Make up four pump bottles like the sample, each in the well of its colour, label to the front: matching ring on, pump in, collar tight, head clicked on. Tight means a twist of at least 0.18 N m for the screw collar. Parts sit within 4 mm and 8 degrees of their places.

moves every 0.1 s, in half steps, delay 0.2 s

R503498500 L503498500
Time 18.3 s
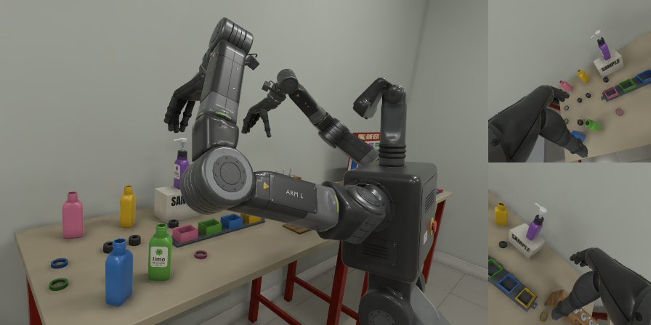C511 R516525545500600500422500563096t515488623i521606624m504606625r487607622l472604602e595520558 L475516436500600500578500437096t515512623i521394624m504394625r487393622l472396602e494529373

hold
Li501500500r500511501l500502501
Li502500500m501500500r500542494l502524507
Li502500500m502500500r502563467l506554496
Lr503550448l507561468
Ll505538455
Ll501511465
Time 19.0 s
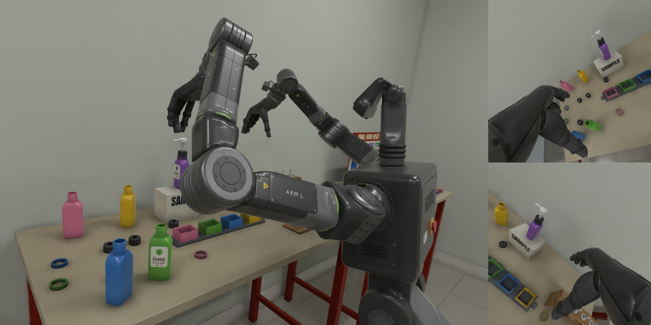C511 R516525545500600500422500563096t515488623i521606624m504606625r487607622l472604602e595520558 L475516436501600500578499437096t515512623i523395624m505394625r488438613l474424609e494529373

Ll500500486
Lr500500495l501500495
Ll501499497
Ri501500500r500489501l500498501 Ll500499497
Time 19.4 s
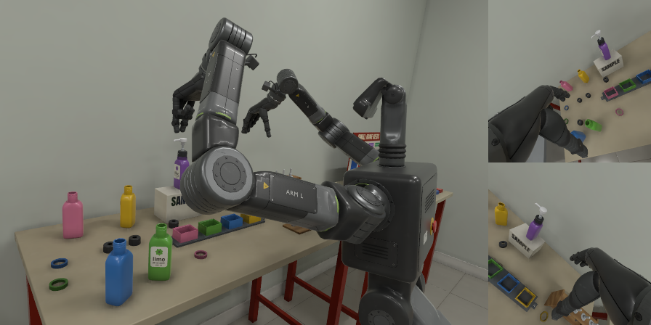C511 R516525545500600500422500563096t515488623i521606624m504606625r487607622l472604602e595520558 L475516436500600500578500437096t515512623i523394624m506394625r490460571l478462563e494529373

Ri502500500m501500500r500458494l502476507 Ll500499499
Ri502500500m502500500r502437467l506446496
Rr503450448l507439468
Rl505462455
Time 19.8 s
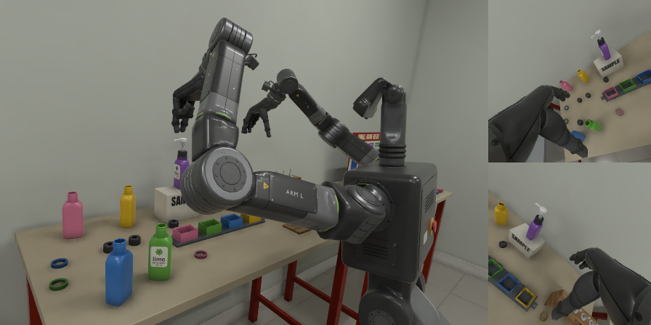C511 R516525545500600500422500563096t515488623i522605624m504606625r487589622l472597606e595520558 L475516436500600500578499437096t515512623i523394624m506394625r490460566l479461560e494529373

Rl501489465
Rl500500486
Rr500501495l501500495
R504492499l501501497 L504490499
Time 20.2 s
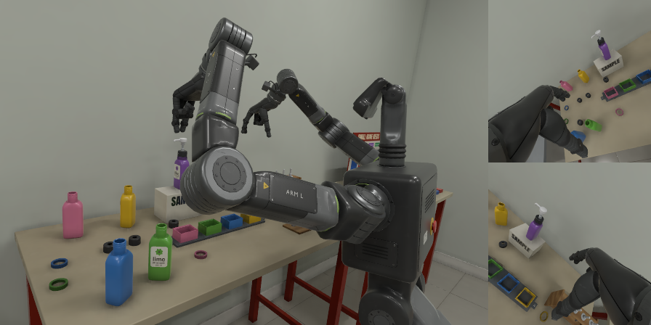C511 R516525545500600500422500563096t515488623i523606624m506606625r490540571l479538566e595520558 L475516436500600500578499437096t515512623i523394624m506394625r490460566l479461560e494529373

R506476498l500501497e512470496 L506476498501500502500e504482499
R507458497501500502500r500500499l500501499e521444491 L509460498e507464497
R509442498e523430487 L510446497e507452499
R507440499e516432485 L507440499e503448507
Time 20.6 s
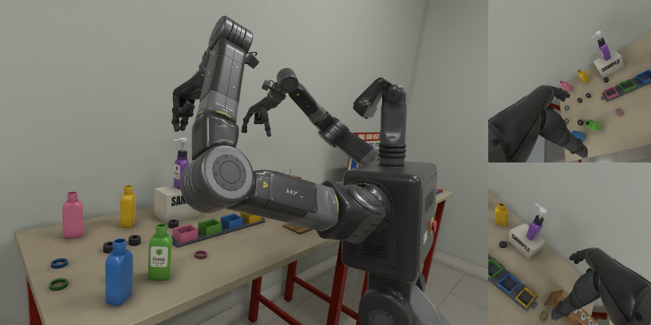C511 R517522545500600500422500563096t515488623i523606624m506606625r490541566l479539560e597514557 L475513436500600500578500437096t515512623i523394624m506394625r490460566l479461560e495525372

R501444502e513436484 L501442502e503450510
R500450503e510440484 L500448503e503452507
R500460503e510450490 L500456503e504460502
R501460502e508454491 L501460502e504460502
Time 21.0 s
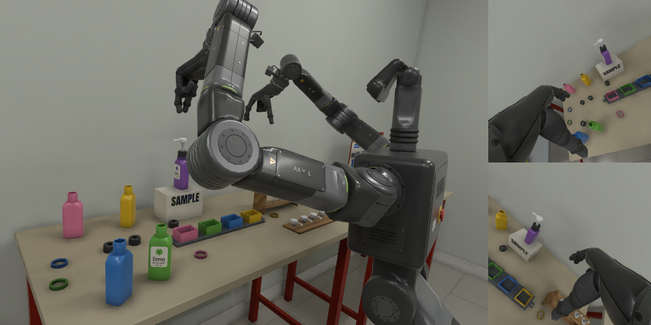C511 R518511544500600501422499563096t515488623i523606624m506606625r490540566l479539560e600504554 L476503435500600501578500437096t515512623i523394624m506394625r490460566l479461560e495517374

R503460500e507454492 L503460500e503462500
R503464500e508454494 L504462502e503462498
R502474503e509460498 L502472503e505468493
R501488504e504478499
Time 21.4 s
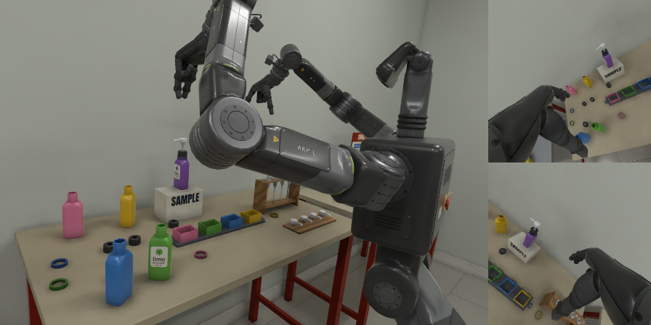C511 R517503545500600500422500563096t515488623i523606624m506606625r490540566l479539560e602493552 L475494436500600500578500437096t515512623i523394624m506394625r490460566l479461560e496509374

L500498503499500498500
R503502500499500498500
R503496500 L503494500
hold
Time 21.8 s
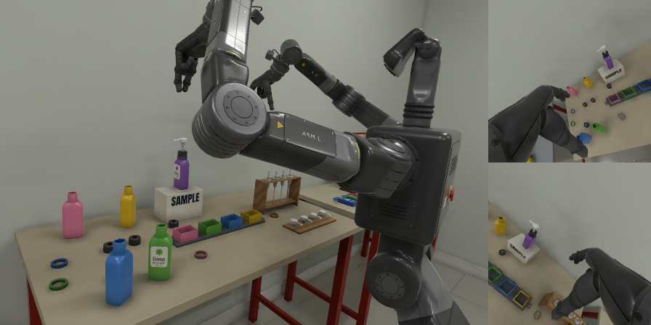C511 R517500545500600500422500563096t515488623i523606624m506606625r490540566l479539560e603488552 L475492436500600500578500437096t515512623i523394624m506394625r490460566l479461560e497505373

hold
B501503497
B505512487
B511524473
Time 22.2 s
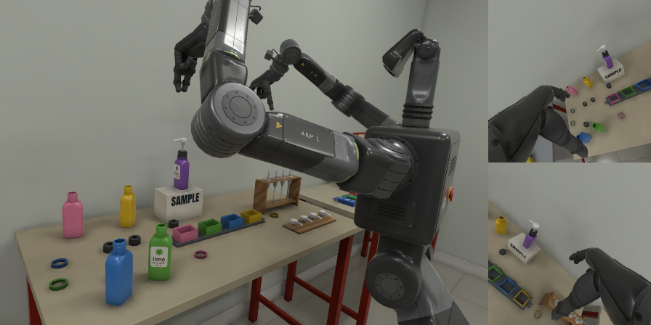C511 R517500545501600500422500563096t515488623i523606624m506606625r490540566l479539560e602488552 L475491436501600500578499437096t515512623i523394624m506394625r490460566l479461560e496504374

L492502496500500500500 B517535459
B521544450
B524549444
R496500501500500500500 B525550443
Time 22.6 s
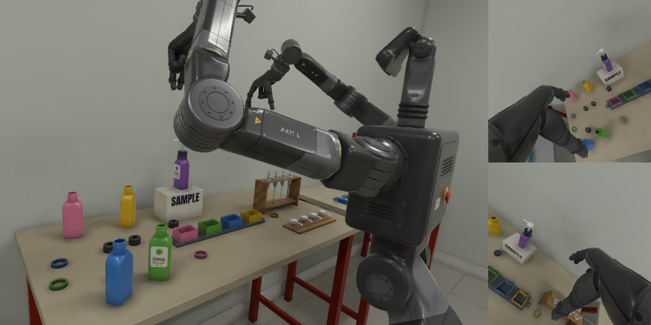C511 R517500548500600500427500568096t515488623i523606624m506606625r490540566l479539560e601488548 L467491442500600500573500432096t515512623i523394624m506394625r490460566l479461560e483505378

B524548445
B521544450
R510498502 B517535459
B511524472
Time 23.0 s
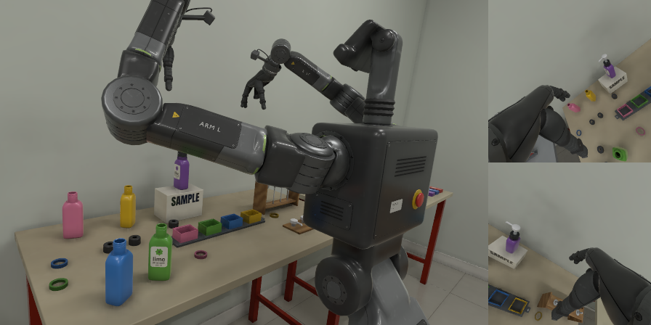C511 R512500552501600500440500580096t515488623i523606624m506606625r490540566l479539560e597488538 L445492456501600500560499420096t515512623i523394624m506394625r490460566l479461560e452505391

B506512486
L513494497
hold
hold
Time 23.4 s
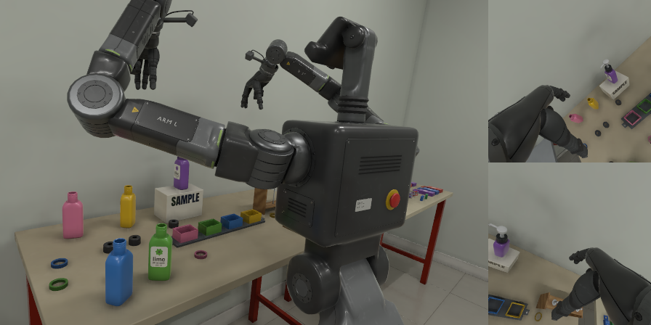C511 R511500556500600500447500585096t515488623i523606624m506606625r490540566l479539560e596488534 L435492466501600499553499415096t515512623i523394624m506394625r490460566l479461560e436504401

hold
hold
hold
hold
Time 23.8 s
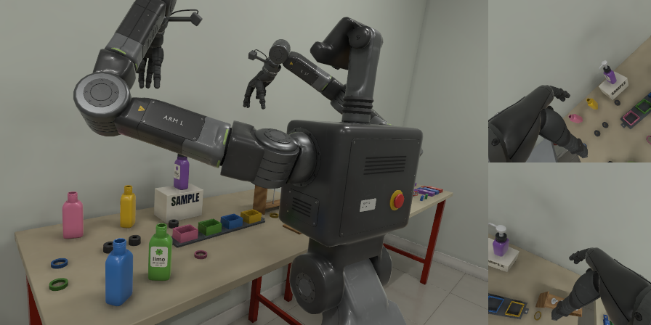C511 R512500556500600500447500585096t515488623i523606624m506606625r490540566l479539560e595488534 L437491466500600500553500415096t515512623i523394624m506394625r490460566l479461560e437504400

hold
hold
hold
hold
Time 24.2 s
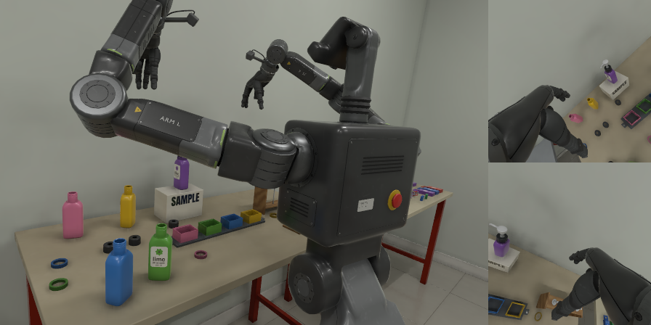C511 R511500556500600500447500585096t515488623i523606624m506606625r490540566l479539560e595488534 L436491466500600500553499415096t515512623i523394624m506394625r490460566l479461560e437504400

R500500497498500501500
R498502494495500504500
R494504489491498507500e504504502
R489506486487496513500e505504503
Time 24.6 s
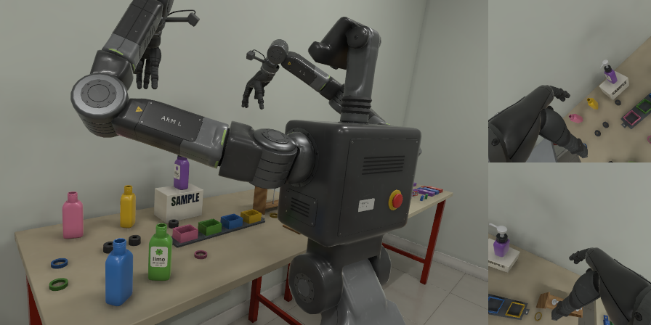C511 R511500555500600499447501585096t515488623i523606624m506606625r490540566l479539560e595489534 L436491466500600500553499415096t515512623i523394624m506394625r490460566l479461560e437505400

R484508480481498518500e507506505
R479510473475498520500e509508505
R474508467470498524500e511510507
R472504461463498527500e512514508
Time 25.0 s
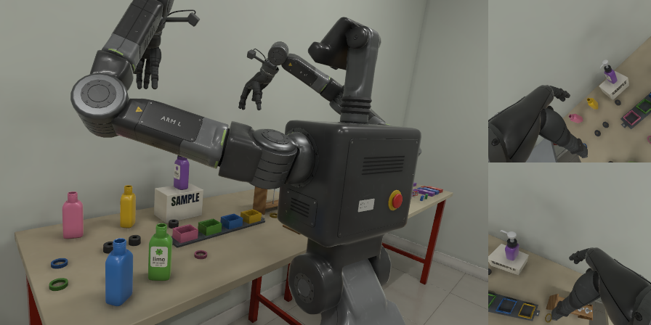C511 R508502553492599490446504584096t515488623i523606624m506606625r490540566l479539560e596490535 L436491466500600500553499415096t515512623i523394624m506394625r490460566l479461560e437505400

R471498457455500531500e515514509
R471492454449502533500e517516509
R471484451443504535500e520516509
R474474452436506536500e522522511
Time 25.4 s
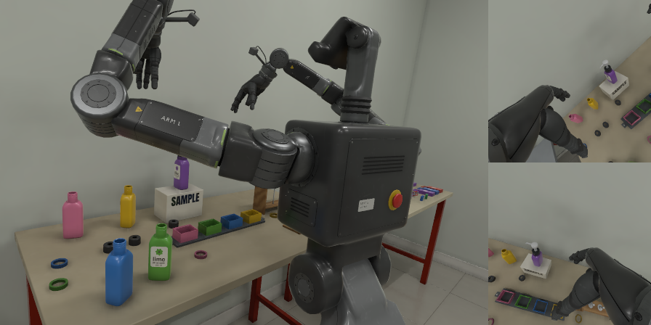C511 R501503544475591466443515581096t515488623i523606624m506606625r490540566l479539560e598492536 L436491466500600500553499415096t515512623i523394624m506394625r490460566l479461560e437505400

R477460455429508536500e523520510
R480448462422512537500e526522510
R484438474413516536500e526522510
R490428490407518534500e526526510
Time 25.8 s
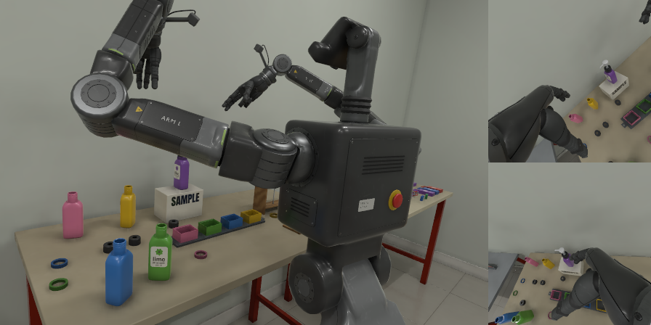C511 R494497533454559434440534572096t515488623i523606624m506606625r490540566l479539560e602495538 L436491466500600500553499415096t515512623i523394624m506394625r490460566l479461560e437505400

R498420510401520533500e526526510
R506418533394522531500e530526509
R513424558390524526500e532528508
R519434582386526524500e529528507
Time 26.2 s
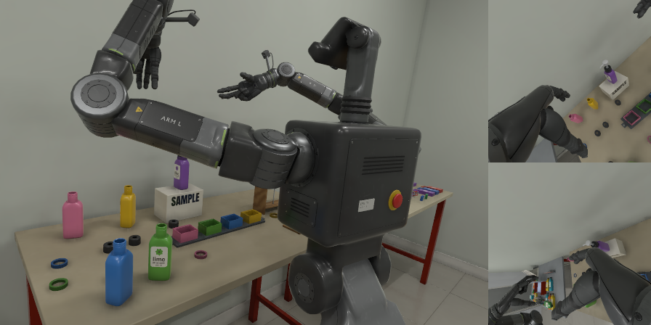C511 R490481530437496423436559549096t515488623i523606624m506606625r490540566l479539560e608500540 L436491466500600500553499415096t515512623i523394624m506394625r490460566l479461560e437505400

R527448604381526524500e531526506
R533470625377526522500e532530505
R542496638375526520500e529528505
R547528645376526517500e532528502
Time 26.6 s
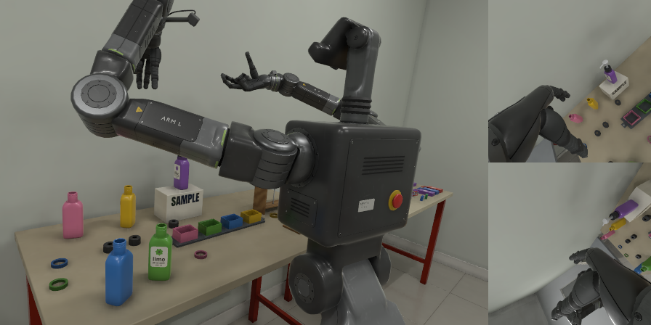C511 R493465548432436464429571507096t515488623i523606624m506606625r490540566l479539560e614505542 L436491466500600500553499415096t515512623i523394624m506394625r490460566l479461560e437505400

R553554647374528516500
R557584636376528515500
R563608624376530515500
R565628604381530511500e532522498
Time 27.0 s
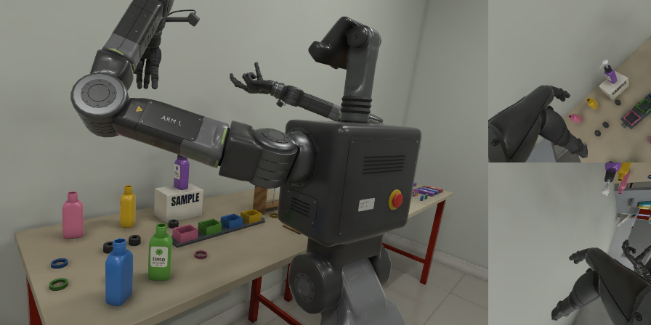C511 R502469580442430541419547466096t515488623i523606624m506606625r490540566l479539560e620510542 L436491466500600500553499415096t515512623i523394624m506394625r490460566l479461560e437504400

R570642585382532510500e529520498
R578650568387536509500
R584648553395538507500
R586642534401538505500
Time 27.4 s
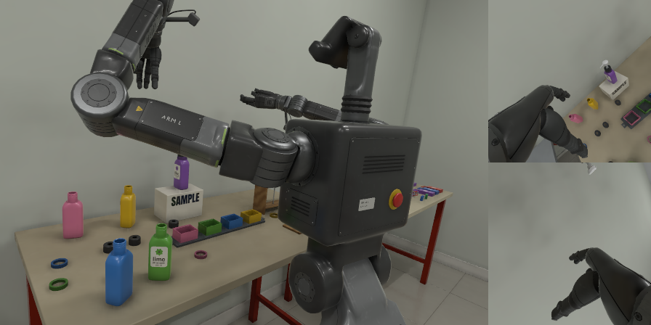C511 R516497605462487591408505462096t515488623i523606624m506606625r490540566l479539560e627515542 L437491466500600500553499415096t515512623i523394624m506394625r490460566l479461560e437504400

R585634514406538504500
R583620498410538503500
R579606490417534502500
R576588486426532503500
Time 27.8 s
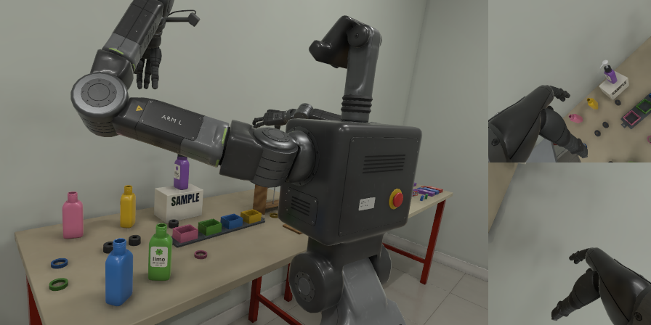C511 R534530612486552584402484494096t515488623i523606624m506606625r490540566l479539560e633519540 L437491466500600500553499415096t515512623i523394624m506394625r490460566l479461560e437504400

R569574483434530504500
R561558480441526503500
R551548477448522503500
R545538477454518503500
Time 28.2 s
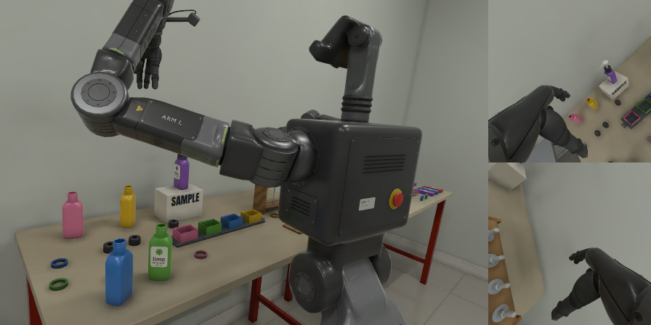C511 R550551608500589546404486526096t515488623i523606624m506606625r490540566l479539560e637521539 L437491466500600500553499415096t515512623i523394624m506394625r490460566l479461560e437504400

R537528478461516503500
R529520479467512503500
R521514481474508503500
R514508486481506502500
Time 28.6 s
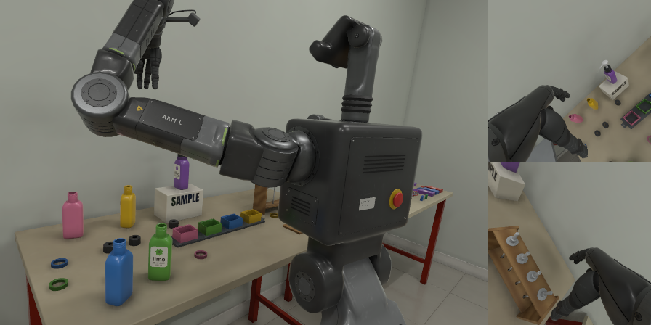C511 R559560603501599515409495542096t515488623i523606624m506606625r490540566l479539560e640523538 L437491467500600500553499415096t515512623i523394624m506394625r490460566l479461560e437504400

R509502493490504500500
R506500495
R503498498
R502498499500500500500
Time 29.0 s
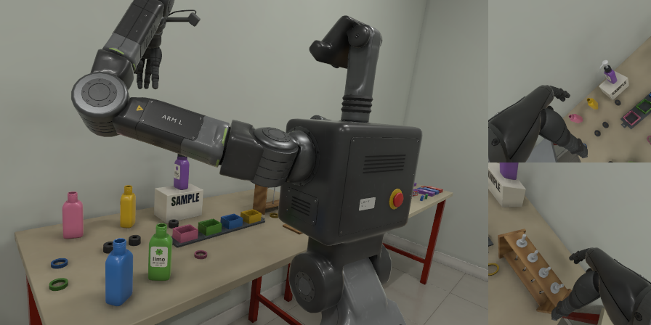C511 R562563599500600500411500546096t515488623i523606624m506606625r490540566l479539560e641524538 L437491466500600499553499415096t515512623i523394624m506394625r490460566l479461560e437504400

hold
hold
hold
hold
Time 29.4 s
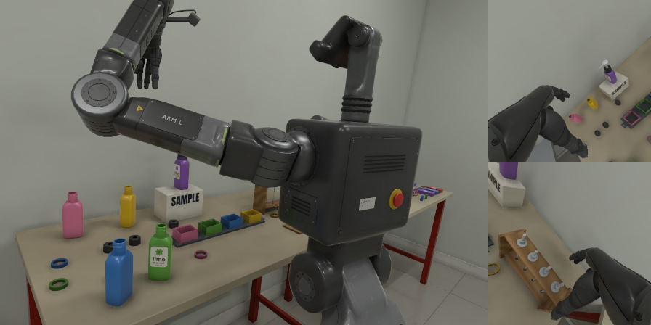C511 R562563599500600500412500547096t515488623i523606624m506606625r490540566l479539560e641524538 L437491466500600499553499415096t515512623i523394624m506394625r490460566l479461560e437504400

R502496496
R502494496
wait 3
Rt500504501i500493501m500496500 L507520489500508500500t500496501i500507501m500504500
Rt500510501i500487501m500490500 L514544479500518500500t500490501i500513501m500510500e499528447
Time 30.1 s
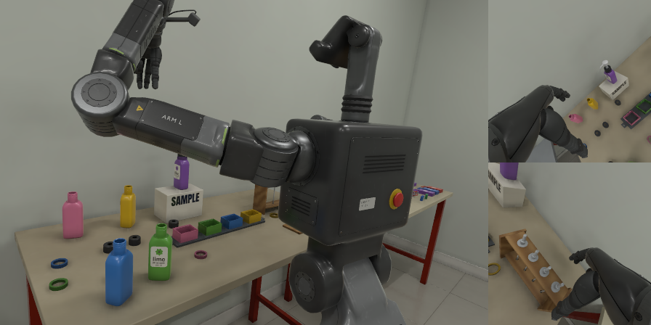C511 R562563599500600500411500547096t515488623i523606624m506606625r490540566l479539560e641524538 L437491466500600500553499415096t515512623i523394624m506394625r490460566l479461560e437504400

Rt500511501i501486501m500488500 L519572467500526500500t500489501i501514501m500512500e502542419
Rt500512500i501489500m500488500 L525586457502534499500t500488500i501512500m500512500
Rt500512500i500489500m500488500 L526596456502538499500t500488500i500511500m500512500
Rt500513500i500489500m500488500 L525598457502538499500t500487500i500511500m500512500
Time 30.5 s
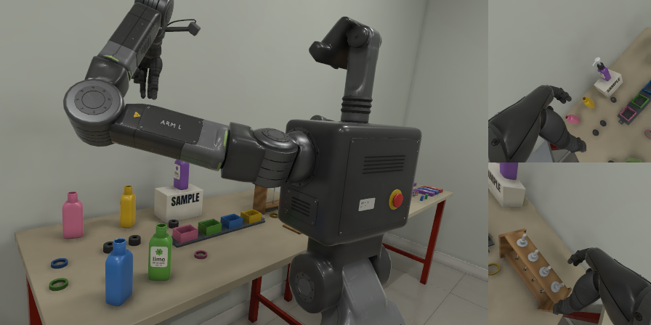C511 R562563599500600500411500547083t515497624i523593626m506597625r490540566l479539560e641524538 L439500463500600499544499410083t515503624i523407626m506403625r490460566l479461560e436509391

Rt500513500i500489500m500488500 L526598456500538500500t500487500i500510500m500512500
Rt500511500i500488500m500488500 L526596456500538500500t500490500i500505500m500506500
Rt500510500i500488500m501488500 L527598458500538500500t500497500i500503500m500505500
Rt500509500i500494500m501488500 L527598458502538499500t500498500m500504500
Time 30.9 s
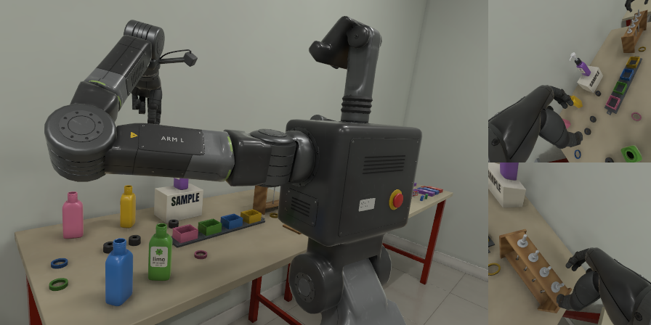C511 R562562599500600500411500547050t515514624i524577626m506580625r490540566l479539560e641524538 L444522453499600500515500401050t515486624i524422626m506420625r490460566l479461560e444520364

Rt500509500i500495500m500495500 L526598456502538499500t500494499i500505499m500504499r500500499l500500499
Rt500503500m500496500 L525598454500538500500t500499500i500501500m500501500r500499500e554504436
Rt500503500 L525600457499538498500e547506447
Rt500505499i499496499m500495499r500500499l500500499e502496499 L524598460500538500500t500502500
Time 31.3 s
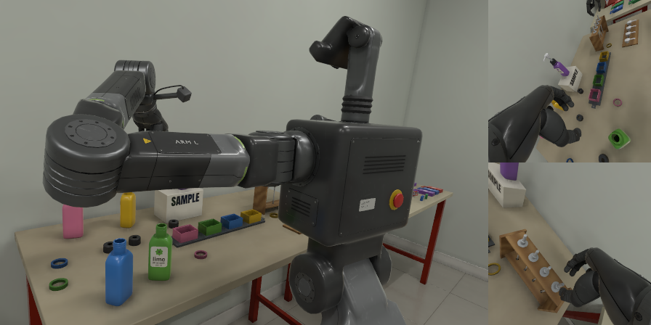C511 R562562599500600500411500547030t515524624i524569626m507568625r490540566l479539560e641524538 L449540446499600500491500400043t515482624i524425625m506424625r490460566l479461560e453520350

Rt500502500i500500499m500499500r500499500 L521590463500534500500l500500501
Ri500501500 L520582464500532500500
R500502500 L516564472500524500500
Rm500501500l500500501 L511542481500518500500
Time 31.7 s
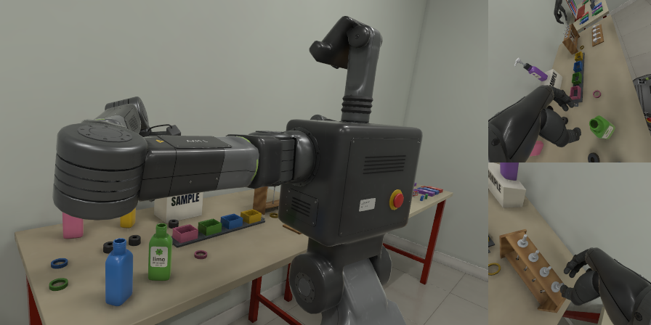C511 R563562599500600500412500547022t515528624i523565625m506565625r490540566l479539559e641524538 L454563436500600500463500407043t515482624i524425626m506424625r490459566l479461560e463519340

Rr500501500 L507522489
hold
hold
hold
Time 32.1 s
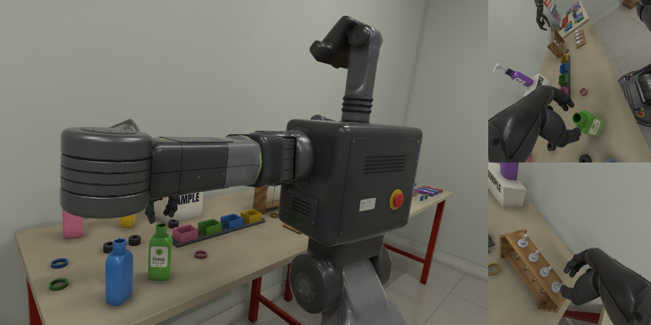C511 R562562599500600500412500547024t515527624i524567625m507566625r490540566l479539560e641524538 L456571433500600500453500411043t515482624i524425626m506424625r490459566l479461560e464519339

hold
hold
R500500503 L500496503
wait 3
L501516504
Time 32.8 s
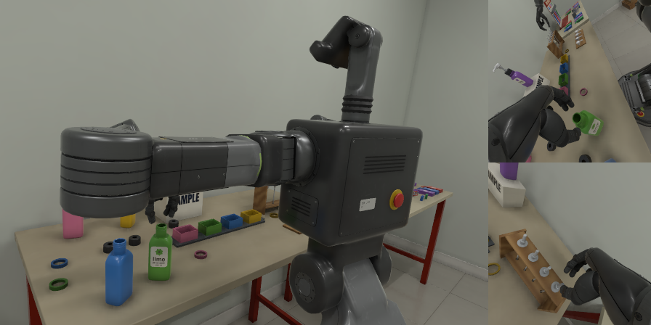C511 R562563599500600500412500547024t515527624i524567625m507566625r490540566l479539560e641524538 L456570433500600500454500411043t515482624i524425626m506424625r490459566l479461560e464519339

L503532507500502500500t500498500i500503500m500503500
L502542506t500492500i500509500m500508500
L500538503t500489500i500513500m500512500
L500526500t500489501i500512500m500512500
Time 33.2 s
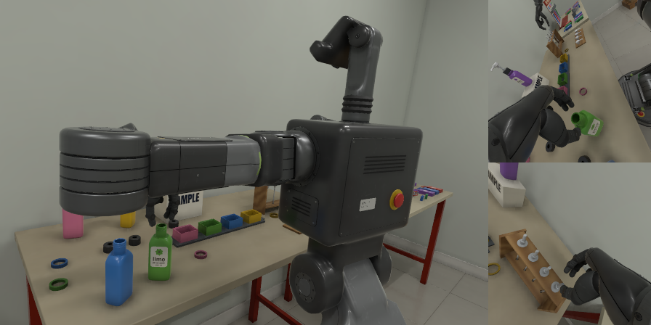C511 R562563599500600500411500547024t515527624i524567625m507566625r490540566l479539560e641524538 L457574434500600500453500412042t515482624i524425626m506424625r490459566l479461560e463519340

L500512500t500491501i500507500m500505500
Lt500501500i500502500e502508499
Lt501492497i499505498m500504498r500500498l500500499
L500498500t502483493i498510496m500508496r500500497l501500497
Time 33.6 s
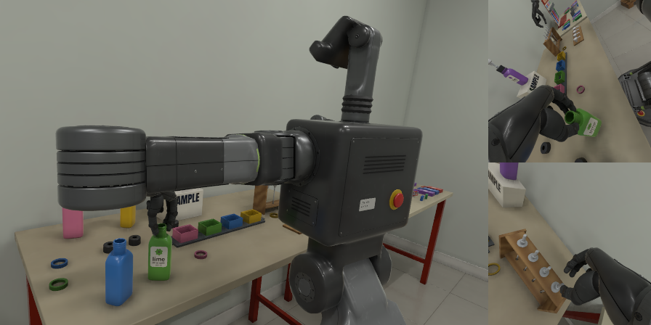C511 R562563599500600500411500547024t515527624i524567625m507566625r490540566l479539560e641524538 L457579434500600500453500412020t515472625i524438626m506436626r490459566l479461560e462519341

L500492503t502476491i498512495m500510495
L506480513500496500500t502477492m500510496r500500497l501499497
L512468528500492500500t502476492i497513496m500512496r500500497l501500497
L521466558500486500500
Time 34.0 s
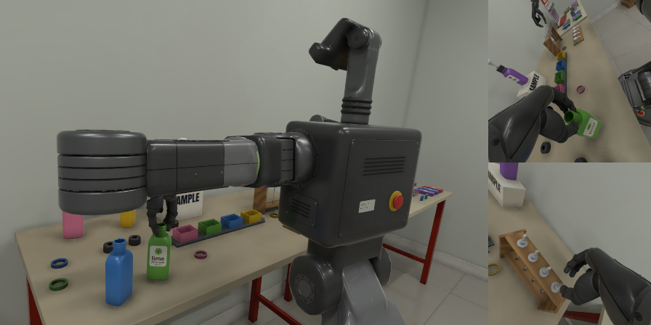C511 R562562599500600500411500547024t515527624i524567625m507566625r490540566l479539560e641525538 L456579434500600500453500412018t515471624i524439625m506437625r490459564l479461558e462520341

L529468584500480500500r500500497l500500498
L536472602500476500500i498514495l500500498
L538472608500472500500
L538472608502472499500r499499497l500499498
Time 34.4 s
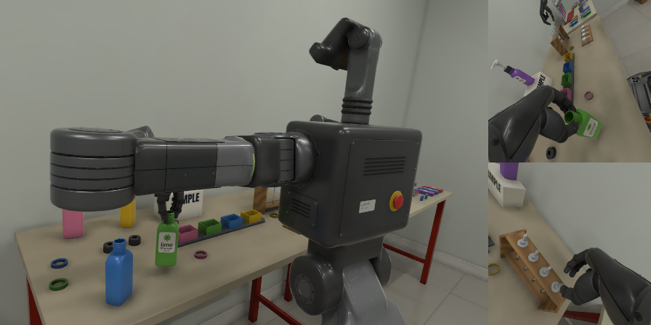C511 R562562599500600500412500547024t515527624i524567625m507566625r490540566l479539560e641525538 L461572447500600500463499407018t515471624i524439626m506437625r491459560l479461554e452521352

L538472608502472499500
L538476608500472500500e442510629
L537482611501470502500
L537488611501470502500r500499499l500499499
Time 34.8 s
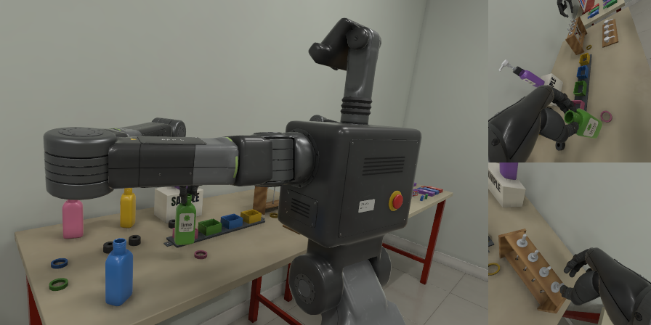C511 R562563599500600500411500547024t515527624i524567625m507566625r490540566l479539560e641525538 L468568467500600499479499402017t515471624i525439625m506437625r490459557l479460552e442524368

L539496610502472499500
L536500602502474499500
L532504592501474502500
L527504568501480502500
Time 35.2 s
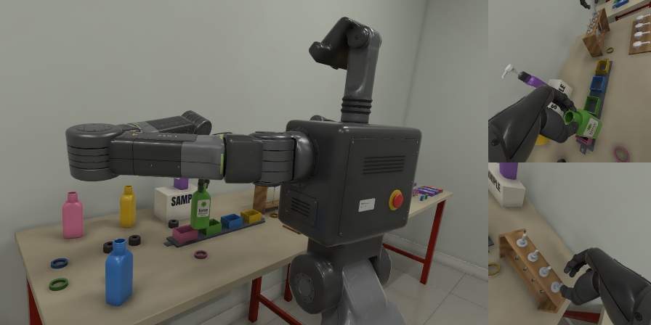C511 R562563599500600500412500547024t515527624i524567625m507566625r490540566l479539560e641524538 L476565490500600499499499400017t515471624i525439625m506437625r490458556l478459551e434526398

L519502546501486502500
L509502521t504476492r500499499
L502500506500498500500
hold
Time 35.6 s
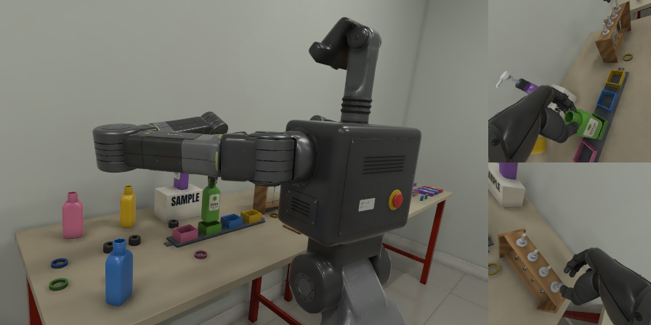C511 R562563600500600500411500547024t515527624i524567625m507566625r490540566l479539560e641524538 L481566506500600500514500401017t515471624i525439625m506437625r490458556l478458551e436527419

hold
hold
hold
hold
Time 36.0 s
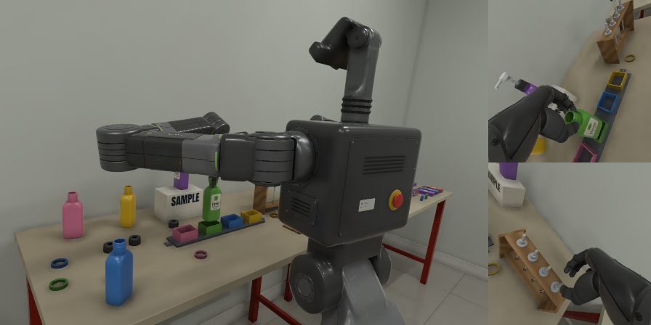C511 R562563600500600500412500547024t515527624i524567625m507566625r490540566l479539560e641524538 L482566507500600500514500401017t516471624i525439625m506438625r490457556l478458551e436527420

L499498493
hold
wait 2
L500508497504504499500
L499516496506508498500
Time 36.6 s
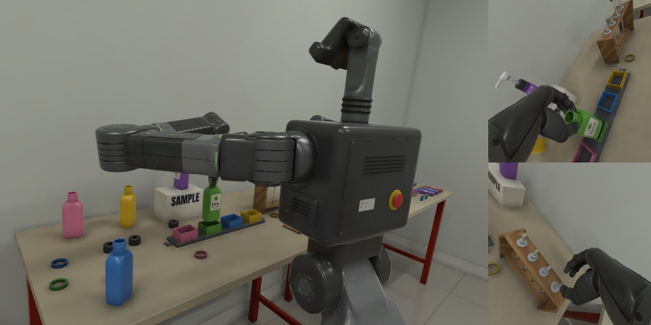C511 R562563599500600500411500547024t515527624i524567625m507566625r490540566l479539560e641524538 L482566506500600500514500401017t516471624i525439625m506438625r490457556l478458551e436527420

L498524494506506498500
L499526496
L500532497
L502534499e500512497
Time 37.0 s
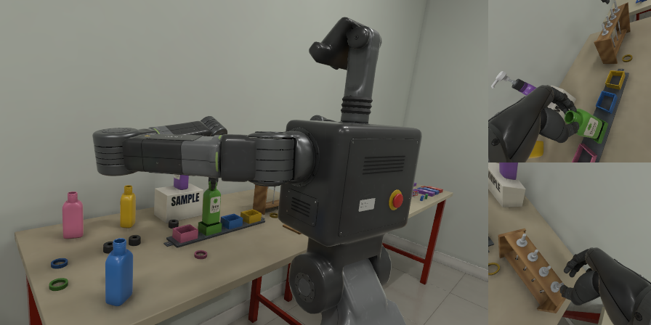C511 R562563600500600500411500547024t515527624i524567625m507566625r490540566l479539560e641524538 L482569506501600503511503401017t516471624i525439625m506438625r490457556l478458551e436530417

L502528499e501504502
L499518498e501502502
L499508498e501502502
Le501502502
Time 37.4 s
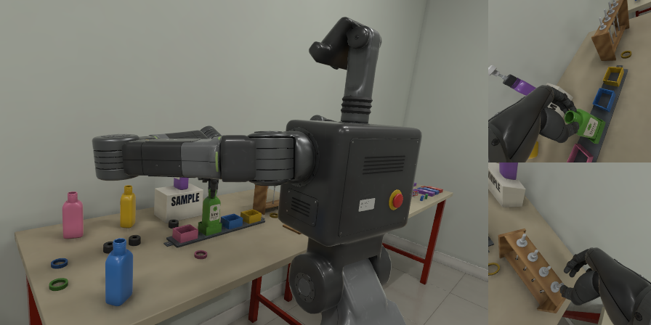C511 R562563600500600500412500547024t515527624i524567625m507566625r490540566l479539560e641524538 L482577506501600503511503401017t516471624i525439625m506438625r490457556l478458551e436532417

hold
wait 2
L500496497t501487497i498506498m500506498
L500494497t501500500i500501500m500501500
L500492497t500501500i500499500m500499500
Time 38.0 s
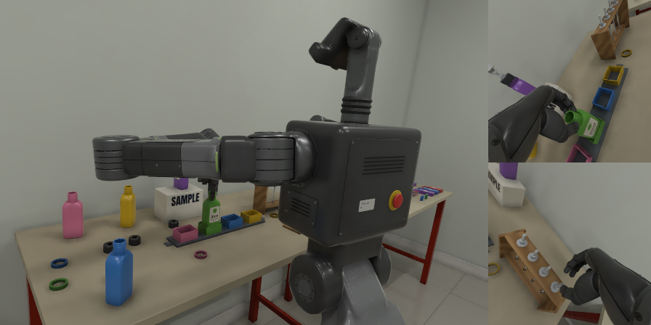C511 R562563600500600500411500547024t515527624i524567625m507566625r490540566l479539560e641524538 L482578506501600503511503401018t516471624i524439626m506438625r490457556l478458551e436532417

L499488496t500501500i500498500m500498500
L497474493498502501500t500501500i500498500m500498500
L495458484498506501500t500502500i500497500m500497500
L487456464498514501500t499508500i500490500m500491500r500501504l500500502
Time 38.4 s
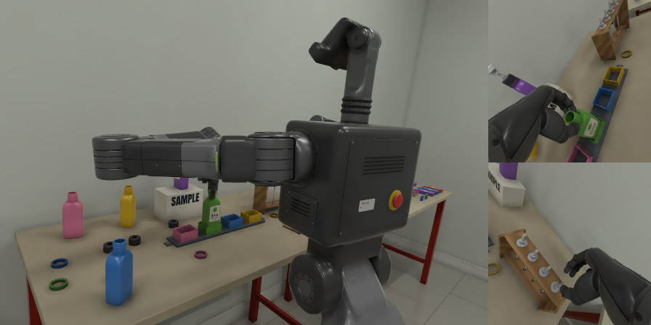C511 R562563600500600500411500547024t515527624i524567625m507566625r490540566l479539560e641524538 L482576506501600503511503401022t516474624i525437626m506436626r490457556l478458551e436532416

L475466440498522501500t499509500i499488500m500490500r500501503l500501503
L465482415497530500500t499506500r500502507l501502506
L458492400497536500500r500501504
L456500394498540501500i500499500l500500503
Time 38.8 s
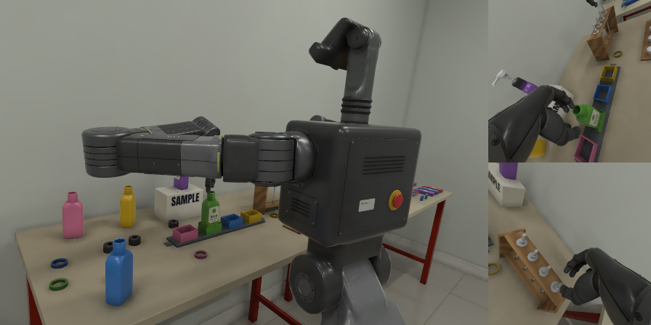C511 R563563600500600500411500547024t515527624i524567625m507566625r490540566l479539560e641524538 L478569497500600502499502400040t515481625i524426626m506427626r490458559l478459553e435528408

L456502394498542501500r500500502l500500502
L456502397497542500500r500500502
L456502397497540500500r500500502l501501502
L453502394499540498500r500500502
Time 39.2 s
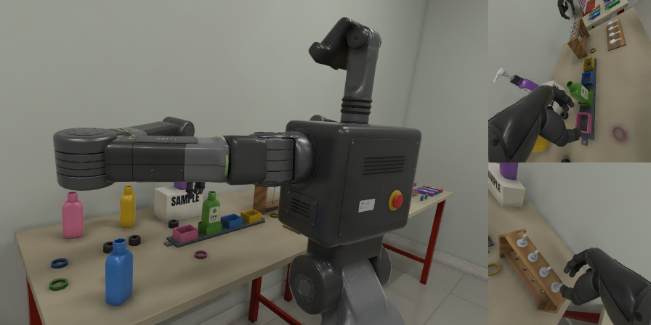C511 R562563599500600500412500547024t515527624i524567625m507566625r490540566l479539560e641524538 L469568476499600501471500404043t515482624i524424626m506425626r490459563l478460558e437526382

L455502395499540498500
L456502394499542498500
L456502394498542501500
L456504394498540501500
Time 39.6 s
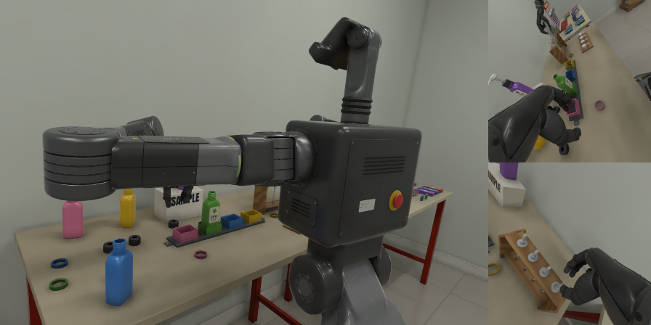C511 R562563599500600500411500547024t515527624i524567625m507566625r490540566l479539560e641524538 L458569452500600501443500418043t515482624i524424626m506425626r490459565l479461559e448522357

L455504395497540500500e535496457
L453504394497542500500e529502466
L455504395497542500500
L457504401497538500500
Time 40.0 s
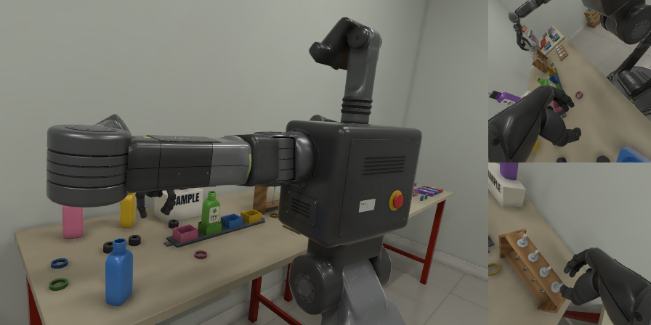C511 R562563599500600500411500547024t515527624i524567625m507566625r490540566l479539560e641524538 L449570431499600501422500438043t515482624i524424626m506425626r490459566l479461559e456520347

L460504409497536500500
L470502427497528500500
L480502449497520500500
L489502473
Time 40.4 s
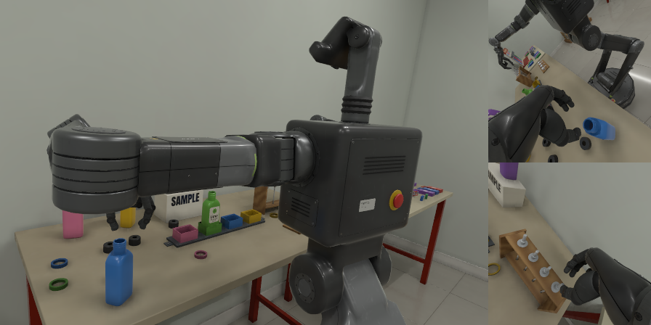C511 R562563599500600500411500547024t515527624i524567625m507566625r490540566l479539560e641524538 L442570414499600502410500457043t515482624i524424626m506425626r490459566l479461559e460520344

hold
L500500500497500500500
hold
hold
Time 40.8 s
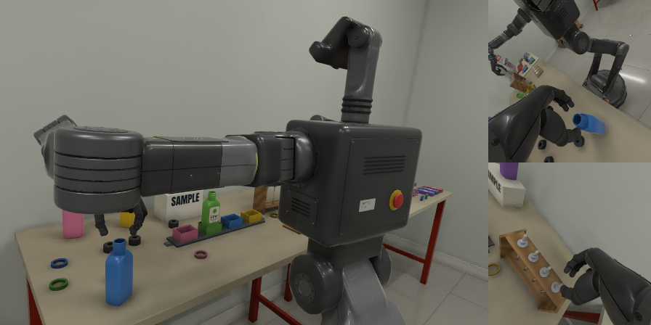C511 R562563599500600500411500547024t515527624i524567625m507566625r490540566l479539560e641524538 L440571409500600501407500462043t515482624i524424626m506425626r490459566l479461559e461519342

hold
hold
L501498504
hold
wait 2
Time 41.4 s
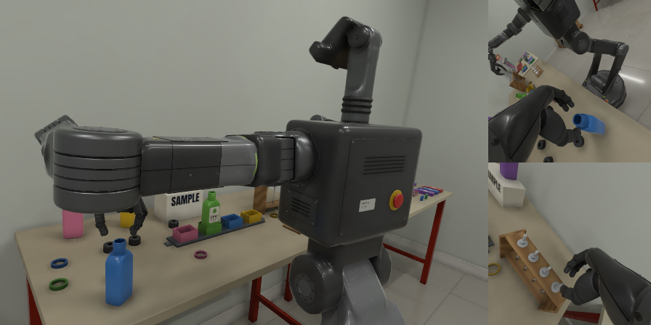C511 R562562599500600500411500547024t515527624i524567625m507566625r490540566l479539560e641524538 L440571410500600500407500462043t515482624i524424626m506425626r490459566l479461559e460519343

L503516500
L504532499t500497500i500505500m500504500
L504540499t500491500i500510500m500509500
L503536500t500488500i500514500m500513500
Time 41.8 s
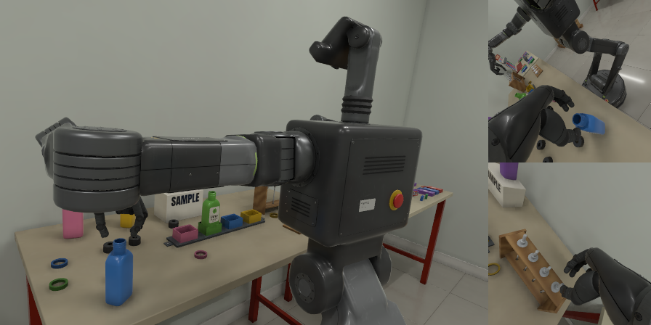C511 R562563599500600500411500547024t515527624i524567625m507566625r490540566l479539560e641524538 L440573410500600500407500463042t515482624i524424626m506425626r490459566l479461559e460519343

L501524502t500488500i500507500m500508500
L501510502t500496500i500506500m500506500
L501502502t500496499i499505499m500503499
Lt501487496i498509497m500507497r500500498l500499498
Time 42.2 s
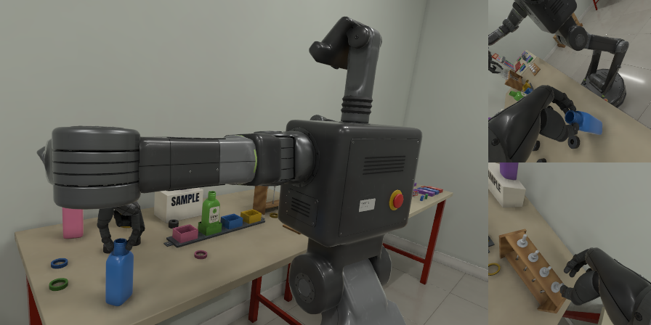C511 R562563599500600500411500547024t515527624i524567625m507566625r490540566l479539560e641524538 L440579410500600500407500462021t515472625i524436626m506436626r490459566l479461559e460519343

L500498500t502477492i498512496m499510495r500500497l500500497
L500492500t503474491i498512496m499511495
L503478507500496500500t503474490i498514495m499513494r500500497l501500497
L508466517500490500500t503475491i497515495m500513495r500500497
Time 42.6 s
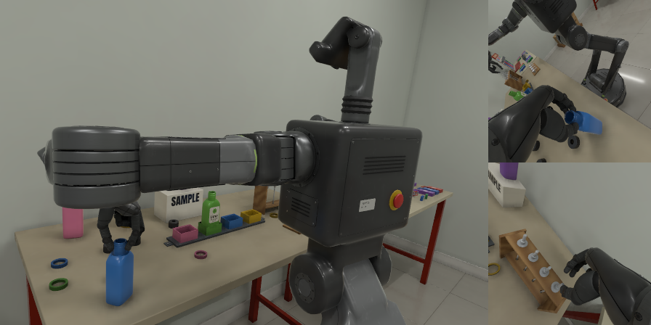C511 R562563599500600500411500547024t515527624i524567625m507566625r490540566l479539560e641524538 L440580410500600500407500462018t515471624i524438626m506438625r490459563l479461557e460519343

L518466532500480500500l501499498
L526468546500472500500r500500497l500500498
L531470555500466500500
L530470560500462500500t502478492i498513495m500511495r500499497l500500498
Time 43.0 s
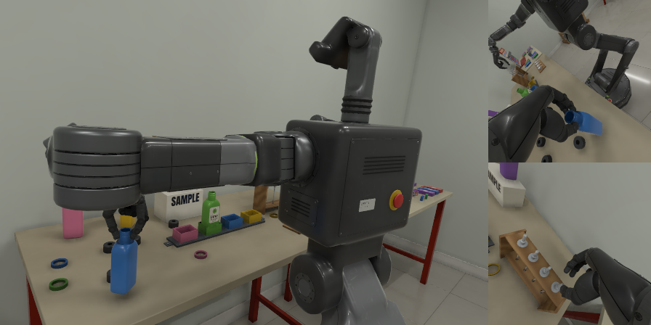C511 R562563599500600500411500547024t515527624i524567625m507566625r490540566l479539560e641524538 L443574414500600500411500454017t515471624i524438626m506438626r490459560l479460554e460519343

L532470562500460500500t502480493m500510495l500499498
L532468559500460500500t502481494i498512496m500510496
L532470559502462499500i498511497r499499499l500499499e495506504
L533472561502462499500t502477493m499510496l500499499e491510507
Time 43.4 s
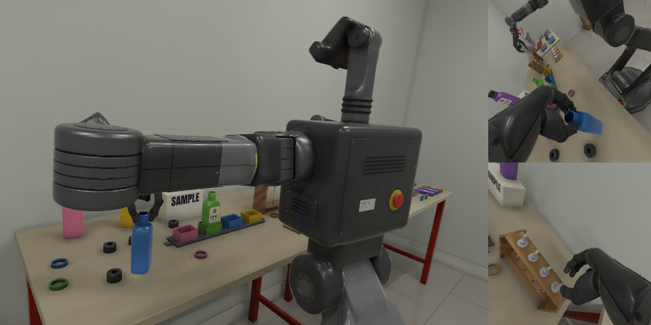C511 R562563599500600500412500547024t515527624i524567625m507566625r490540566l479539560e641524538 L449568426499600499427499432018t515472624i524439626m506438625r490459557l479460552e460519343

L534472562503462500500i498512496r499499499e489502512
L533470561501460502500t502479493i498511496r500499499e486498514
L533472561500460500500t502481494m500509496l500499500e478502523
L533470561502460499500
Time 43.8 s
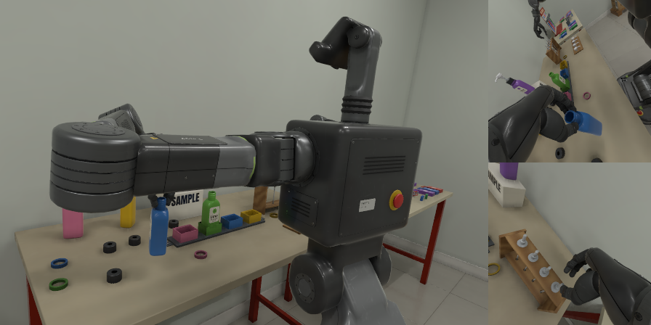C511 R562563599500600500411500547024t515527624i524567625m507566625r490540566l479539560e641524538 L456562439499600500448500414017t515471624i524439626m506438626r490458556l478459551e458519345

L532470559502462499500t502482494i498510496
L532470559500460500500
L530470560500460500500t502481494
L533470563502460499500t503477492i498512496m500510495
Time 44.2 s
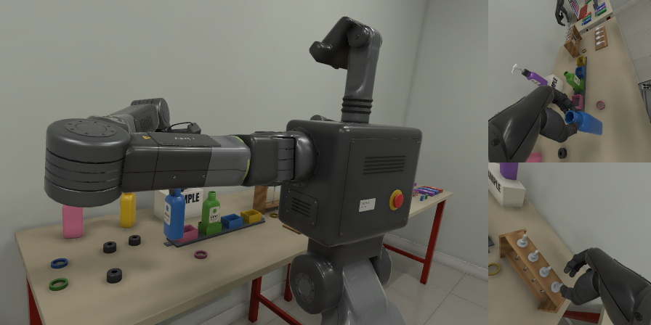C511 R562563599500600500412500547024t515527624i524567625m507566625r490540566l479539560e641524538 L463556452500600499477499403018t515472624i524439625m506438625r490457556l478458551e451520354

L534470562502460499500t503474491i497513496m499512495
L533472561500460500500
L533470561500460500500i497514495
L535470559500460500500
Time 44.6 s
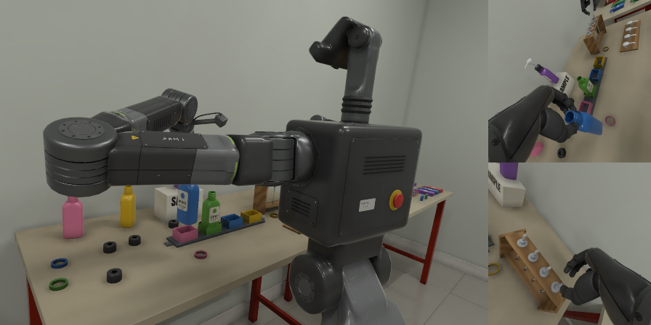C511 R562563599500600500412500547024t515527624i524567625m507566625r490540566l479539560e641524538 L469551464500600500501500400017t515471624i524439626m506438625r490457556l478458551e443522366

L535470559501460502500t503476492i498513495m500511495
L533472561501460502500
L533472558500462500500t503478493i497512496m501510496e496470629
L535472559500460500500
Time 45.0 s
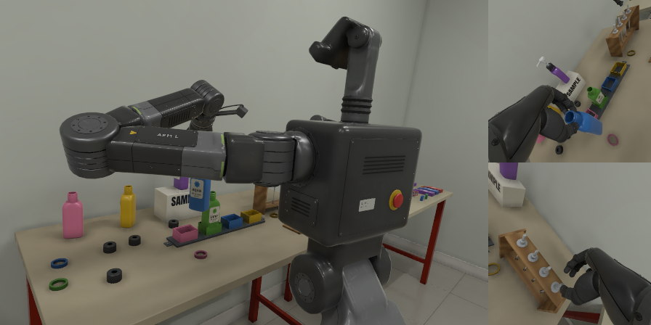C511 R562563599500600500412500547024t515527624i524567625m507566625r490540566l479539560e641524538 L476545476500600500529500404017t515471624i525439626m505439625r490457556l478458551e435522391

L535470559500460500500
Re500500500 L533472558500462500500t503479493i498512496m499510496e527444607
L533476558500462500500i498511496m499509496e536424589
L532482556501462502500t502480494e542420579
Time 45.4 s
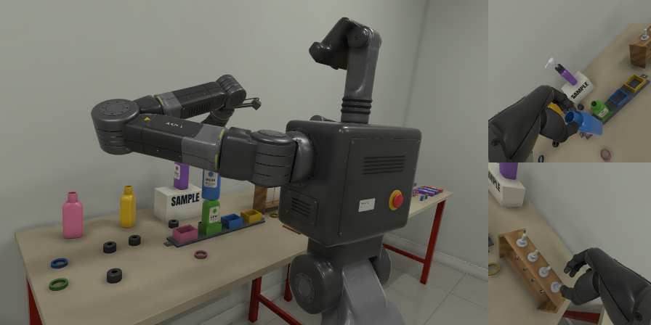C511 R562563600500600500412500547024t515527624i524567625m507566625r490540566l479539560e641524538 L483539489500600500554499416018t515471624i524439626m507438626r490457556l478458551e436516418

L532490556500462500500e549426574
L531494557500460500500t502479493i498512496e552430568
L531498557502460499500t502478493m500510496e561434567
L531506555503462500500e564440561
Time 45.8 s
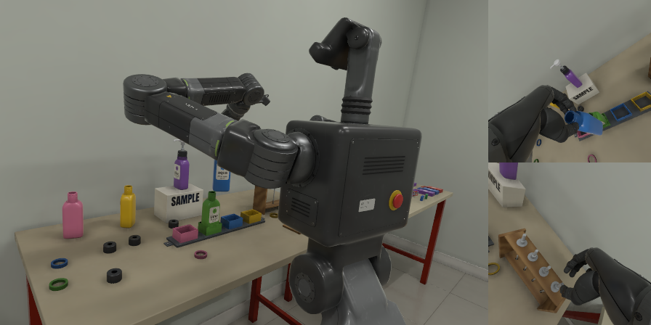C511 R563563599500600500412500547024t515527624i524567625m507566625r490540566l479539560e641524538 L489537501500600499575499434018t515471624i524439626m506438625r490457556l478458551e444501435

L527522547501468502500e562450552
L522540541500472500500e556466547
L519568536502474499500e545500553
L517588535502476499500e537530560
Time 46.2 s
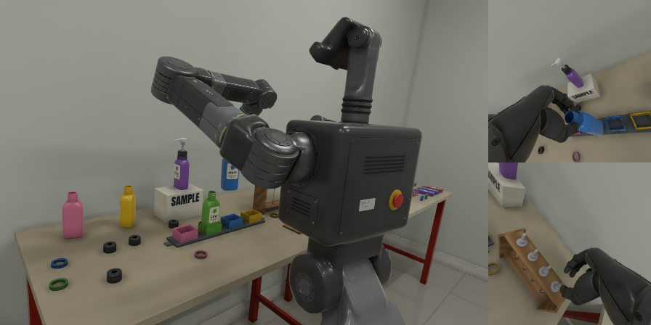C511 R563563600500600500412500547024t515527624i524567625m507566625r490540566l479539560e641524538 L496541514500600499590500457017t515471624i525439626m506438625r490457556l478458551e460487450

L516596533500478500500e536548564
L515588529501480502500e532550556
L512568521503484500500e525540541
L508546514502490499500
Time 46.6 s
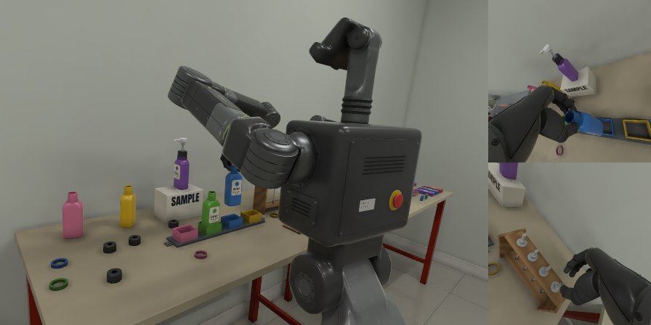C511 R562563600500600500411500547024t515527624i524567625m507566625r490540566l479539560e641524538 L499558520500600499596500471017t515471624i525439626m506438625r490457556l478458551e466492459

L504520505
L502506499500498500500t503479493m500509496
hold
hold
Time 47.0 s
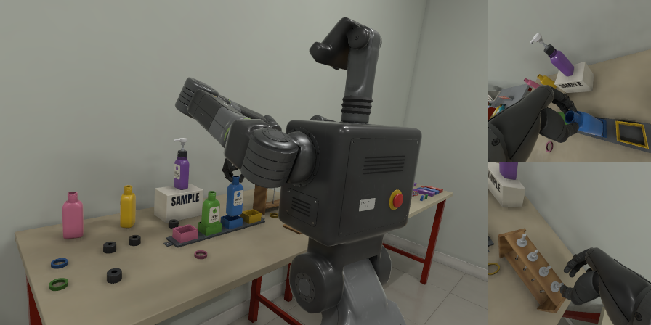C511 R562563600500600500411500547024t515527624i524567625m507566625r490540566l479539560e641524538 L501567523500600500597500477017t515471624i525439626m506438625r490457556l478458551e470498465

hold
hold
L498496494
hold
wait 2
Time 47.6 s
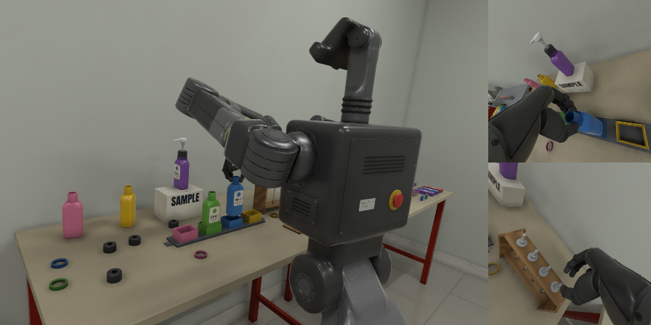C511 R563563600500600500412500547024t515527624i524567625m507566625r490540566l479539560e641524538 L501567523500600500597500477018t515471624i525439626m506438625r490457556l478458551e470498465

L498506494502494503500
L498516491503490507500
L501524492502492506500
L502528496
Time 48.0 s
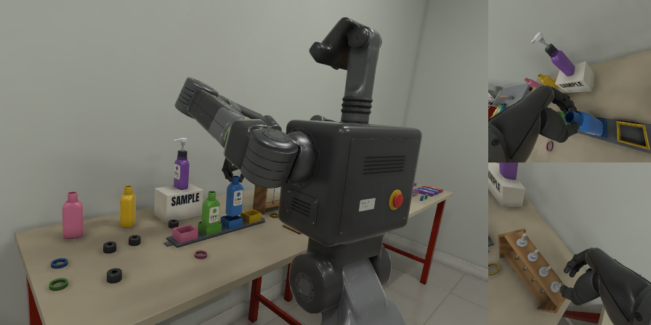C511 R562563600500600500411500547024t515527624i524567625m507566625r490540566l479539560e641524538 L500567523499600500598501479018t515471624i525439626m506438625r490457556l478458551e470498465

L499532498
L499534498
L499528496
L500518497
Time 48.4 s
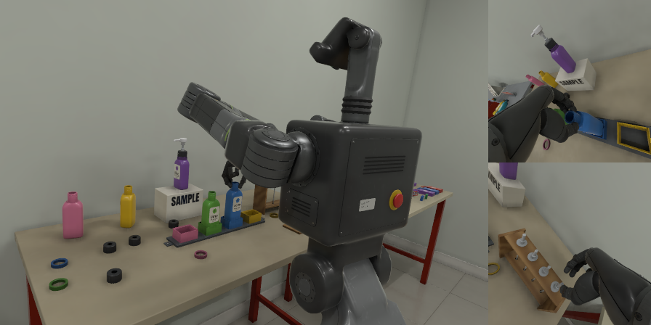C511 R563563600500600500412500547024t515527624i524567625m507566625r490540566l479539560e641524538 L501573522497600501598503482018t515471624i525439626m506438625r490457556l478458551e471502468

L500508497
hold
hold
Lt502484495i497509497m500507497
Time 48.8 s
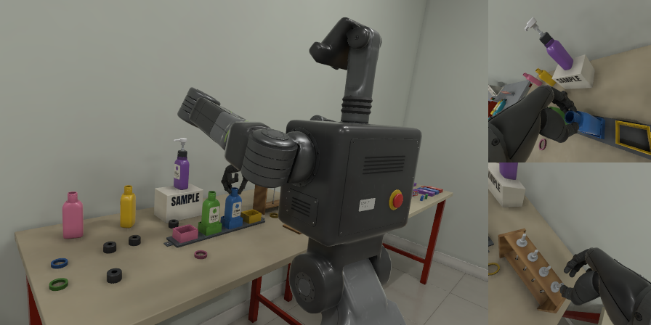C511 R562563600500600500411500547024t515527624i524567625m507566625r490540566l479539560e641524538 L501578522497600501598503482017t515471624i525439626m506438625r490457556l478458551e471505468

L499496496t501494499i499503499m500502499
L499494496t500501500i500499500m500499500
L498490497
L496474495t500501500i500499500m500499500
L490458490500502497500t500501500i500499500m500499500e489472483
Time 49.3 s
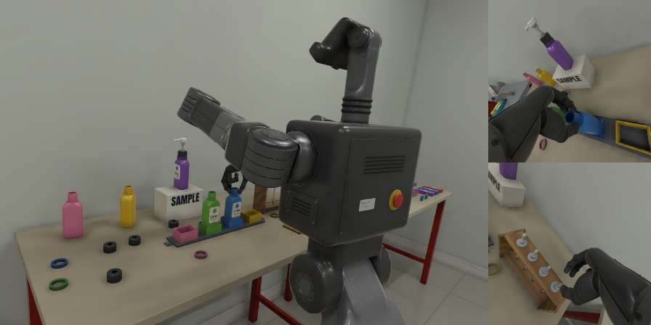C511 R562563600500600500412500547024t515527624i524567625m507566625r490540566l479539560e641524538 L501577522497600501598503482021t515473625i525437626m506437626r490457556l478458551e471505468

L471460477500508497500t500504500i500495500m500495500e471468467
L449470462499514498500t500510499i500488499m500489499r500501502l500500503
L427482443499518498500t500511500i499486500m500487500r500502506l501502505
L412488435498522497500t500507500i499490500m500491500r500501505l501503506
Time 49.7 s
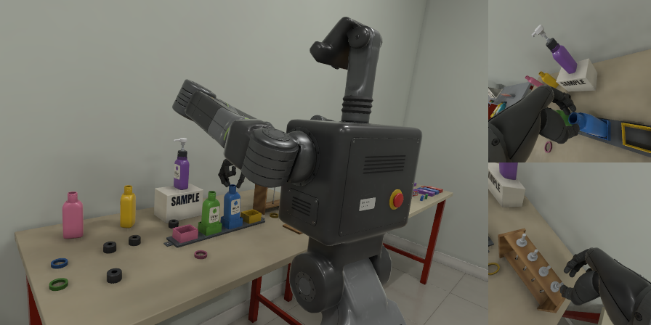C511 R563563600500600500411500547024t515527624i524567625m507566625r490540566l479539560e641524538 L497571520498600501598502479027t515476625i525434626m506433626r490457556l478458551e468500465

L406494427498524497500r500503504l500501503e418494391
L404502425499524498500r500502503l500500502e426498382
L410512429502524499500r500501503l500500502
L411524430500524500500r500500502
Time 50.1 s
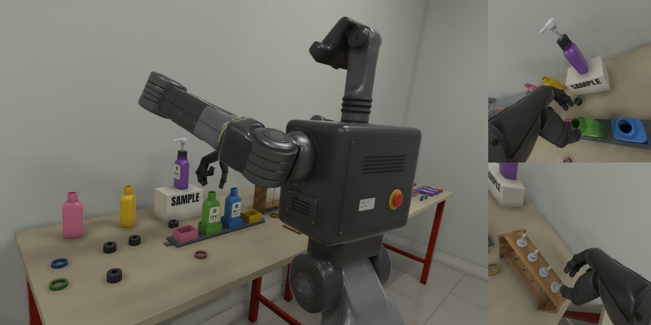C511 R562563599500600500411500547024t515527624i524567625m507566625r490540566l479539560e641524538 L479569506500600500593500464047t515485624i524422626m506422626r490460562l478460557e452498446

L411532430500522500500
L410536429500522500500r500499501l501500501e463536368
L408536430500522500500r500499501e475536364
L409532432500524500500r500499501e487548362
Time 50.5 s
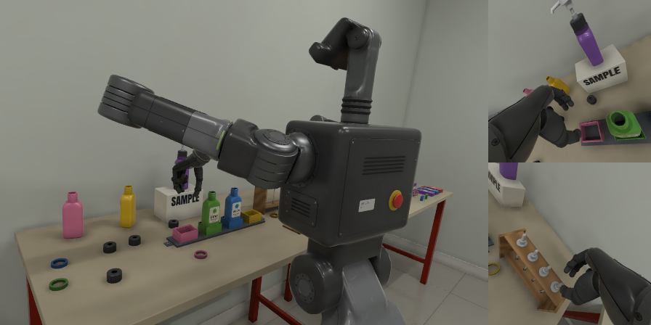C511 R562563600500600500412500547024t515527624i524567625m507566625r490540566l479539560e641524538 L460574492500600500586500449048t515485624i524422626m506422626r490461564l478460559e439503420

L411534430500524500500l500501501e499564368
L408534430501524502500r500500501
L408534430501522502500
L411534430500522500500
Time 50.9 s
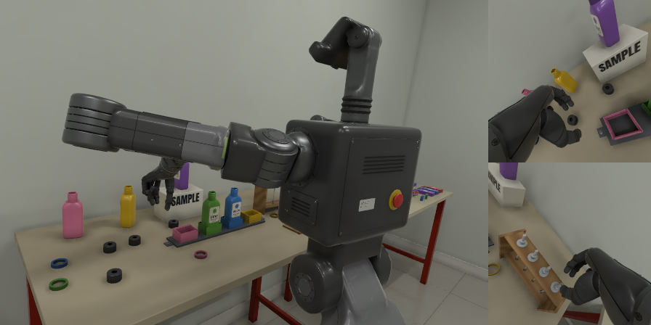C511 R562563599500600500412500547024t515527624i524567625m507566625r490540566l479539560e641524538 L442582479501600500576499435048t515485624i524422626m506422626r490460566l479461560e436512392

L411534430500524500500
L409534432501524502500
L409532432501524502500
L413532433498522501500
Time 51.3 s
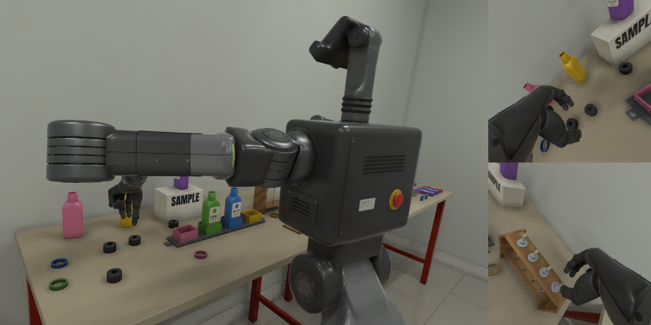C511 R562563599500600500411500547024t515527624i524567625m507566625r490540566l479539560e641524538 L423589465501600500564499423048t515485624i524422626m506422626r490460566l479461560e441521371

L412532432498524501500
L414534431501524502500
L416532434501522502500
L425528442500520503500
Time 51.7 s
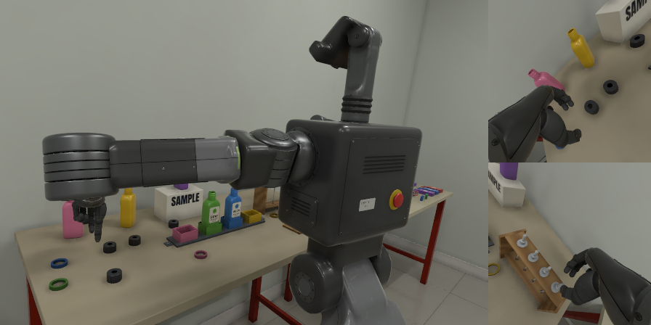C511 R562563599500600500411500547024t515527624i524567625m507566625r490540566l479539560e641524538 L402597449501600500549500413048t515485624i524422626m506422626r490460566l479461560e446525361

L442520457500518503500
L461514470500512500500
L480506485500506500500
L496500495
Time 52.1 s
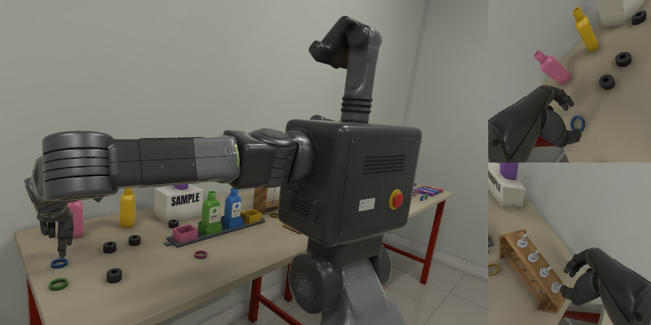C511 R562563599500600500411500547024t515527624i524567625m507566625r490540566l479539560e641524538 L390602440500600500539500408048t515485624i524422626m506422626r490460566l479461560e445525362

hold
hold
hold
hold
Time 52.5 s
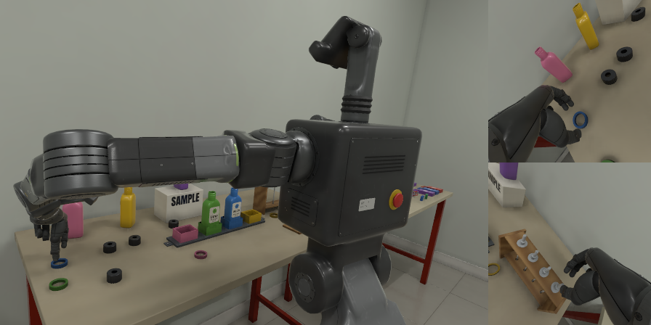C511 R562563599500600500412500547024t515527624i524567625m507566625r490540566l479539560e641524538 L388603439500600500538500407048t515485624i524422626m506422626r490460566l479461560e444525364

hold
L504498502
hold
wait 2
L503514500
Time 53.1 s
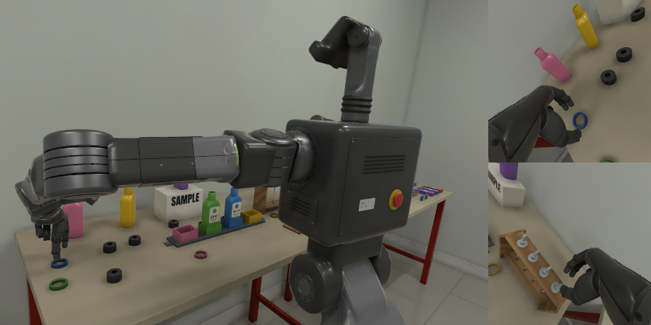C511 R562563599500600500411500547024t515527624i524567625m507566625r490540566l479539560e641524538 L389603439500600500538500407048t515485624i524422626m506422626r490460566l479461560e444525364

L503530500
L503538500
L503536500t500497500i500504500m500503500
L503524500t500491500i500509500m500509500
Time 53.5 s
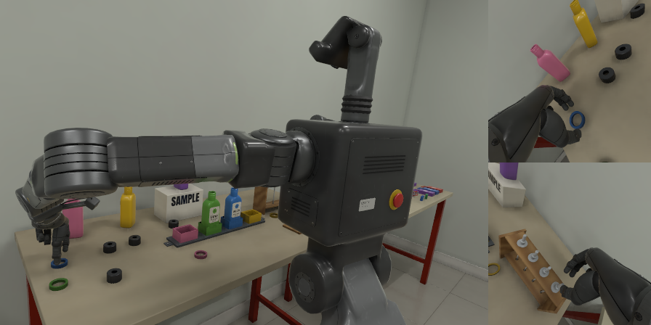C511 R562563599500600500411500547024t515527624i524567625m507566625r490540566l479539560e641524538 L389607439500600500538500407048t515485624i524422626m506422626r490460566l479461560e444525365

L502510499t500488500i500512500m500512500
Lt500497499i500502499m500501499l500500499
L503504498t500493499i499503499m500502499r500500498l500499498
Lt501489498i499503499m500504498r500500497l501500497
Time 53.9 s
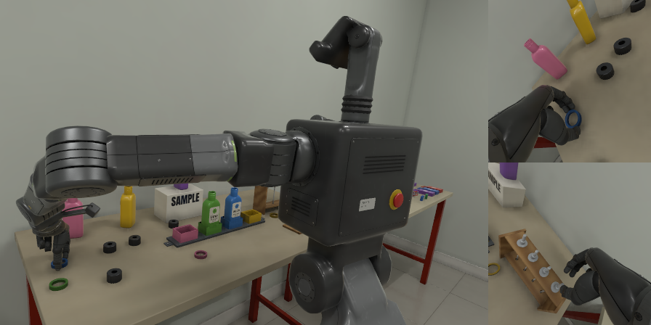C511 R562563599500600500411500547024t515527624i524567625m507566625r490540566l479539560e641524538 L389611439500600500538500407034t515479625i524431626m506430626r490460566l478461560e442525367

L503498500m500506498r500500497l501499497
L511486507t501488498i500505499m500506498r500500497
L524470517m500507498r500500497l501500498
L549458535r500500497l500500498
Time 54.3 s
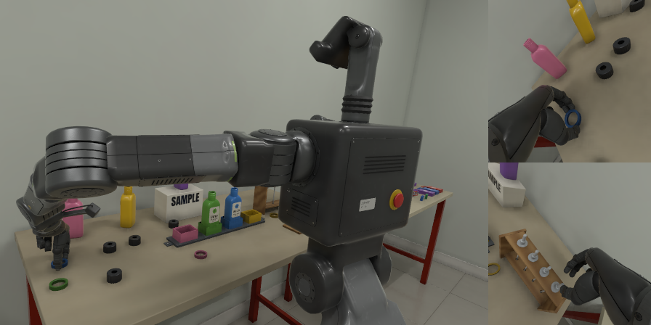C511 R562563599500600500411500547024t515527624i524567625m507566625r490540566l479539560e641524538 L389611439500600500538500407032t515478624i523430625m506430625r490460563l479460557e443525367

L571454551r500500497l500500498
L584454561
L587456564r500499497l500499498
L587456567
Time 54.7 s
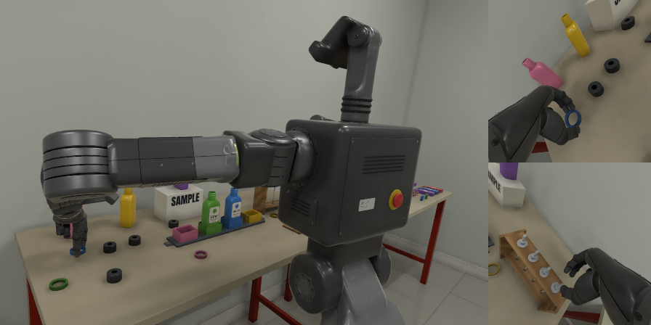C511 R562563599500600500412500547024t515527624i524567625m507566625r490540566l479539560e641524538 L400603447500600500538500407032t515478624i524431625m507430625r490460560l479460554e444525363

L584458563
L584458563r500499499l500499498
L587458564
L587458564
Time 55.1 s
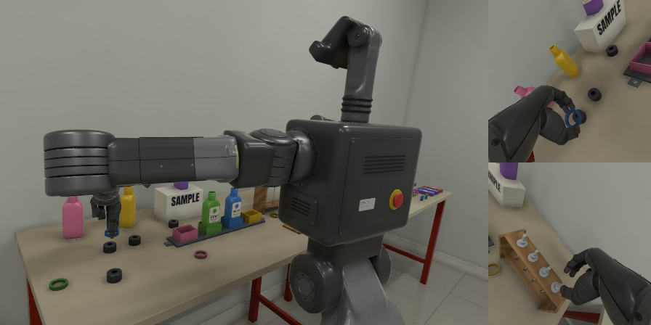C511 R562563599500600500412500547024t515527624i524567625m507566625r490540566l479539560e641524538 L420594462500600500538500407032t515478624i524431625m507430625r490459557l478459552e443524365

L588458565m499506499r499499499
L587458564
L584458563
L584458563e477478577
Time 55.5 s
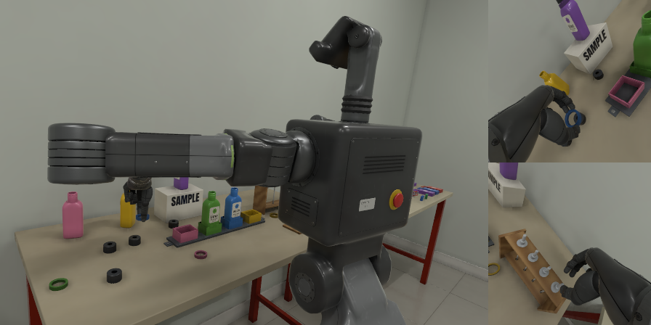C511 R562563599500600500411500547024t515527624i524567625m507566625r490540566l479539560e641524538 L435586474500600500538500407032t515477624i524431625m506430625r490458556l478458551e440523372

L586456562e479472586
L587456561e486468588
L588456562e491468597
L587458564e497468602
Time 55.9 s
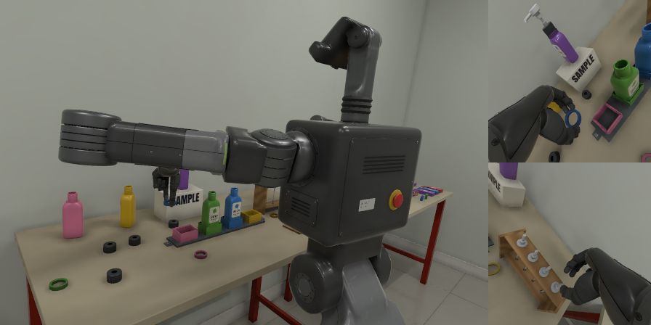C511 R562563599500600500411500547024t515527624i524567625m507566625r490540566l479539560e641524538 L453578487500600500538500407032t515477624i524431625m506430625r490458556l478458551e436518388

L587460564e505466606
Re502498499 L587470564
L589476567
L591488566
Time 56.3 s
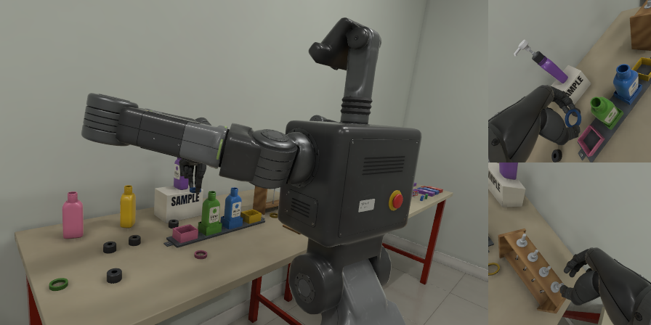C511 R562563599500600500411500547024t515527624i524567625m507566625r490540566l479539560e641524538 L473569502500600500538500407032t515477624i524431625m506430625r490458556l478458551e436510414

L592500564
L587502561
L581504556e545494592
L559504542
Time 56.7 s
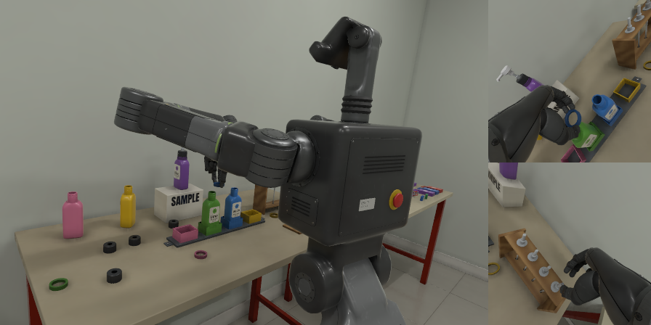C511 R562563600500600500411500547024t515527624i524567625m507566625r490540566l479539560e641524538 L489568514500600499538500407032t515477624i524431625m506430625r490458556l478458551e442507432

L540502527t499489498m501506498r500499500
L520500512
hold
hold
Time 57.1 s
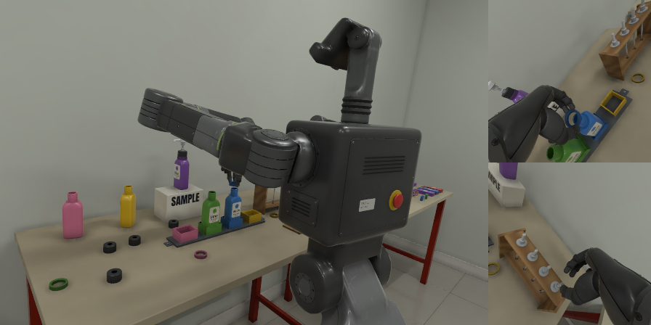C511 R563563600500600500411500547024t515527624i524567625m507566625r490540566l479539560e641524538 L501569523500600500538500407032t515477624i524431625m506430625r490457556l478458551e450507448

hold
hold
hold
hold
L496498495
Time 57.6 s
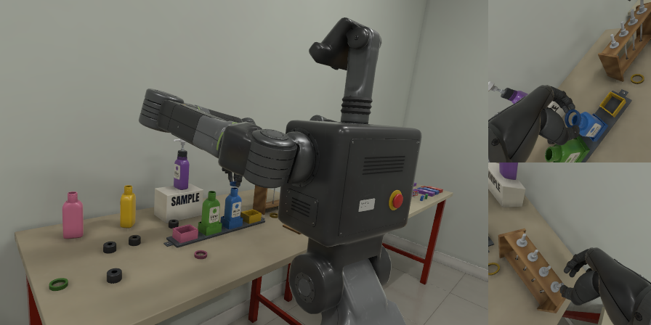C511 R563563600500600500411500547024t515527624i524567625m507566625r490540566l479539560e641524538 L501569523500600500538500407032t514477624i524431625m507430625r490457556l478458551e450507449

hold
Lt501489498m500507498
hold
hold
R506510498 L501504494
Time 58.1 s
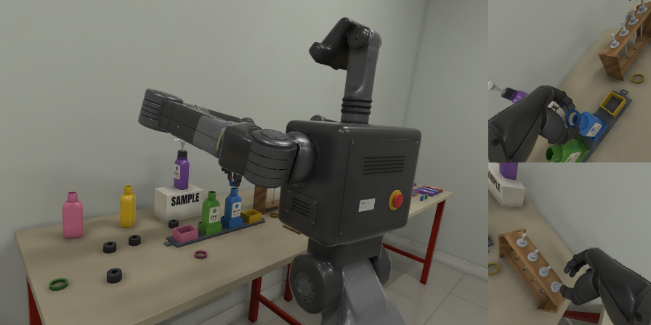C511 R562563600500600500411500547024t515527624i524567625m507566625r490540566l479539560e641524538 L501569523500600500538500407032t514477624i524431625m507430625r490457556l478458551e450507448

R509524498 L502512493
R509528498500502500500 L502520493
R506524498t500503500i500497500m500497500 L500524497
R503534498t500505500i500495500m500495500 L498528497
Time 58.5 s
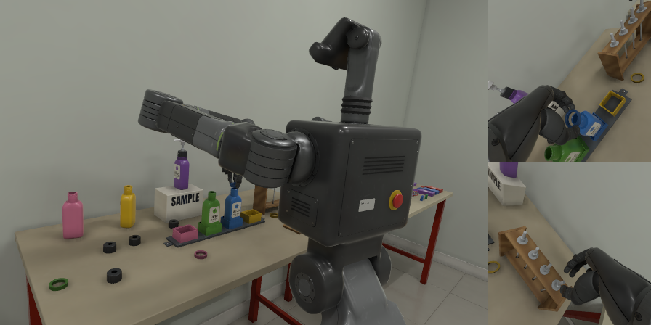C511 R564566600500600500412500547024t515527624i524567625m507566625r490540566l479539560e642525538 L501571522500600500538500407032t514477624i524431625m507430625r490457556l478458551e450508448

R500542497t500505500i500495500m500495500 L498532497
R499532498t500505500i500494500m500495500 L499532496t502488498i499503500
R499514498t500504500i500494500m500495500 L499518498
Rt500504500i500494500m500495500e500494500
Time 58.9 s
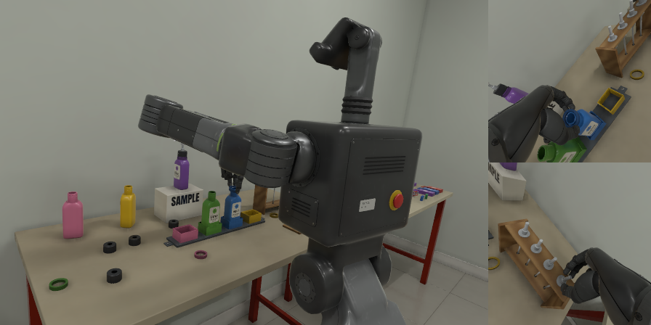C511 R564574600500600500412500547015t515532624i524562626m507561625r490540566l479539560e643529537 L501577522500600500538500407032t515477624i524432625m507429626r490457556l478458551e450512449

Ri500494500m500495500 L500500497
R500498497t500500499i500499499m500495500 L500498497
R500494497t500499500m500495500 Lt499489497m499508497
R500480497t500505498i499494498m500500499l500500499
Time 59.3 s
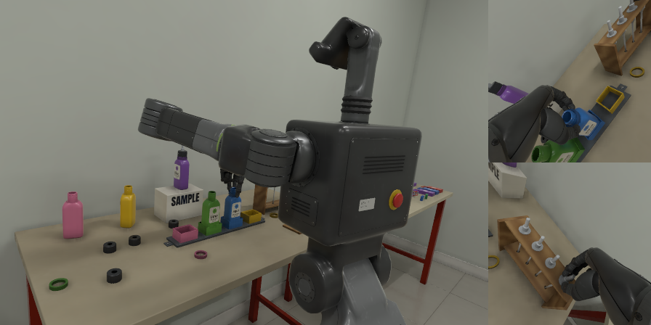C511 R564575600500600500412500547007t515535625i524557627m507555625r490540566l479539560e643528537 L501579522500600500538500407032t516477624i524431626m507429626r490457556l478458551e450513450

R500460497t501510497i499492498m499499498r500500498l500500498
R500436497t501510497m499498498r500500497l501500497
R499428496t502509498
R498448497i498493498r500500497l501501497
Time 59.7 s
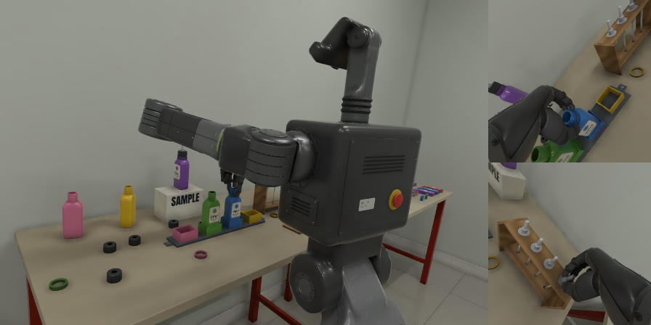C511 R564571600500600500412500547005t514535624i525556626m506553624r490540566l478539559e643527537 L501579522500600500538500407031t516477624i523432625m506429625r490457556l478458551e450513450

Rr500500497
Ri497492497l500500498
R500498497r500500497l500500498
Rt503508498i498491497l500500498
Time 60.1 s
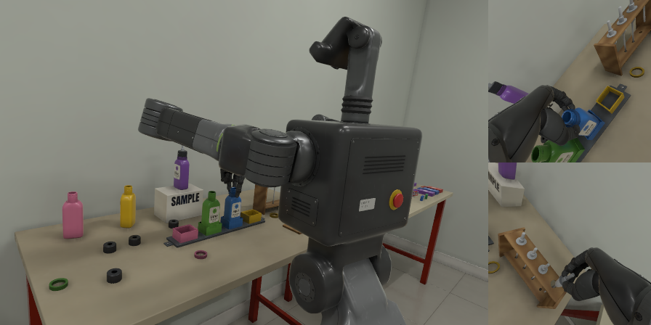C511 R564562600500600500412500547002t514537624i525556626m506552624r490540562l479540556e642524538 L501579522500600500538500407031t516477624i523432625m506429625r490457556l478458551e450513449

Ri498491497r500500497l500501498
Rm501500500l500501498
R498496494t504509497r499501498 Lt498489498
Ri497491497l500501499
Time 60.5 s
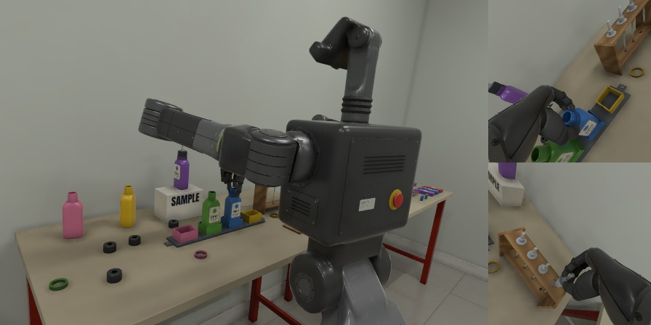C511 R565562600500600500412500547002t514537624i525556626m506551624r491540559l479540553e642524538 L501579522500600500538500407031t516477624i523432625m506429625r490457556l478458551e450513450

R499496496l500501499
Ri497490496r500501499
hold
hold
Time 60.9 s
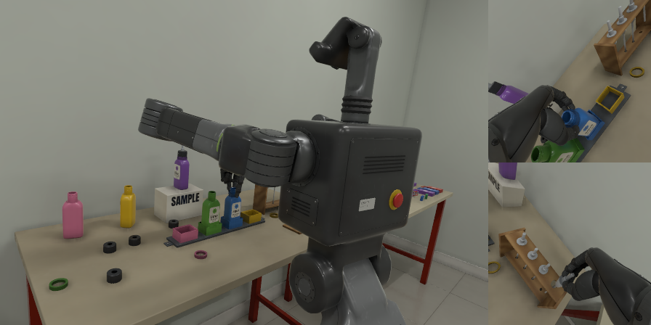C511 R564562599500600500412500547002t514537624i524557626m506552624r490541557l478542551e642524537 L501579522500600500538500407032t514477624i523432625m506429625r490457556l478458551e450513449

R499464496r500502499 L499496496t500493499i500502500m500505499
R499430496 L499494496t500499500i500501500m500501500
R498396497t504510497e485460504 L500492497t500501500i500499500m500499500
R496386495m500501501e479450506 L498490497t500501500i500498500m500499500
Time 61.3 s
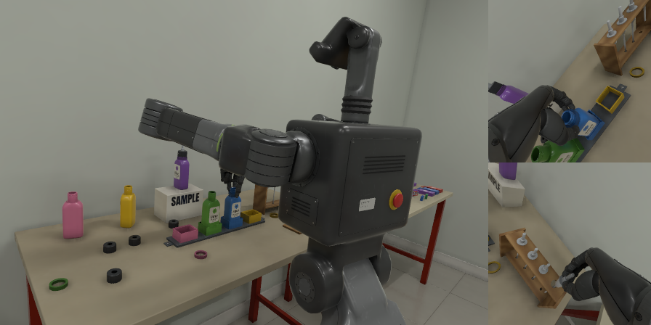C511 R564560599500600500412500547002t514537624i524557626m506552624r490542556l478542551e642523538 L501579522500600500538500407032t514477624i523432626m506429625r490457556l478458551e450513449

R489384486i498489496 L496472495t500502500i500497500m500498500e499478496
R476396470 L489454493500498500500t500502500i500497500m500497500
R464416455 L473450488500492500500t500504500i500494500m500496500r500501502l500501502
R455440441 L453466479500484500500t501503500r500503504l500501503
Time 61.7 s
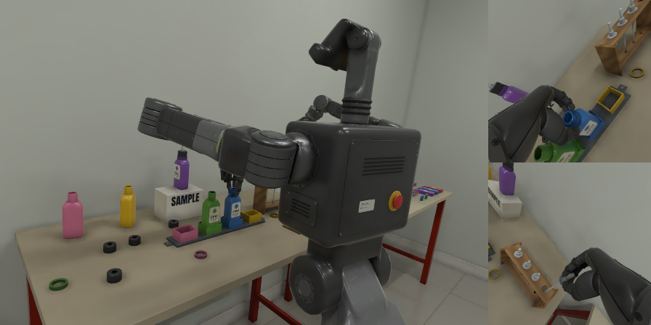C511 R563539599500600500412500547002t514537624i524557626m506552624r490543556l478542551e639514538 L501577522500600500538500407036t514480624i524430626m506427626r490457556l478458551e449512449

R443468425 L423476472500476500500r500502506l501503504
R431488414 L401484466500470500500t501500500r500501503l501501505e467492437
R423500408i496488496 L388490462500464500500r500500502
R423502408 L386496460500464500500r500500502l500500503
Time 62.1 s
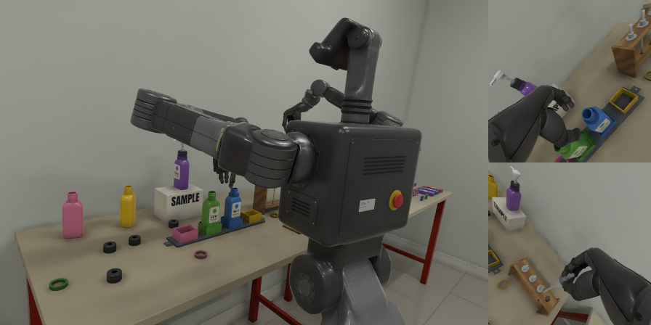C511 R553526585500600500412500547002t514537624i525556626m506552624r490543556l478542551e635508539 L489569518500600500550500413044t515483624i524424626m506423626r490460561l478461555e444507438

R424508405 L386502460500464500500
R427512405 L389502461500464500500r500500502l500500502e481504441
R427514405 L392502461500464500500r500500502
R428514407e448484506 L390500462498464501500r500500502
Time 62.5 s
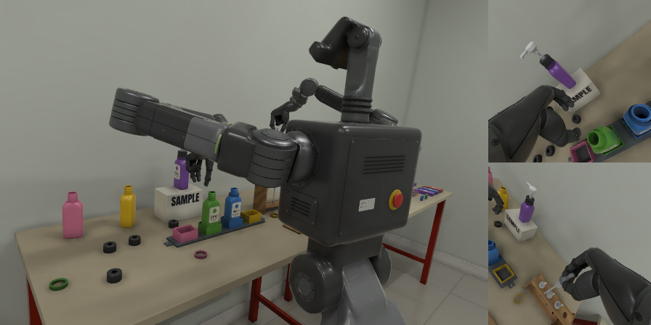C511 R539527569500600500412500547002t514537624i524557627m506552624r490543556l478542551e630507540 L468568511500600500568500426044t515483624i524424626m506423626r490460563l478461558e440509427

R428514409e444482504 L389500461498464501500
R429514411e440482502 L389498461501464502500r500500501
R428514409 L388500462501464502500
R426512408 L388500462501464502500
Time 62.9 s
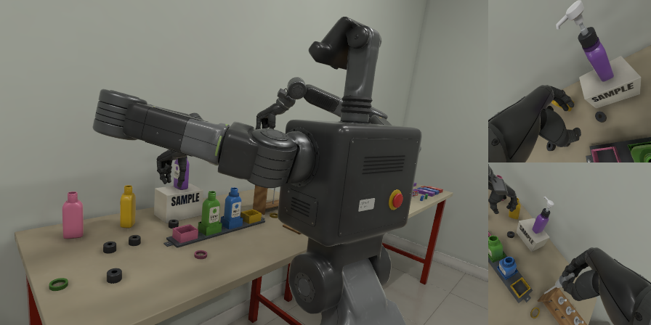C511 R522530548500600500412500547002t514537624i524557627m506552624r490543556l478542551e617503541 L442569502501600500586499449044t515483624i524424626m506423626r490460566l478461559e436510414

R430512413 L392502461498464501500
R438512422 L392500461498464501500e499502486
R453510438 L393498463500464500500e500498490
R469506458 L392496464501464502500
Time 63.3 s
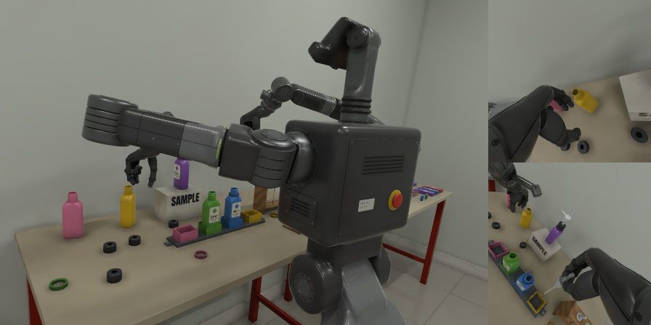C511 R508533532500600500412500547002t514537624i524557627m506552624r490543556l478542551e605501540 L421569496501600500595499470044t515483624i524424626m506423626r490460566l478461559e435512409

R488500479 L390496462500464503500
L393498463498464501500
L399502463498466501500
R503498500 L407504467501468502500e502506524
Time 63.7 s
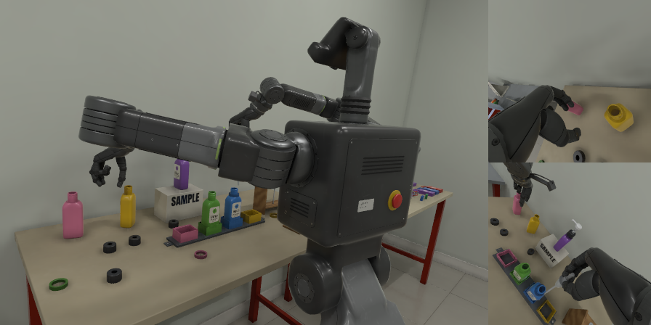C511 R500535522500600500412500547002t514537624i524557627m506552624r490543556l478542551e595500539 L398570488501600500600499495044t515483624i524424626m506423626r490460566l478461559e435513408

L428504473501476502500e501502527
L449500482500484503500
L477498493500492503500
hold
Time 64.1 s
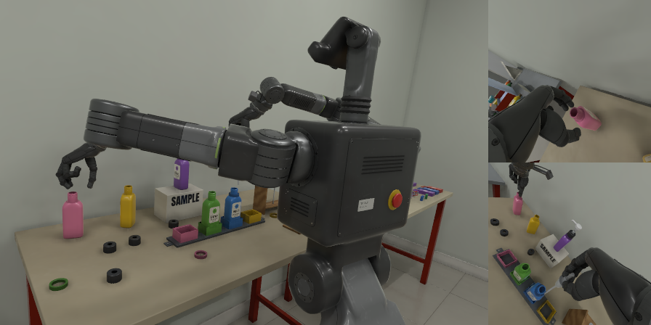C511 R500535522500600500412500547002t514537624i524557627m506552624r490543556l478542551e595500539 L379571481501600500599499517044t515483624i524424626m506423626r490460566l478461559e435514413

Ri498489495 L503496500
hold
hold
hold
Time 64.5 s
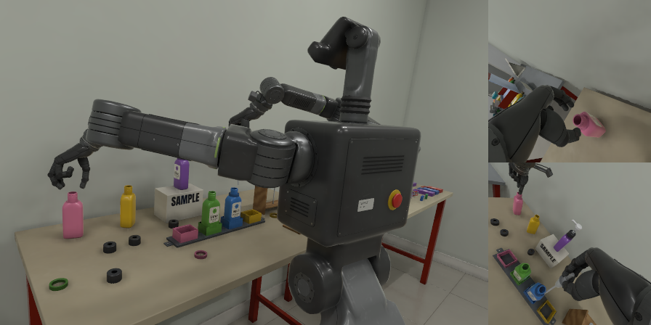C511 R500535522500600500412500547002t514537624i524557626m506552624r490543556l478542551e595500539 L375571481500600500598500521044t515483624i524424626m506423626r490460566l478461559e436515414

hold
R506500501 L506496501
R507500502
L506494501
hold
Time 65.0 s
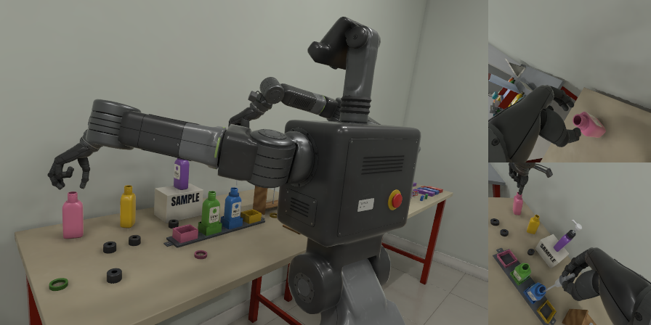C511 R500535522500600500412500547002t514537624i524556626m506552624r490543556l478542551e596500539 L375571481500600500598500520044t515483624i524424626m506423626r490460566l478461559e436515414

hold
hold
R506504498499500508500 L502514499
R507514497497500515500 L503530498t500497500i500504499m500504499
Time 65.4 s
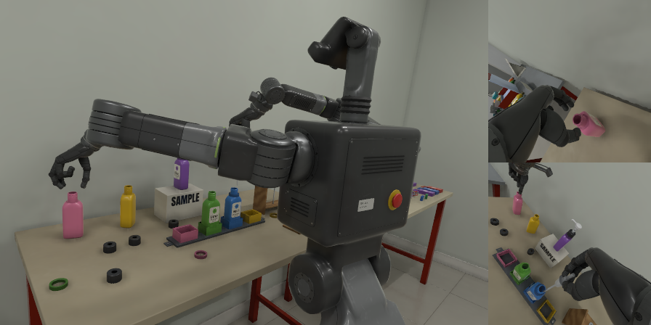C511 R500535523500600500412500547002t514537624i524556626m506552624r490543556l478542551e596500539 L376571481500600500598500520044t515483624i524424626m506423626r490460566l478461559e436514414

R507524499497500512500 L504540499t500492500i500509499m500509499
R504534499e509514505 L503534500t500488500i500512500m500513500
R503554498 L502522499t500489500i500511500m500512500
R503574498 L502508499t500498500i500501500m501500500
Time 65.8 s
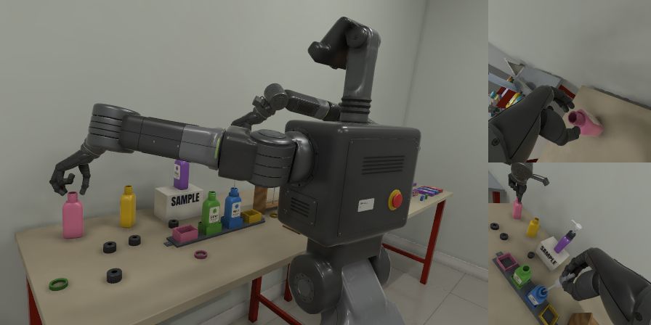C511 R501539523493600499412494547002t514537624i524556626m506552624r490543556l478542551e599504540 L376577481500600500598500520033t515478624i524430625m506429625r490460566l478461559e435517415

R504590499 Lt500496499i500501499m500501499r500500499l501500499
R503594500 Lt501491497i499502499m500502498r500500497l501500497
R503586500 Lt501490497i499505499m500505498
R503574498t505510497i497489496 L503490500t501492498r500500497
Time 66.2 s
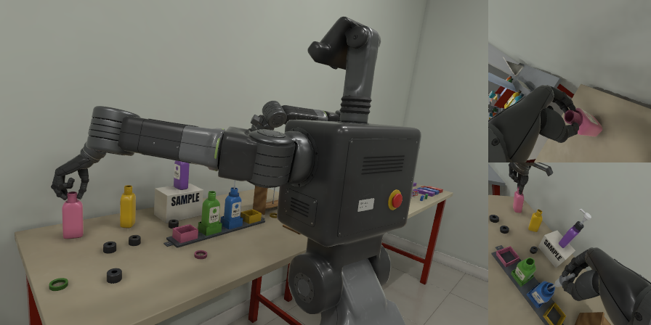C511 R501555522493600499412495547002t514537624i524556626m506552624r490543556l478542551e600510542 L375580481500600500598500520022t515472624i524435625m506435625r490460565l479461559e435518415

R504556499e496528501 L503478498t501492498i499506498m500506498r500500497l501500498
R504538499e501516502 L503468498l501500498
R503520500 L504458499i499505499r500500497l500500498
R502510499 L503452500t500491498m500504499l500500498
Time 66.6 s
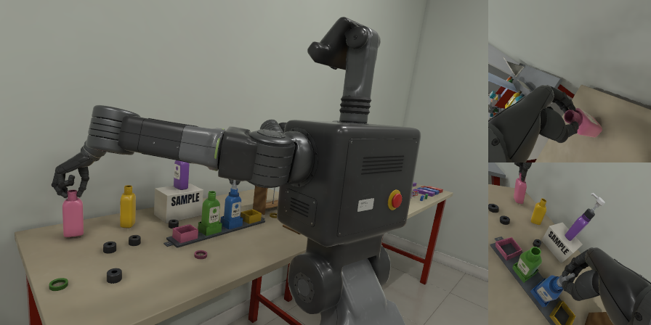C511 R501569522493600499412495547002t515537624i524557626m506552624r490543556l478542551e599519543 L376578481500600500598500520020t515470624i523436625m506436625r490460561l479460556e435518415

L503466500r500499497l500500498
hold
Lr500499498l500499498
hold
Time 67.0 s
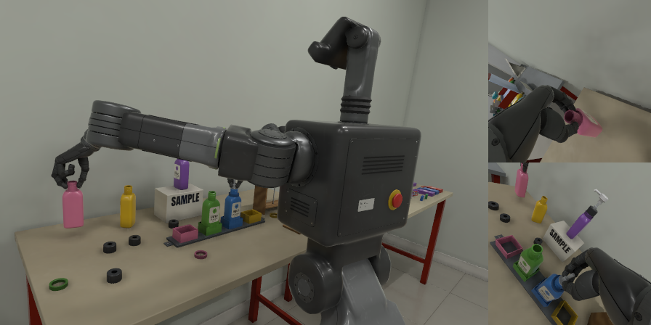C511 R501572522493600499412495547002t515537624i524557626m506552624r490543556l478542551e599521543 L376571481500600500598500520020t515470624i523436625m506436625r490459558l479460553e436515414

hold
R504496499t502505499i499494498 L516496500500510500500t501485495i499508497m499508497r499498499l500499500
R504494499t500499500i500499500 L527494502500522500500t502478492i499512496m499511495
R503492500i500501500m500501500 L537492501500532500500t502477492l500499499
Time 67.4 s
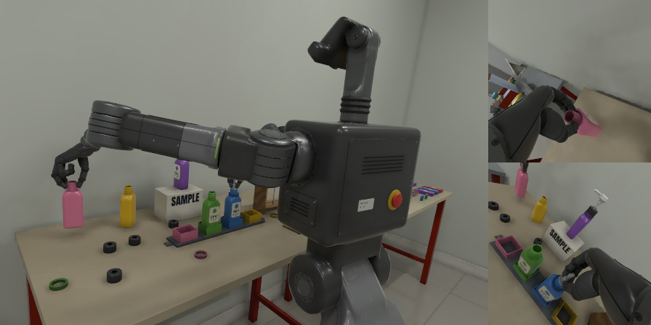C511 R501572522493600499412495547002t515537624i524557626m506552624r490543556l478542551e599520543 L376571481500600500598500518019t515470624i523436625m506436625r490459557l478459552e435515413

R503488500t500499500i499502500m500502500e496498498 L544492503500536500500m500512495e499494457
R503470500t500498500i499502500m500503500e500486500 L547494504500540500500e496494457
R502452496500498500500t500501500i500499500m500501501e499472498 L547494504500540500500e500498459
R500450487502496499500t500495500i500505499m500507500r500499501l500500501 L547494504500538500500
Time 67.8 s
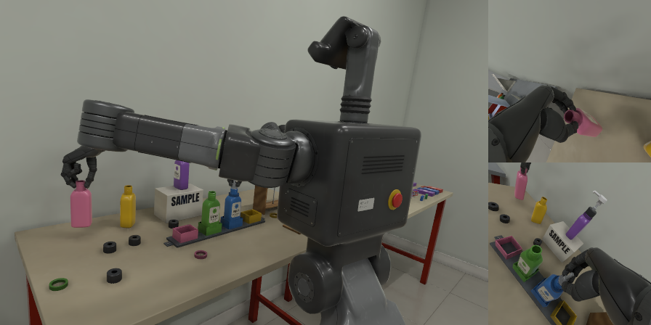C511 R501570522493600499412495547006t515536624i524560626m506553624r490543556l478542551e599520543 L383570481500600500600500497018t515470624i524437625m506437624r490457556l478458551e435515407

R493460472500490497500t500490500i500509499m500513501r500498504l501498503 L547492504502540499500
R483488447502482496500t500484500i499514499m500518500r500499503l501498505 L545494502502540499500
R474512426502474496500t500484500i500514500m500518501r500498506l500499503 L544494503500538500500
R468528408503468495500t500490500r500499504l500500502 L544492503500538500500
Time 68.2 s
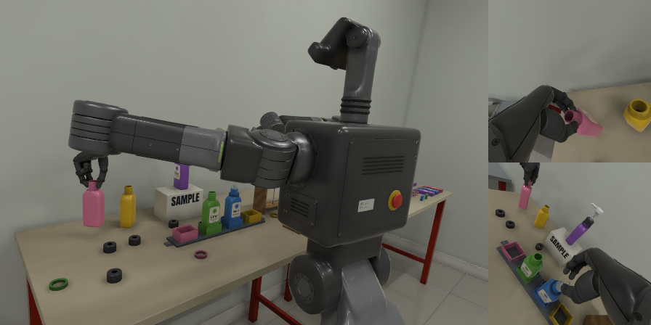C511 R499562517495600499409496541027t515526624i524568626m506566625r490542559l479540554e596515542 L393569482500600500594500466018t515470624i524437625m506437625r490457556l478458551e435515396

R465534402502466496500r500500504l500500502e431510481 L544492503500540500500
R468546403502466496500r500500502 L545492502500540500500
R472560407502468496500r500500502l500500502 L547492504500540500500
R474572413500470497500r500500502l500500502 L547494504502538499500
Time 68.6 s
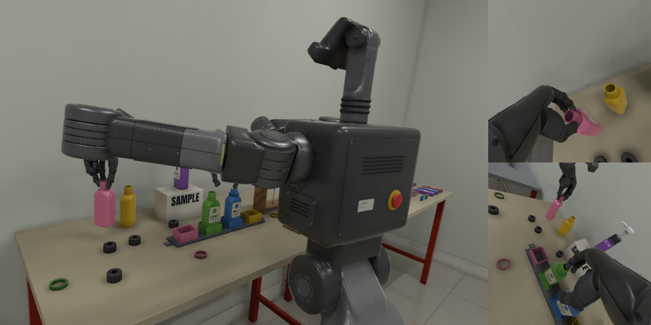C511 R492568500498600500402498521047t515516624i524577626m506578625r490541563l478540556e586516539 L401569483500600500583500444018t515470624i524437625m506437625r490457556l478458551e435516392

R475576420500472500500r500500502 L547494504502538499500
R474582423498474501500e444550468 L547494504500540500500
R477582426498474501500 L545492505500540500500
R478578428498474501500l501499501 L545492505500540500500
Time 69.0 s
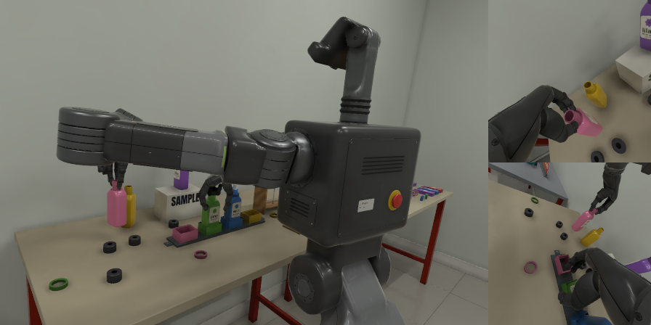C511 R486585481500600500400500498047t515516624i524578626m506578625r490541566l478540559e570527533 L411568484500600500561500421018t515470624i524437625m506437625r490457556l478458551e436517386

R479570432500476503500e460564463 L544494503500540500500
R483552447501482502500e474566467 L545496505500538500500
R491536463500488500500e484558474 L547496504499538498500
R496516483e494536487 L547494504499540498500
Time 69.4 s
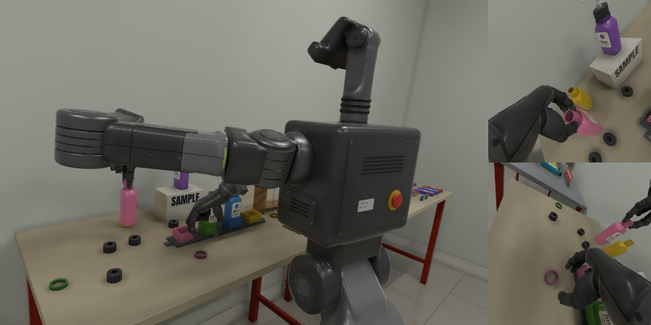C511 R481600467500600500402500482047t515516624i524578626m506578625r490541566l479539560e562539526 L419567485499600500537500407018t515470624i524437625m506437625r490457556l478458551e437518384

L545494505500540500500e503494498
L545492505502538499500
L547492504502538499500
L547496504500540500500
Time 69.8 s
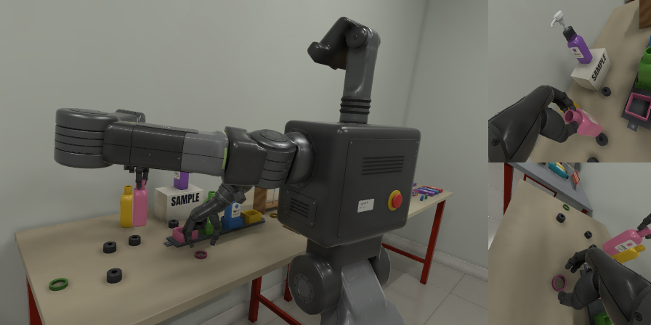C511 R480602465500600500402500479047t515516624i524578626m506578625r490541566l479539560e561543524 L427567486499600500513500401018t515470624i524437625m506437625r490457556l478458551e437517384

L547494504500540500500
L544494503500538500500
L544494503500540500500
L545494502500540500500
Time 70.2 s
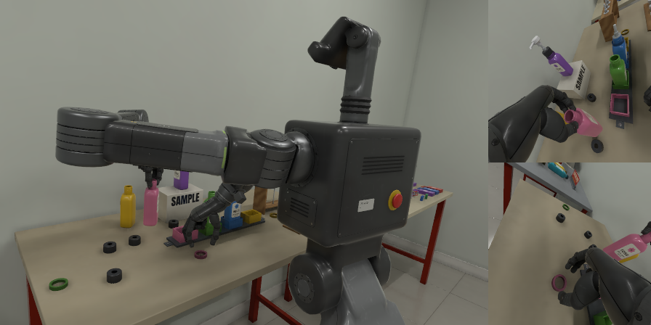C511 R480602465500600500402500479047t515516624i524578626m506578625r490541566l479539560e561543524 L436566487500600500485500401018t515470624i524437625m506437625r490457556l478458551e436517386

L547494504500540500500
L545494505500540500500
L544498503499538498500
L544498503499538498500
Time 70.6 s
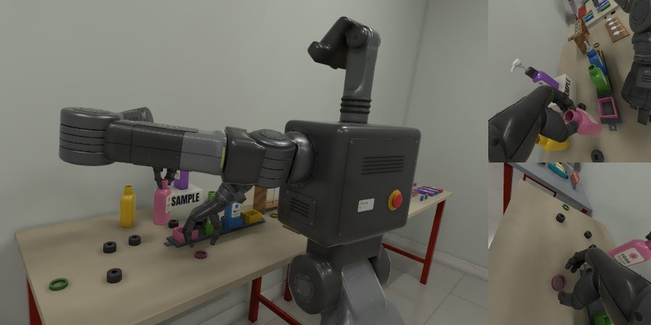C511 R480602465500600500402500479047t515516624i524578626m506578625r490541566l479539560e562543524 L445565487499600500457500410018t515470624i524437625m506437625r490457556l478458551e436517389

L544500503500538500500e496498527
L545500505500540500500e497494531
L545500505500540500500
L544502503500536500500
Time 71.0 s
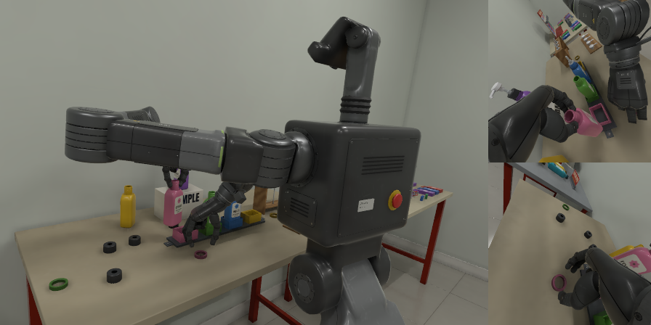C511 R480602465500600500402500479047t515516624i524578626m506578625r490541566l479539560e561543524 L453566488500600500434500425018t515470624i524437625m506437625r490457556l478458551e435517395

L541502503500534500500
L531500501500526500500
L521500501500518500500
L513498500
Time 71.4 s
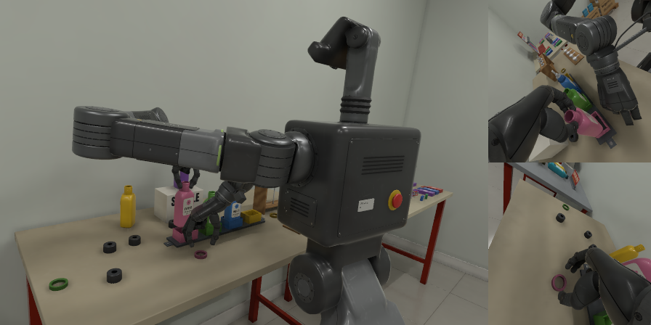C511 R480602465500600500402500479047t515516624i524578626m506578625r490541566l479539560e561543524 L461566489500600500417500444018t515470624i524437625m506437625r490457556l478458551e435517401

hold
hold
L502498499500500500500
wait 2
R503514500e506528495 L500506500502506499500t500481494i498510497m500509497
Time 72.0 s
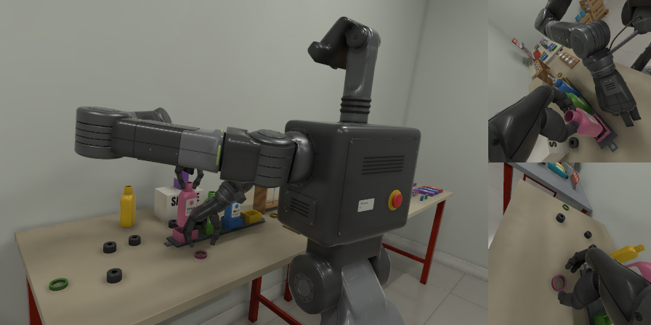C511 R480602465500600500402500479047t515516624i524578626m506578625r490541566l479539560e561543524 L463566489500600500414500449018t515470624i524437625m506437625r490457556l478458551e435517403

R503530500e512552490 L499516498502512496500t500484495i498508498m500508497
R503540500e514562486 L499526498t500486496m500507498
R503536500t500503500i500497500m500497500e513556484 L502530499t501487496i498507498
R503524500t500509500i500491500m500491500e512544486 L503532500t501488497i498506498m500506498
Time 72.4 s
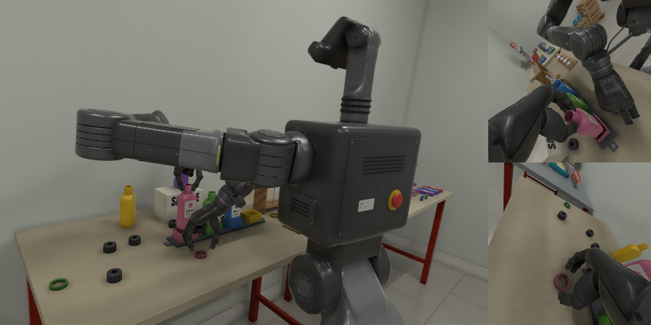C511 R480607465500600500402500479047t515516624i524578626m506578625r490541566l479539560e563551522 L463570489502600501411502454018t514470624i524437625m506436625r490457556l478458551e434519404

R502510499t500512500i500488500m500488500e508528491 L504534499t501489497
R502502499t501504499i499497499m500498499r500500499e503514495 L503528500
Rt501508499i499497499m500498499r500500497l500500498 L502520499t501489497i499505499
Rt501512497i499496498m500497498e502510496
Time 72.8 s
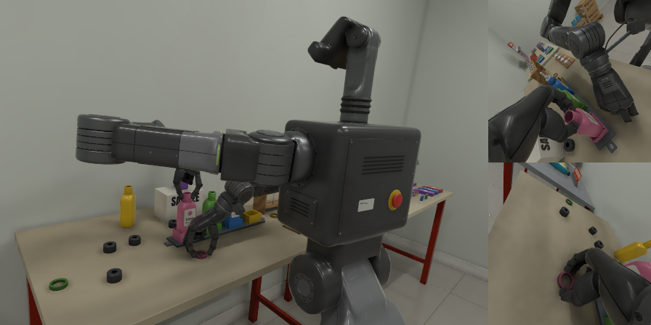C511 R480611465500600500402500479033t515522625i524570626m506570626r490541566l479539560e565557520 L463576489502600501412502453019t514470624i523437625m506436625r490457556l478458551e434521405

R503498500t501511498r500500497l501500497 L503500500
R503488500t501511498i499493499m500495499r500500497 Lt501490497m500505498
R502476499t501508498i499494499l501501497
R502462499t501506499i499495499m500496499r500500497
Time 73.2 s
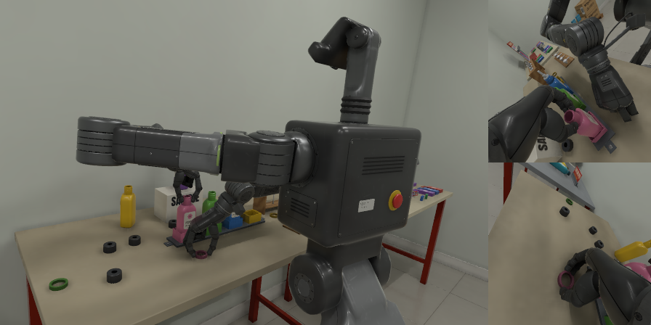C511 R480611465500600500402500479032t515524624i524571625m506571625r490541563l479539557e566559520 L463578489502600501412502453019t514470624i523436625m506436625r490457556l478458551e434522405

R503458498l500500498
R503470500t500507499m500497499r500500497l500500498
Rt500508499i500496500l500500498
hold
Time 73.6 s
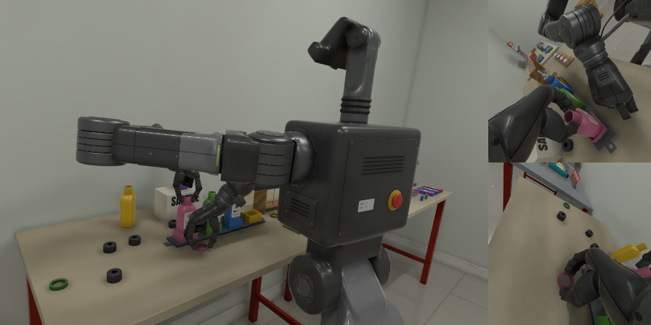C511 R480603465500600500402500479033t515523624i523570625m506570625r491540559l479540554e565556521 L463578489502600501412502453019t515470624i523436625m506436625r490457556l478458551e434522405

Rr499501499l500501499
hold
Lt500495499i500503499m500503499
Rr500501499l500501499 L502496499t500499500i500501500m500501500
L502494499t500501500i500499500m500499500
Lt500501500i500498500m500498500
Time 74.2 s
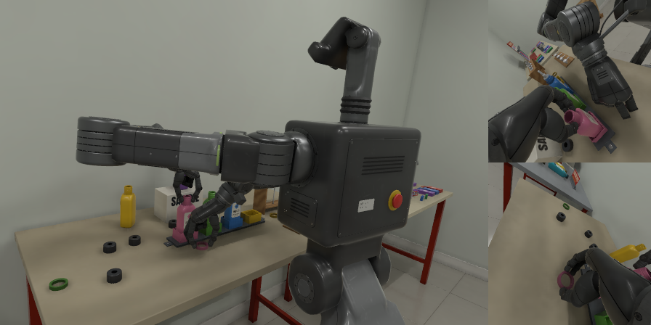C511 R480603465500600500402500479032t515523624i524570626m506570625r490541557l479541552e565556521 L463578489502600501412502453020t514471624i524436625m506436625r490457556l478458551e434522405

L500482500t500502500i500497500m500497500
L497464502500500503500t500502500i500497500m500497500
R498482504 L482454507500496503500t500508500i500491500m500491500r500501502l500501503
R493458513 L463462514498490501500r500502506e501482504
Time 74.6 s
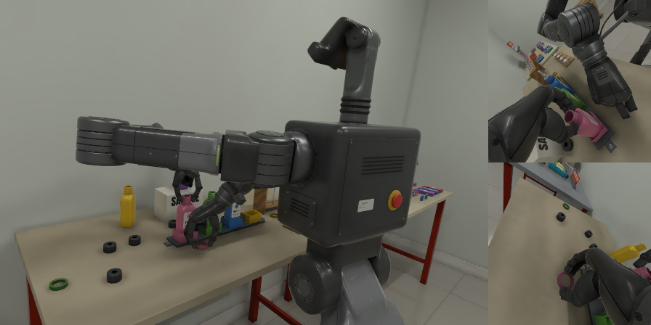C511 R480604465500600500402500479032t515523624i524570626m506570625r490542557l478541551e565556521 L462577489502600501412502453024t514473624i524434625m506434625r490457556l478458551e434522405

R483432527 L436474523498484501500t501506500i500494500r500501505l501502506e501486517
R478414536 L414488533498480501500l501501503e502492522
R476406540e487424518 L401498536498478501500r500500502l500500503
R476402540e484400518 L395502538500476503500r500500502l500500502
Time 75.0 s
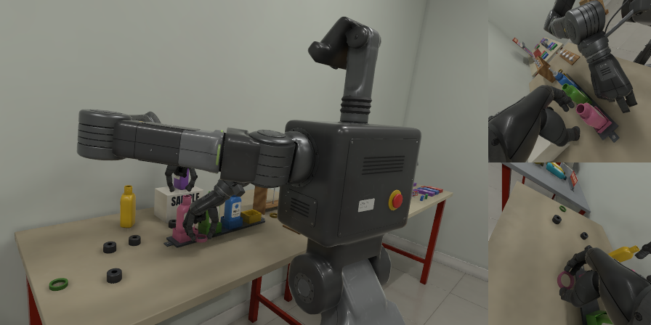C511 R478596468500600500402500479032t515523624i524570626m506570625r490542557l478541551e564551523 L454569492501600500415501448040t514480624i524426625m506425625r490459561l478460554e435518406

R474408538e487402513 L396502537500476503500
R476418537e492412506 L398500538501476502500r500500502
R474440541e497434502 L399502537501476502500l501500501
R471464547e495466497 L405502535500478503500
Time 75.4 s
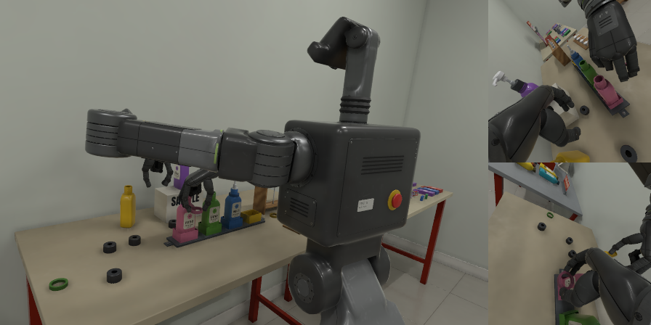C511 R472577476500600500402500479032t515523624i524570626m506570625r490542557l478541551e561533526 L433570500500600500424500434041t515481624i524425625m506425625r490459563l478460558e435519414

R471484547e492492493 L420502528500482503500r500501501
R476496540 L445502521500488503500l500501501
R484500528 L468500511501492502500r500501501
R496498511500500503500 L488496504
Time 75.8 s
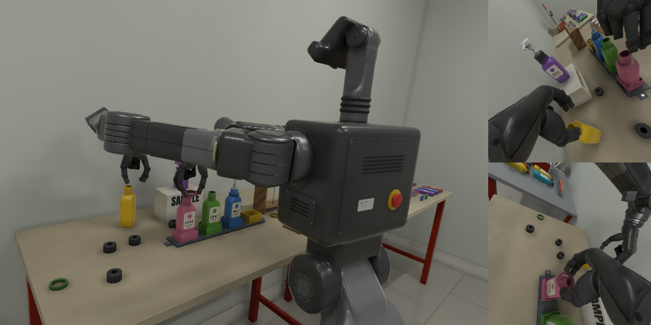C511 R466569486501600500402500479032t515523624i524570626m506570625r490542557l478541551e560524526 L413571507500600500435500424041t515481624i524425625m506425625r490459565l479460559e439520429

hold
R503498498
hold
L504502499
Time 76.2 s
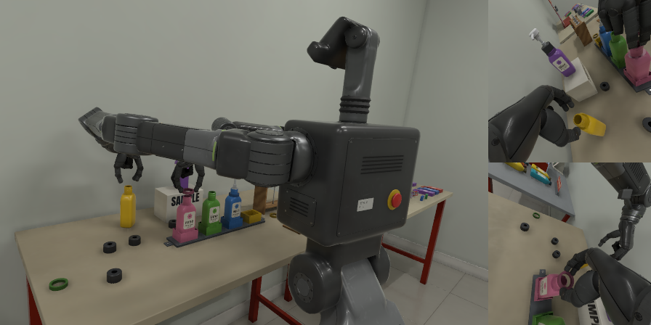C511 R464569489500600500402500479032t515523624i524570626m506570625r490542557l478541551e560525526 L408571509500600500438500421041t515481624i524425625m506425625r490460566l478461560e441521434

R503506500 L504516499
R503514498 L504530499t500498500i500503500m500503500
R503520498 L504536499t500492500i500508500m500508500
R503522498 L504534499t500489500i500512500m500512500
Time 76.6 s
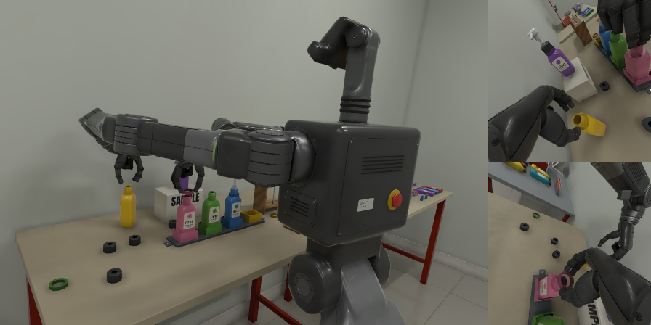C511 R464570489500600500402499479032t515523624i524570626m506570625r490542557l478541551e560526526 L408572509500600500438500421041t515481624i524425625m506425625r490460566l478461560e441522434

R502528499 L504522499t500490500i500511500m500512500
R502532499 L504508499t500492500i500506500m500505500
R503526500 Lt500500499i500501500m500500499
R504516499 Lt501495499i499502499m500501499r500500499l501499499
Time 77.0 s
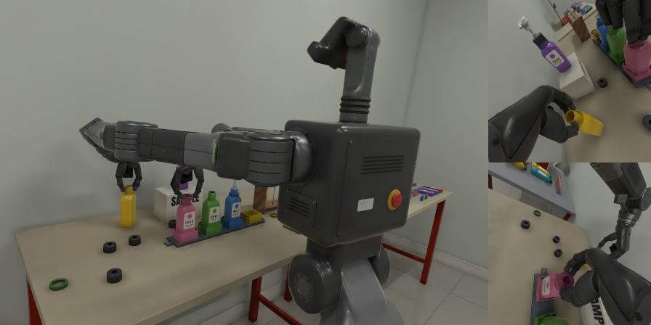C511 R463575489500600500402500479032t515523624i524570626m506570625r490542557l478541551e560529525 L408579509500600500438500421022t515473624i524436626m506436626r490460566l478461560e441525435

R503506500t500508498m500498500r500501500 L503498498t501491497i499505498m500503498r500500497l501500497
L503492498t501490497m500504498l501499497
L504480499t501489497i499507498m500505498r500500497
L504468499r500500497l501500497
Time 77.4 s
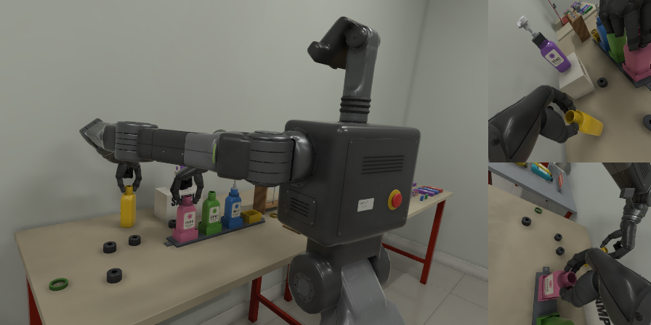C511 R463579489500600500402500479032t515523624i524570626m506570625r490542556l478541551e560531525 L408580509500600500438500421021t515472624i524436626m506437625r490460565l479461558e441525435

L504458499l500500498
L504454499m499505499r500500497l500500498
L504466499r500499497l500500498
hold
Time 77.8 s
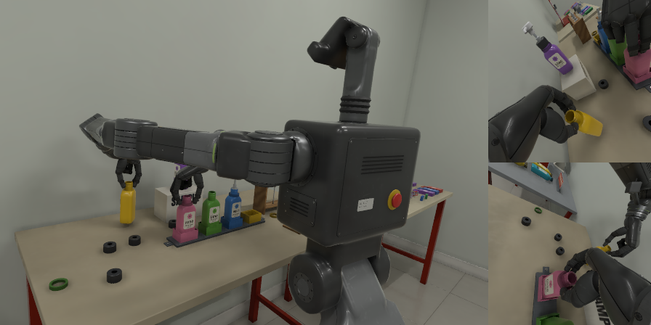C511 R463579489500600500402499479032t514523624i524571626m506571626r490543557l478541551e560531525 L408573509500600500438500421020t515472624i524436625m507437624r490460561l479460555e441522434

Lr500499498l500499498
hold
hold
Lr500499499l500499499
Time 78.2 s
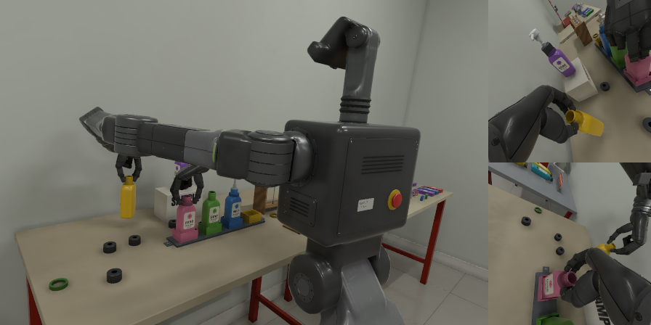C511 R463579489500600500402500479032t514523624i524571626m506571626r490543557l478541551e560531525 L408571509500600500438500421019t515472624i524437625m506438625r490459558l478460552e441521434

hold
L505496496
Lr500499499
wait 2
R504496499t501505499i500496499 L522478505498488501500t502486497i499508498m500505498
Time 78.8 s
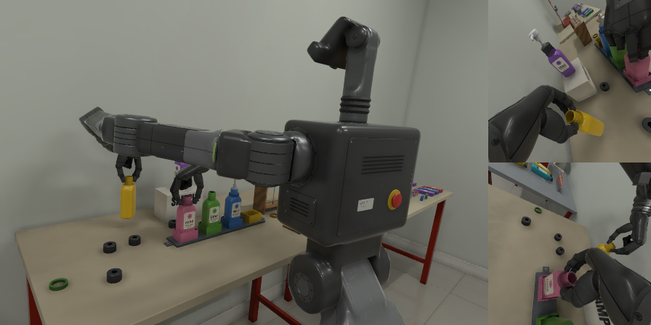C511 R463579489500600500402499479032t514523624i524571626m506571626r490543557l478541551e560531525 L408571509500600500438500421019t515472624i524437625m506438625r490458557l478459551e440521434

R504494499t500502500i500499500m500499500 L544458511498476501500t503478493i498512496m500509496e480468447
R503492498t500499500i500501500m500501500 L561438512500468500500t503476492i498514496m500510496e482456433
R504488499t500499500i500502500m500502500 L568430515502462499500t503475491i498515495m500511495e487456442
R504472502t500498500i500502500m500502500 L573426518502460499500e495454453
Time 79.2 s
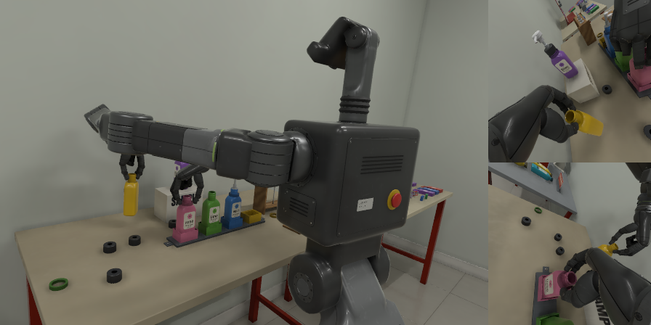C511 R463579489500600500402500479034t514522624i524571626m506571626r490543557l478541551e560531525 L413566510499600499447499415018t515471624i524437625m506438625r490458556l478459551e438516424

R506454508t500498500i500503500m500503500 L575430520500460500500m499511496r499499500
R518448519500502500500t500496500i500505500m500504500r500499501l500499501e513468513 L572440519500460500500
R533452535500504500500t501503500i499495499m500496499r500498510l501498508 L571448518502458499500
R553460557500506500500t501505500 L571462518502458499500
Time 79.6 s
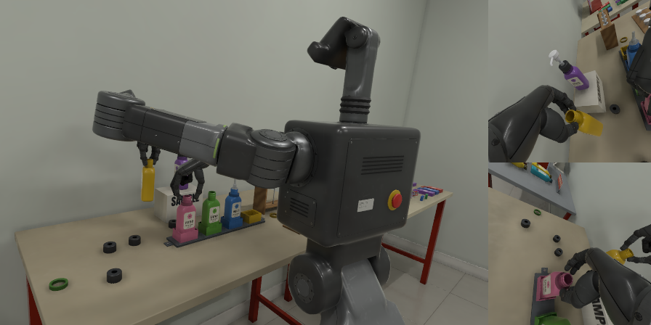C511 R464574489500600500402499479038t514521624i524573626m506573626r490543557l478541551e560529526 L426554513500600499469499405018t515471624i525437626m506438625r490457556l478459551e437509418

R567464574500508500500r500499507 L572470519500460500500
R575468581500508500500t500504500i500496500m500495500l500500502 L572476519500460500500
R575468581499508498500t500499500i500501500m500501500e578484537 L572476519500460500500e522448518
R574468579500508497500t501506499i500498500m500498500r500500499l500500499 L571476518500460500500
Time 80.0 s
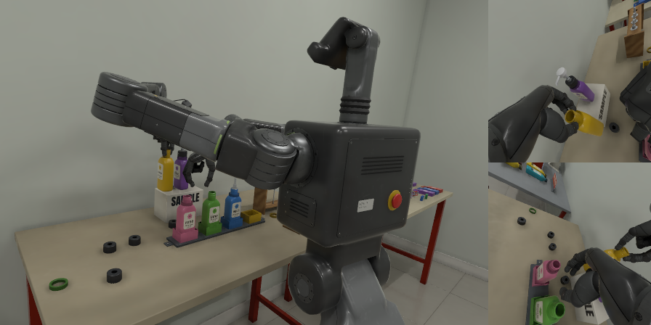C511 R473566500499600500401499483031t515524624i523569625m506570625r490540566l479539559e570524533 L440545517500600500497500400018t515470624i525437626m506438625r489457556l478459551e439500416

R575470581502510499500t500501500r499500500l500499500 L571474518500458500500
R576480582500510500500t500504500i500498500l500499500 L571476518500458500500
R575490584500510500500t501512497i499494499m500493498r500500498l500500499 L571476518500460500500
R577500587499508498500t500502500i500499500m500499500r501500500l500501500e581504515 L572476519500458500500
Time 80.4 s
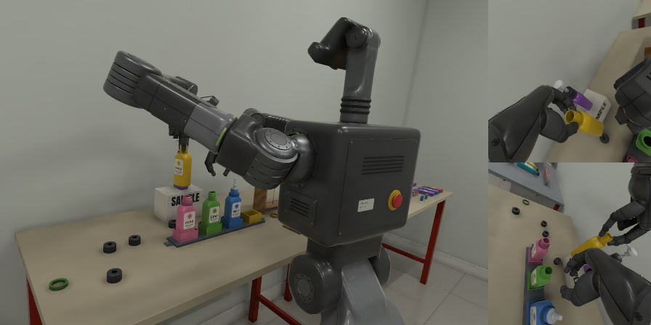C511 R488560517500600500401500490025t515528624i523567625m506568625r490540566l479539559e587522540 L454541521499600500526500403018t515470624i525437626m506438625r489457556l478459551e444489420

R576502585499508498500t501508498i500496499m500496499r500501498l500501499 L571476518500458500500
R577504587500510500500t499493502i501503501m500503501r500500501l500500501 L571476518500460500500e558452556
R576506585500510500500 L569476516500460500500e562456555
R576504585502508499500m500503501 L569476516500460500500e567462559
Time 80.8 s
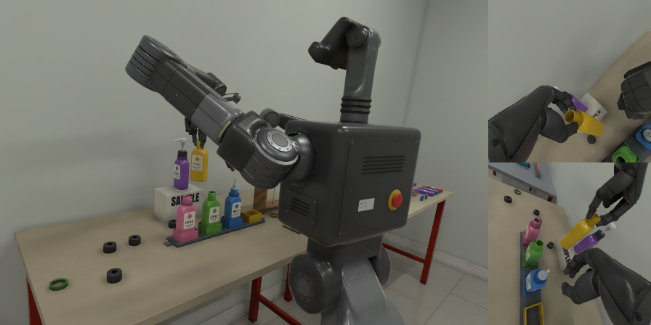C511 R503559535500600500400500496016t516533623i523564625m506564624r490540565l478539559e604523543 L468537525500600500553500415018t515470624i525437626m506438625r489457556l478459551e452480430

R576504585502508499500 L571476518500460500500e570468559
R573506582500510500500 L568478517500460500500
R573504582500510500500 L568476517500458500500
R573504582502508499500 L567480516500460500500
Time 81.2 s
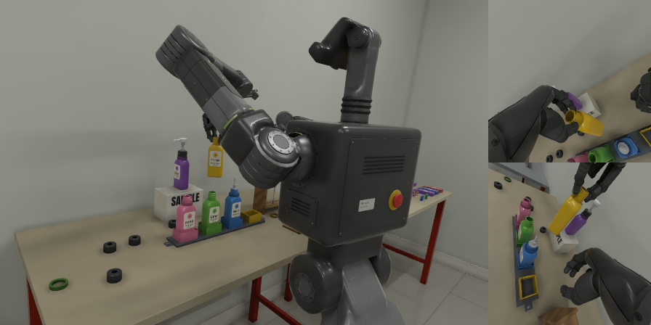C511 R519560553500600500400500502024t515528624i524566625m506566625r490540566l478539559e619525543 L482532529500600500574500433018t515470624i525437626m506438625r489457556l478459551e466472441

R573504582502508499500 L567484516500462500500i496516494
R568504579500510500500e537500491 L561502515500464500500
R562502571500508500500 L554524513500468500500
R548502554500506500500 L550558511500470500500e534552565
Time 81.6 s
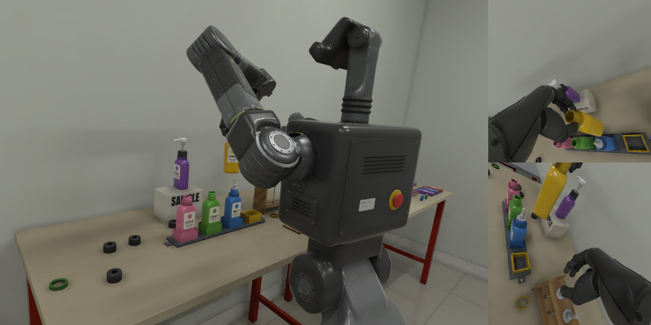C511 R537562572500600500400500510024t515528624i524566625m506566625r490540566l478539559e631527541 L498528534500600500592500460018t515471624i524437626m506439625r489457556l478459551e485469456

R533502535502504499500 L549584510502468499500e515582573
R515500516 L547600511502470499500e512602575
L546604512500472500500e519612572
L543602509500474500500e522614562
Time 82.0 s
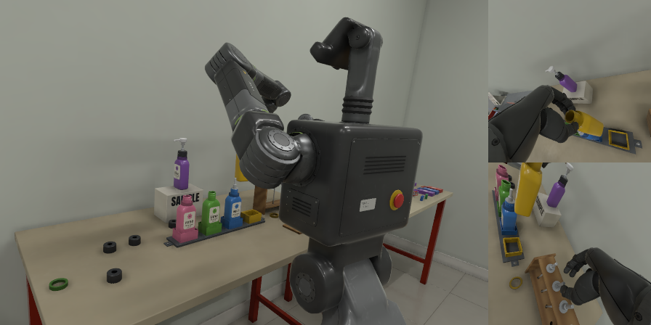C511 R545563582499600500401499513024t515528624i524566625m506566625r490540566l478539559e633527541 L508539536500600500598500479018t515471624i523437626m506439625r489457556l478459551e489478465

L541592506500476500500e523610548
L531570503500480500500e523594535
L522550502500486500500e520568522
L510524500e513536510
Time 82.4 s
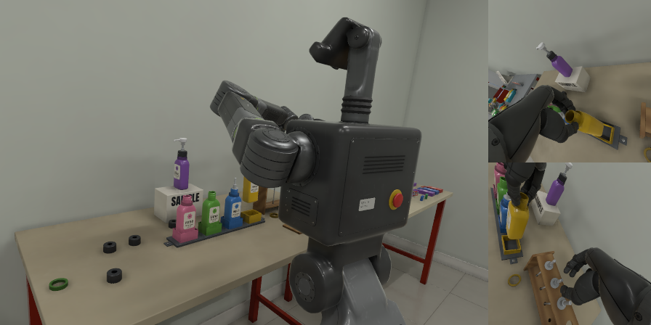C511 R546563583500600500401500514024t515528624i524566625m506566625r490540566l478539559e634527540 L517560539500600499600500498018t515471624i523437626m506439625r489457556l478459551e493500478

L503508498503498500500
hold
hold
hold
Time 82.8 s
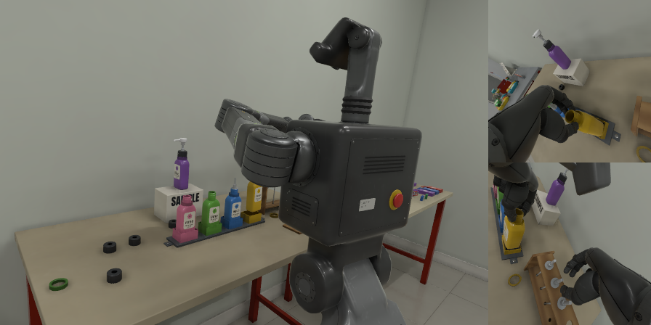C511 R546563583500600500401500514024t515528624i524566625m506566625r490540566l478539559e634527540 L520567540500600500600500505018t515471624i523437626m506439625r489457556l478459551e495510481

hold
hold
R496498495 L496498495
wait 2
Lt502476492m500510496
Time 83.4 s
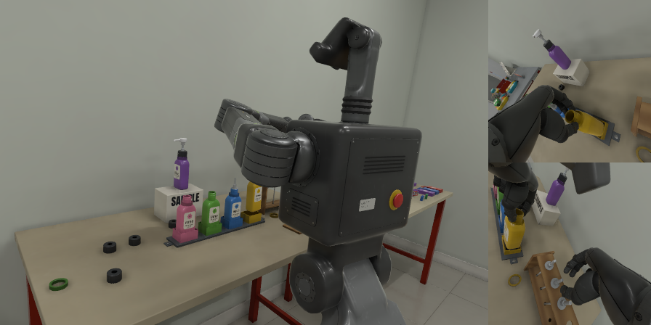C511 R546563583500600500401500514024t515528624i524566625m506566625r490540566l478539559e634527540 L519567540500600500600500505018t515471624i523437626m506439625r489457556l478459551e495510481

hold
hold
L500504497498508501500
L502512496498512504500e498518501
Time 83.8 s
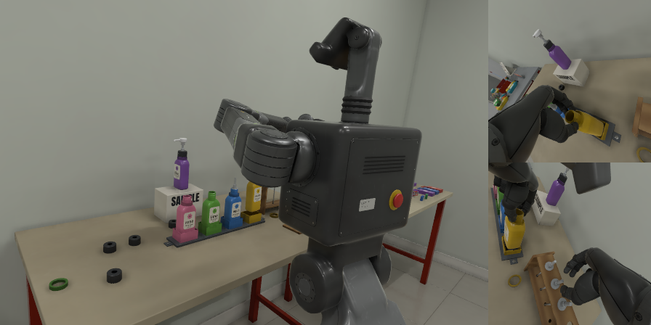C511 R546563583500600500401500514024t515528624i524566625m506566625r490540566l478539559e633527541 L519567540500600500600500505018t515471624i523437625m506439625r489457556l478459551e495510481

L502520496500510503500e499528506
L500526497501504502500e497530502
L498532497e501528504
L498532497e501520502
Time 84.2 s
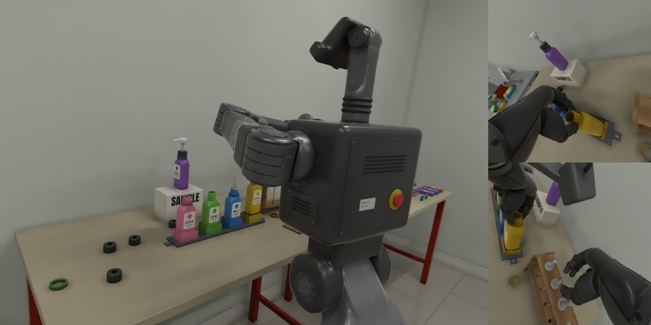C511 R546563583500600500401500514024t515528624i524566625m506566625r490540566l478539559e633527541 L520571539498600499600502499018t515471624i523437625m506439625r489457556l478459551e494514481

L498528497e501520502
L500518497e501522502
L500508497
Lt502475491i498515495m500509496
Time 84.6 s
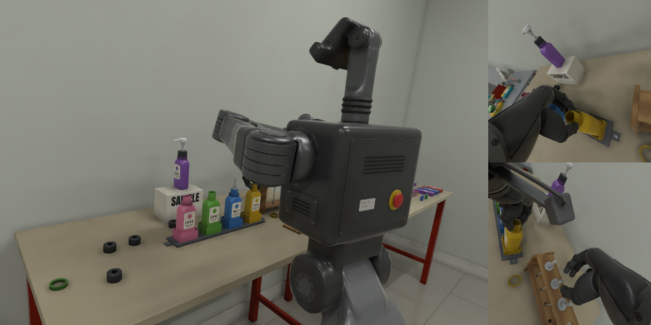C511 R546563583500600500401500514024t515528624i524566625m506566625r490540566l478539559e633527541 L519577539498600500600502499018t515471624i523437625m506439625r489457556l478459551e493518481

hold
hold
L500496497t501487496i499508497m500505498
L500494497t501500500i500500499m500501500
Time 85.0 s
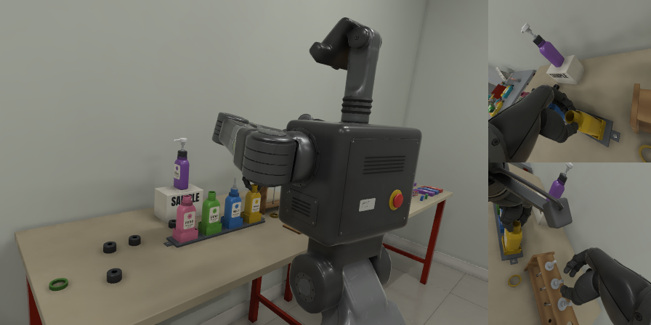C511 R546563583500600500401500514024t515528624i524566625m506566625r490540566l478539559e633527540 L519578539498600500600502499018t514471624i523437626m506439625r489457556l478459551e493519481

L500492497t500501500i500499500m500499500
L499490496
L493474495t500500499i500499501m500499500
L487460493502498499500t500501500i500499500m500498500
L466458486500496497500t500507500i500492500m500490500r500501502l500501501
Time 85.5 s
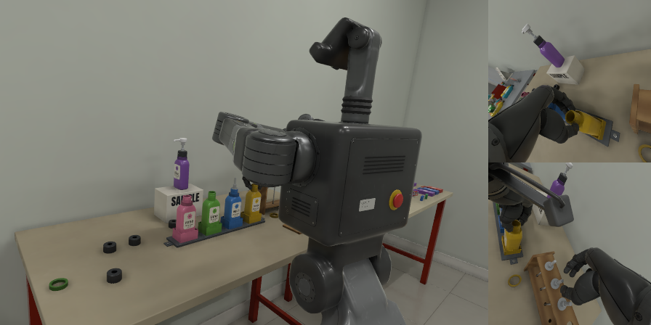C511 R546563583500600500401500514024t515528624i524566625m506566625r490540566l478539559e633527540 L520577539498600500600502499022t515473624i523435626m506437625r489457556l478459551e493518481

L444466478500496497500t500512500i500488499m500486499r500502504l501503503
R498496497 L419478470499494498500t500510500i500489500m500488500r500502507l501502505e436480472
L403484462500492500500l501501503e428462461
L398488459502490499500l501500502e431444453
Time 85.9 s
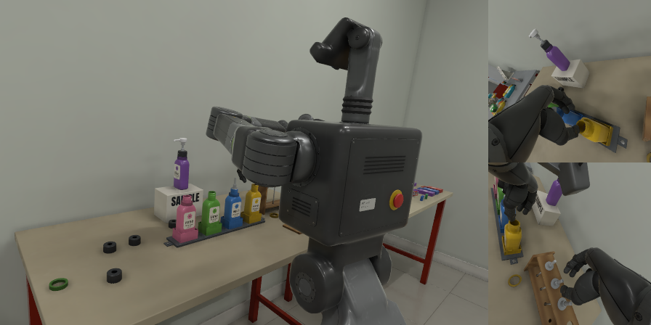C511 R546563583500600500401500514024t515528624i524566625m506566625r490540566l478539559e633527541 L513569537499600500600501501036t515479624i523428626m506428625r490458558l478460552e487515479

L397496457500490497500r500500502l500500502e439438449
L403510462499490498500r500500502e444466453
L406532463499492498500l500500502e445502460
L407548464498492501500r500500502l501500502e446520461
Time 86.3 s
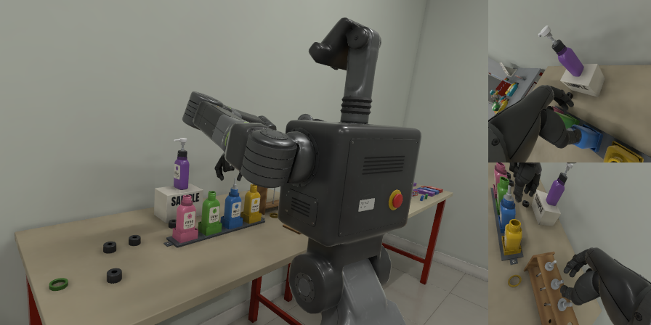C511 R545563583500600500401500514024t515528624i524566625m506566625r490540566l478539559e633527541 L493567530500600501600500507048t514485624i523422626m506422625r490459564l479461556e472505469

L407550464500492500500e449524462
L409552463500492500500e452528462
L410552464500492500500e457528463
L411556466500492500500e462526462
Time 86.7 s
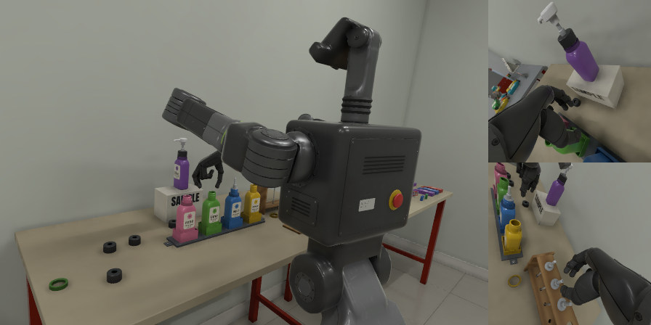C511 R546563583500600500401500514024t515528624i524566625m506566625r490540566l478539559e633527540 L474576523500600500599500513048t514485624i523422626m506422625r490459566l479461559e461507461

L418558468500492500500e465538466
L435562473501494502500e472542471
L451568478
L469554487501498502500
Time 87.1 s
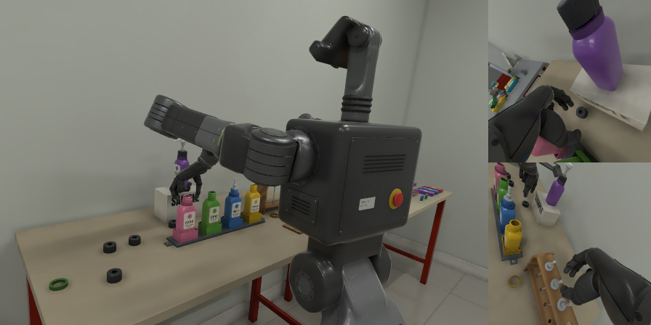C511 R546563583500600500401500514024t515528624i524566625m506566625r490540566l478539559e633527540 L454589516501600500598499519048t514485624i523422626m506422625r490459566l479461559e451515451

L483542491
L493522495500498500500
hold
hold
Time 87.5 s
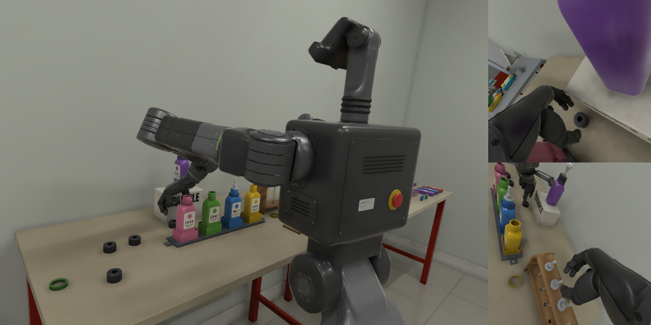C511 R545563583500600500401500514024t515528624i524566625m506566625r490540566l478539559e634527540 L448600514500600500598500520048t514485624i523422626m506422625r490459566l479461559e450520450

hold
L500514500
L500530500t501497500i500503500m500503500
L502538499t501491500i500509500m500509500
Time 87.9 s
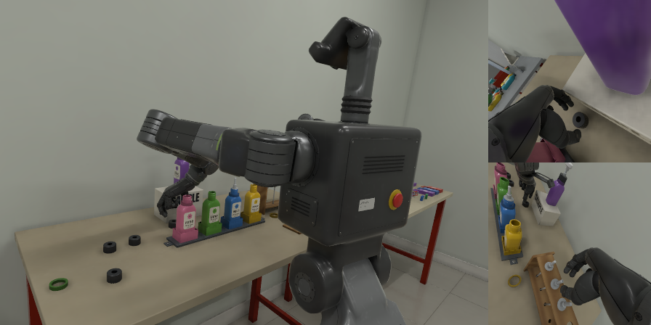C511 R546563583500600500401500514024t515528624i524566625m506566625r490540566l478539559e634527540 L448602514500600500598500521048t514485624i523422626m506422625r490459566l479461559e450521451

L500534497t500498500i500502500m500502500
L500524497t500494499i500503499m500503499r500500499
L499512496t500499500i500504500m500503500r500501500
Lt500497500m500505500
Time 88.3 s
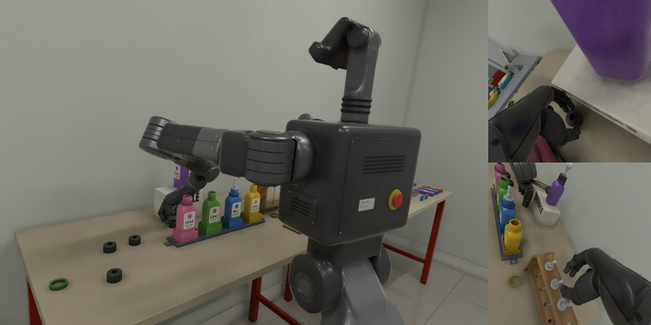C511 R545563583500600500401500514024t515528624i524566625m506566625r490540566l478539559e633527540 L448609514500600499598500521038t515480624i523427626m506427625r490459566l479461559e451525452

L499494498t500497501i500505500m500504500
L502478499500502500500m500503500
L506456501500504500500t500498500m500501500e498470497
L517430502500510500500t500492498i500505499m500504499r500499498l500499499e496456495
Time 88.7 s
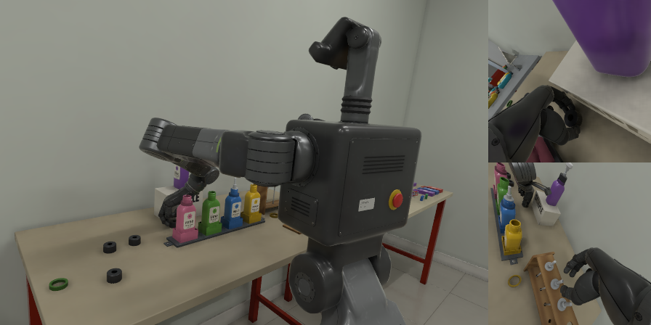C511 R545563583500600500401500514024t515528624i524566625m506566625r490540566l478539559e634527540 L448609514500600500598500521031t515478625i523432626m506431625r490460566l479461559e451526452

L530414502500516500500t501485496i499508498m500507497r500500497l500500497e497448493
L544416503500524500500t501483496i499509498m500508497l501500497e497450490
L552428507500530500500t501483496i499510497m500509497r500500497l501499497e502458496
L557440508500534500500r500500497l501499498e506464501
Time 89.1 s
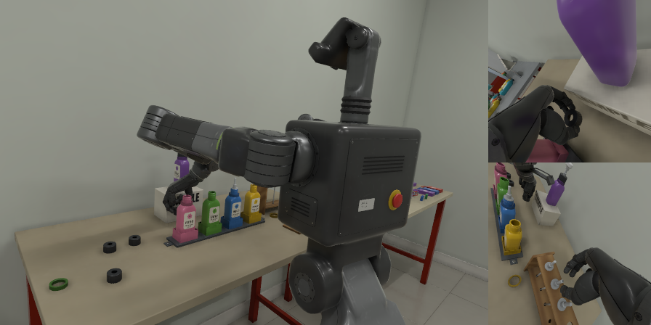C511 R545563583500600500401500514024t515528624i524566625m506566625r490540566l478539559e634527540 L454593515500600500600500510028t515476624i524433625m506433625r490460564l479461557e450516450

L560442508500536500500r500500497l500500498e509464498
L563442508500538500500t502483496r500500497l500500498e508464501
L563442508500538500500e508466501
L564442510502536499500t502484496i498508498m500507498r500499497l500499498e512464503
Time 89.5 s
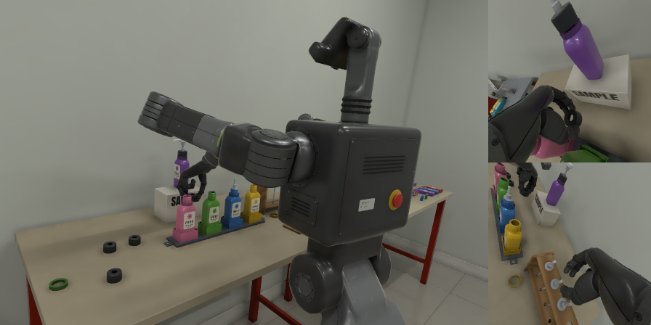C511 R546563583500600500401500514024t515528624i524566625m506566625r490540566l478539559e633527540 L466581517500600500599500484027t515476624i524434625m506433625r490460560l479460554e451508450

L564442510500536497500
L565446507499538498500t502485496r500499498l500499498
L563442508500538500500r500499498
L563444508500536500500l500499499
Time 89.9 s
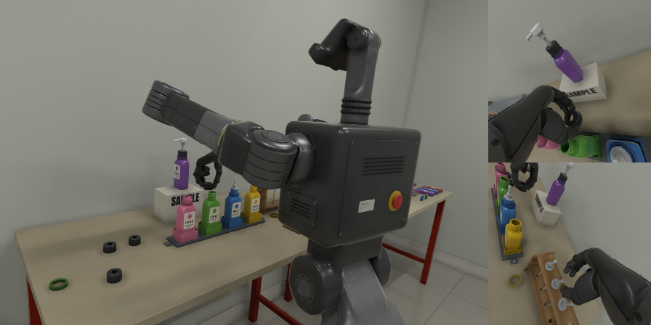C511 R546563583500600500401500514024t515528624i524566625m506566625r490540566l478539559e633527541 L478571519500600500593500462028t515476624i524434625m506433625r490459558l478459552e453503450

L563448508500536500500r500499499
L555462507500532500500
L545476505502526499500t501484496i499509498r500498499
L535488503500520497500e507492505
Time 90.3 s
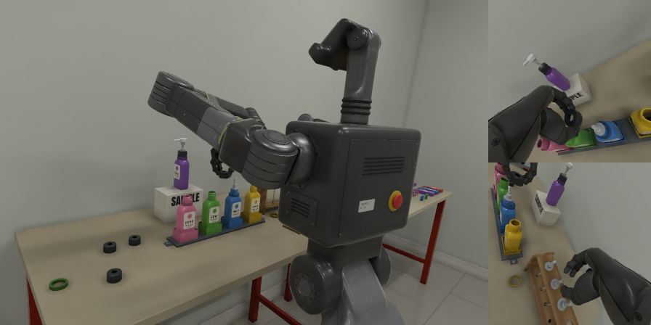C511 R546563583500600500401500514024t515528624i524566625m506566625r490540566l478539559e633527541 L491560521499600500579500439028t516476624i524434625m506433625r490458556l478458551e455497451

L527494502499518498500e507492505
L521496501500514500500
L518498501502512499500
L513498500t501486497i499508498
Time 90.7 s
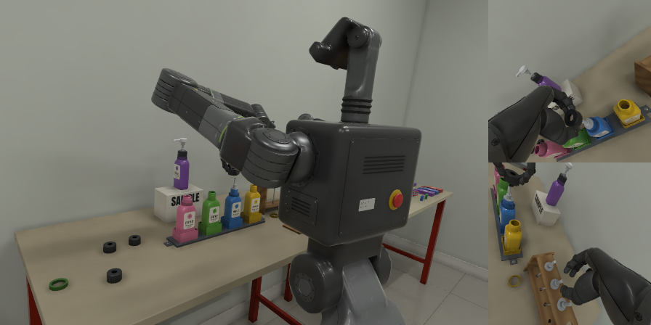C511 R546563583500600500401500514024t515528624i524566625m506566625r490540566l478539559e633527541 L498558522500600499570499428028t515476624i524434626m506433625r490457555l478458551e457495452

L505498496500502500500
hold
Lm500506498
Lt501487497
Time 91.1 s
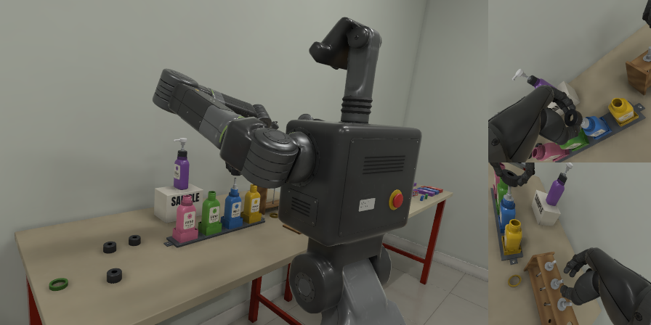C511 R546563583500600500401500514024t515528624i524566625m506566625r490540566l478539559e633527541 L500558523500600500567500426028t515476624i524434626m506433625r490457555l478458551e458495453

R500510497 L499502498i498507498
R500530497 L499510496t501488497
R499548496t500506500i500495500m500495500 L499520496m500505498
R499554496 L499530496
R500544497i500494500m500495500 L498538497
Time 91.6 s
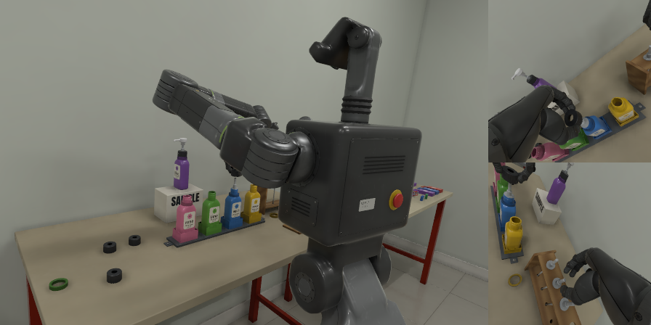C511 R546567583500600500401500514024t515528624i524566625m506566625r490540566l478539559e634528540 L500560522500600500567500426028t515477624i523434625m506433625r490457555l478458551e458495453

R500522497t500505500i500494500m500495500 L499546496
R499506498t500504500i500494500m500495500 L500546497
Rt500505500i500494500m500495500 L500536497e502514509
R500498497t500500499i500499500m500495500 L499526498
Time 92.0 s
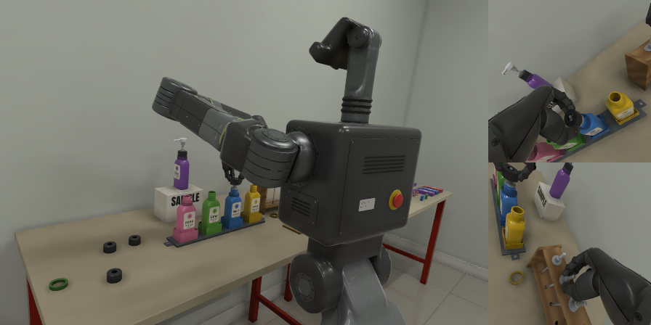C511 R546575583500600500401500514009t515535625i524558626m506559625r490540566l478539559e634532540 L500568522500600499567499426028t515477624i523434625m506433625r490457555l478458551e457500454

Rt500500499i499500499m500495500 L499514498
R500488497t501505499i499496499m500499500 L499508496
R499470498t501510498i499493499m500499499r500500499l501500499 L499502496
R498448497t501512497i499493498m500498498r500500497l501500497
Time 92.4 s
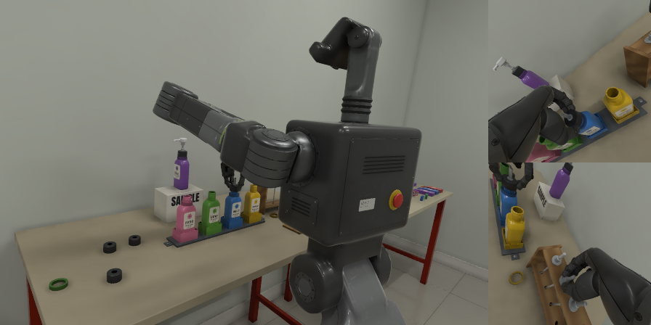C511 R546574583500600500401500514007t515534624i524557626m507555626r490540566l478539559e634532540 L500574522500600500567500426028t515477624i523434625m506433625r490457555l478458551e457502456

R498430497i498493497m499496497e497468502
R499436496r500500497l501500497
R500462497r500500497l501501498
Ri499493498m500497499l501501498
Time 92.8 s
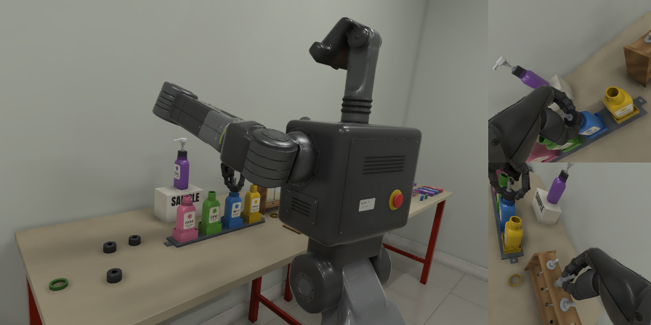C511 R545564583500600501401500514004t514537624i524556626m506555625r490540563l479539557e634528540 L500574522500600500567500426028t515477624i523434625m506433625r490457555l478458551e457503456

R499498498r500500497l500500498
Rl500500498
R499492496t502510497i498492497r500501497l500500498 Lt501491498i500505499m500504499
R499466496m500496498l500501498 L500498497t500497500i500502500m500501500
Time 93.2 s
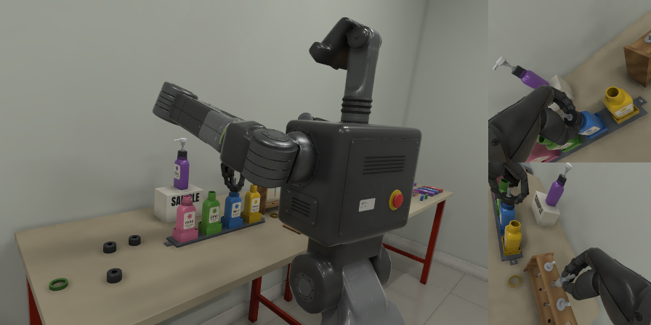C511 R546562583500600500401500514003t514537624i525556626m506555625r490540560l479540554e633526541 L500574522500600500567500426028t515477624i523434625m506433625r490457555l478458551e457503456

R499432496 L500496497t500501500i500499500m500499500
R499402496t503511497r499501498 L500494497t500501500i499499500m500499500
R496388495l500501499 L499488496t500502500i499498500m500498500
R488384484r500501499 L499470496t500502500i500497500m500498500
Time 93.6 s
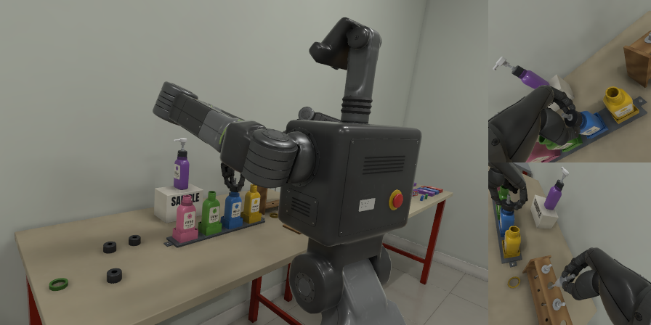C511 R546550583500600500401500514003t514537624i525555626m506554625r490541557l479541552e632522541 L500573522500600499567500426031t515479624i524432626m506432625r490457555l478458551e457502456

R476394470e468448502 L498450497m500498500e501490494
R463414453500498500500t502512496i497491497r500502499e467452501 L495442494500502500500t500507500i500491500m500492500r500501502l500501501e496470483
R453440441 L489448483t500505500m500492500r500502506l501502505e493466475
R438466426500496500500 L477466465500506500500r500502504l500501504e478478459
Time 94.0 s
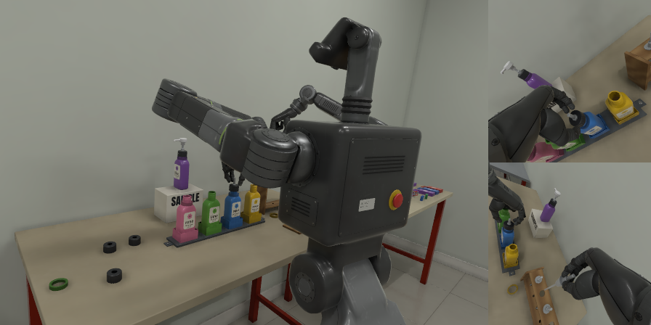C511 R542531579500600500401500514003t514537624i525556626m506554625r490542556l478542551e628514541 L500567522500600499567500426036t515480624i523430626m506430625r490457555l478458551e457501455

R427482412500494500500t503512496 L462486446500508500500r500503504l500501503e461494442
R421492407 L445504428500510500500m500499500r500502504l501502503e445506418
R419494406500496500500 L437512415500512500500l501502503e437516399
R419496408500494500500 L435516409500514500500e439522385
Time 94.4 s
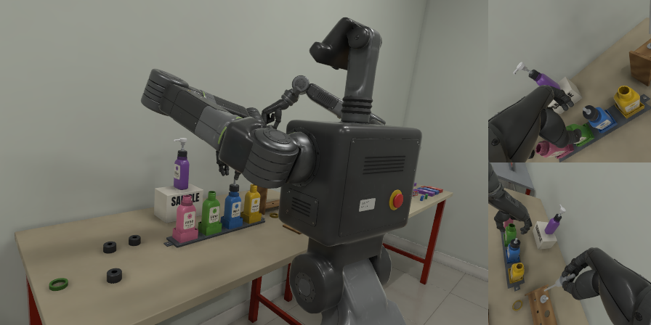C511 R529525564500600500401500511003t514538624i524556626m506554625r490543556l478542551e621509542 L494561514500600500564500423048t515485624i523422626m506422625r490460561l478460555e452496446

R420496410500494500500 L435514406500514500500i501500500r500500502l500500501e448524375
R425498409500496500500 L436514408500514500500l500499501e457534366
R426496411498496501500 L436514410500514500500r500499501e468540357
R426496411498494501500 L436516410500514500500r500499501l500499501e482548353
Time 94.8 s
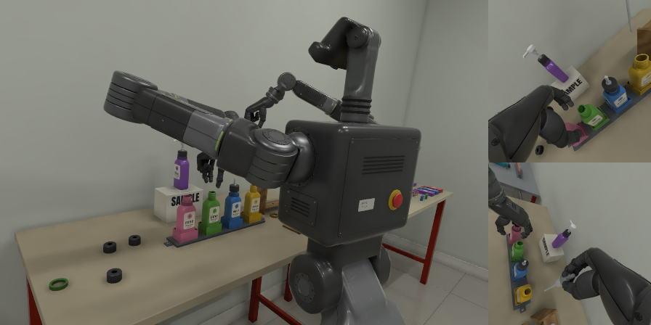C511 R511525543501600500400501507003t514538624i524556626m506554625r490543556l478542551e607505541 L479565494500600500555500416048t515485624i524422626m506422625r490461565l479462558e438502416

R425500409 L436518410500514500500e497554346
R423504408501496502500 L437526412500514500500
R426512411501496502500 L440534415498514501500
R429516411500494500500e423490472 L442542418498512501500
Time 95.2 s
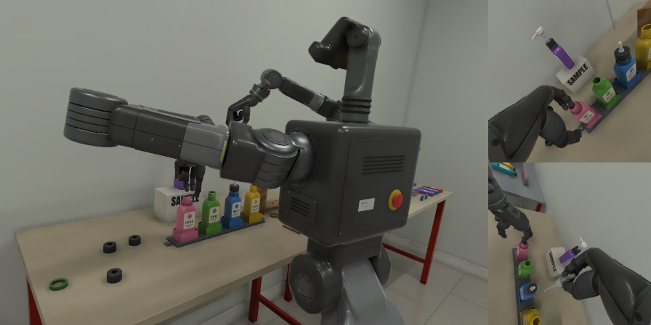C511 R497525527500600500400500504003t514538624i524556626m506554625r490543556l478542551e595502539 L467568478500600500547500412048t515485624i524422626m506422625r490460566l479461559e436509393

R427520412498494501500e423492467 L445548421500512500500
R427522412e420492461 L445552421500512500500
R428524414501496502500 L445550421498512501500
R431524417501496502500 L443552420498514501500
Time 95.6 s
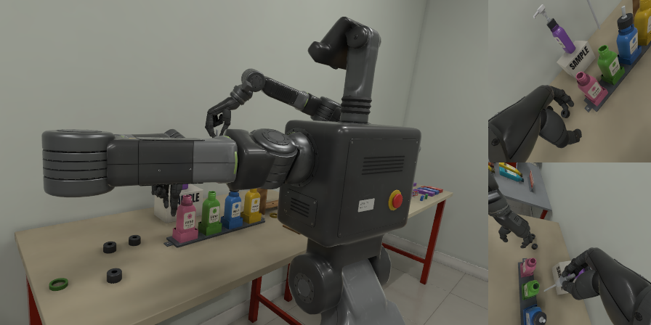C511 R481528509500600500400500500003t514538624i524556626m506554625r490543556l478542551e579500534 L455578461500600500539500408048t515485624i524422626m506422625r490460566l479461559e444523365

R437520425501496502500e432494450 L443552423500514500500e568534428
R451516442498496501500e451482455 L443554423500512500500e563526442
R468510459e467484465 L446552426500512500500e555518453
R486504483 L450546428498512501500
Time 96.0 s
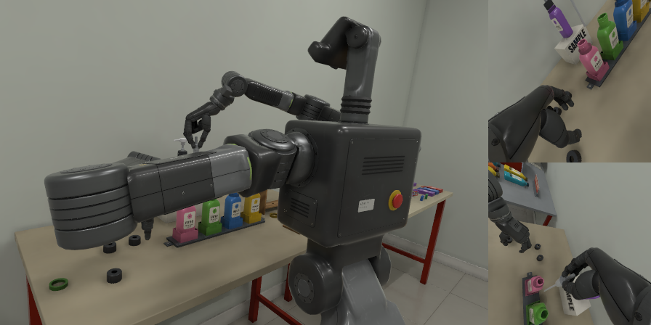C511 R465534491501600500400501497003t514538624i524556626m506554625r490543556l478542551e561499522 L441591443501600500529500404048t515485624i524422626m506422625r490460566l479461559e461533343

L453542435498512501500
R502498503i498489496 L464530452500508503500
L475522466501506502500
L488510482
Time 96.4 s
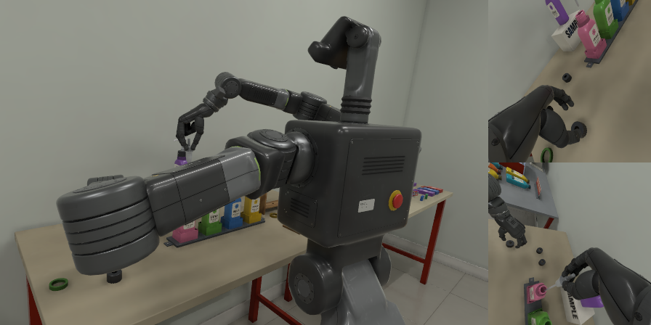C511 R463535489500600500400500497003t514538624i524556626m506554625r490543556l478542551e560498520 L432599431500600500522500403048t515485624i524422626m506422625r490460566l479461559e466534338

hold
L501498502
hold
hold
hold
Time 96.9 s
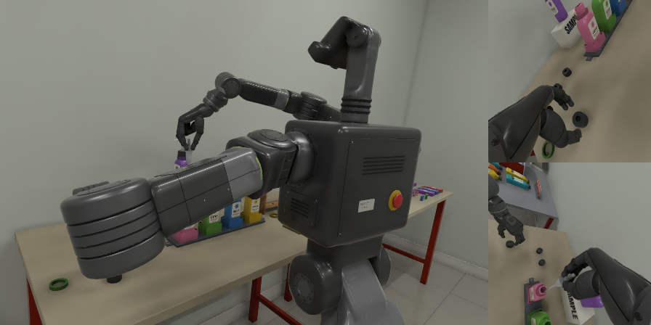C511 R463534489500600500400500497002t514538624i525555626m506554624r490543556l478542551e560498520 L430601427500600500521500402048t515485624i524422626m506422625r490460566l479461559e468534337

hold
R504500505 L504498505
hold
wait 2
R502506506497500505500 L501514502e498504501
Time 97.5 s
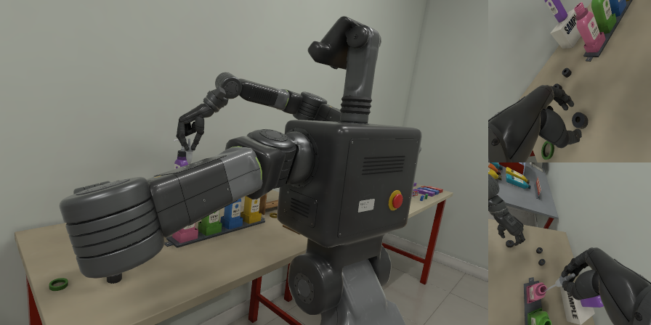C511 R463535489500600500400500497002t514538624i525555626m506554624r490543556l478542551e560498521 L430601428500600500521500402048t515485624i524422626m506422625r490460566l479461559e468534337

R502516509492500509500e512510516 L501530502t500497500i500504500m500503500e494506505
R502528509492500506500e511514514 L501538502t500491500i500509500m500508500e491504507
R504536505i496489496m500498500e503516507 L501534502t500489500i500506500m500511500e491500507
R504556502e499526508 L503522500t500496500i500507500m500505500e492500506
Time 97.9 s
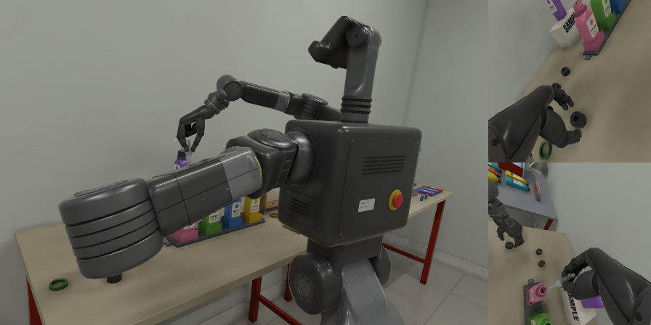C511 R463537490496600496400496497002t514538624i525555626m506554624r490543556l478542551e562500523 L430605428500600500521500402045t515484624i524424626m506423625r490460566l479461559e467535338

R503574500e498534510 L503508500t500497500m500504500e497500502
R503590500e496542511 L501502502t500499499i499503499m500501499e498502501
R503596500e496548508 L501498502t500494499i499503499m500503499r500500498l500500499
R503588500e493564508 L501488502t501491498i499504499m500504499r500500497l501500497
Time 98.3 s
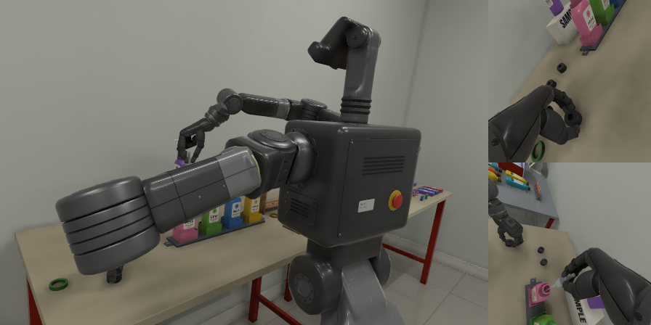C511 R463550490496600496400496497002t514538624i525556626m506554625r490543556l478542551e562506525 L430609428500600500521500402031t515477624i524432626m506431626r490460566l479461559e466535339

R501574502e494562505 L501474502m500504499
R501554502e497546502 L501462502t501490498i500505499m500505499r500500497l501499497
R503538500 L503456500m500506498r500500497
R503522500t504511497m500498499 L504470502t500490498l500500498
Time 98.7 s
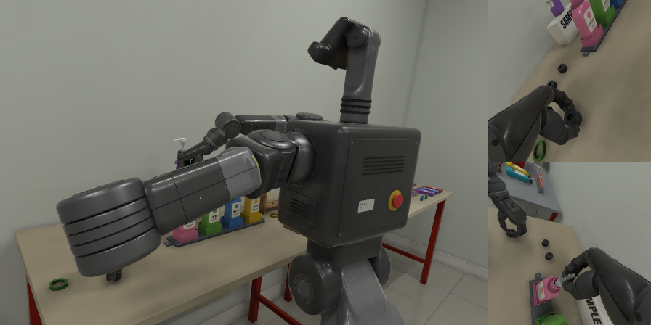C511 R463567490496600495400496497002t514538624i525556626m506554625r490543556l478542551e561518527 L430606428500600500521500402029t515476624i524432625m506431625r490460563l479461557e467535338

R501510502 L502486503i499505499r500500497l500500498
R501502502 Lt500489498l500500498
Lr500499497l500499498
hold
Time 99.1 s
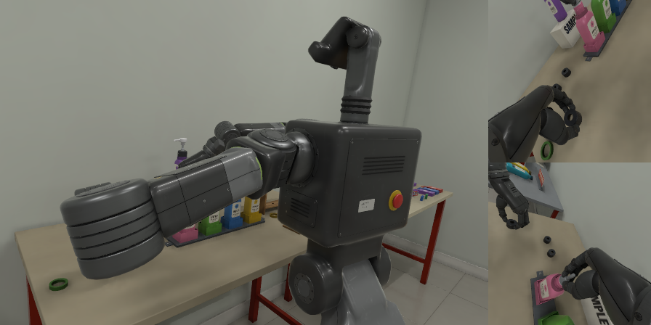C511 R464571490496600496400496497002t515537625i524556626m506554625r490543556l478542551e561520527 L430602428500600500521500402028t515476624i524433625m506432625r491460560l479460554e468535337

hold
R501498502t502506498i498494498m500499499 Lt501485496i499507498m500508497r499499499l500499499
R501496502t500499500i500499500m500499500 Lt502484496i499508498
R501494502i500501500m500501500 Lt502483496m500509497r499499499l500499499
R501490502t500499500i500502500m500502500 L501496504498498501500i499508498r500499499
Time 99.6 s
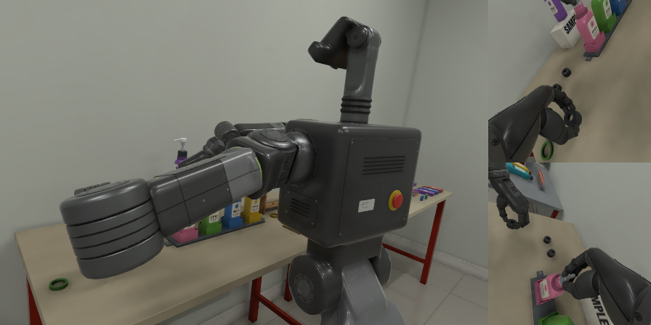C511 R463572490496600496400496497003t515537625i524556626m506554625r490543556l478542551e561520527 L430602428500600500521500402028t515475624i524433625m506432625r490459557l478459552e468535337

R501470502t500498500i499502500m500503500 L498482527498488501500
R504450502t500501500i500499500m500501500 L498468552500478500500
R511444507500494500500t500496500i499505499m500506500r500499501l500500501 L502454576500470500500e453490537
R520452512502488499500t500491500i499510499m500511501r500498504l500500503 L503446587500462500500e443488551
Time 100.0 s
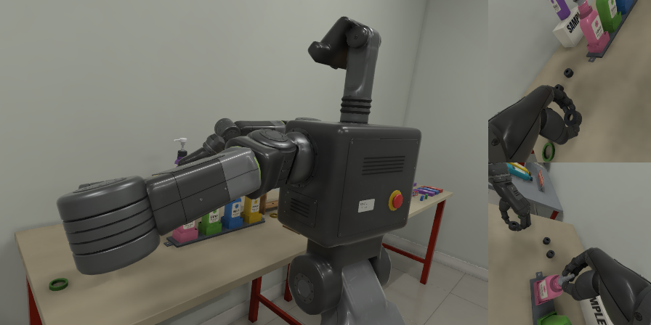C511 R463566490496600496400496497008t514535625i524559627m506556625r490543556l478542551e562517527 L429599433500600500528500404027t515475624i524433625m507432625r490458556l478458551e464533340

R533466522504480499500t501486500i499514499m500515501l500499503 L507444589500460500500e438482563
R547480529504472499500t501486499i500513499m500514500r500499507l501498505 L513446590500458500500e435474572
R556490535503464498500r500499505l500499503 L522446585500458500500
R560494537503460498500t500496500r500500504l500500503 L527444581500458500500
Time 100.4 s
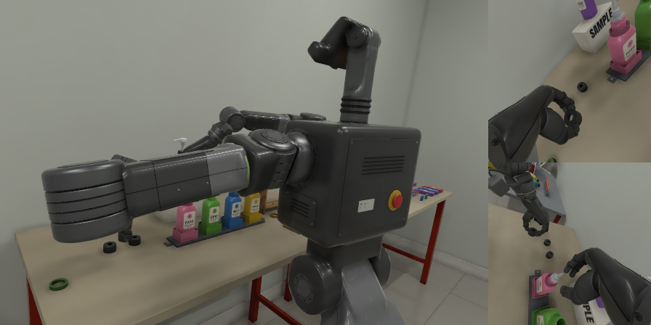C511 R468559493497600497401497486030t515524625i523570626m506569626r490541559l478541554e565514529 L430590448500600499550499413027t515475624i524433625m507432625r490458556l478458551e455531348

R560496537503460498500i500501500r500500502l500500502 L532446575500460500500
R560496537503460498500r500500502 L537444572500460500500
R561496538502460496500 L545444569500458500500
R561496538502462499500l500500501e537514517 L550446565500458500500
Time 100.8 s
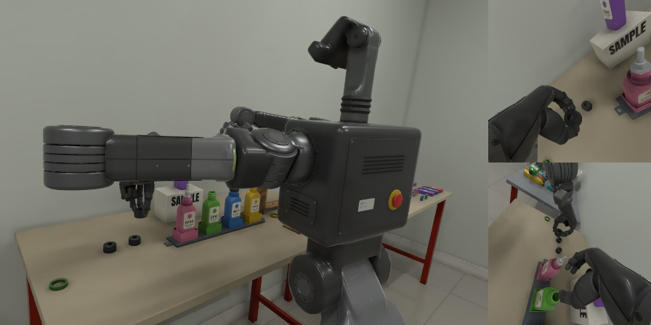C511 R480558501499600499408499460042t515518625i524576625m506575625r490541565l478540558e575518535 L435579465500600499572499431027t515475624i524433625m507432625r490458556l478458551e443522367

R561496538500462500500e538514516 L559446561500460500500
R563496537500460500500e533514512 L563446557500460500500
R561494538500460500500l501499501 L567448552500460500500
R563494537500460500500 L567452549500462500500
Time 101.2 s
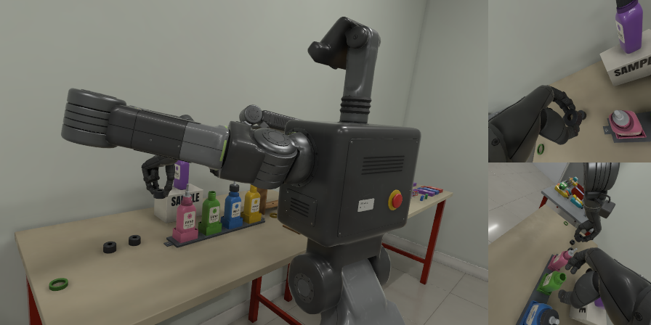C511 R494558510499600500425500434042t515518625i524575625m506575625r490541566l478540559e585523539 L447567479500600499591500458027t515475624i524433625m507432625r490458556l478458551e436507398

R560496537499460498500 L560466537500470500500
R559496535500462497500 L550478527500476500500
R553494532502466499500 L538486518500482500500
R547494527500470500500 L530490515500486500500
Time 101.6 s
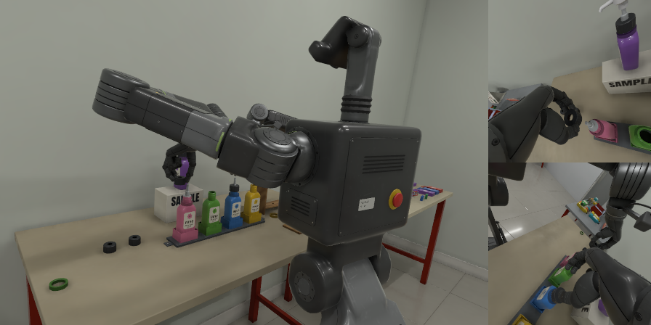C511 R505557517500600499444499417042t515518625i524575625m506575625r490540566l479539560e590525541 L458560487500600500597500478027t515475624i524433625m507432625r490458556l478458551e439500415

R537496521500474500500 L517494509
R529498517500480500500e510494502
R524498514502486499500e510492502 L502498499
R520498509500488497500 Le503496500
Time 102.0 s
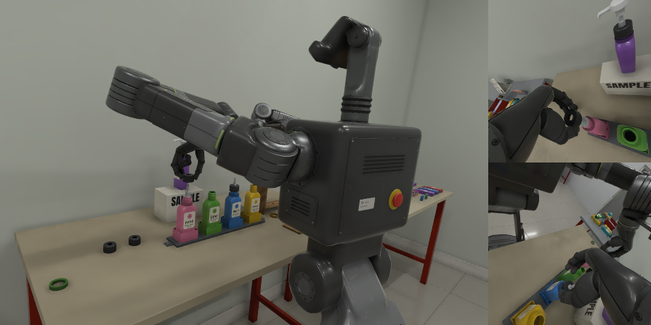C511 R514557523499600500464499407042t515518625i524575625m506575625r490540566l479539560e594526542 L463558490500600500599500486027t515475624i524433625m507432625r490458556l478458551e441497424

R514496504
hold
hold
hold
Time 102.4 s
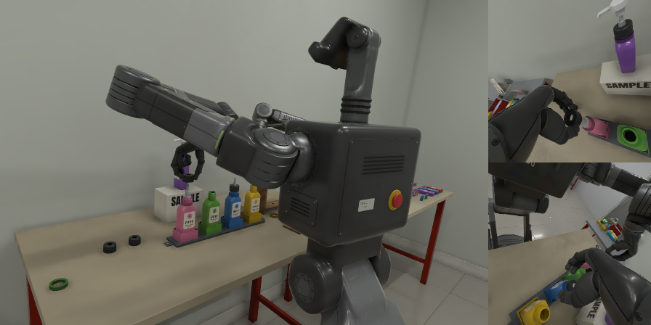C511 R517556524500600500469500405042t515518625i524575625m506575625r490540566l479539560e594525542 L463558490500600500599500486027t515475624i524433625m507432625r490458556l478458551e442497424

hold
hold
R502498496 L503498498
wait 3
L502504499
L500510500
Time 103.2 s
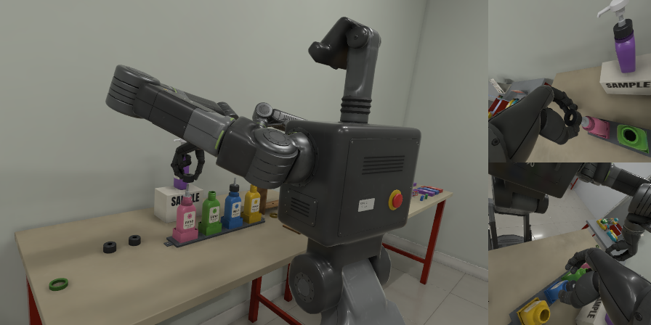C511 R516556524500600500469500405042t515518625i524575625m506575625r490540566l479539560e594525542 L463558489500600500599500486027t515475624i524433625m507432625r490458556l478458551e442497424

L499522498
L500532497
L503542498
L502546499
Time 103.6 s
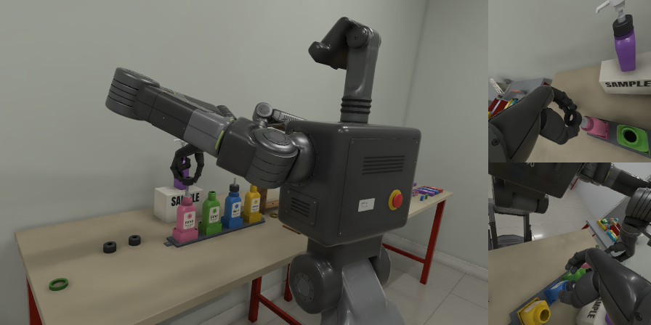C511 R516556524500600500469500405042t515518625i524575625m506575625r490540566l479539560e594525542 L463562490500600500599500486027t515475624i524433625m507432625r490458556l478458551e441498424

L502542499e499518511
L502532499e500512510
L503518500e501506507
L503512498
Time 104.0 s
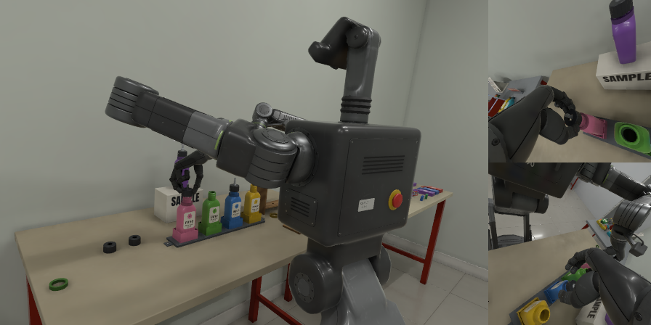C511 R516556524500600500469500405042t515518625i524575625m506575625r490540566l479539560e594525542 L463571489500600500599500486027t515475624i524433625m507432625r490458556l478458551e441503426

hold
hold
hold
R475504497 L502500499500518500500
R448512496 L502502499500534500500
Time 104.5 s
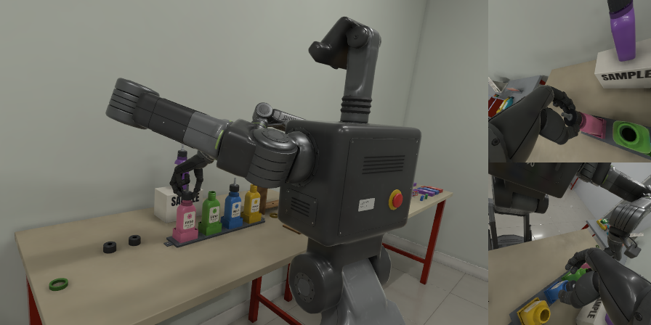C511 R517556524500600500469500405042t515518625i524575625m506575625r490540566l479539560e594525542 L463573489500600500599500486027t515475624i524433625m507432625r490458556l478458551e440504427

R430522492 L500502497500528500500
R430528492 L500500497500512500500
R449544494
R475560497t500504499i500498500m500498500 L503502500
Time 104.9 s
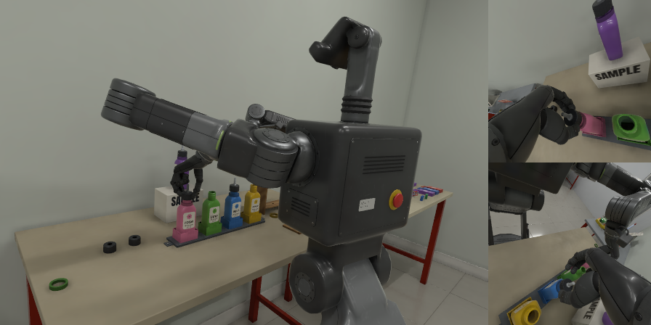C511 R508559523501600499469500405042t515518625i524575625m506575625r490540566l479539560e586526540 L463573489500600500596500470027t516475624i524433625m507432625r490458556l478458551e439504423

R494558499501500502500t500506499i500496500m500496500e498526497
R502546499t500505500i500496500m500496500e503518500 Lt501484496i499507499m499508498
R503526500t500503500i500496500m500496500
R502512499501506502500t500503500i500496500m500496500 L502500499500508500500
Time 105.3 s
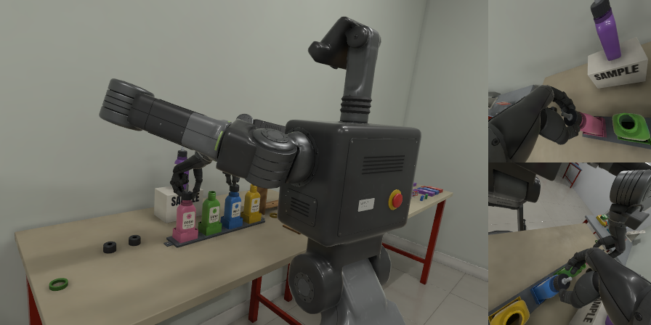C511 R500570523501600500469500405037t515521624i524574625m506573625r490540566l479539560e579531537 L463573490500600500595500469027t516475624i524434625m507433625r490458556l478458551e439504423

R502502499501546502500t500503500i500496500m500496500 L502502499500546500500e489502455
R503500500500588500500t500505499i500499500m500498499 L503502498500586500500t500486497i499505498m500506498
R506498501498604501500t501516496i499495499m500494498r500500498l500500498 L505502496500604500500t500487497
R503498498498602501500t503526492i498490497m500489496r500500497 L503502498500604500500t500488498i500504499m500505499e490526398
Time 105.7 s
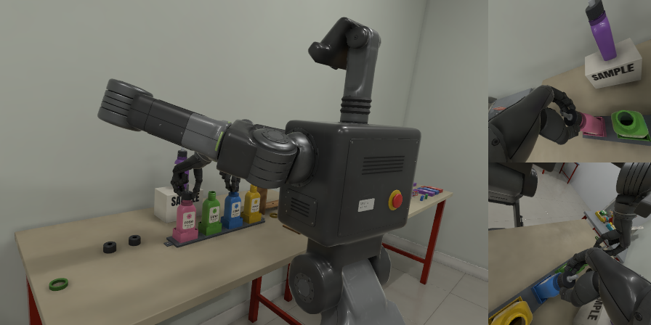C511 R500574523500600501458501409031t515524624i524569625m506569625r490540566l479539560e583533538 L463573490500600500591500458027t516475624i524434626m506433625r490458556l478458551e438504419

R502496499498596501500t504526491i498488496m500488495l501500497 L502502499500596500500t500487497i500505499m500506498
R500498500500588503500t504526491i498486496m500485495r500500497 L500502497500590500500t500484496i499507499m500507498e502506432
R502498499500582503500r500500497l501501497e522484505 L500504497500584497500t500485496
R502498499500578500500t504525492e506512501 L502502499500580497500t499486496i499506498
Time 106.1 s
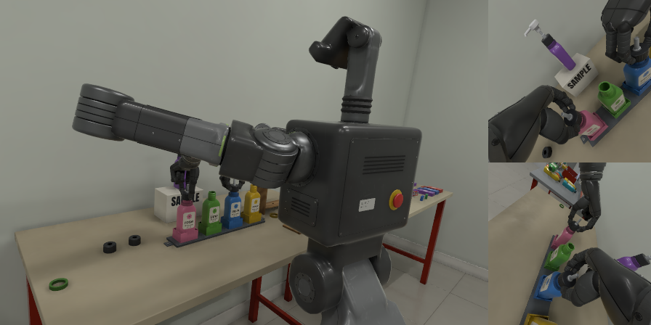C511 R500574522501600500409501459027t514527624i524569625m506569625r490540563l479539557e598530542 L463573489500600499542499409027t516475624i524433625m506432625r490458556l478458551e436508399

R503498500500576500500t504524492m499486495r500500497l500500498e488544494 L502502499502576499500i499506498m500506498
R501498502500574500500t504522493i498488497m499488496l500500498e478546492 L500502500500572500500t499487497i499505499e496524498
R501498502500578500500t503520494i498490497m500490496r500501497l500500498 L500502500500574500500t500484496i499506499m500507498e492544509
R500498500500582500500t503518495i499491498m500491497l500501498e472504497 L500502500500582500500t500481495i499508498m500509497r500499500e492552525
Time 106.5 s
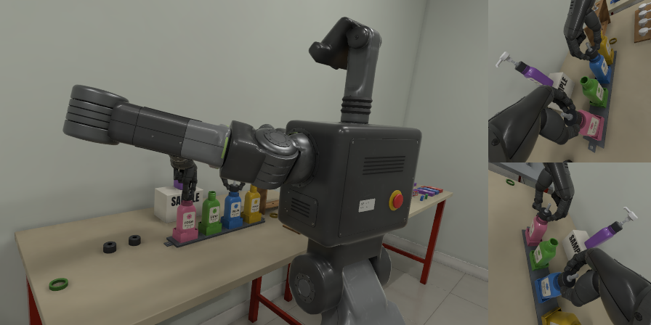C511 R500574522500600500402500520027t515527624i524568625m506568625r490540560l479540554e598534542 L463574489499600499480499402027t516475624i524433625m506433625r490458556l478458551e436510393

R502498499500586500500t502514496i499492498m500492497 L500502500499588498500t500484496i499507498m500508498e493552542
R502498499500596497500t501506499i500497499m500497499r500499500l500500501 L502502499499598498500t500493498i500503499m500503499
R500500500500602497500t499500500i499500500m499500500r500499501e409500470 L503502500499602498500t500501500i500499500m500499500r500501500
R500498500502542499500t500499500i500501500m500501500 L503502500500542497500t500501500i500499500m500499500
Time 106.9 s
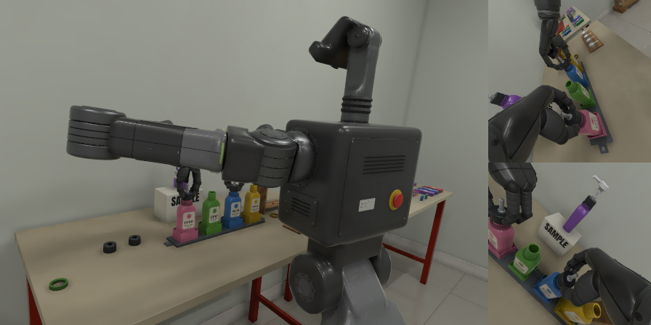C511 R500574522499600500430500571028t515526624i524569625m506568625r490541557l479540552e587535539 L463574489499600499429499430027t516475624i524433625m506432625r490457556l478458551e434520400

R503498500502456499500t501499500i500502500m500502500e534488514 L503502500500456500500t500502500i500498500m500498500
R508498501502410499500t501499500i500503500m500502500 L506498498500410500500t499502500i500498500m500498500
R509496498500406500500t500496500i500505500m500505500r500500501 L509494498500408500500t500505500i500495500m500495500e504482441
R504498499500410500500t500493500i500506500m500506500r500500503l500500502 L504494499500412500500t499506500i499492500m500494500r500502503l500500503e504480453
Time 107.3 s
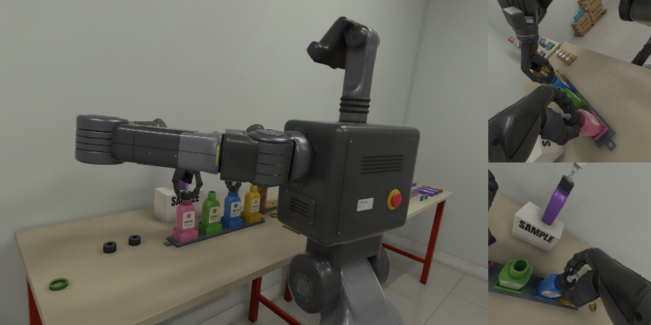C511 R499574523500600500436500577032t515524624i524570625m505571625r491540558l479540553e589534540 L462575489499600499424499436032t516477624i524431625m506430625r490458556l478458551e434520398

R501498502498416501500i500504500m501505500r500500504l500500503 L501496502500416500500t499504500m500495500r500501506l501502505
R500500500498418501500r500499503l500500503 L500500500500418500500r500501505l501503504
R500496500498418501500r500500502l500500503 L503498500501418502500i500499500l500502504
R503498500500414500500r500500502e508504501 L504498499501414502500r500500502l500501504e497520515
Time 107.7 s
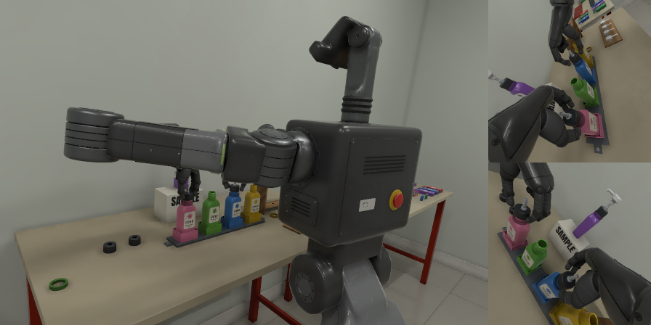C511 R500574522500600500405500532043t515518624i524576625m506576625r491540561l478540555e598533542 L463574489500600499468499405043t516483624i524424625m506424625r490460559l478459554e435517393

R504498499500412500500l500500502 L504496502501410502500r500500502l500500503e493538533
R503498500498408501500r500500502 L501496502500406500500r500500502
R502500499497402500500 L501496502500400500500r500500502
R503498500500396500500t500505500i500496500m500496500r499500502l501499501 L501498502500396500500t500496500i500505500m500504500r500500502
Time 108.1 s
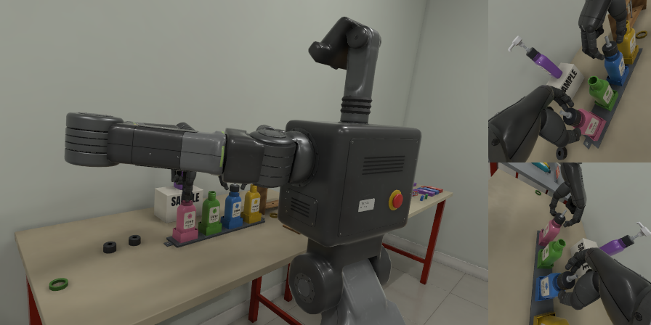C511 R500574523500600501404501473045t515517624i524576625m506577625r491540564l478540558e599534542 L463574489500600499527499404045t515483624i524423625m506424625r490460563l479461559e435521395

R502498499500390500500t500510500i500490500m500490500 L503498500498390501500t500490500i500510500m500505500
R502498499498418501500t500506499i500498500m500497499r500501500 L502498499498420501500t500496500i500505500
R503498498500502500500t500499500i499500500m500499500r500501500 L504498499500502503500t500497500i500505500m500505500
R504498499503576500500t500498500i500497500m500497500e569500522 L503500498498574501500t500497500i500503500m500505500
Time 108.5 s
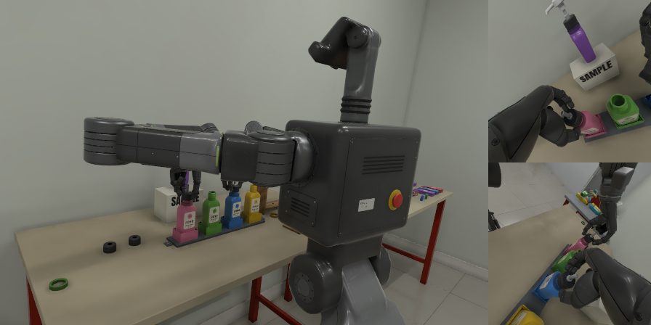C511 R500574523500600500446500416037t515521624i524572625m506573625r490540566l479539560e586537539 L463574489501600500584499446037t515479624i524428625m506427625r490460565l479461559e435523413

R506496498503604500500t500508499i500494499m500495499r500500499l500500499 L505498493498604501500t500497500
R505496496501604502500t501520495i499490498m500490497r500500497l500500498 L505496496498604501500i500502499m500501499
R502498499500598503500t500500501i499500500m500500501r500500501l500500501 L502498499500598500500t500486497i499507498m500506498r500500498l500500499e503490421
R500500500498594501500t501508498i499494499m500495499r499500500l500501500 L500500503500596500500t501476493i498511497m500511496r500500497l501500497
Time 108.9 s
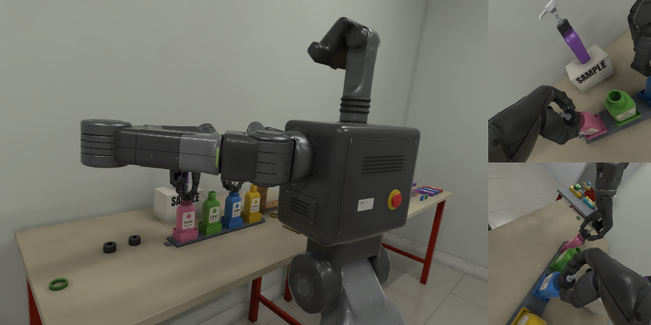C511 R501574523501600501418501442029t515524624i524569625m506568625r490540565l479539559e596536541 L463574489500600499558499419030t516476624i524432626m506431626r490460566l479461559e434523400

R502498499498588501500t503519495i499489497m499490496r500501498l500501498e510514500 L501498502502592499500t501475492i498512497m500512496
R502498499500586503500t504527491i499486496m499487494r500500497l501500497e493546491 L500496500502588499500t501475492i498513497m500513496r500500497l501499497
R502498499500586503500m500488496r500500497l501500497 L500496500502586499500t501477493r500500497
R502498499500588500500t504526492i498486496m500488496r500500497l501501498 L500496500502586499500t500479494i499511497m500512496l500500498
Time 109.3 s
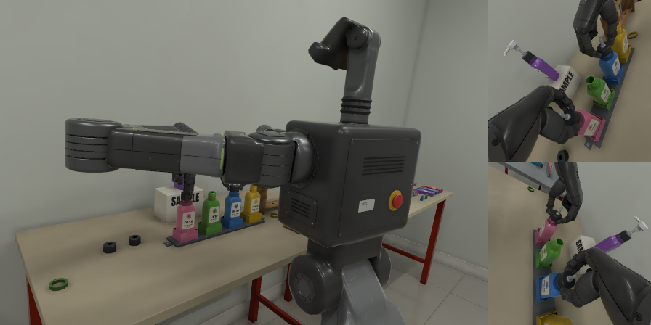C511 R500574522500600500400500504027t514525624i524568625m506567624r490541563l478540558e599538542 L463575489499600499496499400026t516474624i523434625m506432625r490460563l479461556e435522392

R503498500500590500500l500500498 L501498502502590499500t500482495i499509498m500509497r500500497l500500498
R503498500500592500500t503519495i498490498m499491497 L501498502502592499500t500488497i499506498m500506498e496528549
R502498499502600499500t501507498i500497499m500497499r500500501l500499500 L503498500499600498500t500496499i499502499m500502499r500499500l500499500
R502498499500596497500t500500499i500501500m500501500l500500501e416494472 L503498500499596498500t500501500i500499500m500499500r500500502l500500501
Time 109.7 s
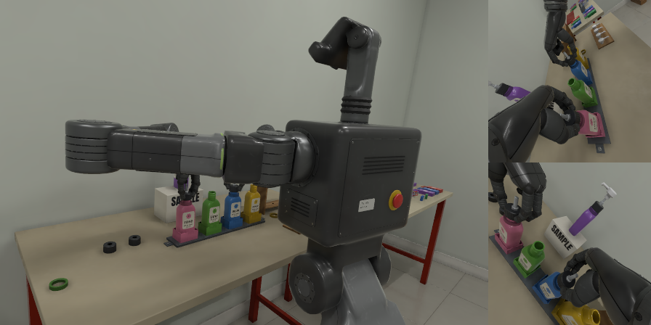C511 R500574522499600500421500561027t514525624i524567625m506567625r490541560l479540555e590540539 L463574489499600500439499421026t516475624i524434625m506432625r491460559l479460554e434525397

R502498499502524499500t500499500i500501500m500502500 L503496500500524500500i500499500m500499500
R504498499502444499500t500499500i500502500m500502500 L503498500500444500500t500501500i500498500m500498500
R510498500500406497500t501498500i500502500m500502500e578492527 L505496496500404500500t500502500i500498500m500498500
R509498498500402500500t501495500i500506500m500506500r500500501l501500501e573492521 L506496498501404502500t500505500i500493500m500495500r500500501l500500501
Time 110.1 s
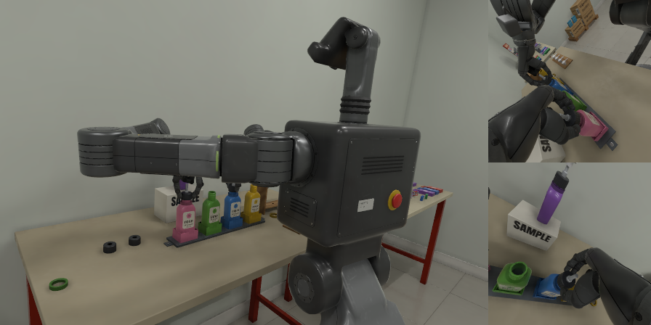C511 R499574522499600500453500589030t514523624i524569625m506568625r490541561l478540555e581540536 L462574490500600500411500454030t516477624i523433625m506431625r491460560l479460554e434527405

R503498500500408500500t501494500i500506500m500507500r500500502l500500502 L504496499501410502500t499507500i500492500m500493500r500500502l500500502
R501500502498410501500 L501498502500412500500t499505500m500495500l500500503
R501498502498410501500r500500502l500500502 L501498502500412500500r499500502l500500502
R503498500498410501500r500500502 L503498500500410500500r499500502l500500502e498508504
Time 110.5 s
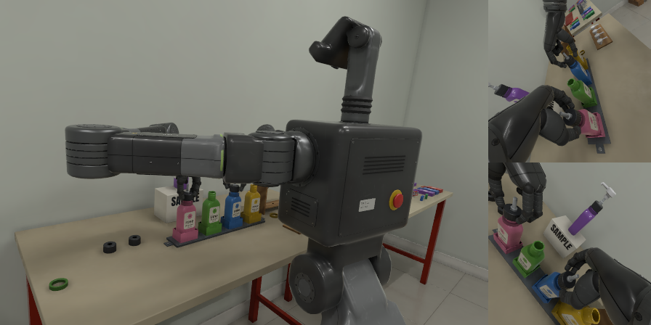C511 R500574522500600501406500535042t515518624i524575625m506575625r490541563l478540557e598538541 L463574489499600499466499406043t516482624i523425625m506424625r491460562l479460556e435524392

R503498500500406500500r500500502 L504498499501406502500r500500502e497532525
R503498500498402501500i500501500l500500501 L503496500501400502500r500500502
R500496500498398501500 L502496503501396502500r500500502l500501501
R502498499498392501500t500503500i500497500m500497500 L502496503500392500500t500496500i500503500m500504500l501501501
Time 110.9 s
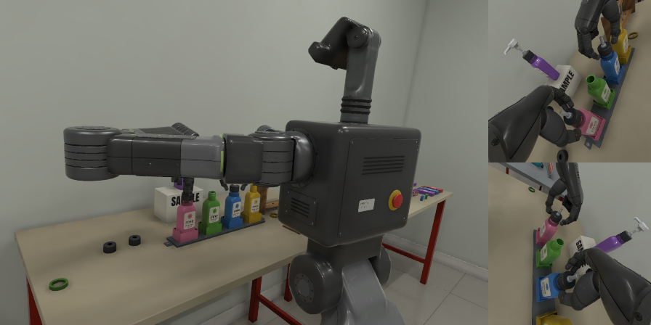C511 R500575523501600501402501479045t515517624i524576625m506576625r490541565l478540558e599538541 L463575489500600499520499402045t515484624i523424625m506423625r490460564l478460558e435527394

R502498499500388500500t500509500i500491500m500492500 L503498500500388500500t500491500i500505500m500505500
R502498499500406500500t500503500i499499500m500499500 L504498499498406501500t500495500m500505500e511498604
R502496499500484500500t501512498i499495499m500495498r500500498l501500499 L504498499497484502500t500496500i500505500m500505500
R504498499502564499500t500502500i500496500m500496500r500500501l501499500 L503498498497564502500t500496500i500505500m500505500
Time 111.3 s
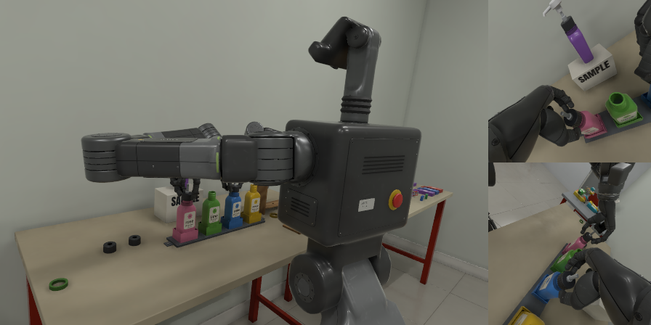C511 R500575523500600500443500418039t515520624i524573625m506573625r490541566l478540559e586539538 L463574490501600500582499443039t515480624i523426625m506426625r490460566l479461559e435531412

R507496499503604500500i500496501m500496501e587502525 L503498495498602501500t500499500i500502500m500501500
R506496495501606502500t500495501i500502500m500497501 L503496495500606500500t500489498i500504499m500505498r500500499l500500499
R503498498500600503500t501508499i499498499m500498499r500500499 L502498499500602500500t501479494i499508498m500510496r500500497l500500497
R500500500500596503500t503520495i499492497m500494497r500500497l500500498e536504507 L500500500500598500500t501473491i499512497m500514495
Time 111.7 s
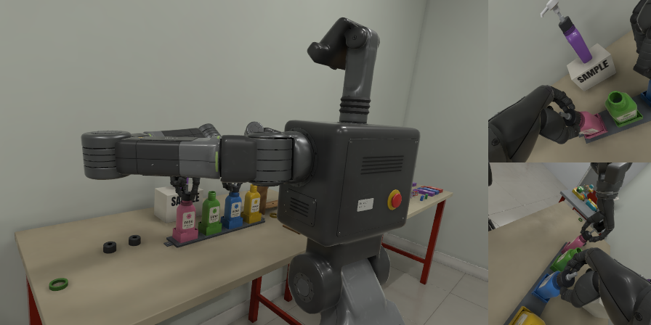C511 R500574523501600501426501433030t515524624i524570626m506568625r490540566l479539559e591540540 L463575490500600499568499427030t516476625i523432625m506431626r490460566l479461559e435529406

R501498502500594503500t503529491i499487497m500490496l501500497e513522497 L500498500502596499500t501476492i499511497m500513495r500500497l501500497
R503498500498592501500t503524492i499487497r500500497 L500498500502592499500t500477493i499511497m500515495r500500497l501499498
R502498499500592500500t504525492i498485496m499488496r500500497l501501497 L500498500502592499500t500480494i498510498m500514496l501499498
R502498499500592500500i498484496r500500497 L501498502502594499500t499481494i498508498m500512496r500500497l500500498
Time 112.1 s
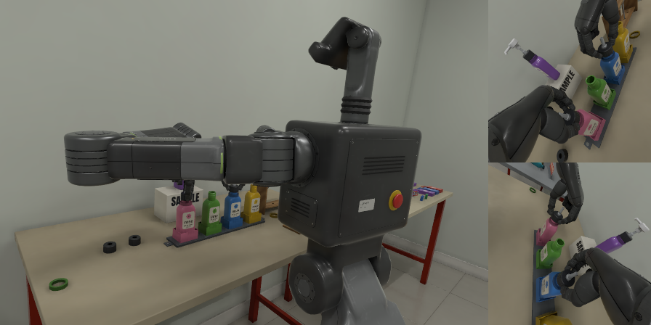C511 R500574522500600500400500503026t514528623i524570625m506568624r490540564l479539557e599541541 L463575489499600499498499400026t517473624i524434625m506431625r490460563l479461556e435527391

R502498499500592500500t504524492i498485496r500500497l500500498 L501498502502594499500t499483495i498506498m500510497l500500498
R503498500500596500500t503516496i499490498m500493498r500500499l500500499 L501498502499596498500t499489497i499504499m500507498
R503498500502606499500t501504499i499498499m500499499r500500501l500500501e415500473 L503498500499604498500t500497500i500501500m500502500r500500501l500500501
R503498500502600499500t500499500i500501500m500501500e415480473 L503498500500600497500t500501500i501500500m500499500
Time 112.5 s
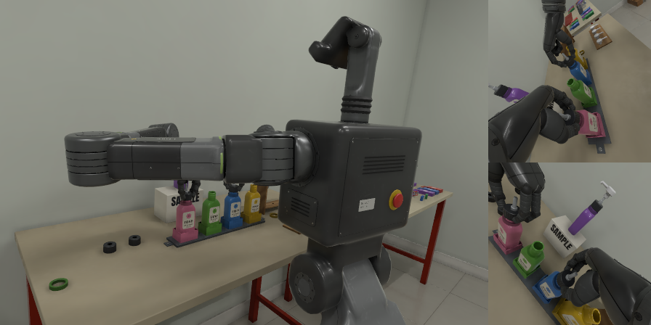C511 R500574522500600499417500556026t514527624i524569625m505566624r490540560l479540554e593542539 L463575489499600500444499417026t516474624i524434625m506431626r490460560l479460554e435529395

R502498499502562499500i500502500m500502500 L503498500500562497500t500501500i500499500m500499500
R504498499502524499500t501499500i500503500m500502500 L504498499500524500500t500501500i500498500m500498500
Rt501498500i500503500m500503500 Lt500502500i500497500m500497500
Rt501492500i500506500m500507500r500500501l500500501 Lt499506500i500493500m500493500r500500502l501500501
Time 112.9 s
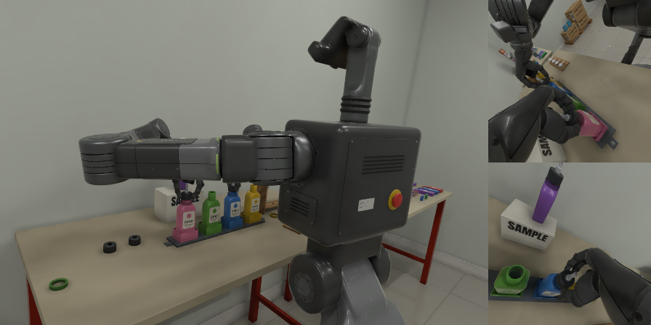C511 R500574522499600500465500594030t513525624i524571625m506568625r491540561l479539555e579540535 L462575489500600500406500465030t517476625i524433625m506430626r490460561l479460554e435531408

Rr500500502l500500502 Lt499507499i500492500m500494499l500500502
Ri499502500m501505500 Lt499505500m500497499r500500502l500500503
R502498499500496500500r500500502l500500502e500490503 L501498502500496500500t499502500r500500502
R502498499500462500500r500500502l500500502e529478517 L503498500498462501500r500500502l500500502e498490468
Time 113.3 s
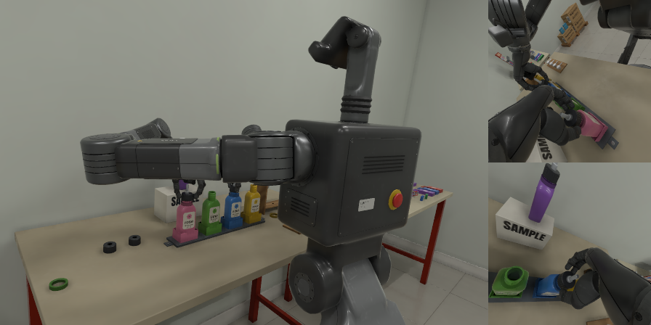C511 R500574522499600500467500594043t514518624i524577625m506575625r491540563l479539557e578540535 L463575489500600500406500467043t516482624i524425625m506423625r490460562l479460556e435531408

R503498500499420498500 L502496499498420501500t499500500r500500502
R506496501500400500500r499500502l500500501 L503494498500400500500l500500501
R506496498498400501500l500500501e578494524 L506496498503400500500r500499501
R504498499498404501500r500500501 L506498501503406500500
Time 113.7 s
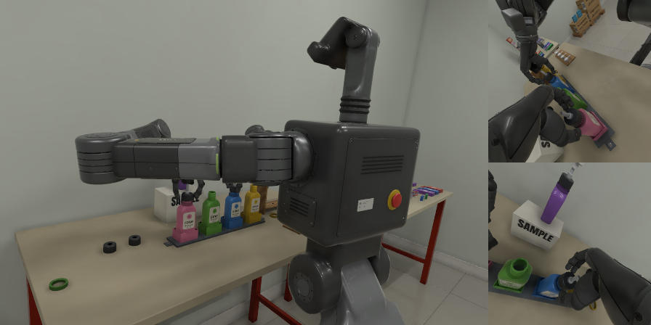C511 R500575522501600500436501577044t514517624i523576625m507577625r491540565l479539559e589537539 L462575489499600499424499436045t515483624i524423625m506423625r490460565l478460558e435529398

R501498502500410503500m500500501 L503498500502410499500l501501501
R501498502500412503500 L502498499500412500500
R501498502498410501500 L503498500500412500500
R501496502498408501500 L503496500500408500500e498522527
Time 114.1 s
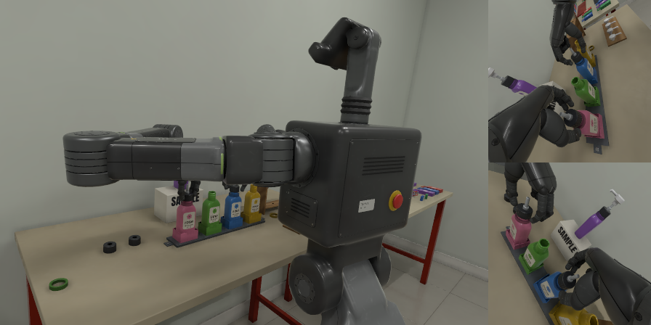C511 R500574522501600500404501529045t514517624i523576625m507577625r490540566l478539560e598537542 L463575489500600499472499404045t515483624i524423625m506423625r490460566l479461559e435528392

R503498500498406501500 L503496500500406500500
R503498500498404501500 L503498500501402502500
R503498500500400503500t501501501i500499501m500498500 L501498502501400502500t500498500i500502500m500501500
R502498499500394503500t501507501i500493501m500494500 L503498500498394501500t500493500i500507500m500507500e506510610
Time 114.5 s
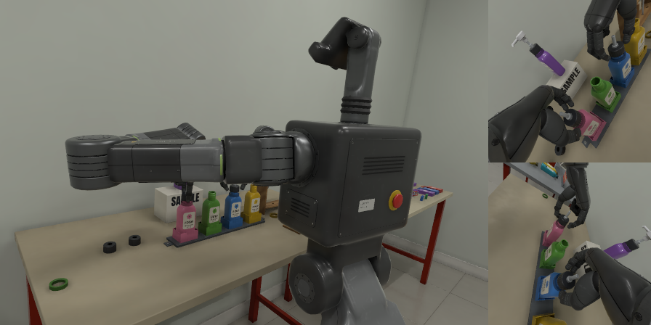C511 R500574523501600500406501465045t514517624i523576625m507577626r490540566l478539560e598537541 L463575489501600499535499406045t515483624i524423625m506423625r490460566l479461560e435531396

R502498499500392500500t500510501i500495500 L503498500497392500500t500498500i500501500m500502500e512492618
R502496499500458500500t500505500i500493500m500494500 L503498500498456501500t500490498i499504499m500504499r500500499l500500499
R503498498500544500500i500497500m500498500 L502498499498544501500t500498500i500503500m500503500r500500501l500499500
R507498499503596500500t501509497i500493498m500495498r500500499l501500499 L503498495498596501500t500497500l500499500
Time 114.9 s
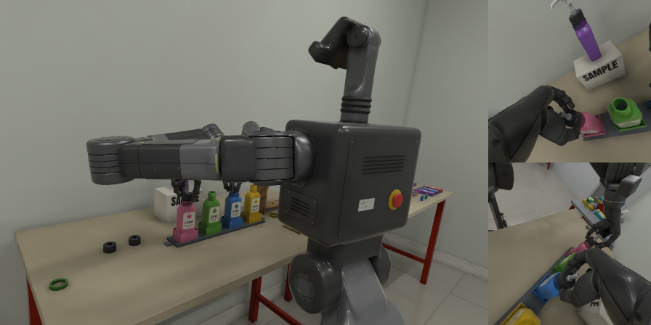C511 R500575523500600500453500412034t515523625i523571626m507572626r490540566l478539560e583538537 L463575490501600500588499453037t515479624i524428625m506427625r490460566l479461560e436532416

R507498497501606502500t502520495i499491498m499492497r500500497l501500497e580494523 L506496495500606503500t500503501i500503501m500504501l500500501
R503498498501602502500t503527491i499488496m499488495 L504498499500604500500t500499500i500501500m500501500
R500498500498596501500t503526491i498488496m499487495r500500497l500500497e542488510 L501498502500598500500t501487497i499505498m500505498r500500498l500500498
R500498500498594501500t503524492r500500497l500500498e517524499 L498498501502596499500t502476493i499510497m500509496r500500497
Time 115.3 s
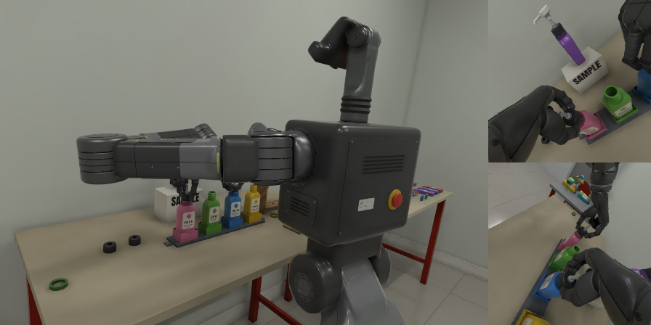C511 R501575522501600500418501443029t515525624i524568625m506569625r490540565l479539558e594538541 L463575489500600499558500418032t515477624i524430625m506430625r491460566l479460560e435530402

R503498500500594500500t503522493i498488497m500488496r500500497l500500498e497550490 L500498500502594499500t502474491i498512496m499512495l501500497
R502498499501594502500m500489496r500500497l501501498 L500496500502592499500t501476492i498512497r500500497l501500497
R500496500501592502500t503520494i499489498r500500497l501501498 L501496502502590499500t501475492i498513497m500514495r499500497
R502498499500592500500t502519495i499490498m500490497l500501498 L503498500502592499500l500500498
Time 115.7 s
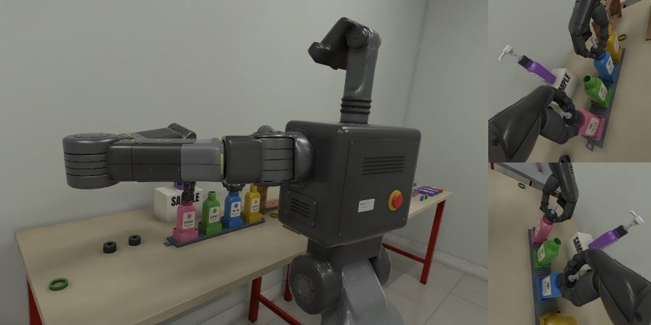C511 R500575522501600500401501514027t515527624i524568625m506569625r490540561l479540555e598543540 L463575489499600499486499401027t516473623i523432625m506431624r491460564l479461557e435529392

R503498500500594500500t502514496i499492498m500492498 L503498500499594498500t500480494i499511497m500511496r500500498l500500498
R503498500500602500500t501506499i499497499m500497499r499500500l500499500 L503498500500604500500t500492498i500504499m499504499r501500500l501500500e497510567
R503500500500602497500t500500499i499500500m500501500r500500501l500500501e415496471 L504498502500602500500t500500499i500499500m499499500r501500501l500500501
R503498498500534497500t500499500i500501500 L503498500500534500500t500501500i500498500m500498500
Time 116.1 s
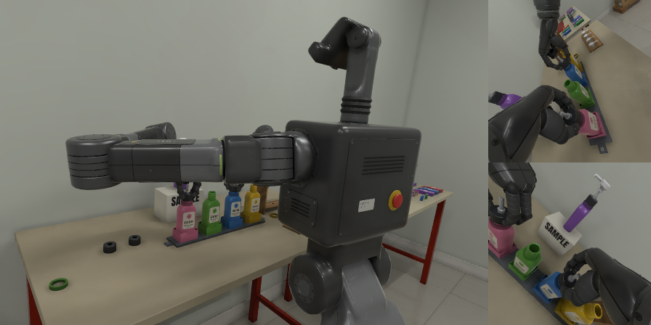C511 R500575522499600500431500572028t515526624i524568626m506569625r491540558l479541553e586544537 L463575489499600499428499430027t516474624i523432625m506431625r490460561l479460554e435531401

R504498499502448499500t500499500i500502500m500502500e539486517 L503498500500448500500t500501500i499498500m500498500l500500501
R507498499502406499500t500499500i500503500m500502500 L505496496500404500500t500501500i499497500m500498500
R509496498502400499500t500495500i500505500m500505500r500500501l501500501 L507494497500400500500t500505500i500495500m500495500r499500501
R503496498500404500500t500493500i500506500m500506500r500500502l501499503 L504496499500406500500t499506500i501495500m500494500r499500502l500500502
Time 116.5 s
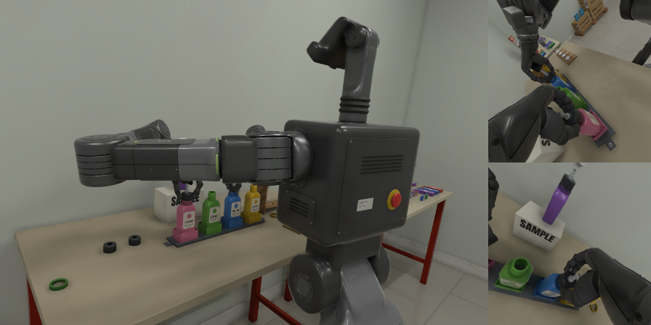C511 R499575523500600499442500581032t515524624i524569626m506571625r491540559l479541554e585543537 L462575490499600500419499442031t516476624i523430625m506429625r491460562l479460556e435531402

R501498502498408501500m500504500l500498503 L501498502501408502500m500496500
R500500503498408501500r500500502l500498503 L501498502500410500500t499503500i500498500r500500502
R501500502498406501500r500500502l500500502 L503498500502408499500m501500500r500500502l500500502e501516507
R502498499498404501500l500500502 L503498500501404502500r500500502
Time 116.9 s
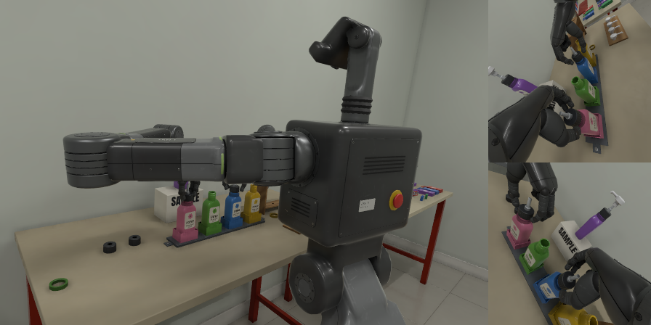C511 R500575522500600500404500527044t514518624i524576626m506577625r491540561l479539556e597542540 L463575489499600499474499403042t516481624i524425625m506423625r490460564l479461557e435528392

R503496500498402501500r499500502 L503498500501400502500
R503496500500396500500r499500502l500500502 L503496500501396502500t500501501
R503498500498392501500t501504501i500495500m501496500r500500503 L503498500500392500500t500497501i500503501m500503501
R502498499498388501500t501510501i500494500m501490500 L503498500498388501500t500495500i500509500m500509500e509514621
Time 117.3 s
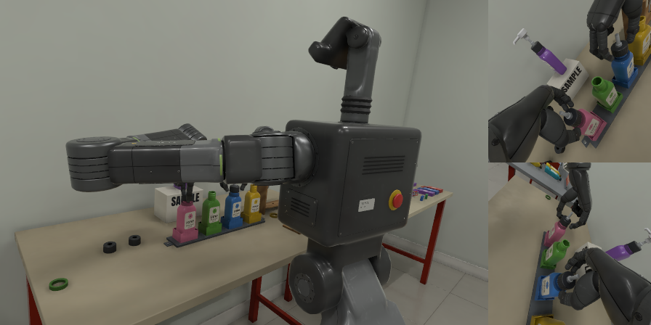C511 R500575523501600500408501461045t514517624i524576626m506577625r490540564l479539558e597542540 L463575489500600499539499408044t515482624i523424625m507423625r490460566l479461559e435532397

R502496499498412501500t500505500i500494500m500495500 L503498500498412501500i500505500m500505500e512490601
R502496499500492500500t500505500i500494500m500494500 L504496499498492501500t500495500i500506500m500505500
R503498498502570499500t500505499i499496499m500497499r500500499l500500499e561504518 L503496498498568501500m500503500
R507498497503606500500t501516496i499492498m500492497r500500498l500500498 L503498495498604501500t499497500
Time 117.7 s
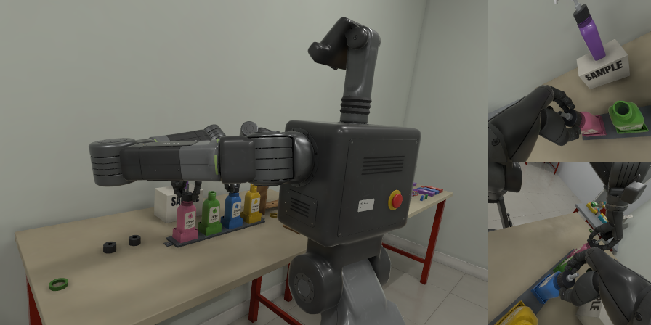C511 R500575523500600499456499410032t515523625i524571626m507570626r490540566l479539560e582541536 L463575490501600501590500456034t516479624i523430625m507430625r490460566l479461559e436534417

R506498495501608502500t503526492i498489497m499489496r500500497l501500497 L505498496498610501500t500494499i500503499m500503499
R502498499500602503500r500500497 L502498499500604500500t501484496i499507498m499507497r500500498l500500498
R501500502498598501500i498488497m499489496r500500497l501501497e532504505 L500498500502598499500t501475492i499512496m499512495r500500497
R501498502498594501500t503521494r500500497 L500498500502596499500t501477493i499511497m499511496r500500497l501500497
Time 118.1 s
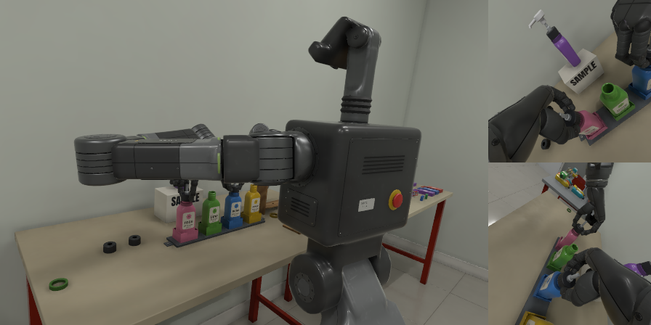C511 R501575522501600501414501450028t514526624i524568625m506568625r490540564l479539558e595541540 L463575489500600499551499414029t516477625i523433626m507431625r490460566l479461559e435530400

R502498499500592500500t503520494i499489497m500490496r500500497l500500498 L501498502502594499500i499512497m500512496r500500497
R503498500501592502500t503518495i499490497m501491497r500500497l500500498 L501496502502592499500i498511497r500500497l501499498
R502498499501592502500t503516496i499491498m501492498l500500498 L501496502502592499500t500480494i498510497m500511497r500500497l500499498
R502498499500592500500t503515496i498492498m500493498r500501497l500501498 L503498500502594499500t500482495i499509498m500509497r500500497l500500498
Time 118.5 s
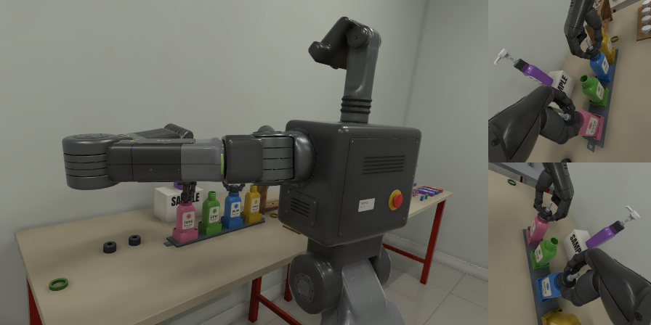C511 R500575522501600500401501514027t514526624i524568625m505568625r491540561l479540555e599541541 L463575489499600499486499401026t516474624i524434625m506432625r490460562l479461556e435529392

R502498499500598500500t501509498i499495499m500496499r500500499l500500499 L503498500502600499500t500490498i500505499m500505499r500500499l500500499
R502498499500608500500t500501500i500499500m500499500r500500501l500500501e411494472 L503498500500608500500t500499500i500501500m500501500r500500501l500500501
R502498499502574499500t500499500i500501500m500501500 L504498502500572500500t500501500i500499500m500499500
R503498500500490497500t500499500i500502500m500502500e505484506 L504498502500488500500t500501500i500498500m500498500
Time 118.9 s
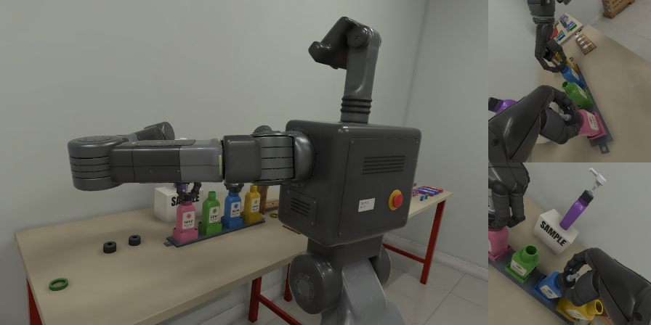C511 R500575522499600499438500578028t514525624i524568625m506568625r491540558l479540553e584542537 L463575489499600500422499438027t516475624i524434625m506432625r490460559l479460554e435532403

R507498499500422497500t501499500i500502500 L502498499498422501500t499501500i500498500m500498500r500500501
R509498498500400500500t500498500i500503500m500503500 L505496496500400500500t500502500i500497500m500497500
R505496496500400500500t501493500i500507500m500507500r500500502l500500502 L506494498502402499500t499506500i500492500m500493500r500500502l500500501
R502498499500404500500i499506500r500500503l500500503e554492513 L503496500503406500500i500492500r500500502l501501503e503482459
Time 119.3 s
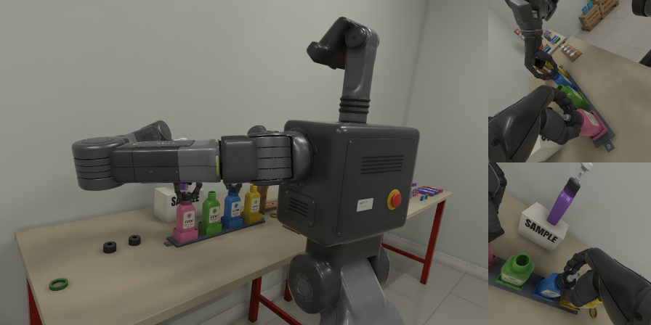C511 R500575523500600500435500576032t514523624i525570626m506570625r491540559l479540554e587540538 L462575490499600499424499434031t517477624i524432625m506430626r490460561l479460555e435532400

R500498500498406501500t501496500m500504500r500500504l500500503 L501498502500408500500r500500502
R501498502498410501500r499501503 L503498500500410500500r500500502l500501503
R501496502498408501500r499500503l500500502 L503498500500408500500r500500502
R503496500498406501500 L503498500501406502500
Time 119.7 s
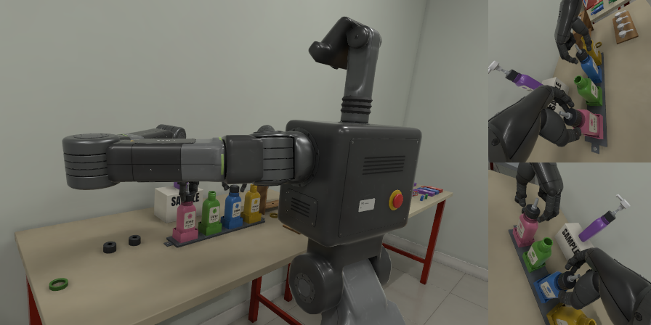C511 R500575522501600500402501519045t515517624i524577626m506577625r491540562l478540557e598539541 L463575489500600499482499402044t516483624i524424625m506423626r491460563l479461558e435529392

R503496500498402501500r500500502 L503496500501402502500r499500501
R503498500498398501500t500501500i500499500m500499500l501499501 L503498500500398500500t499499500i500501500m500501500
R502498499498392501500t500505500i500495500m500495500 L501498502500392500500t499495500i500505500m500505500
R502498499498388501500t500505500 L503498500498388501500e512508621
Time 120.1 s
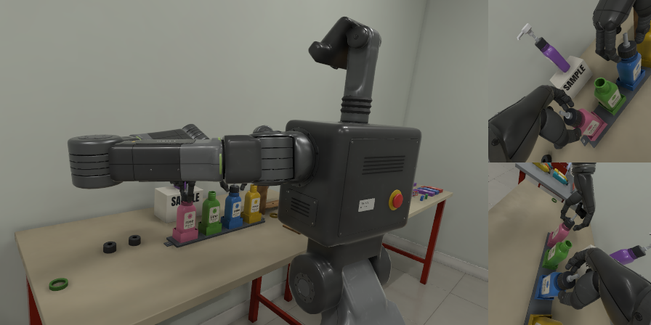C511 R501575523501600500416501446045t515517624i524577626m506577625r490540566l478540559e593540540 L463575489500600500554500416045t516483624i524423625m506423626r490460565l478461559e435532403

R502498499500440503500t500505500i500494500m500495500 L504496499498440501500t500495500i500505500m500505500e507488569
R502498499501528502500t500504500i500494500m500495500 L504498499497528502500t500496500i500505500m500506500
R507498499502590499500t500504500m500495500e578506524 L503498495497590502500t500496500i500505500
R506494498500608500500t500502500i500499500m500499500 L503496495498610501500t500499500i500501500m500501500
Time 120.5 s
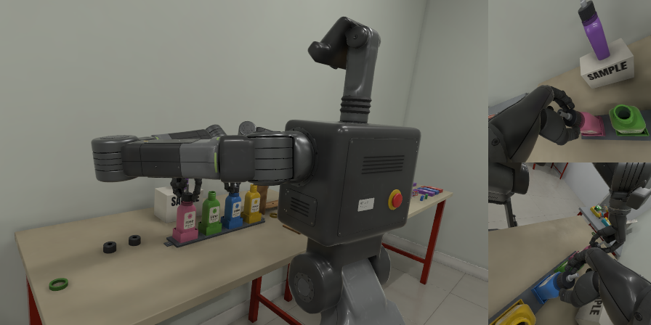C511 R500575523500600499455499411034t515522625i524571626m506571625r490540566l479539559e585540538 L463575490501600501589500455034t515478625i524429625m506429626r490460565l478461559e435531414

R503496498501606502500t501511497i499494498m500496498r500500499l500500499 L503496498500606500500t501489498i499504499m500505498r500499499l501500499
R502500499501600502500t502521494i499489497m500492496r500500497l500500497 L501498502502600499500t501479494i499509497m500510496r500500497l501500497
R500500500500596503500t503524493i498487497m500490496e523520500 L501498502502596499500t501476492i499512496m500512495
R502498499498592501500t504523493i498487496m499490496r500500497l501500497 L500498500502594499500t501479493i499510497m500511496r500500497l501500497
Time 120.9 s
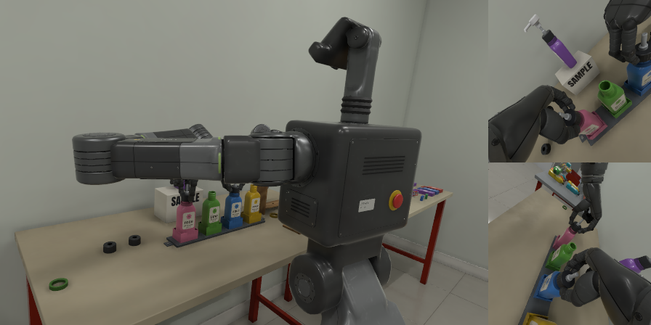C511 R501575523501600500410501456029t514524624i524569626m506568625r490540566l479539559e596539541 L463575489500600499545499410030t516476625i524432625m506431626r490460565l478461559e435529399

R503498500498592501500t504524493i498485496m499489496r500500497l501501498e484522493 L500498500502592499500t500478493i498511497m499513495r500500497l501499497
R503498500500592500500t504522494i498486497m499490497l501501498 L501496502502592499500
R502498499500592500500t504521494i498487497m500491497r500500497l500500498 L501496502502594499500m500512496r500499497l500500498
R502498499502594499500t503517495i498490497m500493498l500500498 L501496502502596499500t500481495i499509498m500510497r500500498l500500498
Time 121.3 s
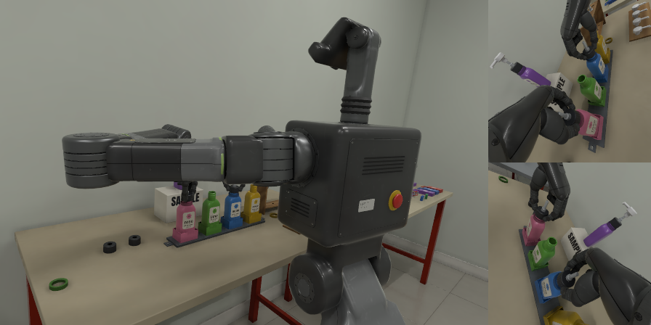C511 R500575523500600499404500528027t514526624i524568625m506566624r490540562l479540555e597543540 L463575489499600499473499404027t516474624i524433625m506432625r490460561l479460555e435529392

R502498499502602499500t501507499i500496499m500497499r500500499l500500499 L501498502499602498500t500492498i500504499m500504499r500500499l500500499
R503498498502608499500t499500500i501500500m500501500r500500502l500500501e411486472 L503498500500606500500t501500500i500499500m499500500r500500502l500500501
R503498498502580499500t500499500i500501500r500500502e431474478 L506496501500580500500t500501500i500499500m500499500r500500502
R504498499502538499500t501499500i500502500m500502500 L504496499500538500500t500501500i500498500m500498500
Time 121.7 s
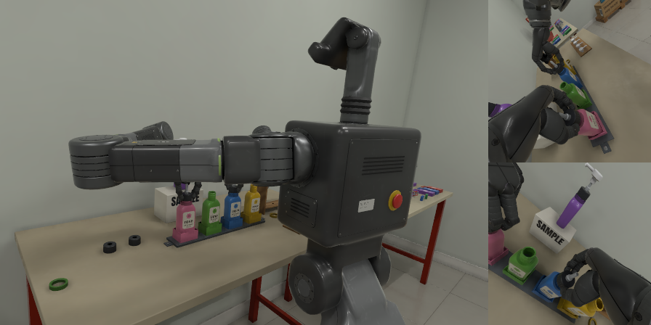C511 R500575523500600499436500577027t514525624i524568626m506567625r490540559l479540553e587544537 L462575489499600500423499436027t515475624i524433625m506431625r490460559l479460553e435531400

Rt501499500i500503500m500502500 L504498499t499502500i500498500m500498500
Rt501496500i500505500m500504500l501500501 L504498499t499504500i500496500m500496500
Rt501493500i500507500m500507500r500500502l500500502 Lt499507500i500494500m500494500r500500502l501500502
R500498500502492499500t501495500m500506500r500501503l500500503e504492505 L502498499500492500500t499505500i500494500r500499504
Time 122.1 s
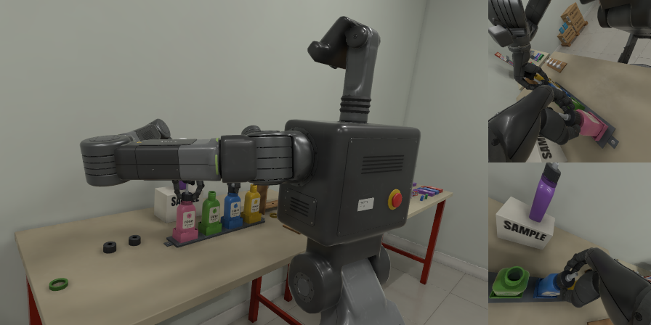C511 R500575522499600500467500594032t514523624i524571626m506569625r490540561l479540555e578541535 L463575489500600500406500467032t516477624i524431625m506429626r490460560l478460555e435532409

R500498500500454500500m500504500r500501503l500500503e536480520 L502498499500454500500m501497500l500500502
R503498500499414498500i499500499r500500502l501499502 L502498499500412500500r500500503l500500502
R507496499500396500500m500501500r500500502l500500502 L504496499500396500500r500500502
R506496498500400503500l500500501e573494521 L506496498500402500500l500500502
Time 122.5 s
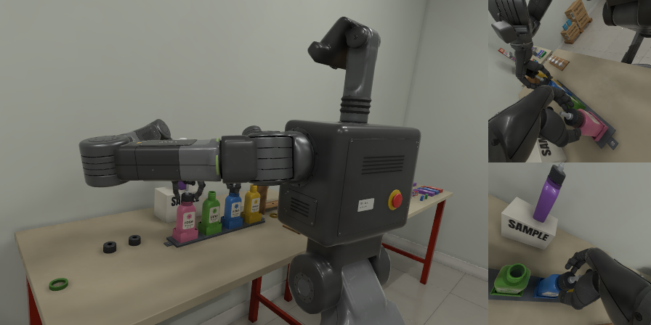C511 R499575522500600500456500590044t515517624i524577626m506576625r490540564l479540558e581540536 L463575490500600500410500456044t515483624i524424625m506423626r490460564l479460557e435532406

R504498499498406501500l500500501 L503496500501406502500
R501498502498408501500 L501498502503408500500
R501496502498408501500 L503498500502410499500
R501496502500408503500 L504496499500410500500e500512513
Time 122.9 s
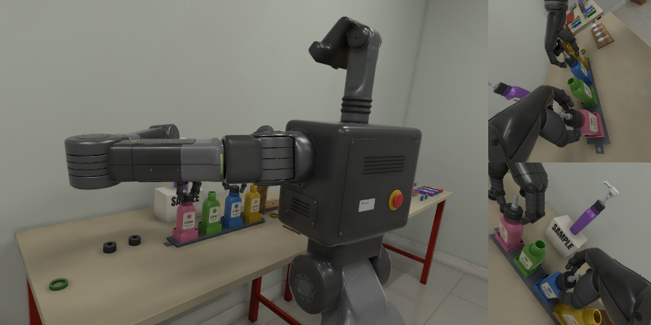C511 R500575522501600500408501540045t515517624i523577625m506577625r490540566l479539559e596538541 L463575489499600499460499408045t515483624i524423625m507423626r490460566l478460559e435529393

R503496500500406503500 L503496500500406500500
R503498500498406501500 L503496500501404502500
R503498500498402501500 L503498500501400502500
R503498500498398501500t500504500i500498500m500497500 L503498500498398501500t500497500i500503500m500504500
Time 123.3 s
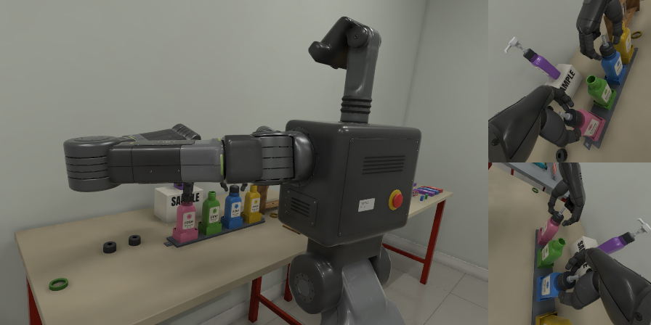C511 R500575522501600501403501476045t515517624i523577625m506577625r490540566l479539560e599538541 L463575489500600499523499403045t515483624i524423625m507423626r490460566l478460559e435531394

R503498500500390500500t500505500i500492500m500492500 L503498500498390501500t500491500i500508500m500506500e510518618
R502498499500406500500t500505500i500490500m500494500 L503498500498406501500t500495500i500506500e511496604
R502498499500484500500t500504500i500496500m500496500 L503498500498484501500t500496500i500504500m500506500
R504498499501564502500t500504500i500497500m500496500 L503498498498564501500t500497500i500504500m500505500
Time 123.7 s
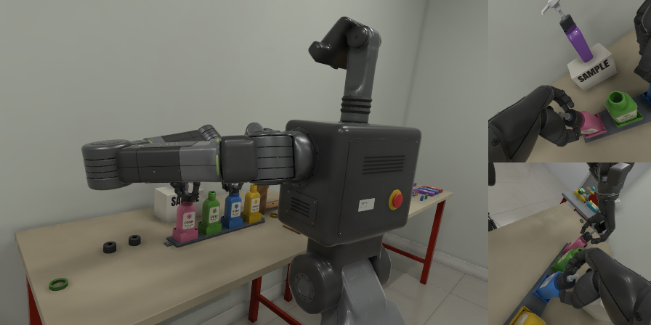C511 R500575523500600500450500413036t515521624i523572625m506572625r490540566l479539560e582538537 L463575490501600501587500450035t515478624i524429625m507428626r490460566l478460559e436534417

R506496498501602502500t501504499i500499500m500499500e587502525 L505496493498602501500t500496500
R505496496501606502500t502513497i499494499m500495498r500500498l500500498 L505496496498606501500t500494499i500502500m500503499
R502496499500602500500t503523493i499489497m500491496r500500497 L502498499500602500500t501484496i499505499m499508497r500500498l501500498
R502500499498596501500t503525492i498486496m500488495l501500497e536502507 L500498500502598499500t501476492i498509497m499512495r500500497
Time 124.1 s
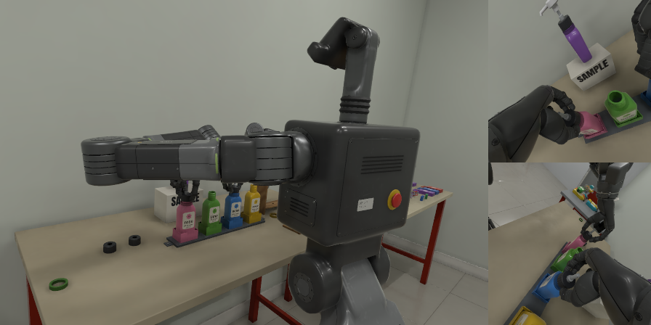C511 R500575523501600500427501432031t514523624i524569625m506568625r490540566l479539560e592539540 L463575489500600499568499427030t516477625i524433625m507431626r490460566l478460559e435532406

R502498499500594503500t503525492i498484496m500487496r500500497e514524499 L500498500502596499500t500480494m500511496l501500497
R503498500501592502500r500500497l501501497 L500496500502594499500t500480494i499510497m500513495r500500497
R503496500501592502500m499488496 L501496502502592499500t499481495m500512496r500500497l500500498
R502498499500592500500t503523493i498487496m499490496r499500497l500500498 L501496502502592499500t499481495i499509498r500500497l500500498
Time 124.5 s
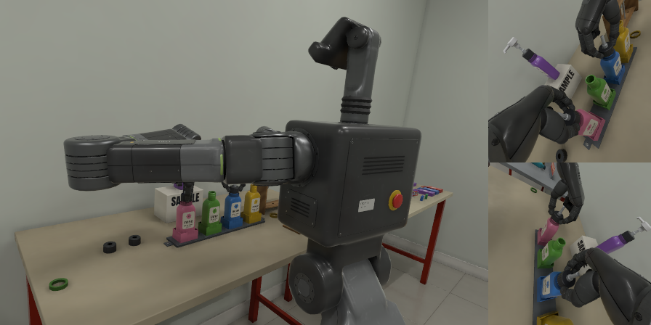C511 R500576522501600500400501494027t514526624i524568625m506567624r491540563l479539557e600540541 L463576489500600499506499400026t516474624i523433625m506432625r490460563l479460557e435530392

R502498499500594500500t503520494i499489497m499492497l500500498 L503498500502594499500t499482495i499508498m500511496r500500497l500499498
R502498499502596499500t502513497i499493498m500495498r500500499 L503498500502596499500t500488497i499505499m500507498r500500499l500500499
R502498499502604499500t500503500i500498500m500499500r501500501l500500501 L503498500500604500500t500497500i500501500m500502500r500500501l500500501e499512575
R502498499502586499500t500499500i500501500m500501500e426492475 L504496502500586500500t500501500i500499500m500499500
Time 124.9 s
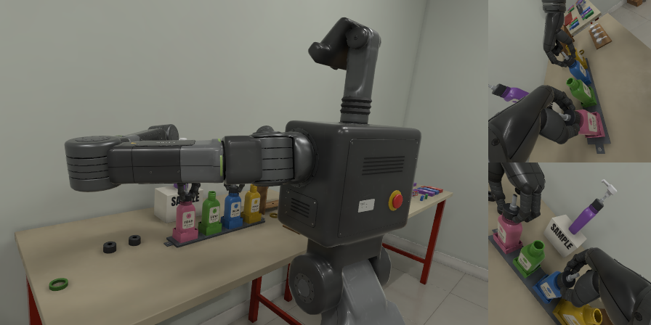C511 R500575522500600499417500556027t514525624i523568625m506566624r490540559l479540554e593541540 L463576489499600499444499417026t516474624i523434625m506432625r490460560l479460554e435531395

R503498500502508499500t500499500i500501500m500501500 L503496500500508500500t500501500i500498500m500498500
R506498501502432499500t501499500i500502500m500502500 L503498500500432500500t500501500i500498500
R509498498500400500500t501498500i500503500m500503500e581490527 L505498496500400500500t500502500i500497500m500498500
R507496497500400500500t501494500i500507500m500507500r499500502l500500501 L506496498500400500500t500506500i500493500m500494500r500500502l500500501
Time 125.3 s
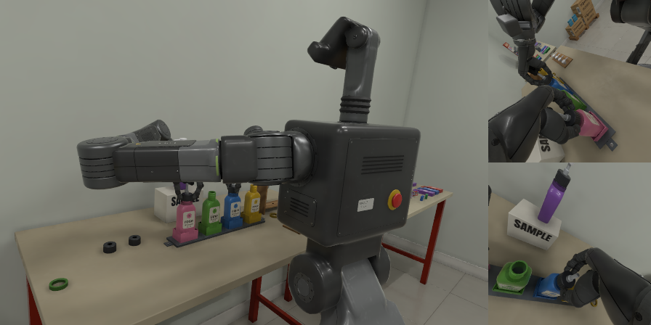C511 R499575522500600500452500588031t514523624i524569625m506568625r491540560l479540555e582541536 L463576490500600500412500452030t516477625i524432625m506430626r490460561l478460555e435533405

R503496500500404500500m500507500l500500502 L502496499501406502500i500493500m500494499l501501502
R498498501498408501500l501499503 L500498500501410502500t499504499r500499503l501501503
R500500500498408501500r500500502 L501498502502410499500t499502500r500500502
R503498500498406501500m501501500r500500502l500500502 L504498502502408499500i500499500r500500502l500500502
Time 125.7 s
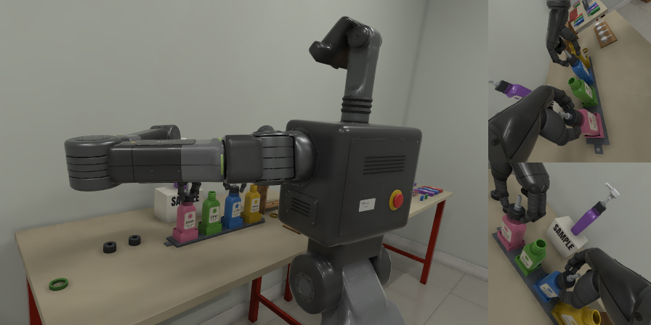C511 R501575522501600501407501537042t515518624i524575626m506574625r490540562l479540556e596539541 L463576489499600499463499407041t516481625i524426625m506425626r490460562l479460556e435530393

R504496502498406501500r500500502 L506498501501408502500r500500502
R503496500498404501500r500500502l500500501 L504496499501404502500l500500501
R502498499498402501500l500500501 L503496500500400500500l500500501
R502498499498396501500t500505500i500495500m500496500 L501498502500396500500t500495500i500504500m500504500e503514603
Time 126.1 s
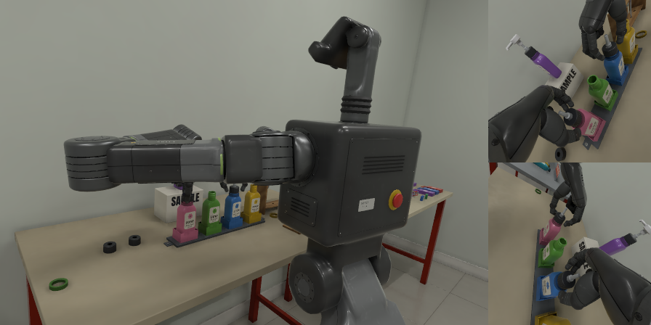C511 R501575523501600500406501466045t515517624i524577626m507577625r490540565l479539558e597540541 L463576489500600500534500406045t515483625i524424625m506423625r491460565l479461559e435532397

R502498499498390501500m500491500r500500501 L503498500498390501500i500509500m500510500e508510616
R502496499500418503500t500505500i500494500m500496500 L502498499497418502500t500495500i500504500m500504500e510490592
R502496499501502502500t500504500i500494500m500496500 L503496498497502502500t500495500i500504500m500505500
R504498499502574499500t500504500m500497500 L505498496498574501500t500496500i500503500m500503500
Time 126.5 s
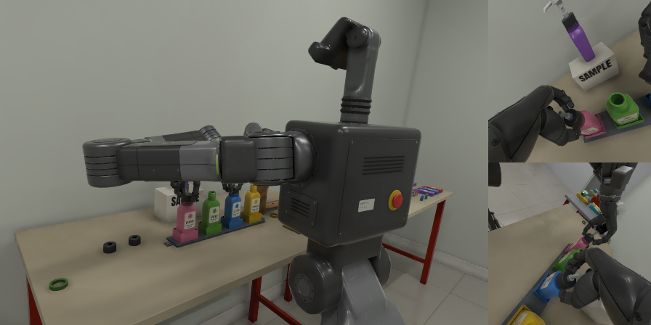C511 R500576523501600500446500416038t515520624i524573626m507573625r490540566l479539559e585540538 L463576490501600501584499446037t515480625i524428625m506427625r491460566l479461560e436534413

R506498498502604499500t500504500 L506496495500604500500t500498500i500501500m500501500
R505496496501604502500t500499500i500499500m500501500e572490519 L505496496500604500500t500498499
R502498499500600503500t501499500i499500500 L500498500500602500500t500499500
R501500502500596503500i500501500e532508505 L500500500500598500500t499501500i500499500m500499500e507484441
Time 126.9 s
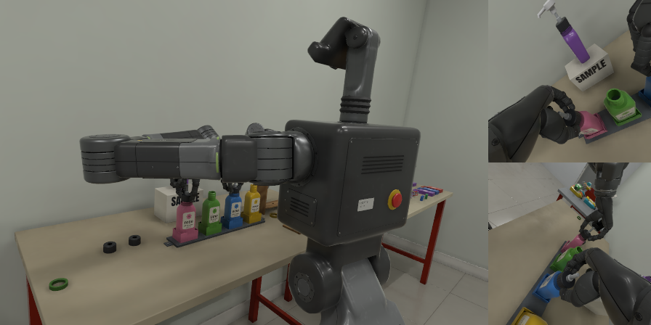C511 R500575523501600500424501435031t514523625i524569626m507568625r490540566l479539559e592540540 L463576489500600500565500424031t516477625i524432625m506431625r491460566l479461560e435531405

R500498500500554503500t501499500i500502500m500502500e508538494 L501498502502554499500t499502500i500499500
R503498500498484501500t500498500i500503500m500502500 L501496502502484499500t500503500i500498500m500498500e500514503
R503498500500428500500t500497500i500503500m500503500e475516492 L503496500500430500500t500503500i500497500m500497500
R504496502500404500500t500495500i500507500m500505500 L504498502500404500500t500505500i500495500m500494500
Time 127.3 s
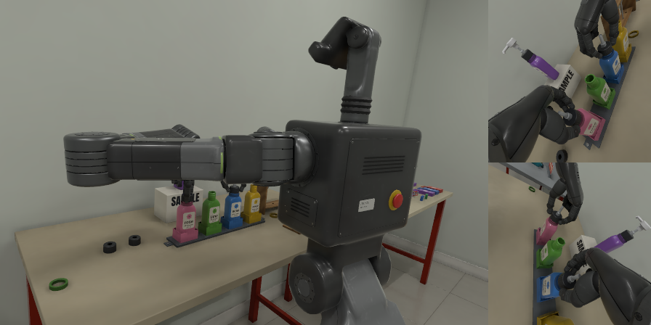C511 R500576522500600500401500489033t515522625i524570626m507570625r490540566l479539559e599542541 L463576489500600499511499401033t515478625i524430625m506430625r491460566l479461560e435528393

R502498499500396500500t500503500i500496499m500498500 L502498503501394502500t500497500i500502500m500502500
R500496500500392500500t500507500i500493499m500495500 L501498502501390502500t500493500i500505500m500505500e506516610
R502498499498388501500t500507500i500494500m500495500 L503498498498388501500t500493500i500505500m500505500e512500618
R503496498498420501500t500502500i499500500 L503496498500420503500t500498500i500501500m500501500e512490585
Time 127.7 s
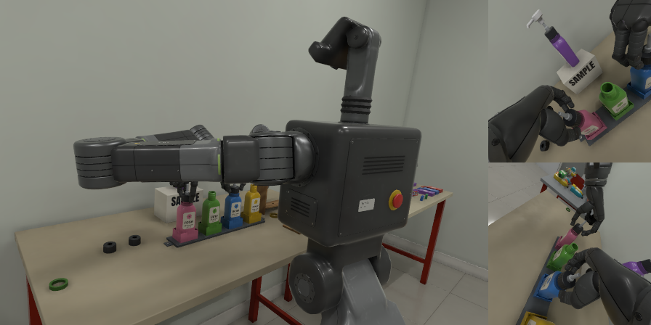C511 R501576523501600500423501436041t515518625i524574626m507574625r490540566l479539559e592544539 L463576490501600500564499424040t515481625i524426625m506426625r491460566l479461560e435533404

R503496498501464502500t501509498i499497499m499497499r500500499 L504496499498464504500t500489497i499504499m500505498r499500499l500500499
Rt501519494i499491497m499492497r500500497l501500498 Lt502479494i499509498m500510497r499500497l500500497
Rt502527490i499487496m499488495 Lt503472490i498514496m499513495l501500497
R503498500500500500500t502525491m500488495r500500497l501500497 L502496499t503474491r500500497
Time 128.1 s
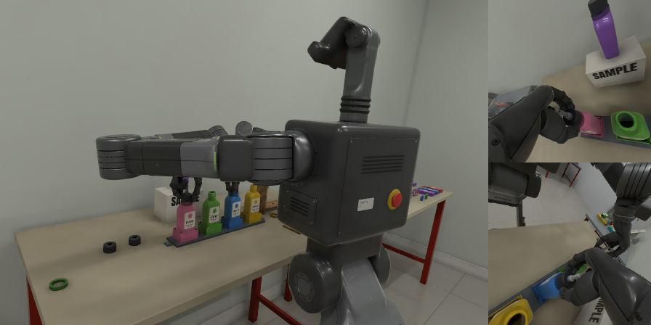C511 R500575523500600499469499405030t515524625i523569625m506570625r490540566l479539559e578541535 L463576490500600500595500469030t515475625i524430625m506430625r490460566l479461559e437532421

Rt502525491i498486496m500486495r500500497 Li498514496m499514495r500500497l501499497
Rt501525492r500500497l500500497 Lt503476492
Rr500500497 Lt503477493m500512496r500500497l500500498
Rt501524493i499487497m500488496r500500497l500501498 Lt503479493i499512497m501511496r500499497l500500498
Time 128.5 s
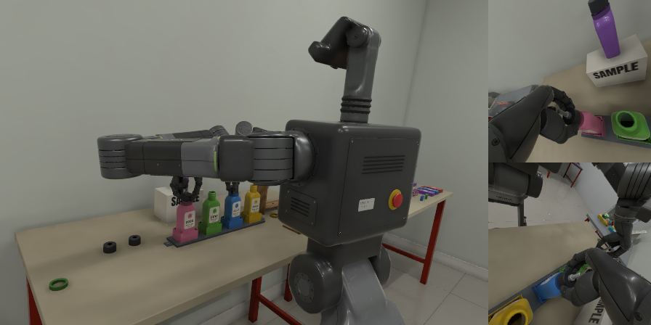C511 R500575523500600500469500405027t516527624i524568625m506569625r490540562l479539556e578541535 L463576489500600500595500469027t515473624i524431625m505431625r490460561l479460555e437532421

R504498499t501522493i499489497m500489496r500501497l500501498 Lt503481495i499511498m501510497l500500498
Rt500520494i499490498m500490497l500501498 Lt503483495i498510498m500509497r500499498l500499498
Rt500517495i498491498m499491497l500501498 Lt502484496i498509498m500508498r500499498
Rt500516496i498492498r499501499 Lt502486496i498507498m500507498l500499499
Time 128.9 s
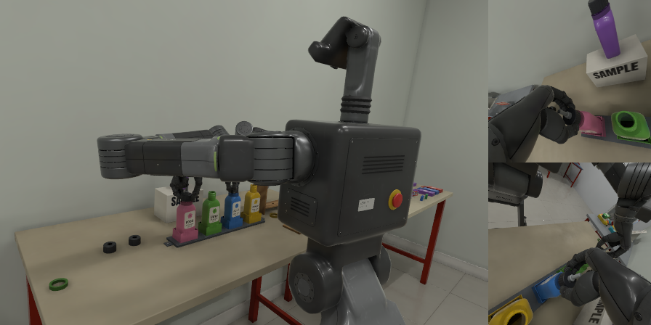C511 R500575523500600500469500405027t516526624i524567625m507569625r491540558l479540553e579541535 L463576489500600500595500469027t515474624i524431625m506431625r490459558l479460553e437532421

Rt500514496m500492497l500501499 Lt501487497r500499499l500499499
Ri499492498r500501499 Lt501488497i499507498m500506498r500499499
R503498500500508500500t501520494i499490497m500490497r500502499 L504498499500508500500t502482495i499510497m500509497
R503498500500530500500t502526491i499487496m499487495 L504498499500530500500t503473491i498514496m500513495
R503498500500548500500 L503498500500548500500t503472490i498514496
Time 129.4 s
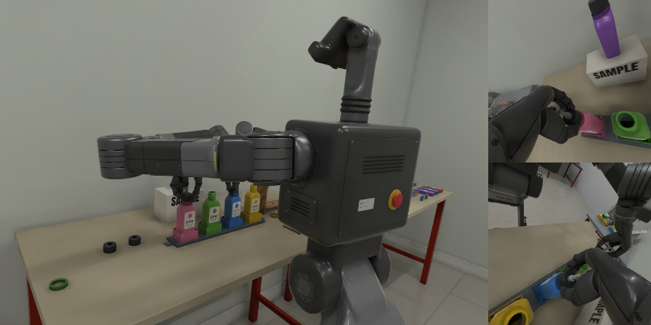C511 R500575523500600500467500406027t515526624i523567625m507569625r490542556l478542551e579541535 L463576489500600500594500467028t515474624i524432625m506431625r490458556l478459551e437532421

R504498499500556500500t502527491i498487496m500486495 L502496499500556500500t503472490i498515496m499513495
R504498499500558500500m500486495 L503496498502558499500
R503498500501560502500 L502496499502558499500e494488435
R503498500501558502500 L503498500500558500500
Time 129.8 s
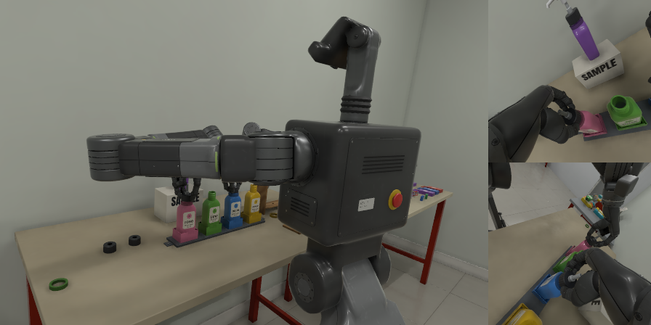C511 R500576523500600500439500421026t514526624i524566625m506569625r490543556l478542551e586543537 L463576489500600499579500439026t516473624i524432625m506432625r490458556l478459551e435531413

R503498500500558500500 L503498500500560500500
R503498500500558500500e533492509 L503498498502558499500
R503498500500560500500t505527491 L502498499502558499500
R504498499500560500500 L502496499500558500500
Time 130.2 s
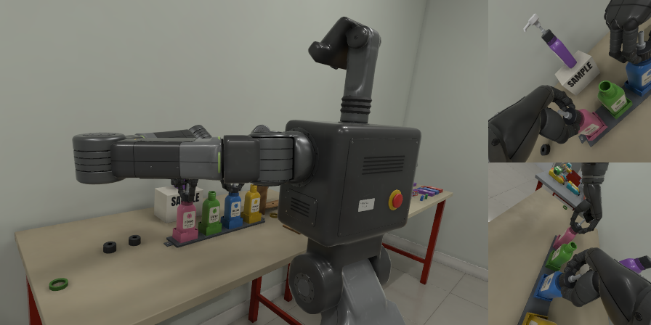C511 R500576523500600500412500452026t513526624i523566625m507569625r490543556l478542551e594544539 L463576490500600499548499412026t516473624i524432625m505432625r490458556l478459551e435529401

R504498499498558501500 L502498499500558500500
R502498499500556500500 L503498500500558500500
R502498499500558500500 L503498500500558500500t501473490m501513495
R502498499500560500500 L503496500500558500500
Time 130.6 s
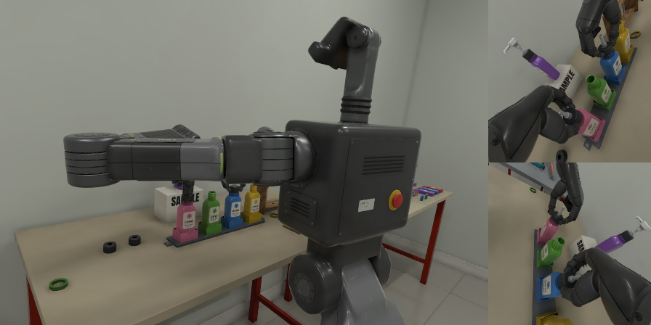C511 R501576523500600500400500496026t514526624i523566625m506569625r490543556l478542551e599543540 L463576489500600499504499400026t516473624i524432625m505432625r490458556l478459551e435528392

R504498499500560500500 L502496499500560500500e498492501
R503498498500558500500 L503498498500560500500
R503498498500558500500 L503498498500558500500
R502498499500558500500 L503498500500558500500
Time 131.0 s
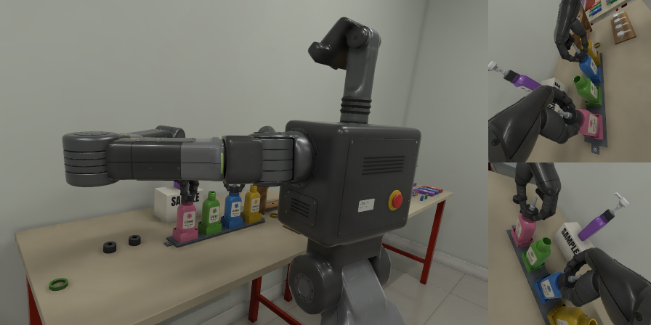C511 R500576523500600500407500537026t514526624i523566625m506568625r490543556l478542551e596543540 L463576489500600499463499407026t516473624i524432625m506432625r490458556l478459551e435528392

R502498499500558500500e458496490 L503498500500558500500
R502498499500558500500 L503496500500560500500
R503496500502560499500 L503496498500560500500t500473490
R504498499502558499500 L503498498500560500500
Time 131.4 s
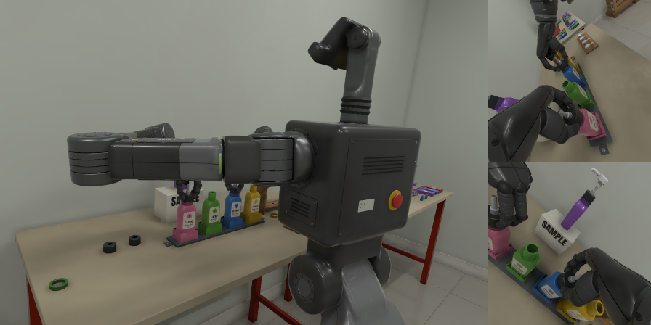C511 R500576523500600500426500568026t514526624i523566625m506568625r490543556l478542551e591544539 L463576489500600500433500426026t516473624i524432625m506432625r490458556l478459551e435529397

R503498498500558500500e449488484 L503498500500558500500
R502498499500550500500e458474490 L503498500501550502500
R503496500500528500500 L503498500501528502500
hold
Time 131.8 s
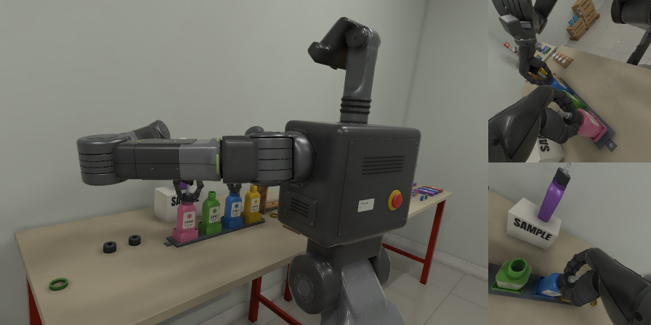C511 R500576522500600500460500592026t514526624i523566625m506568625r490543556l478542551e581543536 L463576489500600500409500460026t515473624i524432625m506432625r490458556l478459551e435531406

hold
hold
R502498499500498500500t505526491m499487495 L502496499498498501500t501474492m500512496
R502498499500488500500t502513497i499494499m500494498e508484507 L502496499498490501500t500487497i499507498m500506498
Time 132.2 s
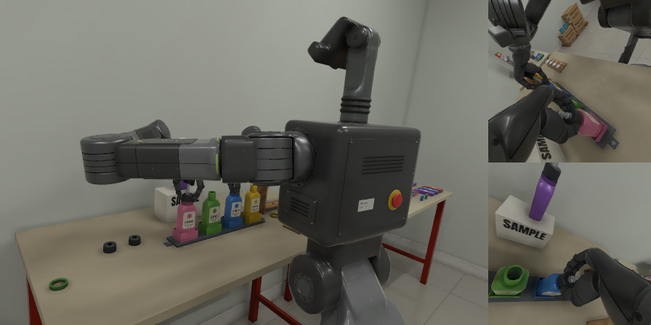C511 R500576522500600500467500594026t514526624i523566625m506568625r490543556l478542551e579541535 L463576489500600500406500467026t515473624i524432625m506432625r490458556l478459551e435531408

R502498499500474500500t499500500i500501500m501500500 L503498500500474500500t501500500i500499500m500501500
R503498500500442500500t499499500m500501500 L504498499500440500500t500501500m500499500
R504498499500412500500t499499500i500501500m500502500 L504498499500410500500t500501500i500498500m500498500
R506496501500400500500t500499500i500502500m500502500e580492526 L503496498501400502500t500501500i500498500m500498500
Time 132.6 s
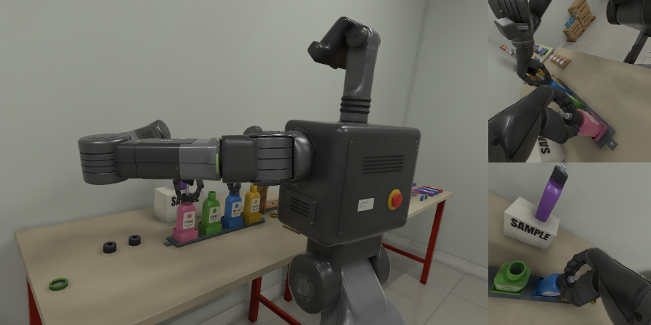C511 R500576522500600500455500589029t514524624i524568625m507569625r490543556l478542551e581539536 L463576490500600500411500455029t515475625i525431625m506431625r490458556l478459551e435531407

R504498499498404501500t500497500i500503500m500503500 L504496499501406502500t501502500i500497500m500497500
R503498500498408501500t500492500i500507500m500507500r500498504l500499503 L503496500500410500500t501508499i499492500m500493500r500502503l501502502
R501498502498410501500t500493500i500507500m500506500r500499503 L503498500502410499500t500507500i499495500r500502506l501502506e502488478
R501498502500410503500t501505500i500497500m500496500r500498509l501498508e525490506 L503498500503410500500t500495500i499505500m500505500r500502509l501502508
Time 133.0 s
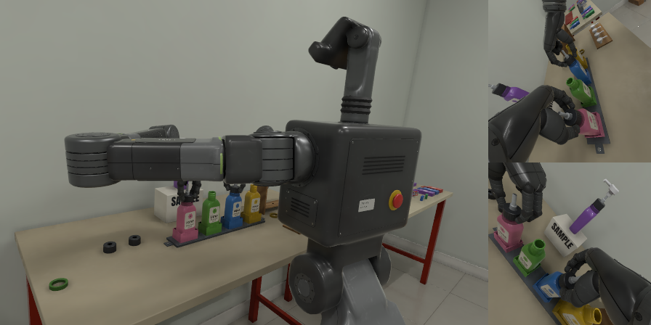C511 R501576522501600500409501542035t514522624i524570625m507573625r490543556l478542551e594538541 L463576489499600499458499409035t515478625i525428625m506428625r490458556l478459551e435529394

R503498500500410503500t501509500i500490500m500488500 L503496500501410502500t500489500i500512500m500512500e499522518
R503498500498410501500t500512500i500490500m500488500 L503496500500410500500t500491500i500509500m500509500l500500503e500542541
R502496499497434502500t500505500i500496500m500495500 L501496502500432500500t500491498i500503499m500503498
R502496499498468501500t500508498m500499499 L501498502501466502500t503480495i499506498m499506497r500499498l500500498
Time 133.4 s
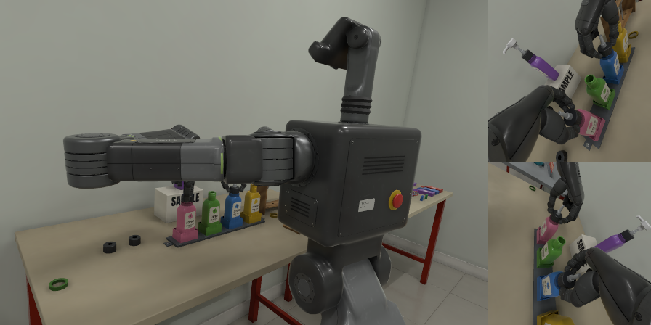C511 R501576523501600501404501472030t516523625i524567625m507568626r490540566l479539559e599537542 L463576489500600499528499404030t514476625i524432626m507431626r490460565l479461559e435531395

Rt501519495i499494498m499494497r500500497l500500498 Lt504471490i498511496m499511495r500500497
Rt502528490i498488496m499488494 Lt504474491m499513495r500500497l501500497
Ri498486495m499486494r500500497l501500497 L503496498t504474491i498515496m500515495r500500497l501499497
R503498500500502503500t502527490i498485495m500485494r500500497l501501497 L502496499500504500500r500500497
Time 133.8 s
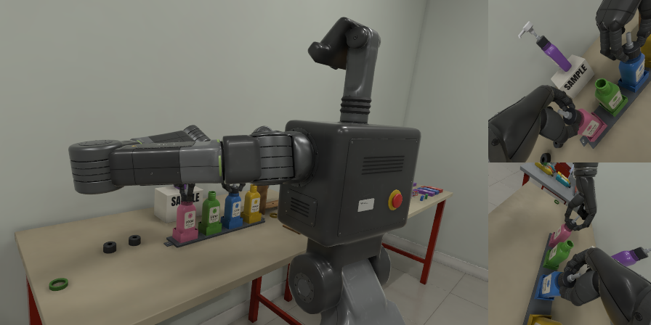C511 R501576523501600500409501459028t516526624i524568625m506569625r490540564l479539559e598537541 L463576490500600500542500409027t515473624i524431625m506431625r490460563l479461557e435533397

R501498502500520500500i498485496m500485495r500500497 L503496500500522500500r500500497l500500498
R502498499500542500500r500500497l500500498 L503498500499542498500r500500497l500500498
R502496499500556500500t501527491r500500497l500500498 L503498498500554500500
R504498499501558502500e511484504 L502498496500558500500t503473491m500513495r500499498l500499498
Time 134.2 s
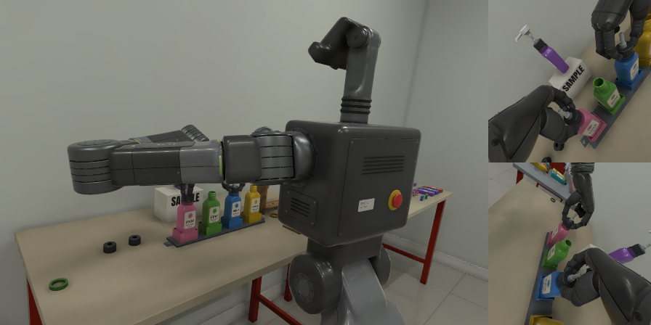C511 R500576523501600500405500467026t516526624i524567625m506568625r490540561l479540555e598537542 L463576490500600500532500405026t516473624i525432625m506432625r490460560l479460554e435533396

R503498500501560502500r500501497l500501498 L502498499500558500500
R503498500500560500500 L503496500500558500500
R502498499500558500500 L503496500500558500500t501473490r499499499l500499499
R502498499500558500500t504528490r499501499l500501499 L503498500500560500500
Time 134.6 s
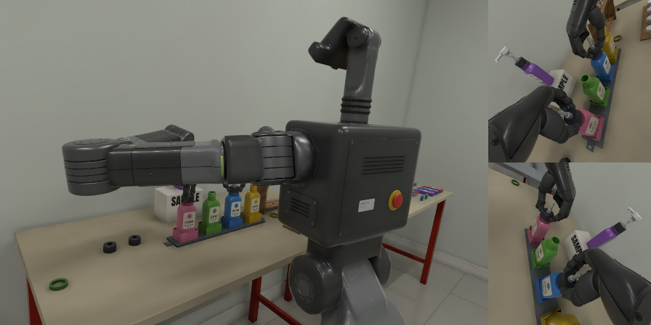C511 R500576523500600500400500508026t514526624i524566625m506569625r490541558l479541553e600534542 L463576489500600499492499400026t516473624i525432625m506432625r491459558l479459552e435532392

R502498499500558500500 L503498500502560499500
R503498500500558500500 L503496498500558500500r500499499
R504498499500558500500r500502499l500500499e460494491 L503498498500558500500
R503498498500560500500 L503498500500560500500
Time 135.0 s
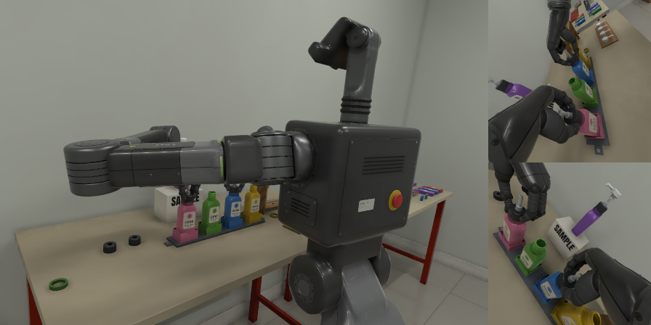C511 R500576523500600500412500547026t514526624i524566625m506569625r490542556l478542552e596535542 L463576489500600500453500412026t516473624i525431625m506432625r490458557l478459551e435532393

R502496499500558500500 L503498500500560500500
R502496499500556500500 L504498499500558500500e499506544
R504498499500484500500 L504498499500484500500t496473490r500499499
hold
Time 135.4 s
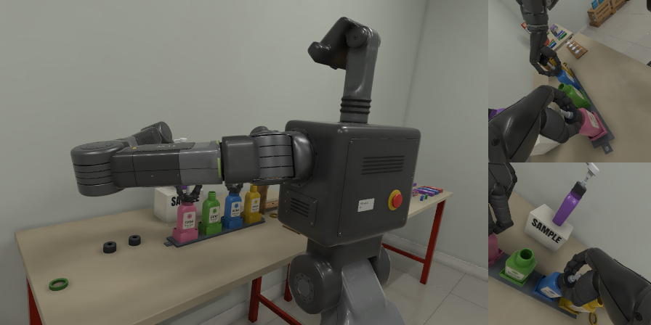C511 R500576523500600499438500579026t514526624i524566625m506569625r490543556l478542551e588534540 L463576490500600500421500438026t520473624i524431625m506433625r490458556l478459551e435534400

L505496496
hold
hold
R500498500501514502500 L500496500501508502500
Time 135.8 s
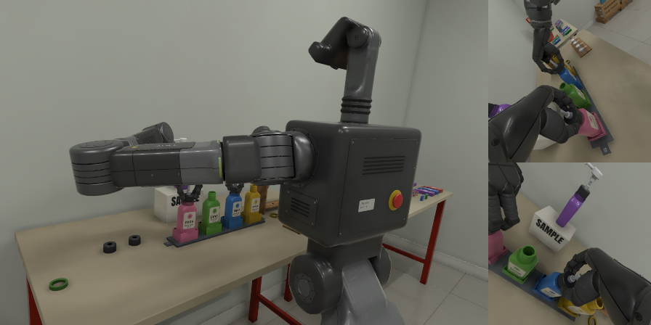C511 R501576522500600500430500571026t515526624i524566625m506568625r490543556l478542551e590535540 L463576489500600500430500429026t517472624i525431625m506432625r490457556l478459551e435534399

R502496499501530502500 L503496500501516502500t498474491
R503498498500532500500 L504496499501518502500
R504498499502526499500 L504496499500514500500
R503498500502516499500e483494495 L504496499500510500500
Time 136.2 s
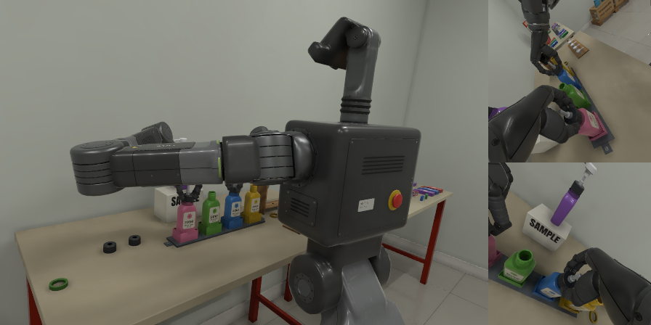C511 R500576522500600500439500580026t515526624i524566625m506568625r490543556l478542551e587535539 L463576490500600500425500434026t518473624i525431625m506432625r490457556l478459551e435534399

Rt506528491m499484494
Lt495474490
hold
hold
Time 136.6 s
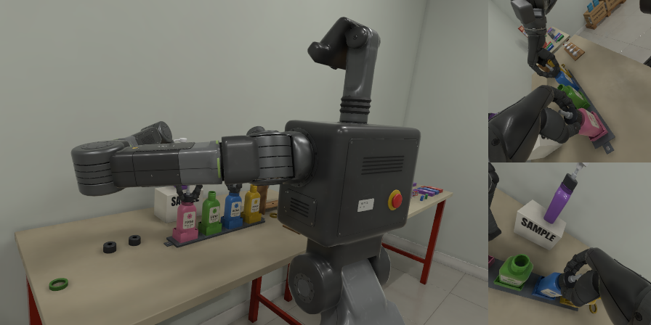C511 R500576522500600500447500585026t513526624i524566625m506569626r490543556l478542551e584535538 L463576490500600500422500438026t519473624i524431625m506432625r490457556l478459551e435534401

hold
Rt507527491i498487496m500485494 Lt494474491
hold
L504496499
hold
Lt493474490
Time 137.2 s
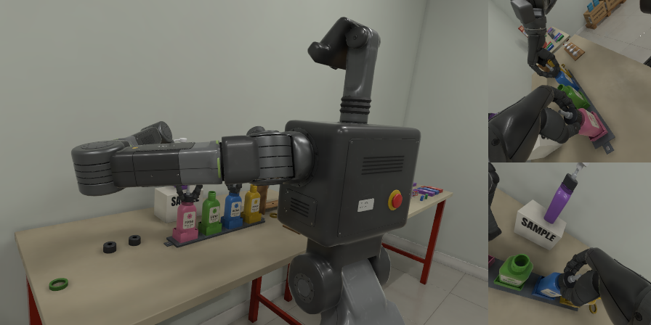C511 R500576522500600500447500585027t514526624i524566625m507568626r490543556l478542551e584535538 L463576490500600500422500437026t518473624i524432625m506432625r490457556l478459551e435534401

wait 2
R504498499500512503500
R504498499500522503500
R502498499500524500500
R502498499500520500500
Lt493474490
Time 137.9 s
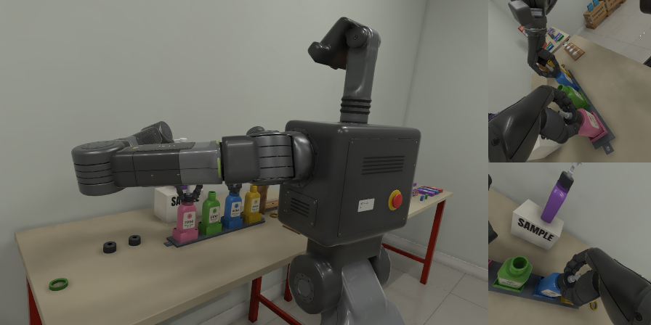C511 R500576522499600500453500588027t514526624i524566625m507568626r490543556l478542551e583535538 L463576489500600500422500438026t517473624i524432625m506432625r490457556l478459551e435534401

hold
hold
R503498500500492500500t509527491 L503496500500490500500
R503498500500482500500t507521494i498491497m499489495 L503496500500480500500t495480494i498510497m500510497
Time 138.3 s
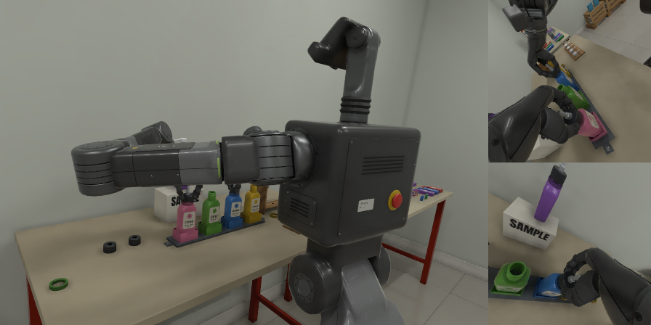C511 R500576522499600500460500592026t513526624i524566625m507569626r490543556l478542551e581536537 L463576489500600500422500437026t517473624i524432625m506432625r490457556l478459551e435534401

R504496499500478500500t502507499i499497499m500496499 L503496498500476500500t498493498i499503499m500504499
R503496500500480500500t498500500i500501500m500501500 L502496499500480500500t502500500i500499500m500500499
R502494499500488500500t498499500m500502500 L502494499500488500500t502501500i500498500m500499500
R502494499t498499499i500501500m500502500 L502492499t502501500i500498500m500499500
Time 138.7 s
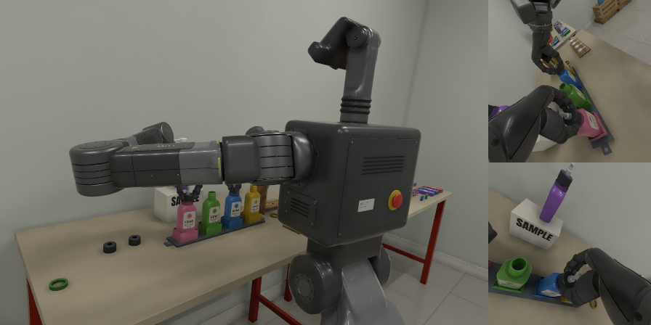C511 R500576522500600500451500587027t515525625i524567625m506568625r490543556l478542551e583535538 L463576489500600500430500429027t514474624i524432625m506431626r490457556l478459551e435534398

R502492499t500498500i500502500m500502500 L504490499t501502500i500498500m500498500
R503488500t500495500i500506500m500505500r500499501l500499501 L504488499t500506500i500495500m500495500r500501501l500501501
R503470500t501495500i500506500r500499502e496478501 L503468498t499505500i500496500r500501502l500501504
R503450500t501497500m500502500r500498506l501498505 L500446497t499503500i500498500m500499500r500502506l500501503
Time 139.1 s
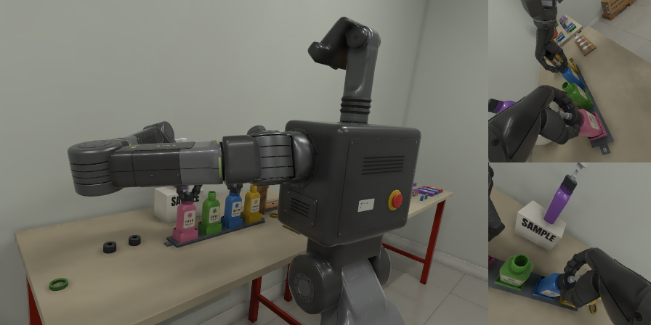C511 R500575522500600500446500584032t513523624i524568625m507571626r490543556l478542551e584535538 L463575489500600500434500425032t516476624i524430625m506429626r490457556l478459551e435533397

R506438501501498502500r500499504l501499504 L498434494500498500500t499504500i500496500m500497500r500501504l501502503
R513442500500496500500t501501500r500498506 L492436486500494500500l501502503
R528460506500490500500r500499505l500500502 L476452470498488501500r500500502l501501503
R544484511500484500500 L460472453498482501500
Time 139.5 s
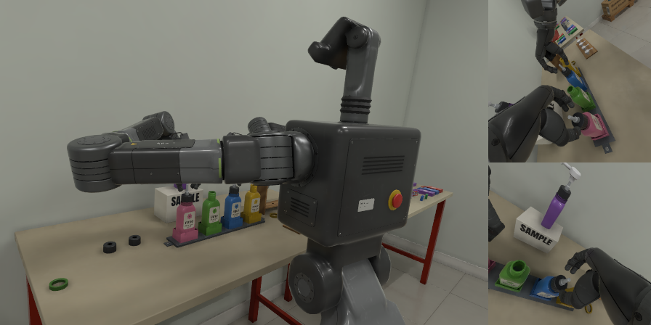C511 R501565523499600500446499584041t514518624i524574625m507575626r490541561l478540555e584529539 L462564489500600500434500425043t515482624i524424625m506424626r490459561l478461555e435530397

R566504519500474500500l500500502 L448502434500476500500r500500502l500500502
R584518525500466500500r500500501e613514520 L440526425500472500500r500500502
R594526527500464500500l501500502e631516513 L439542423500472500500r500500502
R595530526500462500500e635518502 L439550423500472500500r500500502l500499501
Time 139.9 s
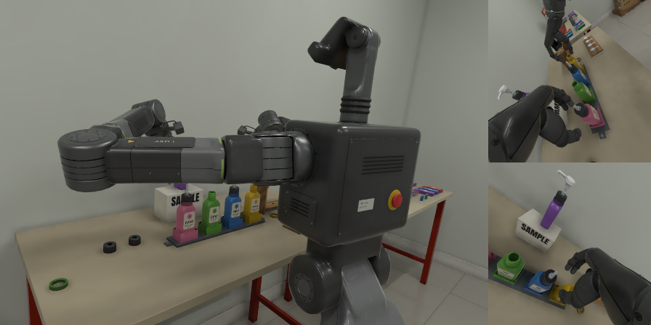C511 R510563526500600500434500576040t515519624i524574625m507575626r490540565l478539557e601530543 L453561478500600500446500416046t515484624i524422625m506422626r490459563l479461558e437527381

R597534528500462500500e638518490 L435554422500472500500
R595540529500462500500l500500501e638518477 L433554420498472501500r500501501
R592548529498462501500e633516465 L433550423498472501500r500501501
R592556529497464500500e623506458 L436550423500472500500
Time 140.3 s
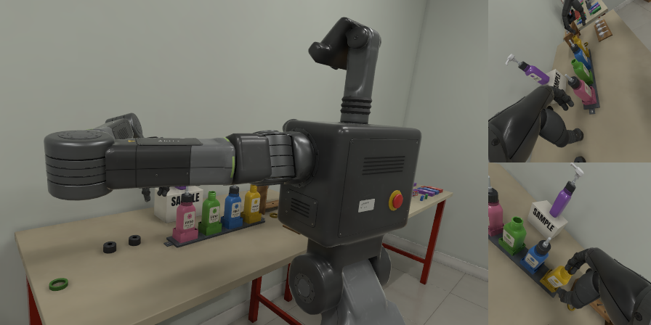C511 R527569530500600501419499558040t515519624i524574625m507575626r490540566l479539559e622532543 L441570464500600500461500408047t515484624i524422625m506422626r490459565l478461559e442525367

R592560529499464498500 L434550424500472500500
R591558527500464500500 L434550424500472500500
R592560529500462500500 L434552424498472501500
R591558530500462500500 L434552424498472501500
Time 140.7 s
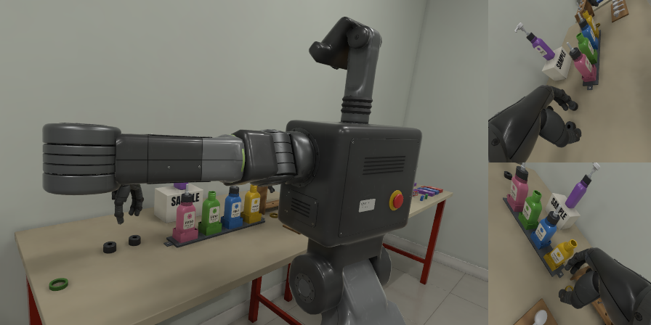C511 R546580536500600500406500535040t515519624i524574625m507575626r490540566l478539560e647534534 L428581448500600500480500402047t515484624i524422625m506422626r490460566l478461559e449520355

R585554529500464500500 L434552424500472503500
R574550525500470500500 L436552426501472502500e512502486
R559538519500476500500 L437550430500472500500
R540526514500482500500 L443542438500476500500
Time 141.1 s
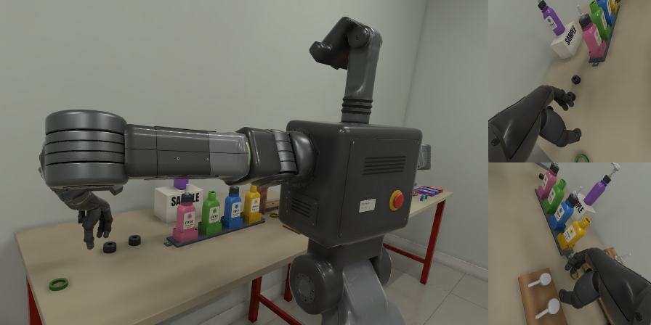C511 R566593542500600500400500507040t515519624i524574625m507575626r490540566l478539560e665532522 L412593430500600500503500400047t515484624i524422625m506422626r490460566l478461559e454517350

R520512509 L456534451498482501500
L471522467498488501500
R501500502 L486510486498492501500
hold
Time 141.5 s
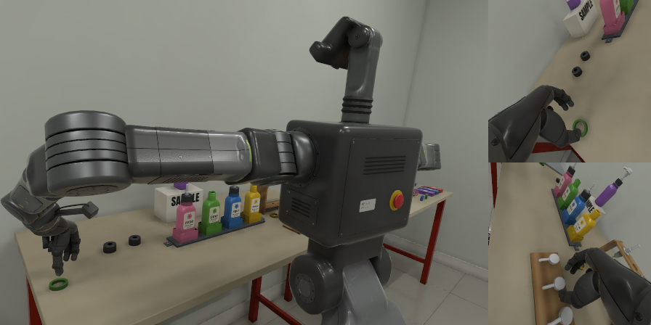C511 R573597544499600500400499497040t515519624i524574625m507575626r490540566l478539560e668532521 L402601419500600500517500402047t515484624i524422625m506422626r490460566l478461559e454518349

L501498502500500500500
hold
L500498503
L500498503
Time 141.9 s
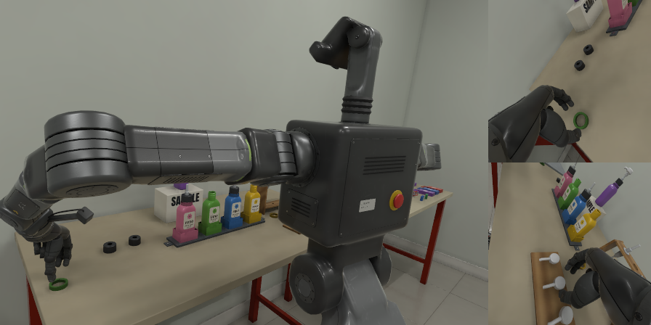C511 R573597544499600500400499497040t515519624i524574625m507575626r490540566l478539560e668532520 L400603417500600500521500402047t515484624i524422625m506422626r490460566l478461559e454518349

hold
hold
R498502504 L498500504
hold
hold
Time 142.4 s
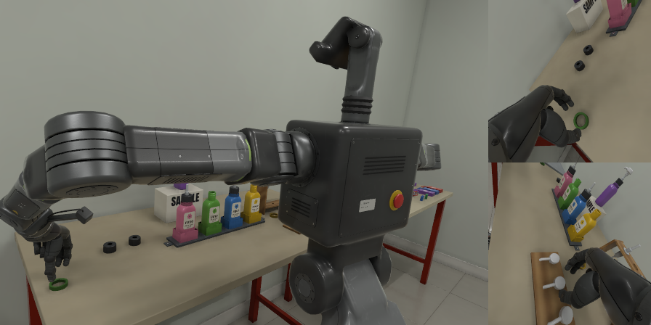C511 R573597544500600500400500497040t515519624i524574625m507575626r490540566l478539560e668532520 L400603417500600500520500402047t515484624i524422625m506422626r490460566l478461559e454518349

hold
R503514500
R503530500t500503500i500497500m500497500
R503538500t500509500i500491500m500491500
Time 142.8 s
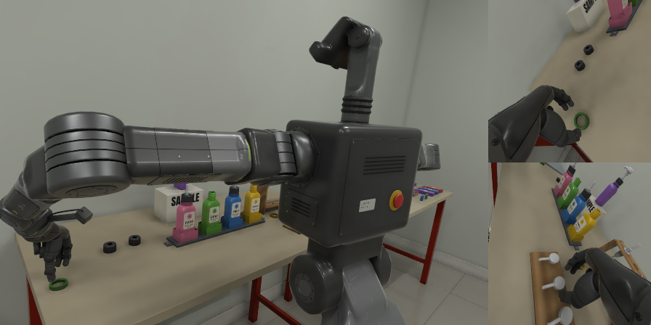C511 R573599544500600500400500497040t515519624i524574625m507575626r490540566l478539560e667533521 L400603417500600500520500402047t515484624i524422625m506422626r490460566l478461559e454518350

R501536502t500512500i500488500m500488500
R500524503t500502499i500499499m500498499
R500512503t501508498i499496499m500496498r500500499l501500499
Rt501515496i499494498m499494497r500500497l501500497
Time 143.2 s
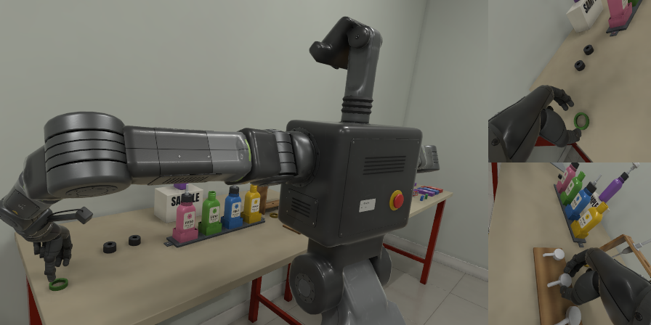C511 R573605544499600500400499497023t515527625i524566626m507566626r490540566l478539560e666534521 L400603418500600500520500402047t515484624i524422625m506422626r490460566l478461559e454518350

R501498502t502519495i499491498m499491497
R498480501r500500497l501500497
R490458498i498491498r500500497l500500498
R470442491l500500498
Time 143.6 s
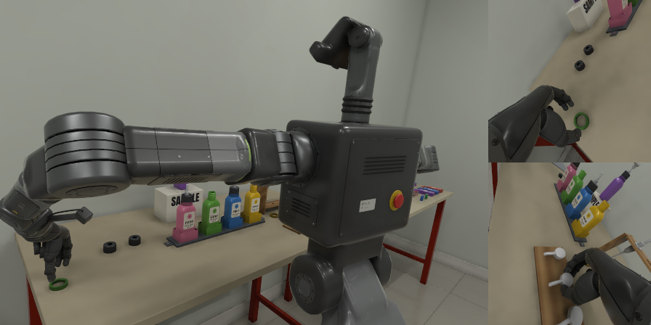C511 R573605544500600500400500497022t515529624i524566625m506565625r490540563l479539557e666535521 L400603417500600500520500402047t515484624i524422625m506422626r490460566l478461559e454518350

R449434484t501517495r500500497l500500498
R430432479l500501498
R418432478r500501497l500501498e447498542
R413432478500498500500e433494548
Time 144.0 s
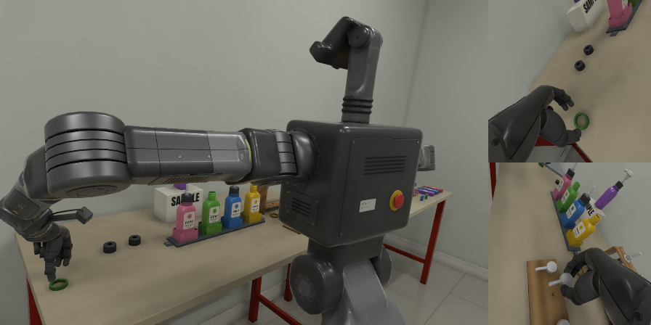C511 R566594542499600500400499497021t515529624i523565625m506565625r490540560l479540554e664534523 L400603417500600500520500402047t515484624i524422625m506422626r490460566l478461559e454518350

R414432476r500501498l500501498
R416432475
R416432475
R413434475r499501499l500501499
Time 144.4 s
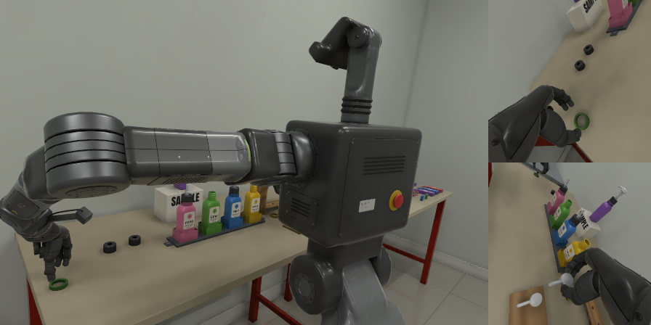C511 R546578536500600500400500496021t515529624i523565625m506565625r490541557l478541552e648533535 L400603418500600500520500402047t515484624i524422625m506422626r490460566l478461559e454518350

R410438474
R408444474
R405448474t501517495m500493498r500502499e397472521
R403454472e393470514
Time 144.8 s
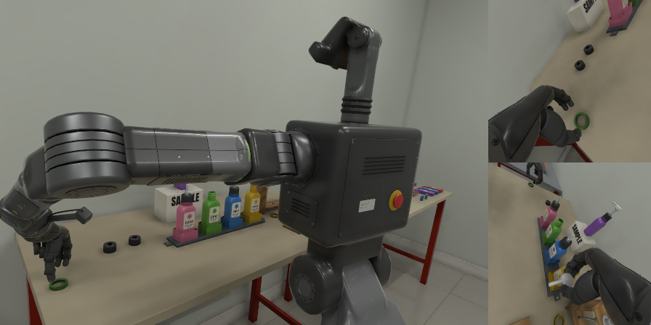C511 R530567531500600500400500496021t515529624i523565625m506565625r490542556l478542551e633530540 L400603418500600500520500402047t515484624i524422625m506422626r490460566l478461559e454518350

R408462474e398474507
R421472478
R438482483
R454488488
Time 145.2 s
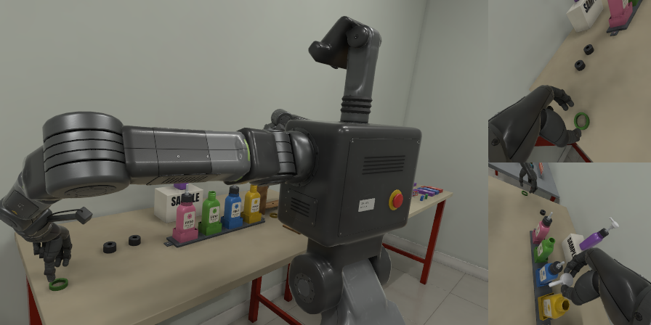C511 R508558525500600500400500496021t514529624i523565625m506565625r490543555l478542551e607524544 L400603418500600500520500402047t515484624i524422625m506422626r490460566l478461559e454518350

R467494491
R482498494
R495504497
hold
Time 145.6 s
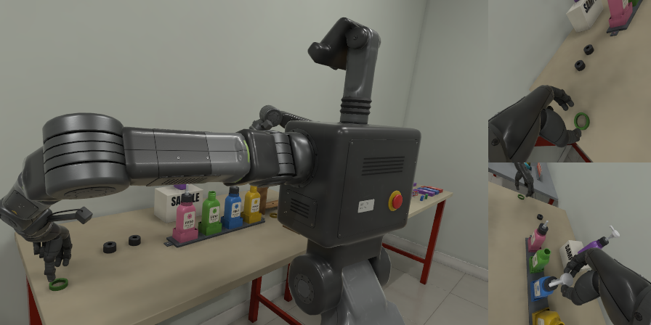C511 R500556523500600500400500496021t514529624i523565625m506565625r490543555l478542551e599523543 L400603418500600500520500402047t515484624i524422625m506422626r490460566l478461559e454518350

hold
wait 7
R504498502
hold
R503496500
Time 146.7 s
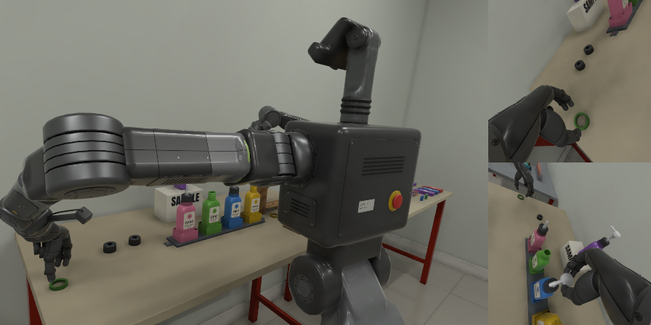C511 R500557523500600500400500496021t514529624i523565625m506565625r490543555l478542551e599524543 L400603418500600500520500402047t515484624i524422625m506422626r490460566l478461559e454518350

hold
hold
Rt501516495i499491497
R503502498
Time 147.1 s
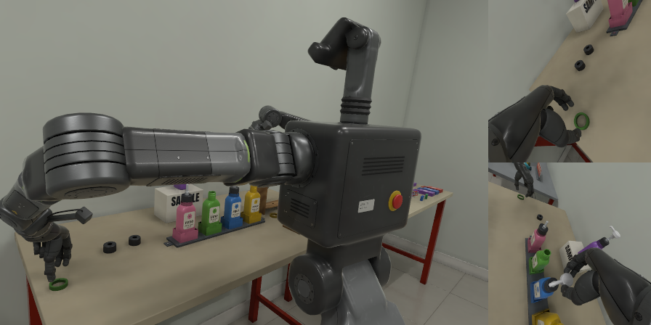C511 R500557523500600500400500496021t514529624i523565625m506565625r490543555l478542551e600524543 L400603418500600500520500402047t515484624i524422625m506422626r490460566l478461559e454518350

R503506495500502500500
R502512493
R500516497
R500520500
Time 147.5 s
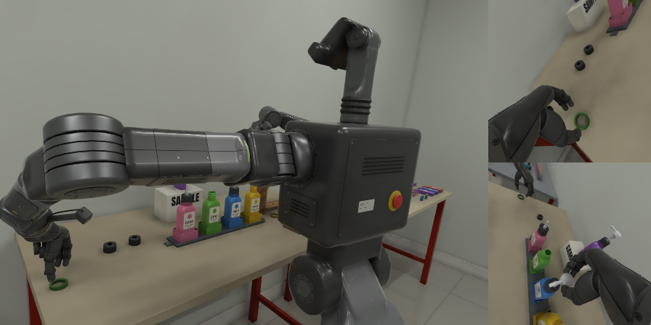C511 R501558522500600500400500497021t514529624i524565625m506565625r490543555l478542551e600524543 L400603418500600500520500402047t515484624i524422625m506422626r490460566l478461559e454518350

R501520502
R503518500
R503516500
R503518500
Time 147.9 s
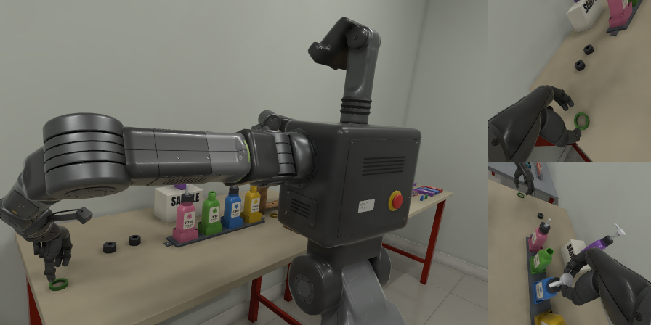C511 R500561522499600500400499497021t514529624i524565625m506565625r490543555l478542551e600526543 L400603418500600500520500402047t515484624i524422625m506422626r490460566l478461559e454518350

R502520503
R502514503
R502502503
R504498502t503517495i499491497
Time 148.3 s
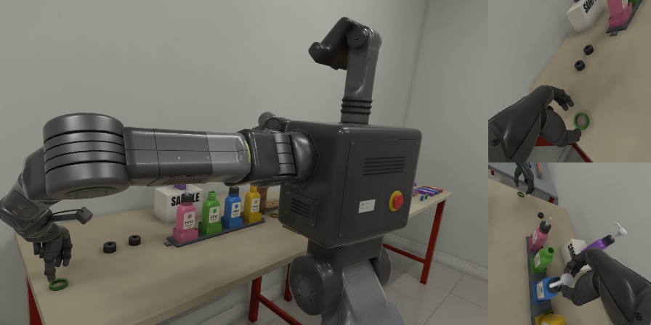C511 R500563522499600500400499497021t513529624i524564625m506565625r490543555l478542551e600527543 L400603417500600500520500402047t515484624i524422625m506422626r490460566l478461559e454518350

R503498500
hold
hold
R503496500t501509498i499496499m500497499 L506514501
R501494502t499500500i499500500m500499500 L509530498
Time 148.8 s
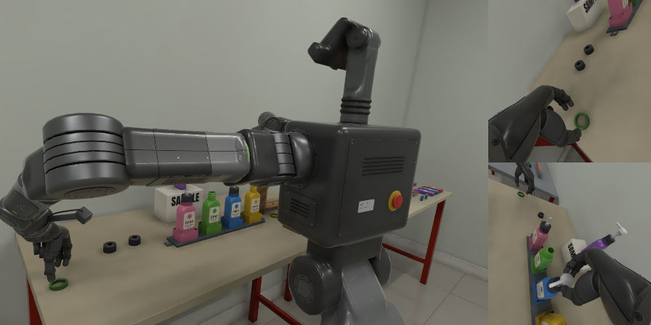C511 R500562522500600500400500497021t514529624i524564625m506565625r490543555l478542551e600527543 L400603418500600500520500402047t515484624i524422625m506422626r490460566l478461559e454518350

R501492502t500499500i500501500m500501500 L506536498
R502490503t500499500i500501500m500502500 L502532499t500497500i500503500m500503500
R506478508t500499500i500502500m500503500 L501522502t500492500i500508500m500509500
R512468516500504500500t502501500i500500501m501500500r500497507l501497506 L504510502t500491500i500509500m500509500
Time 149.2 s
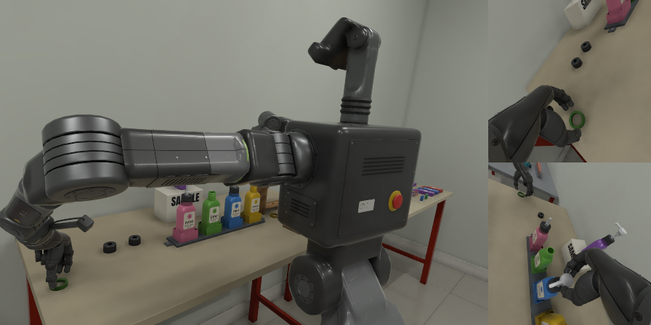C511 R500562522500600500400500497024t513527624i524565625m506566625r490543555l478542551e600527543 L401608417500600500520500402047t515484624i524422625m506422626r490460566l478461559e453519351

R528468532500508500500e525478503 Lt500495499i500502499m500502499r500500499
R543478550500512500500e544484503 Lt501489498i499503499m500503498r500500497l501500498
R555490572500514500500m500499500r500500502l500500502e559494504 Lt502487498i499504499m500504498
R562502581500516500500r500500502l500500502 L504498505t501489498r500500497l501500497
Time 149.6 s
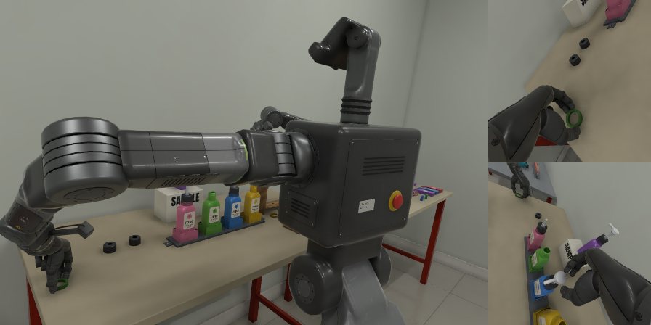C511 R503557525500600500400500500025t515527624i524566626m506567625r490541561l479540555e602524543 L401611417500600500520500402034t514479624i524430625m506430625r490460566l478461559e452520352

R564508587500518500500r500500502 L510482512i499506499r500500497
R564508587500518500500r500500502l500500502 L522464524t501490498r500500497l500500498
R566508586500518500500r500500502 L539448543t501494499i500505499m500502499r500500497l500500498
R567508584500518500500l501500501 L556442560r500500497l500499498
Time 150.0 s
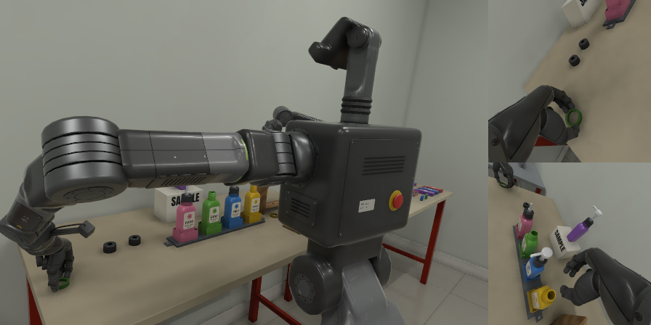C511 R515556540500600500401499511024t515527624i524566626m506566625r490540564l478539558e616524544 L401610418500600500520500402031t515476624i524429625m506431624r490460562l479461556e452520352

R569508586500518500500e554500490 L566438573l500499498
R567510587500518500500e548498490 L568438576t500494499m500503500r500499498l500499498
R566510586500518500500 L566440576t500492499l500499498
R567512584499518498500 L564440574i499505499m500504499
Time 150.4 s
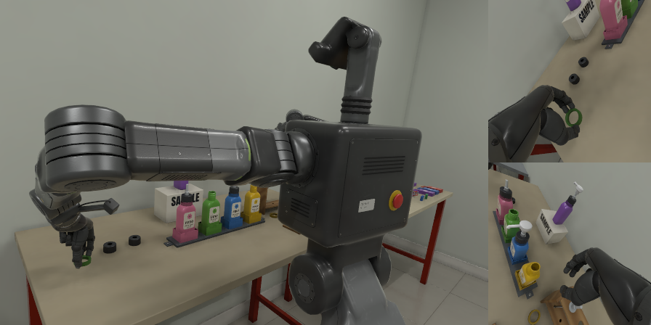C511 R530558560499600500403499525024t515527624i524566626m506566625r490540566l479539559e630525541 L413598431499600500520500402032t515477624i524429625m506430624r491460558l479460553e454514350

R569510586502518499500 L567440574t501490498i499506499r499499499l500499499
R569508586502518499500 L570440575l500499499
R564508580500516500500 L570442575t501491498m500504499r499499499
R555508569500514500500 L569442573t501490498r500498499
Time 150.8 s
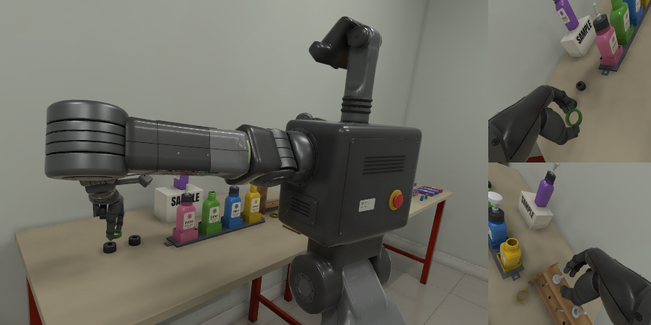C511 R542560575500600500407500536024t515527624i524566626m506566625r490540566l479539559e636526540 L425587444499600500520500402031t514477624i524430625m506431624r490459557l478459552e453514351

R541506552500512500500 L567442574t501489498m500505499
R529502536502508499500 L567442574t501490498m500504499
R517500517502504499500 L567442572t501489498
R507500505e504492499 L570442575
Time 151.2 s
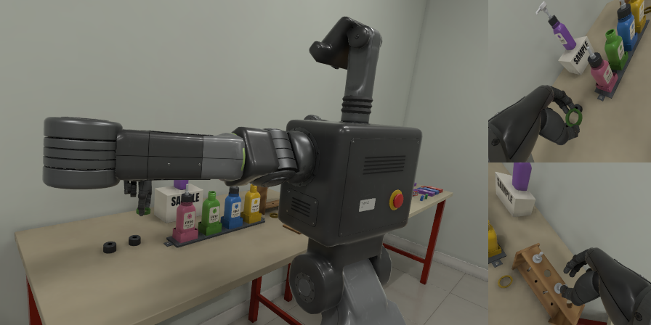C511 R553562589500600500411500545024t515527624i524566626m506566625r490540566l479539559e639528539 L439575460500600500520500402031t514477624i524430625m506431625r490457556l478458551e448519358

L570442575m500505499e458540605
L570446575i499507499e464530618
R500498500 L572460578e471524623
L575480581t501491498i499506499m500504498
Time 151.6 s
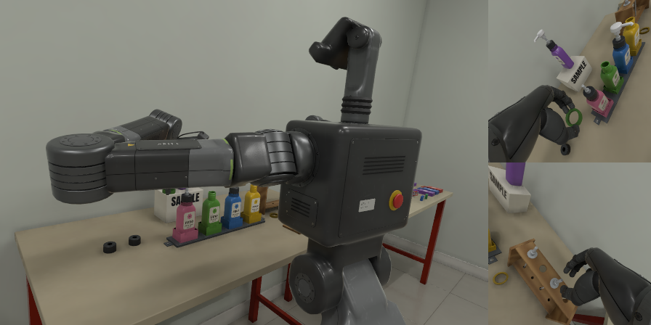C511 R555563592500600500412500547024t515527624i524566626m506566625r490540566l479539559e640527538 L453564475500600500521500402031t514476624i524430625m506431625r490457556l478458551e439529376

L575504581t501493499i499505499m500503499
L571526576
L563542570
L557548562i500504499
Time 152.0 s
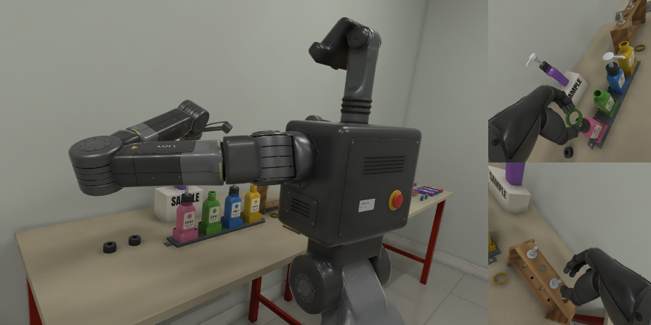C511 R555563592500600500412500547024t515527624i524566626m506566625r490540566l479539559e640527538 L470560494500600499520500402031t515477624i524430625m506431625r490457556l478458551e435536408

L546540548t501491498i500505499
L532526531
L516512513t501492499i499504499
hold
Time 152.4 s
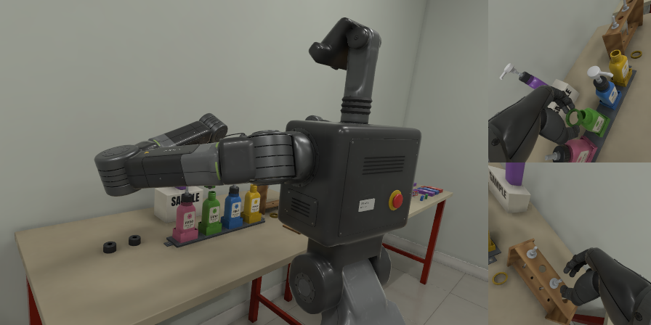C511 R555563592500600500412500547024t515527624i524566626m506566625r490540566l479539559e640527538 L480568505500600499520499402031t515477624i524430625m506431625r490457556l478458551e438541420

hold
hold
hold
hold
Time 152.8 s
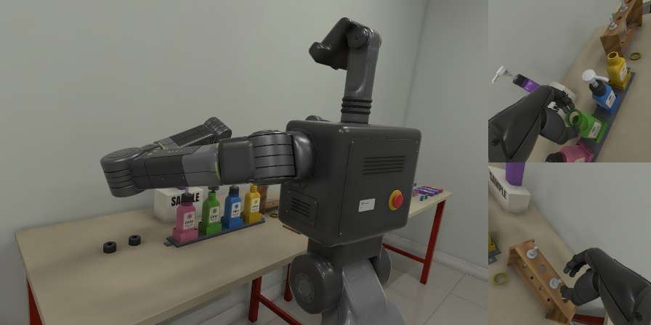C511 R555563592500600500412500547024t515527624i524566626m506566625r490540566l479539559e640527538 L482570507500600500520500402031t515477625i524430625m506431625r490457556l478458551e439542423

hold
R498496494 L501498494
L499498493
hold
hold
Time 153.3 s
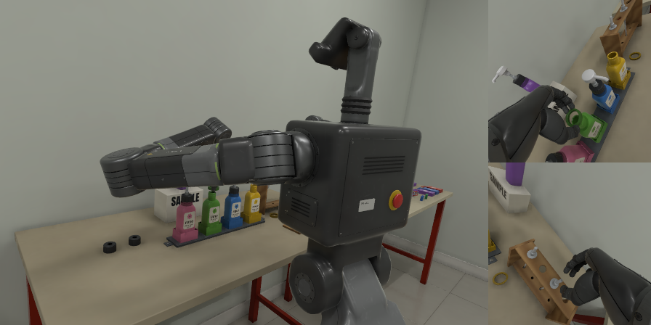C511 R555563592500600500412500547024t515527624i524566626m506566625r490540566l479539559e640527538 L482570506500600500520500402031t515477625i524430625m506431625r490457556l478458551e439542422

hold
R498520497 L498504497
R498542494t500502500i500495499m500497500 L497510493
R498556494t500504500i500493499m500495500 L497518493
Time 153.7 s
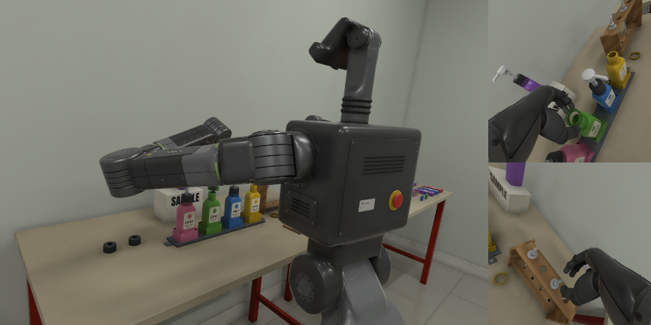C511 R555564592500600500412500547024t515527624i524566626m506566625r490540566l479539559e640527538 L482570506500600500520500402031t515477625i524430625m506431625r490457556l478458551e439542422

R500550497t500504500m500495500 L499522496
R500536497t500504500i500495500m500495500 L500528497
R500516497t500503500i500496500m500495500 L500530497
Rt500503500i500496500m500495500 L500524497e501506494
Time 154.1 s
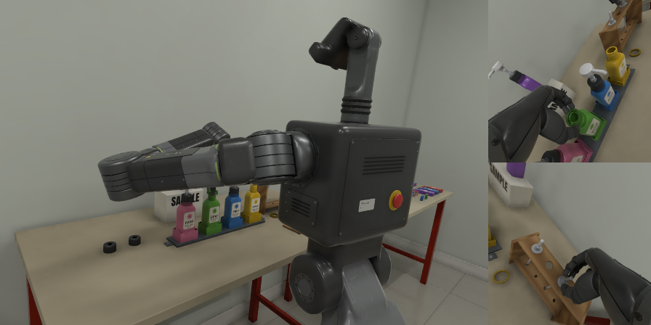C511 R555574591500600500412500547014t515531624i524559625m506561625r490540566l479539559e641531538 L481575506500600500520500402031t515477625i524430625m506431625r490457556l478458551e439544420

Rt500504500i500495500m500495500 L499516498e500502497
Rt500504500m500495500 L499508498
R502494499t500499500i499496500m500497500 L500502497
R502480499t500504498i499499499m500498498
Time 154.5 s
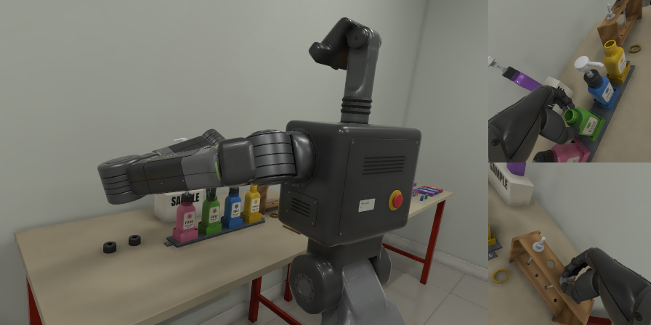C511 R555575591500600500412500547007t515534624i524555626m506556626r490540566l479539559e641531538 L481579506500600500520500402031t515477625i524430625m506431625r490457556l478458551e439545419

R500462497t501509497i499497498m500497497r500500498l500500498
R500440497t501513496i499496498m499496497r500500497
R500430497l501500497
R500450497t500510497m499495498r500500497
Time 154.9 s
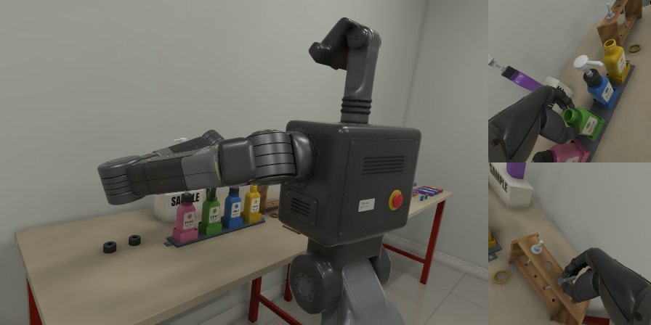C511 R555570591500600500412500547005t516535624i524554625m507555625r490540565l479539558e641530538 L481579505500600500520500402031t515477625i524430625m506431625r490457556l478458551e439545419

R500480497i498495498r500500497l501501498
Rl500500498
Rr500500497l500500498
hold
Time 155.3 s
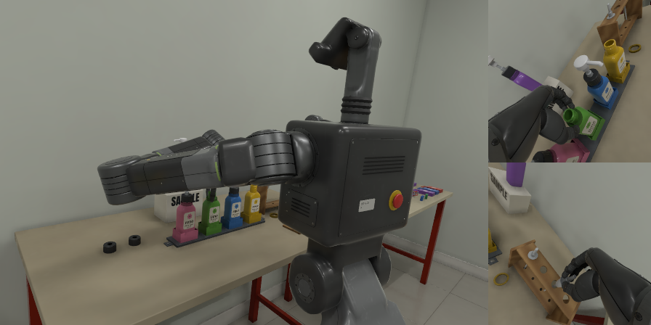C511 R555562591500600500412500547004t515536624i524554625m506555625r490540561l479540555e640527538 L481579505500600500520500402031t515477625i524430625m506431625r490457556l478458551e439545419

R500480497r500501497l500501498 Lt500496499i500502500m500502499
R499450498e494476502 L500496497t500499500i500501500m500501500
R498420497 L500494497t500501500i500499500m500499500
R499402496r500501498l500501499 L500492497t500502500i500498500m500498500
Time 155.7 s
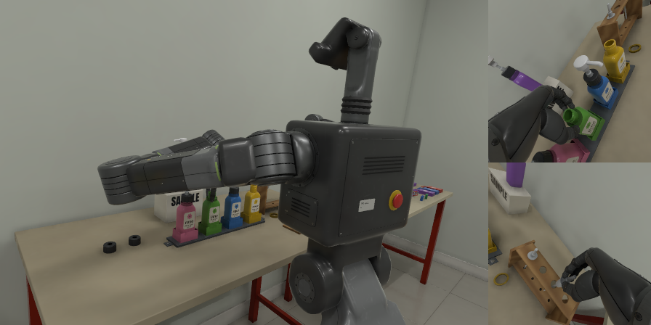C511 R555558591500600500412500547004t515536624i523554625m506555625r490541558l479540553e639525539 L481579506500600500520500402032t515478625i524429625m506431625r490457556l478458551e439545419

R495402491 L499482498t500502500i500497500m500497500
R486416483 L498460497t500503500i500497500m500497500
R471430464r499502499l500501499 L487444490500496500500t500505500i500495500m500495500r500501502l500501501
R455438444 L471442480500492500500t501505500m500494500r500502506l501502505
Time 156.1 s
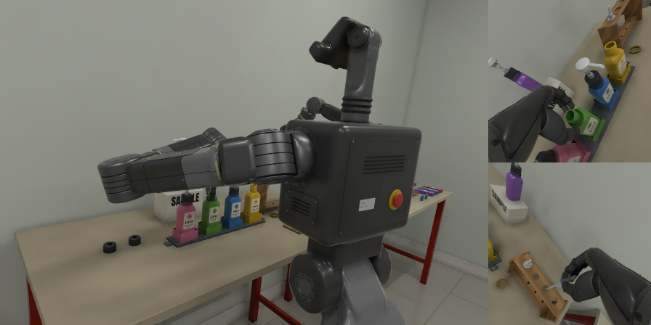C511 R554541590500600500412500547004t515536624i523554625m506555625r490542556l478541552e637520539 L481577505500600500520500402037t514480625i524427625m506429625r490457556l478458551e439544419

R443444428e474468506 L450444466500490500500i500497500r500501505l500501503
R435450419e467468503 L430444454500486500500r500501503l501502505
R430460415e463474504 L422452447500484500500r500500502l500501504
R427474412e454480506 L423470449500484500500r500500502
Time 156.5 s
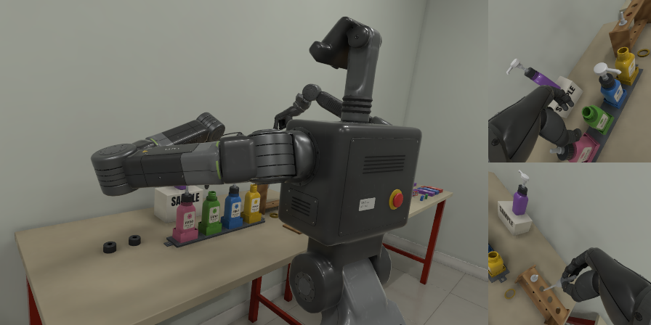C511 R543528577500600500412500547004t515536624i523554625m506555625r490543556l478542551e630512541 L472564500500600500527500404047t515485625i524422625m506422625r490459561l478460555e436537412

R427482415e454476503 L428496452500484500500r500500502
R428486417498500501500 L430526454500482500500r500500502l501500501
R430486415 L430548451500484500500r500500502
R430488413 L429558449500484500500
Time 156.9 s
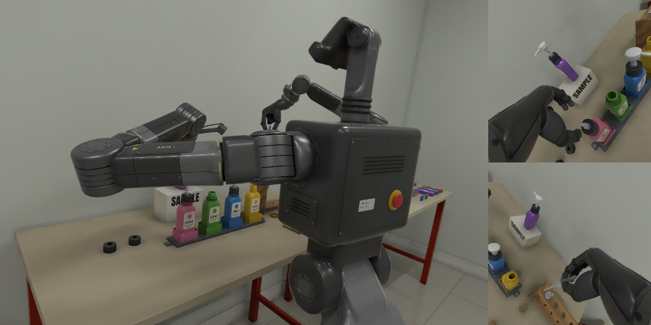C511 R529525562500600500412500547004t515536624i523554625m506555625r490543556l478542551e623509541 L458561491500600500537500407048t515485625i524422625m506422625r490459563l478461558e435534401

R428486409 L424564450498484501500r500501501l500500501
R427486412 L426566452498484501500r500501501
R431486417e428468486 L427564453500484500500
R432488418 L428564452500482500500
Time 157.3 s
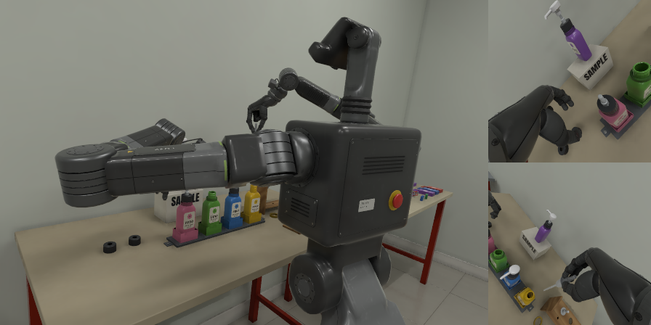C511 R514522544500600500412500547004t515536624i523554625m506555625r490543556l478542551e610504541 L442574481500600499548499412048t515485625i524422625m506422625r490459565l479461560e437534384

R431490417t499509498 L427564451501482502500
R431496414 L427564451501484502500
R435508419 L430560451501484502500
R440528425 L434556456500484500500
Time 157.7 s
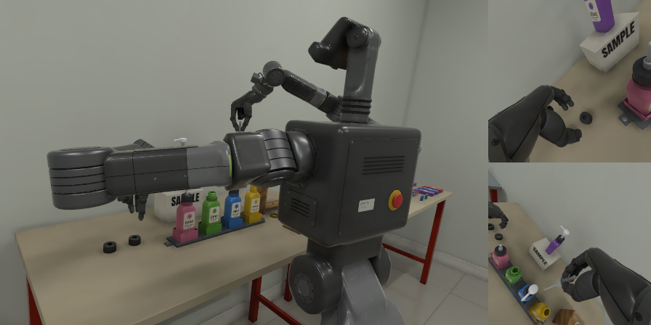C511 R499521527500600500412500547004t514536624i523554625m506555625r490543556l478542551e595498538 L427588471500600500558500418048t515485625i524422625m506422625r490460566l479461560e440532374

R448546434 L446546464500488500500
R455556441e448508480 L460532476500490503500
R464552452e458508483 L479518486500494503500
R476538463e466510486 L493506495
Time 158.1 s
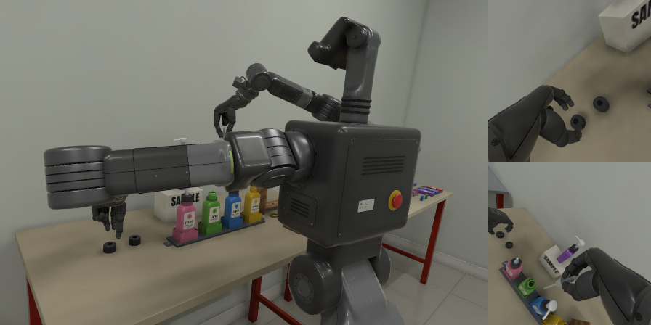C511 R485529511500600500412500547004t514536624i523554625m506555625r490543556l478542551e578499532 L413600463500600500566500425048t515485625i524422625m506422625r490460566l479461560e442530369

R488522479
R497508493
R502502499
hold
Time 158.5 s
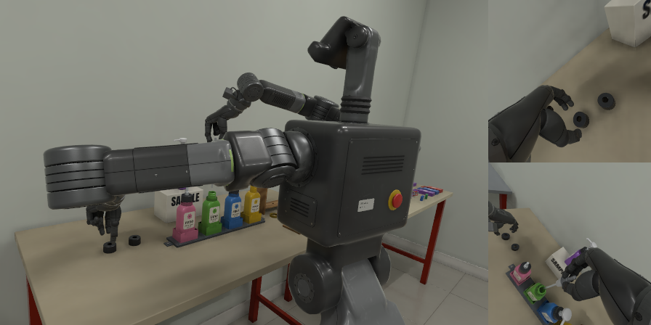C511 R481535506500600500412500547004t514536624i523554625m506555625r490543556l478542551e573500531 L412601462500600500567500426048t515485625i524422625m506422625r490460566l479461560e442530369

hold
L502498499
hold
R506496501
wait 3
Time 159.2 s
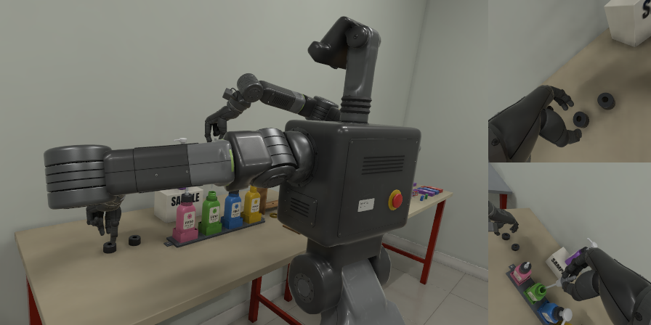C511 R481535506500600500412500547004t514536624i523554625m506555625r490543556l478542551e573500531 L412601462500600500567500426048t515485625i524422625m506422625r490460566l479461560e442530369

R502508499502500499500 L504514502
R502518496 L505530503t500497500i500503500m500502500
R502526496502500499500 L504538502t500491500i500508500m500508500
R503534500 L503534500t500498499i500502500m500502500
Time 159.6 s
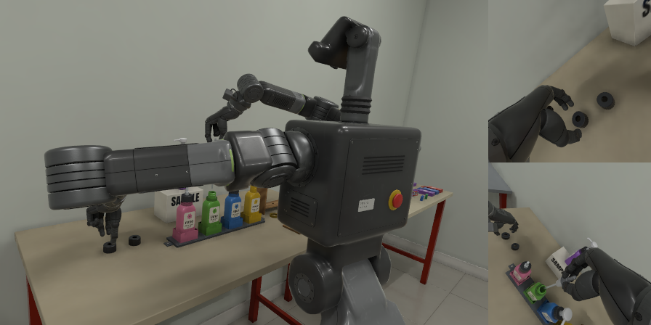C511 R481536506500600500412500547004t514536624i523554625m506555625r490543556l478542551e573500531 L412603462500600500567500426048t515485625i524422625m506422625r490460566l479461560e442531369

R503554500t501509496 L503522500t500494499i499502500m500502500r500500499l500500499
R503574500 L503508500500500500500t500498500i500502500m500502500r500500501l501500500
R504590499 L503500500t500497500i500505500m500505500
R506596501e499546508 L503498500t500497500i500505500r500500501
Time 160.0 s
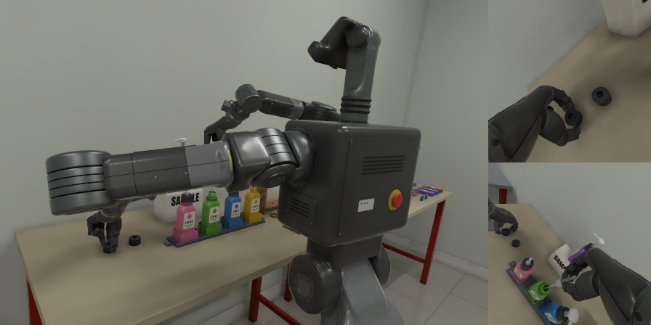C511 R481545505501600501412500547004t514536624i523554625m506555625r490543556l478542551e573504532 L412609462500600500567500426037t515479624i523427625m506426625r490460565l479461559e441534371

R506588501 L503486500t500496500i500504500m500504500
R503574500 L503472500t500501500i500501500m501500500
R502554499 L501458502t500497499i500502499m500501499r500500499l500500499
R502536499 L500456500t500492498i499504499m500503499r500500497l500500497
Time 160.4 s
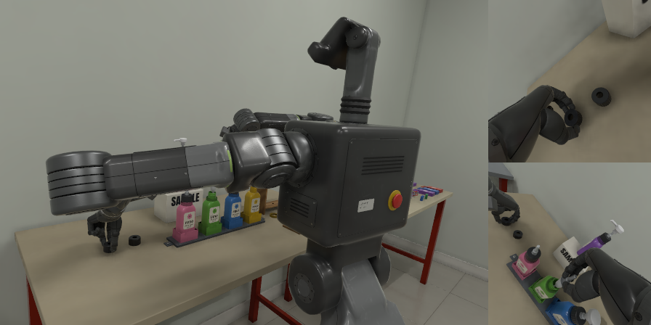C511 R481564506501600501412501547004t514536623i523554625m506555625r490543556l478542551e573514534 L412608462500600500567500426031t515477624i524431626m506431625r490460566l479461560e441534371

R502520499 L502468499t501488498i499505499m500505499
R504510499 L504486499t501490498r500500497l500500497
R503502500 Lt501490498i499506498m500505498r500500497l500500497
Lm500506498r500500497
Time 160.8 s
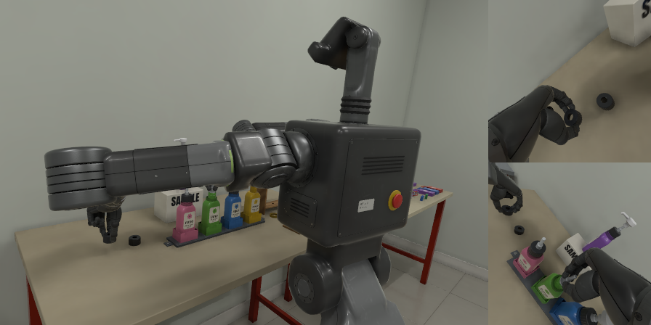C511 R481572505501600501412501547004t514536623i523554625m506555625r490543556l478542551e572519534 L412602462500600500567500426029t515475624i524431625m506431625r490460564l479461557e442531370

Li499506499r500500497l501499498
Lm500505499r500500497l501499498
hold
Lt500493499i500504499m500503499r500499498l500500498
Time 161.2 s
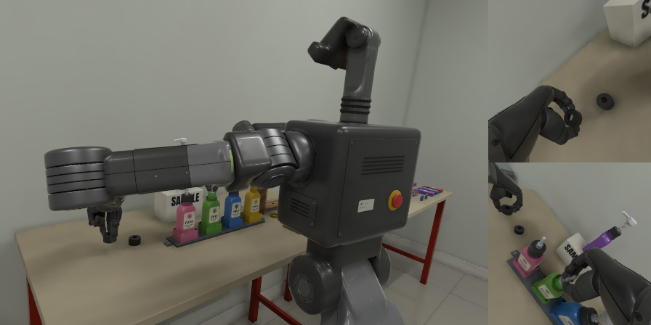C511 R481572506501600501412500547004t514536623i523554625m506555625r490543556l478542551e572520534 L412602462500600500567500426028t515475624i523432625m506432625r491460559l479460554e442531370

Ll499499498
L504496502
Lr499499499
hold
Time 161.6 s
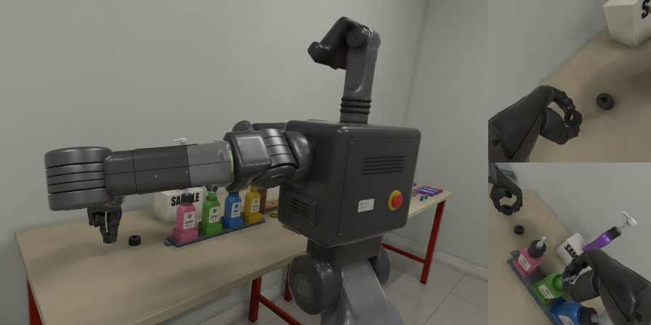C511 R481572506501600501412500547004t514536623i523554625m506555625r490543556l478542551e572520534 L412602462500600500567500426029t515476624i524432625m506432625r491459558l478459552e442531370

hold
Rt500504499i500498499m500497499 Lt501489498i499505499m500505499r500498499
R502494499t500499500i500499500m500499500 Li499506499
R502492499i500501500m500501500 Lt501488497m500506498
R503488500t500499500i500502500m500502500 Li499507498
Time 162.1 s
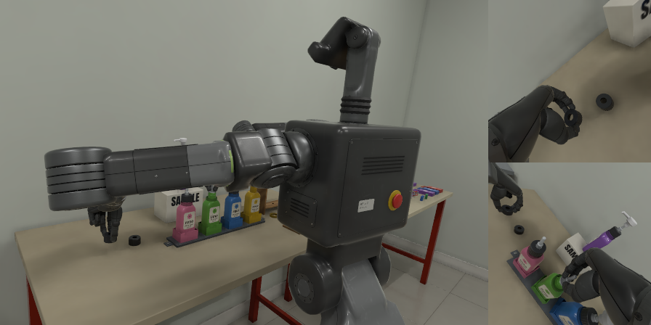C511 R481572506501600501412500547004t514535623i524554625m506556625r490543556l478542551e572520534 L412602463500600500567500426028t515475624i524432625m506432625r490458556l478459551e442531370

R504470499t500499500i500503500m500503500
R507450499500502500500t500501500i499500500m500499500
R516442500500506500500t500495500i500506500m500506500r500499501l500500501e503462498
R527446504500512500500t500489500i500513500m500512499r500498504l501498503
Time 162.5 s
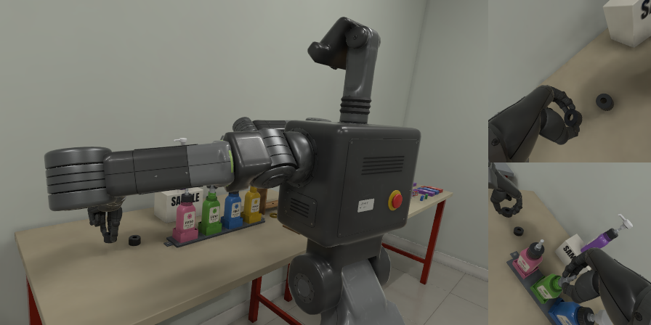C511 R481568506501600501412500547009t514534624i524556625m506558626r490543556l478542551e572518534 L412602463500600500567500426028t515476624i524433625m506432625r490457556l478459551e442531370

R545460508500520500500t501483501i501519500m500517500r500499503l501497504
R562470514498530501500t501485501i500516500m501515500r500498506l500499503 L507494502
R573478521498534501500t500492500r500499504l500500502 L521478514500498500500
R577480526500538500500r500500504l500500502 L540458524500494500500
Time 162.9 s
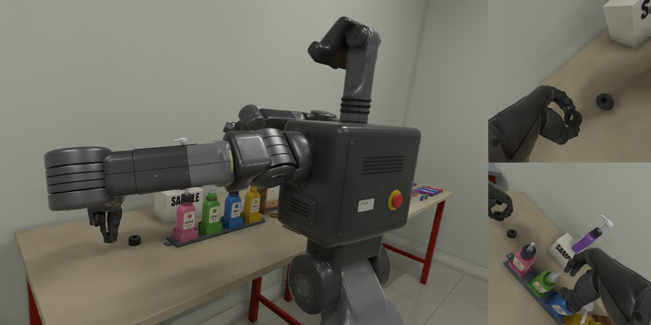C511 R489558507500600500419500559041t515518624i524574625m506574625r490541560l478540555e577511535 L412601463500600500567500426028t515476624i524433625m506432625r490457556l478459551e442531370

R577486526500540500500r500501503 L556442535500492500500
R574490528500540500500r500500502l500500502e536482510 L567432542500490500500t502487497e488504527
R570498533500538500500r500500502e537484508 L568428543500490500500t502485497i499507499m500507498
R567508536500540500500l501500502 L571424543500490500500t502483496i499508498
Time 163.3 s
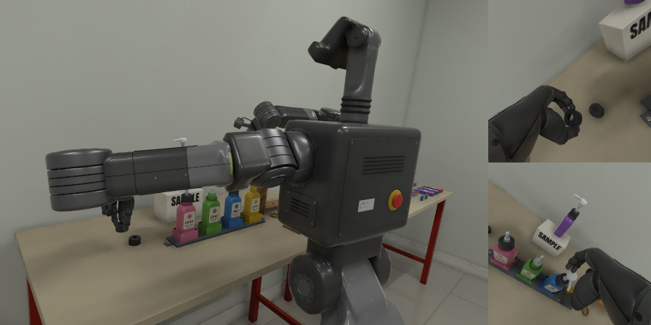C511 R505555512499600500438500579047t515516624i523577625m507578625r490541564l478540557e586508538 L422591469500600500571500429028t515476624i524433625m506432625r490457556l478459551e440532373

R566524537499540498500r500499501 L571426543500490500500i498509498m500508498
R562538540500538497500r500499501 L571428543500490500500
R559542545500538497500l500499501 L571428543499490498500
R556546547500540500500 L573426544499490498500
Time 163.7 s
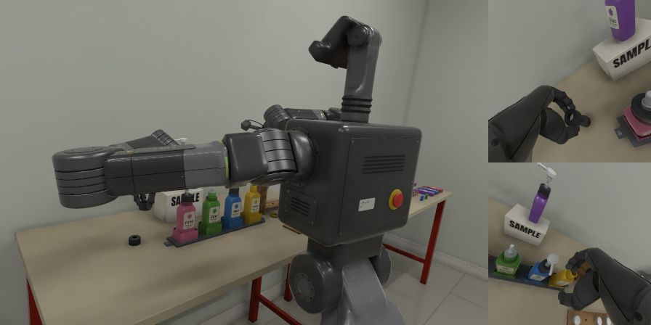C511 R516558519499600500460500591047t515516624i523578625m507578625r490540566l479540559e592508540 L435578477500600500575500434027t516475624i524432625m506432625r490457556l478459551e438533381

R553548550500540500500e530526509 L573426544498490501500
R551548554500540500500e529504505 L573428547498490501500t501485496i499508498m500507497
R548548557500538500500l501500500e528498503 L576444547500490500500e502482611
R547550559502538499500e527510504 L580462549500490500500t501486496e507460605
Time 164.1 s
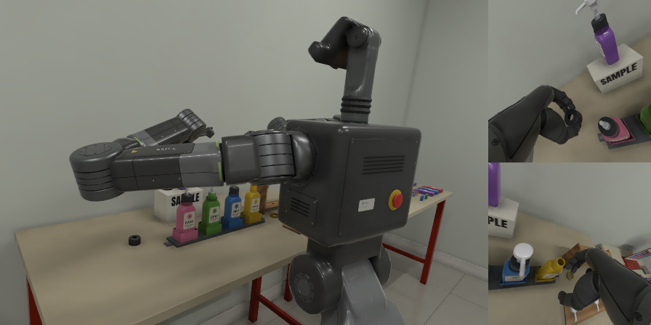C511 R528569530500600500490500600047t515516624i523578625m507578625r490540566l478539559e601514542 L451562487500600500580500440027t516475624i524432625m506432625r490457556l478459551e435536405

R546558561502540499500e527528504 L587484551499488498500e514448607
R544558565500540500500 L589494554499488498500t501484496i499509498e522442605
R540566566500538500500 L588502552500488500500t501483496m500508498e530448602
R537570565500536500500 L580504549500490500500e537446591
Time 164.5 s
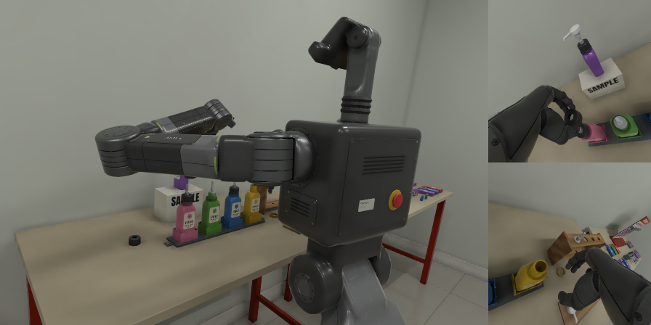C511 R536579542500600500515500599047t515516624i523578625m507578625r490540566l479539559e605516543 L466557496501600500584499446028t516475624i524432625m506433625r490457556l478459551e437529421

R529574559500532500500 L562502535500492500500e530458566
R525574554503530500500 L543500522500494500500e526460546
R517560537503522500500 L520502509t501485496m500507497
R510536525503514500500 Lt501491498i498506499m500504498
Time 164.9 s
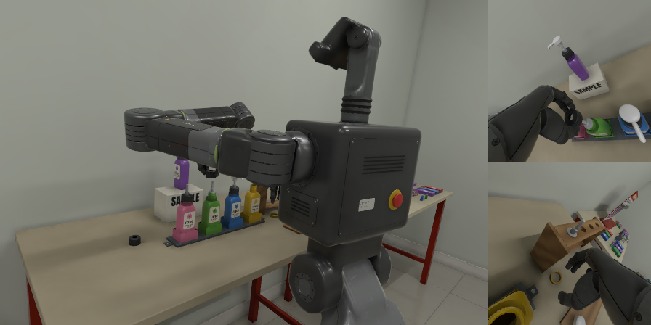C511 R543595555500600499539501592047t515516624i523578625m507578625r490540566l479539559e608524544 L480558506500600500588500452027t516475624i524433626m506433625r490457556l478459551e443519440

R506522511500508500500 L500500497
Li499505499
Li499506498
hold
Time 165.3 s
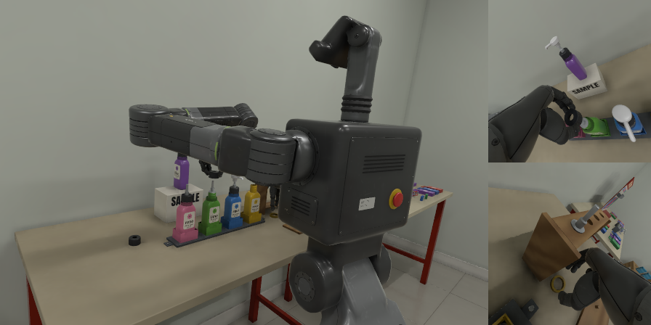C511 R545602560500600500547500588047t515516624i523578625m507578625r490540566l479539559e608529543 L482558507500600500588500453028t516475624i524432626m506432625r490457556l478459551e445516443

L500498497
Lt501488498i499507499m500505499
hold
R498496497 L499498496
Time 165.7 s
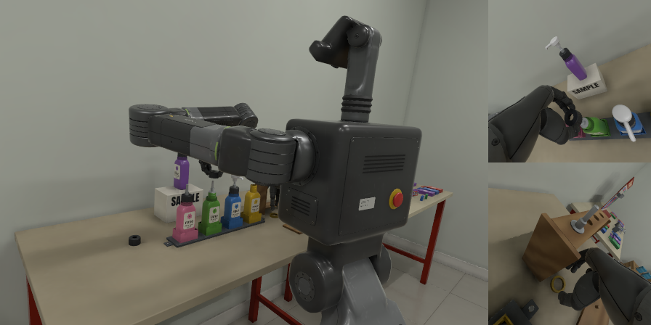C511 R545602560500600500547500588047t515516624i523578625m507578625r490540566l479539559e608529543 L482558506500600500588500453028t516476624i524432625m506432625r490457556l478459551e445516443

Lt501489497
Lt501491498i499506498
Lt500492498i499505498m500504498
Lt500493499i499504499m500503499
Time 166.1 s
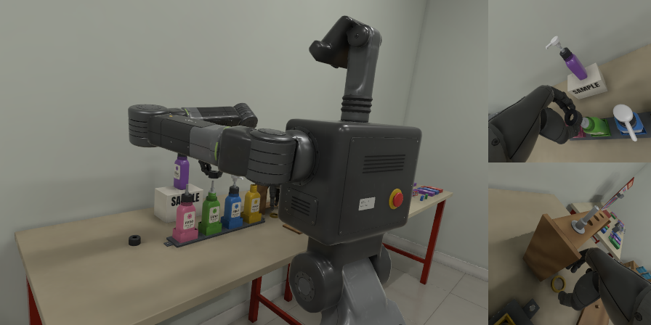C511 R545602560500600500547500588047t515516624i523578625m507578625r490540566l479539559e607529543 L482558506500600500588500453028t516475624i524432626m506432625r490457556l478459551e445516442

Lt501491498i499505499
R500508497 L500502497t501490498m500504499
R500524497 L499510496e498498497
R500536497 L498520497t501491498e499488496
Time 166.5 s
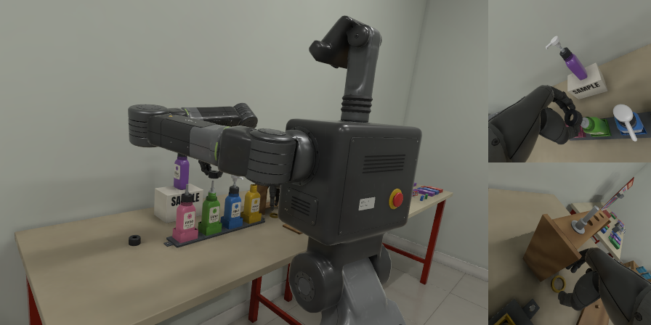C511 R545603560500600500547500588047t515516624i523578625m507578625r490540566l479539559e607530543 L482558506500600500588500453028t516476624i524432626m506432625r490457556l478459551e445516442

R500540497 L499526498e500486497
R499530498t500505500i500495500m500494500 L502534499e502490499
R502520499t500511500i500489500m500489500 L502546496
Rt500511500i500489500m500489500 L503544498
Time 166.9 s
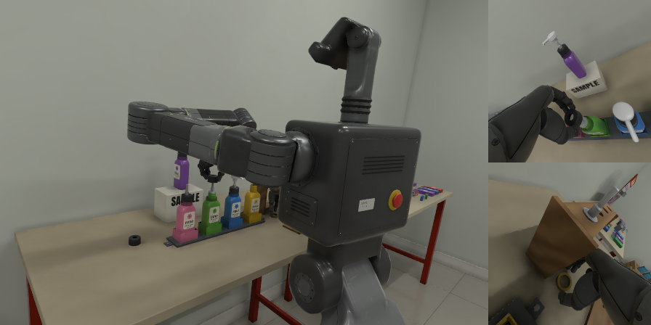C511 R544610560500600500547500588047t515516624i523577625m507578625r490540566l479539559e606533543 L481563506500600500588500453028t516476624i524432626m506432625r490457556l478459551e445514441

R502502496t501502500i500499500m500499500 L500540497
Rt501506499i500500499m500499499r500501498l500500498 L502526499
Rt501511498i499497499m499497498r500500497 L502516499
R503494498t501510498r500500497l501500497 L502506499
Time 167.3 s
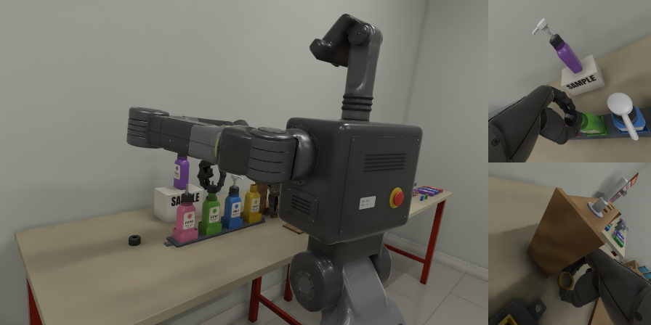C511 R544611560500600500547500588034t515522624i524571625m507571625r490540566l479539559e606534542 L481572506500600499588499453028t516476624i524432626m506432625r490457556l478459551e445518442

R503482498t501511498i500494499m500495499r500500497
R502468499t501508498r500500497l501501497
R500458500t500506499i500495499m500496499r500500497
R502462499r500500497l500500498
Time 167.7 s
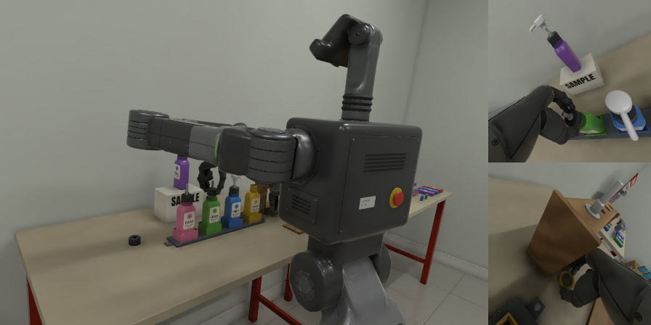C511 R544608559500600500547500588032t515524624i524571625m506570625r490540562l479539556e606532543 L481573506500600500588500453028t516476624i524432626m506432625r490457556l478459551e445519442

R502478499i499496499r500501497l500500498
Rt501508499
hold
Rr500501498l500501499
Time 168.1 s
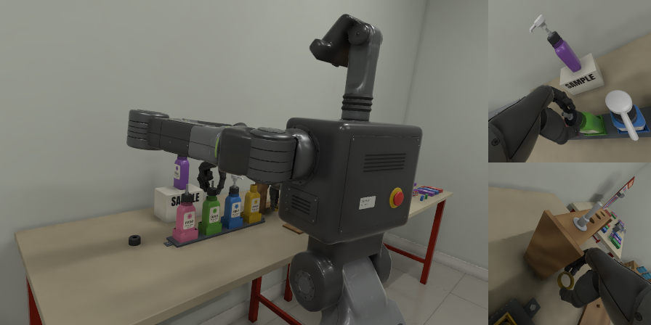C511 R545603560500600500547500588033t515523624i524570625m506570625r490541559l479540553e607530543 L481573506500600500588500453028t516476624i524432626m506432625r490457556l478459551e445519442

Lt500494499i499504499m500503499
Lt500498500i500501500m500501500
Rr499501499l500501499 L500496497t500501500i500499500m500499500
L500494497t500501500i500498500m500498500
R501494494500498500500 L502488499t500502500i500498500m500498500
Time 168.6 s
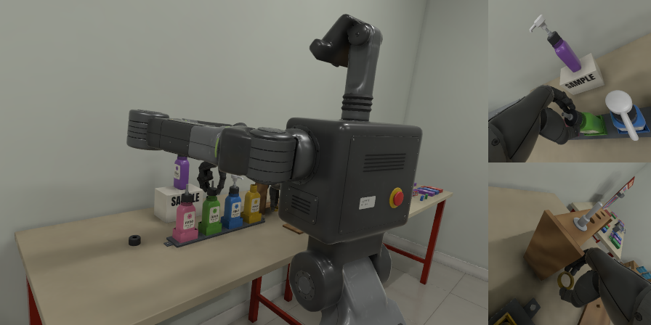C511 R545603560500600500547500588032t515523624i524570625m506570625r490542557l478541552e607530543 L481573506500600500588500453029t516477624i524432626m506432625r490457556l478459551e445519442

R501480479500492500500 L502468499t500502500i500498500m500497500
R502462458500484500500 L500448497i500498500m500498500e503462498
R498444440500476500500 L492440493500504500500t500507500i500492500m500492500r500501502l501501502e493458482
R491432431500470500500 L479444486500508500500t500506500r500500504l500501503e487466467
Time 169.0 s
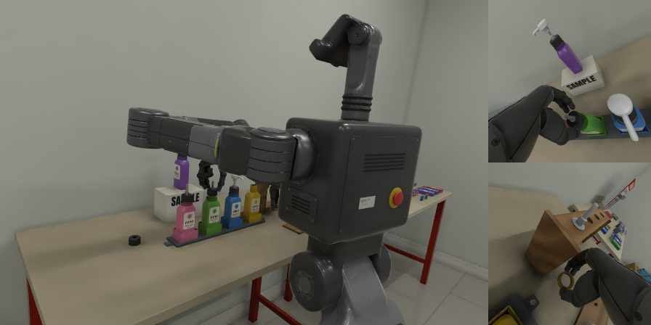C511 R545600556500600500542500591032t515523624i524570625m506570625r490542556l478542551e608528543 L481568506500600500588500453035t515479624i524429626m506429625r490457556l478459551e445515441

R482430430500466500500t500509498r500501500 L453462471500516500500r500501505l500501503e470484434
R470420440500466500500t500510498i499495499m500496499 L429470459500526500500r500501503l500501505
R460422450499466498500t500511497 L410482449500532500500r500503504l501501504
R453424463499464498500t500511498r500500499 L403488447502534499500i499500500r500502504l501501504
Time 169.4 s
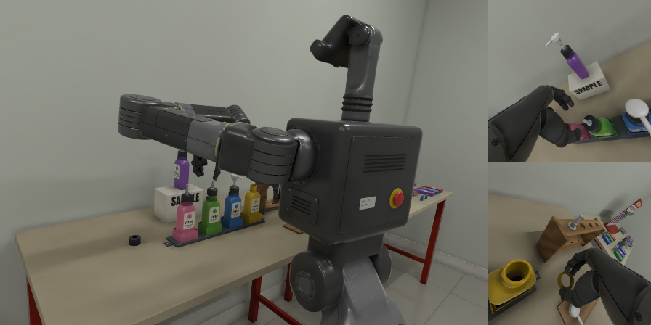C511 R541586542500600500521500598032t515523624i523570625m506570625r490543556l478542551e608521543 L473559501500600499582500443048t515485624i524422626m506422625r490458561l478460555e439511428

R444426478500464500500t500507499i500496500m500497500e479454496 L410502452502532499500
R441436491500466500500 L424522456500528500500r500500502
R439458500500470500500m500496499 L436552462500524503500l500500501
R441480506498474501500 L441576465501522502500
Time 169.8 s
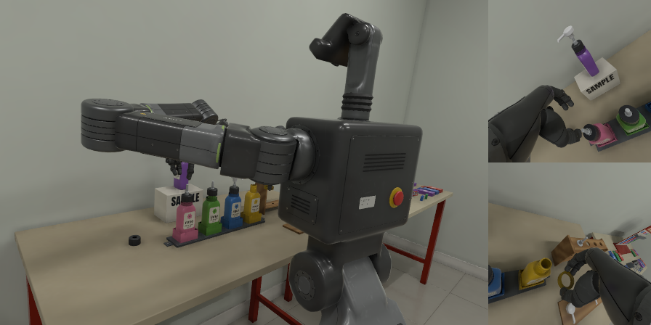C511 R531572537500600500499500600032t514523624i524571625m506571626r490543556l478542551e605515543 L456559492501600500569499428048t515485624i523422626m506422625r490460565l479461559e435514407

R451494509500480503500 L441588468500522500500
R466502509501486502500 L441588468500522500500
R484504505501492502500t501508498m500497499 L443590467500522500500
L443590467501522502500
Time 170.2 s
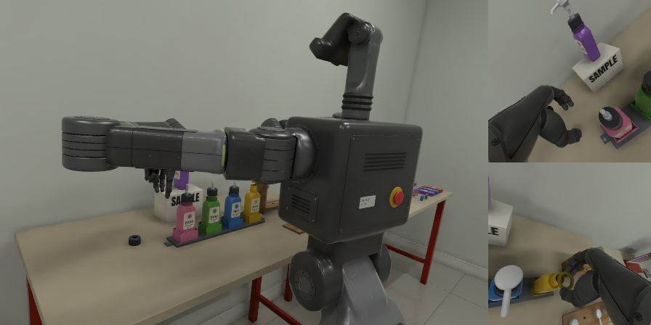C511 R520569538500600500482500598032t514523624i524570626m506570625r490543556l478542551e599512542 L443575485500600499556499417048t515485624i523422626m506422625r490460566l479461560e435521390

L444586468501520502500
Ri499496499 L449578472501518502500
L461560477502514499500
L473540483502510499500
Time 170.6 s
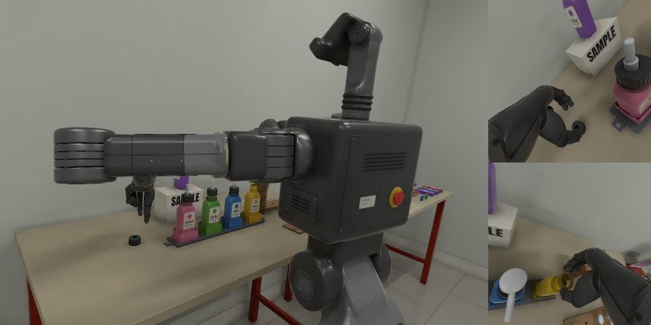C511 R518569539500600500479500598032t514523624i524570626m506570625r490543556l478542551e598512542 L431593479500600499543499410048t515485624i523422626m506422625r490460566l479461560e437525381

L488518492501506502500
hold
L503498500
hold
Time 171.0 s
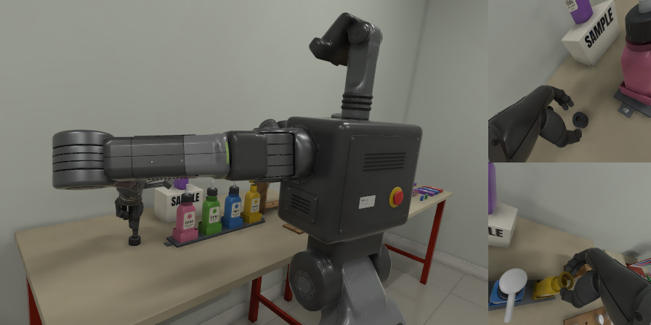C511 R518569539500600500479500598032t514523624i523570625m506570625r490543556l478542551e598512542 L425601476500600500537500407048t515485624i523422626m506422625r490460566l479461560e438527379

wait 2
L503496500
R504498499 L504496502
L505496503
hold
R503498500t502507499
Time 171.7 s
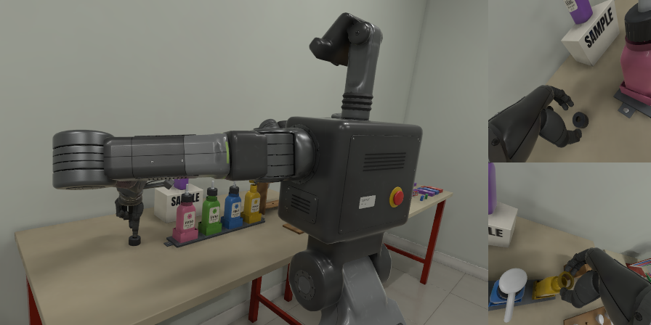C511 R519570539500600500479500598032t514523624i523570625m506570625r490543556l478542551e598512542 L425601476500600500537500407048t515485624i523422626m506422625r490460566l479461560e438527380

hold
hold
R503504500
R503512500
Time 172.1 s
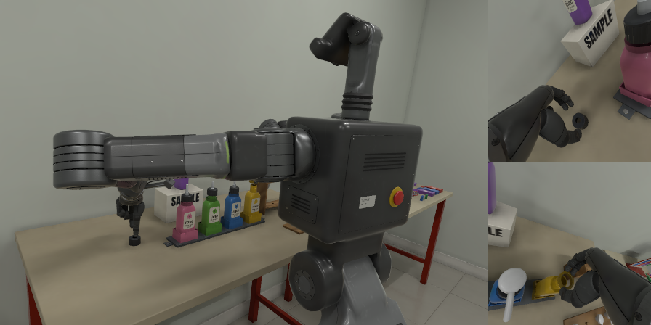C511 R519570539500600500480500598032t515523624i523570625m506570625r490543556l478542551e598512542 L426601477500600500537500407048t515485624i523422626m506422625r490460566l479461560e438527380

R502520499
R502522499
R502528499
R503530500e498510501
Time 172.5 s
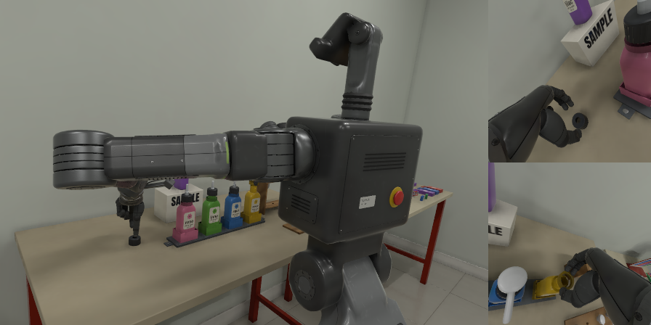C511 R519572539500600500479500598032t515523624i523570625m506570625r490543556l478542551e598514542 L426601477500600500537500407048t515485624i523422626m506422625r490460566l479461560e438527380

R503526500 Le498494501
R503514500
R503506498 L503494500500500500500
Rt499507499
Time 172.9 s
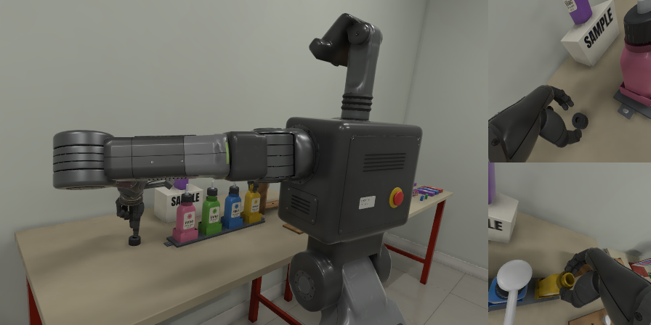C511 R518578539500600500479500598032t515523624i523570625m506570625r490543556l478542551e597516542 L426601477500600500537500407048t515485624i523422626m506422625r490460566l479461560e438527380

hold
hold
R503496500t501504500i500498500m500499500
R503494500t501500500i500501500m500499500
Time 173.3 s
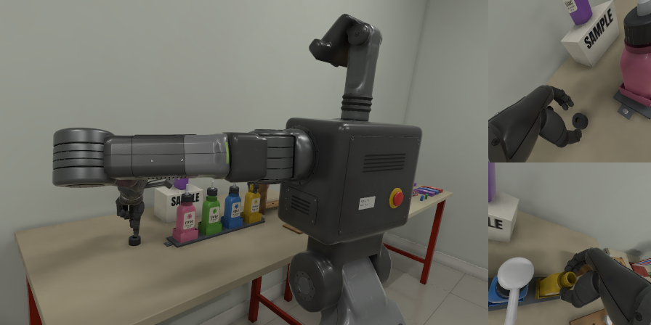C511 R518579539500600500480500598033t514523624i523570625m506570625r490543556l478542551e597517542 L426601477500600500537500407048t515485624i523422626m506422625r490460566l479461560e438526380

R503492500t501499500m500501500
R503490500t500498500i500502500m500502500
R503474500t500498500i500502500m500503500
R505458503500498500500t500497500i500503500m500503500
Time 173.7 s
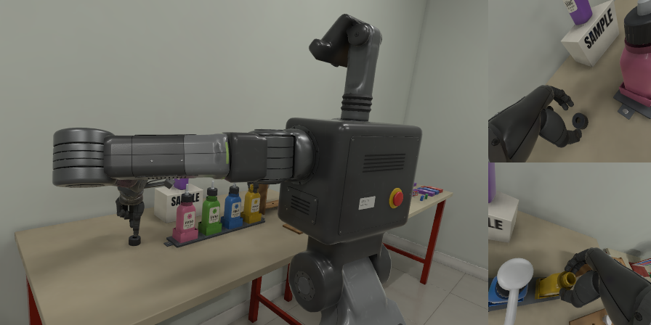C511 R518578539500600500480500598035t515521624i523571626m506571626r490543556l478542551e597517542 L426601477500600500537500407048t515485624i523422626m506422625r490460566l479461560e438526380

R512454516500492500500i500504500m500504500r500498502l500499501
R519460531500486500500t500504500i500496500m500496500r500497510l501497509
R528470552500478500500t500506500r500498510e562482504
R536478571500470500500i500494500m500494500
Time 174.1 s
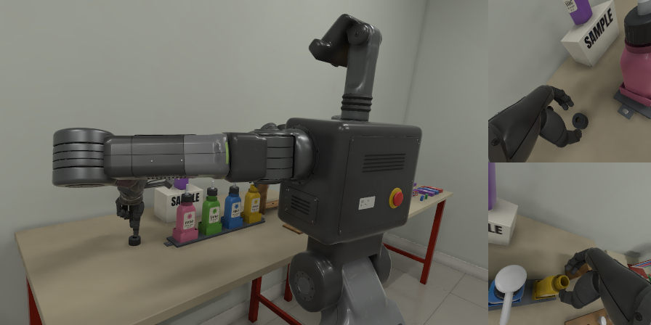C511 R519572540500600500477500597041t515519624i523575626m506574626r490542556l478541551e600514542 L426601477500600500537500407048t515485624i523422626m506422625r490460566l479461560e438526380

R541480583500466500500t500505500i500495500m500495500
R542482582500466500500t501504499i500497499m500498499l500501500
R542482582500466500500t500501500i500498500m500498500
R540484576500468500500t500502500i500498500m500498500
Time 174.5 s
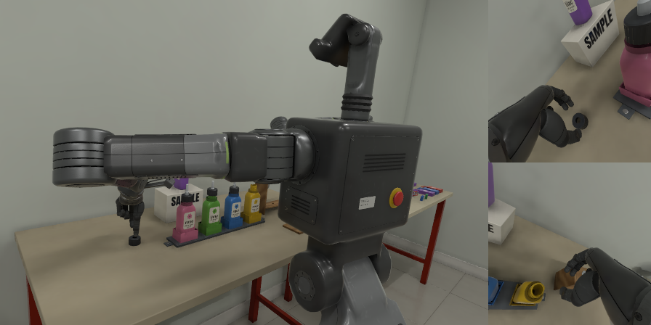C511 R525567553500600500459500591028t515525624i523568626m506568626r490540566l479539560e615512543 L426601477500600500537500407048t515485624i523422626m506422625r490460566l479461560e438526380

R533486561500474503500t500505499i500497499m500496499r500500498l500500499
R526488546501480502500t500501500i501500500m501500500r501500500l501500500e529498495 L502498499
R519490533500484500500t500499500i500501500m500501500r500500501
R516490526500488500500r500500501l500500501
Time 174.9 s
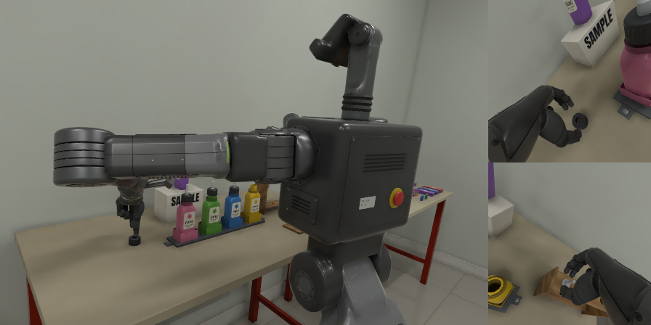C511 R533564569500600500440500580022t515528624i523565625m506565625r490540566l478539559e627513541 L426601477500600500537500407048t515485624i523422626m506422625r490460566l479461560e438526380

R510494515
hold
hold
hold
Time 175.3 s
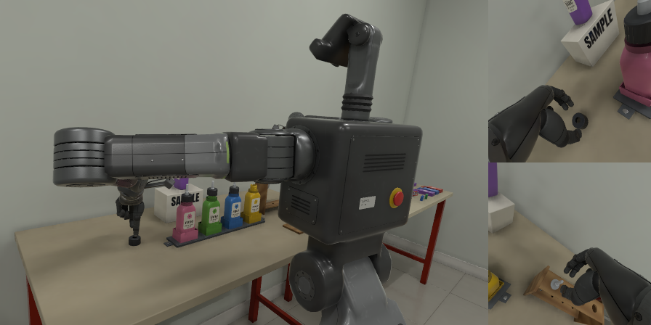C511 R536562575500600500434500575023t515528624i523566625m506566625r490540566l479539560e630513541 L426601477500600500537500407048t515485624i523422626m506422625r490460566l479461560e438526380

hold
R503522498
R503544498t500502500i500498500m500498500
R503558498t500504500i500496500m500495500
R502552499t500504500i500496500
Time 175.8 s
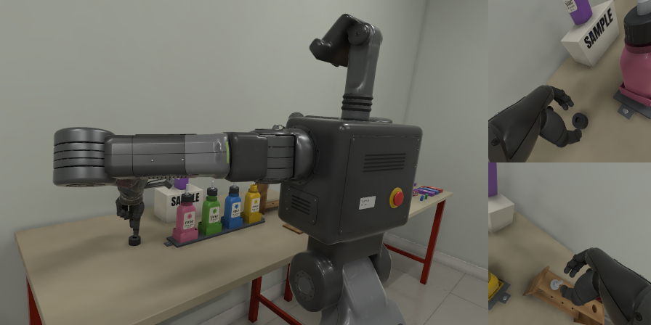C511 R536565574500600500434500575023t515528624i523566625m506566625r490540566l478539560e630515541 L426601477500600500537500407048t515485624i523422626m506422625r490460566l479461560e438526380

R502534499t500504500i500496500m500495500
R502514499t500503500i500496500m500495500
Rt500503500i500496500m500495500
Rt500503500i500496500m500495500
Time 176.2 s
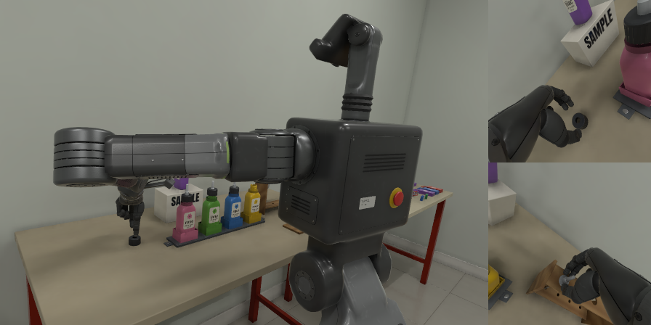C511 R536575574500600500434500575015t515532624i523562625m506561625r490540566l478539560e630518541 L426601477500600500537500407048t515485624i523422626m506422625r490460566l479461560e438526380

Rt500504500i500495500m500495500
R503494500t500499500i500495500m500499500
R503480500500498500500t500502499i500499499m500499499
R502462499t501507498i499499499m500497498r500500498l501500498e502480499
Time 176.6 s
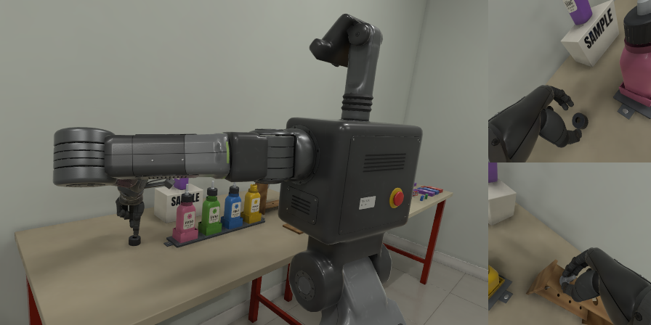C511 R536575574500600500434500575007t515534624i524557626m506555626r490540566l478539560e630518541 L426601477500600500537500407048t515485624i523422626m506422625r490460566l479461560e438526380

R502440499t501512497i499499499m500496498r500500497e503472498
R503428498t501508498r500500497l501500497e505468496
R503448498t500507498i500496499r500500497
R502478499r500500497l500500497
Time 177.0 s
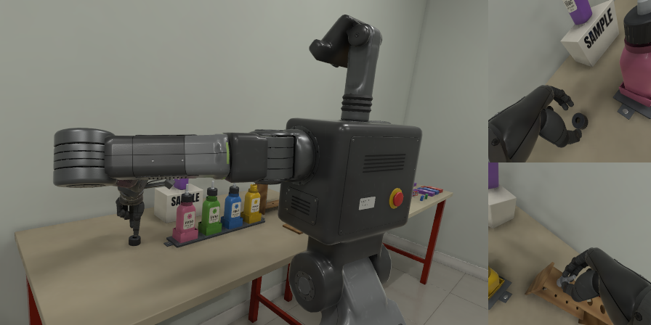C511 R536568574500600500433500574005t516536624i523557625m506555625r490540565l479539558e630515541 L426601477500600500537500407048t515485624i523422626m506422625r490460566l479461560e438526380

Rm500496498r500500497
Ri499496498r500500497l500500498
Rt500507498r500501497l500501498
R504484499m499495498l500501498
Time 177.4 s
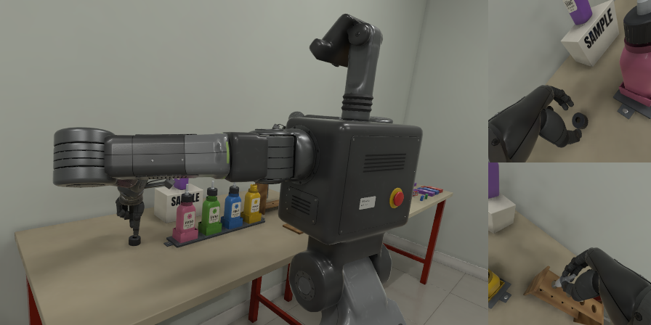C511 R536562574500600500433500574005t516536624i524556625m507555625r490540560l479539555e630513541 L426601477500600500537500407048t515485624i523422626m506422625r490460566l479461560e438526380

R504458499t500508498r500501498l500501498
R502428499r500501498l500501498
R500410497t500509497i499496499
R501410494r499501499l500501499
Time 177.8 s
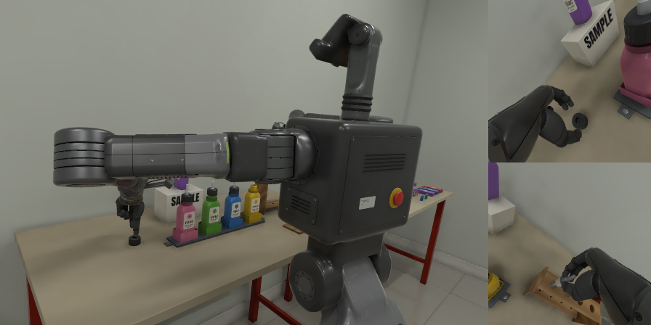C511 R536559574500600500433500574004t516536624i524556625m506554625r490541558l479540553e630511540 L426601477500600500537500407048t515485624i523422626m506422625r490460566l479461560e438526380

R500424490r499501499e495464494
R492446473i499495498
R481462454r500501499
R469478433
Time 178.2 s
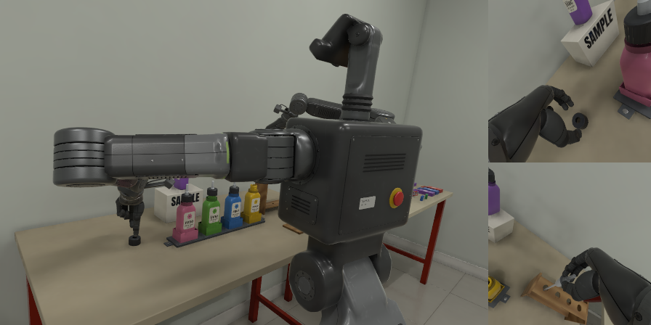C511 R536542573500600500433500574004t516536624i524557625m506554625r490542556l478542551e629505540 L426601477500600500537500407048t515485624i523422626m506422625r490460566l479461560e438526380

R462484418t499509497
R459488410
R459492410e458474498
R463494419e459474497
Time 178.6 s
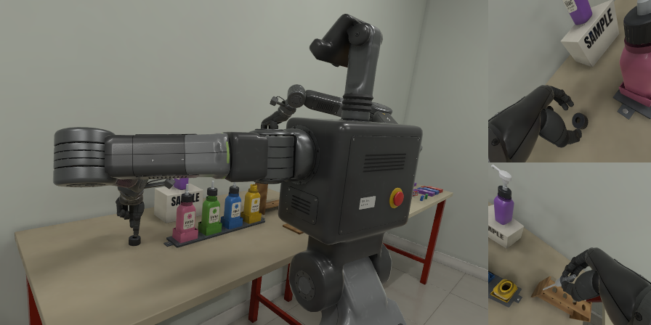C511 R529536561500600500433500574004t516536624i524556625m506554625r490543556l478542551e625500539 L426601477500600500537500407048t515485624i523422626m506422625r490460566l479461560e438526380

R472494436
R480496452
R486496463
R492498473
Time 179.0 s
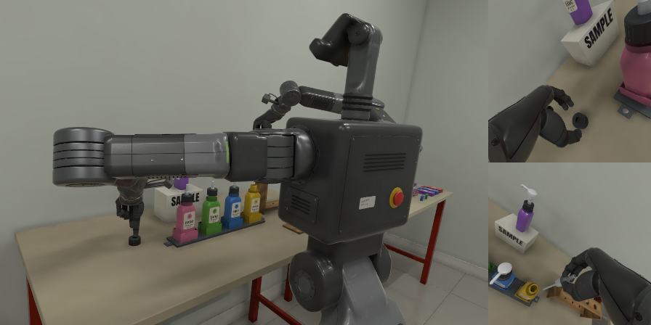C511 R521535545500600500433500574004t515536624i524556625m506554625r490543556l478542551e616496539 L426601476500600500537500407048t515485624i523422626m506422625r490460566l479461560e438526380

R497498487
hold
hold
R503506500501500502500 L503514498
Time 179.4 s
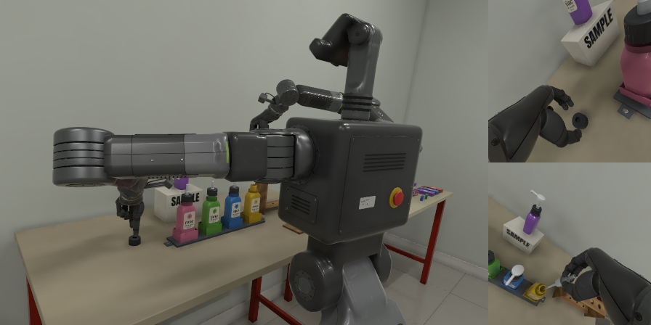C511 R519535539500600500433500574004t515536624i524556625m506554625r490543556l478542551e613495539 L426601477500600500537500407048t515485624i523422626m506422625r490460566l479461560e438526380

R506514501504500505500 L503530498t500497500i500503500m500503500
R506526501 L503538498t500491500i500509500m500509500
R504534502 L503534500t500498500i500502500m500502500
R502556499 L501522502t500494499i500503499m500503499r500499499l500500499
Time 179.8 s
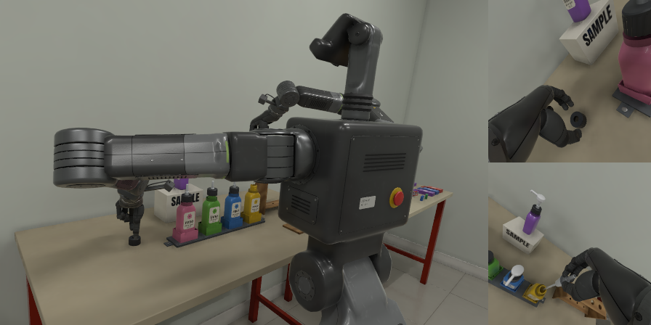C511 R519536539499600501433498574004t515536624i524556625m506554625r490543556l478542551e613495539 L426604476500600500537500407047t515485624i523422626m506422625r490460566l479461560e438527381

R503576498e499530508 L503510500t500499500i500504500m500503500r500500501l501500500
R504592499e498538510 L502502499t500496500m500505500r500500501
R504594502e498540510 L502496499t500497500i500505500m500504500
R503586500 L502486499t500496500m500503500
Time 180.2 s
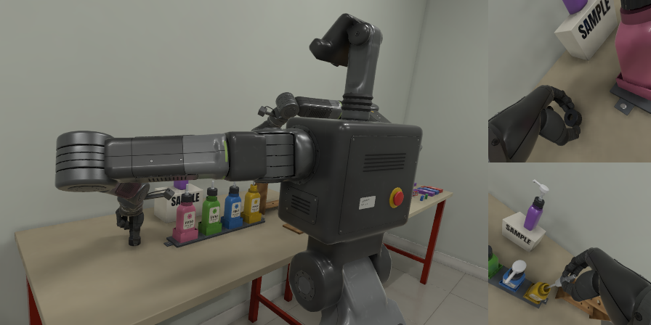C511 R519548539498600502433498574004t515536624i524556625m506554625r490543556l478542551e614501541 L426609476500600500537500407035t515478624i523428625m506428625r490460565l479461559e437528382

R503576500 L503474500t500498499m500501499
R504556499 L503460500t500493499i500504499m500503499r500500498l500499498
R504536499 L503456500t500489497i499506498m500505498r500500497l500500497
R504518499 L502468499t501489498r500500497
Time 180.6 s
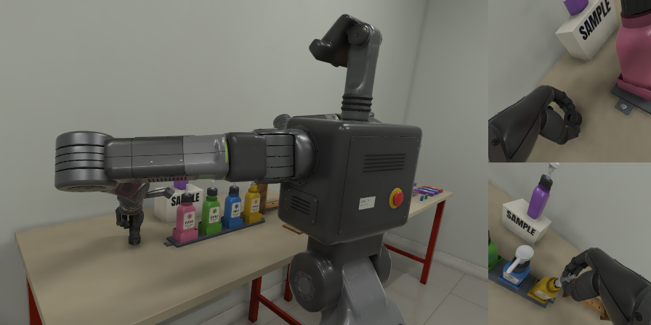C511 R519566540498600501433498574004t515536624i524556625m506554625r490543556l478542551e613509542 L426607476500600500537500407031t515477624i524432626m506431625r490460566l479461560e437528381

R503510500 L502484499t501489498i499506499m500505499r500500497l501500497
Rt500509497i498494498 Lr500500497
Lr500500497l501499498
Lr500500497l500500498
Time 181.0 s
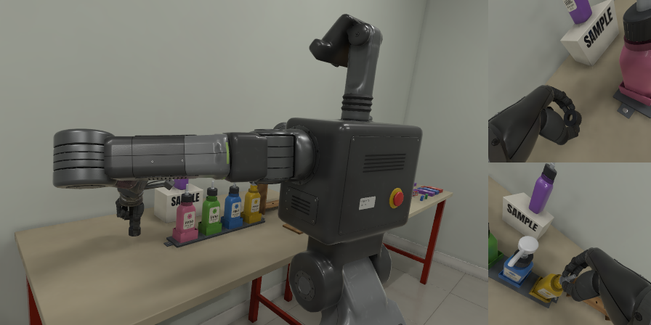C511 R519572539498600502433498574004t515536624i524556625m506554625r490543556l478542551e613512543 L426602476500600500537500407029t515476624i523432625m506432625r490460563l479461557e438527380

hold
Lr500499497l500500498
R503496498t500505499i499497499m500498499 L512484506t501485497i499508498m500507498
R503494498t500499500i500499500m500499500 L529460517t502484496i499509498m500508497l500499498
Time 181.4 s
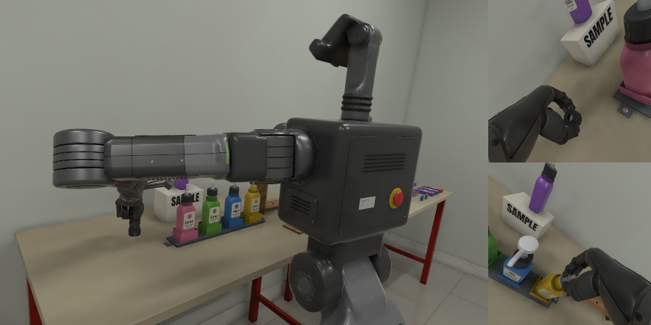C511 R519572540498600502433498574004t515536624i523556625m506554625r490543556l478542551e613512543 L426602476500600500537500407029t515476624i524433626m506432625r491460559l479461554e438527380

Ri500501500m500501500 L545434531t502482495i499510497m500509497r499499499
R503494500t500499500i500502500m500502500 L560416539l500499499
R503482500t500499500i500503500m500503500 L565408543t501483496r499499499l500499499e491476530
R503462500t500497500i500503500m500503500 L565406543
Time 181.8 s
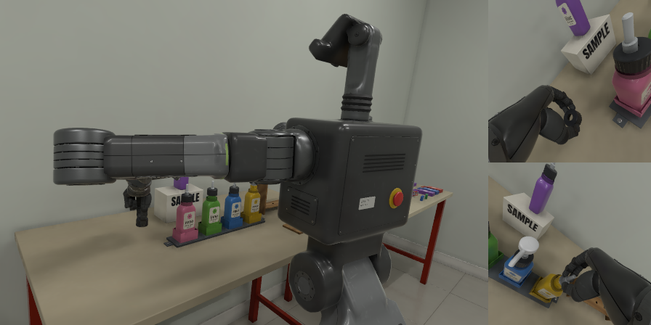C511 R519571539498600502433498574007t515534624i524558625m506555625r490543556l478542551e613512543 L434590482500600500537500407028t516475624i524433625m507432625r490459557l479459551e437525382

R507450499t500496500i500504500m500505500r500500501 L565406543
R515452503500496500500t500490500i500509500m500512500r500497503l500500503 L568408543i499509498r500498499
R533470509499490498500t500486500i500514500m500516500r500498506l501498505e539484494 L569412545
R555494517499484498500t500489500i500512500m500513500r500499504l501497504e566498493 L570418546
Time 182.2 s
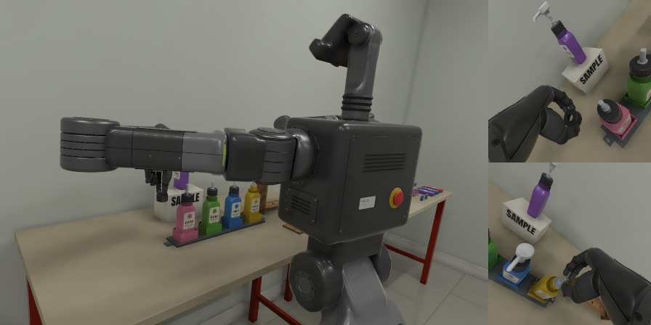C511 R520563540498600502432498573018t515530624i523563625m506562625r490542557l478542552e615508542 L446572490500600500537500407028t516476624i524434625m507433625r490458556l478459551e435520391

R576516524499478498500r500500506l501498504e592518490 L578434550t501485496i498508498m499507498
R588532530499474498500l500499504e607530483 L586454557t501486497i498507498
R595540532499470498500r500500504l500500503e614534473 L596470562m500506498
R596546531497470500500e609532467 L596482562t501487497
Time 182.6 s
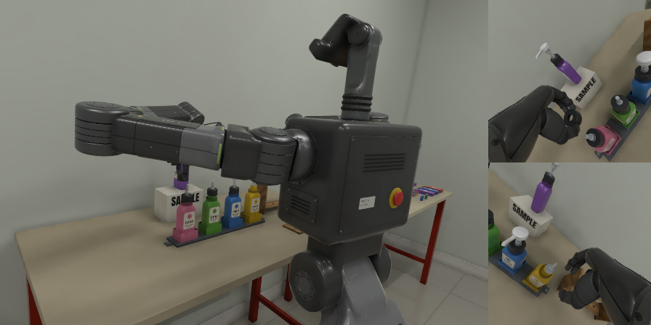C511 R531564543499600501424499565041t515519624i524575625m506575625r490540563l479539557e626509541 L460559499500600500537500407028t516476624i524434625m506433625r490457555l478459551e435515402

R593544530498470501500 L596482562
R592544529500470500500 L597482563e535474608
R592544529502470499500 L598486562e545474607
R591544530500470500500 L597488563
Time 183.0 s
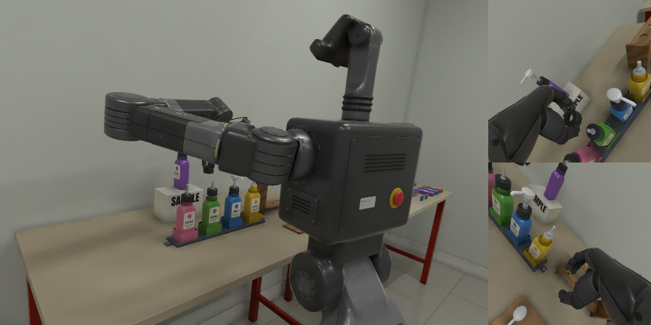C511 R553575551500600500411500545042t515518624i524575625m506575625r490540566l478539559e653517532 L482555514500600500537500407028t516476624i524433625m506433625r490457555l478459551e440509430

R592546529500470500500 L598494565
R591544530500470500500e550510460 L597500566
R592546529502470499500 L593510562
R592544532502470499500 L586516557
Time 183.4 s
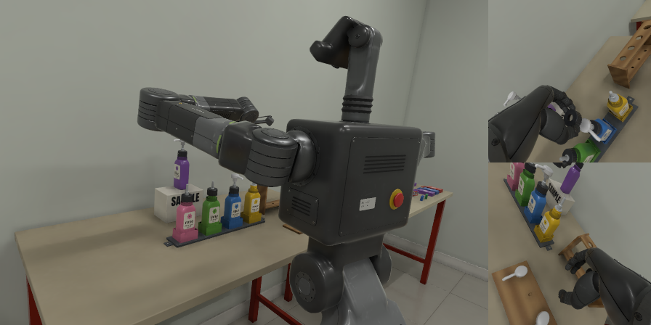C511 R570583556499600500404500528042t515518624i524575625m506575625r490540566l478539559e663521525 L500554526500600499537500407028t516476624i524433625m506433625r490457555l478459551e449506446

R588544527502470499500 L572520545
R581538525500472500500 L555514533e549502545
R567530520500476500500 L531508519
R550522514502482499500
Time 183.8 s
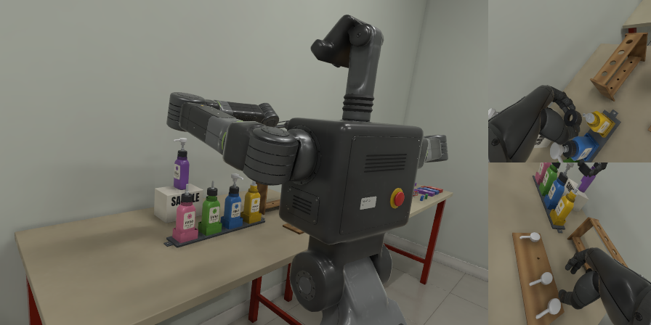C511 R591594564500600500400500505042t515518624i524575625m506575625r490540566l478539559e671524518 L518558538500600499537499407028t516476624i524433625m506433625r490457555l478459551e465507465

R528512506502490499500
R511504501 L498496497
hold
hold
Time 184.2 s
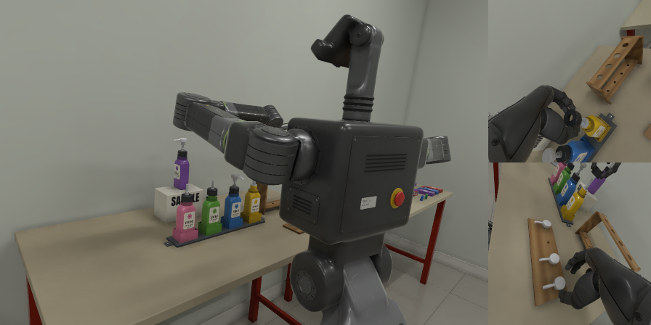C511 R598597566500600500400500497042t515518624i524575625m506575625r490540566l478539559e672524517 L519558540500600500537500407028t516476624i524433625m506433625r490457555l478459551e466507466

L500498497
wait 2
R498496497 L496498495
R496496495 L495498494
hold
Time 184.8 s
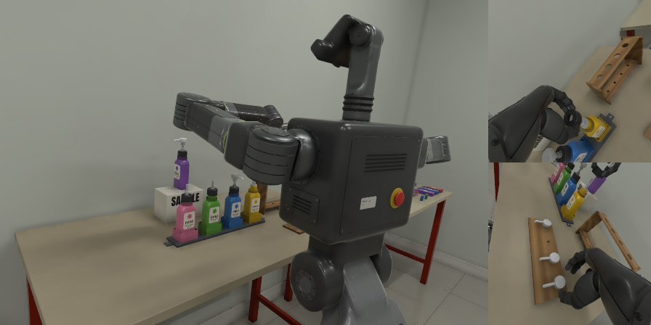C511 R598597566500600500400500497042t515518624i524575625m506575625r490540566l478539559e672524517 L519558540500600500537500407028t516476624i524433625m506433625r490457555l478459551e466507466

hold
hold
R499514498 L499506498
R499530498t500503500i500498500m501498500 L500516500
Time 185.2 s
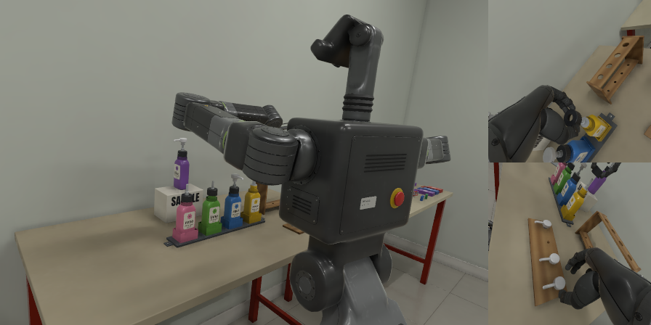C511 R597597566500600500400500497042t515518624i524575625m506575625r490540566l478539559e671524517 L519558539500600500537500407028t516476624i524433625m506433625r490457555l478459551e466507465

R500538497t500508500i500492500m501492500 L500528500
R500534497t500512500i500488500m500488500 L499534498
R500522497t500511500i500489500m500489500 L499542496
R498510497t500504499i500498499m500498499 L499546496
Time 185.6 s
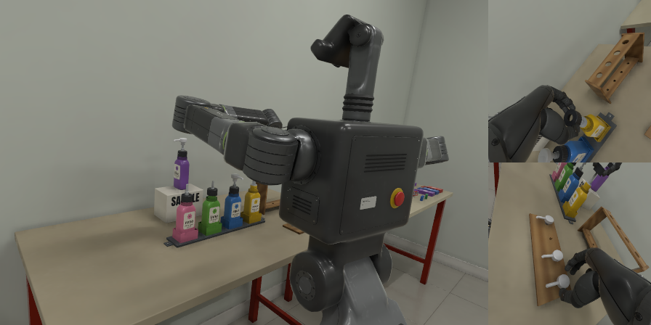C511 R598603566500600500400500497032t515523624i524570625m507570625r490540566l478539559e670525518 L519562540500600500537500407028t516476624i524433625m506433625r490457555l478459551e466509466

R499502496t501509497i499498498m500498498r500500498l501500498 L499542496
R500500497t501516495i499495498m499495497r500500497 L500532497
R500488497l501500497 L500520500
R499476496i499493499m500493498r500500497 L499510498
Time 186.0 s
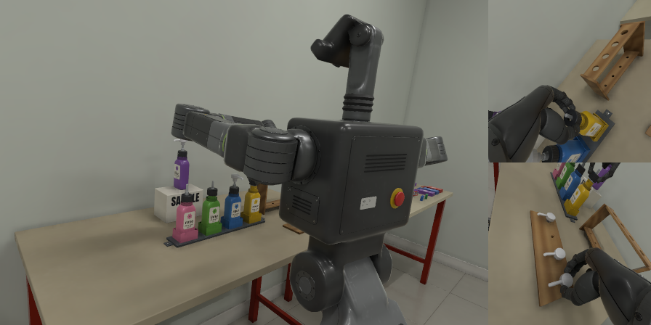C511 R597606566500600500400500497023t515528624i523566625m506566624r490540565l479539558e670526519 L519571539500600500537500407028t516476624i524434625m506433625r490457555l478459551e466515467

R498460497t501515496i499492498r500500497l501500498
R499456498l500500498 L499500496
R499468498r500500497l500500498 Lt502486497
R500486497
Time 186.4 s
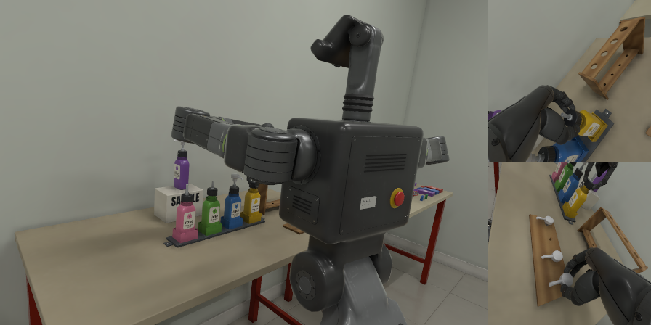C511 R597601566500600500400500497022t515529624i524566625m506566625r490540561l479539555e671525518 L519573540500600500537500407028t516476624i524434625m506433625r490457555l478459551e466516467

Rr500501497l500501498
hold
hold
Rt502516495i499492498m499492497r499501499l500501499 L499498496t500493498i499504499m500503499
R495494497 L500496497t499500500i500501500m500501500
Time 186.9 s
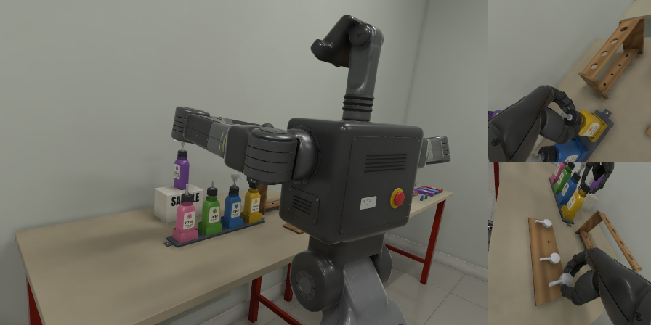C511 R598598566500600500400500497022t515529624i524565625m506566625r490541557l479540552e671525517 L519574540500600500537500407028t516476624i524433625m506433625r490457555l478459551e466516467

R475484484 L499494498t500501500i500499500m500499500e504490502
R448470470m500492497r500501499l500501499 L499488498t500501500i500498500m500498500
R427458456 L498468497t500501500i500497500m500497500
R415452448 L496448495t500502500i500497500m500497500
R411448446e474488526 L489436493500498500500t500504500i500495500m500495500r500502504l500500502
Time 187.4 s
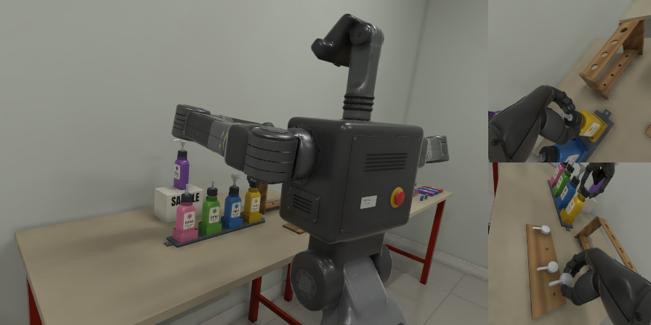C511 R589593561500600500400500497021t515529624i524565625m506565625r490542556l478542551e670524519 L519571540500600500537500407033t516478624i524431625m506430625r490457555l478459551e466514467

R411448443e470482529 L480438488t500502500l500501503
R411446443 L456448477500494500500m500498500r500502507l501502506
R411448443 L431460465500490500500t499500500r500500504l500501504
R409446444 L411468456500488500500r500500504e447478440
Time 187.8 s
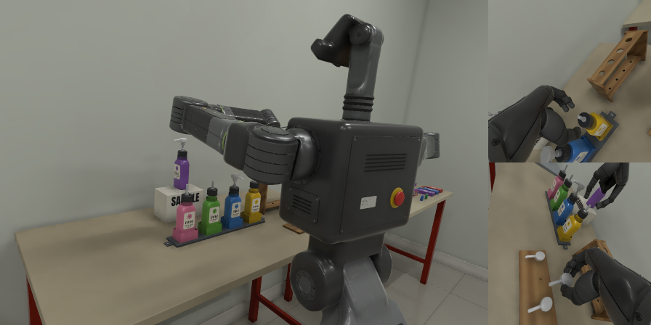C511 R573584552500600500400500497021t515529624i524565625m506565625r490542556l478542551e666521523 L516560538500600500538500408040t516481624i524426626m506426625r490459559l478459553e464510465

R408448443 L402474451500486500500l500500502
R408448446 L398478449500486500500r500500502
R411450446e425468537 L398480449500486500500r500500502
R411450446e415462535 L399482450500486500500l501500501
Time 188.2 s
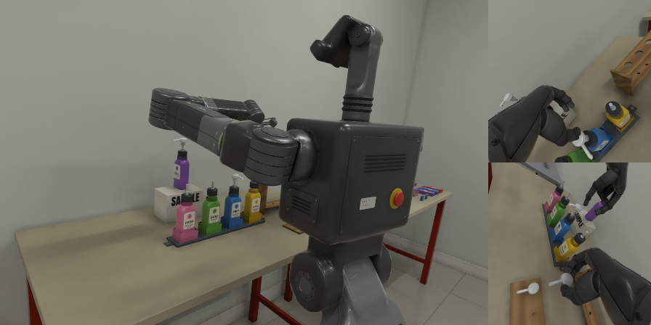C511 R554574541500600500400500497021t515529624i524565625m506565625r490542556l478542551e655518530 L498555530500600500547500412040t515481624i524426626m506426625r490459564l478460557e454506453

R409450444e414458530 L400484449500486500500r500501501l501500501
R408450446 L400486449500486500500r500501501
R408446446 L398484449500486500500l500500501
R411446446 L399482450498488501500
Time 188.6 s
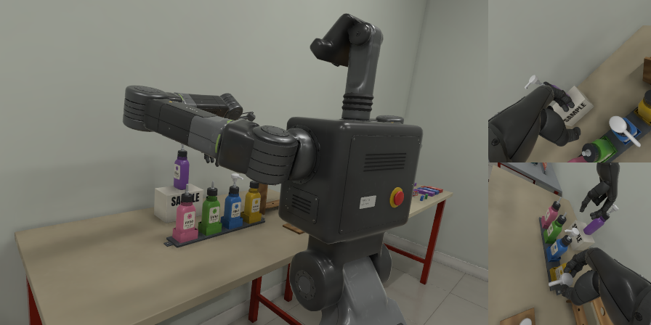C511 R535564530500600500400500497021t515529624i524565625m506565625r490542556l478542551e639510538 L477551520500600500555500417040t515481624i524426626m506426625r490459566l479461559e444506437

R411450446e403458503 L399484450498488501500e478500425
R409460444e398460497 L399484450500486500500
R407470444e393466491 L399482450500484500500
R404488444e393482488 L403482452500486500500
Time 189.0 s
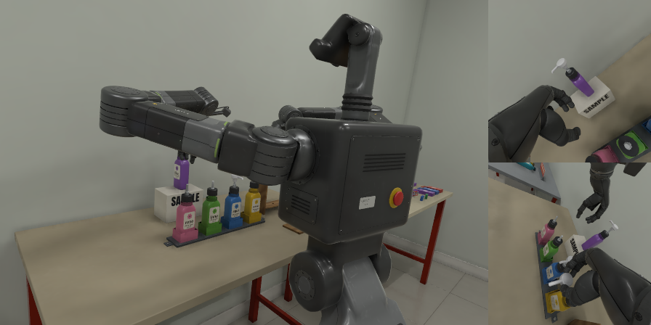C511 R516554519500600500400500497021t515529624i524565625m506565625r490542556l478542551e619502541 L456549510500600500563500422040t515481624i524426626m506426625r490460566l479461559e438507421

R404500444e390488481 L408482456500488500500
R405508443e389494473 L422486463500490500500
R405510443e393502468 L439488469498490501500
R405510443e395506461 L457490478
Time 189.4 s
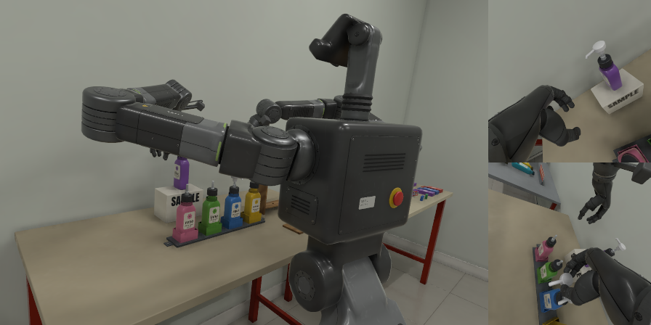C511 R493553506501600500400501497021t515529624i524565625m506565625r490542556l478542551e590497537 L433545500501600500570499429040t515481624i524426626m506426625r490460566l479461559e436509405

R407508441e397508454 L469490484501494502500
R409506444e403510449 L483494491
R417506451e413524452
R437506463e433536464 L503498500498500501500
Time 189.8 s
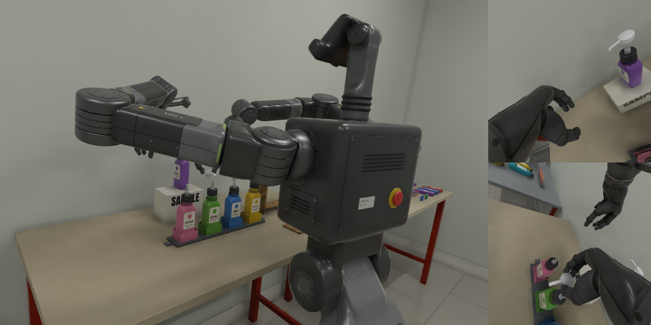C511 R473555494501600500400501497021t515529624i524565625m506565625r490542556l478542551e569498528 L426544496500600500573500432040t515481624i524426626m506426625r490460566l479461559e435509401

R458504477t500516495i498491497r500501500e458542480 L506496501
R481502489e477532490
R496504495e492526499
R503502500
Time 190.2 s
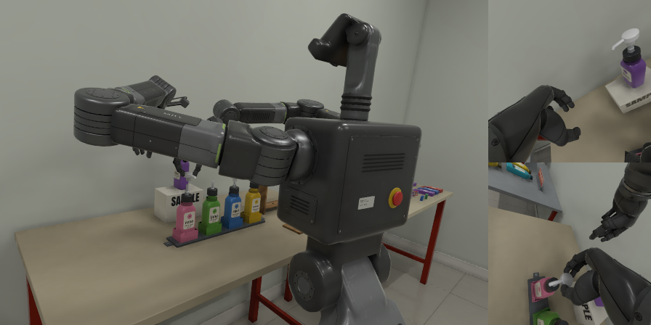C511 R463556489501600500400501497021t515529624i524565625m506566625r490543556l478542551e559505523 L426544496500600500573500432040t515481624i524426626m506426625r490460566l479461559e435509402

hold
hold
hold
hold
hold
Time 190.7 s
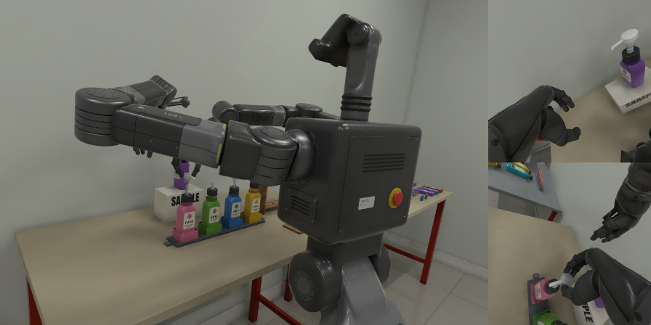C511 R463557489500600500400500497021t514529624i524565625m506566625r490543556l478542551e559507523 L426544496500600500573500432040t515481624i524426626m506426625r490460566l479461559e435509402

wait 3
R506498501 L507496502
R508498501
hold
hold
R502498499500498500500
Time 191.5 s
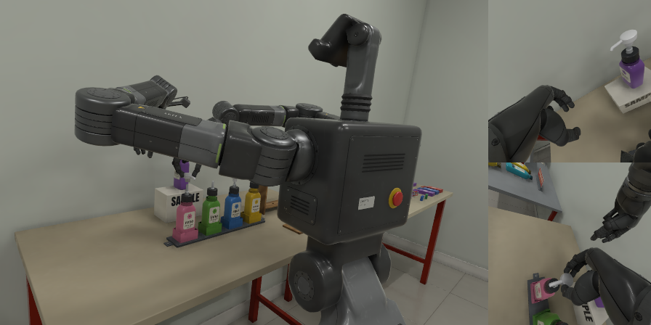C511 R463557489500600500400500497021t514529624i524565625m506566625r490543556l478542551e560507523 L426544496500600500573500432040t515481624i524426626m506426625r490460566l479461559e435509402

hold
hold
R503502498
R502506496
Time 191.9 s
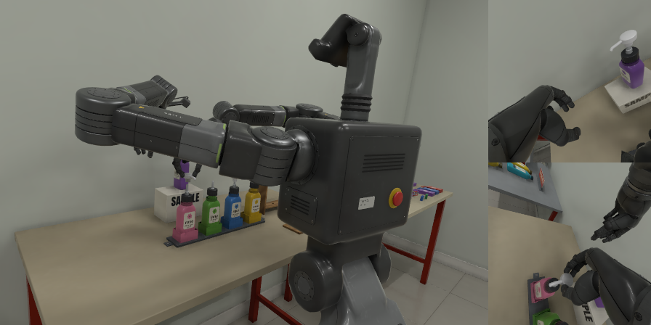C511 R463557489500600500400500496021t514529624i524565625m506566625r490543556l478542551e560507523 L426544496500600500573500432040t515481624i524426626m506426625r490460566l479461559e435509402

R502512496
R502516499
R504518499
R504518499t502516496e496522501
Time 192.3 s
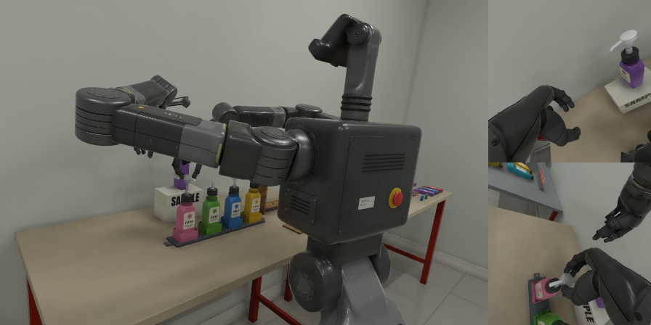C511 R463559489500600500400500496021t514529624i524565625m506566625r490543556l478542551e559508523 L426544496500600500573500432040t515481624i524426626m506426625r490460566l479461559e435509402

R504518499e497528502
R503516500e496528501
R504518502 L503498500
hold
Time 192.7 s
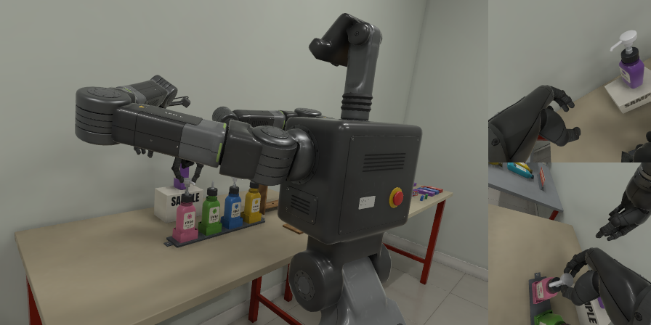C511 R463561488499600500400499496021t514529624i523564625m506565624r490543556l478542551e559511524 L426544496500600500573500432040t515481624i524426626m506426625r490460566l479461559e435509402

R504506499
R504498499
R503496498
hold
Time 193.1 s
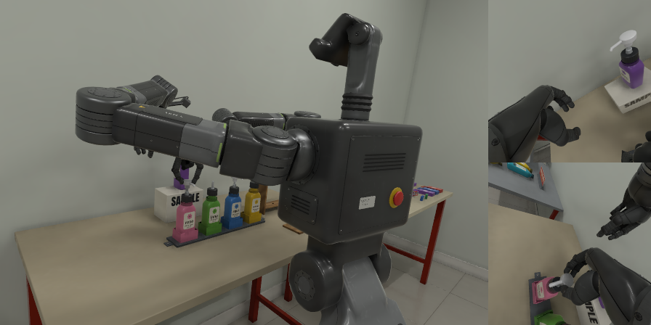C511 R463562489500600500400500496021t514529624i523564624m506565624r490543556l478542551e559513524 L426544497500600500573500432040t515481624i524426626m506426625r490460566l479461559e435509402

R504498499
hold
hold
hold
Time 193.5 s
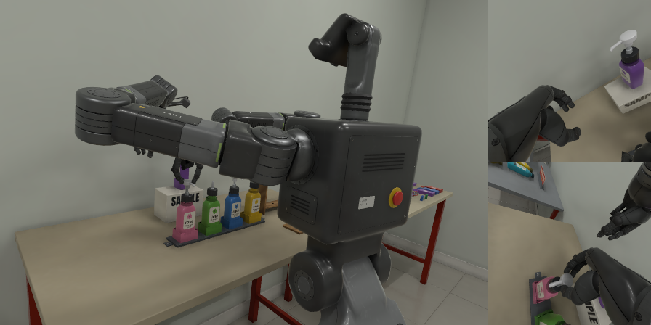C511 R463562489500600500400500496021t514528624i523564624m506565624r490543556l478542551e559513524 L426544497500600500573500432040t515481624i524426626m506426625r490460566l479461559e435509402

R502496499t501510498i499496499m500496499
Rt500501500i500499500m500499500
R503494498t500499500i500501500m500501500
R504490502t500501500i500500499m500500499
R506476508500498500500t500500499i500501500m500501500
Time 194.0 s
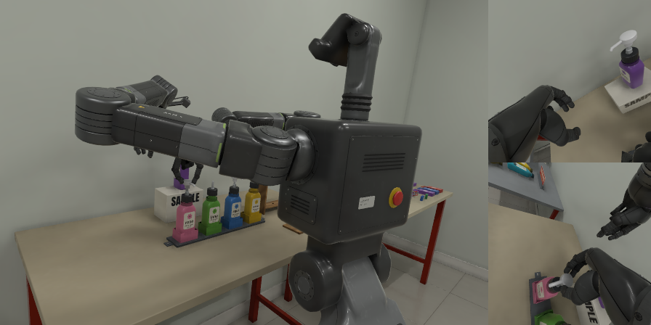C511 R463562489500600500400500496023t514527625i524565625m506566625r490543556l478542551e559513524 L426544497500600500573500432040t515481624i524426626m506426625r490460566l479461559e435509402

R509464518500494500500t500499500i500501500m500501500
R516468536500484500500t500493499i500508500m500507500r500499502l500499501
R522482557500474500500t501490500i500510500m500510500r500497503l500498504
R532492575500468500500t501492500i500508501m500508501r500498506l501497504
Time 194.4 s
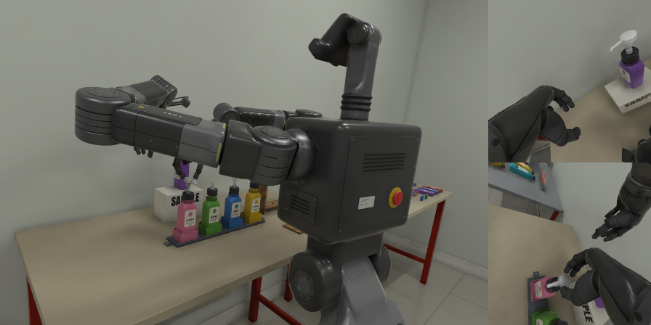C511 R464557491500600500400500493026t514526624i524567625m506567625r490543556l478542551e560511525 L426544496500600500573500432040t515481624i524426626m506426625r490460566l479461559e435509402

R538494582500464500500r500499505l501499505 L507500502t500501500i500498500m500498500
R544496580500462500500t500499500r500499504 L525504503500496500500
R546496573500460500500r500499503l500500503 L551510506500490500500
R552496568500460500500r500500502 L577518510500484500500t500501500
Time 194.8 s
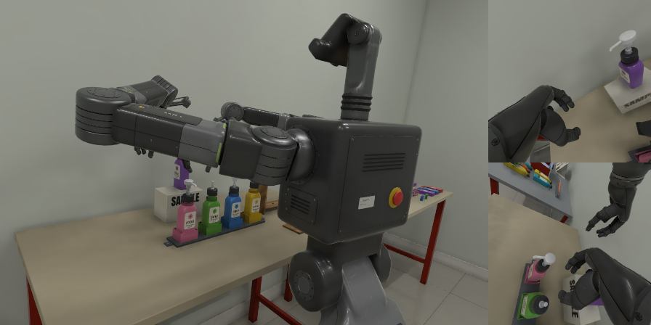C511 R470556506500600500405500470044t515517624i524576625m506576625r490540562l479539556e567516530 L427544497500600500574500432041t515482624i524425626m506425625r490460566l479461559e435509402

R555496566500460500500r500500502l500500502e530516515 L597524515500480500500
R560496562500460500500e528512513 L606528517500476500500
R563496557500460500500r500500501e527510512 L606528517500476500500
R567498549500460500500e527508512 L603528517500476500500
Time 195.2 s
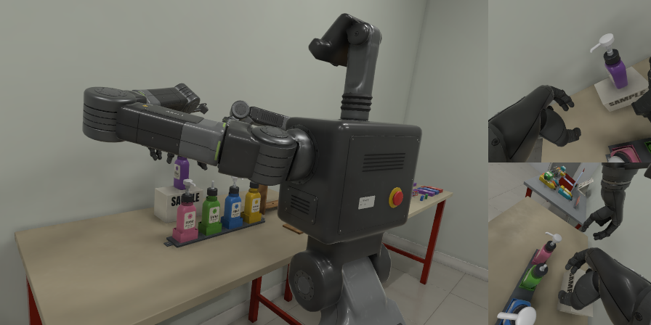C511 R480555521500600500417500445045t515517624i524576626m506577626r490540565l478539559e574521535 L443549499500600500581500442043t515482624i524424626m506424625r490460566l479461559e436509409

R573498547500460500500 L605528519499476498500
R579498542500462500500 L606528517499476498500
R581500537500462500500 L603526517500478500500e542482597
R586508531502460499500 L591530514500482500500e545464582
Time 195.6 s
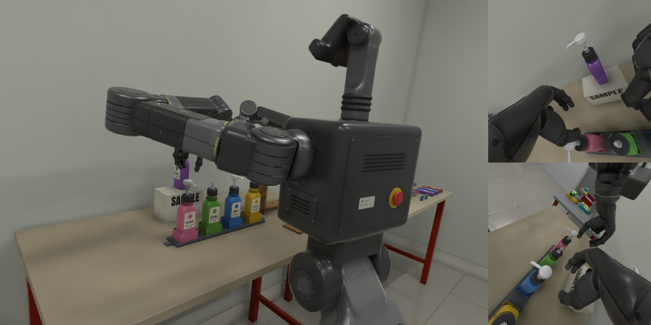C511 R494555531499600500435499424045t515517624i524576626m506577626r490540566l478539559e580523537 L464555503500600500590500456043t515482624i524424626m506424625r490460566l479461559e439507425

R588516527502462499500 L570532511500486500500e540466563
R579524519500466497500 L542546505499490498500e529492546
R564532513500472497500 L521558501t500497500i500503500m500503500
R542548507500482497500 L506558498500498500500t500495500i500506500m500505500
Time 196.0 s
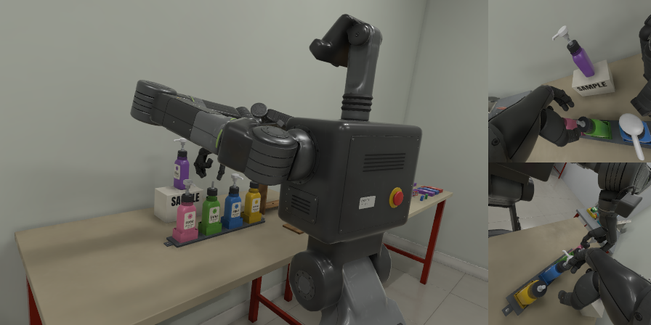C511 R512558538499600500458500409045t515517624i524576626m506577626r490540566l478539559e589525540 L481562506500600500595500468043t515482624i524424626m506424625r490460566l479461559e447502442

R521560504500492500500t500503500i500497500m501497500 L500544497t500495500m500505500
R507558499500496500500t500505500i500495500m501495500e507524499 L499524498t500495500i500506500m500505500
R503544498i500495500m500495500 L500510497t500496500m500505500
R502524499t500504500i500494500m500494500 Lt500500499i500501500m500501500
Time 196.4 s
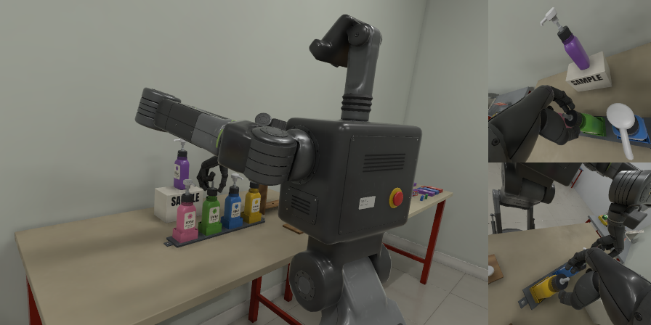C511 R519568540500600500469500405042t515518624i524575626m506575626r490540566l478539559e595531541 L482573506500600500595500469034t515478624i524430626m506429625r490460566l479461559e449507447

R502512499500508500500t500503500i500495500m500495500 L502500499500508500500t501490497i499505498m500504498r500500499l500500499
R500502497500546500500t500503500 L502500499500546500500t502479494i498510497m500509496r500500497l500500497
R502500499500588500500t500501500i500499500m500499500 L500500500500588500500t503472491i498513496m499512495l501500497e458496426
R503498498500610500500t501511498i499494499m500495498r500501499l501500499 L500498497500610500500t502474492r500500497
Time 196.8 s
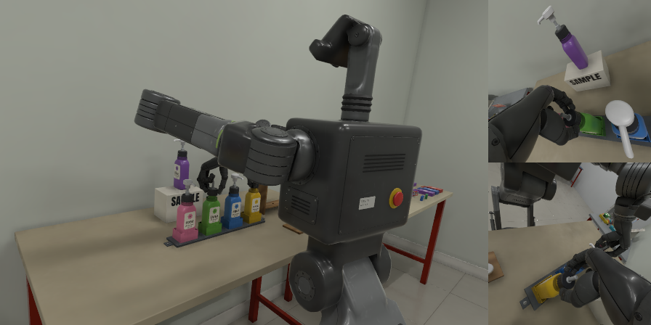C511 R519573540500600500465500406031t515522624i524568626m507569626r490540566l478539559e596533541 L482574506500600500593500464029t515476624i524432625m506431625r490460566l478461559e449508447

R502498496500612500500t503521495i499489497m499490496r500500497l501500497 L502498496500612500500t501474492i498513496m500512496r500500497l501499498e457502398
R500498497501608502500t504526492i498487496m499487495 L500498497502606499500i498514496l501499498
R499498498500596503500t504523493m499489496r500500497e554476500 L499498498502596499500r500500497l500500498e476500425
R499496498500590503500t503521494r500500497l501500498e534484498 L499498498502590499500t500476493i498513497r500500497l500500498
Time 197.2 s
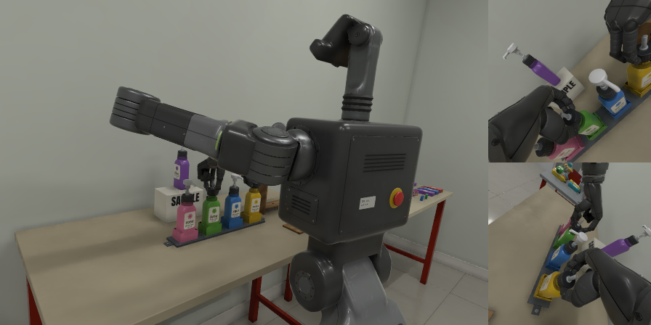C511 R520574539501600500411501455028t514524624i524567626m506567625r490540564l479539557e613534543 L482574506500600499545499411027t516474624i524433625m506431624r490460562l479460555e441508430

R500496497500580503500t503519495i499488497m500490497l501501498e515512496 L499498498502582499500t500477493i498512497m500511496l500500498
R500498497501574502500t503517495i499489497m500491497r500500497l500500498e498540494 L500500500502576499500t500479494r500499497l500499498
R502498499500572500500t502515497i499490498m500492498l500500498e482550494 L500500500500572500500t500481494i499510497m500510497l500499498
R502498499500572500500t502513497i499492498m500494498r500501497l500500498 L500500500500570500500t500482495m500509497
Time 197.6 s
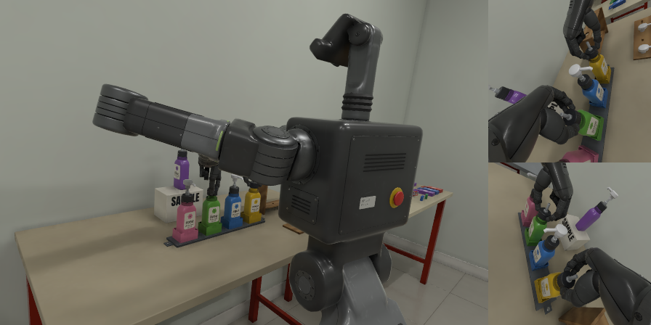C511 R519574539500600500401500514027t514525624i524567626m506566625r490540561l479540555e621533542 L482574506500600499485499401027t516474624i524433625m506431625r490460559l479460553e437507418

R502498499500572500500t502512497l500501498e480512501 L500500500502572499500t499483495i499509497r500499499l500499499e494552505
R500498497500572500500t502510498i499494498m500496498 L502498499502572499500t499484496i499508498m500508498e493576511
R499498498500584500500t501504499i499497499m500498499 L502500499502582499500t500493498i499503499m500503499e502584534
R500500497500598497500t500501500i500501500m499500500r500499501l500499501 L502500499500598500500t501500500i499500500m500500499r500501500l500501500
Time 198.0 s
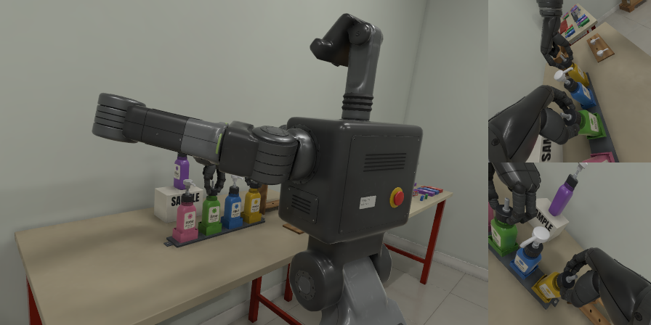C511 R519574539499600500420500561028t514524624i524567626m506566625r490541558l479540552e617539541 L482574506499600500439499420027t515475624i524433625m506431625r490459557l478458551e437511417

R502498499502554499500t500499500i500501500m500501500 L502498499499556498500t500501500i500499500m500499500
R502498499502476499500t500499500i500502500m500502500 L502498499500476500500t500501500i500498500m500498500
R506498498500420497500t501498500i500502500m500502500 L503498498500420500500t499502500i500498500m500497500
R506496495500410500500t500496500i500504500m500504500 L507496497500410500500t500503500i500496500m500496500
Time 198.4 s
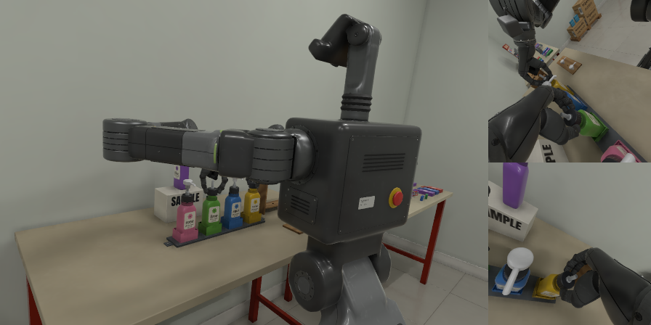C511 R518574539500600500448500585032t514522624i524569626m506568625r491540558l478540553e607541541 L481574506500600500415499447031t516477624i524431625m506430625r490460557l478459551e437523423

R503496498498414501500t500494500i500508500m500508500r500500503l500500503 L506496498500416500500t500506500i500493500m500494500r500500503l500500501
R501498502498418501500t500496500e544484501 L502498499500420500500r500501504l501501505
R500498503500420500500t501498500l501499503 L500498500500422500500t499503500r500500507l501501504e500500497
R501498502501420502500t501500500r500500502l501499503 L502498499500420500500e499518506
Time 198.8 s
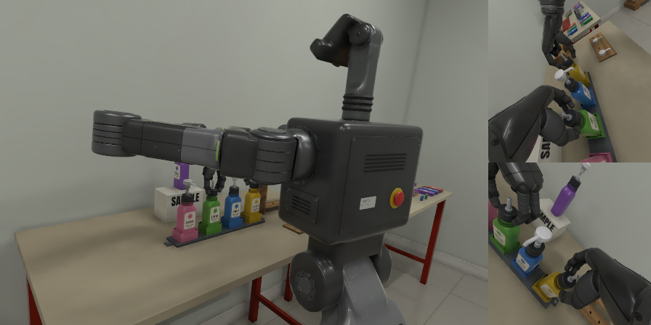C511 R519574539501600500412500547042t514517624i524575626m506574625r491540560l478539555e616540541 L482574506499600499454499411041t516481624i524425625m506425625r491460558l478459552e436519416

R502498499498416501500r500500502 L503498500501416502500r500500502l501502503
R502496499498412501500r500500502 L503496500501410502500r500500502
R502496499498404501500r500500502l500500501 L501496502501402502500
R502498499500394500500l500500501 L500498500500394500500l500500501e527498588
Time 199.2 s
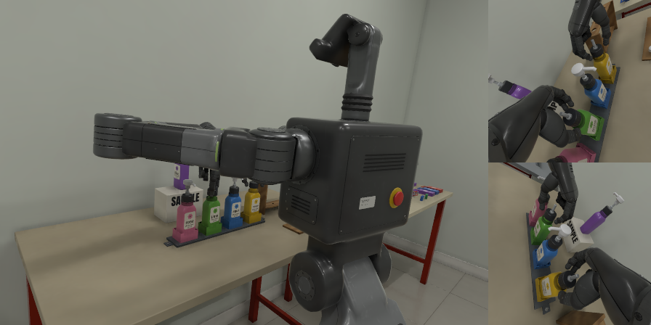C511 R519574539501600500400501490045t515517624i524577626m506577625r491540563l479538558e620538542 L482574506500600499510499400045t515483624i524423625m506423625r491460564l479461557e436521417

R502498499500386500500t500503500i500496500m500496500r499501502 L500498500500386500500t500497500i500503500m501502500r499500501l500499502
R499496498498382501500t500509500i500490500m500495500 L502498499498384501500t500491500i500508500m501508500e546496609
R500498497498404501500t500505500i500494500m500495500 L502498496498404501500t500497500i499501500m500501500e543494589
R500498497500484500500t500504500i499494500m500495500 L500498497500484503500t501488498i499505499m500504499r500499499l500499499
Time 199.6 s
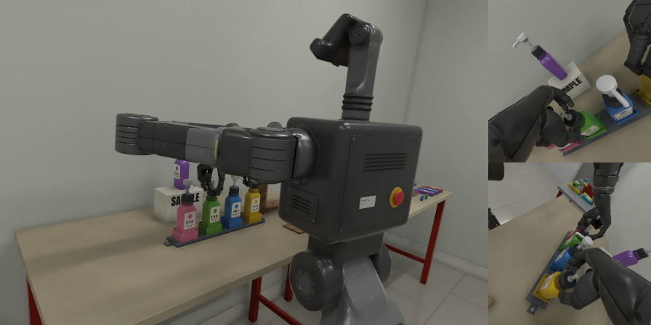C511 R519574540500600500434500425042t515518624i524575626m506575625r490540565l479538559e608538542 L482574506501600500576499434042t515481624i524425625m506424625r490460565l479461559e441521433

R503498498502566499500t500503500m500495500e561502505 L502498496498564501500t500498500i500503500m500503500r500499500l500500501
R505496496502608499500 L502496493498608501500t500498501m500504501l500500501
R503498495503614500500t501505499i500496499m500498499 L503496495498614501500t500497500i500501500m500501500l500500501
R500500497501610502500t502516496i499491497m500494497r500500498l500501498 L500500497500610500500t501484496i499505499m500504498r500500498l500500498e469500404
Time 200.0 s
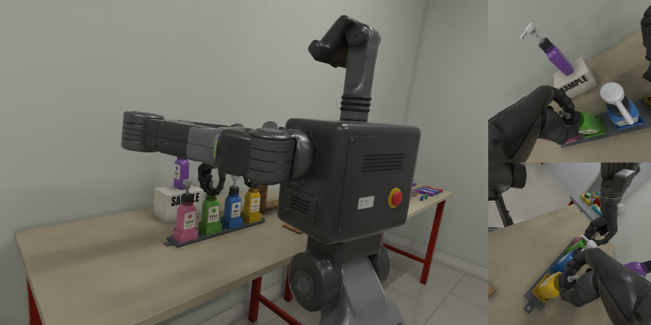C511 R519574540500600500432500426031t515523625i524569626m506569626r490540566l479539559e604538542 L482574506501600500574499433031t515475624i524429625m506429625r490459565l479461559e443520438

R500498500500604503500t503525492i499488496m500489495r500500497l501500497 L497500500502604499500t502475491i498510497m499509496r500500497l501500497
R500498500500594503500t503523493i499490497l501501497e529506498 L497500500502596499500t502476491i499511497m499511496
R500498497500586503500t503524493i499489497m499487496r500500497l501501497e505536493 L499500498500588500500t501476492i499514497m500514496r500500497l501499497
R500498497500582500500t503523493i498489497r500500497e481556489 L500500500500584500500r500500497
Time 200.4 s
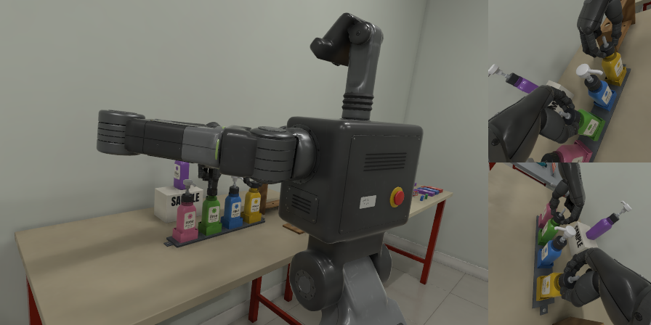C511 R520574539501600500400501493027t515526624i524566625m506569625r490540563l479539557e619537542 L482574506500600499508499400026t516471623i523430625m506429625r490459563l479461558e436519420

R502496499500582500500t503521494i498490498m499488496l500500498 L500498500502582499500l500500498
R500498500500582500500t503519495i498491498m500489496r500501497l500500498e459526494 L500500500500580497500i498512497r500500497l500500498
R500498500500582500500t502515496i499493498m500492497r500500498 L500500500500582497500t500481494i499508498m499509497e504538525
R500498497500592500500t500506499i500497499m500497499r500500501l501500500 L501500502502592499500t500493498i499503499m500504499r500499500l500499500e511560545
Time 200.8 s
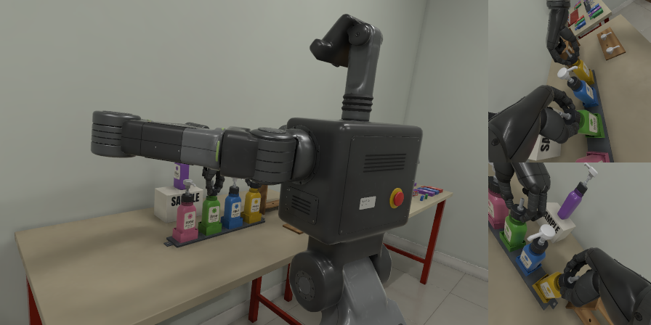C511 R519574539500600500413500549027t515525624i524566625m505568625r490540560l479540554e617545540 L482574506499600499451499413026t516472624i524432625m507430625r490460560l479460555e436520416

R500498497502596499500t499500500i500500499m500501500l500500501 L503500500502598499500t500501500i500499500m500499500r500500502l500500501
R500498497502542499500t500499500i500501500m500501500 L502500499499542498500t500501500i500499500
R502498499500462497500t501499500i500502500m500501500l500500501 L502500499499462498500t500501500i500498500m500498500
R507498499500414497500t501498500i500502500m500502500 L503498498500414500500t500501500i500498500m500498500
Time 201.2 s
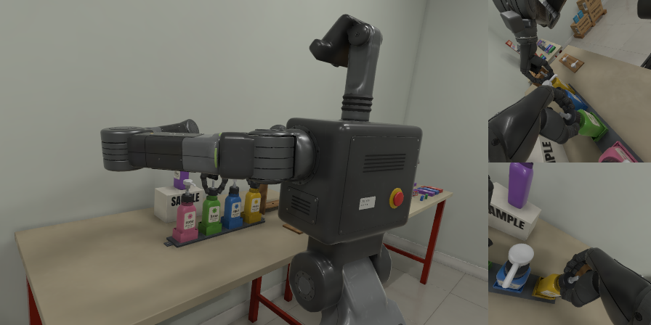C511 R518574539499600500456500590030t514523624i524567625m506570626r490540561l478540554e603548539 L482574506500600500410500456030t517474624i524430625m506428625r490460561l478460555e438529425

R507498497500406500500t500495500i500506500m500505500 L507496497500406500500t500506500i500495500m500495500l501500501
R505498496500410500500t500493500i500508500m500506500r500500502l500500502 L504494499500410500500t499508500i500494500m500494500r500500502l500500502
R500500500500412500500t500495500l501499503e541482503 L503498500500414500500m500496500r500500503e497474487
R498498501498414501500t500498500i500504500r500499503e529474505 L501498502500416500500m500499500r500500503l500500502
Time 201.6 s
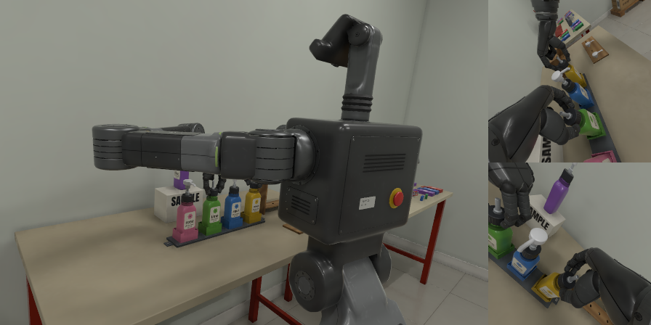C511 R519574539500600500417500555037t515520624i524571625m506573626r490540561l478540555e613547540 L482574506500600499445499416037t516478624i524427625m506425625r490460561l479460555e436526417

R501498502498414501500r500500502l501499502 L502498499500414500500m500501500l500500502
R502498499498408501500r500500502l500500502 L502496499501408502500r500500502
R502496499498402501500r500500502 L502498499501402502500e514500563
R502496499498394501500 L501498502500392500500l501500501
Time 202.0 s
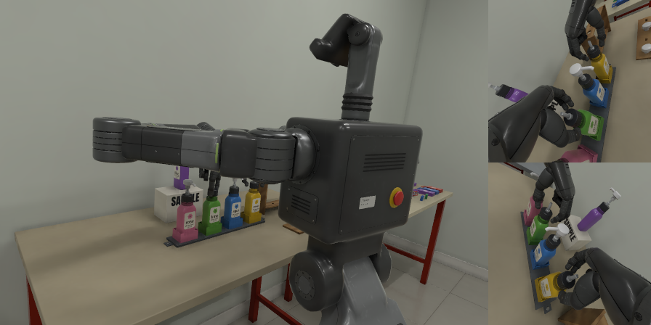C511 R519574539501600501400501497045t515517624i524576625m506576626r490540564l479539558e619543540 L482574506500600499503499400044t515482624i524423625m506423625r490460564l478460558e436523417

R502498499498386501500t500502500i500499500m501498500r500500501 L501498502500386500500t500499500i500501500m500501500r500500501l501501501
R500496497500384500500t500505500i500493500m501495500 L502496499500384500500t500493500i500507500m500507500e545500607
R500498497500386500500i500490500m500495500 L503498498498386501500t500499500i500501500m500502500e550476604
R500496497500420500500t500505500i500496500m500494500 L502498496497420502500t500491499i499504500m500504499r500500499l500500499e542468574
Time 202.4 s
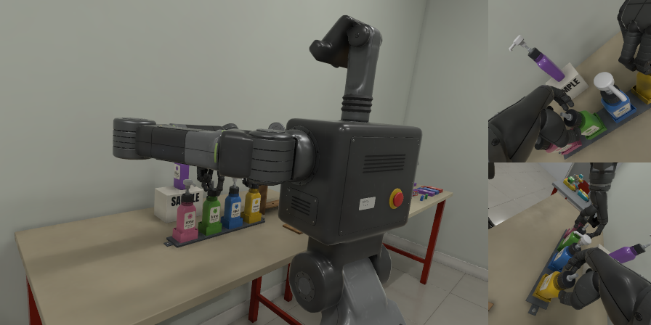C511 R519574540500600500430500429043t515518624i524576625m506575626r490540566l479539559e608543541 L482574506501600500571499430043t515482624i524424625m506424625r490460566l479461559e440523432

R502498496500464500500t500504500i500496500m500495500 L502498496498464504500t499499500i500503500m500503500r499500500l500500501
Rt500504500m500496500 L502496496t500497500i500504500m500504500r499500500l500500501
R503500498t500504500 Lt500498501i500504500m500504501
Rt501508498i499497499m500496498r500500499 Lt500501500i500501500m500501500
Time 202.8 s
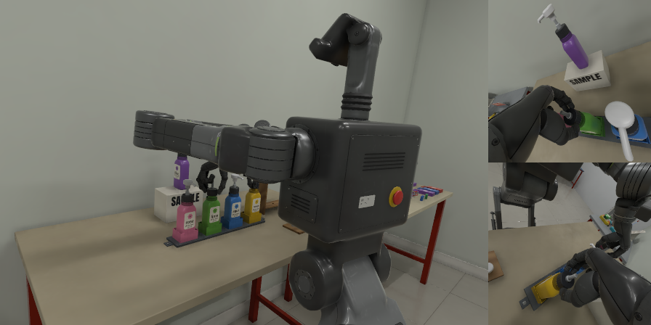C511 R519574539500600499469499405031t515523624i524568625m506568626r490540566l479539559e594540540 L482574506500600500595500469032t515477624i524430625m506430625r490460566l479461560e447519446

Rt502518495i498492498m500492497r500500497l500500498 Lt501490498i499505499m500504498r501500498l500500498
Rt502524493i498489497m499489496l501500497 Lt502479494i499509497m500509496r501500497l501500497
R499500498t501517496i499491498m499492497r500500497 L499500498t502473491i499513496m499512495
R499500498t501514497i499492498m500493498r500500497l501501497 Lt502475492m499511496r500500497l501499497
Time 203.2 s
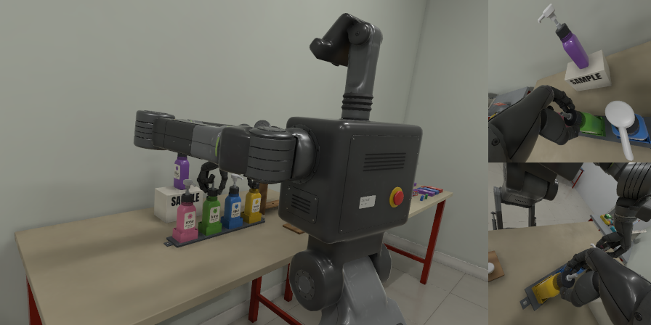C511 R519574540500600500469500405027t515525624i523568625m507567625r490540564l479539558e594539540 L482574506500600500595500469029t515475624i523431625m506431625r490460565l478461559e447519446

Rt501513497m500494498r500500497 Lt502475492i498514497m499513496r500500497
Rt501512497i499493498r500500497l500500498 Lm500513496r500500497l500500498
Rt501514497r500500497l500500498 Lr500500497l500500498
Rt501511497m500495498l500500498 Lt502476492i498512496m500511496l500500498
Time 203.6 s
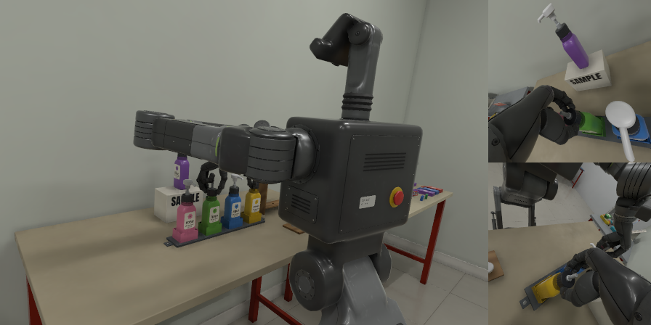C511 R519574540500600500469500405027t515525624i523568625m506567625r490540561l479540555e593539539 L482574506500600500595500469027t515474624i524432625m505432624r490460561l479460555e447519446

R502500499500518500500t501512497r500501498l500501498 L502500499500516500500t502479494i498510497m500509497r500499497l500499498e494484489
R502500499500560500500t501515496i499492498m500494498 L502500499499558498500t501480494l500499498
R502500499500598500500t501514496i499493498l500501499 L500500497499598498500t501481495i499509498l500499498e458482416
R503500498500614500500t503519495i499491498m500492497r499501499l500501499 L502500496500616500500r499499499
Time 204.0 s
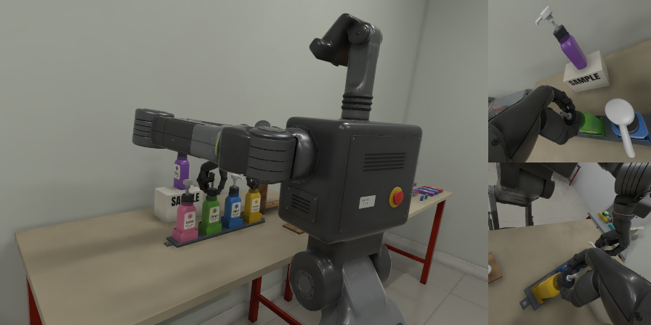C511 R519574540500600500453500412027t514525624i523568625m506567625r490541558l479540552e598541540 L482574506500600500589500454027t516474624i523432625m505432625r491459558l479459553e445517443

R502500499501614502500t503521494i499490498m500490497 L502500496502616499500r499499499l500499499
R502500499501610502500t504523493i499488497m500490496r500501499 L500502497502610499500
R500500497500604503500i499489497r500502499e549508497 L499502498502604499500e480500424
R500500497500594503500t504522493e519532492 L499500498502592499500t500482495m501508498r500498499
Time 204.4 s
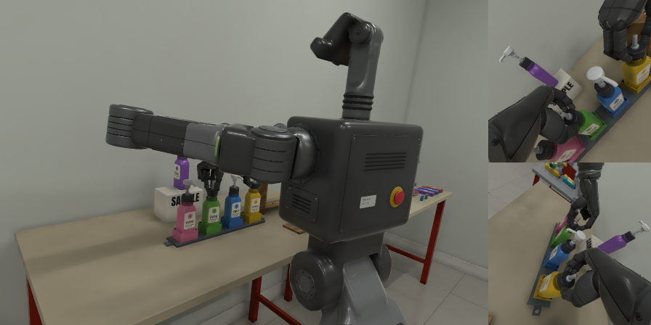C511 R519574539501600501404501471027t514525624i524567625m506566625r490541557l478541551e616543540 L482574506500600499528499404027t516474624i524432625m505432625r490458557l478458551e437517423

R502500499500584503500t503521494i498490497m499491497e496552485 L500500500502584499500
R502500499500580500500t503519495 L500500500502580499500
R500500500500580500500t503518495i498491497m499492497 L500500500502580499500m500508497
R500502500500580500500i499491498 L500500500502578499500t500483495e501532514
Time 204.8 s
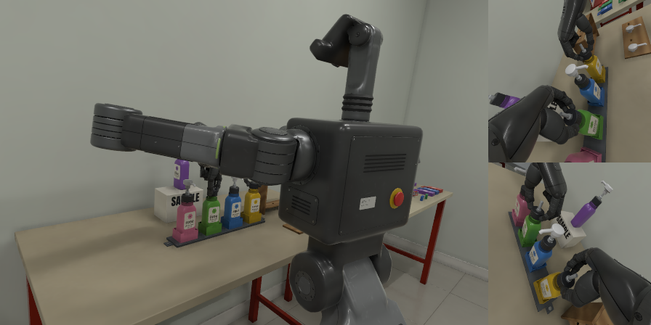C511 R519574539500600500403500525027t514525624i524568625m506566625r490543556l478541551e618548539 L482574506499600499475499403027t515474624i524432625m506432625r490457556l478458551e436516416

R500502497500580500500t503513497i499494499m500495498 L501500502499580498500t500487497i499507499m500506498e503556526
R500500497500592497500t501504500i500498500m500498500 L502502499499592498500t500496499i500502499m500502499e510568548
R502500499500594497500t500499500i500500499m500501500 L502502499499596498500t500501500i500499500m500499500
R502500499502534499500t500499500i500501500m500501500 L502500499500534500500t500501500
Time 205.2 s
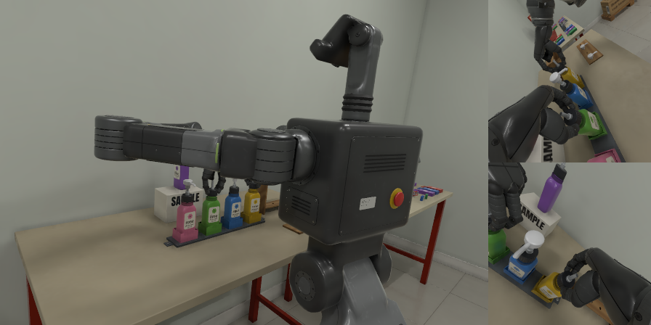C511 R519574539499600500432500574027t514525624i523568625m506567625r490543556l478541551e611551538 L481574506499600500427499432028t515474624i524432625m506432625r490457556l478458551e436522418

R502500499502456499500t500499500i500502500m500502500 L503500500500454500500t499501500i500498500m500498500
R506498498502414499500t500498500i500503500m500502500 L505498496500412500500t500502500i500498500m500497500
R506496498501410502500t500495500i500506500m500506500r500499501l500499501 L506496495502410499500t500506500i500494500m500494500r500501501l500501501
R503496500498412501500t501494500i500506500m500507500r500500503l501498503 L504496499502416499500t500506500i499494500m500494500r500500503l500500503
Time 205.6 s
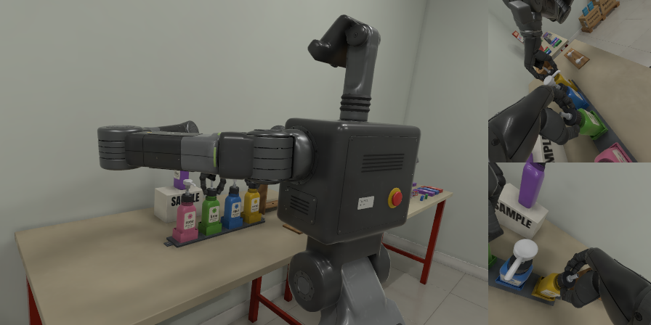C511 R518575539501600500431500572032t513522624i524570625m506569625r490543556l478541551e609552538 L481575506499600499428499430033t515477624i525429625m506429625r490457556l478458551e436526419

R501498502498414501500r500499504l501498505 L501496502500418500500r500501505l500501504e497472487
R500498500498418501500t501498500m501503500r500498507e527480504 L501498502500418500500r500503505l501503504
R502498499500418503500 L503498500500418500500r500502505l501502505
R502498499500410500500r500499504l500500502 L502498499500410500500r500501504
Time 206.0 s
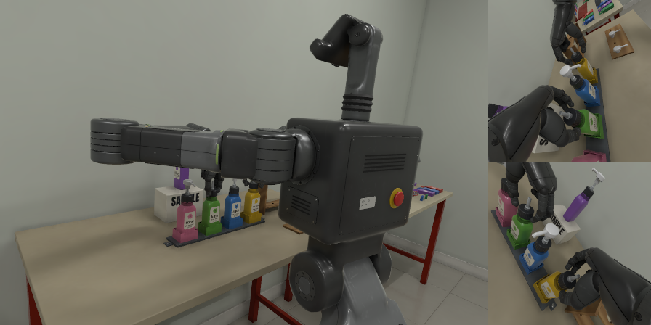C511 R519575539501600500402501521044t514517624i524576625m506576625r490541561l479539556e617549539 L481575506500600500479499402044t515482624i524423625m506423625r490459561l478460555e435522415

R502496499500404500500m500501500r500500502 L502496499500402500500e512496557
R500496500498396501500r500500502l500500502 L500498500500392500500r500500502l500500502
R500496500498388501500t501501500m500499500l500500502 L501498502500388500500t500499500i500501500r500500502
R502500499500382500500t501507500i500494500m500493500 L503500500498382501500t500495500i500506500m500506500e544504613
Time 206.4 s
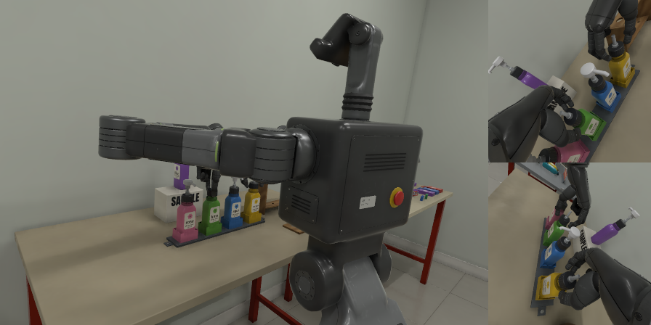C511 R519575539501600500407501464045t514517624i524576625m506577625r490540565l479539557e615547539 L481574506501600500536499407044t515483624i524423625m506423625r490460565l479461558e437522421

R500498497501384502500t500504500i500496500m500496500 L502498499498384501500i500510500m500510500e552492610
R500496497501448502500t501509499i500497500m500497499r500500499l501500500 L502496496500448503500i500505500m500504500
R500496497500536500500t500501500i500499500m500498500r499500500l501500501 L502496496498536501500t500497500i500504500m500504500
R506498498502598499500t500503500i500497500m500496500r499500500 L501498494498596501500t500497500i500502500e463490419
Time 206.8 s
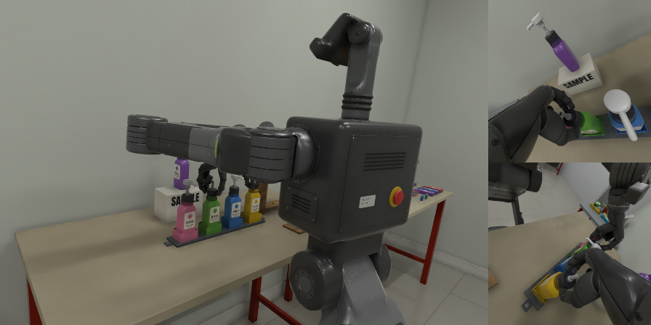C511 R519575540500600500458500409036t515521624i524572625m506572625r490540566l478539559e598544539 L482575507501600501591499458033t515479624i524431625m506430625r490460566l478461560e444522441

R505498496500616500500t500502501 L503498495498614501500t500496500m500503500
R503498498501614502500i500496500m500497500 L502498496500614500500t500493499i500503499m500502499r500500499l501500499
R499498498500608503500t501505499i500498500r501500500l500500499 L500498500500610500500t501483496i499508498m500507498r500500497l501500497
R499500498500598503500t502516496i499493499m500494498r501500497l500500498e530530489 L498500501502602499500t501474491i498512496m500512495e486496434
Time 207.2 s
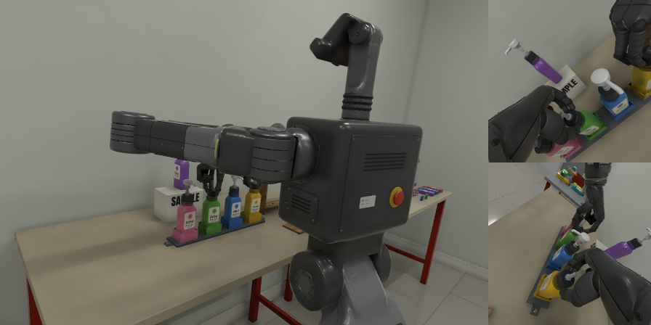C511 R519575539501600500412501452031t514524625i524571625m506569625r489540566l479539560e609546540 L482575506500600499549499413030t516477624i524432625m506431625r490460566l478461560e439520430

R499498498498592501500t503526491i498489497m499489496l501500497 L500498500502592499500i498512496r500500497l501500497
R502498499500586500500i498487497r500500497e494526492 L499498498502584499500t501475492i498514496m500514495r500500497l501500497
R502498499502582499500t504524492i498485496m499488496r500500497l501501497 L500498500502582499500
R502498499500580500500t504522493m500489496r500500497 L500496500502580499500t500476492r500500497l500500498
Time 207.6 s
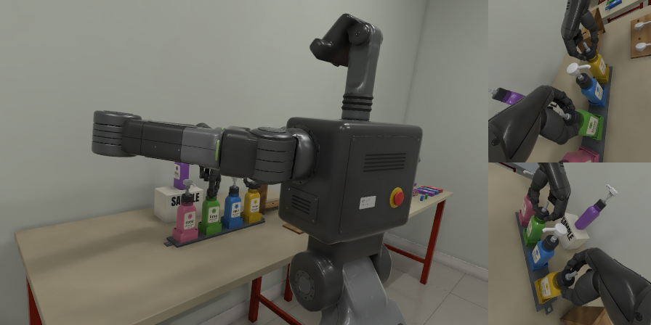C511 R519575539500600500403500526026t514528623i524571625m506567624r490540563l479539557e616551538 L482575506499600499475499403026t516474624i523434625m506432625r490460562l479461556e436519416

R500498497500580500500t504520494i498486496m500490497l500500498 L500498500500582497500t500479494i499511497m499511496l500500498e503532520
R500500497500588500500t501510498i499493499m500496499r499500500l500499500 L501498502499590498500t500490498i500505499m500505499r500500499l500500499e508556539
R502500499502600499500t499500500i500501500m500501500r500500502l500500501 L501498502499600498500t501500500i500499500m501500500r500500502l500500501
R502498499502564499500t499500500i500502500m500502500 L503498500500564497500t500501500m501499500r500500502
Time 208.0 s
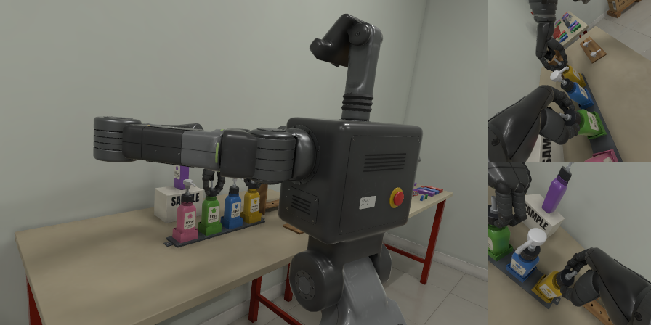C511 R519575539500600500428500569026t515527624i524570625m505565624r490540561l479540555e611553537 L481575506499600500431499427026t516475624i524434625m506432625r490460559l479461554e436522417

R502498499502484499500t500499500i500502500m500503500 L502498499502484499500t500501500i499498500m500498500
R503498498500424497500i500502500m500503500 L502498496500422500500t499501500i500498500m500498500
R505498496500406500500t501497500i500503500m500504500 L505496496500406500500t500503500i500497500m500497500
R503498498500408500500t501493500i500506500m500507500r500500501l500500502 L504496499500410500500t499506500i500493500m500493500r500500502l500500502
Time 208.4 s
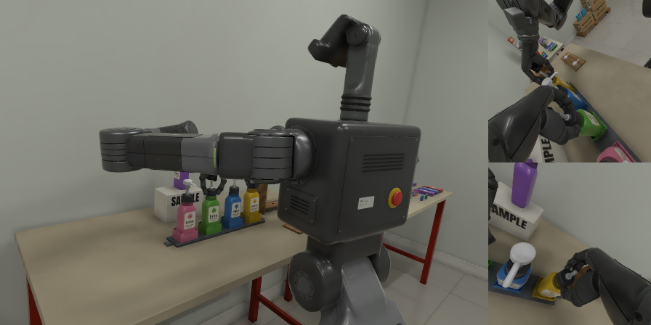C511 R518575539500600500436500577031t514525624i524573625m505568625r491540563l479540556e607554537 L481575506500600500424499435031t517477624i523432625m507430625r490460561l479461555e436528420

R503498500500412500500t501493500i499503500m501507500r500500502 L503498500500414500500i500493500
R501498502498414501500t501495500m501505501 L501498502500416500500m500496500r500499503l501501502e500478500
R500498500498414501500t500497500r500500502l500500502e519474508 L503498500500416500500r500500502l500500502
R502496499498408501500 L503496500500410500500t499501500r500500502l500500502
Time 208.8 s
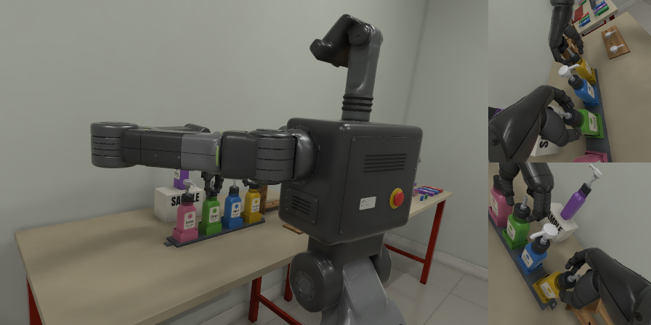C511 R519575539501600500403501525043t515518624i524577625m506576625r491540564l479540558e616552538 L481575506500600499475499403044t516483624i524424625m507423625r490460563l479461557e435524415

R502496499498402501500 L502498499500402500500
R500498500498396501500l500499501 L502498499501396502500r500500501l500500501
R500498500498390501500 L502498499501388502500e528502596
R502496499498384501500t500505500i500494500m500494500 L501498502500382500500t500495500i500505500m500506500
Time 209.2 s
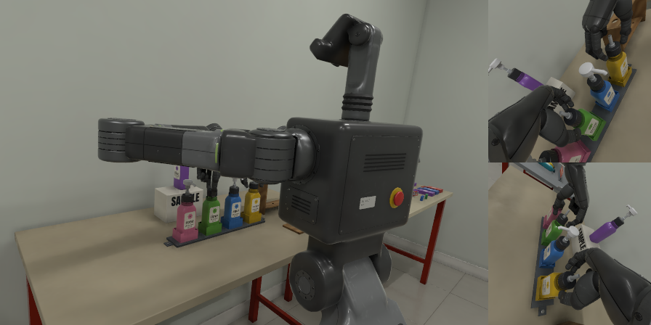C511 R519575539501600500405501468045t515517624i523577625m506577626r491540565l479540559e615548539 L481575506501600499532499405045t515483624i524424625m507423625r491460565l479461559e437523421

R502496499501382502500i500490500 L500498500498380501500t500494500i500510500m500510500e550498611
R500496497501432502500i500495500m500494500 L503496498498432501500t500495500i500504500m500505500
R500498497500518500500t500504500i500495500m500495500 L502496496498518501500t500496500i500504500m500505500
R505500496500588497500m500496500 L502500493498586501500t500496500i500502500e463488425
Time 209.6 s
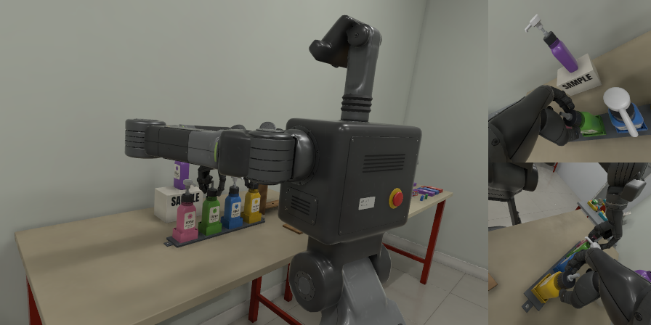C511 R519575540499600500456500410035t515521624i523570626m506572626r491540565l478539560e598545539 L481575507501600501590499456034t515479624i524430625m507430625r491460566l478461559e444524440

R503496495502614499500t500504500 L503498495498614501500t500496500
R502496496501614502500t501505499i500497499m500497499l500500499 L502498496498616501500t500495499m499503499
R500498500500610503500t502516497i499493498m500492497r499501498l501501498 L499498498500610500500t500485496i499506498m499508497r499499498l501499498e474498410
R500500500500600503500t503525492i499488496m499487494r500500497l501500497 L500498500502602499500t501476493i499511497m499512495r500500497
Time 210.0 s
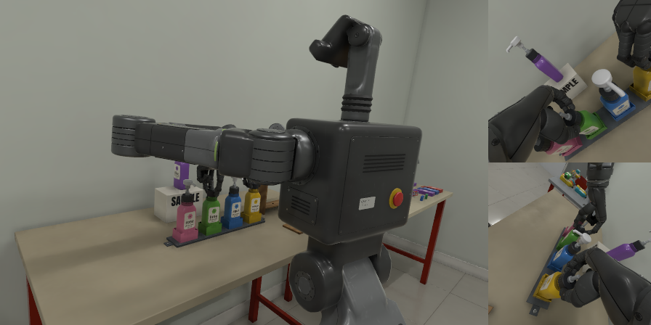C511 R519575539501600500414501449031t514523624i524567626m506569626r491540565l478539560e608548539 L482575506500600499552499414030t516477625i524432625m507431626r491460566l478461559e439522431

R500498500501594502500t503523493i499489497m499488495r500500497l501501497e521510494 L500498500502596499500t500478493r500500497l501500497
R500496497501588502500i498488497m500487496r500500497 L500496500502590499500t500478493i499511497m500513495r500500497l500500498
R500496497498584501500t503521494r500500497l501500498 L498496501502584499500m500513496r500500497l500500498
R502498499498582501500t503519495i498489497m500488496r500500497l500500498 L500496500503582498500t500479494r500500497l500500498
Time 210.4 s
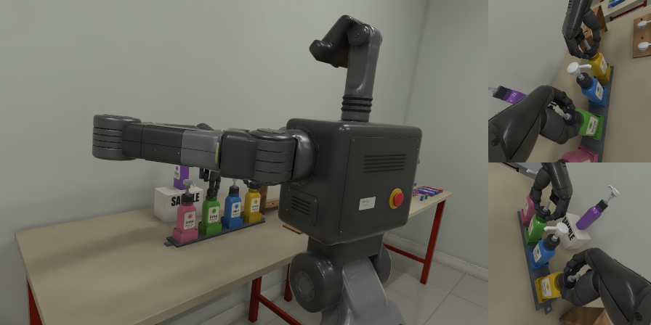C511 R519575539500600500401500516027t514525624i524566625m505567625r490540562l479540557e617549539 L482575506499600499484499401027t516474624i524433625m506432625r490460563l479461556e436521417

R502500499500582500500t503517496i498491498m500490497r500500497l500500498 L501496502500582497500t500480494i498510497m500512496r500500497l501499498
R502500499502588499500t501509498i499496499m500495498r500500499l500500499 L503498500499588498500t500490498i499505499m500506498r500500499l500500499e509552537
R500498497500600500500t500501500i499500500m501500500r500500502l500500501 L503498500500600500500t500499500i501500500m500500499r500500502l500500501
R502498499500570500500t500499500i500501500m500501500r500500502 L502498499502570499500t500501500i500499500m500499500r500500502
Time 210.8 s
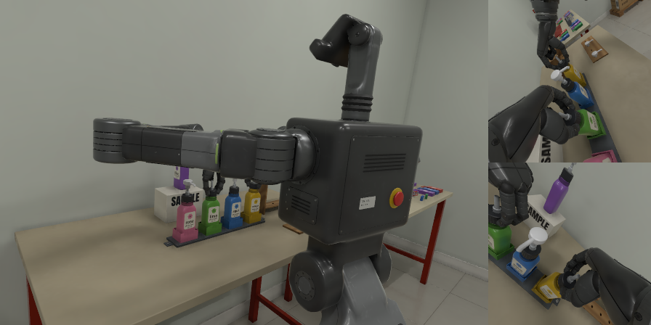C511 R519575539500600500427500568027t515524624i524566625m506567626r491540559l479540554e612552538 L481575506499600499432499426027t516475624i524434625m506432625r490460559l479460554e436523417

R502498499500492497500i500502500m500502500 L502496499502494499500t500501500i500498500m500498500
R504498499500428497500t500499500i500502500m500502500 L502498496500428500500t499501500i500498500m500498500
R506496498500406500500t500498500i500503500m500503500 L503496495500406500500t500502500i500497500m500497500
R503498498500408500500t500493500i500508500m500508500r500500502l500500502e562482507 L504496499500408500500t499506500i500493500m500493500r500500502l500500502
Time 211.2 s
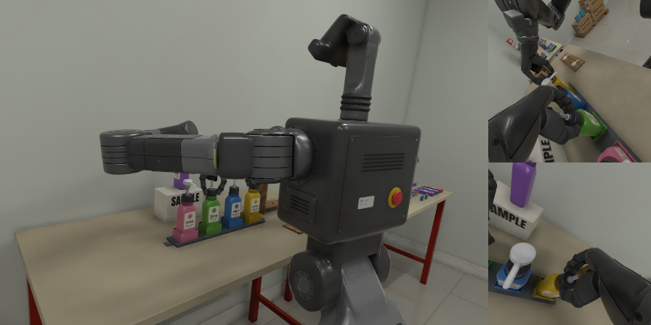C511 R518575539500600500444500583032t514522624i524568626m506569626r491540561l479540555e604553537 L481575506500600500417500444031t516477624i524431625m506430625r490460561l479460555e437530423

R500498500500412500500t500495500m500507500r500500503 L501496502500412500500
R501498502498412501500t501497500r499501503 L501500502500414500500i500495500r500500502e499480498
R501498502498414501500r500500502l500500502e521480507 L503500500500416500500r500500502l500500502
R502496499500410503500m500500499r500500502 L503496500501412502500
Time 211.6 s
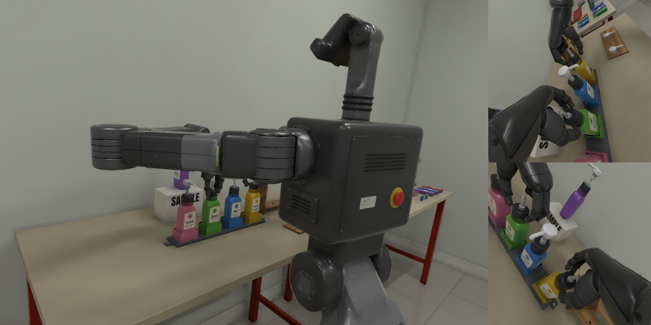C511 R519575539501600500406501534045t514517624i524576626m506577626r491540563l478540557e615550538 L481575506500600499467499405043t516482624i524425625m506424625r491460563l478460557e436526415

R502494499500404503500 L503494500501404502500r500500502
R502498499498396501500l501500501 L502498499500394500500l500500501
R500498500500390500500 L502500499500388500500
R500498500500384500500t500505500i500494500m500495500r500500501 L500500500500384500500t500495500i500505500m500505500l501501501e538504605
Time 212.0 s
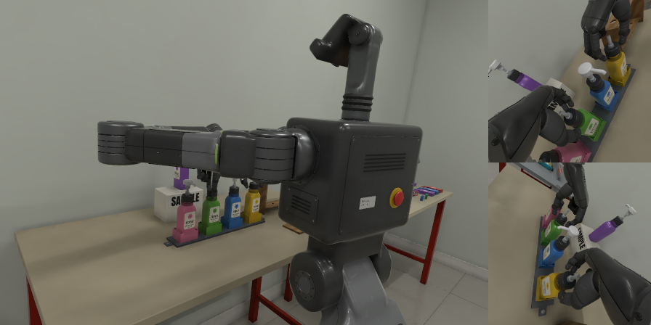C511 R519575539501600500408501461045t515517624i524577626m506577625r490540565l479540559e613547540 L482575506501600500539499408045t515483624i524423625m506423625r491460565l478460559e437525424

R502496499500384500500m500490500 L502498499498384501500i500510500e549490609
R502496496498402501500t500505500i500494500m500494500 L503496498497402502500t500495500i500504500m500505500e544472590
R502496496500444500500t500504500i500495500m500495500 L502496496497446502500t500496500i500504500m500505500
Rt500504500i500496500 L502496496498482501500t499496500i500503500m500505500
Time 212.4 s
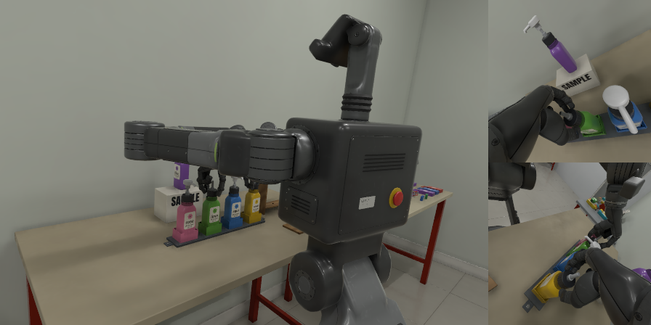C511 R519575540500600500455500411035t515521624i524571626m506570625r490540566l479540559e599544540 L482575506501600501589499455035t515479625i524430625m506427625r491460566l479461560e443525440

Rt500504500 Lt499496500
Rt500509498i499495499m500497499r500500499 Lt500491498i499503499m500504498l500500499
Rt501519495i499490497m499492497r500500497l500500497 Lt502480495i498507498m500508497r500500497l500500498
R500498500t502524492i498487496m499489495 Lt503476492i498510497m500510496l501500497
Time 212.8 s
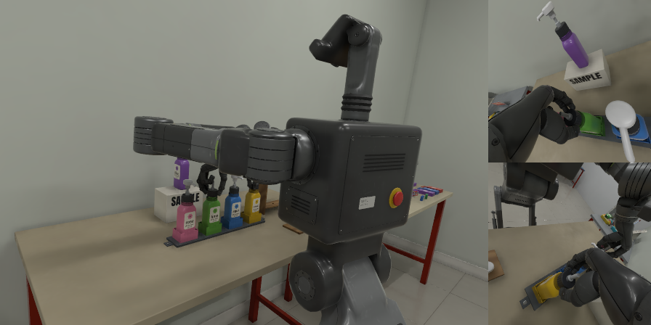C511 R519575539500600500469500405031t515523625i524568626m506568625r490540566l479540559e593542539 L482575506501600500595500469030t515477625i524432625m506431626r491460566l479461560e447523446

R500498500500508500500t502521493i498488496m500490496r500500497 L502498499500508500500t503479493e495488494
R502498499500546500500t502521494i498487497m500489497r500500497l500500498 L502498499500546500500t502478493i499513497m500512496r499500497l501500497e478464463
R503498498500588500500t502522494m500489497l501500498 L500498497500588500500t501479494
R503498498501612502500t502523493m499488496r500500497l501501498 L502498496500612500500r500500497l500500498
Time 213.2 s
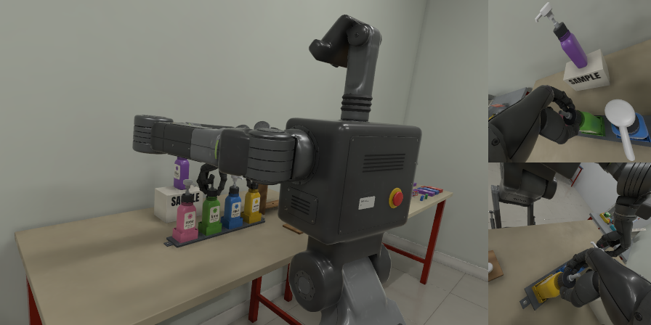C511 R519575540500600500464500407028t515525624i524567625m506568624r491540563l479540556e593542539 L482575506501600500593499464027t516474624i524432625m506432625r491460563l480461557e447522446

R503498498501618502500t502521494i499489496m500490496r500500497l500501498 L500498497500618500500t501480494i498511497m500510496r500499497l500500498
R502498499500614503500t502517495i499491497m500492497l500500498 L500498497502614499500t501482495i498509498m500509497l500500498
R499498498498606501500t502514497i499493498m500494498r499501497l500500498e551514493 L499498498502608499500t500484496i498508498m500507498r500499498l500499498
R500498497498596501500t502513497l500501498e519536485 L500498497502596499500t500485496i499507498r500499498
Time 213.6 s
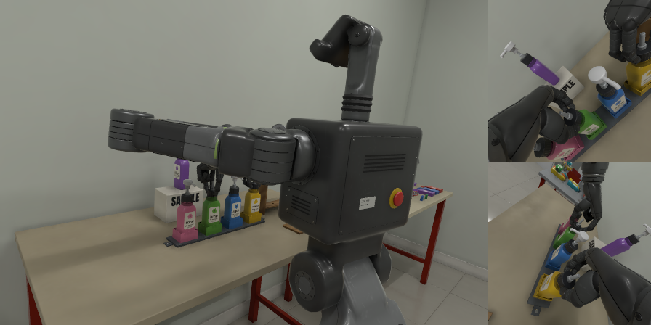C511 R519575539501600501409501457027t515524624i524566625m506567625r491540559l479541554e610547540 L482575506500600498543499410027t516475624i524433625m506433625r490460559l479461554e439519429

R502498499501588502500t502514497e500542484 L499498498502588499500t500486497m500506498l500499499
R502498499501582502500t502515497r500501499 L500498500502582499500r499499499l500499499
R500498500500580500500t502516496m500493498r500502499 L500498500502582499500r499499499
R502498499500582500500 L503498500502582499500l500499499
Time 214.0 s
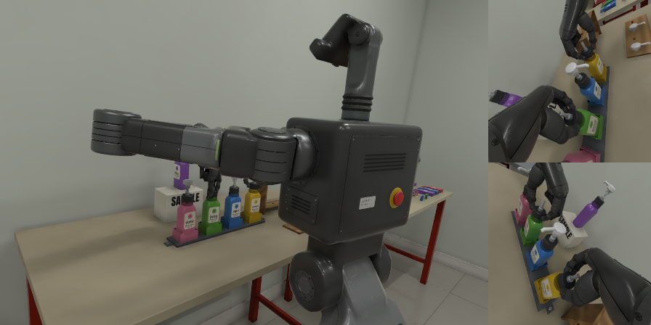C511 R519575539500600500403500523028t514524624i524566625m506567625r490541557l478541552e617552537 L481575506499600499478499403028t516475624i524432625m506432625r490459557l479460552e436519416

R502498499500584500500t502513497i499494498m500494498e453502499 L503498500502582499500t500489498i499505499m500505499r500499499e504546525
R500498497502592499500t501505499i500498499m500498499r500499500 L502498499500592500500t500496499i500502499m500502499e511566542
R499498498500596497500t500499500i500501500m499500500 L500500497500598500500t500501500i500499500m500499500r500501501l500501501
R500498497502542499500t500499500i500501500m500501500 L502498499502542499500t500501500i500499500r500501501
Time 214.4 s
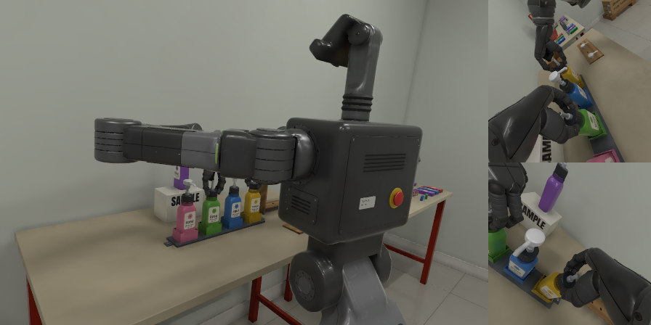C511 R519575539499600500431500573028t514524624i524567625m507568625r490543556l478542551e611555537 L481575506499600500428499431028t516475625i524432625m506432625r490458556l478459551e436523418

R502498499502462499500t500498500i500502500m500502500 L502498499500462500500t500502500i500498500m500498500
R506498498500414497500t500498500i500503500m500502500e570484513 L503498498498414501500t500502500i500498500m500497500
R506498498500406500500t500495500i500506500m500505500r500500501l500500501 L506496498501406502500t500505500i500495500m500495500r500500501
R504498499498408501500t501494500i500508500m500507500r500499504l500499501 L504496499503410500500t499506500i499494500m500493500r500502503l500500503
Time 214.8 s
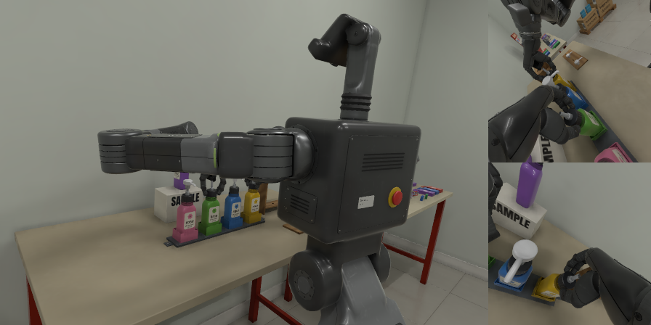C511 R518575539500600500432500574033t514521624i524569625m506570625r490541556l478541551e608554537 L481575506500600499427499432033t516478625i525430625m506430625r490459557l478460552e436528419

R501498502498412501500t501496500i499506500r500499503l500498505 L503498500502414499500m500495500r500501506l501501503e497472487
R501498502498414501500t501499500r500499506l500499503 L500498500499416498500t499502500
R502498499498414501500e509476508 L500496500500416500500i500499500r500501503l501502503
R502498499500408500500r500500504l500500502 L503498500500408500500r500500502
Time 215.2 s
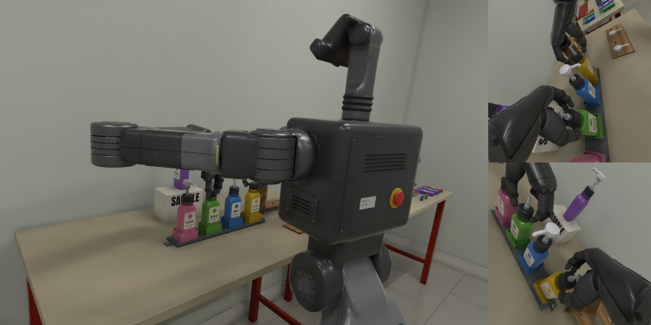C511 R519575539500600500404500527045t515516624i524576625m506576625r490540560l478540554e616552538 L481575506500600499473499404044t516483625i524424625m506424625r490460561l478460555e435525415

R503496500500404500500r500500502 L503498500501402502500r500500502l500500502
R502498499498394501500r500500502 L502498499501392502500r500500502l501500502
R500498500498388501500t500502500i500499500m500498500r500500502l501499503 L500498500500388500500t500497500i500501500m500502500r500500502l500499502e533502599
R499498498498384501500t500507500i500493500m500493500 L502498499498384501500t500494500i500507500m500505500
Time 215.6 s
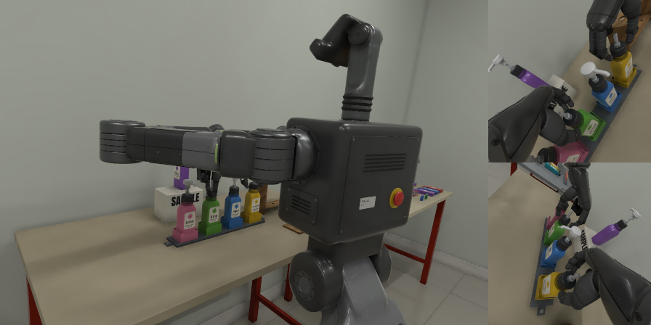C511 R519575539501600500407501462045t515517624i523577625m506577625r490540564l478540557e614548539 L481575506500600500538500407045t515483625i524424625m506423625r490460564l478462557e437524422

R500496497500390500500t500502500i500499500m500499500 L502498499498390501500i500510500e550496604
R502498496501458502500t500510499i500496500m500496499r500500499l500500499 L503498498498456501500t500495500i500504500m500505500
R503498498502544499500t500502500i500497500m500497500r499500500l500501500 L502498496498544501500t500495500i500504500m500505500
R504498499502602499500t500503500i500495500m500496500r499500500 L502498493498600501500t500497499i500501500m500501500e457488411
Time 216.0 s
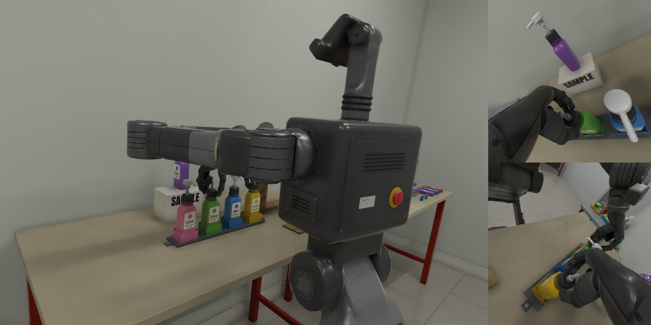C511 R518575540500600500457499410037t515522624i523573625m506573625r490540566l479539559e596544539 L481575507501600501590500457033t515478625i524431625m506429625r490460566l478461559e445524443

R502496496500616500500t500497500i501500500m500496500l500500501 L503498495498616501500t501487497i499507499m500505498r500499498l501500499
R500498497501614502500t501507499i500498499m500498499r500500499 L500498497500614500500t501477493i498511497m500510496r500500497l501500497
R499498498501606502500t502518495i499493498m500493497r501500497l501500498 L499498498502606499500t501474491i498513496m500513495r500500497e479496417
R499500498500598503500t503527492i498487497m499489496e527530486 L499498498502600499500t501476492r500500497l501500497
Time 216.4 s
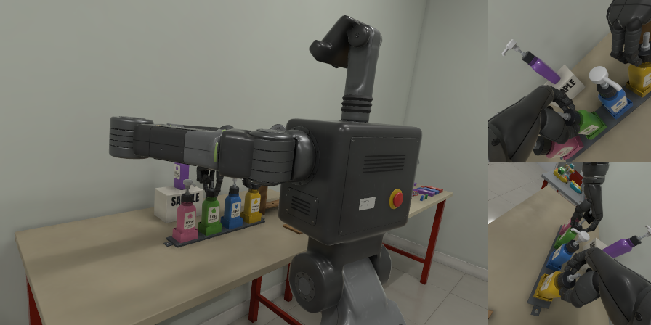C511 R519575539501600500411501455032t515523624i524571625m506569625r489540566l478539559e609548540 L482575506500600499546499411027t516474624i524433625m506430625r490460565l479461559e439523429

R502498499500592503500t503525492i498486497m499488496r500500497l501501497 L500498500502594499500t501476492i499513496m500514495r500500497
R502498499498586501500i498485496r500500497l501500497 L500498500502588499500t500478493i499512497m500513496r500500497l501499498
R502498499500584500500t503524492m500488496r500500497 L498496501502584499500t500479493m500512496r500500497l500500498
R500498497500582500500m500489496r500500497l500500498 L500496503500580497500t500481495i498510498m499510497l500500498
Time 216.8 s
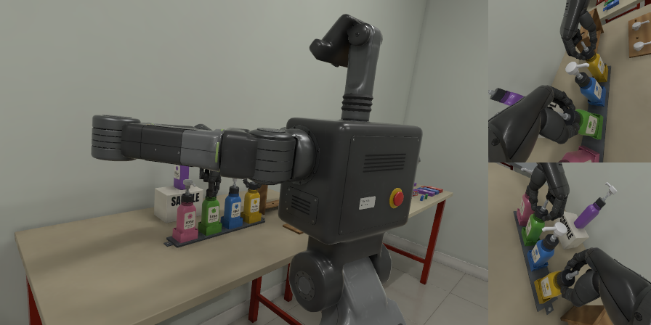C511 R519575539500600500404500528026t515527624i524570625m506567624r490540562l479540556e616552537 L481576506499600499472499404026t516473624i524434625m506431625r490460561l479461555e435522415

R500498497500582500500t502521494i499488497m500491497l500500498 L501498502500582497500t500485496i498507498m499507498r500500498l500500498e506534526
R499498498500590500500t501509498i499495499m500496499r500501500l500500499 L503498500500590500500t500494499i499503499m500503499r500499500l500499500e512556544
R502498499502600499500t500499500i500501500m500501500r500500502l500500501 L502498499500600500500t500500499i501500500m501500500r500500501l500500501
R502498499502548499500 L502498499502548499500t500501500i501499500m501499500
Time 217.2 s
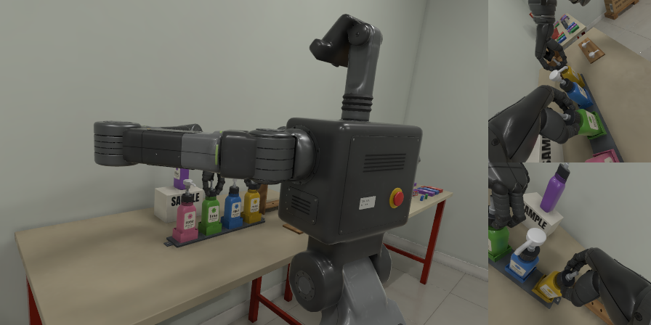C511 R519575539499600499430500572027t514527624i524569625m506567624r490540560l479540554e611554537 L481576506499600499429499430026t516474624i524434625m506431625r490460558l479460553e436525418

R502500499502468499500t501499500i500502500m500502500 L503498500502468499500t500501500i500498500m500498500
R504498499500416497500t501499500i500502500m500502500 L505496496500416500500t500501500i500498500m500497500
R506498495500406500500t500495500i500505500m500505500l501500501 L507496497500408500500t500504500i500495500m500495500r500500501l501500501
R503498498500408500500t500493500i500506500m500506500r500500502l500500502 L504496499500412500500t499507500i500492500m500493500r500500503l500500503
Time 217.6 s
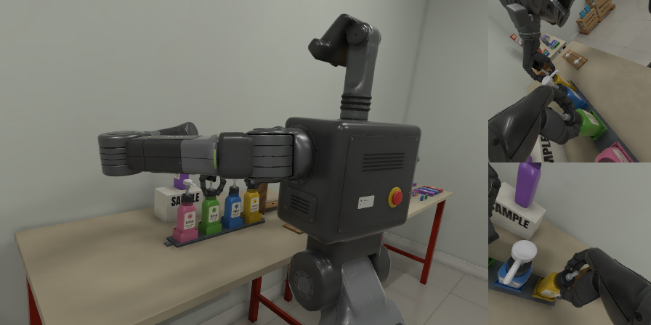C511 R518575539500600500434500575032t515524624i524572625m506570625r490540562l479540555e608555537 L481576506500600500426499433031t516476624i524432625m506428625r490460560l479460554e437530419

R503500500498412501500i500504500m500505500l500499502 L501498502500414500500m500495500r500499503l500500504e495474484
R501498502498414501500i500501500r500500502l500499502 L500498500500414500500m500499500r500499503
R503498500498414501500m500502500r500500502l500500502 L502498499500414500500r500500503
R502496499498408501500e493480508 L502498499500408500500l500500502
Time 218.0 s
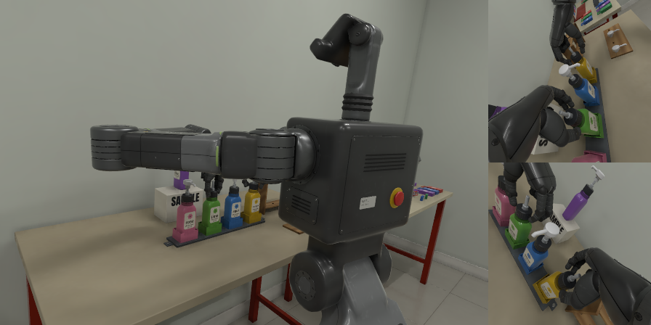C511 R519576539501600500404501529043t514518624i524577625m506575625r490540563l479539557e615553537 L481576506500600499471499404044t516482624i524424625m507422625r490460563l479461557e436527415

R502496499498402501500r500500502l500500502 L503496500501402502500r500500502
R500496500500394500500 L503496500501394502500e522504582
R500498500500388500500t501501500i500499500 L503498500500386500500t500499500i499501500m500501500
R500498497500384503500t501505500i500494500m501494500 L500498500500382500500t500493500i499505500m500505500e539502607
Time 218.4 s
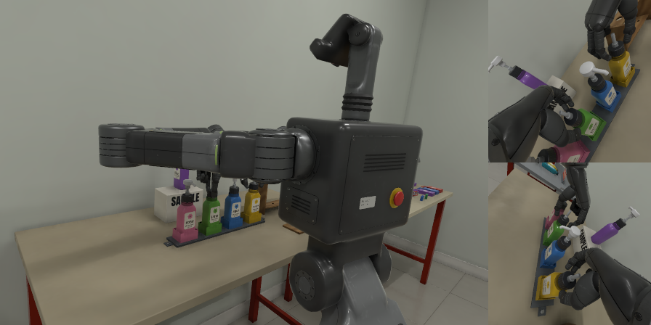C511 R519576539501600500407501464044t514518624i524577625m506577625r490540566l478539559e614549539 L481575506500600500536500407045t515483624i524424625m507423625r491460566l479461559e437526421

R500498497500386503500i500490500m501490500 L502500499498386501500t500490500i500505500e547480606
R500496497500448500500i500495500m500494500 L502498496497448502500t499496500i500505500m500505500e525452554
R502496499502538499500t500503500i500496500m500496500 L502496496497538502500t499497500i500505500m500505500
R505500496502598499500m500498500 L502496493498596501500t499500500i500501500m500501500
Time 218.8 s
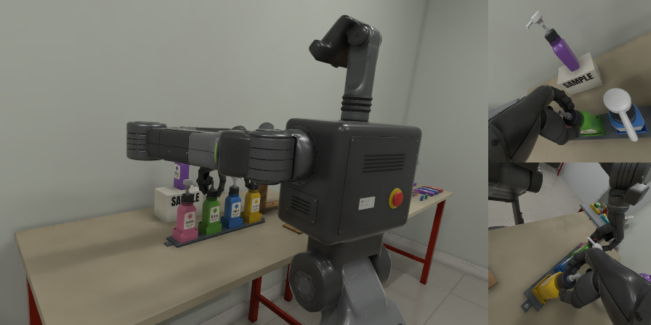C511 R519576540499600500458499409033t515522624i524569625m507570625r490540566l478539560e597546539 L482576507501600501591500458033t516476624i524428625m507428625r491460566l479461559e444526441

R503498495500616500500t500503500 L503498495500614500500t501488497i499504499m500505498r500500499l500500499
R502498499500616500500t501506499i499497499m500498499r500500499l501500499 L500498497500616500500t502478493i499509497m499509496r500500497l500500497
R500498500501610502500t502517496i499492498m499493497r500500497l501500498 L497500500500610500500t502473491i499512496m499512495l501500497
R499498498501598502500t503526492i498488496m499487495l501500497e527536486 L499498498502600499500t501475492i499512497r500500497
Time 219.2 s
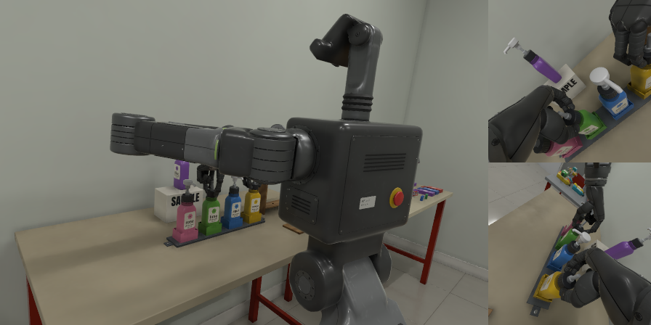C511 R519575539501600500412501452031t515523624i524568625m507569625r490540566l478539560e608548539 L482576506500600499549499413028t516474624i523431625m507430625r491460565l478460559e439521430

R500498497500590503500t503526492m499487495r500500497e502552480 L500498500502592499500t501475492i499513497m500513496r499500497l501499498
R500498500500586503500t503526492i498487497m500485495r500500497l501500497 L500498500502586499500l500500498
R501498502501582502500t501513497i499494499m500493498r500500499l500500499 L498498501502582499500t500487496i499506498m500507498r500500499l500500499
R502498499500580500500t500499500i501500500m500501500r500500502l500500501 L500498500502580499500t500500499i500499500m499500500r501500502l500501501
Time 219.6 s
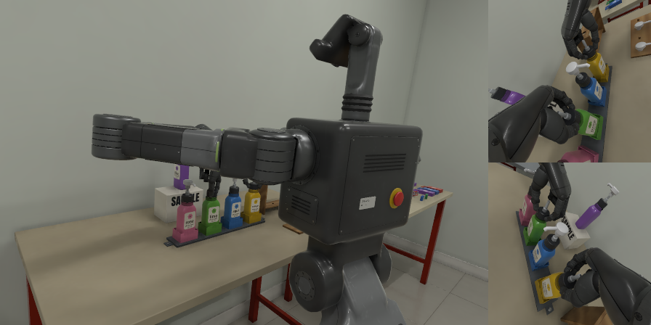C511 R519576539500600500402500519027t515525624i523566625m506568625r491540563l479539557e616555537 L482576506499600499482499402026t516473624i524432625m506431625r490460561l479460555e436521416

R500498497500580500500i500501500r500500502 L501498502500582497500t500501500m500499500
R500498497500540500500t500499500i500502500m500502500 L503498500500542497500t500501500i500498500m500498500e503524513
R502498499502478499500t500499500i500503500m500502500 L502498499502478499500t500501500i500498500m500498500
R504498499502434499500t501498500i500503500m500503500 L503498498500432500500t500502500i500497500m500497500
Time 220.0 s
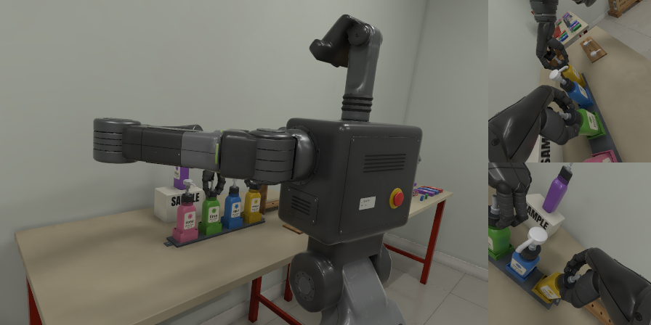C511 R518576539499600500426499567031t515523624i524567625m506570625r491540563l479539557e609558535 L481576506500600500433500426031t516476624i524431625m506429625r491460563l479461556e436524418

R506496498500418500500t500494500i500507500m500506500r500500501l500500501 L503496498500418500500t499507500i500494500m500494500r499500501l500500502
R504498499500418500500t500495500i500507500r500500502l500500502 L503496500500418500500m500496500r499500502e501478504
R501498502500418500500 L503498500500418500500
R500498500498410501500r499501501 L501498502500412500500r500500502l500500502
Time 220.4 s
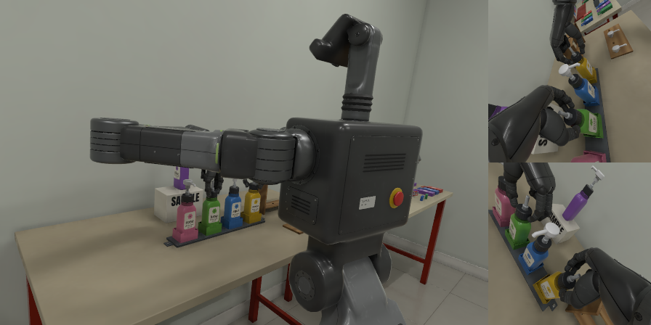C511 R519575539500600500404500530040t515519624i524573625m506575625r491540564l479539558e614556536 L481576506500600500471500404039t516480624i524426625m506424625r490460563l479461557e435523415

R500496500498404501500 L501496502500404500500
R502498499498394501500 L502498499500394500500
R502498499500388500500t500501500r500500501 L502498499498388501500m501500500e529500597
R500498497500384500500t500505500i500495500m500495500 L502498499498384501500t500495500i500505500m501505500
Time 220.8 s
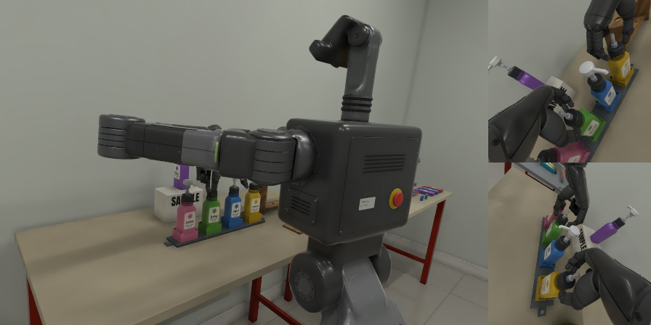C511 R519576539500600500406500466044t515517624i524576625m506577625r490540565l479539559e613553537 L481576506501600499534499406044t515483624i524424625m506424625r490460566l479461559e437521421

R500498497501384502500 L503498500498382501500i500509500e553492611
R500496497501412502500m500495500 L503498498500412503500i500504500m500505500e546482583
R502496499500456500500t500503500i500496500m500495500 L503496498498456504500t500497500i500504500m500505500
Rt500503500i500496500m500495500 Li500503500m500505500
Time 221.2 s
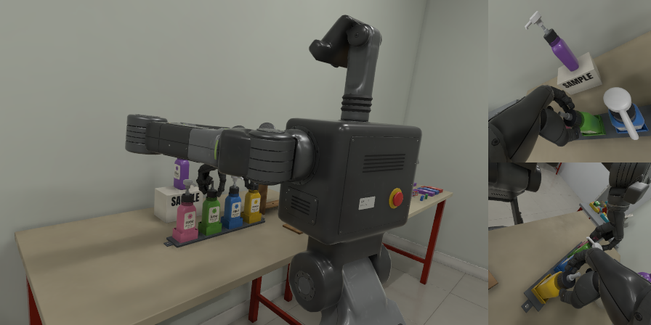C511 R519576540499600500459500409036t515521624i524572625m506572625r490540566l479539559e596548538 L481576506501600501591499459034t515479624i524430625m507428625r490460566l479461559e444522441

Ri500496500 Lt500497500
Rt500501500i499500500m500499500 Lt500496499i499501500
Rt501512498i499496499m500495498r500500498l500500499 Lt501484497i499505499m499506498r500500498l500500498
Rt502522494i499491497m500491496r500500497l500500497 Lt502475493i498510497m499511495r500500497l501500497
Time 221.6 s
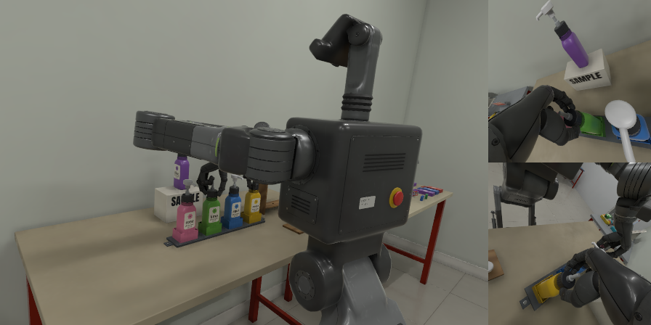C511 R519576540500600500469500405031t515522624i524569625m506568625r490540566l479539559e592546537 L481576506500600500595500469031t515478624i524432625m507432625r490460566l479461559e447520446

R502498499500510500500t502527491i499487496m499488495l501500497 L502498499500510500500t502474492i499512497m499513495e493490491
R500498497500532500500r500500497 L500498497500532500500t502474491i498514496m500515494r500500497l501499497e484484474
R502498496500550500500t502526491i498486496m499486495r500500497l501501498 L502498496500550500500r500500497
R503496498501558502500t503525492m500486495l501500498 L502498496500558500500l500500498e476488450
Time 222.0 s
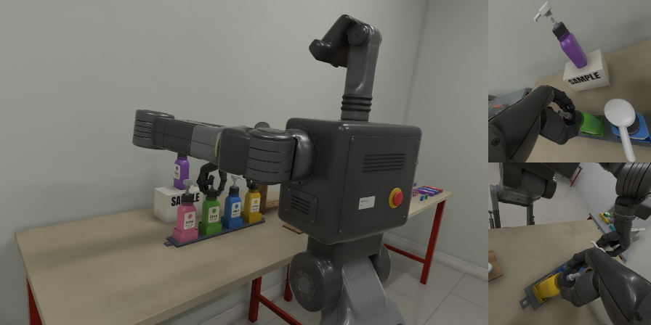C511 R519576540500600500464500407027t515526624i524568625m506567625r490540563l479539557e592546538 L481576506500600500593500464027t516474624i524433625m506432625r490460563l479461557e447519446

R502496499501558502500t504525492r500500497l500500498 L502498499502558499500r500500497l500500498
R502498499500558500500l500500498 L502498499502558499500
R502500499500558500500 L500500497500558500500i499514496r500499497l500499498
R502498499500560500500i498486496r500501498l500501498 L500498497500558500500
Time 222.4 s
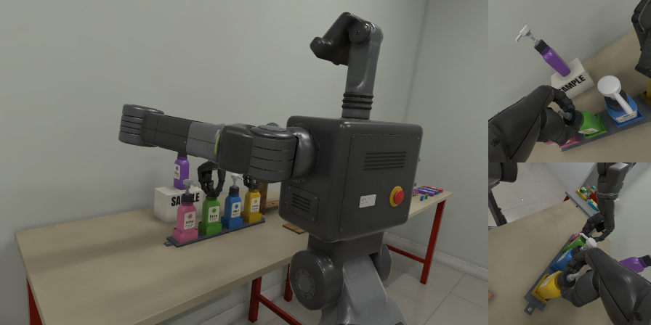C511 R519576539500600500427500432027t514526624i524568625m506567625r490540560l479539554e604550538 L482576506500600500568500427027t516474624i523433625m507432625r490460559l479460553e441517434

R502496499498558501500 L502498499500558500500
R502498499498558501500 L502498499502558499500t501474491i498513496r499499499l500499499
R502498499501558502500m500487495r500501498l500501499 L500498497502558499500e488496453
R500498497500558500500 L500498497500558500500
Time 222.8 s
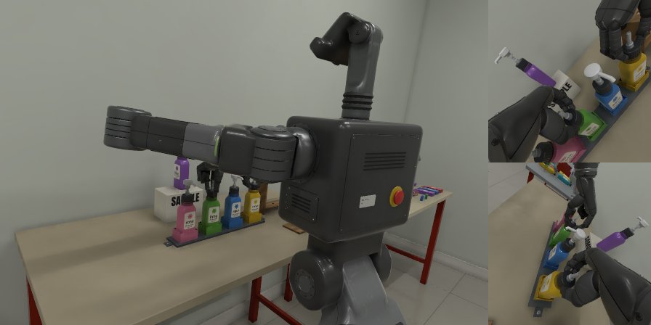C511 R519576539500600500407500462027t515526624i524568625m506567625r490541558l479540552e611552537 L482576506500600499538500407027t516475624i524433625m507432625r490459557l479459552e438517426

R502498499500558500500 L500498497500558500500r500499499
R502496499500558500500r499502499 L500498500499558498500
R502498499500560500500 L499498498500558500500
R502498499500560500500 L500498497500560500500
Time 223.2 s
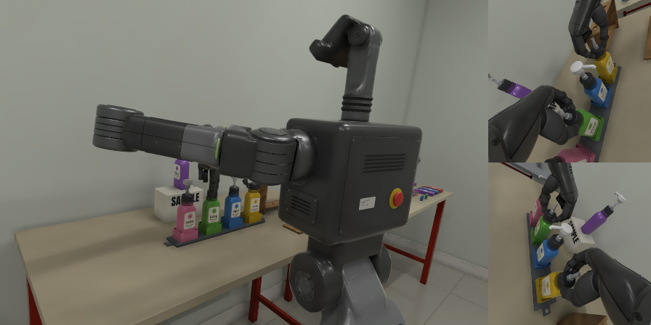C511 R519576539500600500400500503027t515526624i525568625m506567625r490541556l478541551e615554537 L482576506500600500497500400027t516475624i524433625m507432625r490458556l478458551e436517418

R502498499500558500500 L500498497500560500500
R500498497500558500500 L502498499500560500500
R502498499500498500500 L502498499500498500500t496473491m499512495r500499499
hold
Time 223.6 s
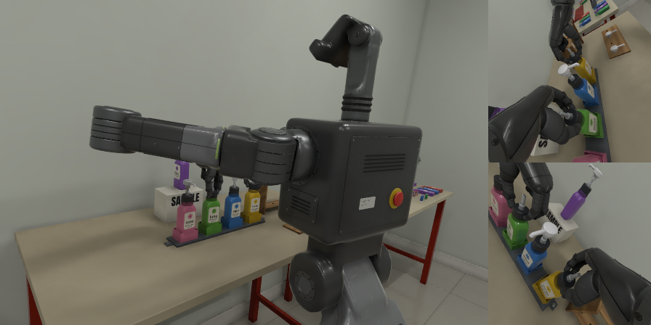C511 R519576539500600500412500548027t514526624i525568625m506567625r490543556l478541551e614556536 L481576506500600499453499412027t521475624i524433625m506434625r490458556l478458551e436518416

hold
hold
hold
R502498499500502500500
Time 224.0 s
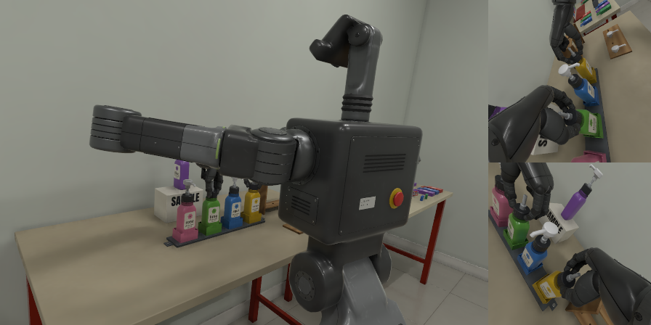C511 R519576539500600500407500538027t515526624i525568625m506567625r490543556l478541551e615555537 L481576506500600499463499407027t517475624i524433625m506433625r490457556l478458551e436517415

R502498499500514500500 L502498499501508502500t496474491
R502498499500528500500 L502498499501516502500
R500498497500532500500 L502498499500518500500
R500498497500526500500 L502498499500516500500
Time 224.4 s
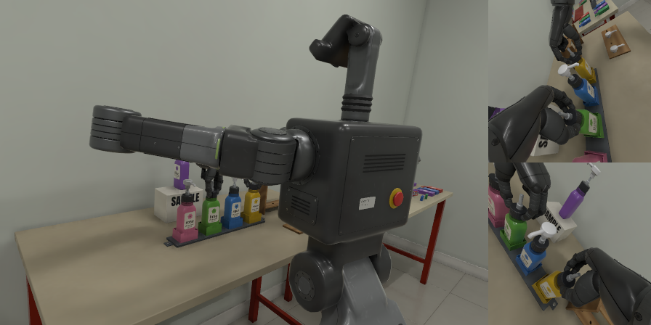C511 R519576539500600500411500547027t515526624i525568625m506567625r490543556l478541551e614556536 L481576506500600500459500409027t518475624i524433625m505433625r490457556l478458551e436517415

R502498499500516500500 L503498498500510500500
Lt494473491m501512496
hold
hold
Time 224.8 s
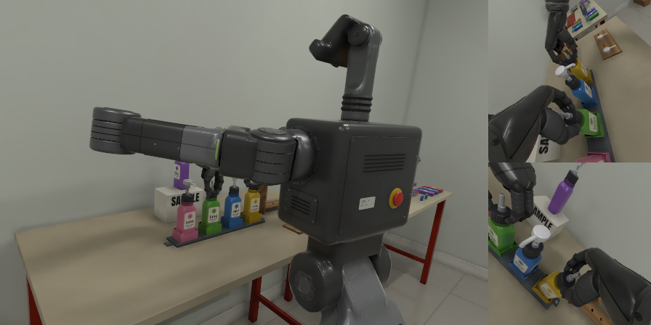C511 R519576539500600500418500558027t515526624i525568625m506567625r490543556l478541551e612556536 L481576506500600500453500412027t518475624i523432625m506434625r490457556l478458551e436518416

hold
R502496499
R503496498 Lt493473490
hold
L506498498
hold
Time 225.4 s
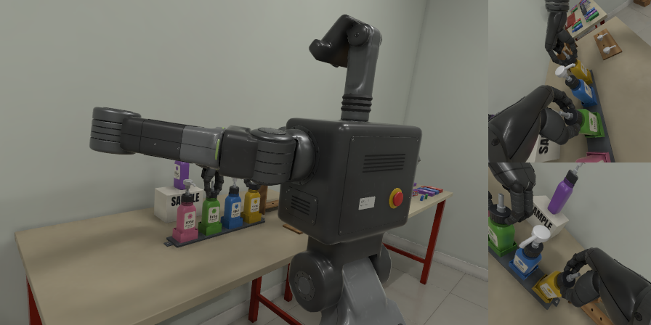C511 R519576539500600500418500557027t515526624i525568625m506567625r490543556l478541551e612556536 L481576506500600500453500412026t514475624i524433625m507434625r490457556l478458551e436518415

Rt504526491i497485496l500501500
L503498498
R502496499500512500500 Lt498474491
R500496497500534500500
R502498496500552500500
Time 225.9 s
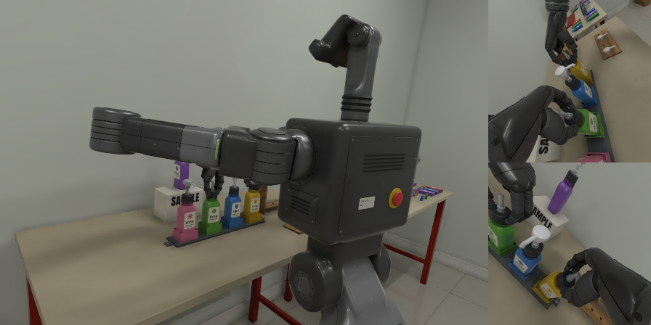C511 R519576539500600500419500558027t515526624i524568625m506567625r490543556l478542551e612556536 L481576506500600500453500412026t514474624i524433625m507434625r490457556l478458551e436518416

R502498496501558502500
R502498499500560500500
R502498499500558500500
R502498499502546499500
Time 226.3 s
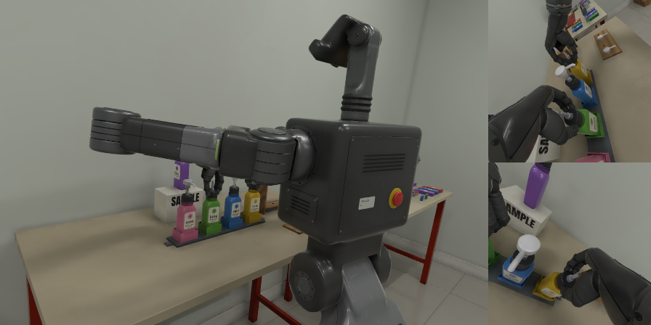C511 R519575539499600500444500583027t514526624i524568625m506567625r490543556l478542551e606558535 L481576506500600500453500412026t514474624i524433625m507434625r490457556l478458551e436518415

R503498500500498500500t509526491 L502498499500500500500
Lt499474491
R506498501t511527491 L504498499
hold
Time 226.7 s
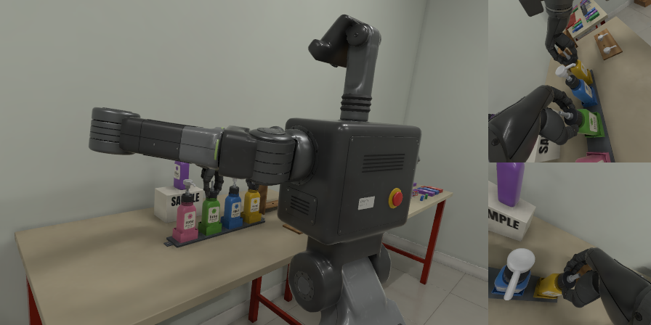C511 R519575539499600500457500590026t512526624i524567625m506567625r490543556l478542551e601559534 L481576506500600500454500411026t514474624i524433625m507434625r490457556l478458551e436518415

hold
R502498499500506500500
R502498499502512499500
R502498499502512499500
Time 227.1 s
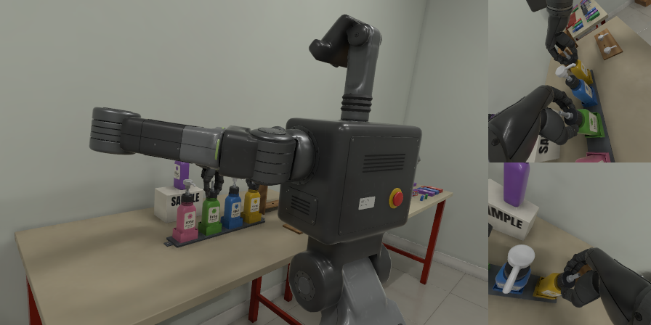C511 R518575539499600500456500590027t513526624i524567625m506567625r490543556l478542551e601559534 L481576506500600500454500411026t514474624i524433625m507434625r490457556l478458551e436518415

R502498499500510500500 Lt500474491
R502498499500506500500
Rt511527491m500488496
hold
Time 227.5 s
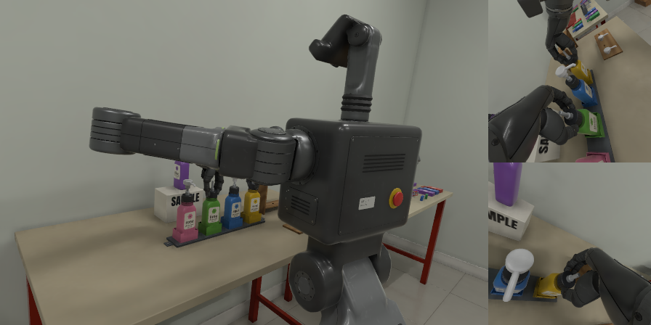C511 R518576539500600500463500593026t512526624i524567625m506566625r490543556l478542551e598559534 L481576506500600500454500411026t514474624i524433625m507434625r490457556l478458551e436518415

hold
R503498500500492500500 L503498498500492500500
R503498500500482500500t508521494i498489497m499491497 L503498498500484500500t500480494i499511497m499509497
R503498500500478500500t502507499i499496499m500497499 L503496500500480500500t500493498i500504499m500503499
R503496498500482500500t498500500i500501500m500501500 L503496500500482500500t501501500i500499500m500499500
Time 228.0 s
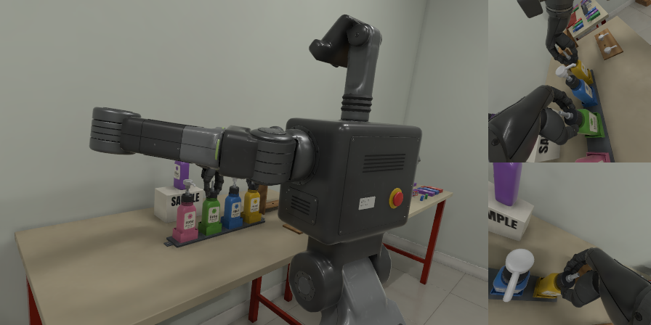C511 R518575539500600500461500592026t514525624i524567625m507566625r490543556l478542551e599559534 L481576506500600500455500410026t514474624i524433625m507434625r490457556l478458551e436518415

R503494498500490500500t498499500i500501500m500502500 L502494499t501501500i499498500
Rt499499499i500502500m500502500 L502492499t501501500i499498500m500498500
R502492499t500498500i500502500m500502500 L502490499t500502500i500498500m500498500
R502488499t500495500i500505500m500506500r500499501l500499501 L502486499t500504500i500495500m500494500r500501501l500501501
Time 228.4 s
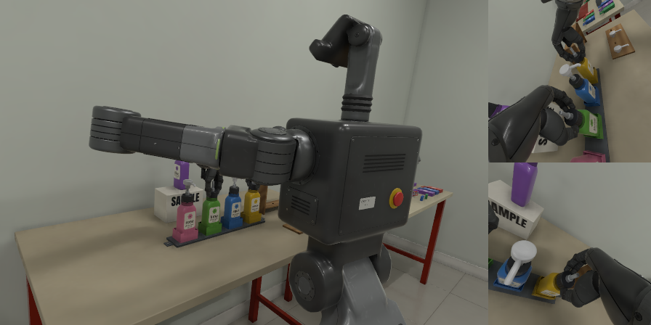C511 R519575539500600500449500586031t513523624i524569625m507568625r490543556l478542551e602558535 L481575506500600500466500406031t514477624i524431625m507432625r490457556l478458551e436517415

R502470499t501496500r500499502l500500503 L502468499t501504500r500501502l500501504
R503450500500498500500i500502500r500498506l500499504e489470512 L502446499t501502500r500502506l500501503
R506438501r500499504l501498506e495454519 L501432492t501503500i500497500m500496500r500501504l501501506
R512442503500496500500t501500500r500499507l501498503e507448522 L501430479l501501504
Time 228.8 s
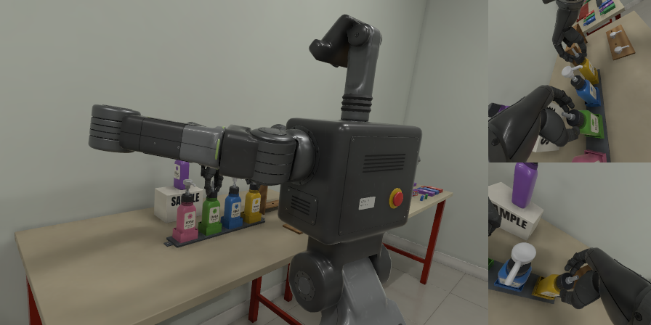C511 R519573539500600500450500586039t513519624i524574625m507573625r490542557l478542552e601557535 L481572506500600500466500406038t514480624i524426625m507427625r490458557l478459553e436516415

R527462504500488500500l501500502e532464518 L503436452498504501500r500502503l501501504
R543486509500482500500r500499503l500500502 L501448428498508501500t500501501r500502503
R562510514498474501500r500500502 L500456408500510500500r500501503
R578528517498466501500r500500501 L500458398500510500500
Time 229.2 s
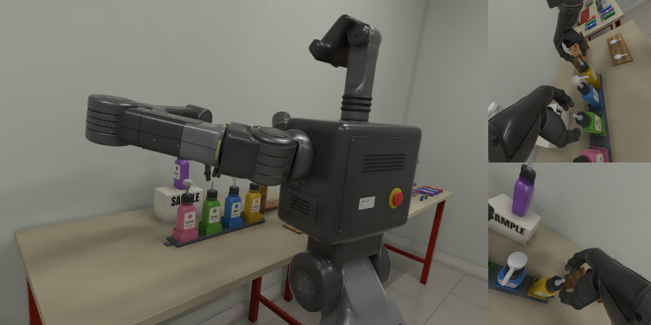C511 R521562540500600500446500584040t514519624i524574625m507574625r490540564l478540557e603548539 L481559501500600500465500406044t515483624i524424625m507423625r490460562l479461558e435511410

R586540518500462500500l501499501 L499458393500510500500r500499501
R587546520500462500500e627518470 L498458399498510501500r500499501
R585548519500462500500e625510461 L497464413497510500500r500499501
R582548519500462500500 L499472432497508500500r500500501
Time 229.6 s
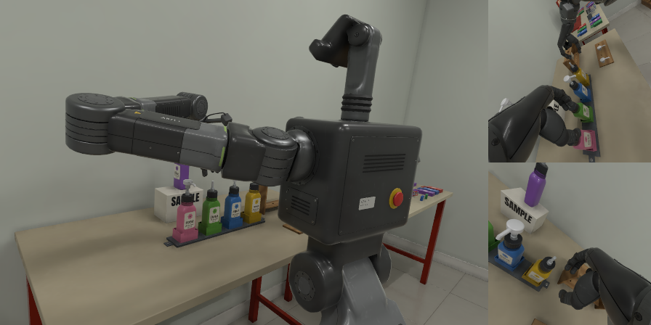C511 R537568543500600500426500568040t515519624i524574625m507574625r490540566l478539559e631552536 L480549479499600501458501409045t515483625i524423625m507423625r490460565l479461559e437513385

R583546521500462500500 L500480449499506498500
R585548519498462501500 L501486463499504498500
R585548519498462501500 L499492480
R583548521500464500500
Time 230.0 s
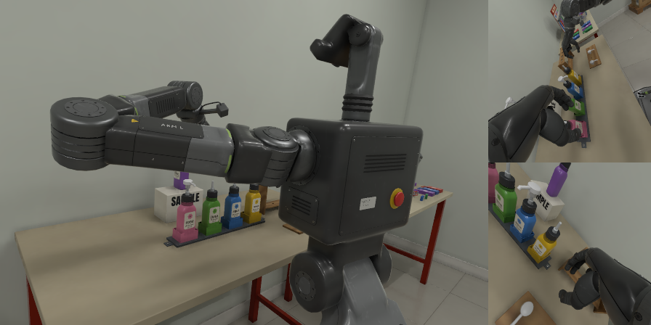C511 R552577547500600500412500548040t515519624i524574625m507574625r490540566l479539559e649550529 L480545466499600501454500411045t515483625i524423625m507423625r490460566l479461559e439515376

R580550520500462500500
R579550519500462500500
R576546518500464500500
R571542518500468500500
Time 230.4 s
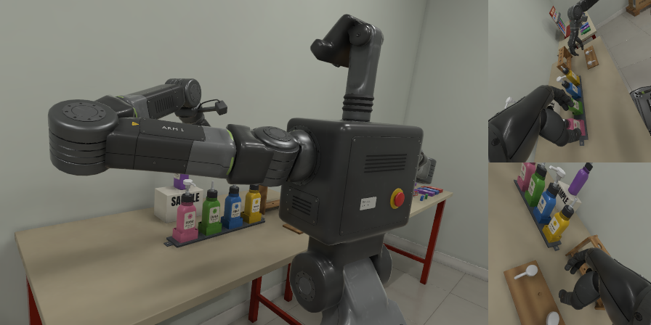C511 R570587550500600500403500523040t515519624i524574625m507574625r490540566l479539559e666542519 L480544464500600500453500412045t515483625i524423625m507423625r490460566l479461559e440516374

R554532513500474500500
R535522508500482500500 L500498500
R518510503
hold
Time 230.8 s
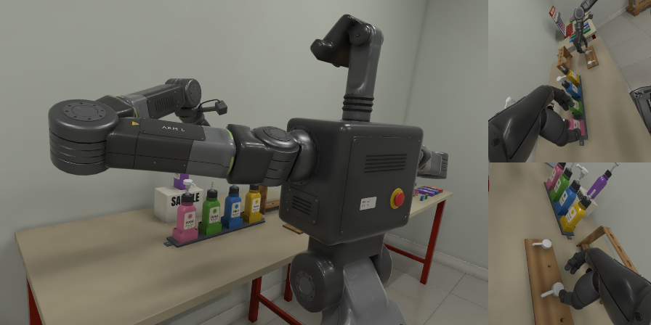C511 R584596554499600500400499501040t515519624i524574625m507574625r490540566l479539559e672537515 L480544464500600500453500412045t515483625i524423625m507423625r490460566l479461559e440516374

hold
hold
hold
R498500501
R496500501 L496500501
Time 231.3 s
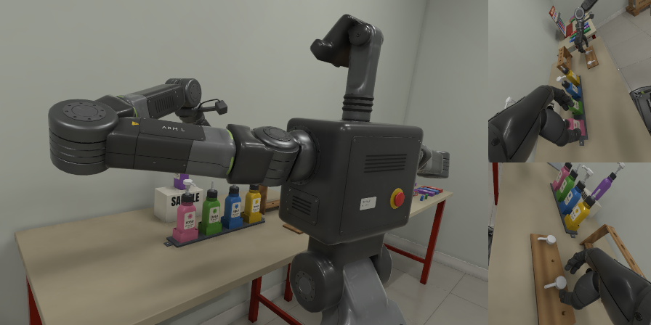C511 R586597554500600500400500497040t515519624i524574625m507574625r490540566l479539559e672537514 L480544464500600500453500412045t515483625i524423625m507423625r490460566l479461559e440516374

L494500502
R498500501
hold
hold
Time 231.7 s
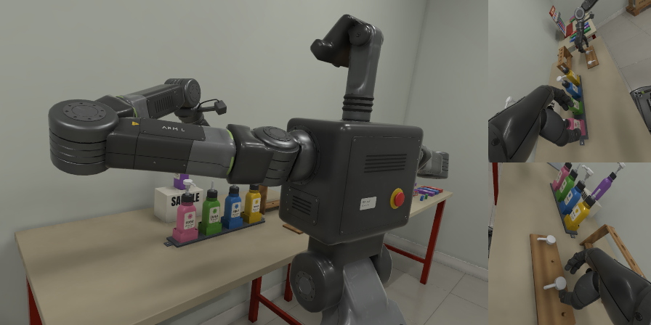C511 R586597554500600500400500497040t515519624i524574625m507574625r490540566l479539559e672537515 L480544464500600500453500412045t515483625i524423625m507423625r490460566l479461559e440516374

R500514503500498500500
R500530503t500502500i500497500m499497500
R500538503t500508500i500491500m499492500
R498536501t500511500i500488500m500488500
R498524501t500511500i500494500m500495500
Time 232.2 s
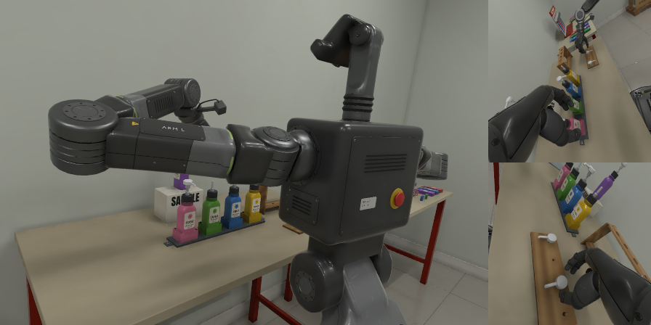C511 R586600555500600500400500497039t515519624i524573625m507573625r490540566l479539559e671539515 L480544464500600500453500412045t515483625i524423625m507423625r490460566l479461559e440516374

R500510500t500503501i499495500m500495500
R500504500t501502499i499497499m500498499
R500498500t501509497i498493498m500494497r500500497l500500498
R497480500t502516495i498491497m500492496l501500497
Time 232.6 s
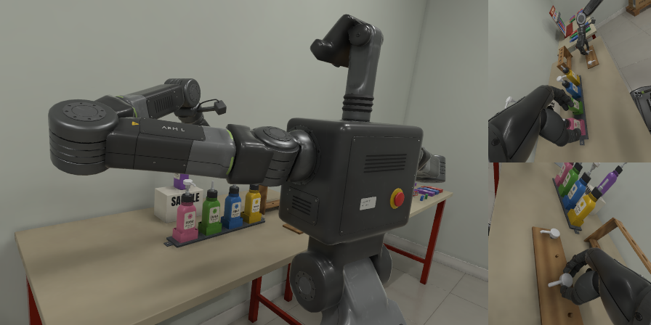C511 R586605555499600500400499497023t515527625i524565626m506565626r490540566l479539559e670541515 L480544464500600500453500412045t515483625i524423625m507423625r490460566l479461559e440516374

R489458499t501511497i499494498m500495498r500500497
R465438492r500500497l501501497
R442430485r500500497
R421428481r500500497l500500498
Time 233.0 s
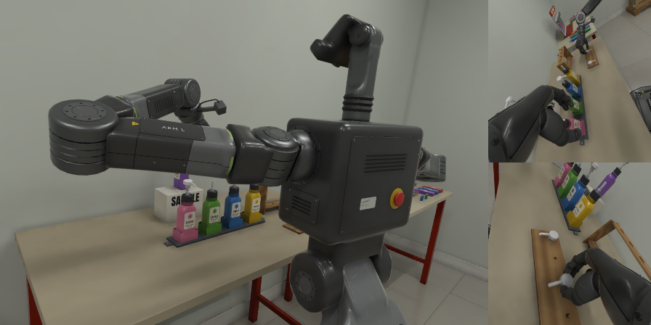C511 R585602555500600500400499497022t515527624i524564625m506564625r490540563l479539557e671540515 L480544464500600500453500412045t515483625i524423625m507423625r490460566l479461559e440516374

R413430480r500500497l500500498
R407430480
R407428480r500501497l500501498
R408428478e418512551
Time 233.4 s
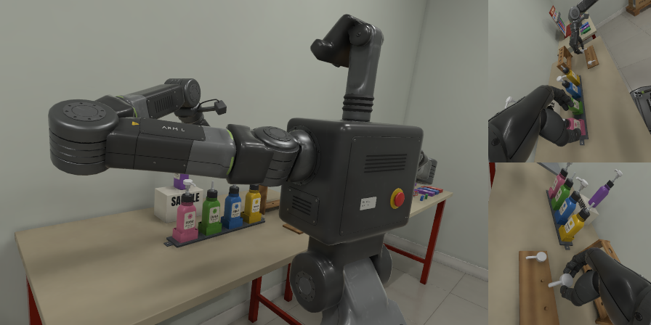C511 R571588551500600500400500497022t515527624i524564625m506564625r490540560l479540554e663545521 L480544464500600500453500412045t515483625i524423625m507423625r490460566l479461559e440516374

R407428477
R407428477r500501499l500501499
R407428477
R408434478
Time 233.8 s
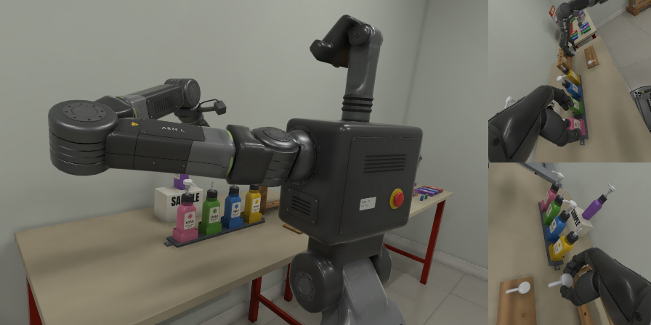C511 R552573547500600500400500497022t515527624i524564625m506564625r490541557l478541552e646548531 L479544464500600500453500412045t515483625i524423625m507423625r490460566l479461559e440516374

R408442478t500511497r499501499
R416458478
R428474481
R446486484
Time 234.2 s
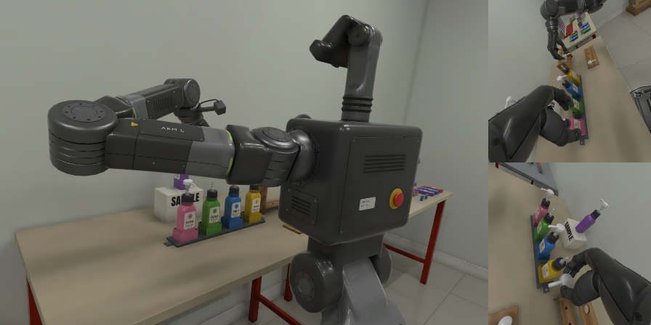C511 R532560543500600500400500497022t515527624i524564625m506564625r490542557l478541551e625546539 L479544464500600500453500412045t515483625i524423625m507423625r490460566l479461559e440516374

R463492489
R479500493
hold
R503502500
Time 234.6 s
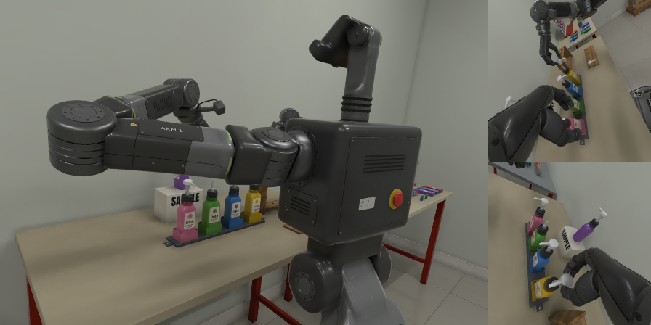C511 R520556539500600500400500497022t514527624i524563625m506564625r489542556l478542551e612544541 L479544464500600500453500412045t515483625i524423625m507423625r490460566l479461559e440516374

hold
R503500500500498500500
R503498500
hold
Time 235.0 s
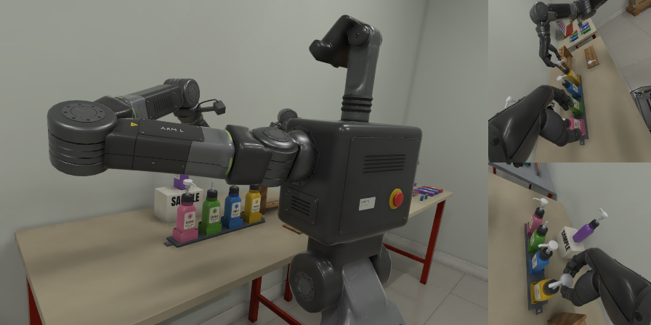C511 R519557539500600500400500496022t514527624i524563625m506564625r489542556l478542551e611544541 L479544464500600500453500412045t515483625i524423625m507423625r490460566l479461559e440516374

R503498500
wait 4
R506498501
hold
hold
hold
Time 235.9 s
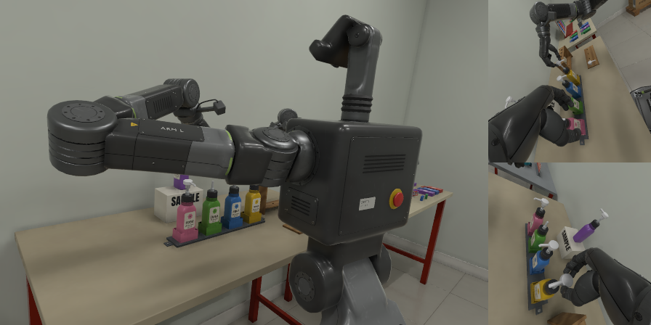C511 R519557539500600500400500496022t514527624i524563625m506564625r489542556l478542551e612544541 L479544464500600500453500412045t515483625i524423625m507423625r490460566l479461559e440516374

R503502498500502500500
R505506496500504500500
R505514496
R503518498
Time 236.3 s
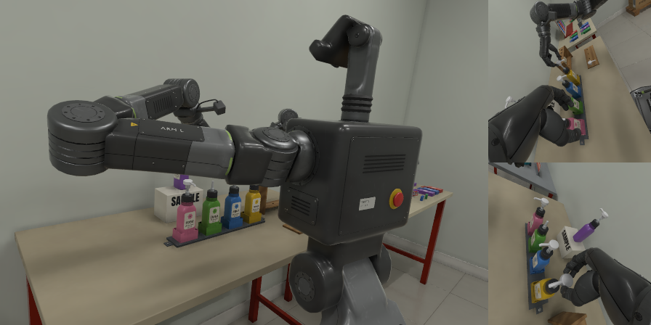C511 R519557539500600500400500497022t514527624i524563625m506564625r489542556l478542551e612544541 L479544464500600500453500412045t515483625i524423625m507423625r490460566l479461559e440516374

R503518500
R501518502
R501518502t502513496m499494498r500501500
R503518500t502515496i499493498
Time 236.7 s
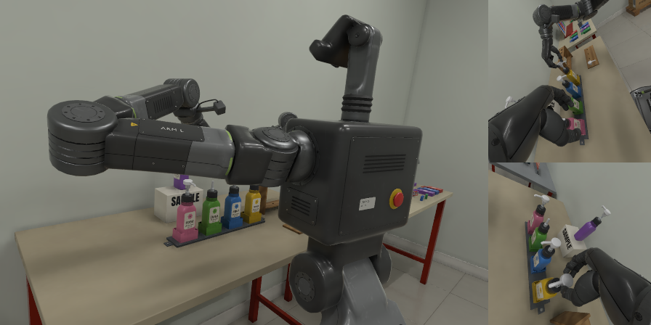C511 R519561539500600500400500497022t514527624i524563625m506564625r489542556l478542551e613547540 L479544464500600500453500412045t515483625i524423625m507423625r490460566l479461559e440516374

R503518500t502517495i499492498m500493498
R503518500
R502508503
R504498502
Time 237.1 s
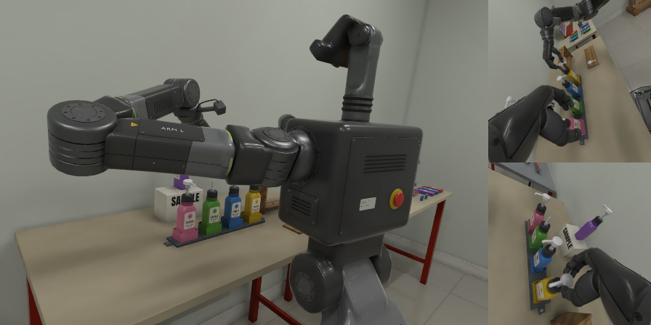C511 R519562539499600500400499497021t514527623i524563625m506564625r490543556l478542551e613547540 L479544464500600500453500412045t515483625i524423625m507423625r490460566l479461559e440516374

R503498500
hold
hold
R503498500
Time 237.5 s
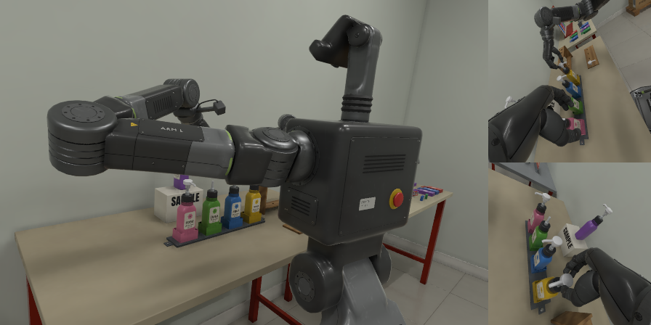C511 R519562539500600500400500497021t514528623i524563625m506564625r490543556l478542551e613547540 L479544464500600500453500412045t515483625i524423625m507423625r490460566l479461559e440516374

hold
Rt501508498i499496499m500496499
R503496500t500501500i500499500m500499500
R503494500t500499500i500501500m500501500
R503492500t500499500i500502500m500502500
R504484499t500501500i500501500m500500499
R513470497t500500499m500501500
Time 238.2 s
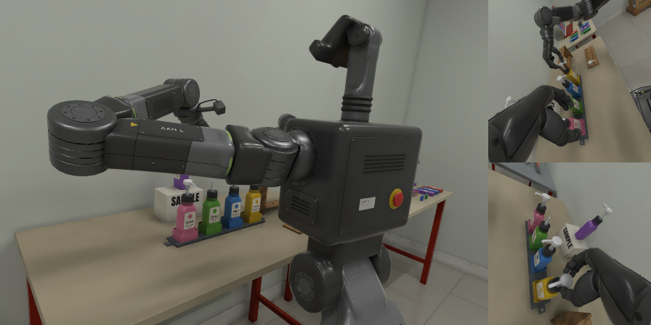C511 R520562539500600500400500497025t514526624i524565626m506566625r490543556l478542551e613547540 L479544464500600500453500412045t515483625i524423625m507423625r490460566l479461559e440516374

R532464495500496500500t500494500i500508500m500507500r500499502l500500501
R556466493500492500500t500492501i500510500m500509501
R575482491500490500500t501494501i499508500m500507500r500498506l501498505
R581502489500490500500r500500504l500499503
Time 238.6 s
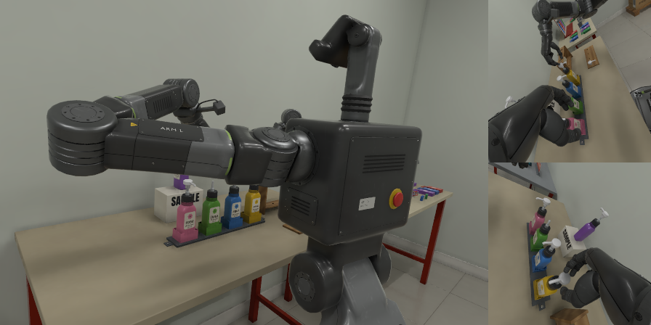C511 R523556538500600500400500496032t514523623i524569626m506570625r490542557l478542552e615545540 L479544464500600500453500412045t515483625i524423625m507423625r490460566l479461559e440516374

R577530490500490500500r500499503l501497504
R569558491500492500500r500500502l501498503e584516474
R561578493499494498500r500500502l501499504
R556590493499494498500r500500502
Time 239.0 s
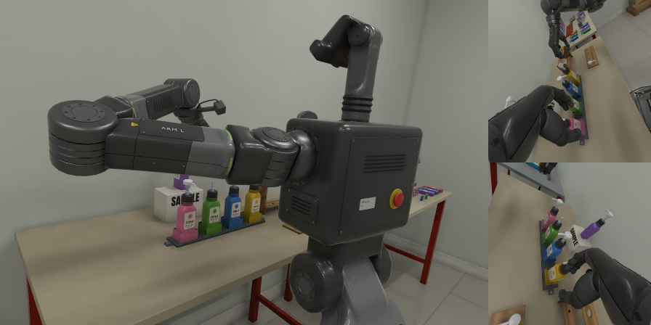C511 R539559536500600500401500489041t515519624i524575626m506575625r490541562l478539556e629546538 L479544464500600500453500412045t515483625i524423625m507423625r490460566l479461559e440516374

R555594495500492500500r500500502l500501501
R556596493500492500500
R555592495500494500500r500500501
R550584496500494500500r500499501
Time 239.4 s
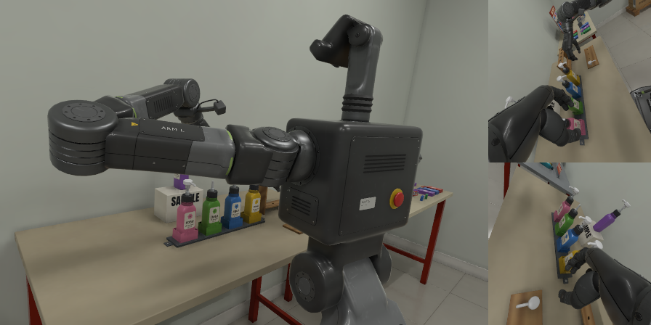C511 R551578535500600500401500484041t515519624i524575626m506575625r490541565l479539559e645550531 L479544464500600500453500412045t515483625i524423625m507423625r490460566l479461559e440516374

R542572495500494500500
R530552496
R519532498500498500500
R507512499
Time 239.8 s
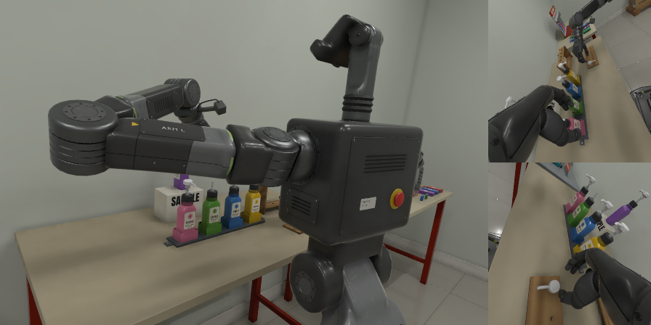C511 R560594533500600500402500480041t515519624i524575626m506575625r490540566l479539559e657551523 L480544464500600500453500412045t515483625i524423625m507423625r490460566l479461559e440516374

hold
hold
hold
hold
hold
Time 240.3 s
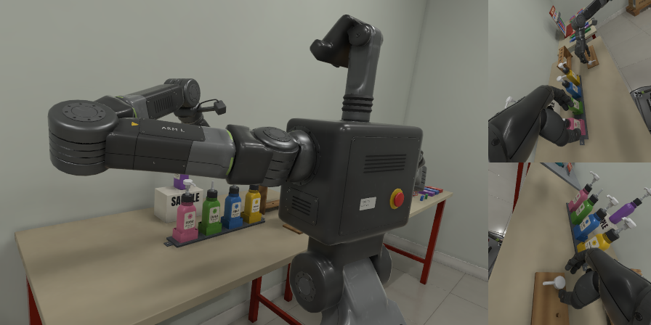C511 R562597533500600500402500479041t515519624i524575626m506575625r490540566l479539559e659551521 L479544464500600500453500412045t515483625i524423625m507423625r490460566l479461559e440516374

R497500500
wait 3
R501514502
R501530502t500503500i500496500m500497500
R501542502t500508500i500491500m500492500
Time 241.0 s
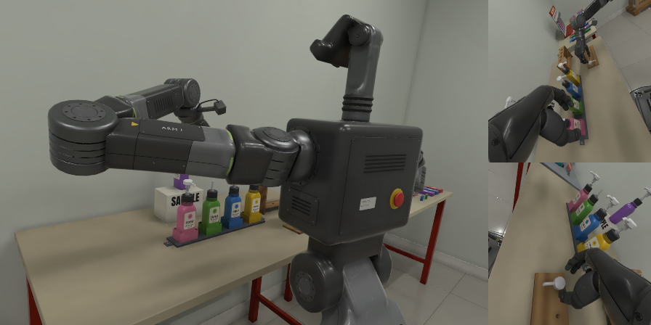C511 R561597533500600500402500479041t515519624i524575626m506575625r490540566l479539559e659552522 L479544464500600500453500412045t515483625i524423625m507423625r490460566l479461559e440516374

R501538502t500512500i500487500m500488500
R501526502t500511500i500494500m500490500
R498512501t500503500i500497500m500495500
Rt500503499i499496499m500499499
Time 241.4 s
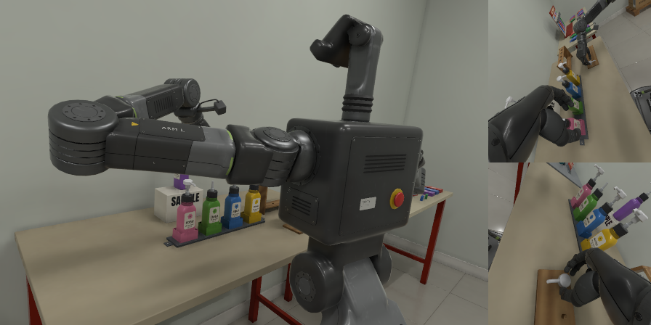C511 R562604533500600500402500480026t515526624i524566626m506567625r490540566l479539559e659554521 L479544464500600500453500412045t515483625i524423625m507423625r490460566l479461559e440516374

R500500500t501510497i499492498m500496498r500501498l500500498
R499482498t502518495i499490497m500493497r500500497l501500497
R495460494t502518495i499490497r500500497
R481440479t502519494i498488496m499491496r500500497l501501497
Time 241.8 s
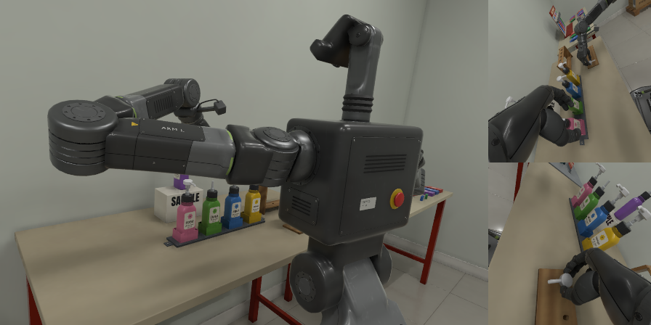C511 R561605533500600500402500479022t515527624i524564626m506565625r490540565l478539558e658554521 L479544464500600500453500412045t515483625i524423625m507423625r490460566l479461559e440516374

R464432462m499491497r500500497
R449430449r500500497l500500498
R439428443r500500497l500500498
R434428443
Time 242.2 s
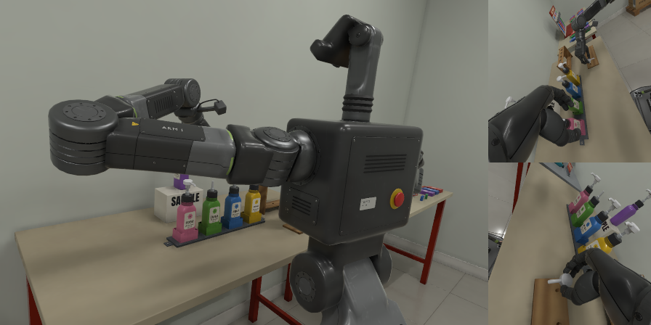C511 R556593528500600500402500480021t515528624i524564626m506564625r490540561l479540555e653554524 L480544464500600500453500412045t515483625i524423625m507423625r490460566l479461559e440516374

R432428447r500501497l500501498
R430426451
R428426455
R425426460r500501499l500501499
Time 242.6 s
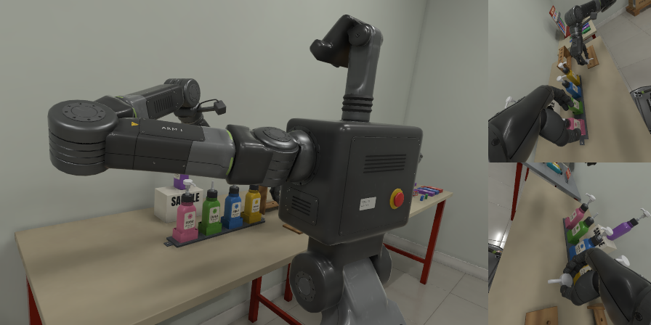C511 R544581518500600500402500480021t515528624i524564626m506564625r490540558l479540553e641556530 L479544464500600500453500412045t515483625i524423625m507423625r490460566l479461559e440516374

R424426466
R422428470
R416432472r499501499
R408450478
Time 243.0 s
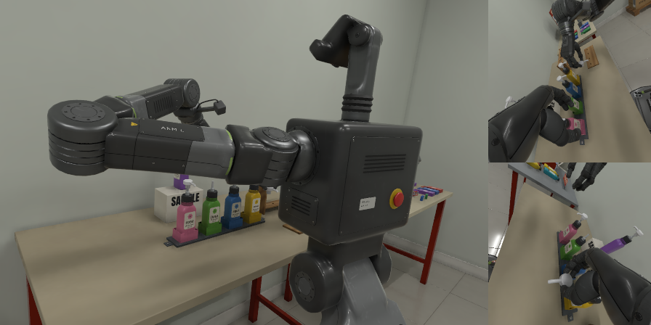C511 R529566510500600500402500480021t515528624i524564626m506564625r490541557l478541551e617553537 L479544464500600500453500412045t515483625i524423625m507423625r490460566l479461559e440516374

R402470483
R394488490
R395500497
R398504504500498503500
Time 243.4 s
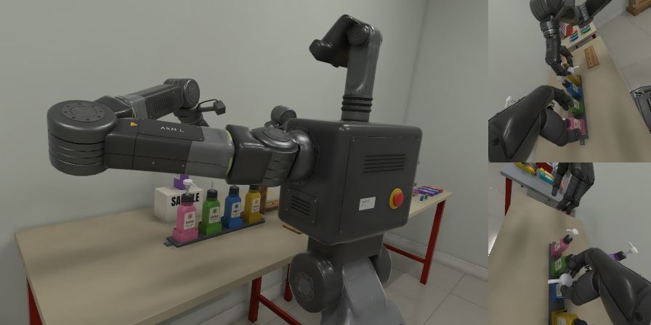C511 R510555505501600500402501479021t515528624i524564626m506564625r489542556l478542551e594546538 L479544464500600500453500412045t515483625i524423625m507423625r490460566l479461559e440516374

R407504508
R428504509
R452504507
R478504505
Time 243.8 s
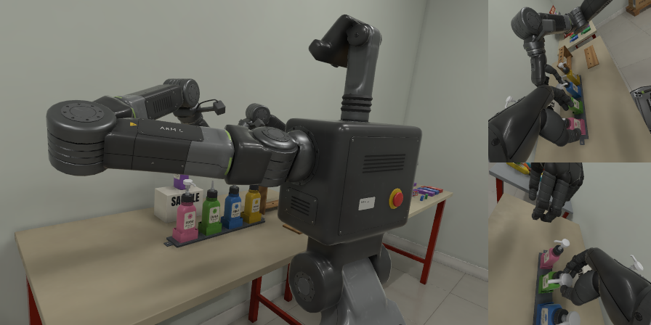C511 R488556505501600500402501478021t515528624i524564626m506564625r489542556l478542551e577543533 L479544464500600500453500412045t515483625i524423625m507423625r490460566l479461559e440516374

R495504504
hold
R504500502
R503500500
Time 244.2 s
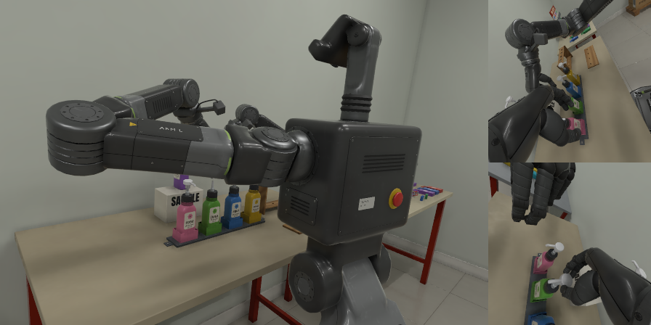C511 R481557506500600500402500478021t515528624i524564626m506564625r489542556l478542551e572542531 L479544464500600500453500412045t515483625i524423625m507423625r490460566l479461559e440516374

hold
hold
hold
hold
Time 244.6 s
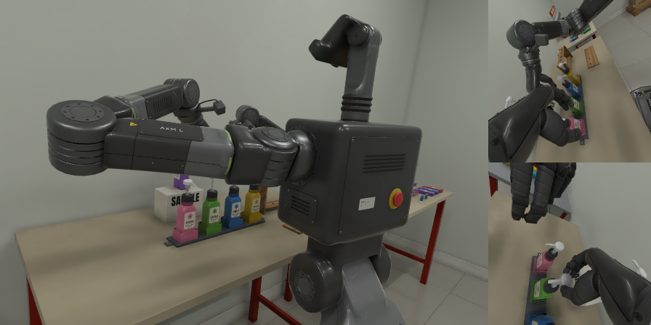C511 R481557506500600500402500478021t515528624i524564626m506564625r489542556l478542551e572543531 L479544464500600500453500412045t515483625i524423625m507423625r490460566l479461559e440516374

hold
hold
R504496499
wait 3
R503502498500504500500
R503508498500508500500
R503514498
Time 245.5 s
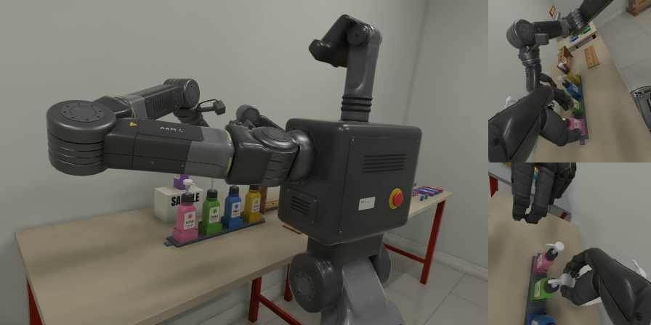C511 R482557506500600500402500479021t515528624i524564626m506564625r489542556l478542551e573543531 L479544464500600500453500412045t515483625i524423625m507423625r490460566l479461559e440516374

R503518500e503502500
R503518500
R503518500
R503520500
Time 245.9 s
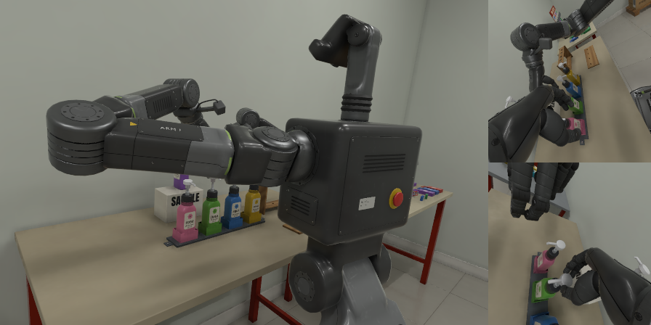C511 R482560505500600500402500482021t515528624i524564626m506564625r489542556l478542551e574544531 L479544464500600500453500412045t515483625i524423625m507423625r490460566l479461559e440516374

R503518500
R503518500
R501516502
R502508503
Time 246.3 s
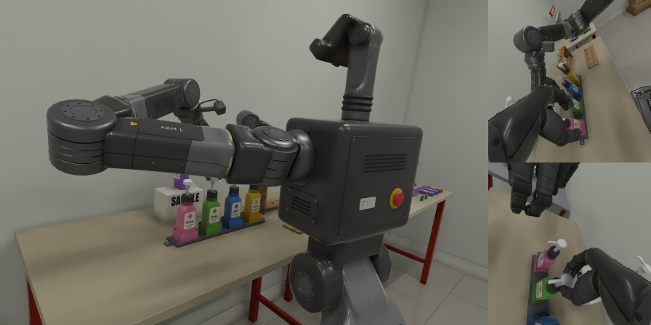C511 R482562505499600500402499482021t515528624i524563625m506563625r489542556l478542551e574545531 L479544464500600500453500412045t515483625i524423625m507423625r490460566l479461559e440516374

R504500502
hold
R503500500
hold
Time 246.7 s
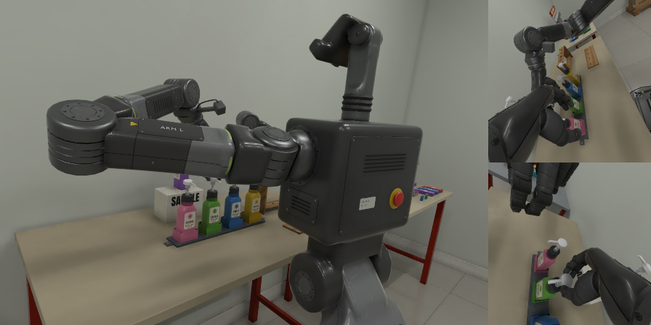C511 R482562505500600500402500482021t515528624i524563625m506563625r489542556l478542551e574545531 L479544464500600500453500412045t515483625i524423625m507423625r490460566l479461559e440516374

hold
R503498500t501510498i499494499m500496499
R503496500t500499500i500499500m500499500
Ri500501500m500501500
R504492499t500501500i500500499m500499500
R511476501t500501500m500501500
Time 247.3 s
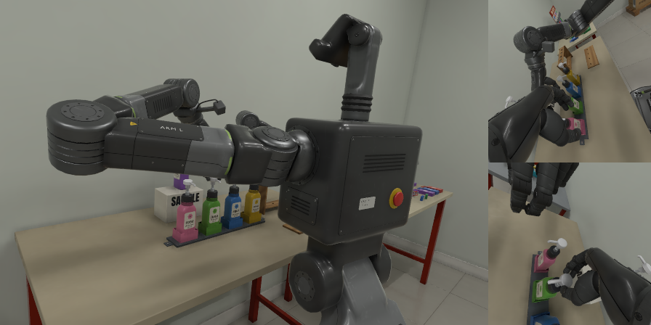C511 R482562505500600500402500482022t515527624i524564626m506564625r489542556l478542551e574545531 L479544464500600500453500412045t515483625i524423625m507423625r490460566l479461559e440516374

R522462502t500500499i500501500m500501500
R548462503t500494499i500509500m500509499r500499502l500499501
R575472504t500487500i500517500m500514500r500499504l500499504
R599486505t500483501i499518500m500517500l500499503
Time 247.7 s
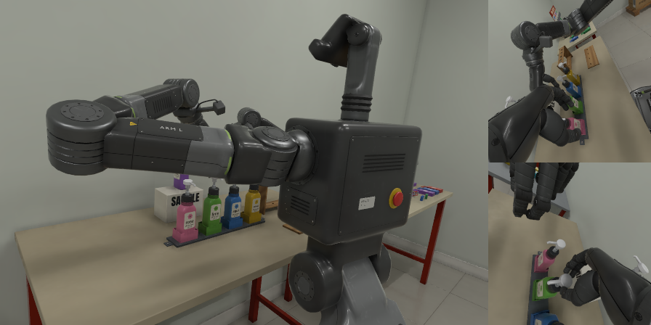C511 R484557506500600500402500482026t515525624i524566625m506565625r489542556l478542551e576543533 L479544464500600500453500412045t515483625i524423625m507423625r490460566l479461559e440516374

R610494507t500489500r500499506l501499505
R616502507i500504500l501500503
R613504507m501502500r500499505l500500503
R607506506r500500502l500500502
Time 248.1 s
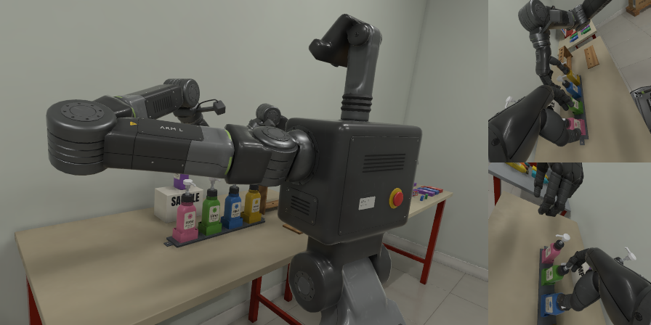C511 R502555507499600500402499482058t515510625i523584626m506582625r490541561l478540555e589545537 L479544464500600500453500412045t515483625i524423625m507423625r490460566l479461559e440516374

R597504507r500500502
R576504506
R552502504
R527500502l501499501
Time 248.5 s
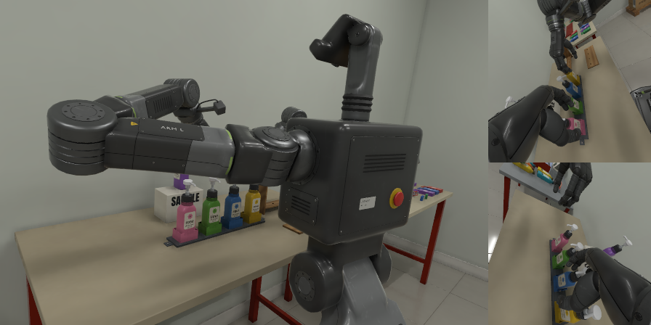C511 R525556508499600500402499482061t515509624i524584626m507584625r490540566l478540558e612548539 L479544464500600500453500412045t515483625i524423625m507423625r490460566l479461559e440516374

hold
hold
hold
hold
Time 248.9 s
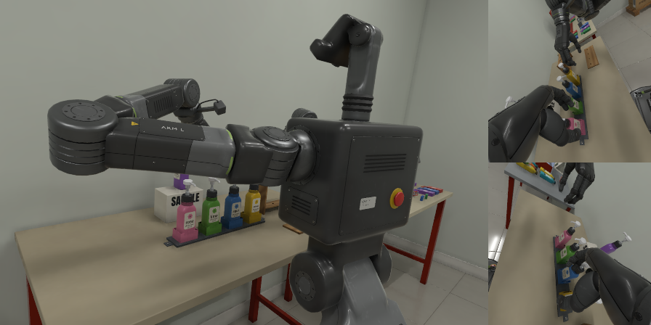C511 R530556508500600500402500482061t515509624i524584626m507584625r490540566l479539559e615548539 L479544464500600500453500412045t515483625i524423625m507423625r490460566l479461559e440516374

hold
hold
hold
hold
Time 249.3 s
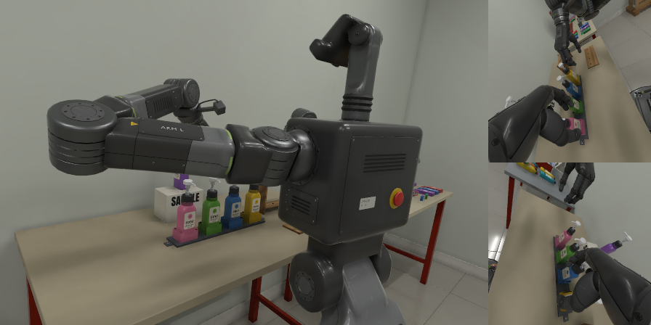C511 R530556508500600500402500482061t515509624i524584626m507584625r490540566l479539559e615548539 L479544464500600500453500412045t515483625i524423625m507423625r490460566l479461559e440516374

hold
hold
hold
hold
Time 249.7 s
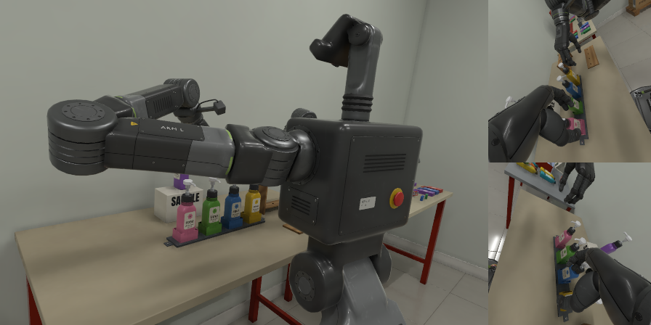C511 R530556508500600500402500482061t515509624i524584626m507584625r490540566l479539559e615548539 L479544464500600500453500412045t515483625i524423625m507423625r490460566l479461559e440516374

hold
hold
hold
hold
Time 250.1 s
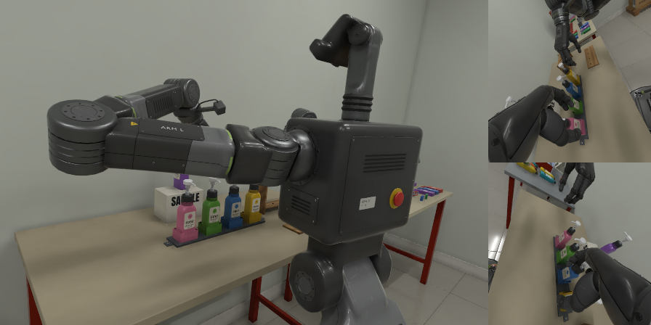C511 R530556508500600500402500482061t515509624i524584626m507584625r490540566l479539559e615548539 L479544464500600500453500412045t515483625i524423625m507423625r490460566l479461559e440516374

done
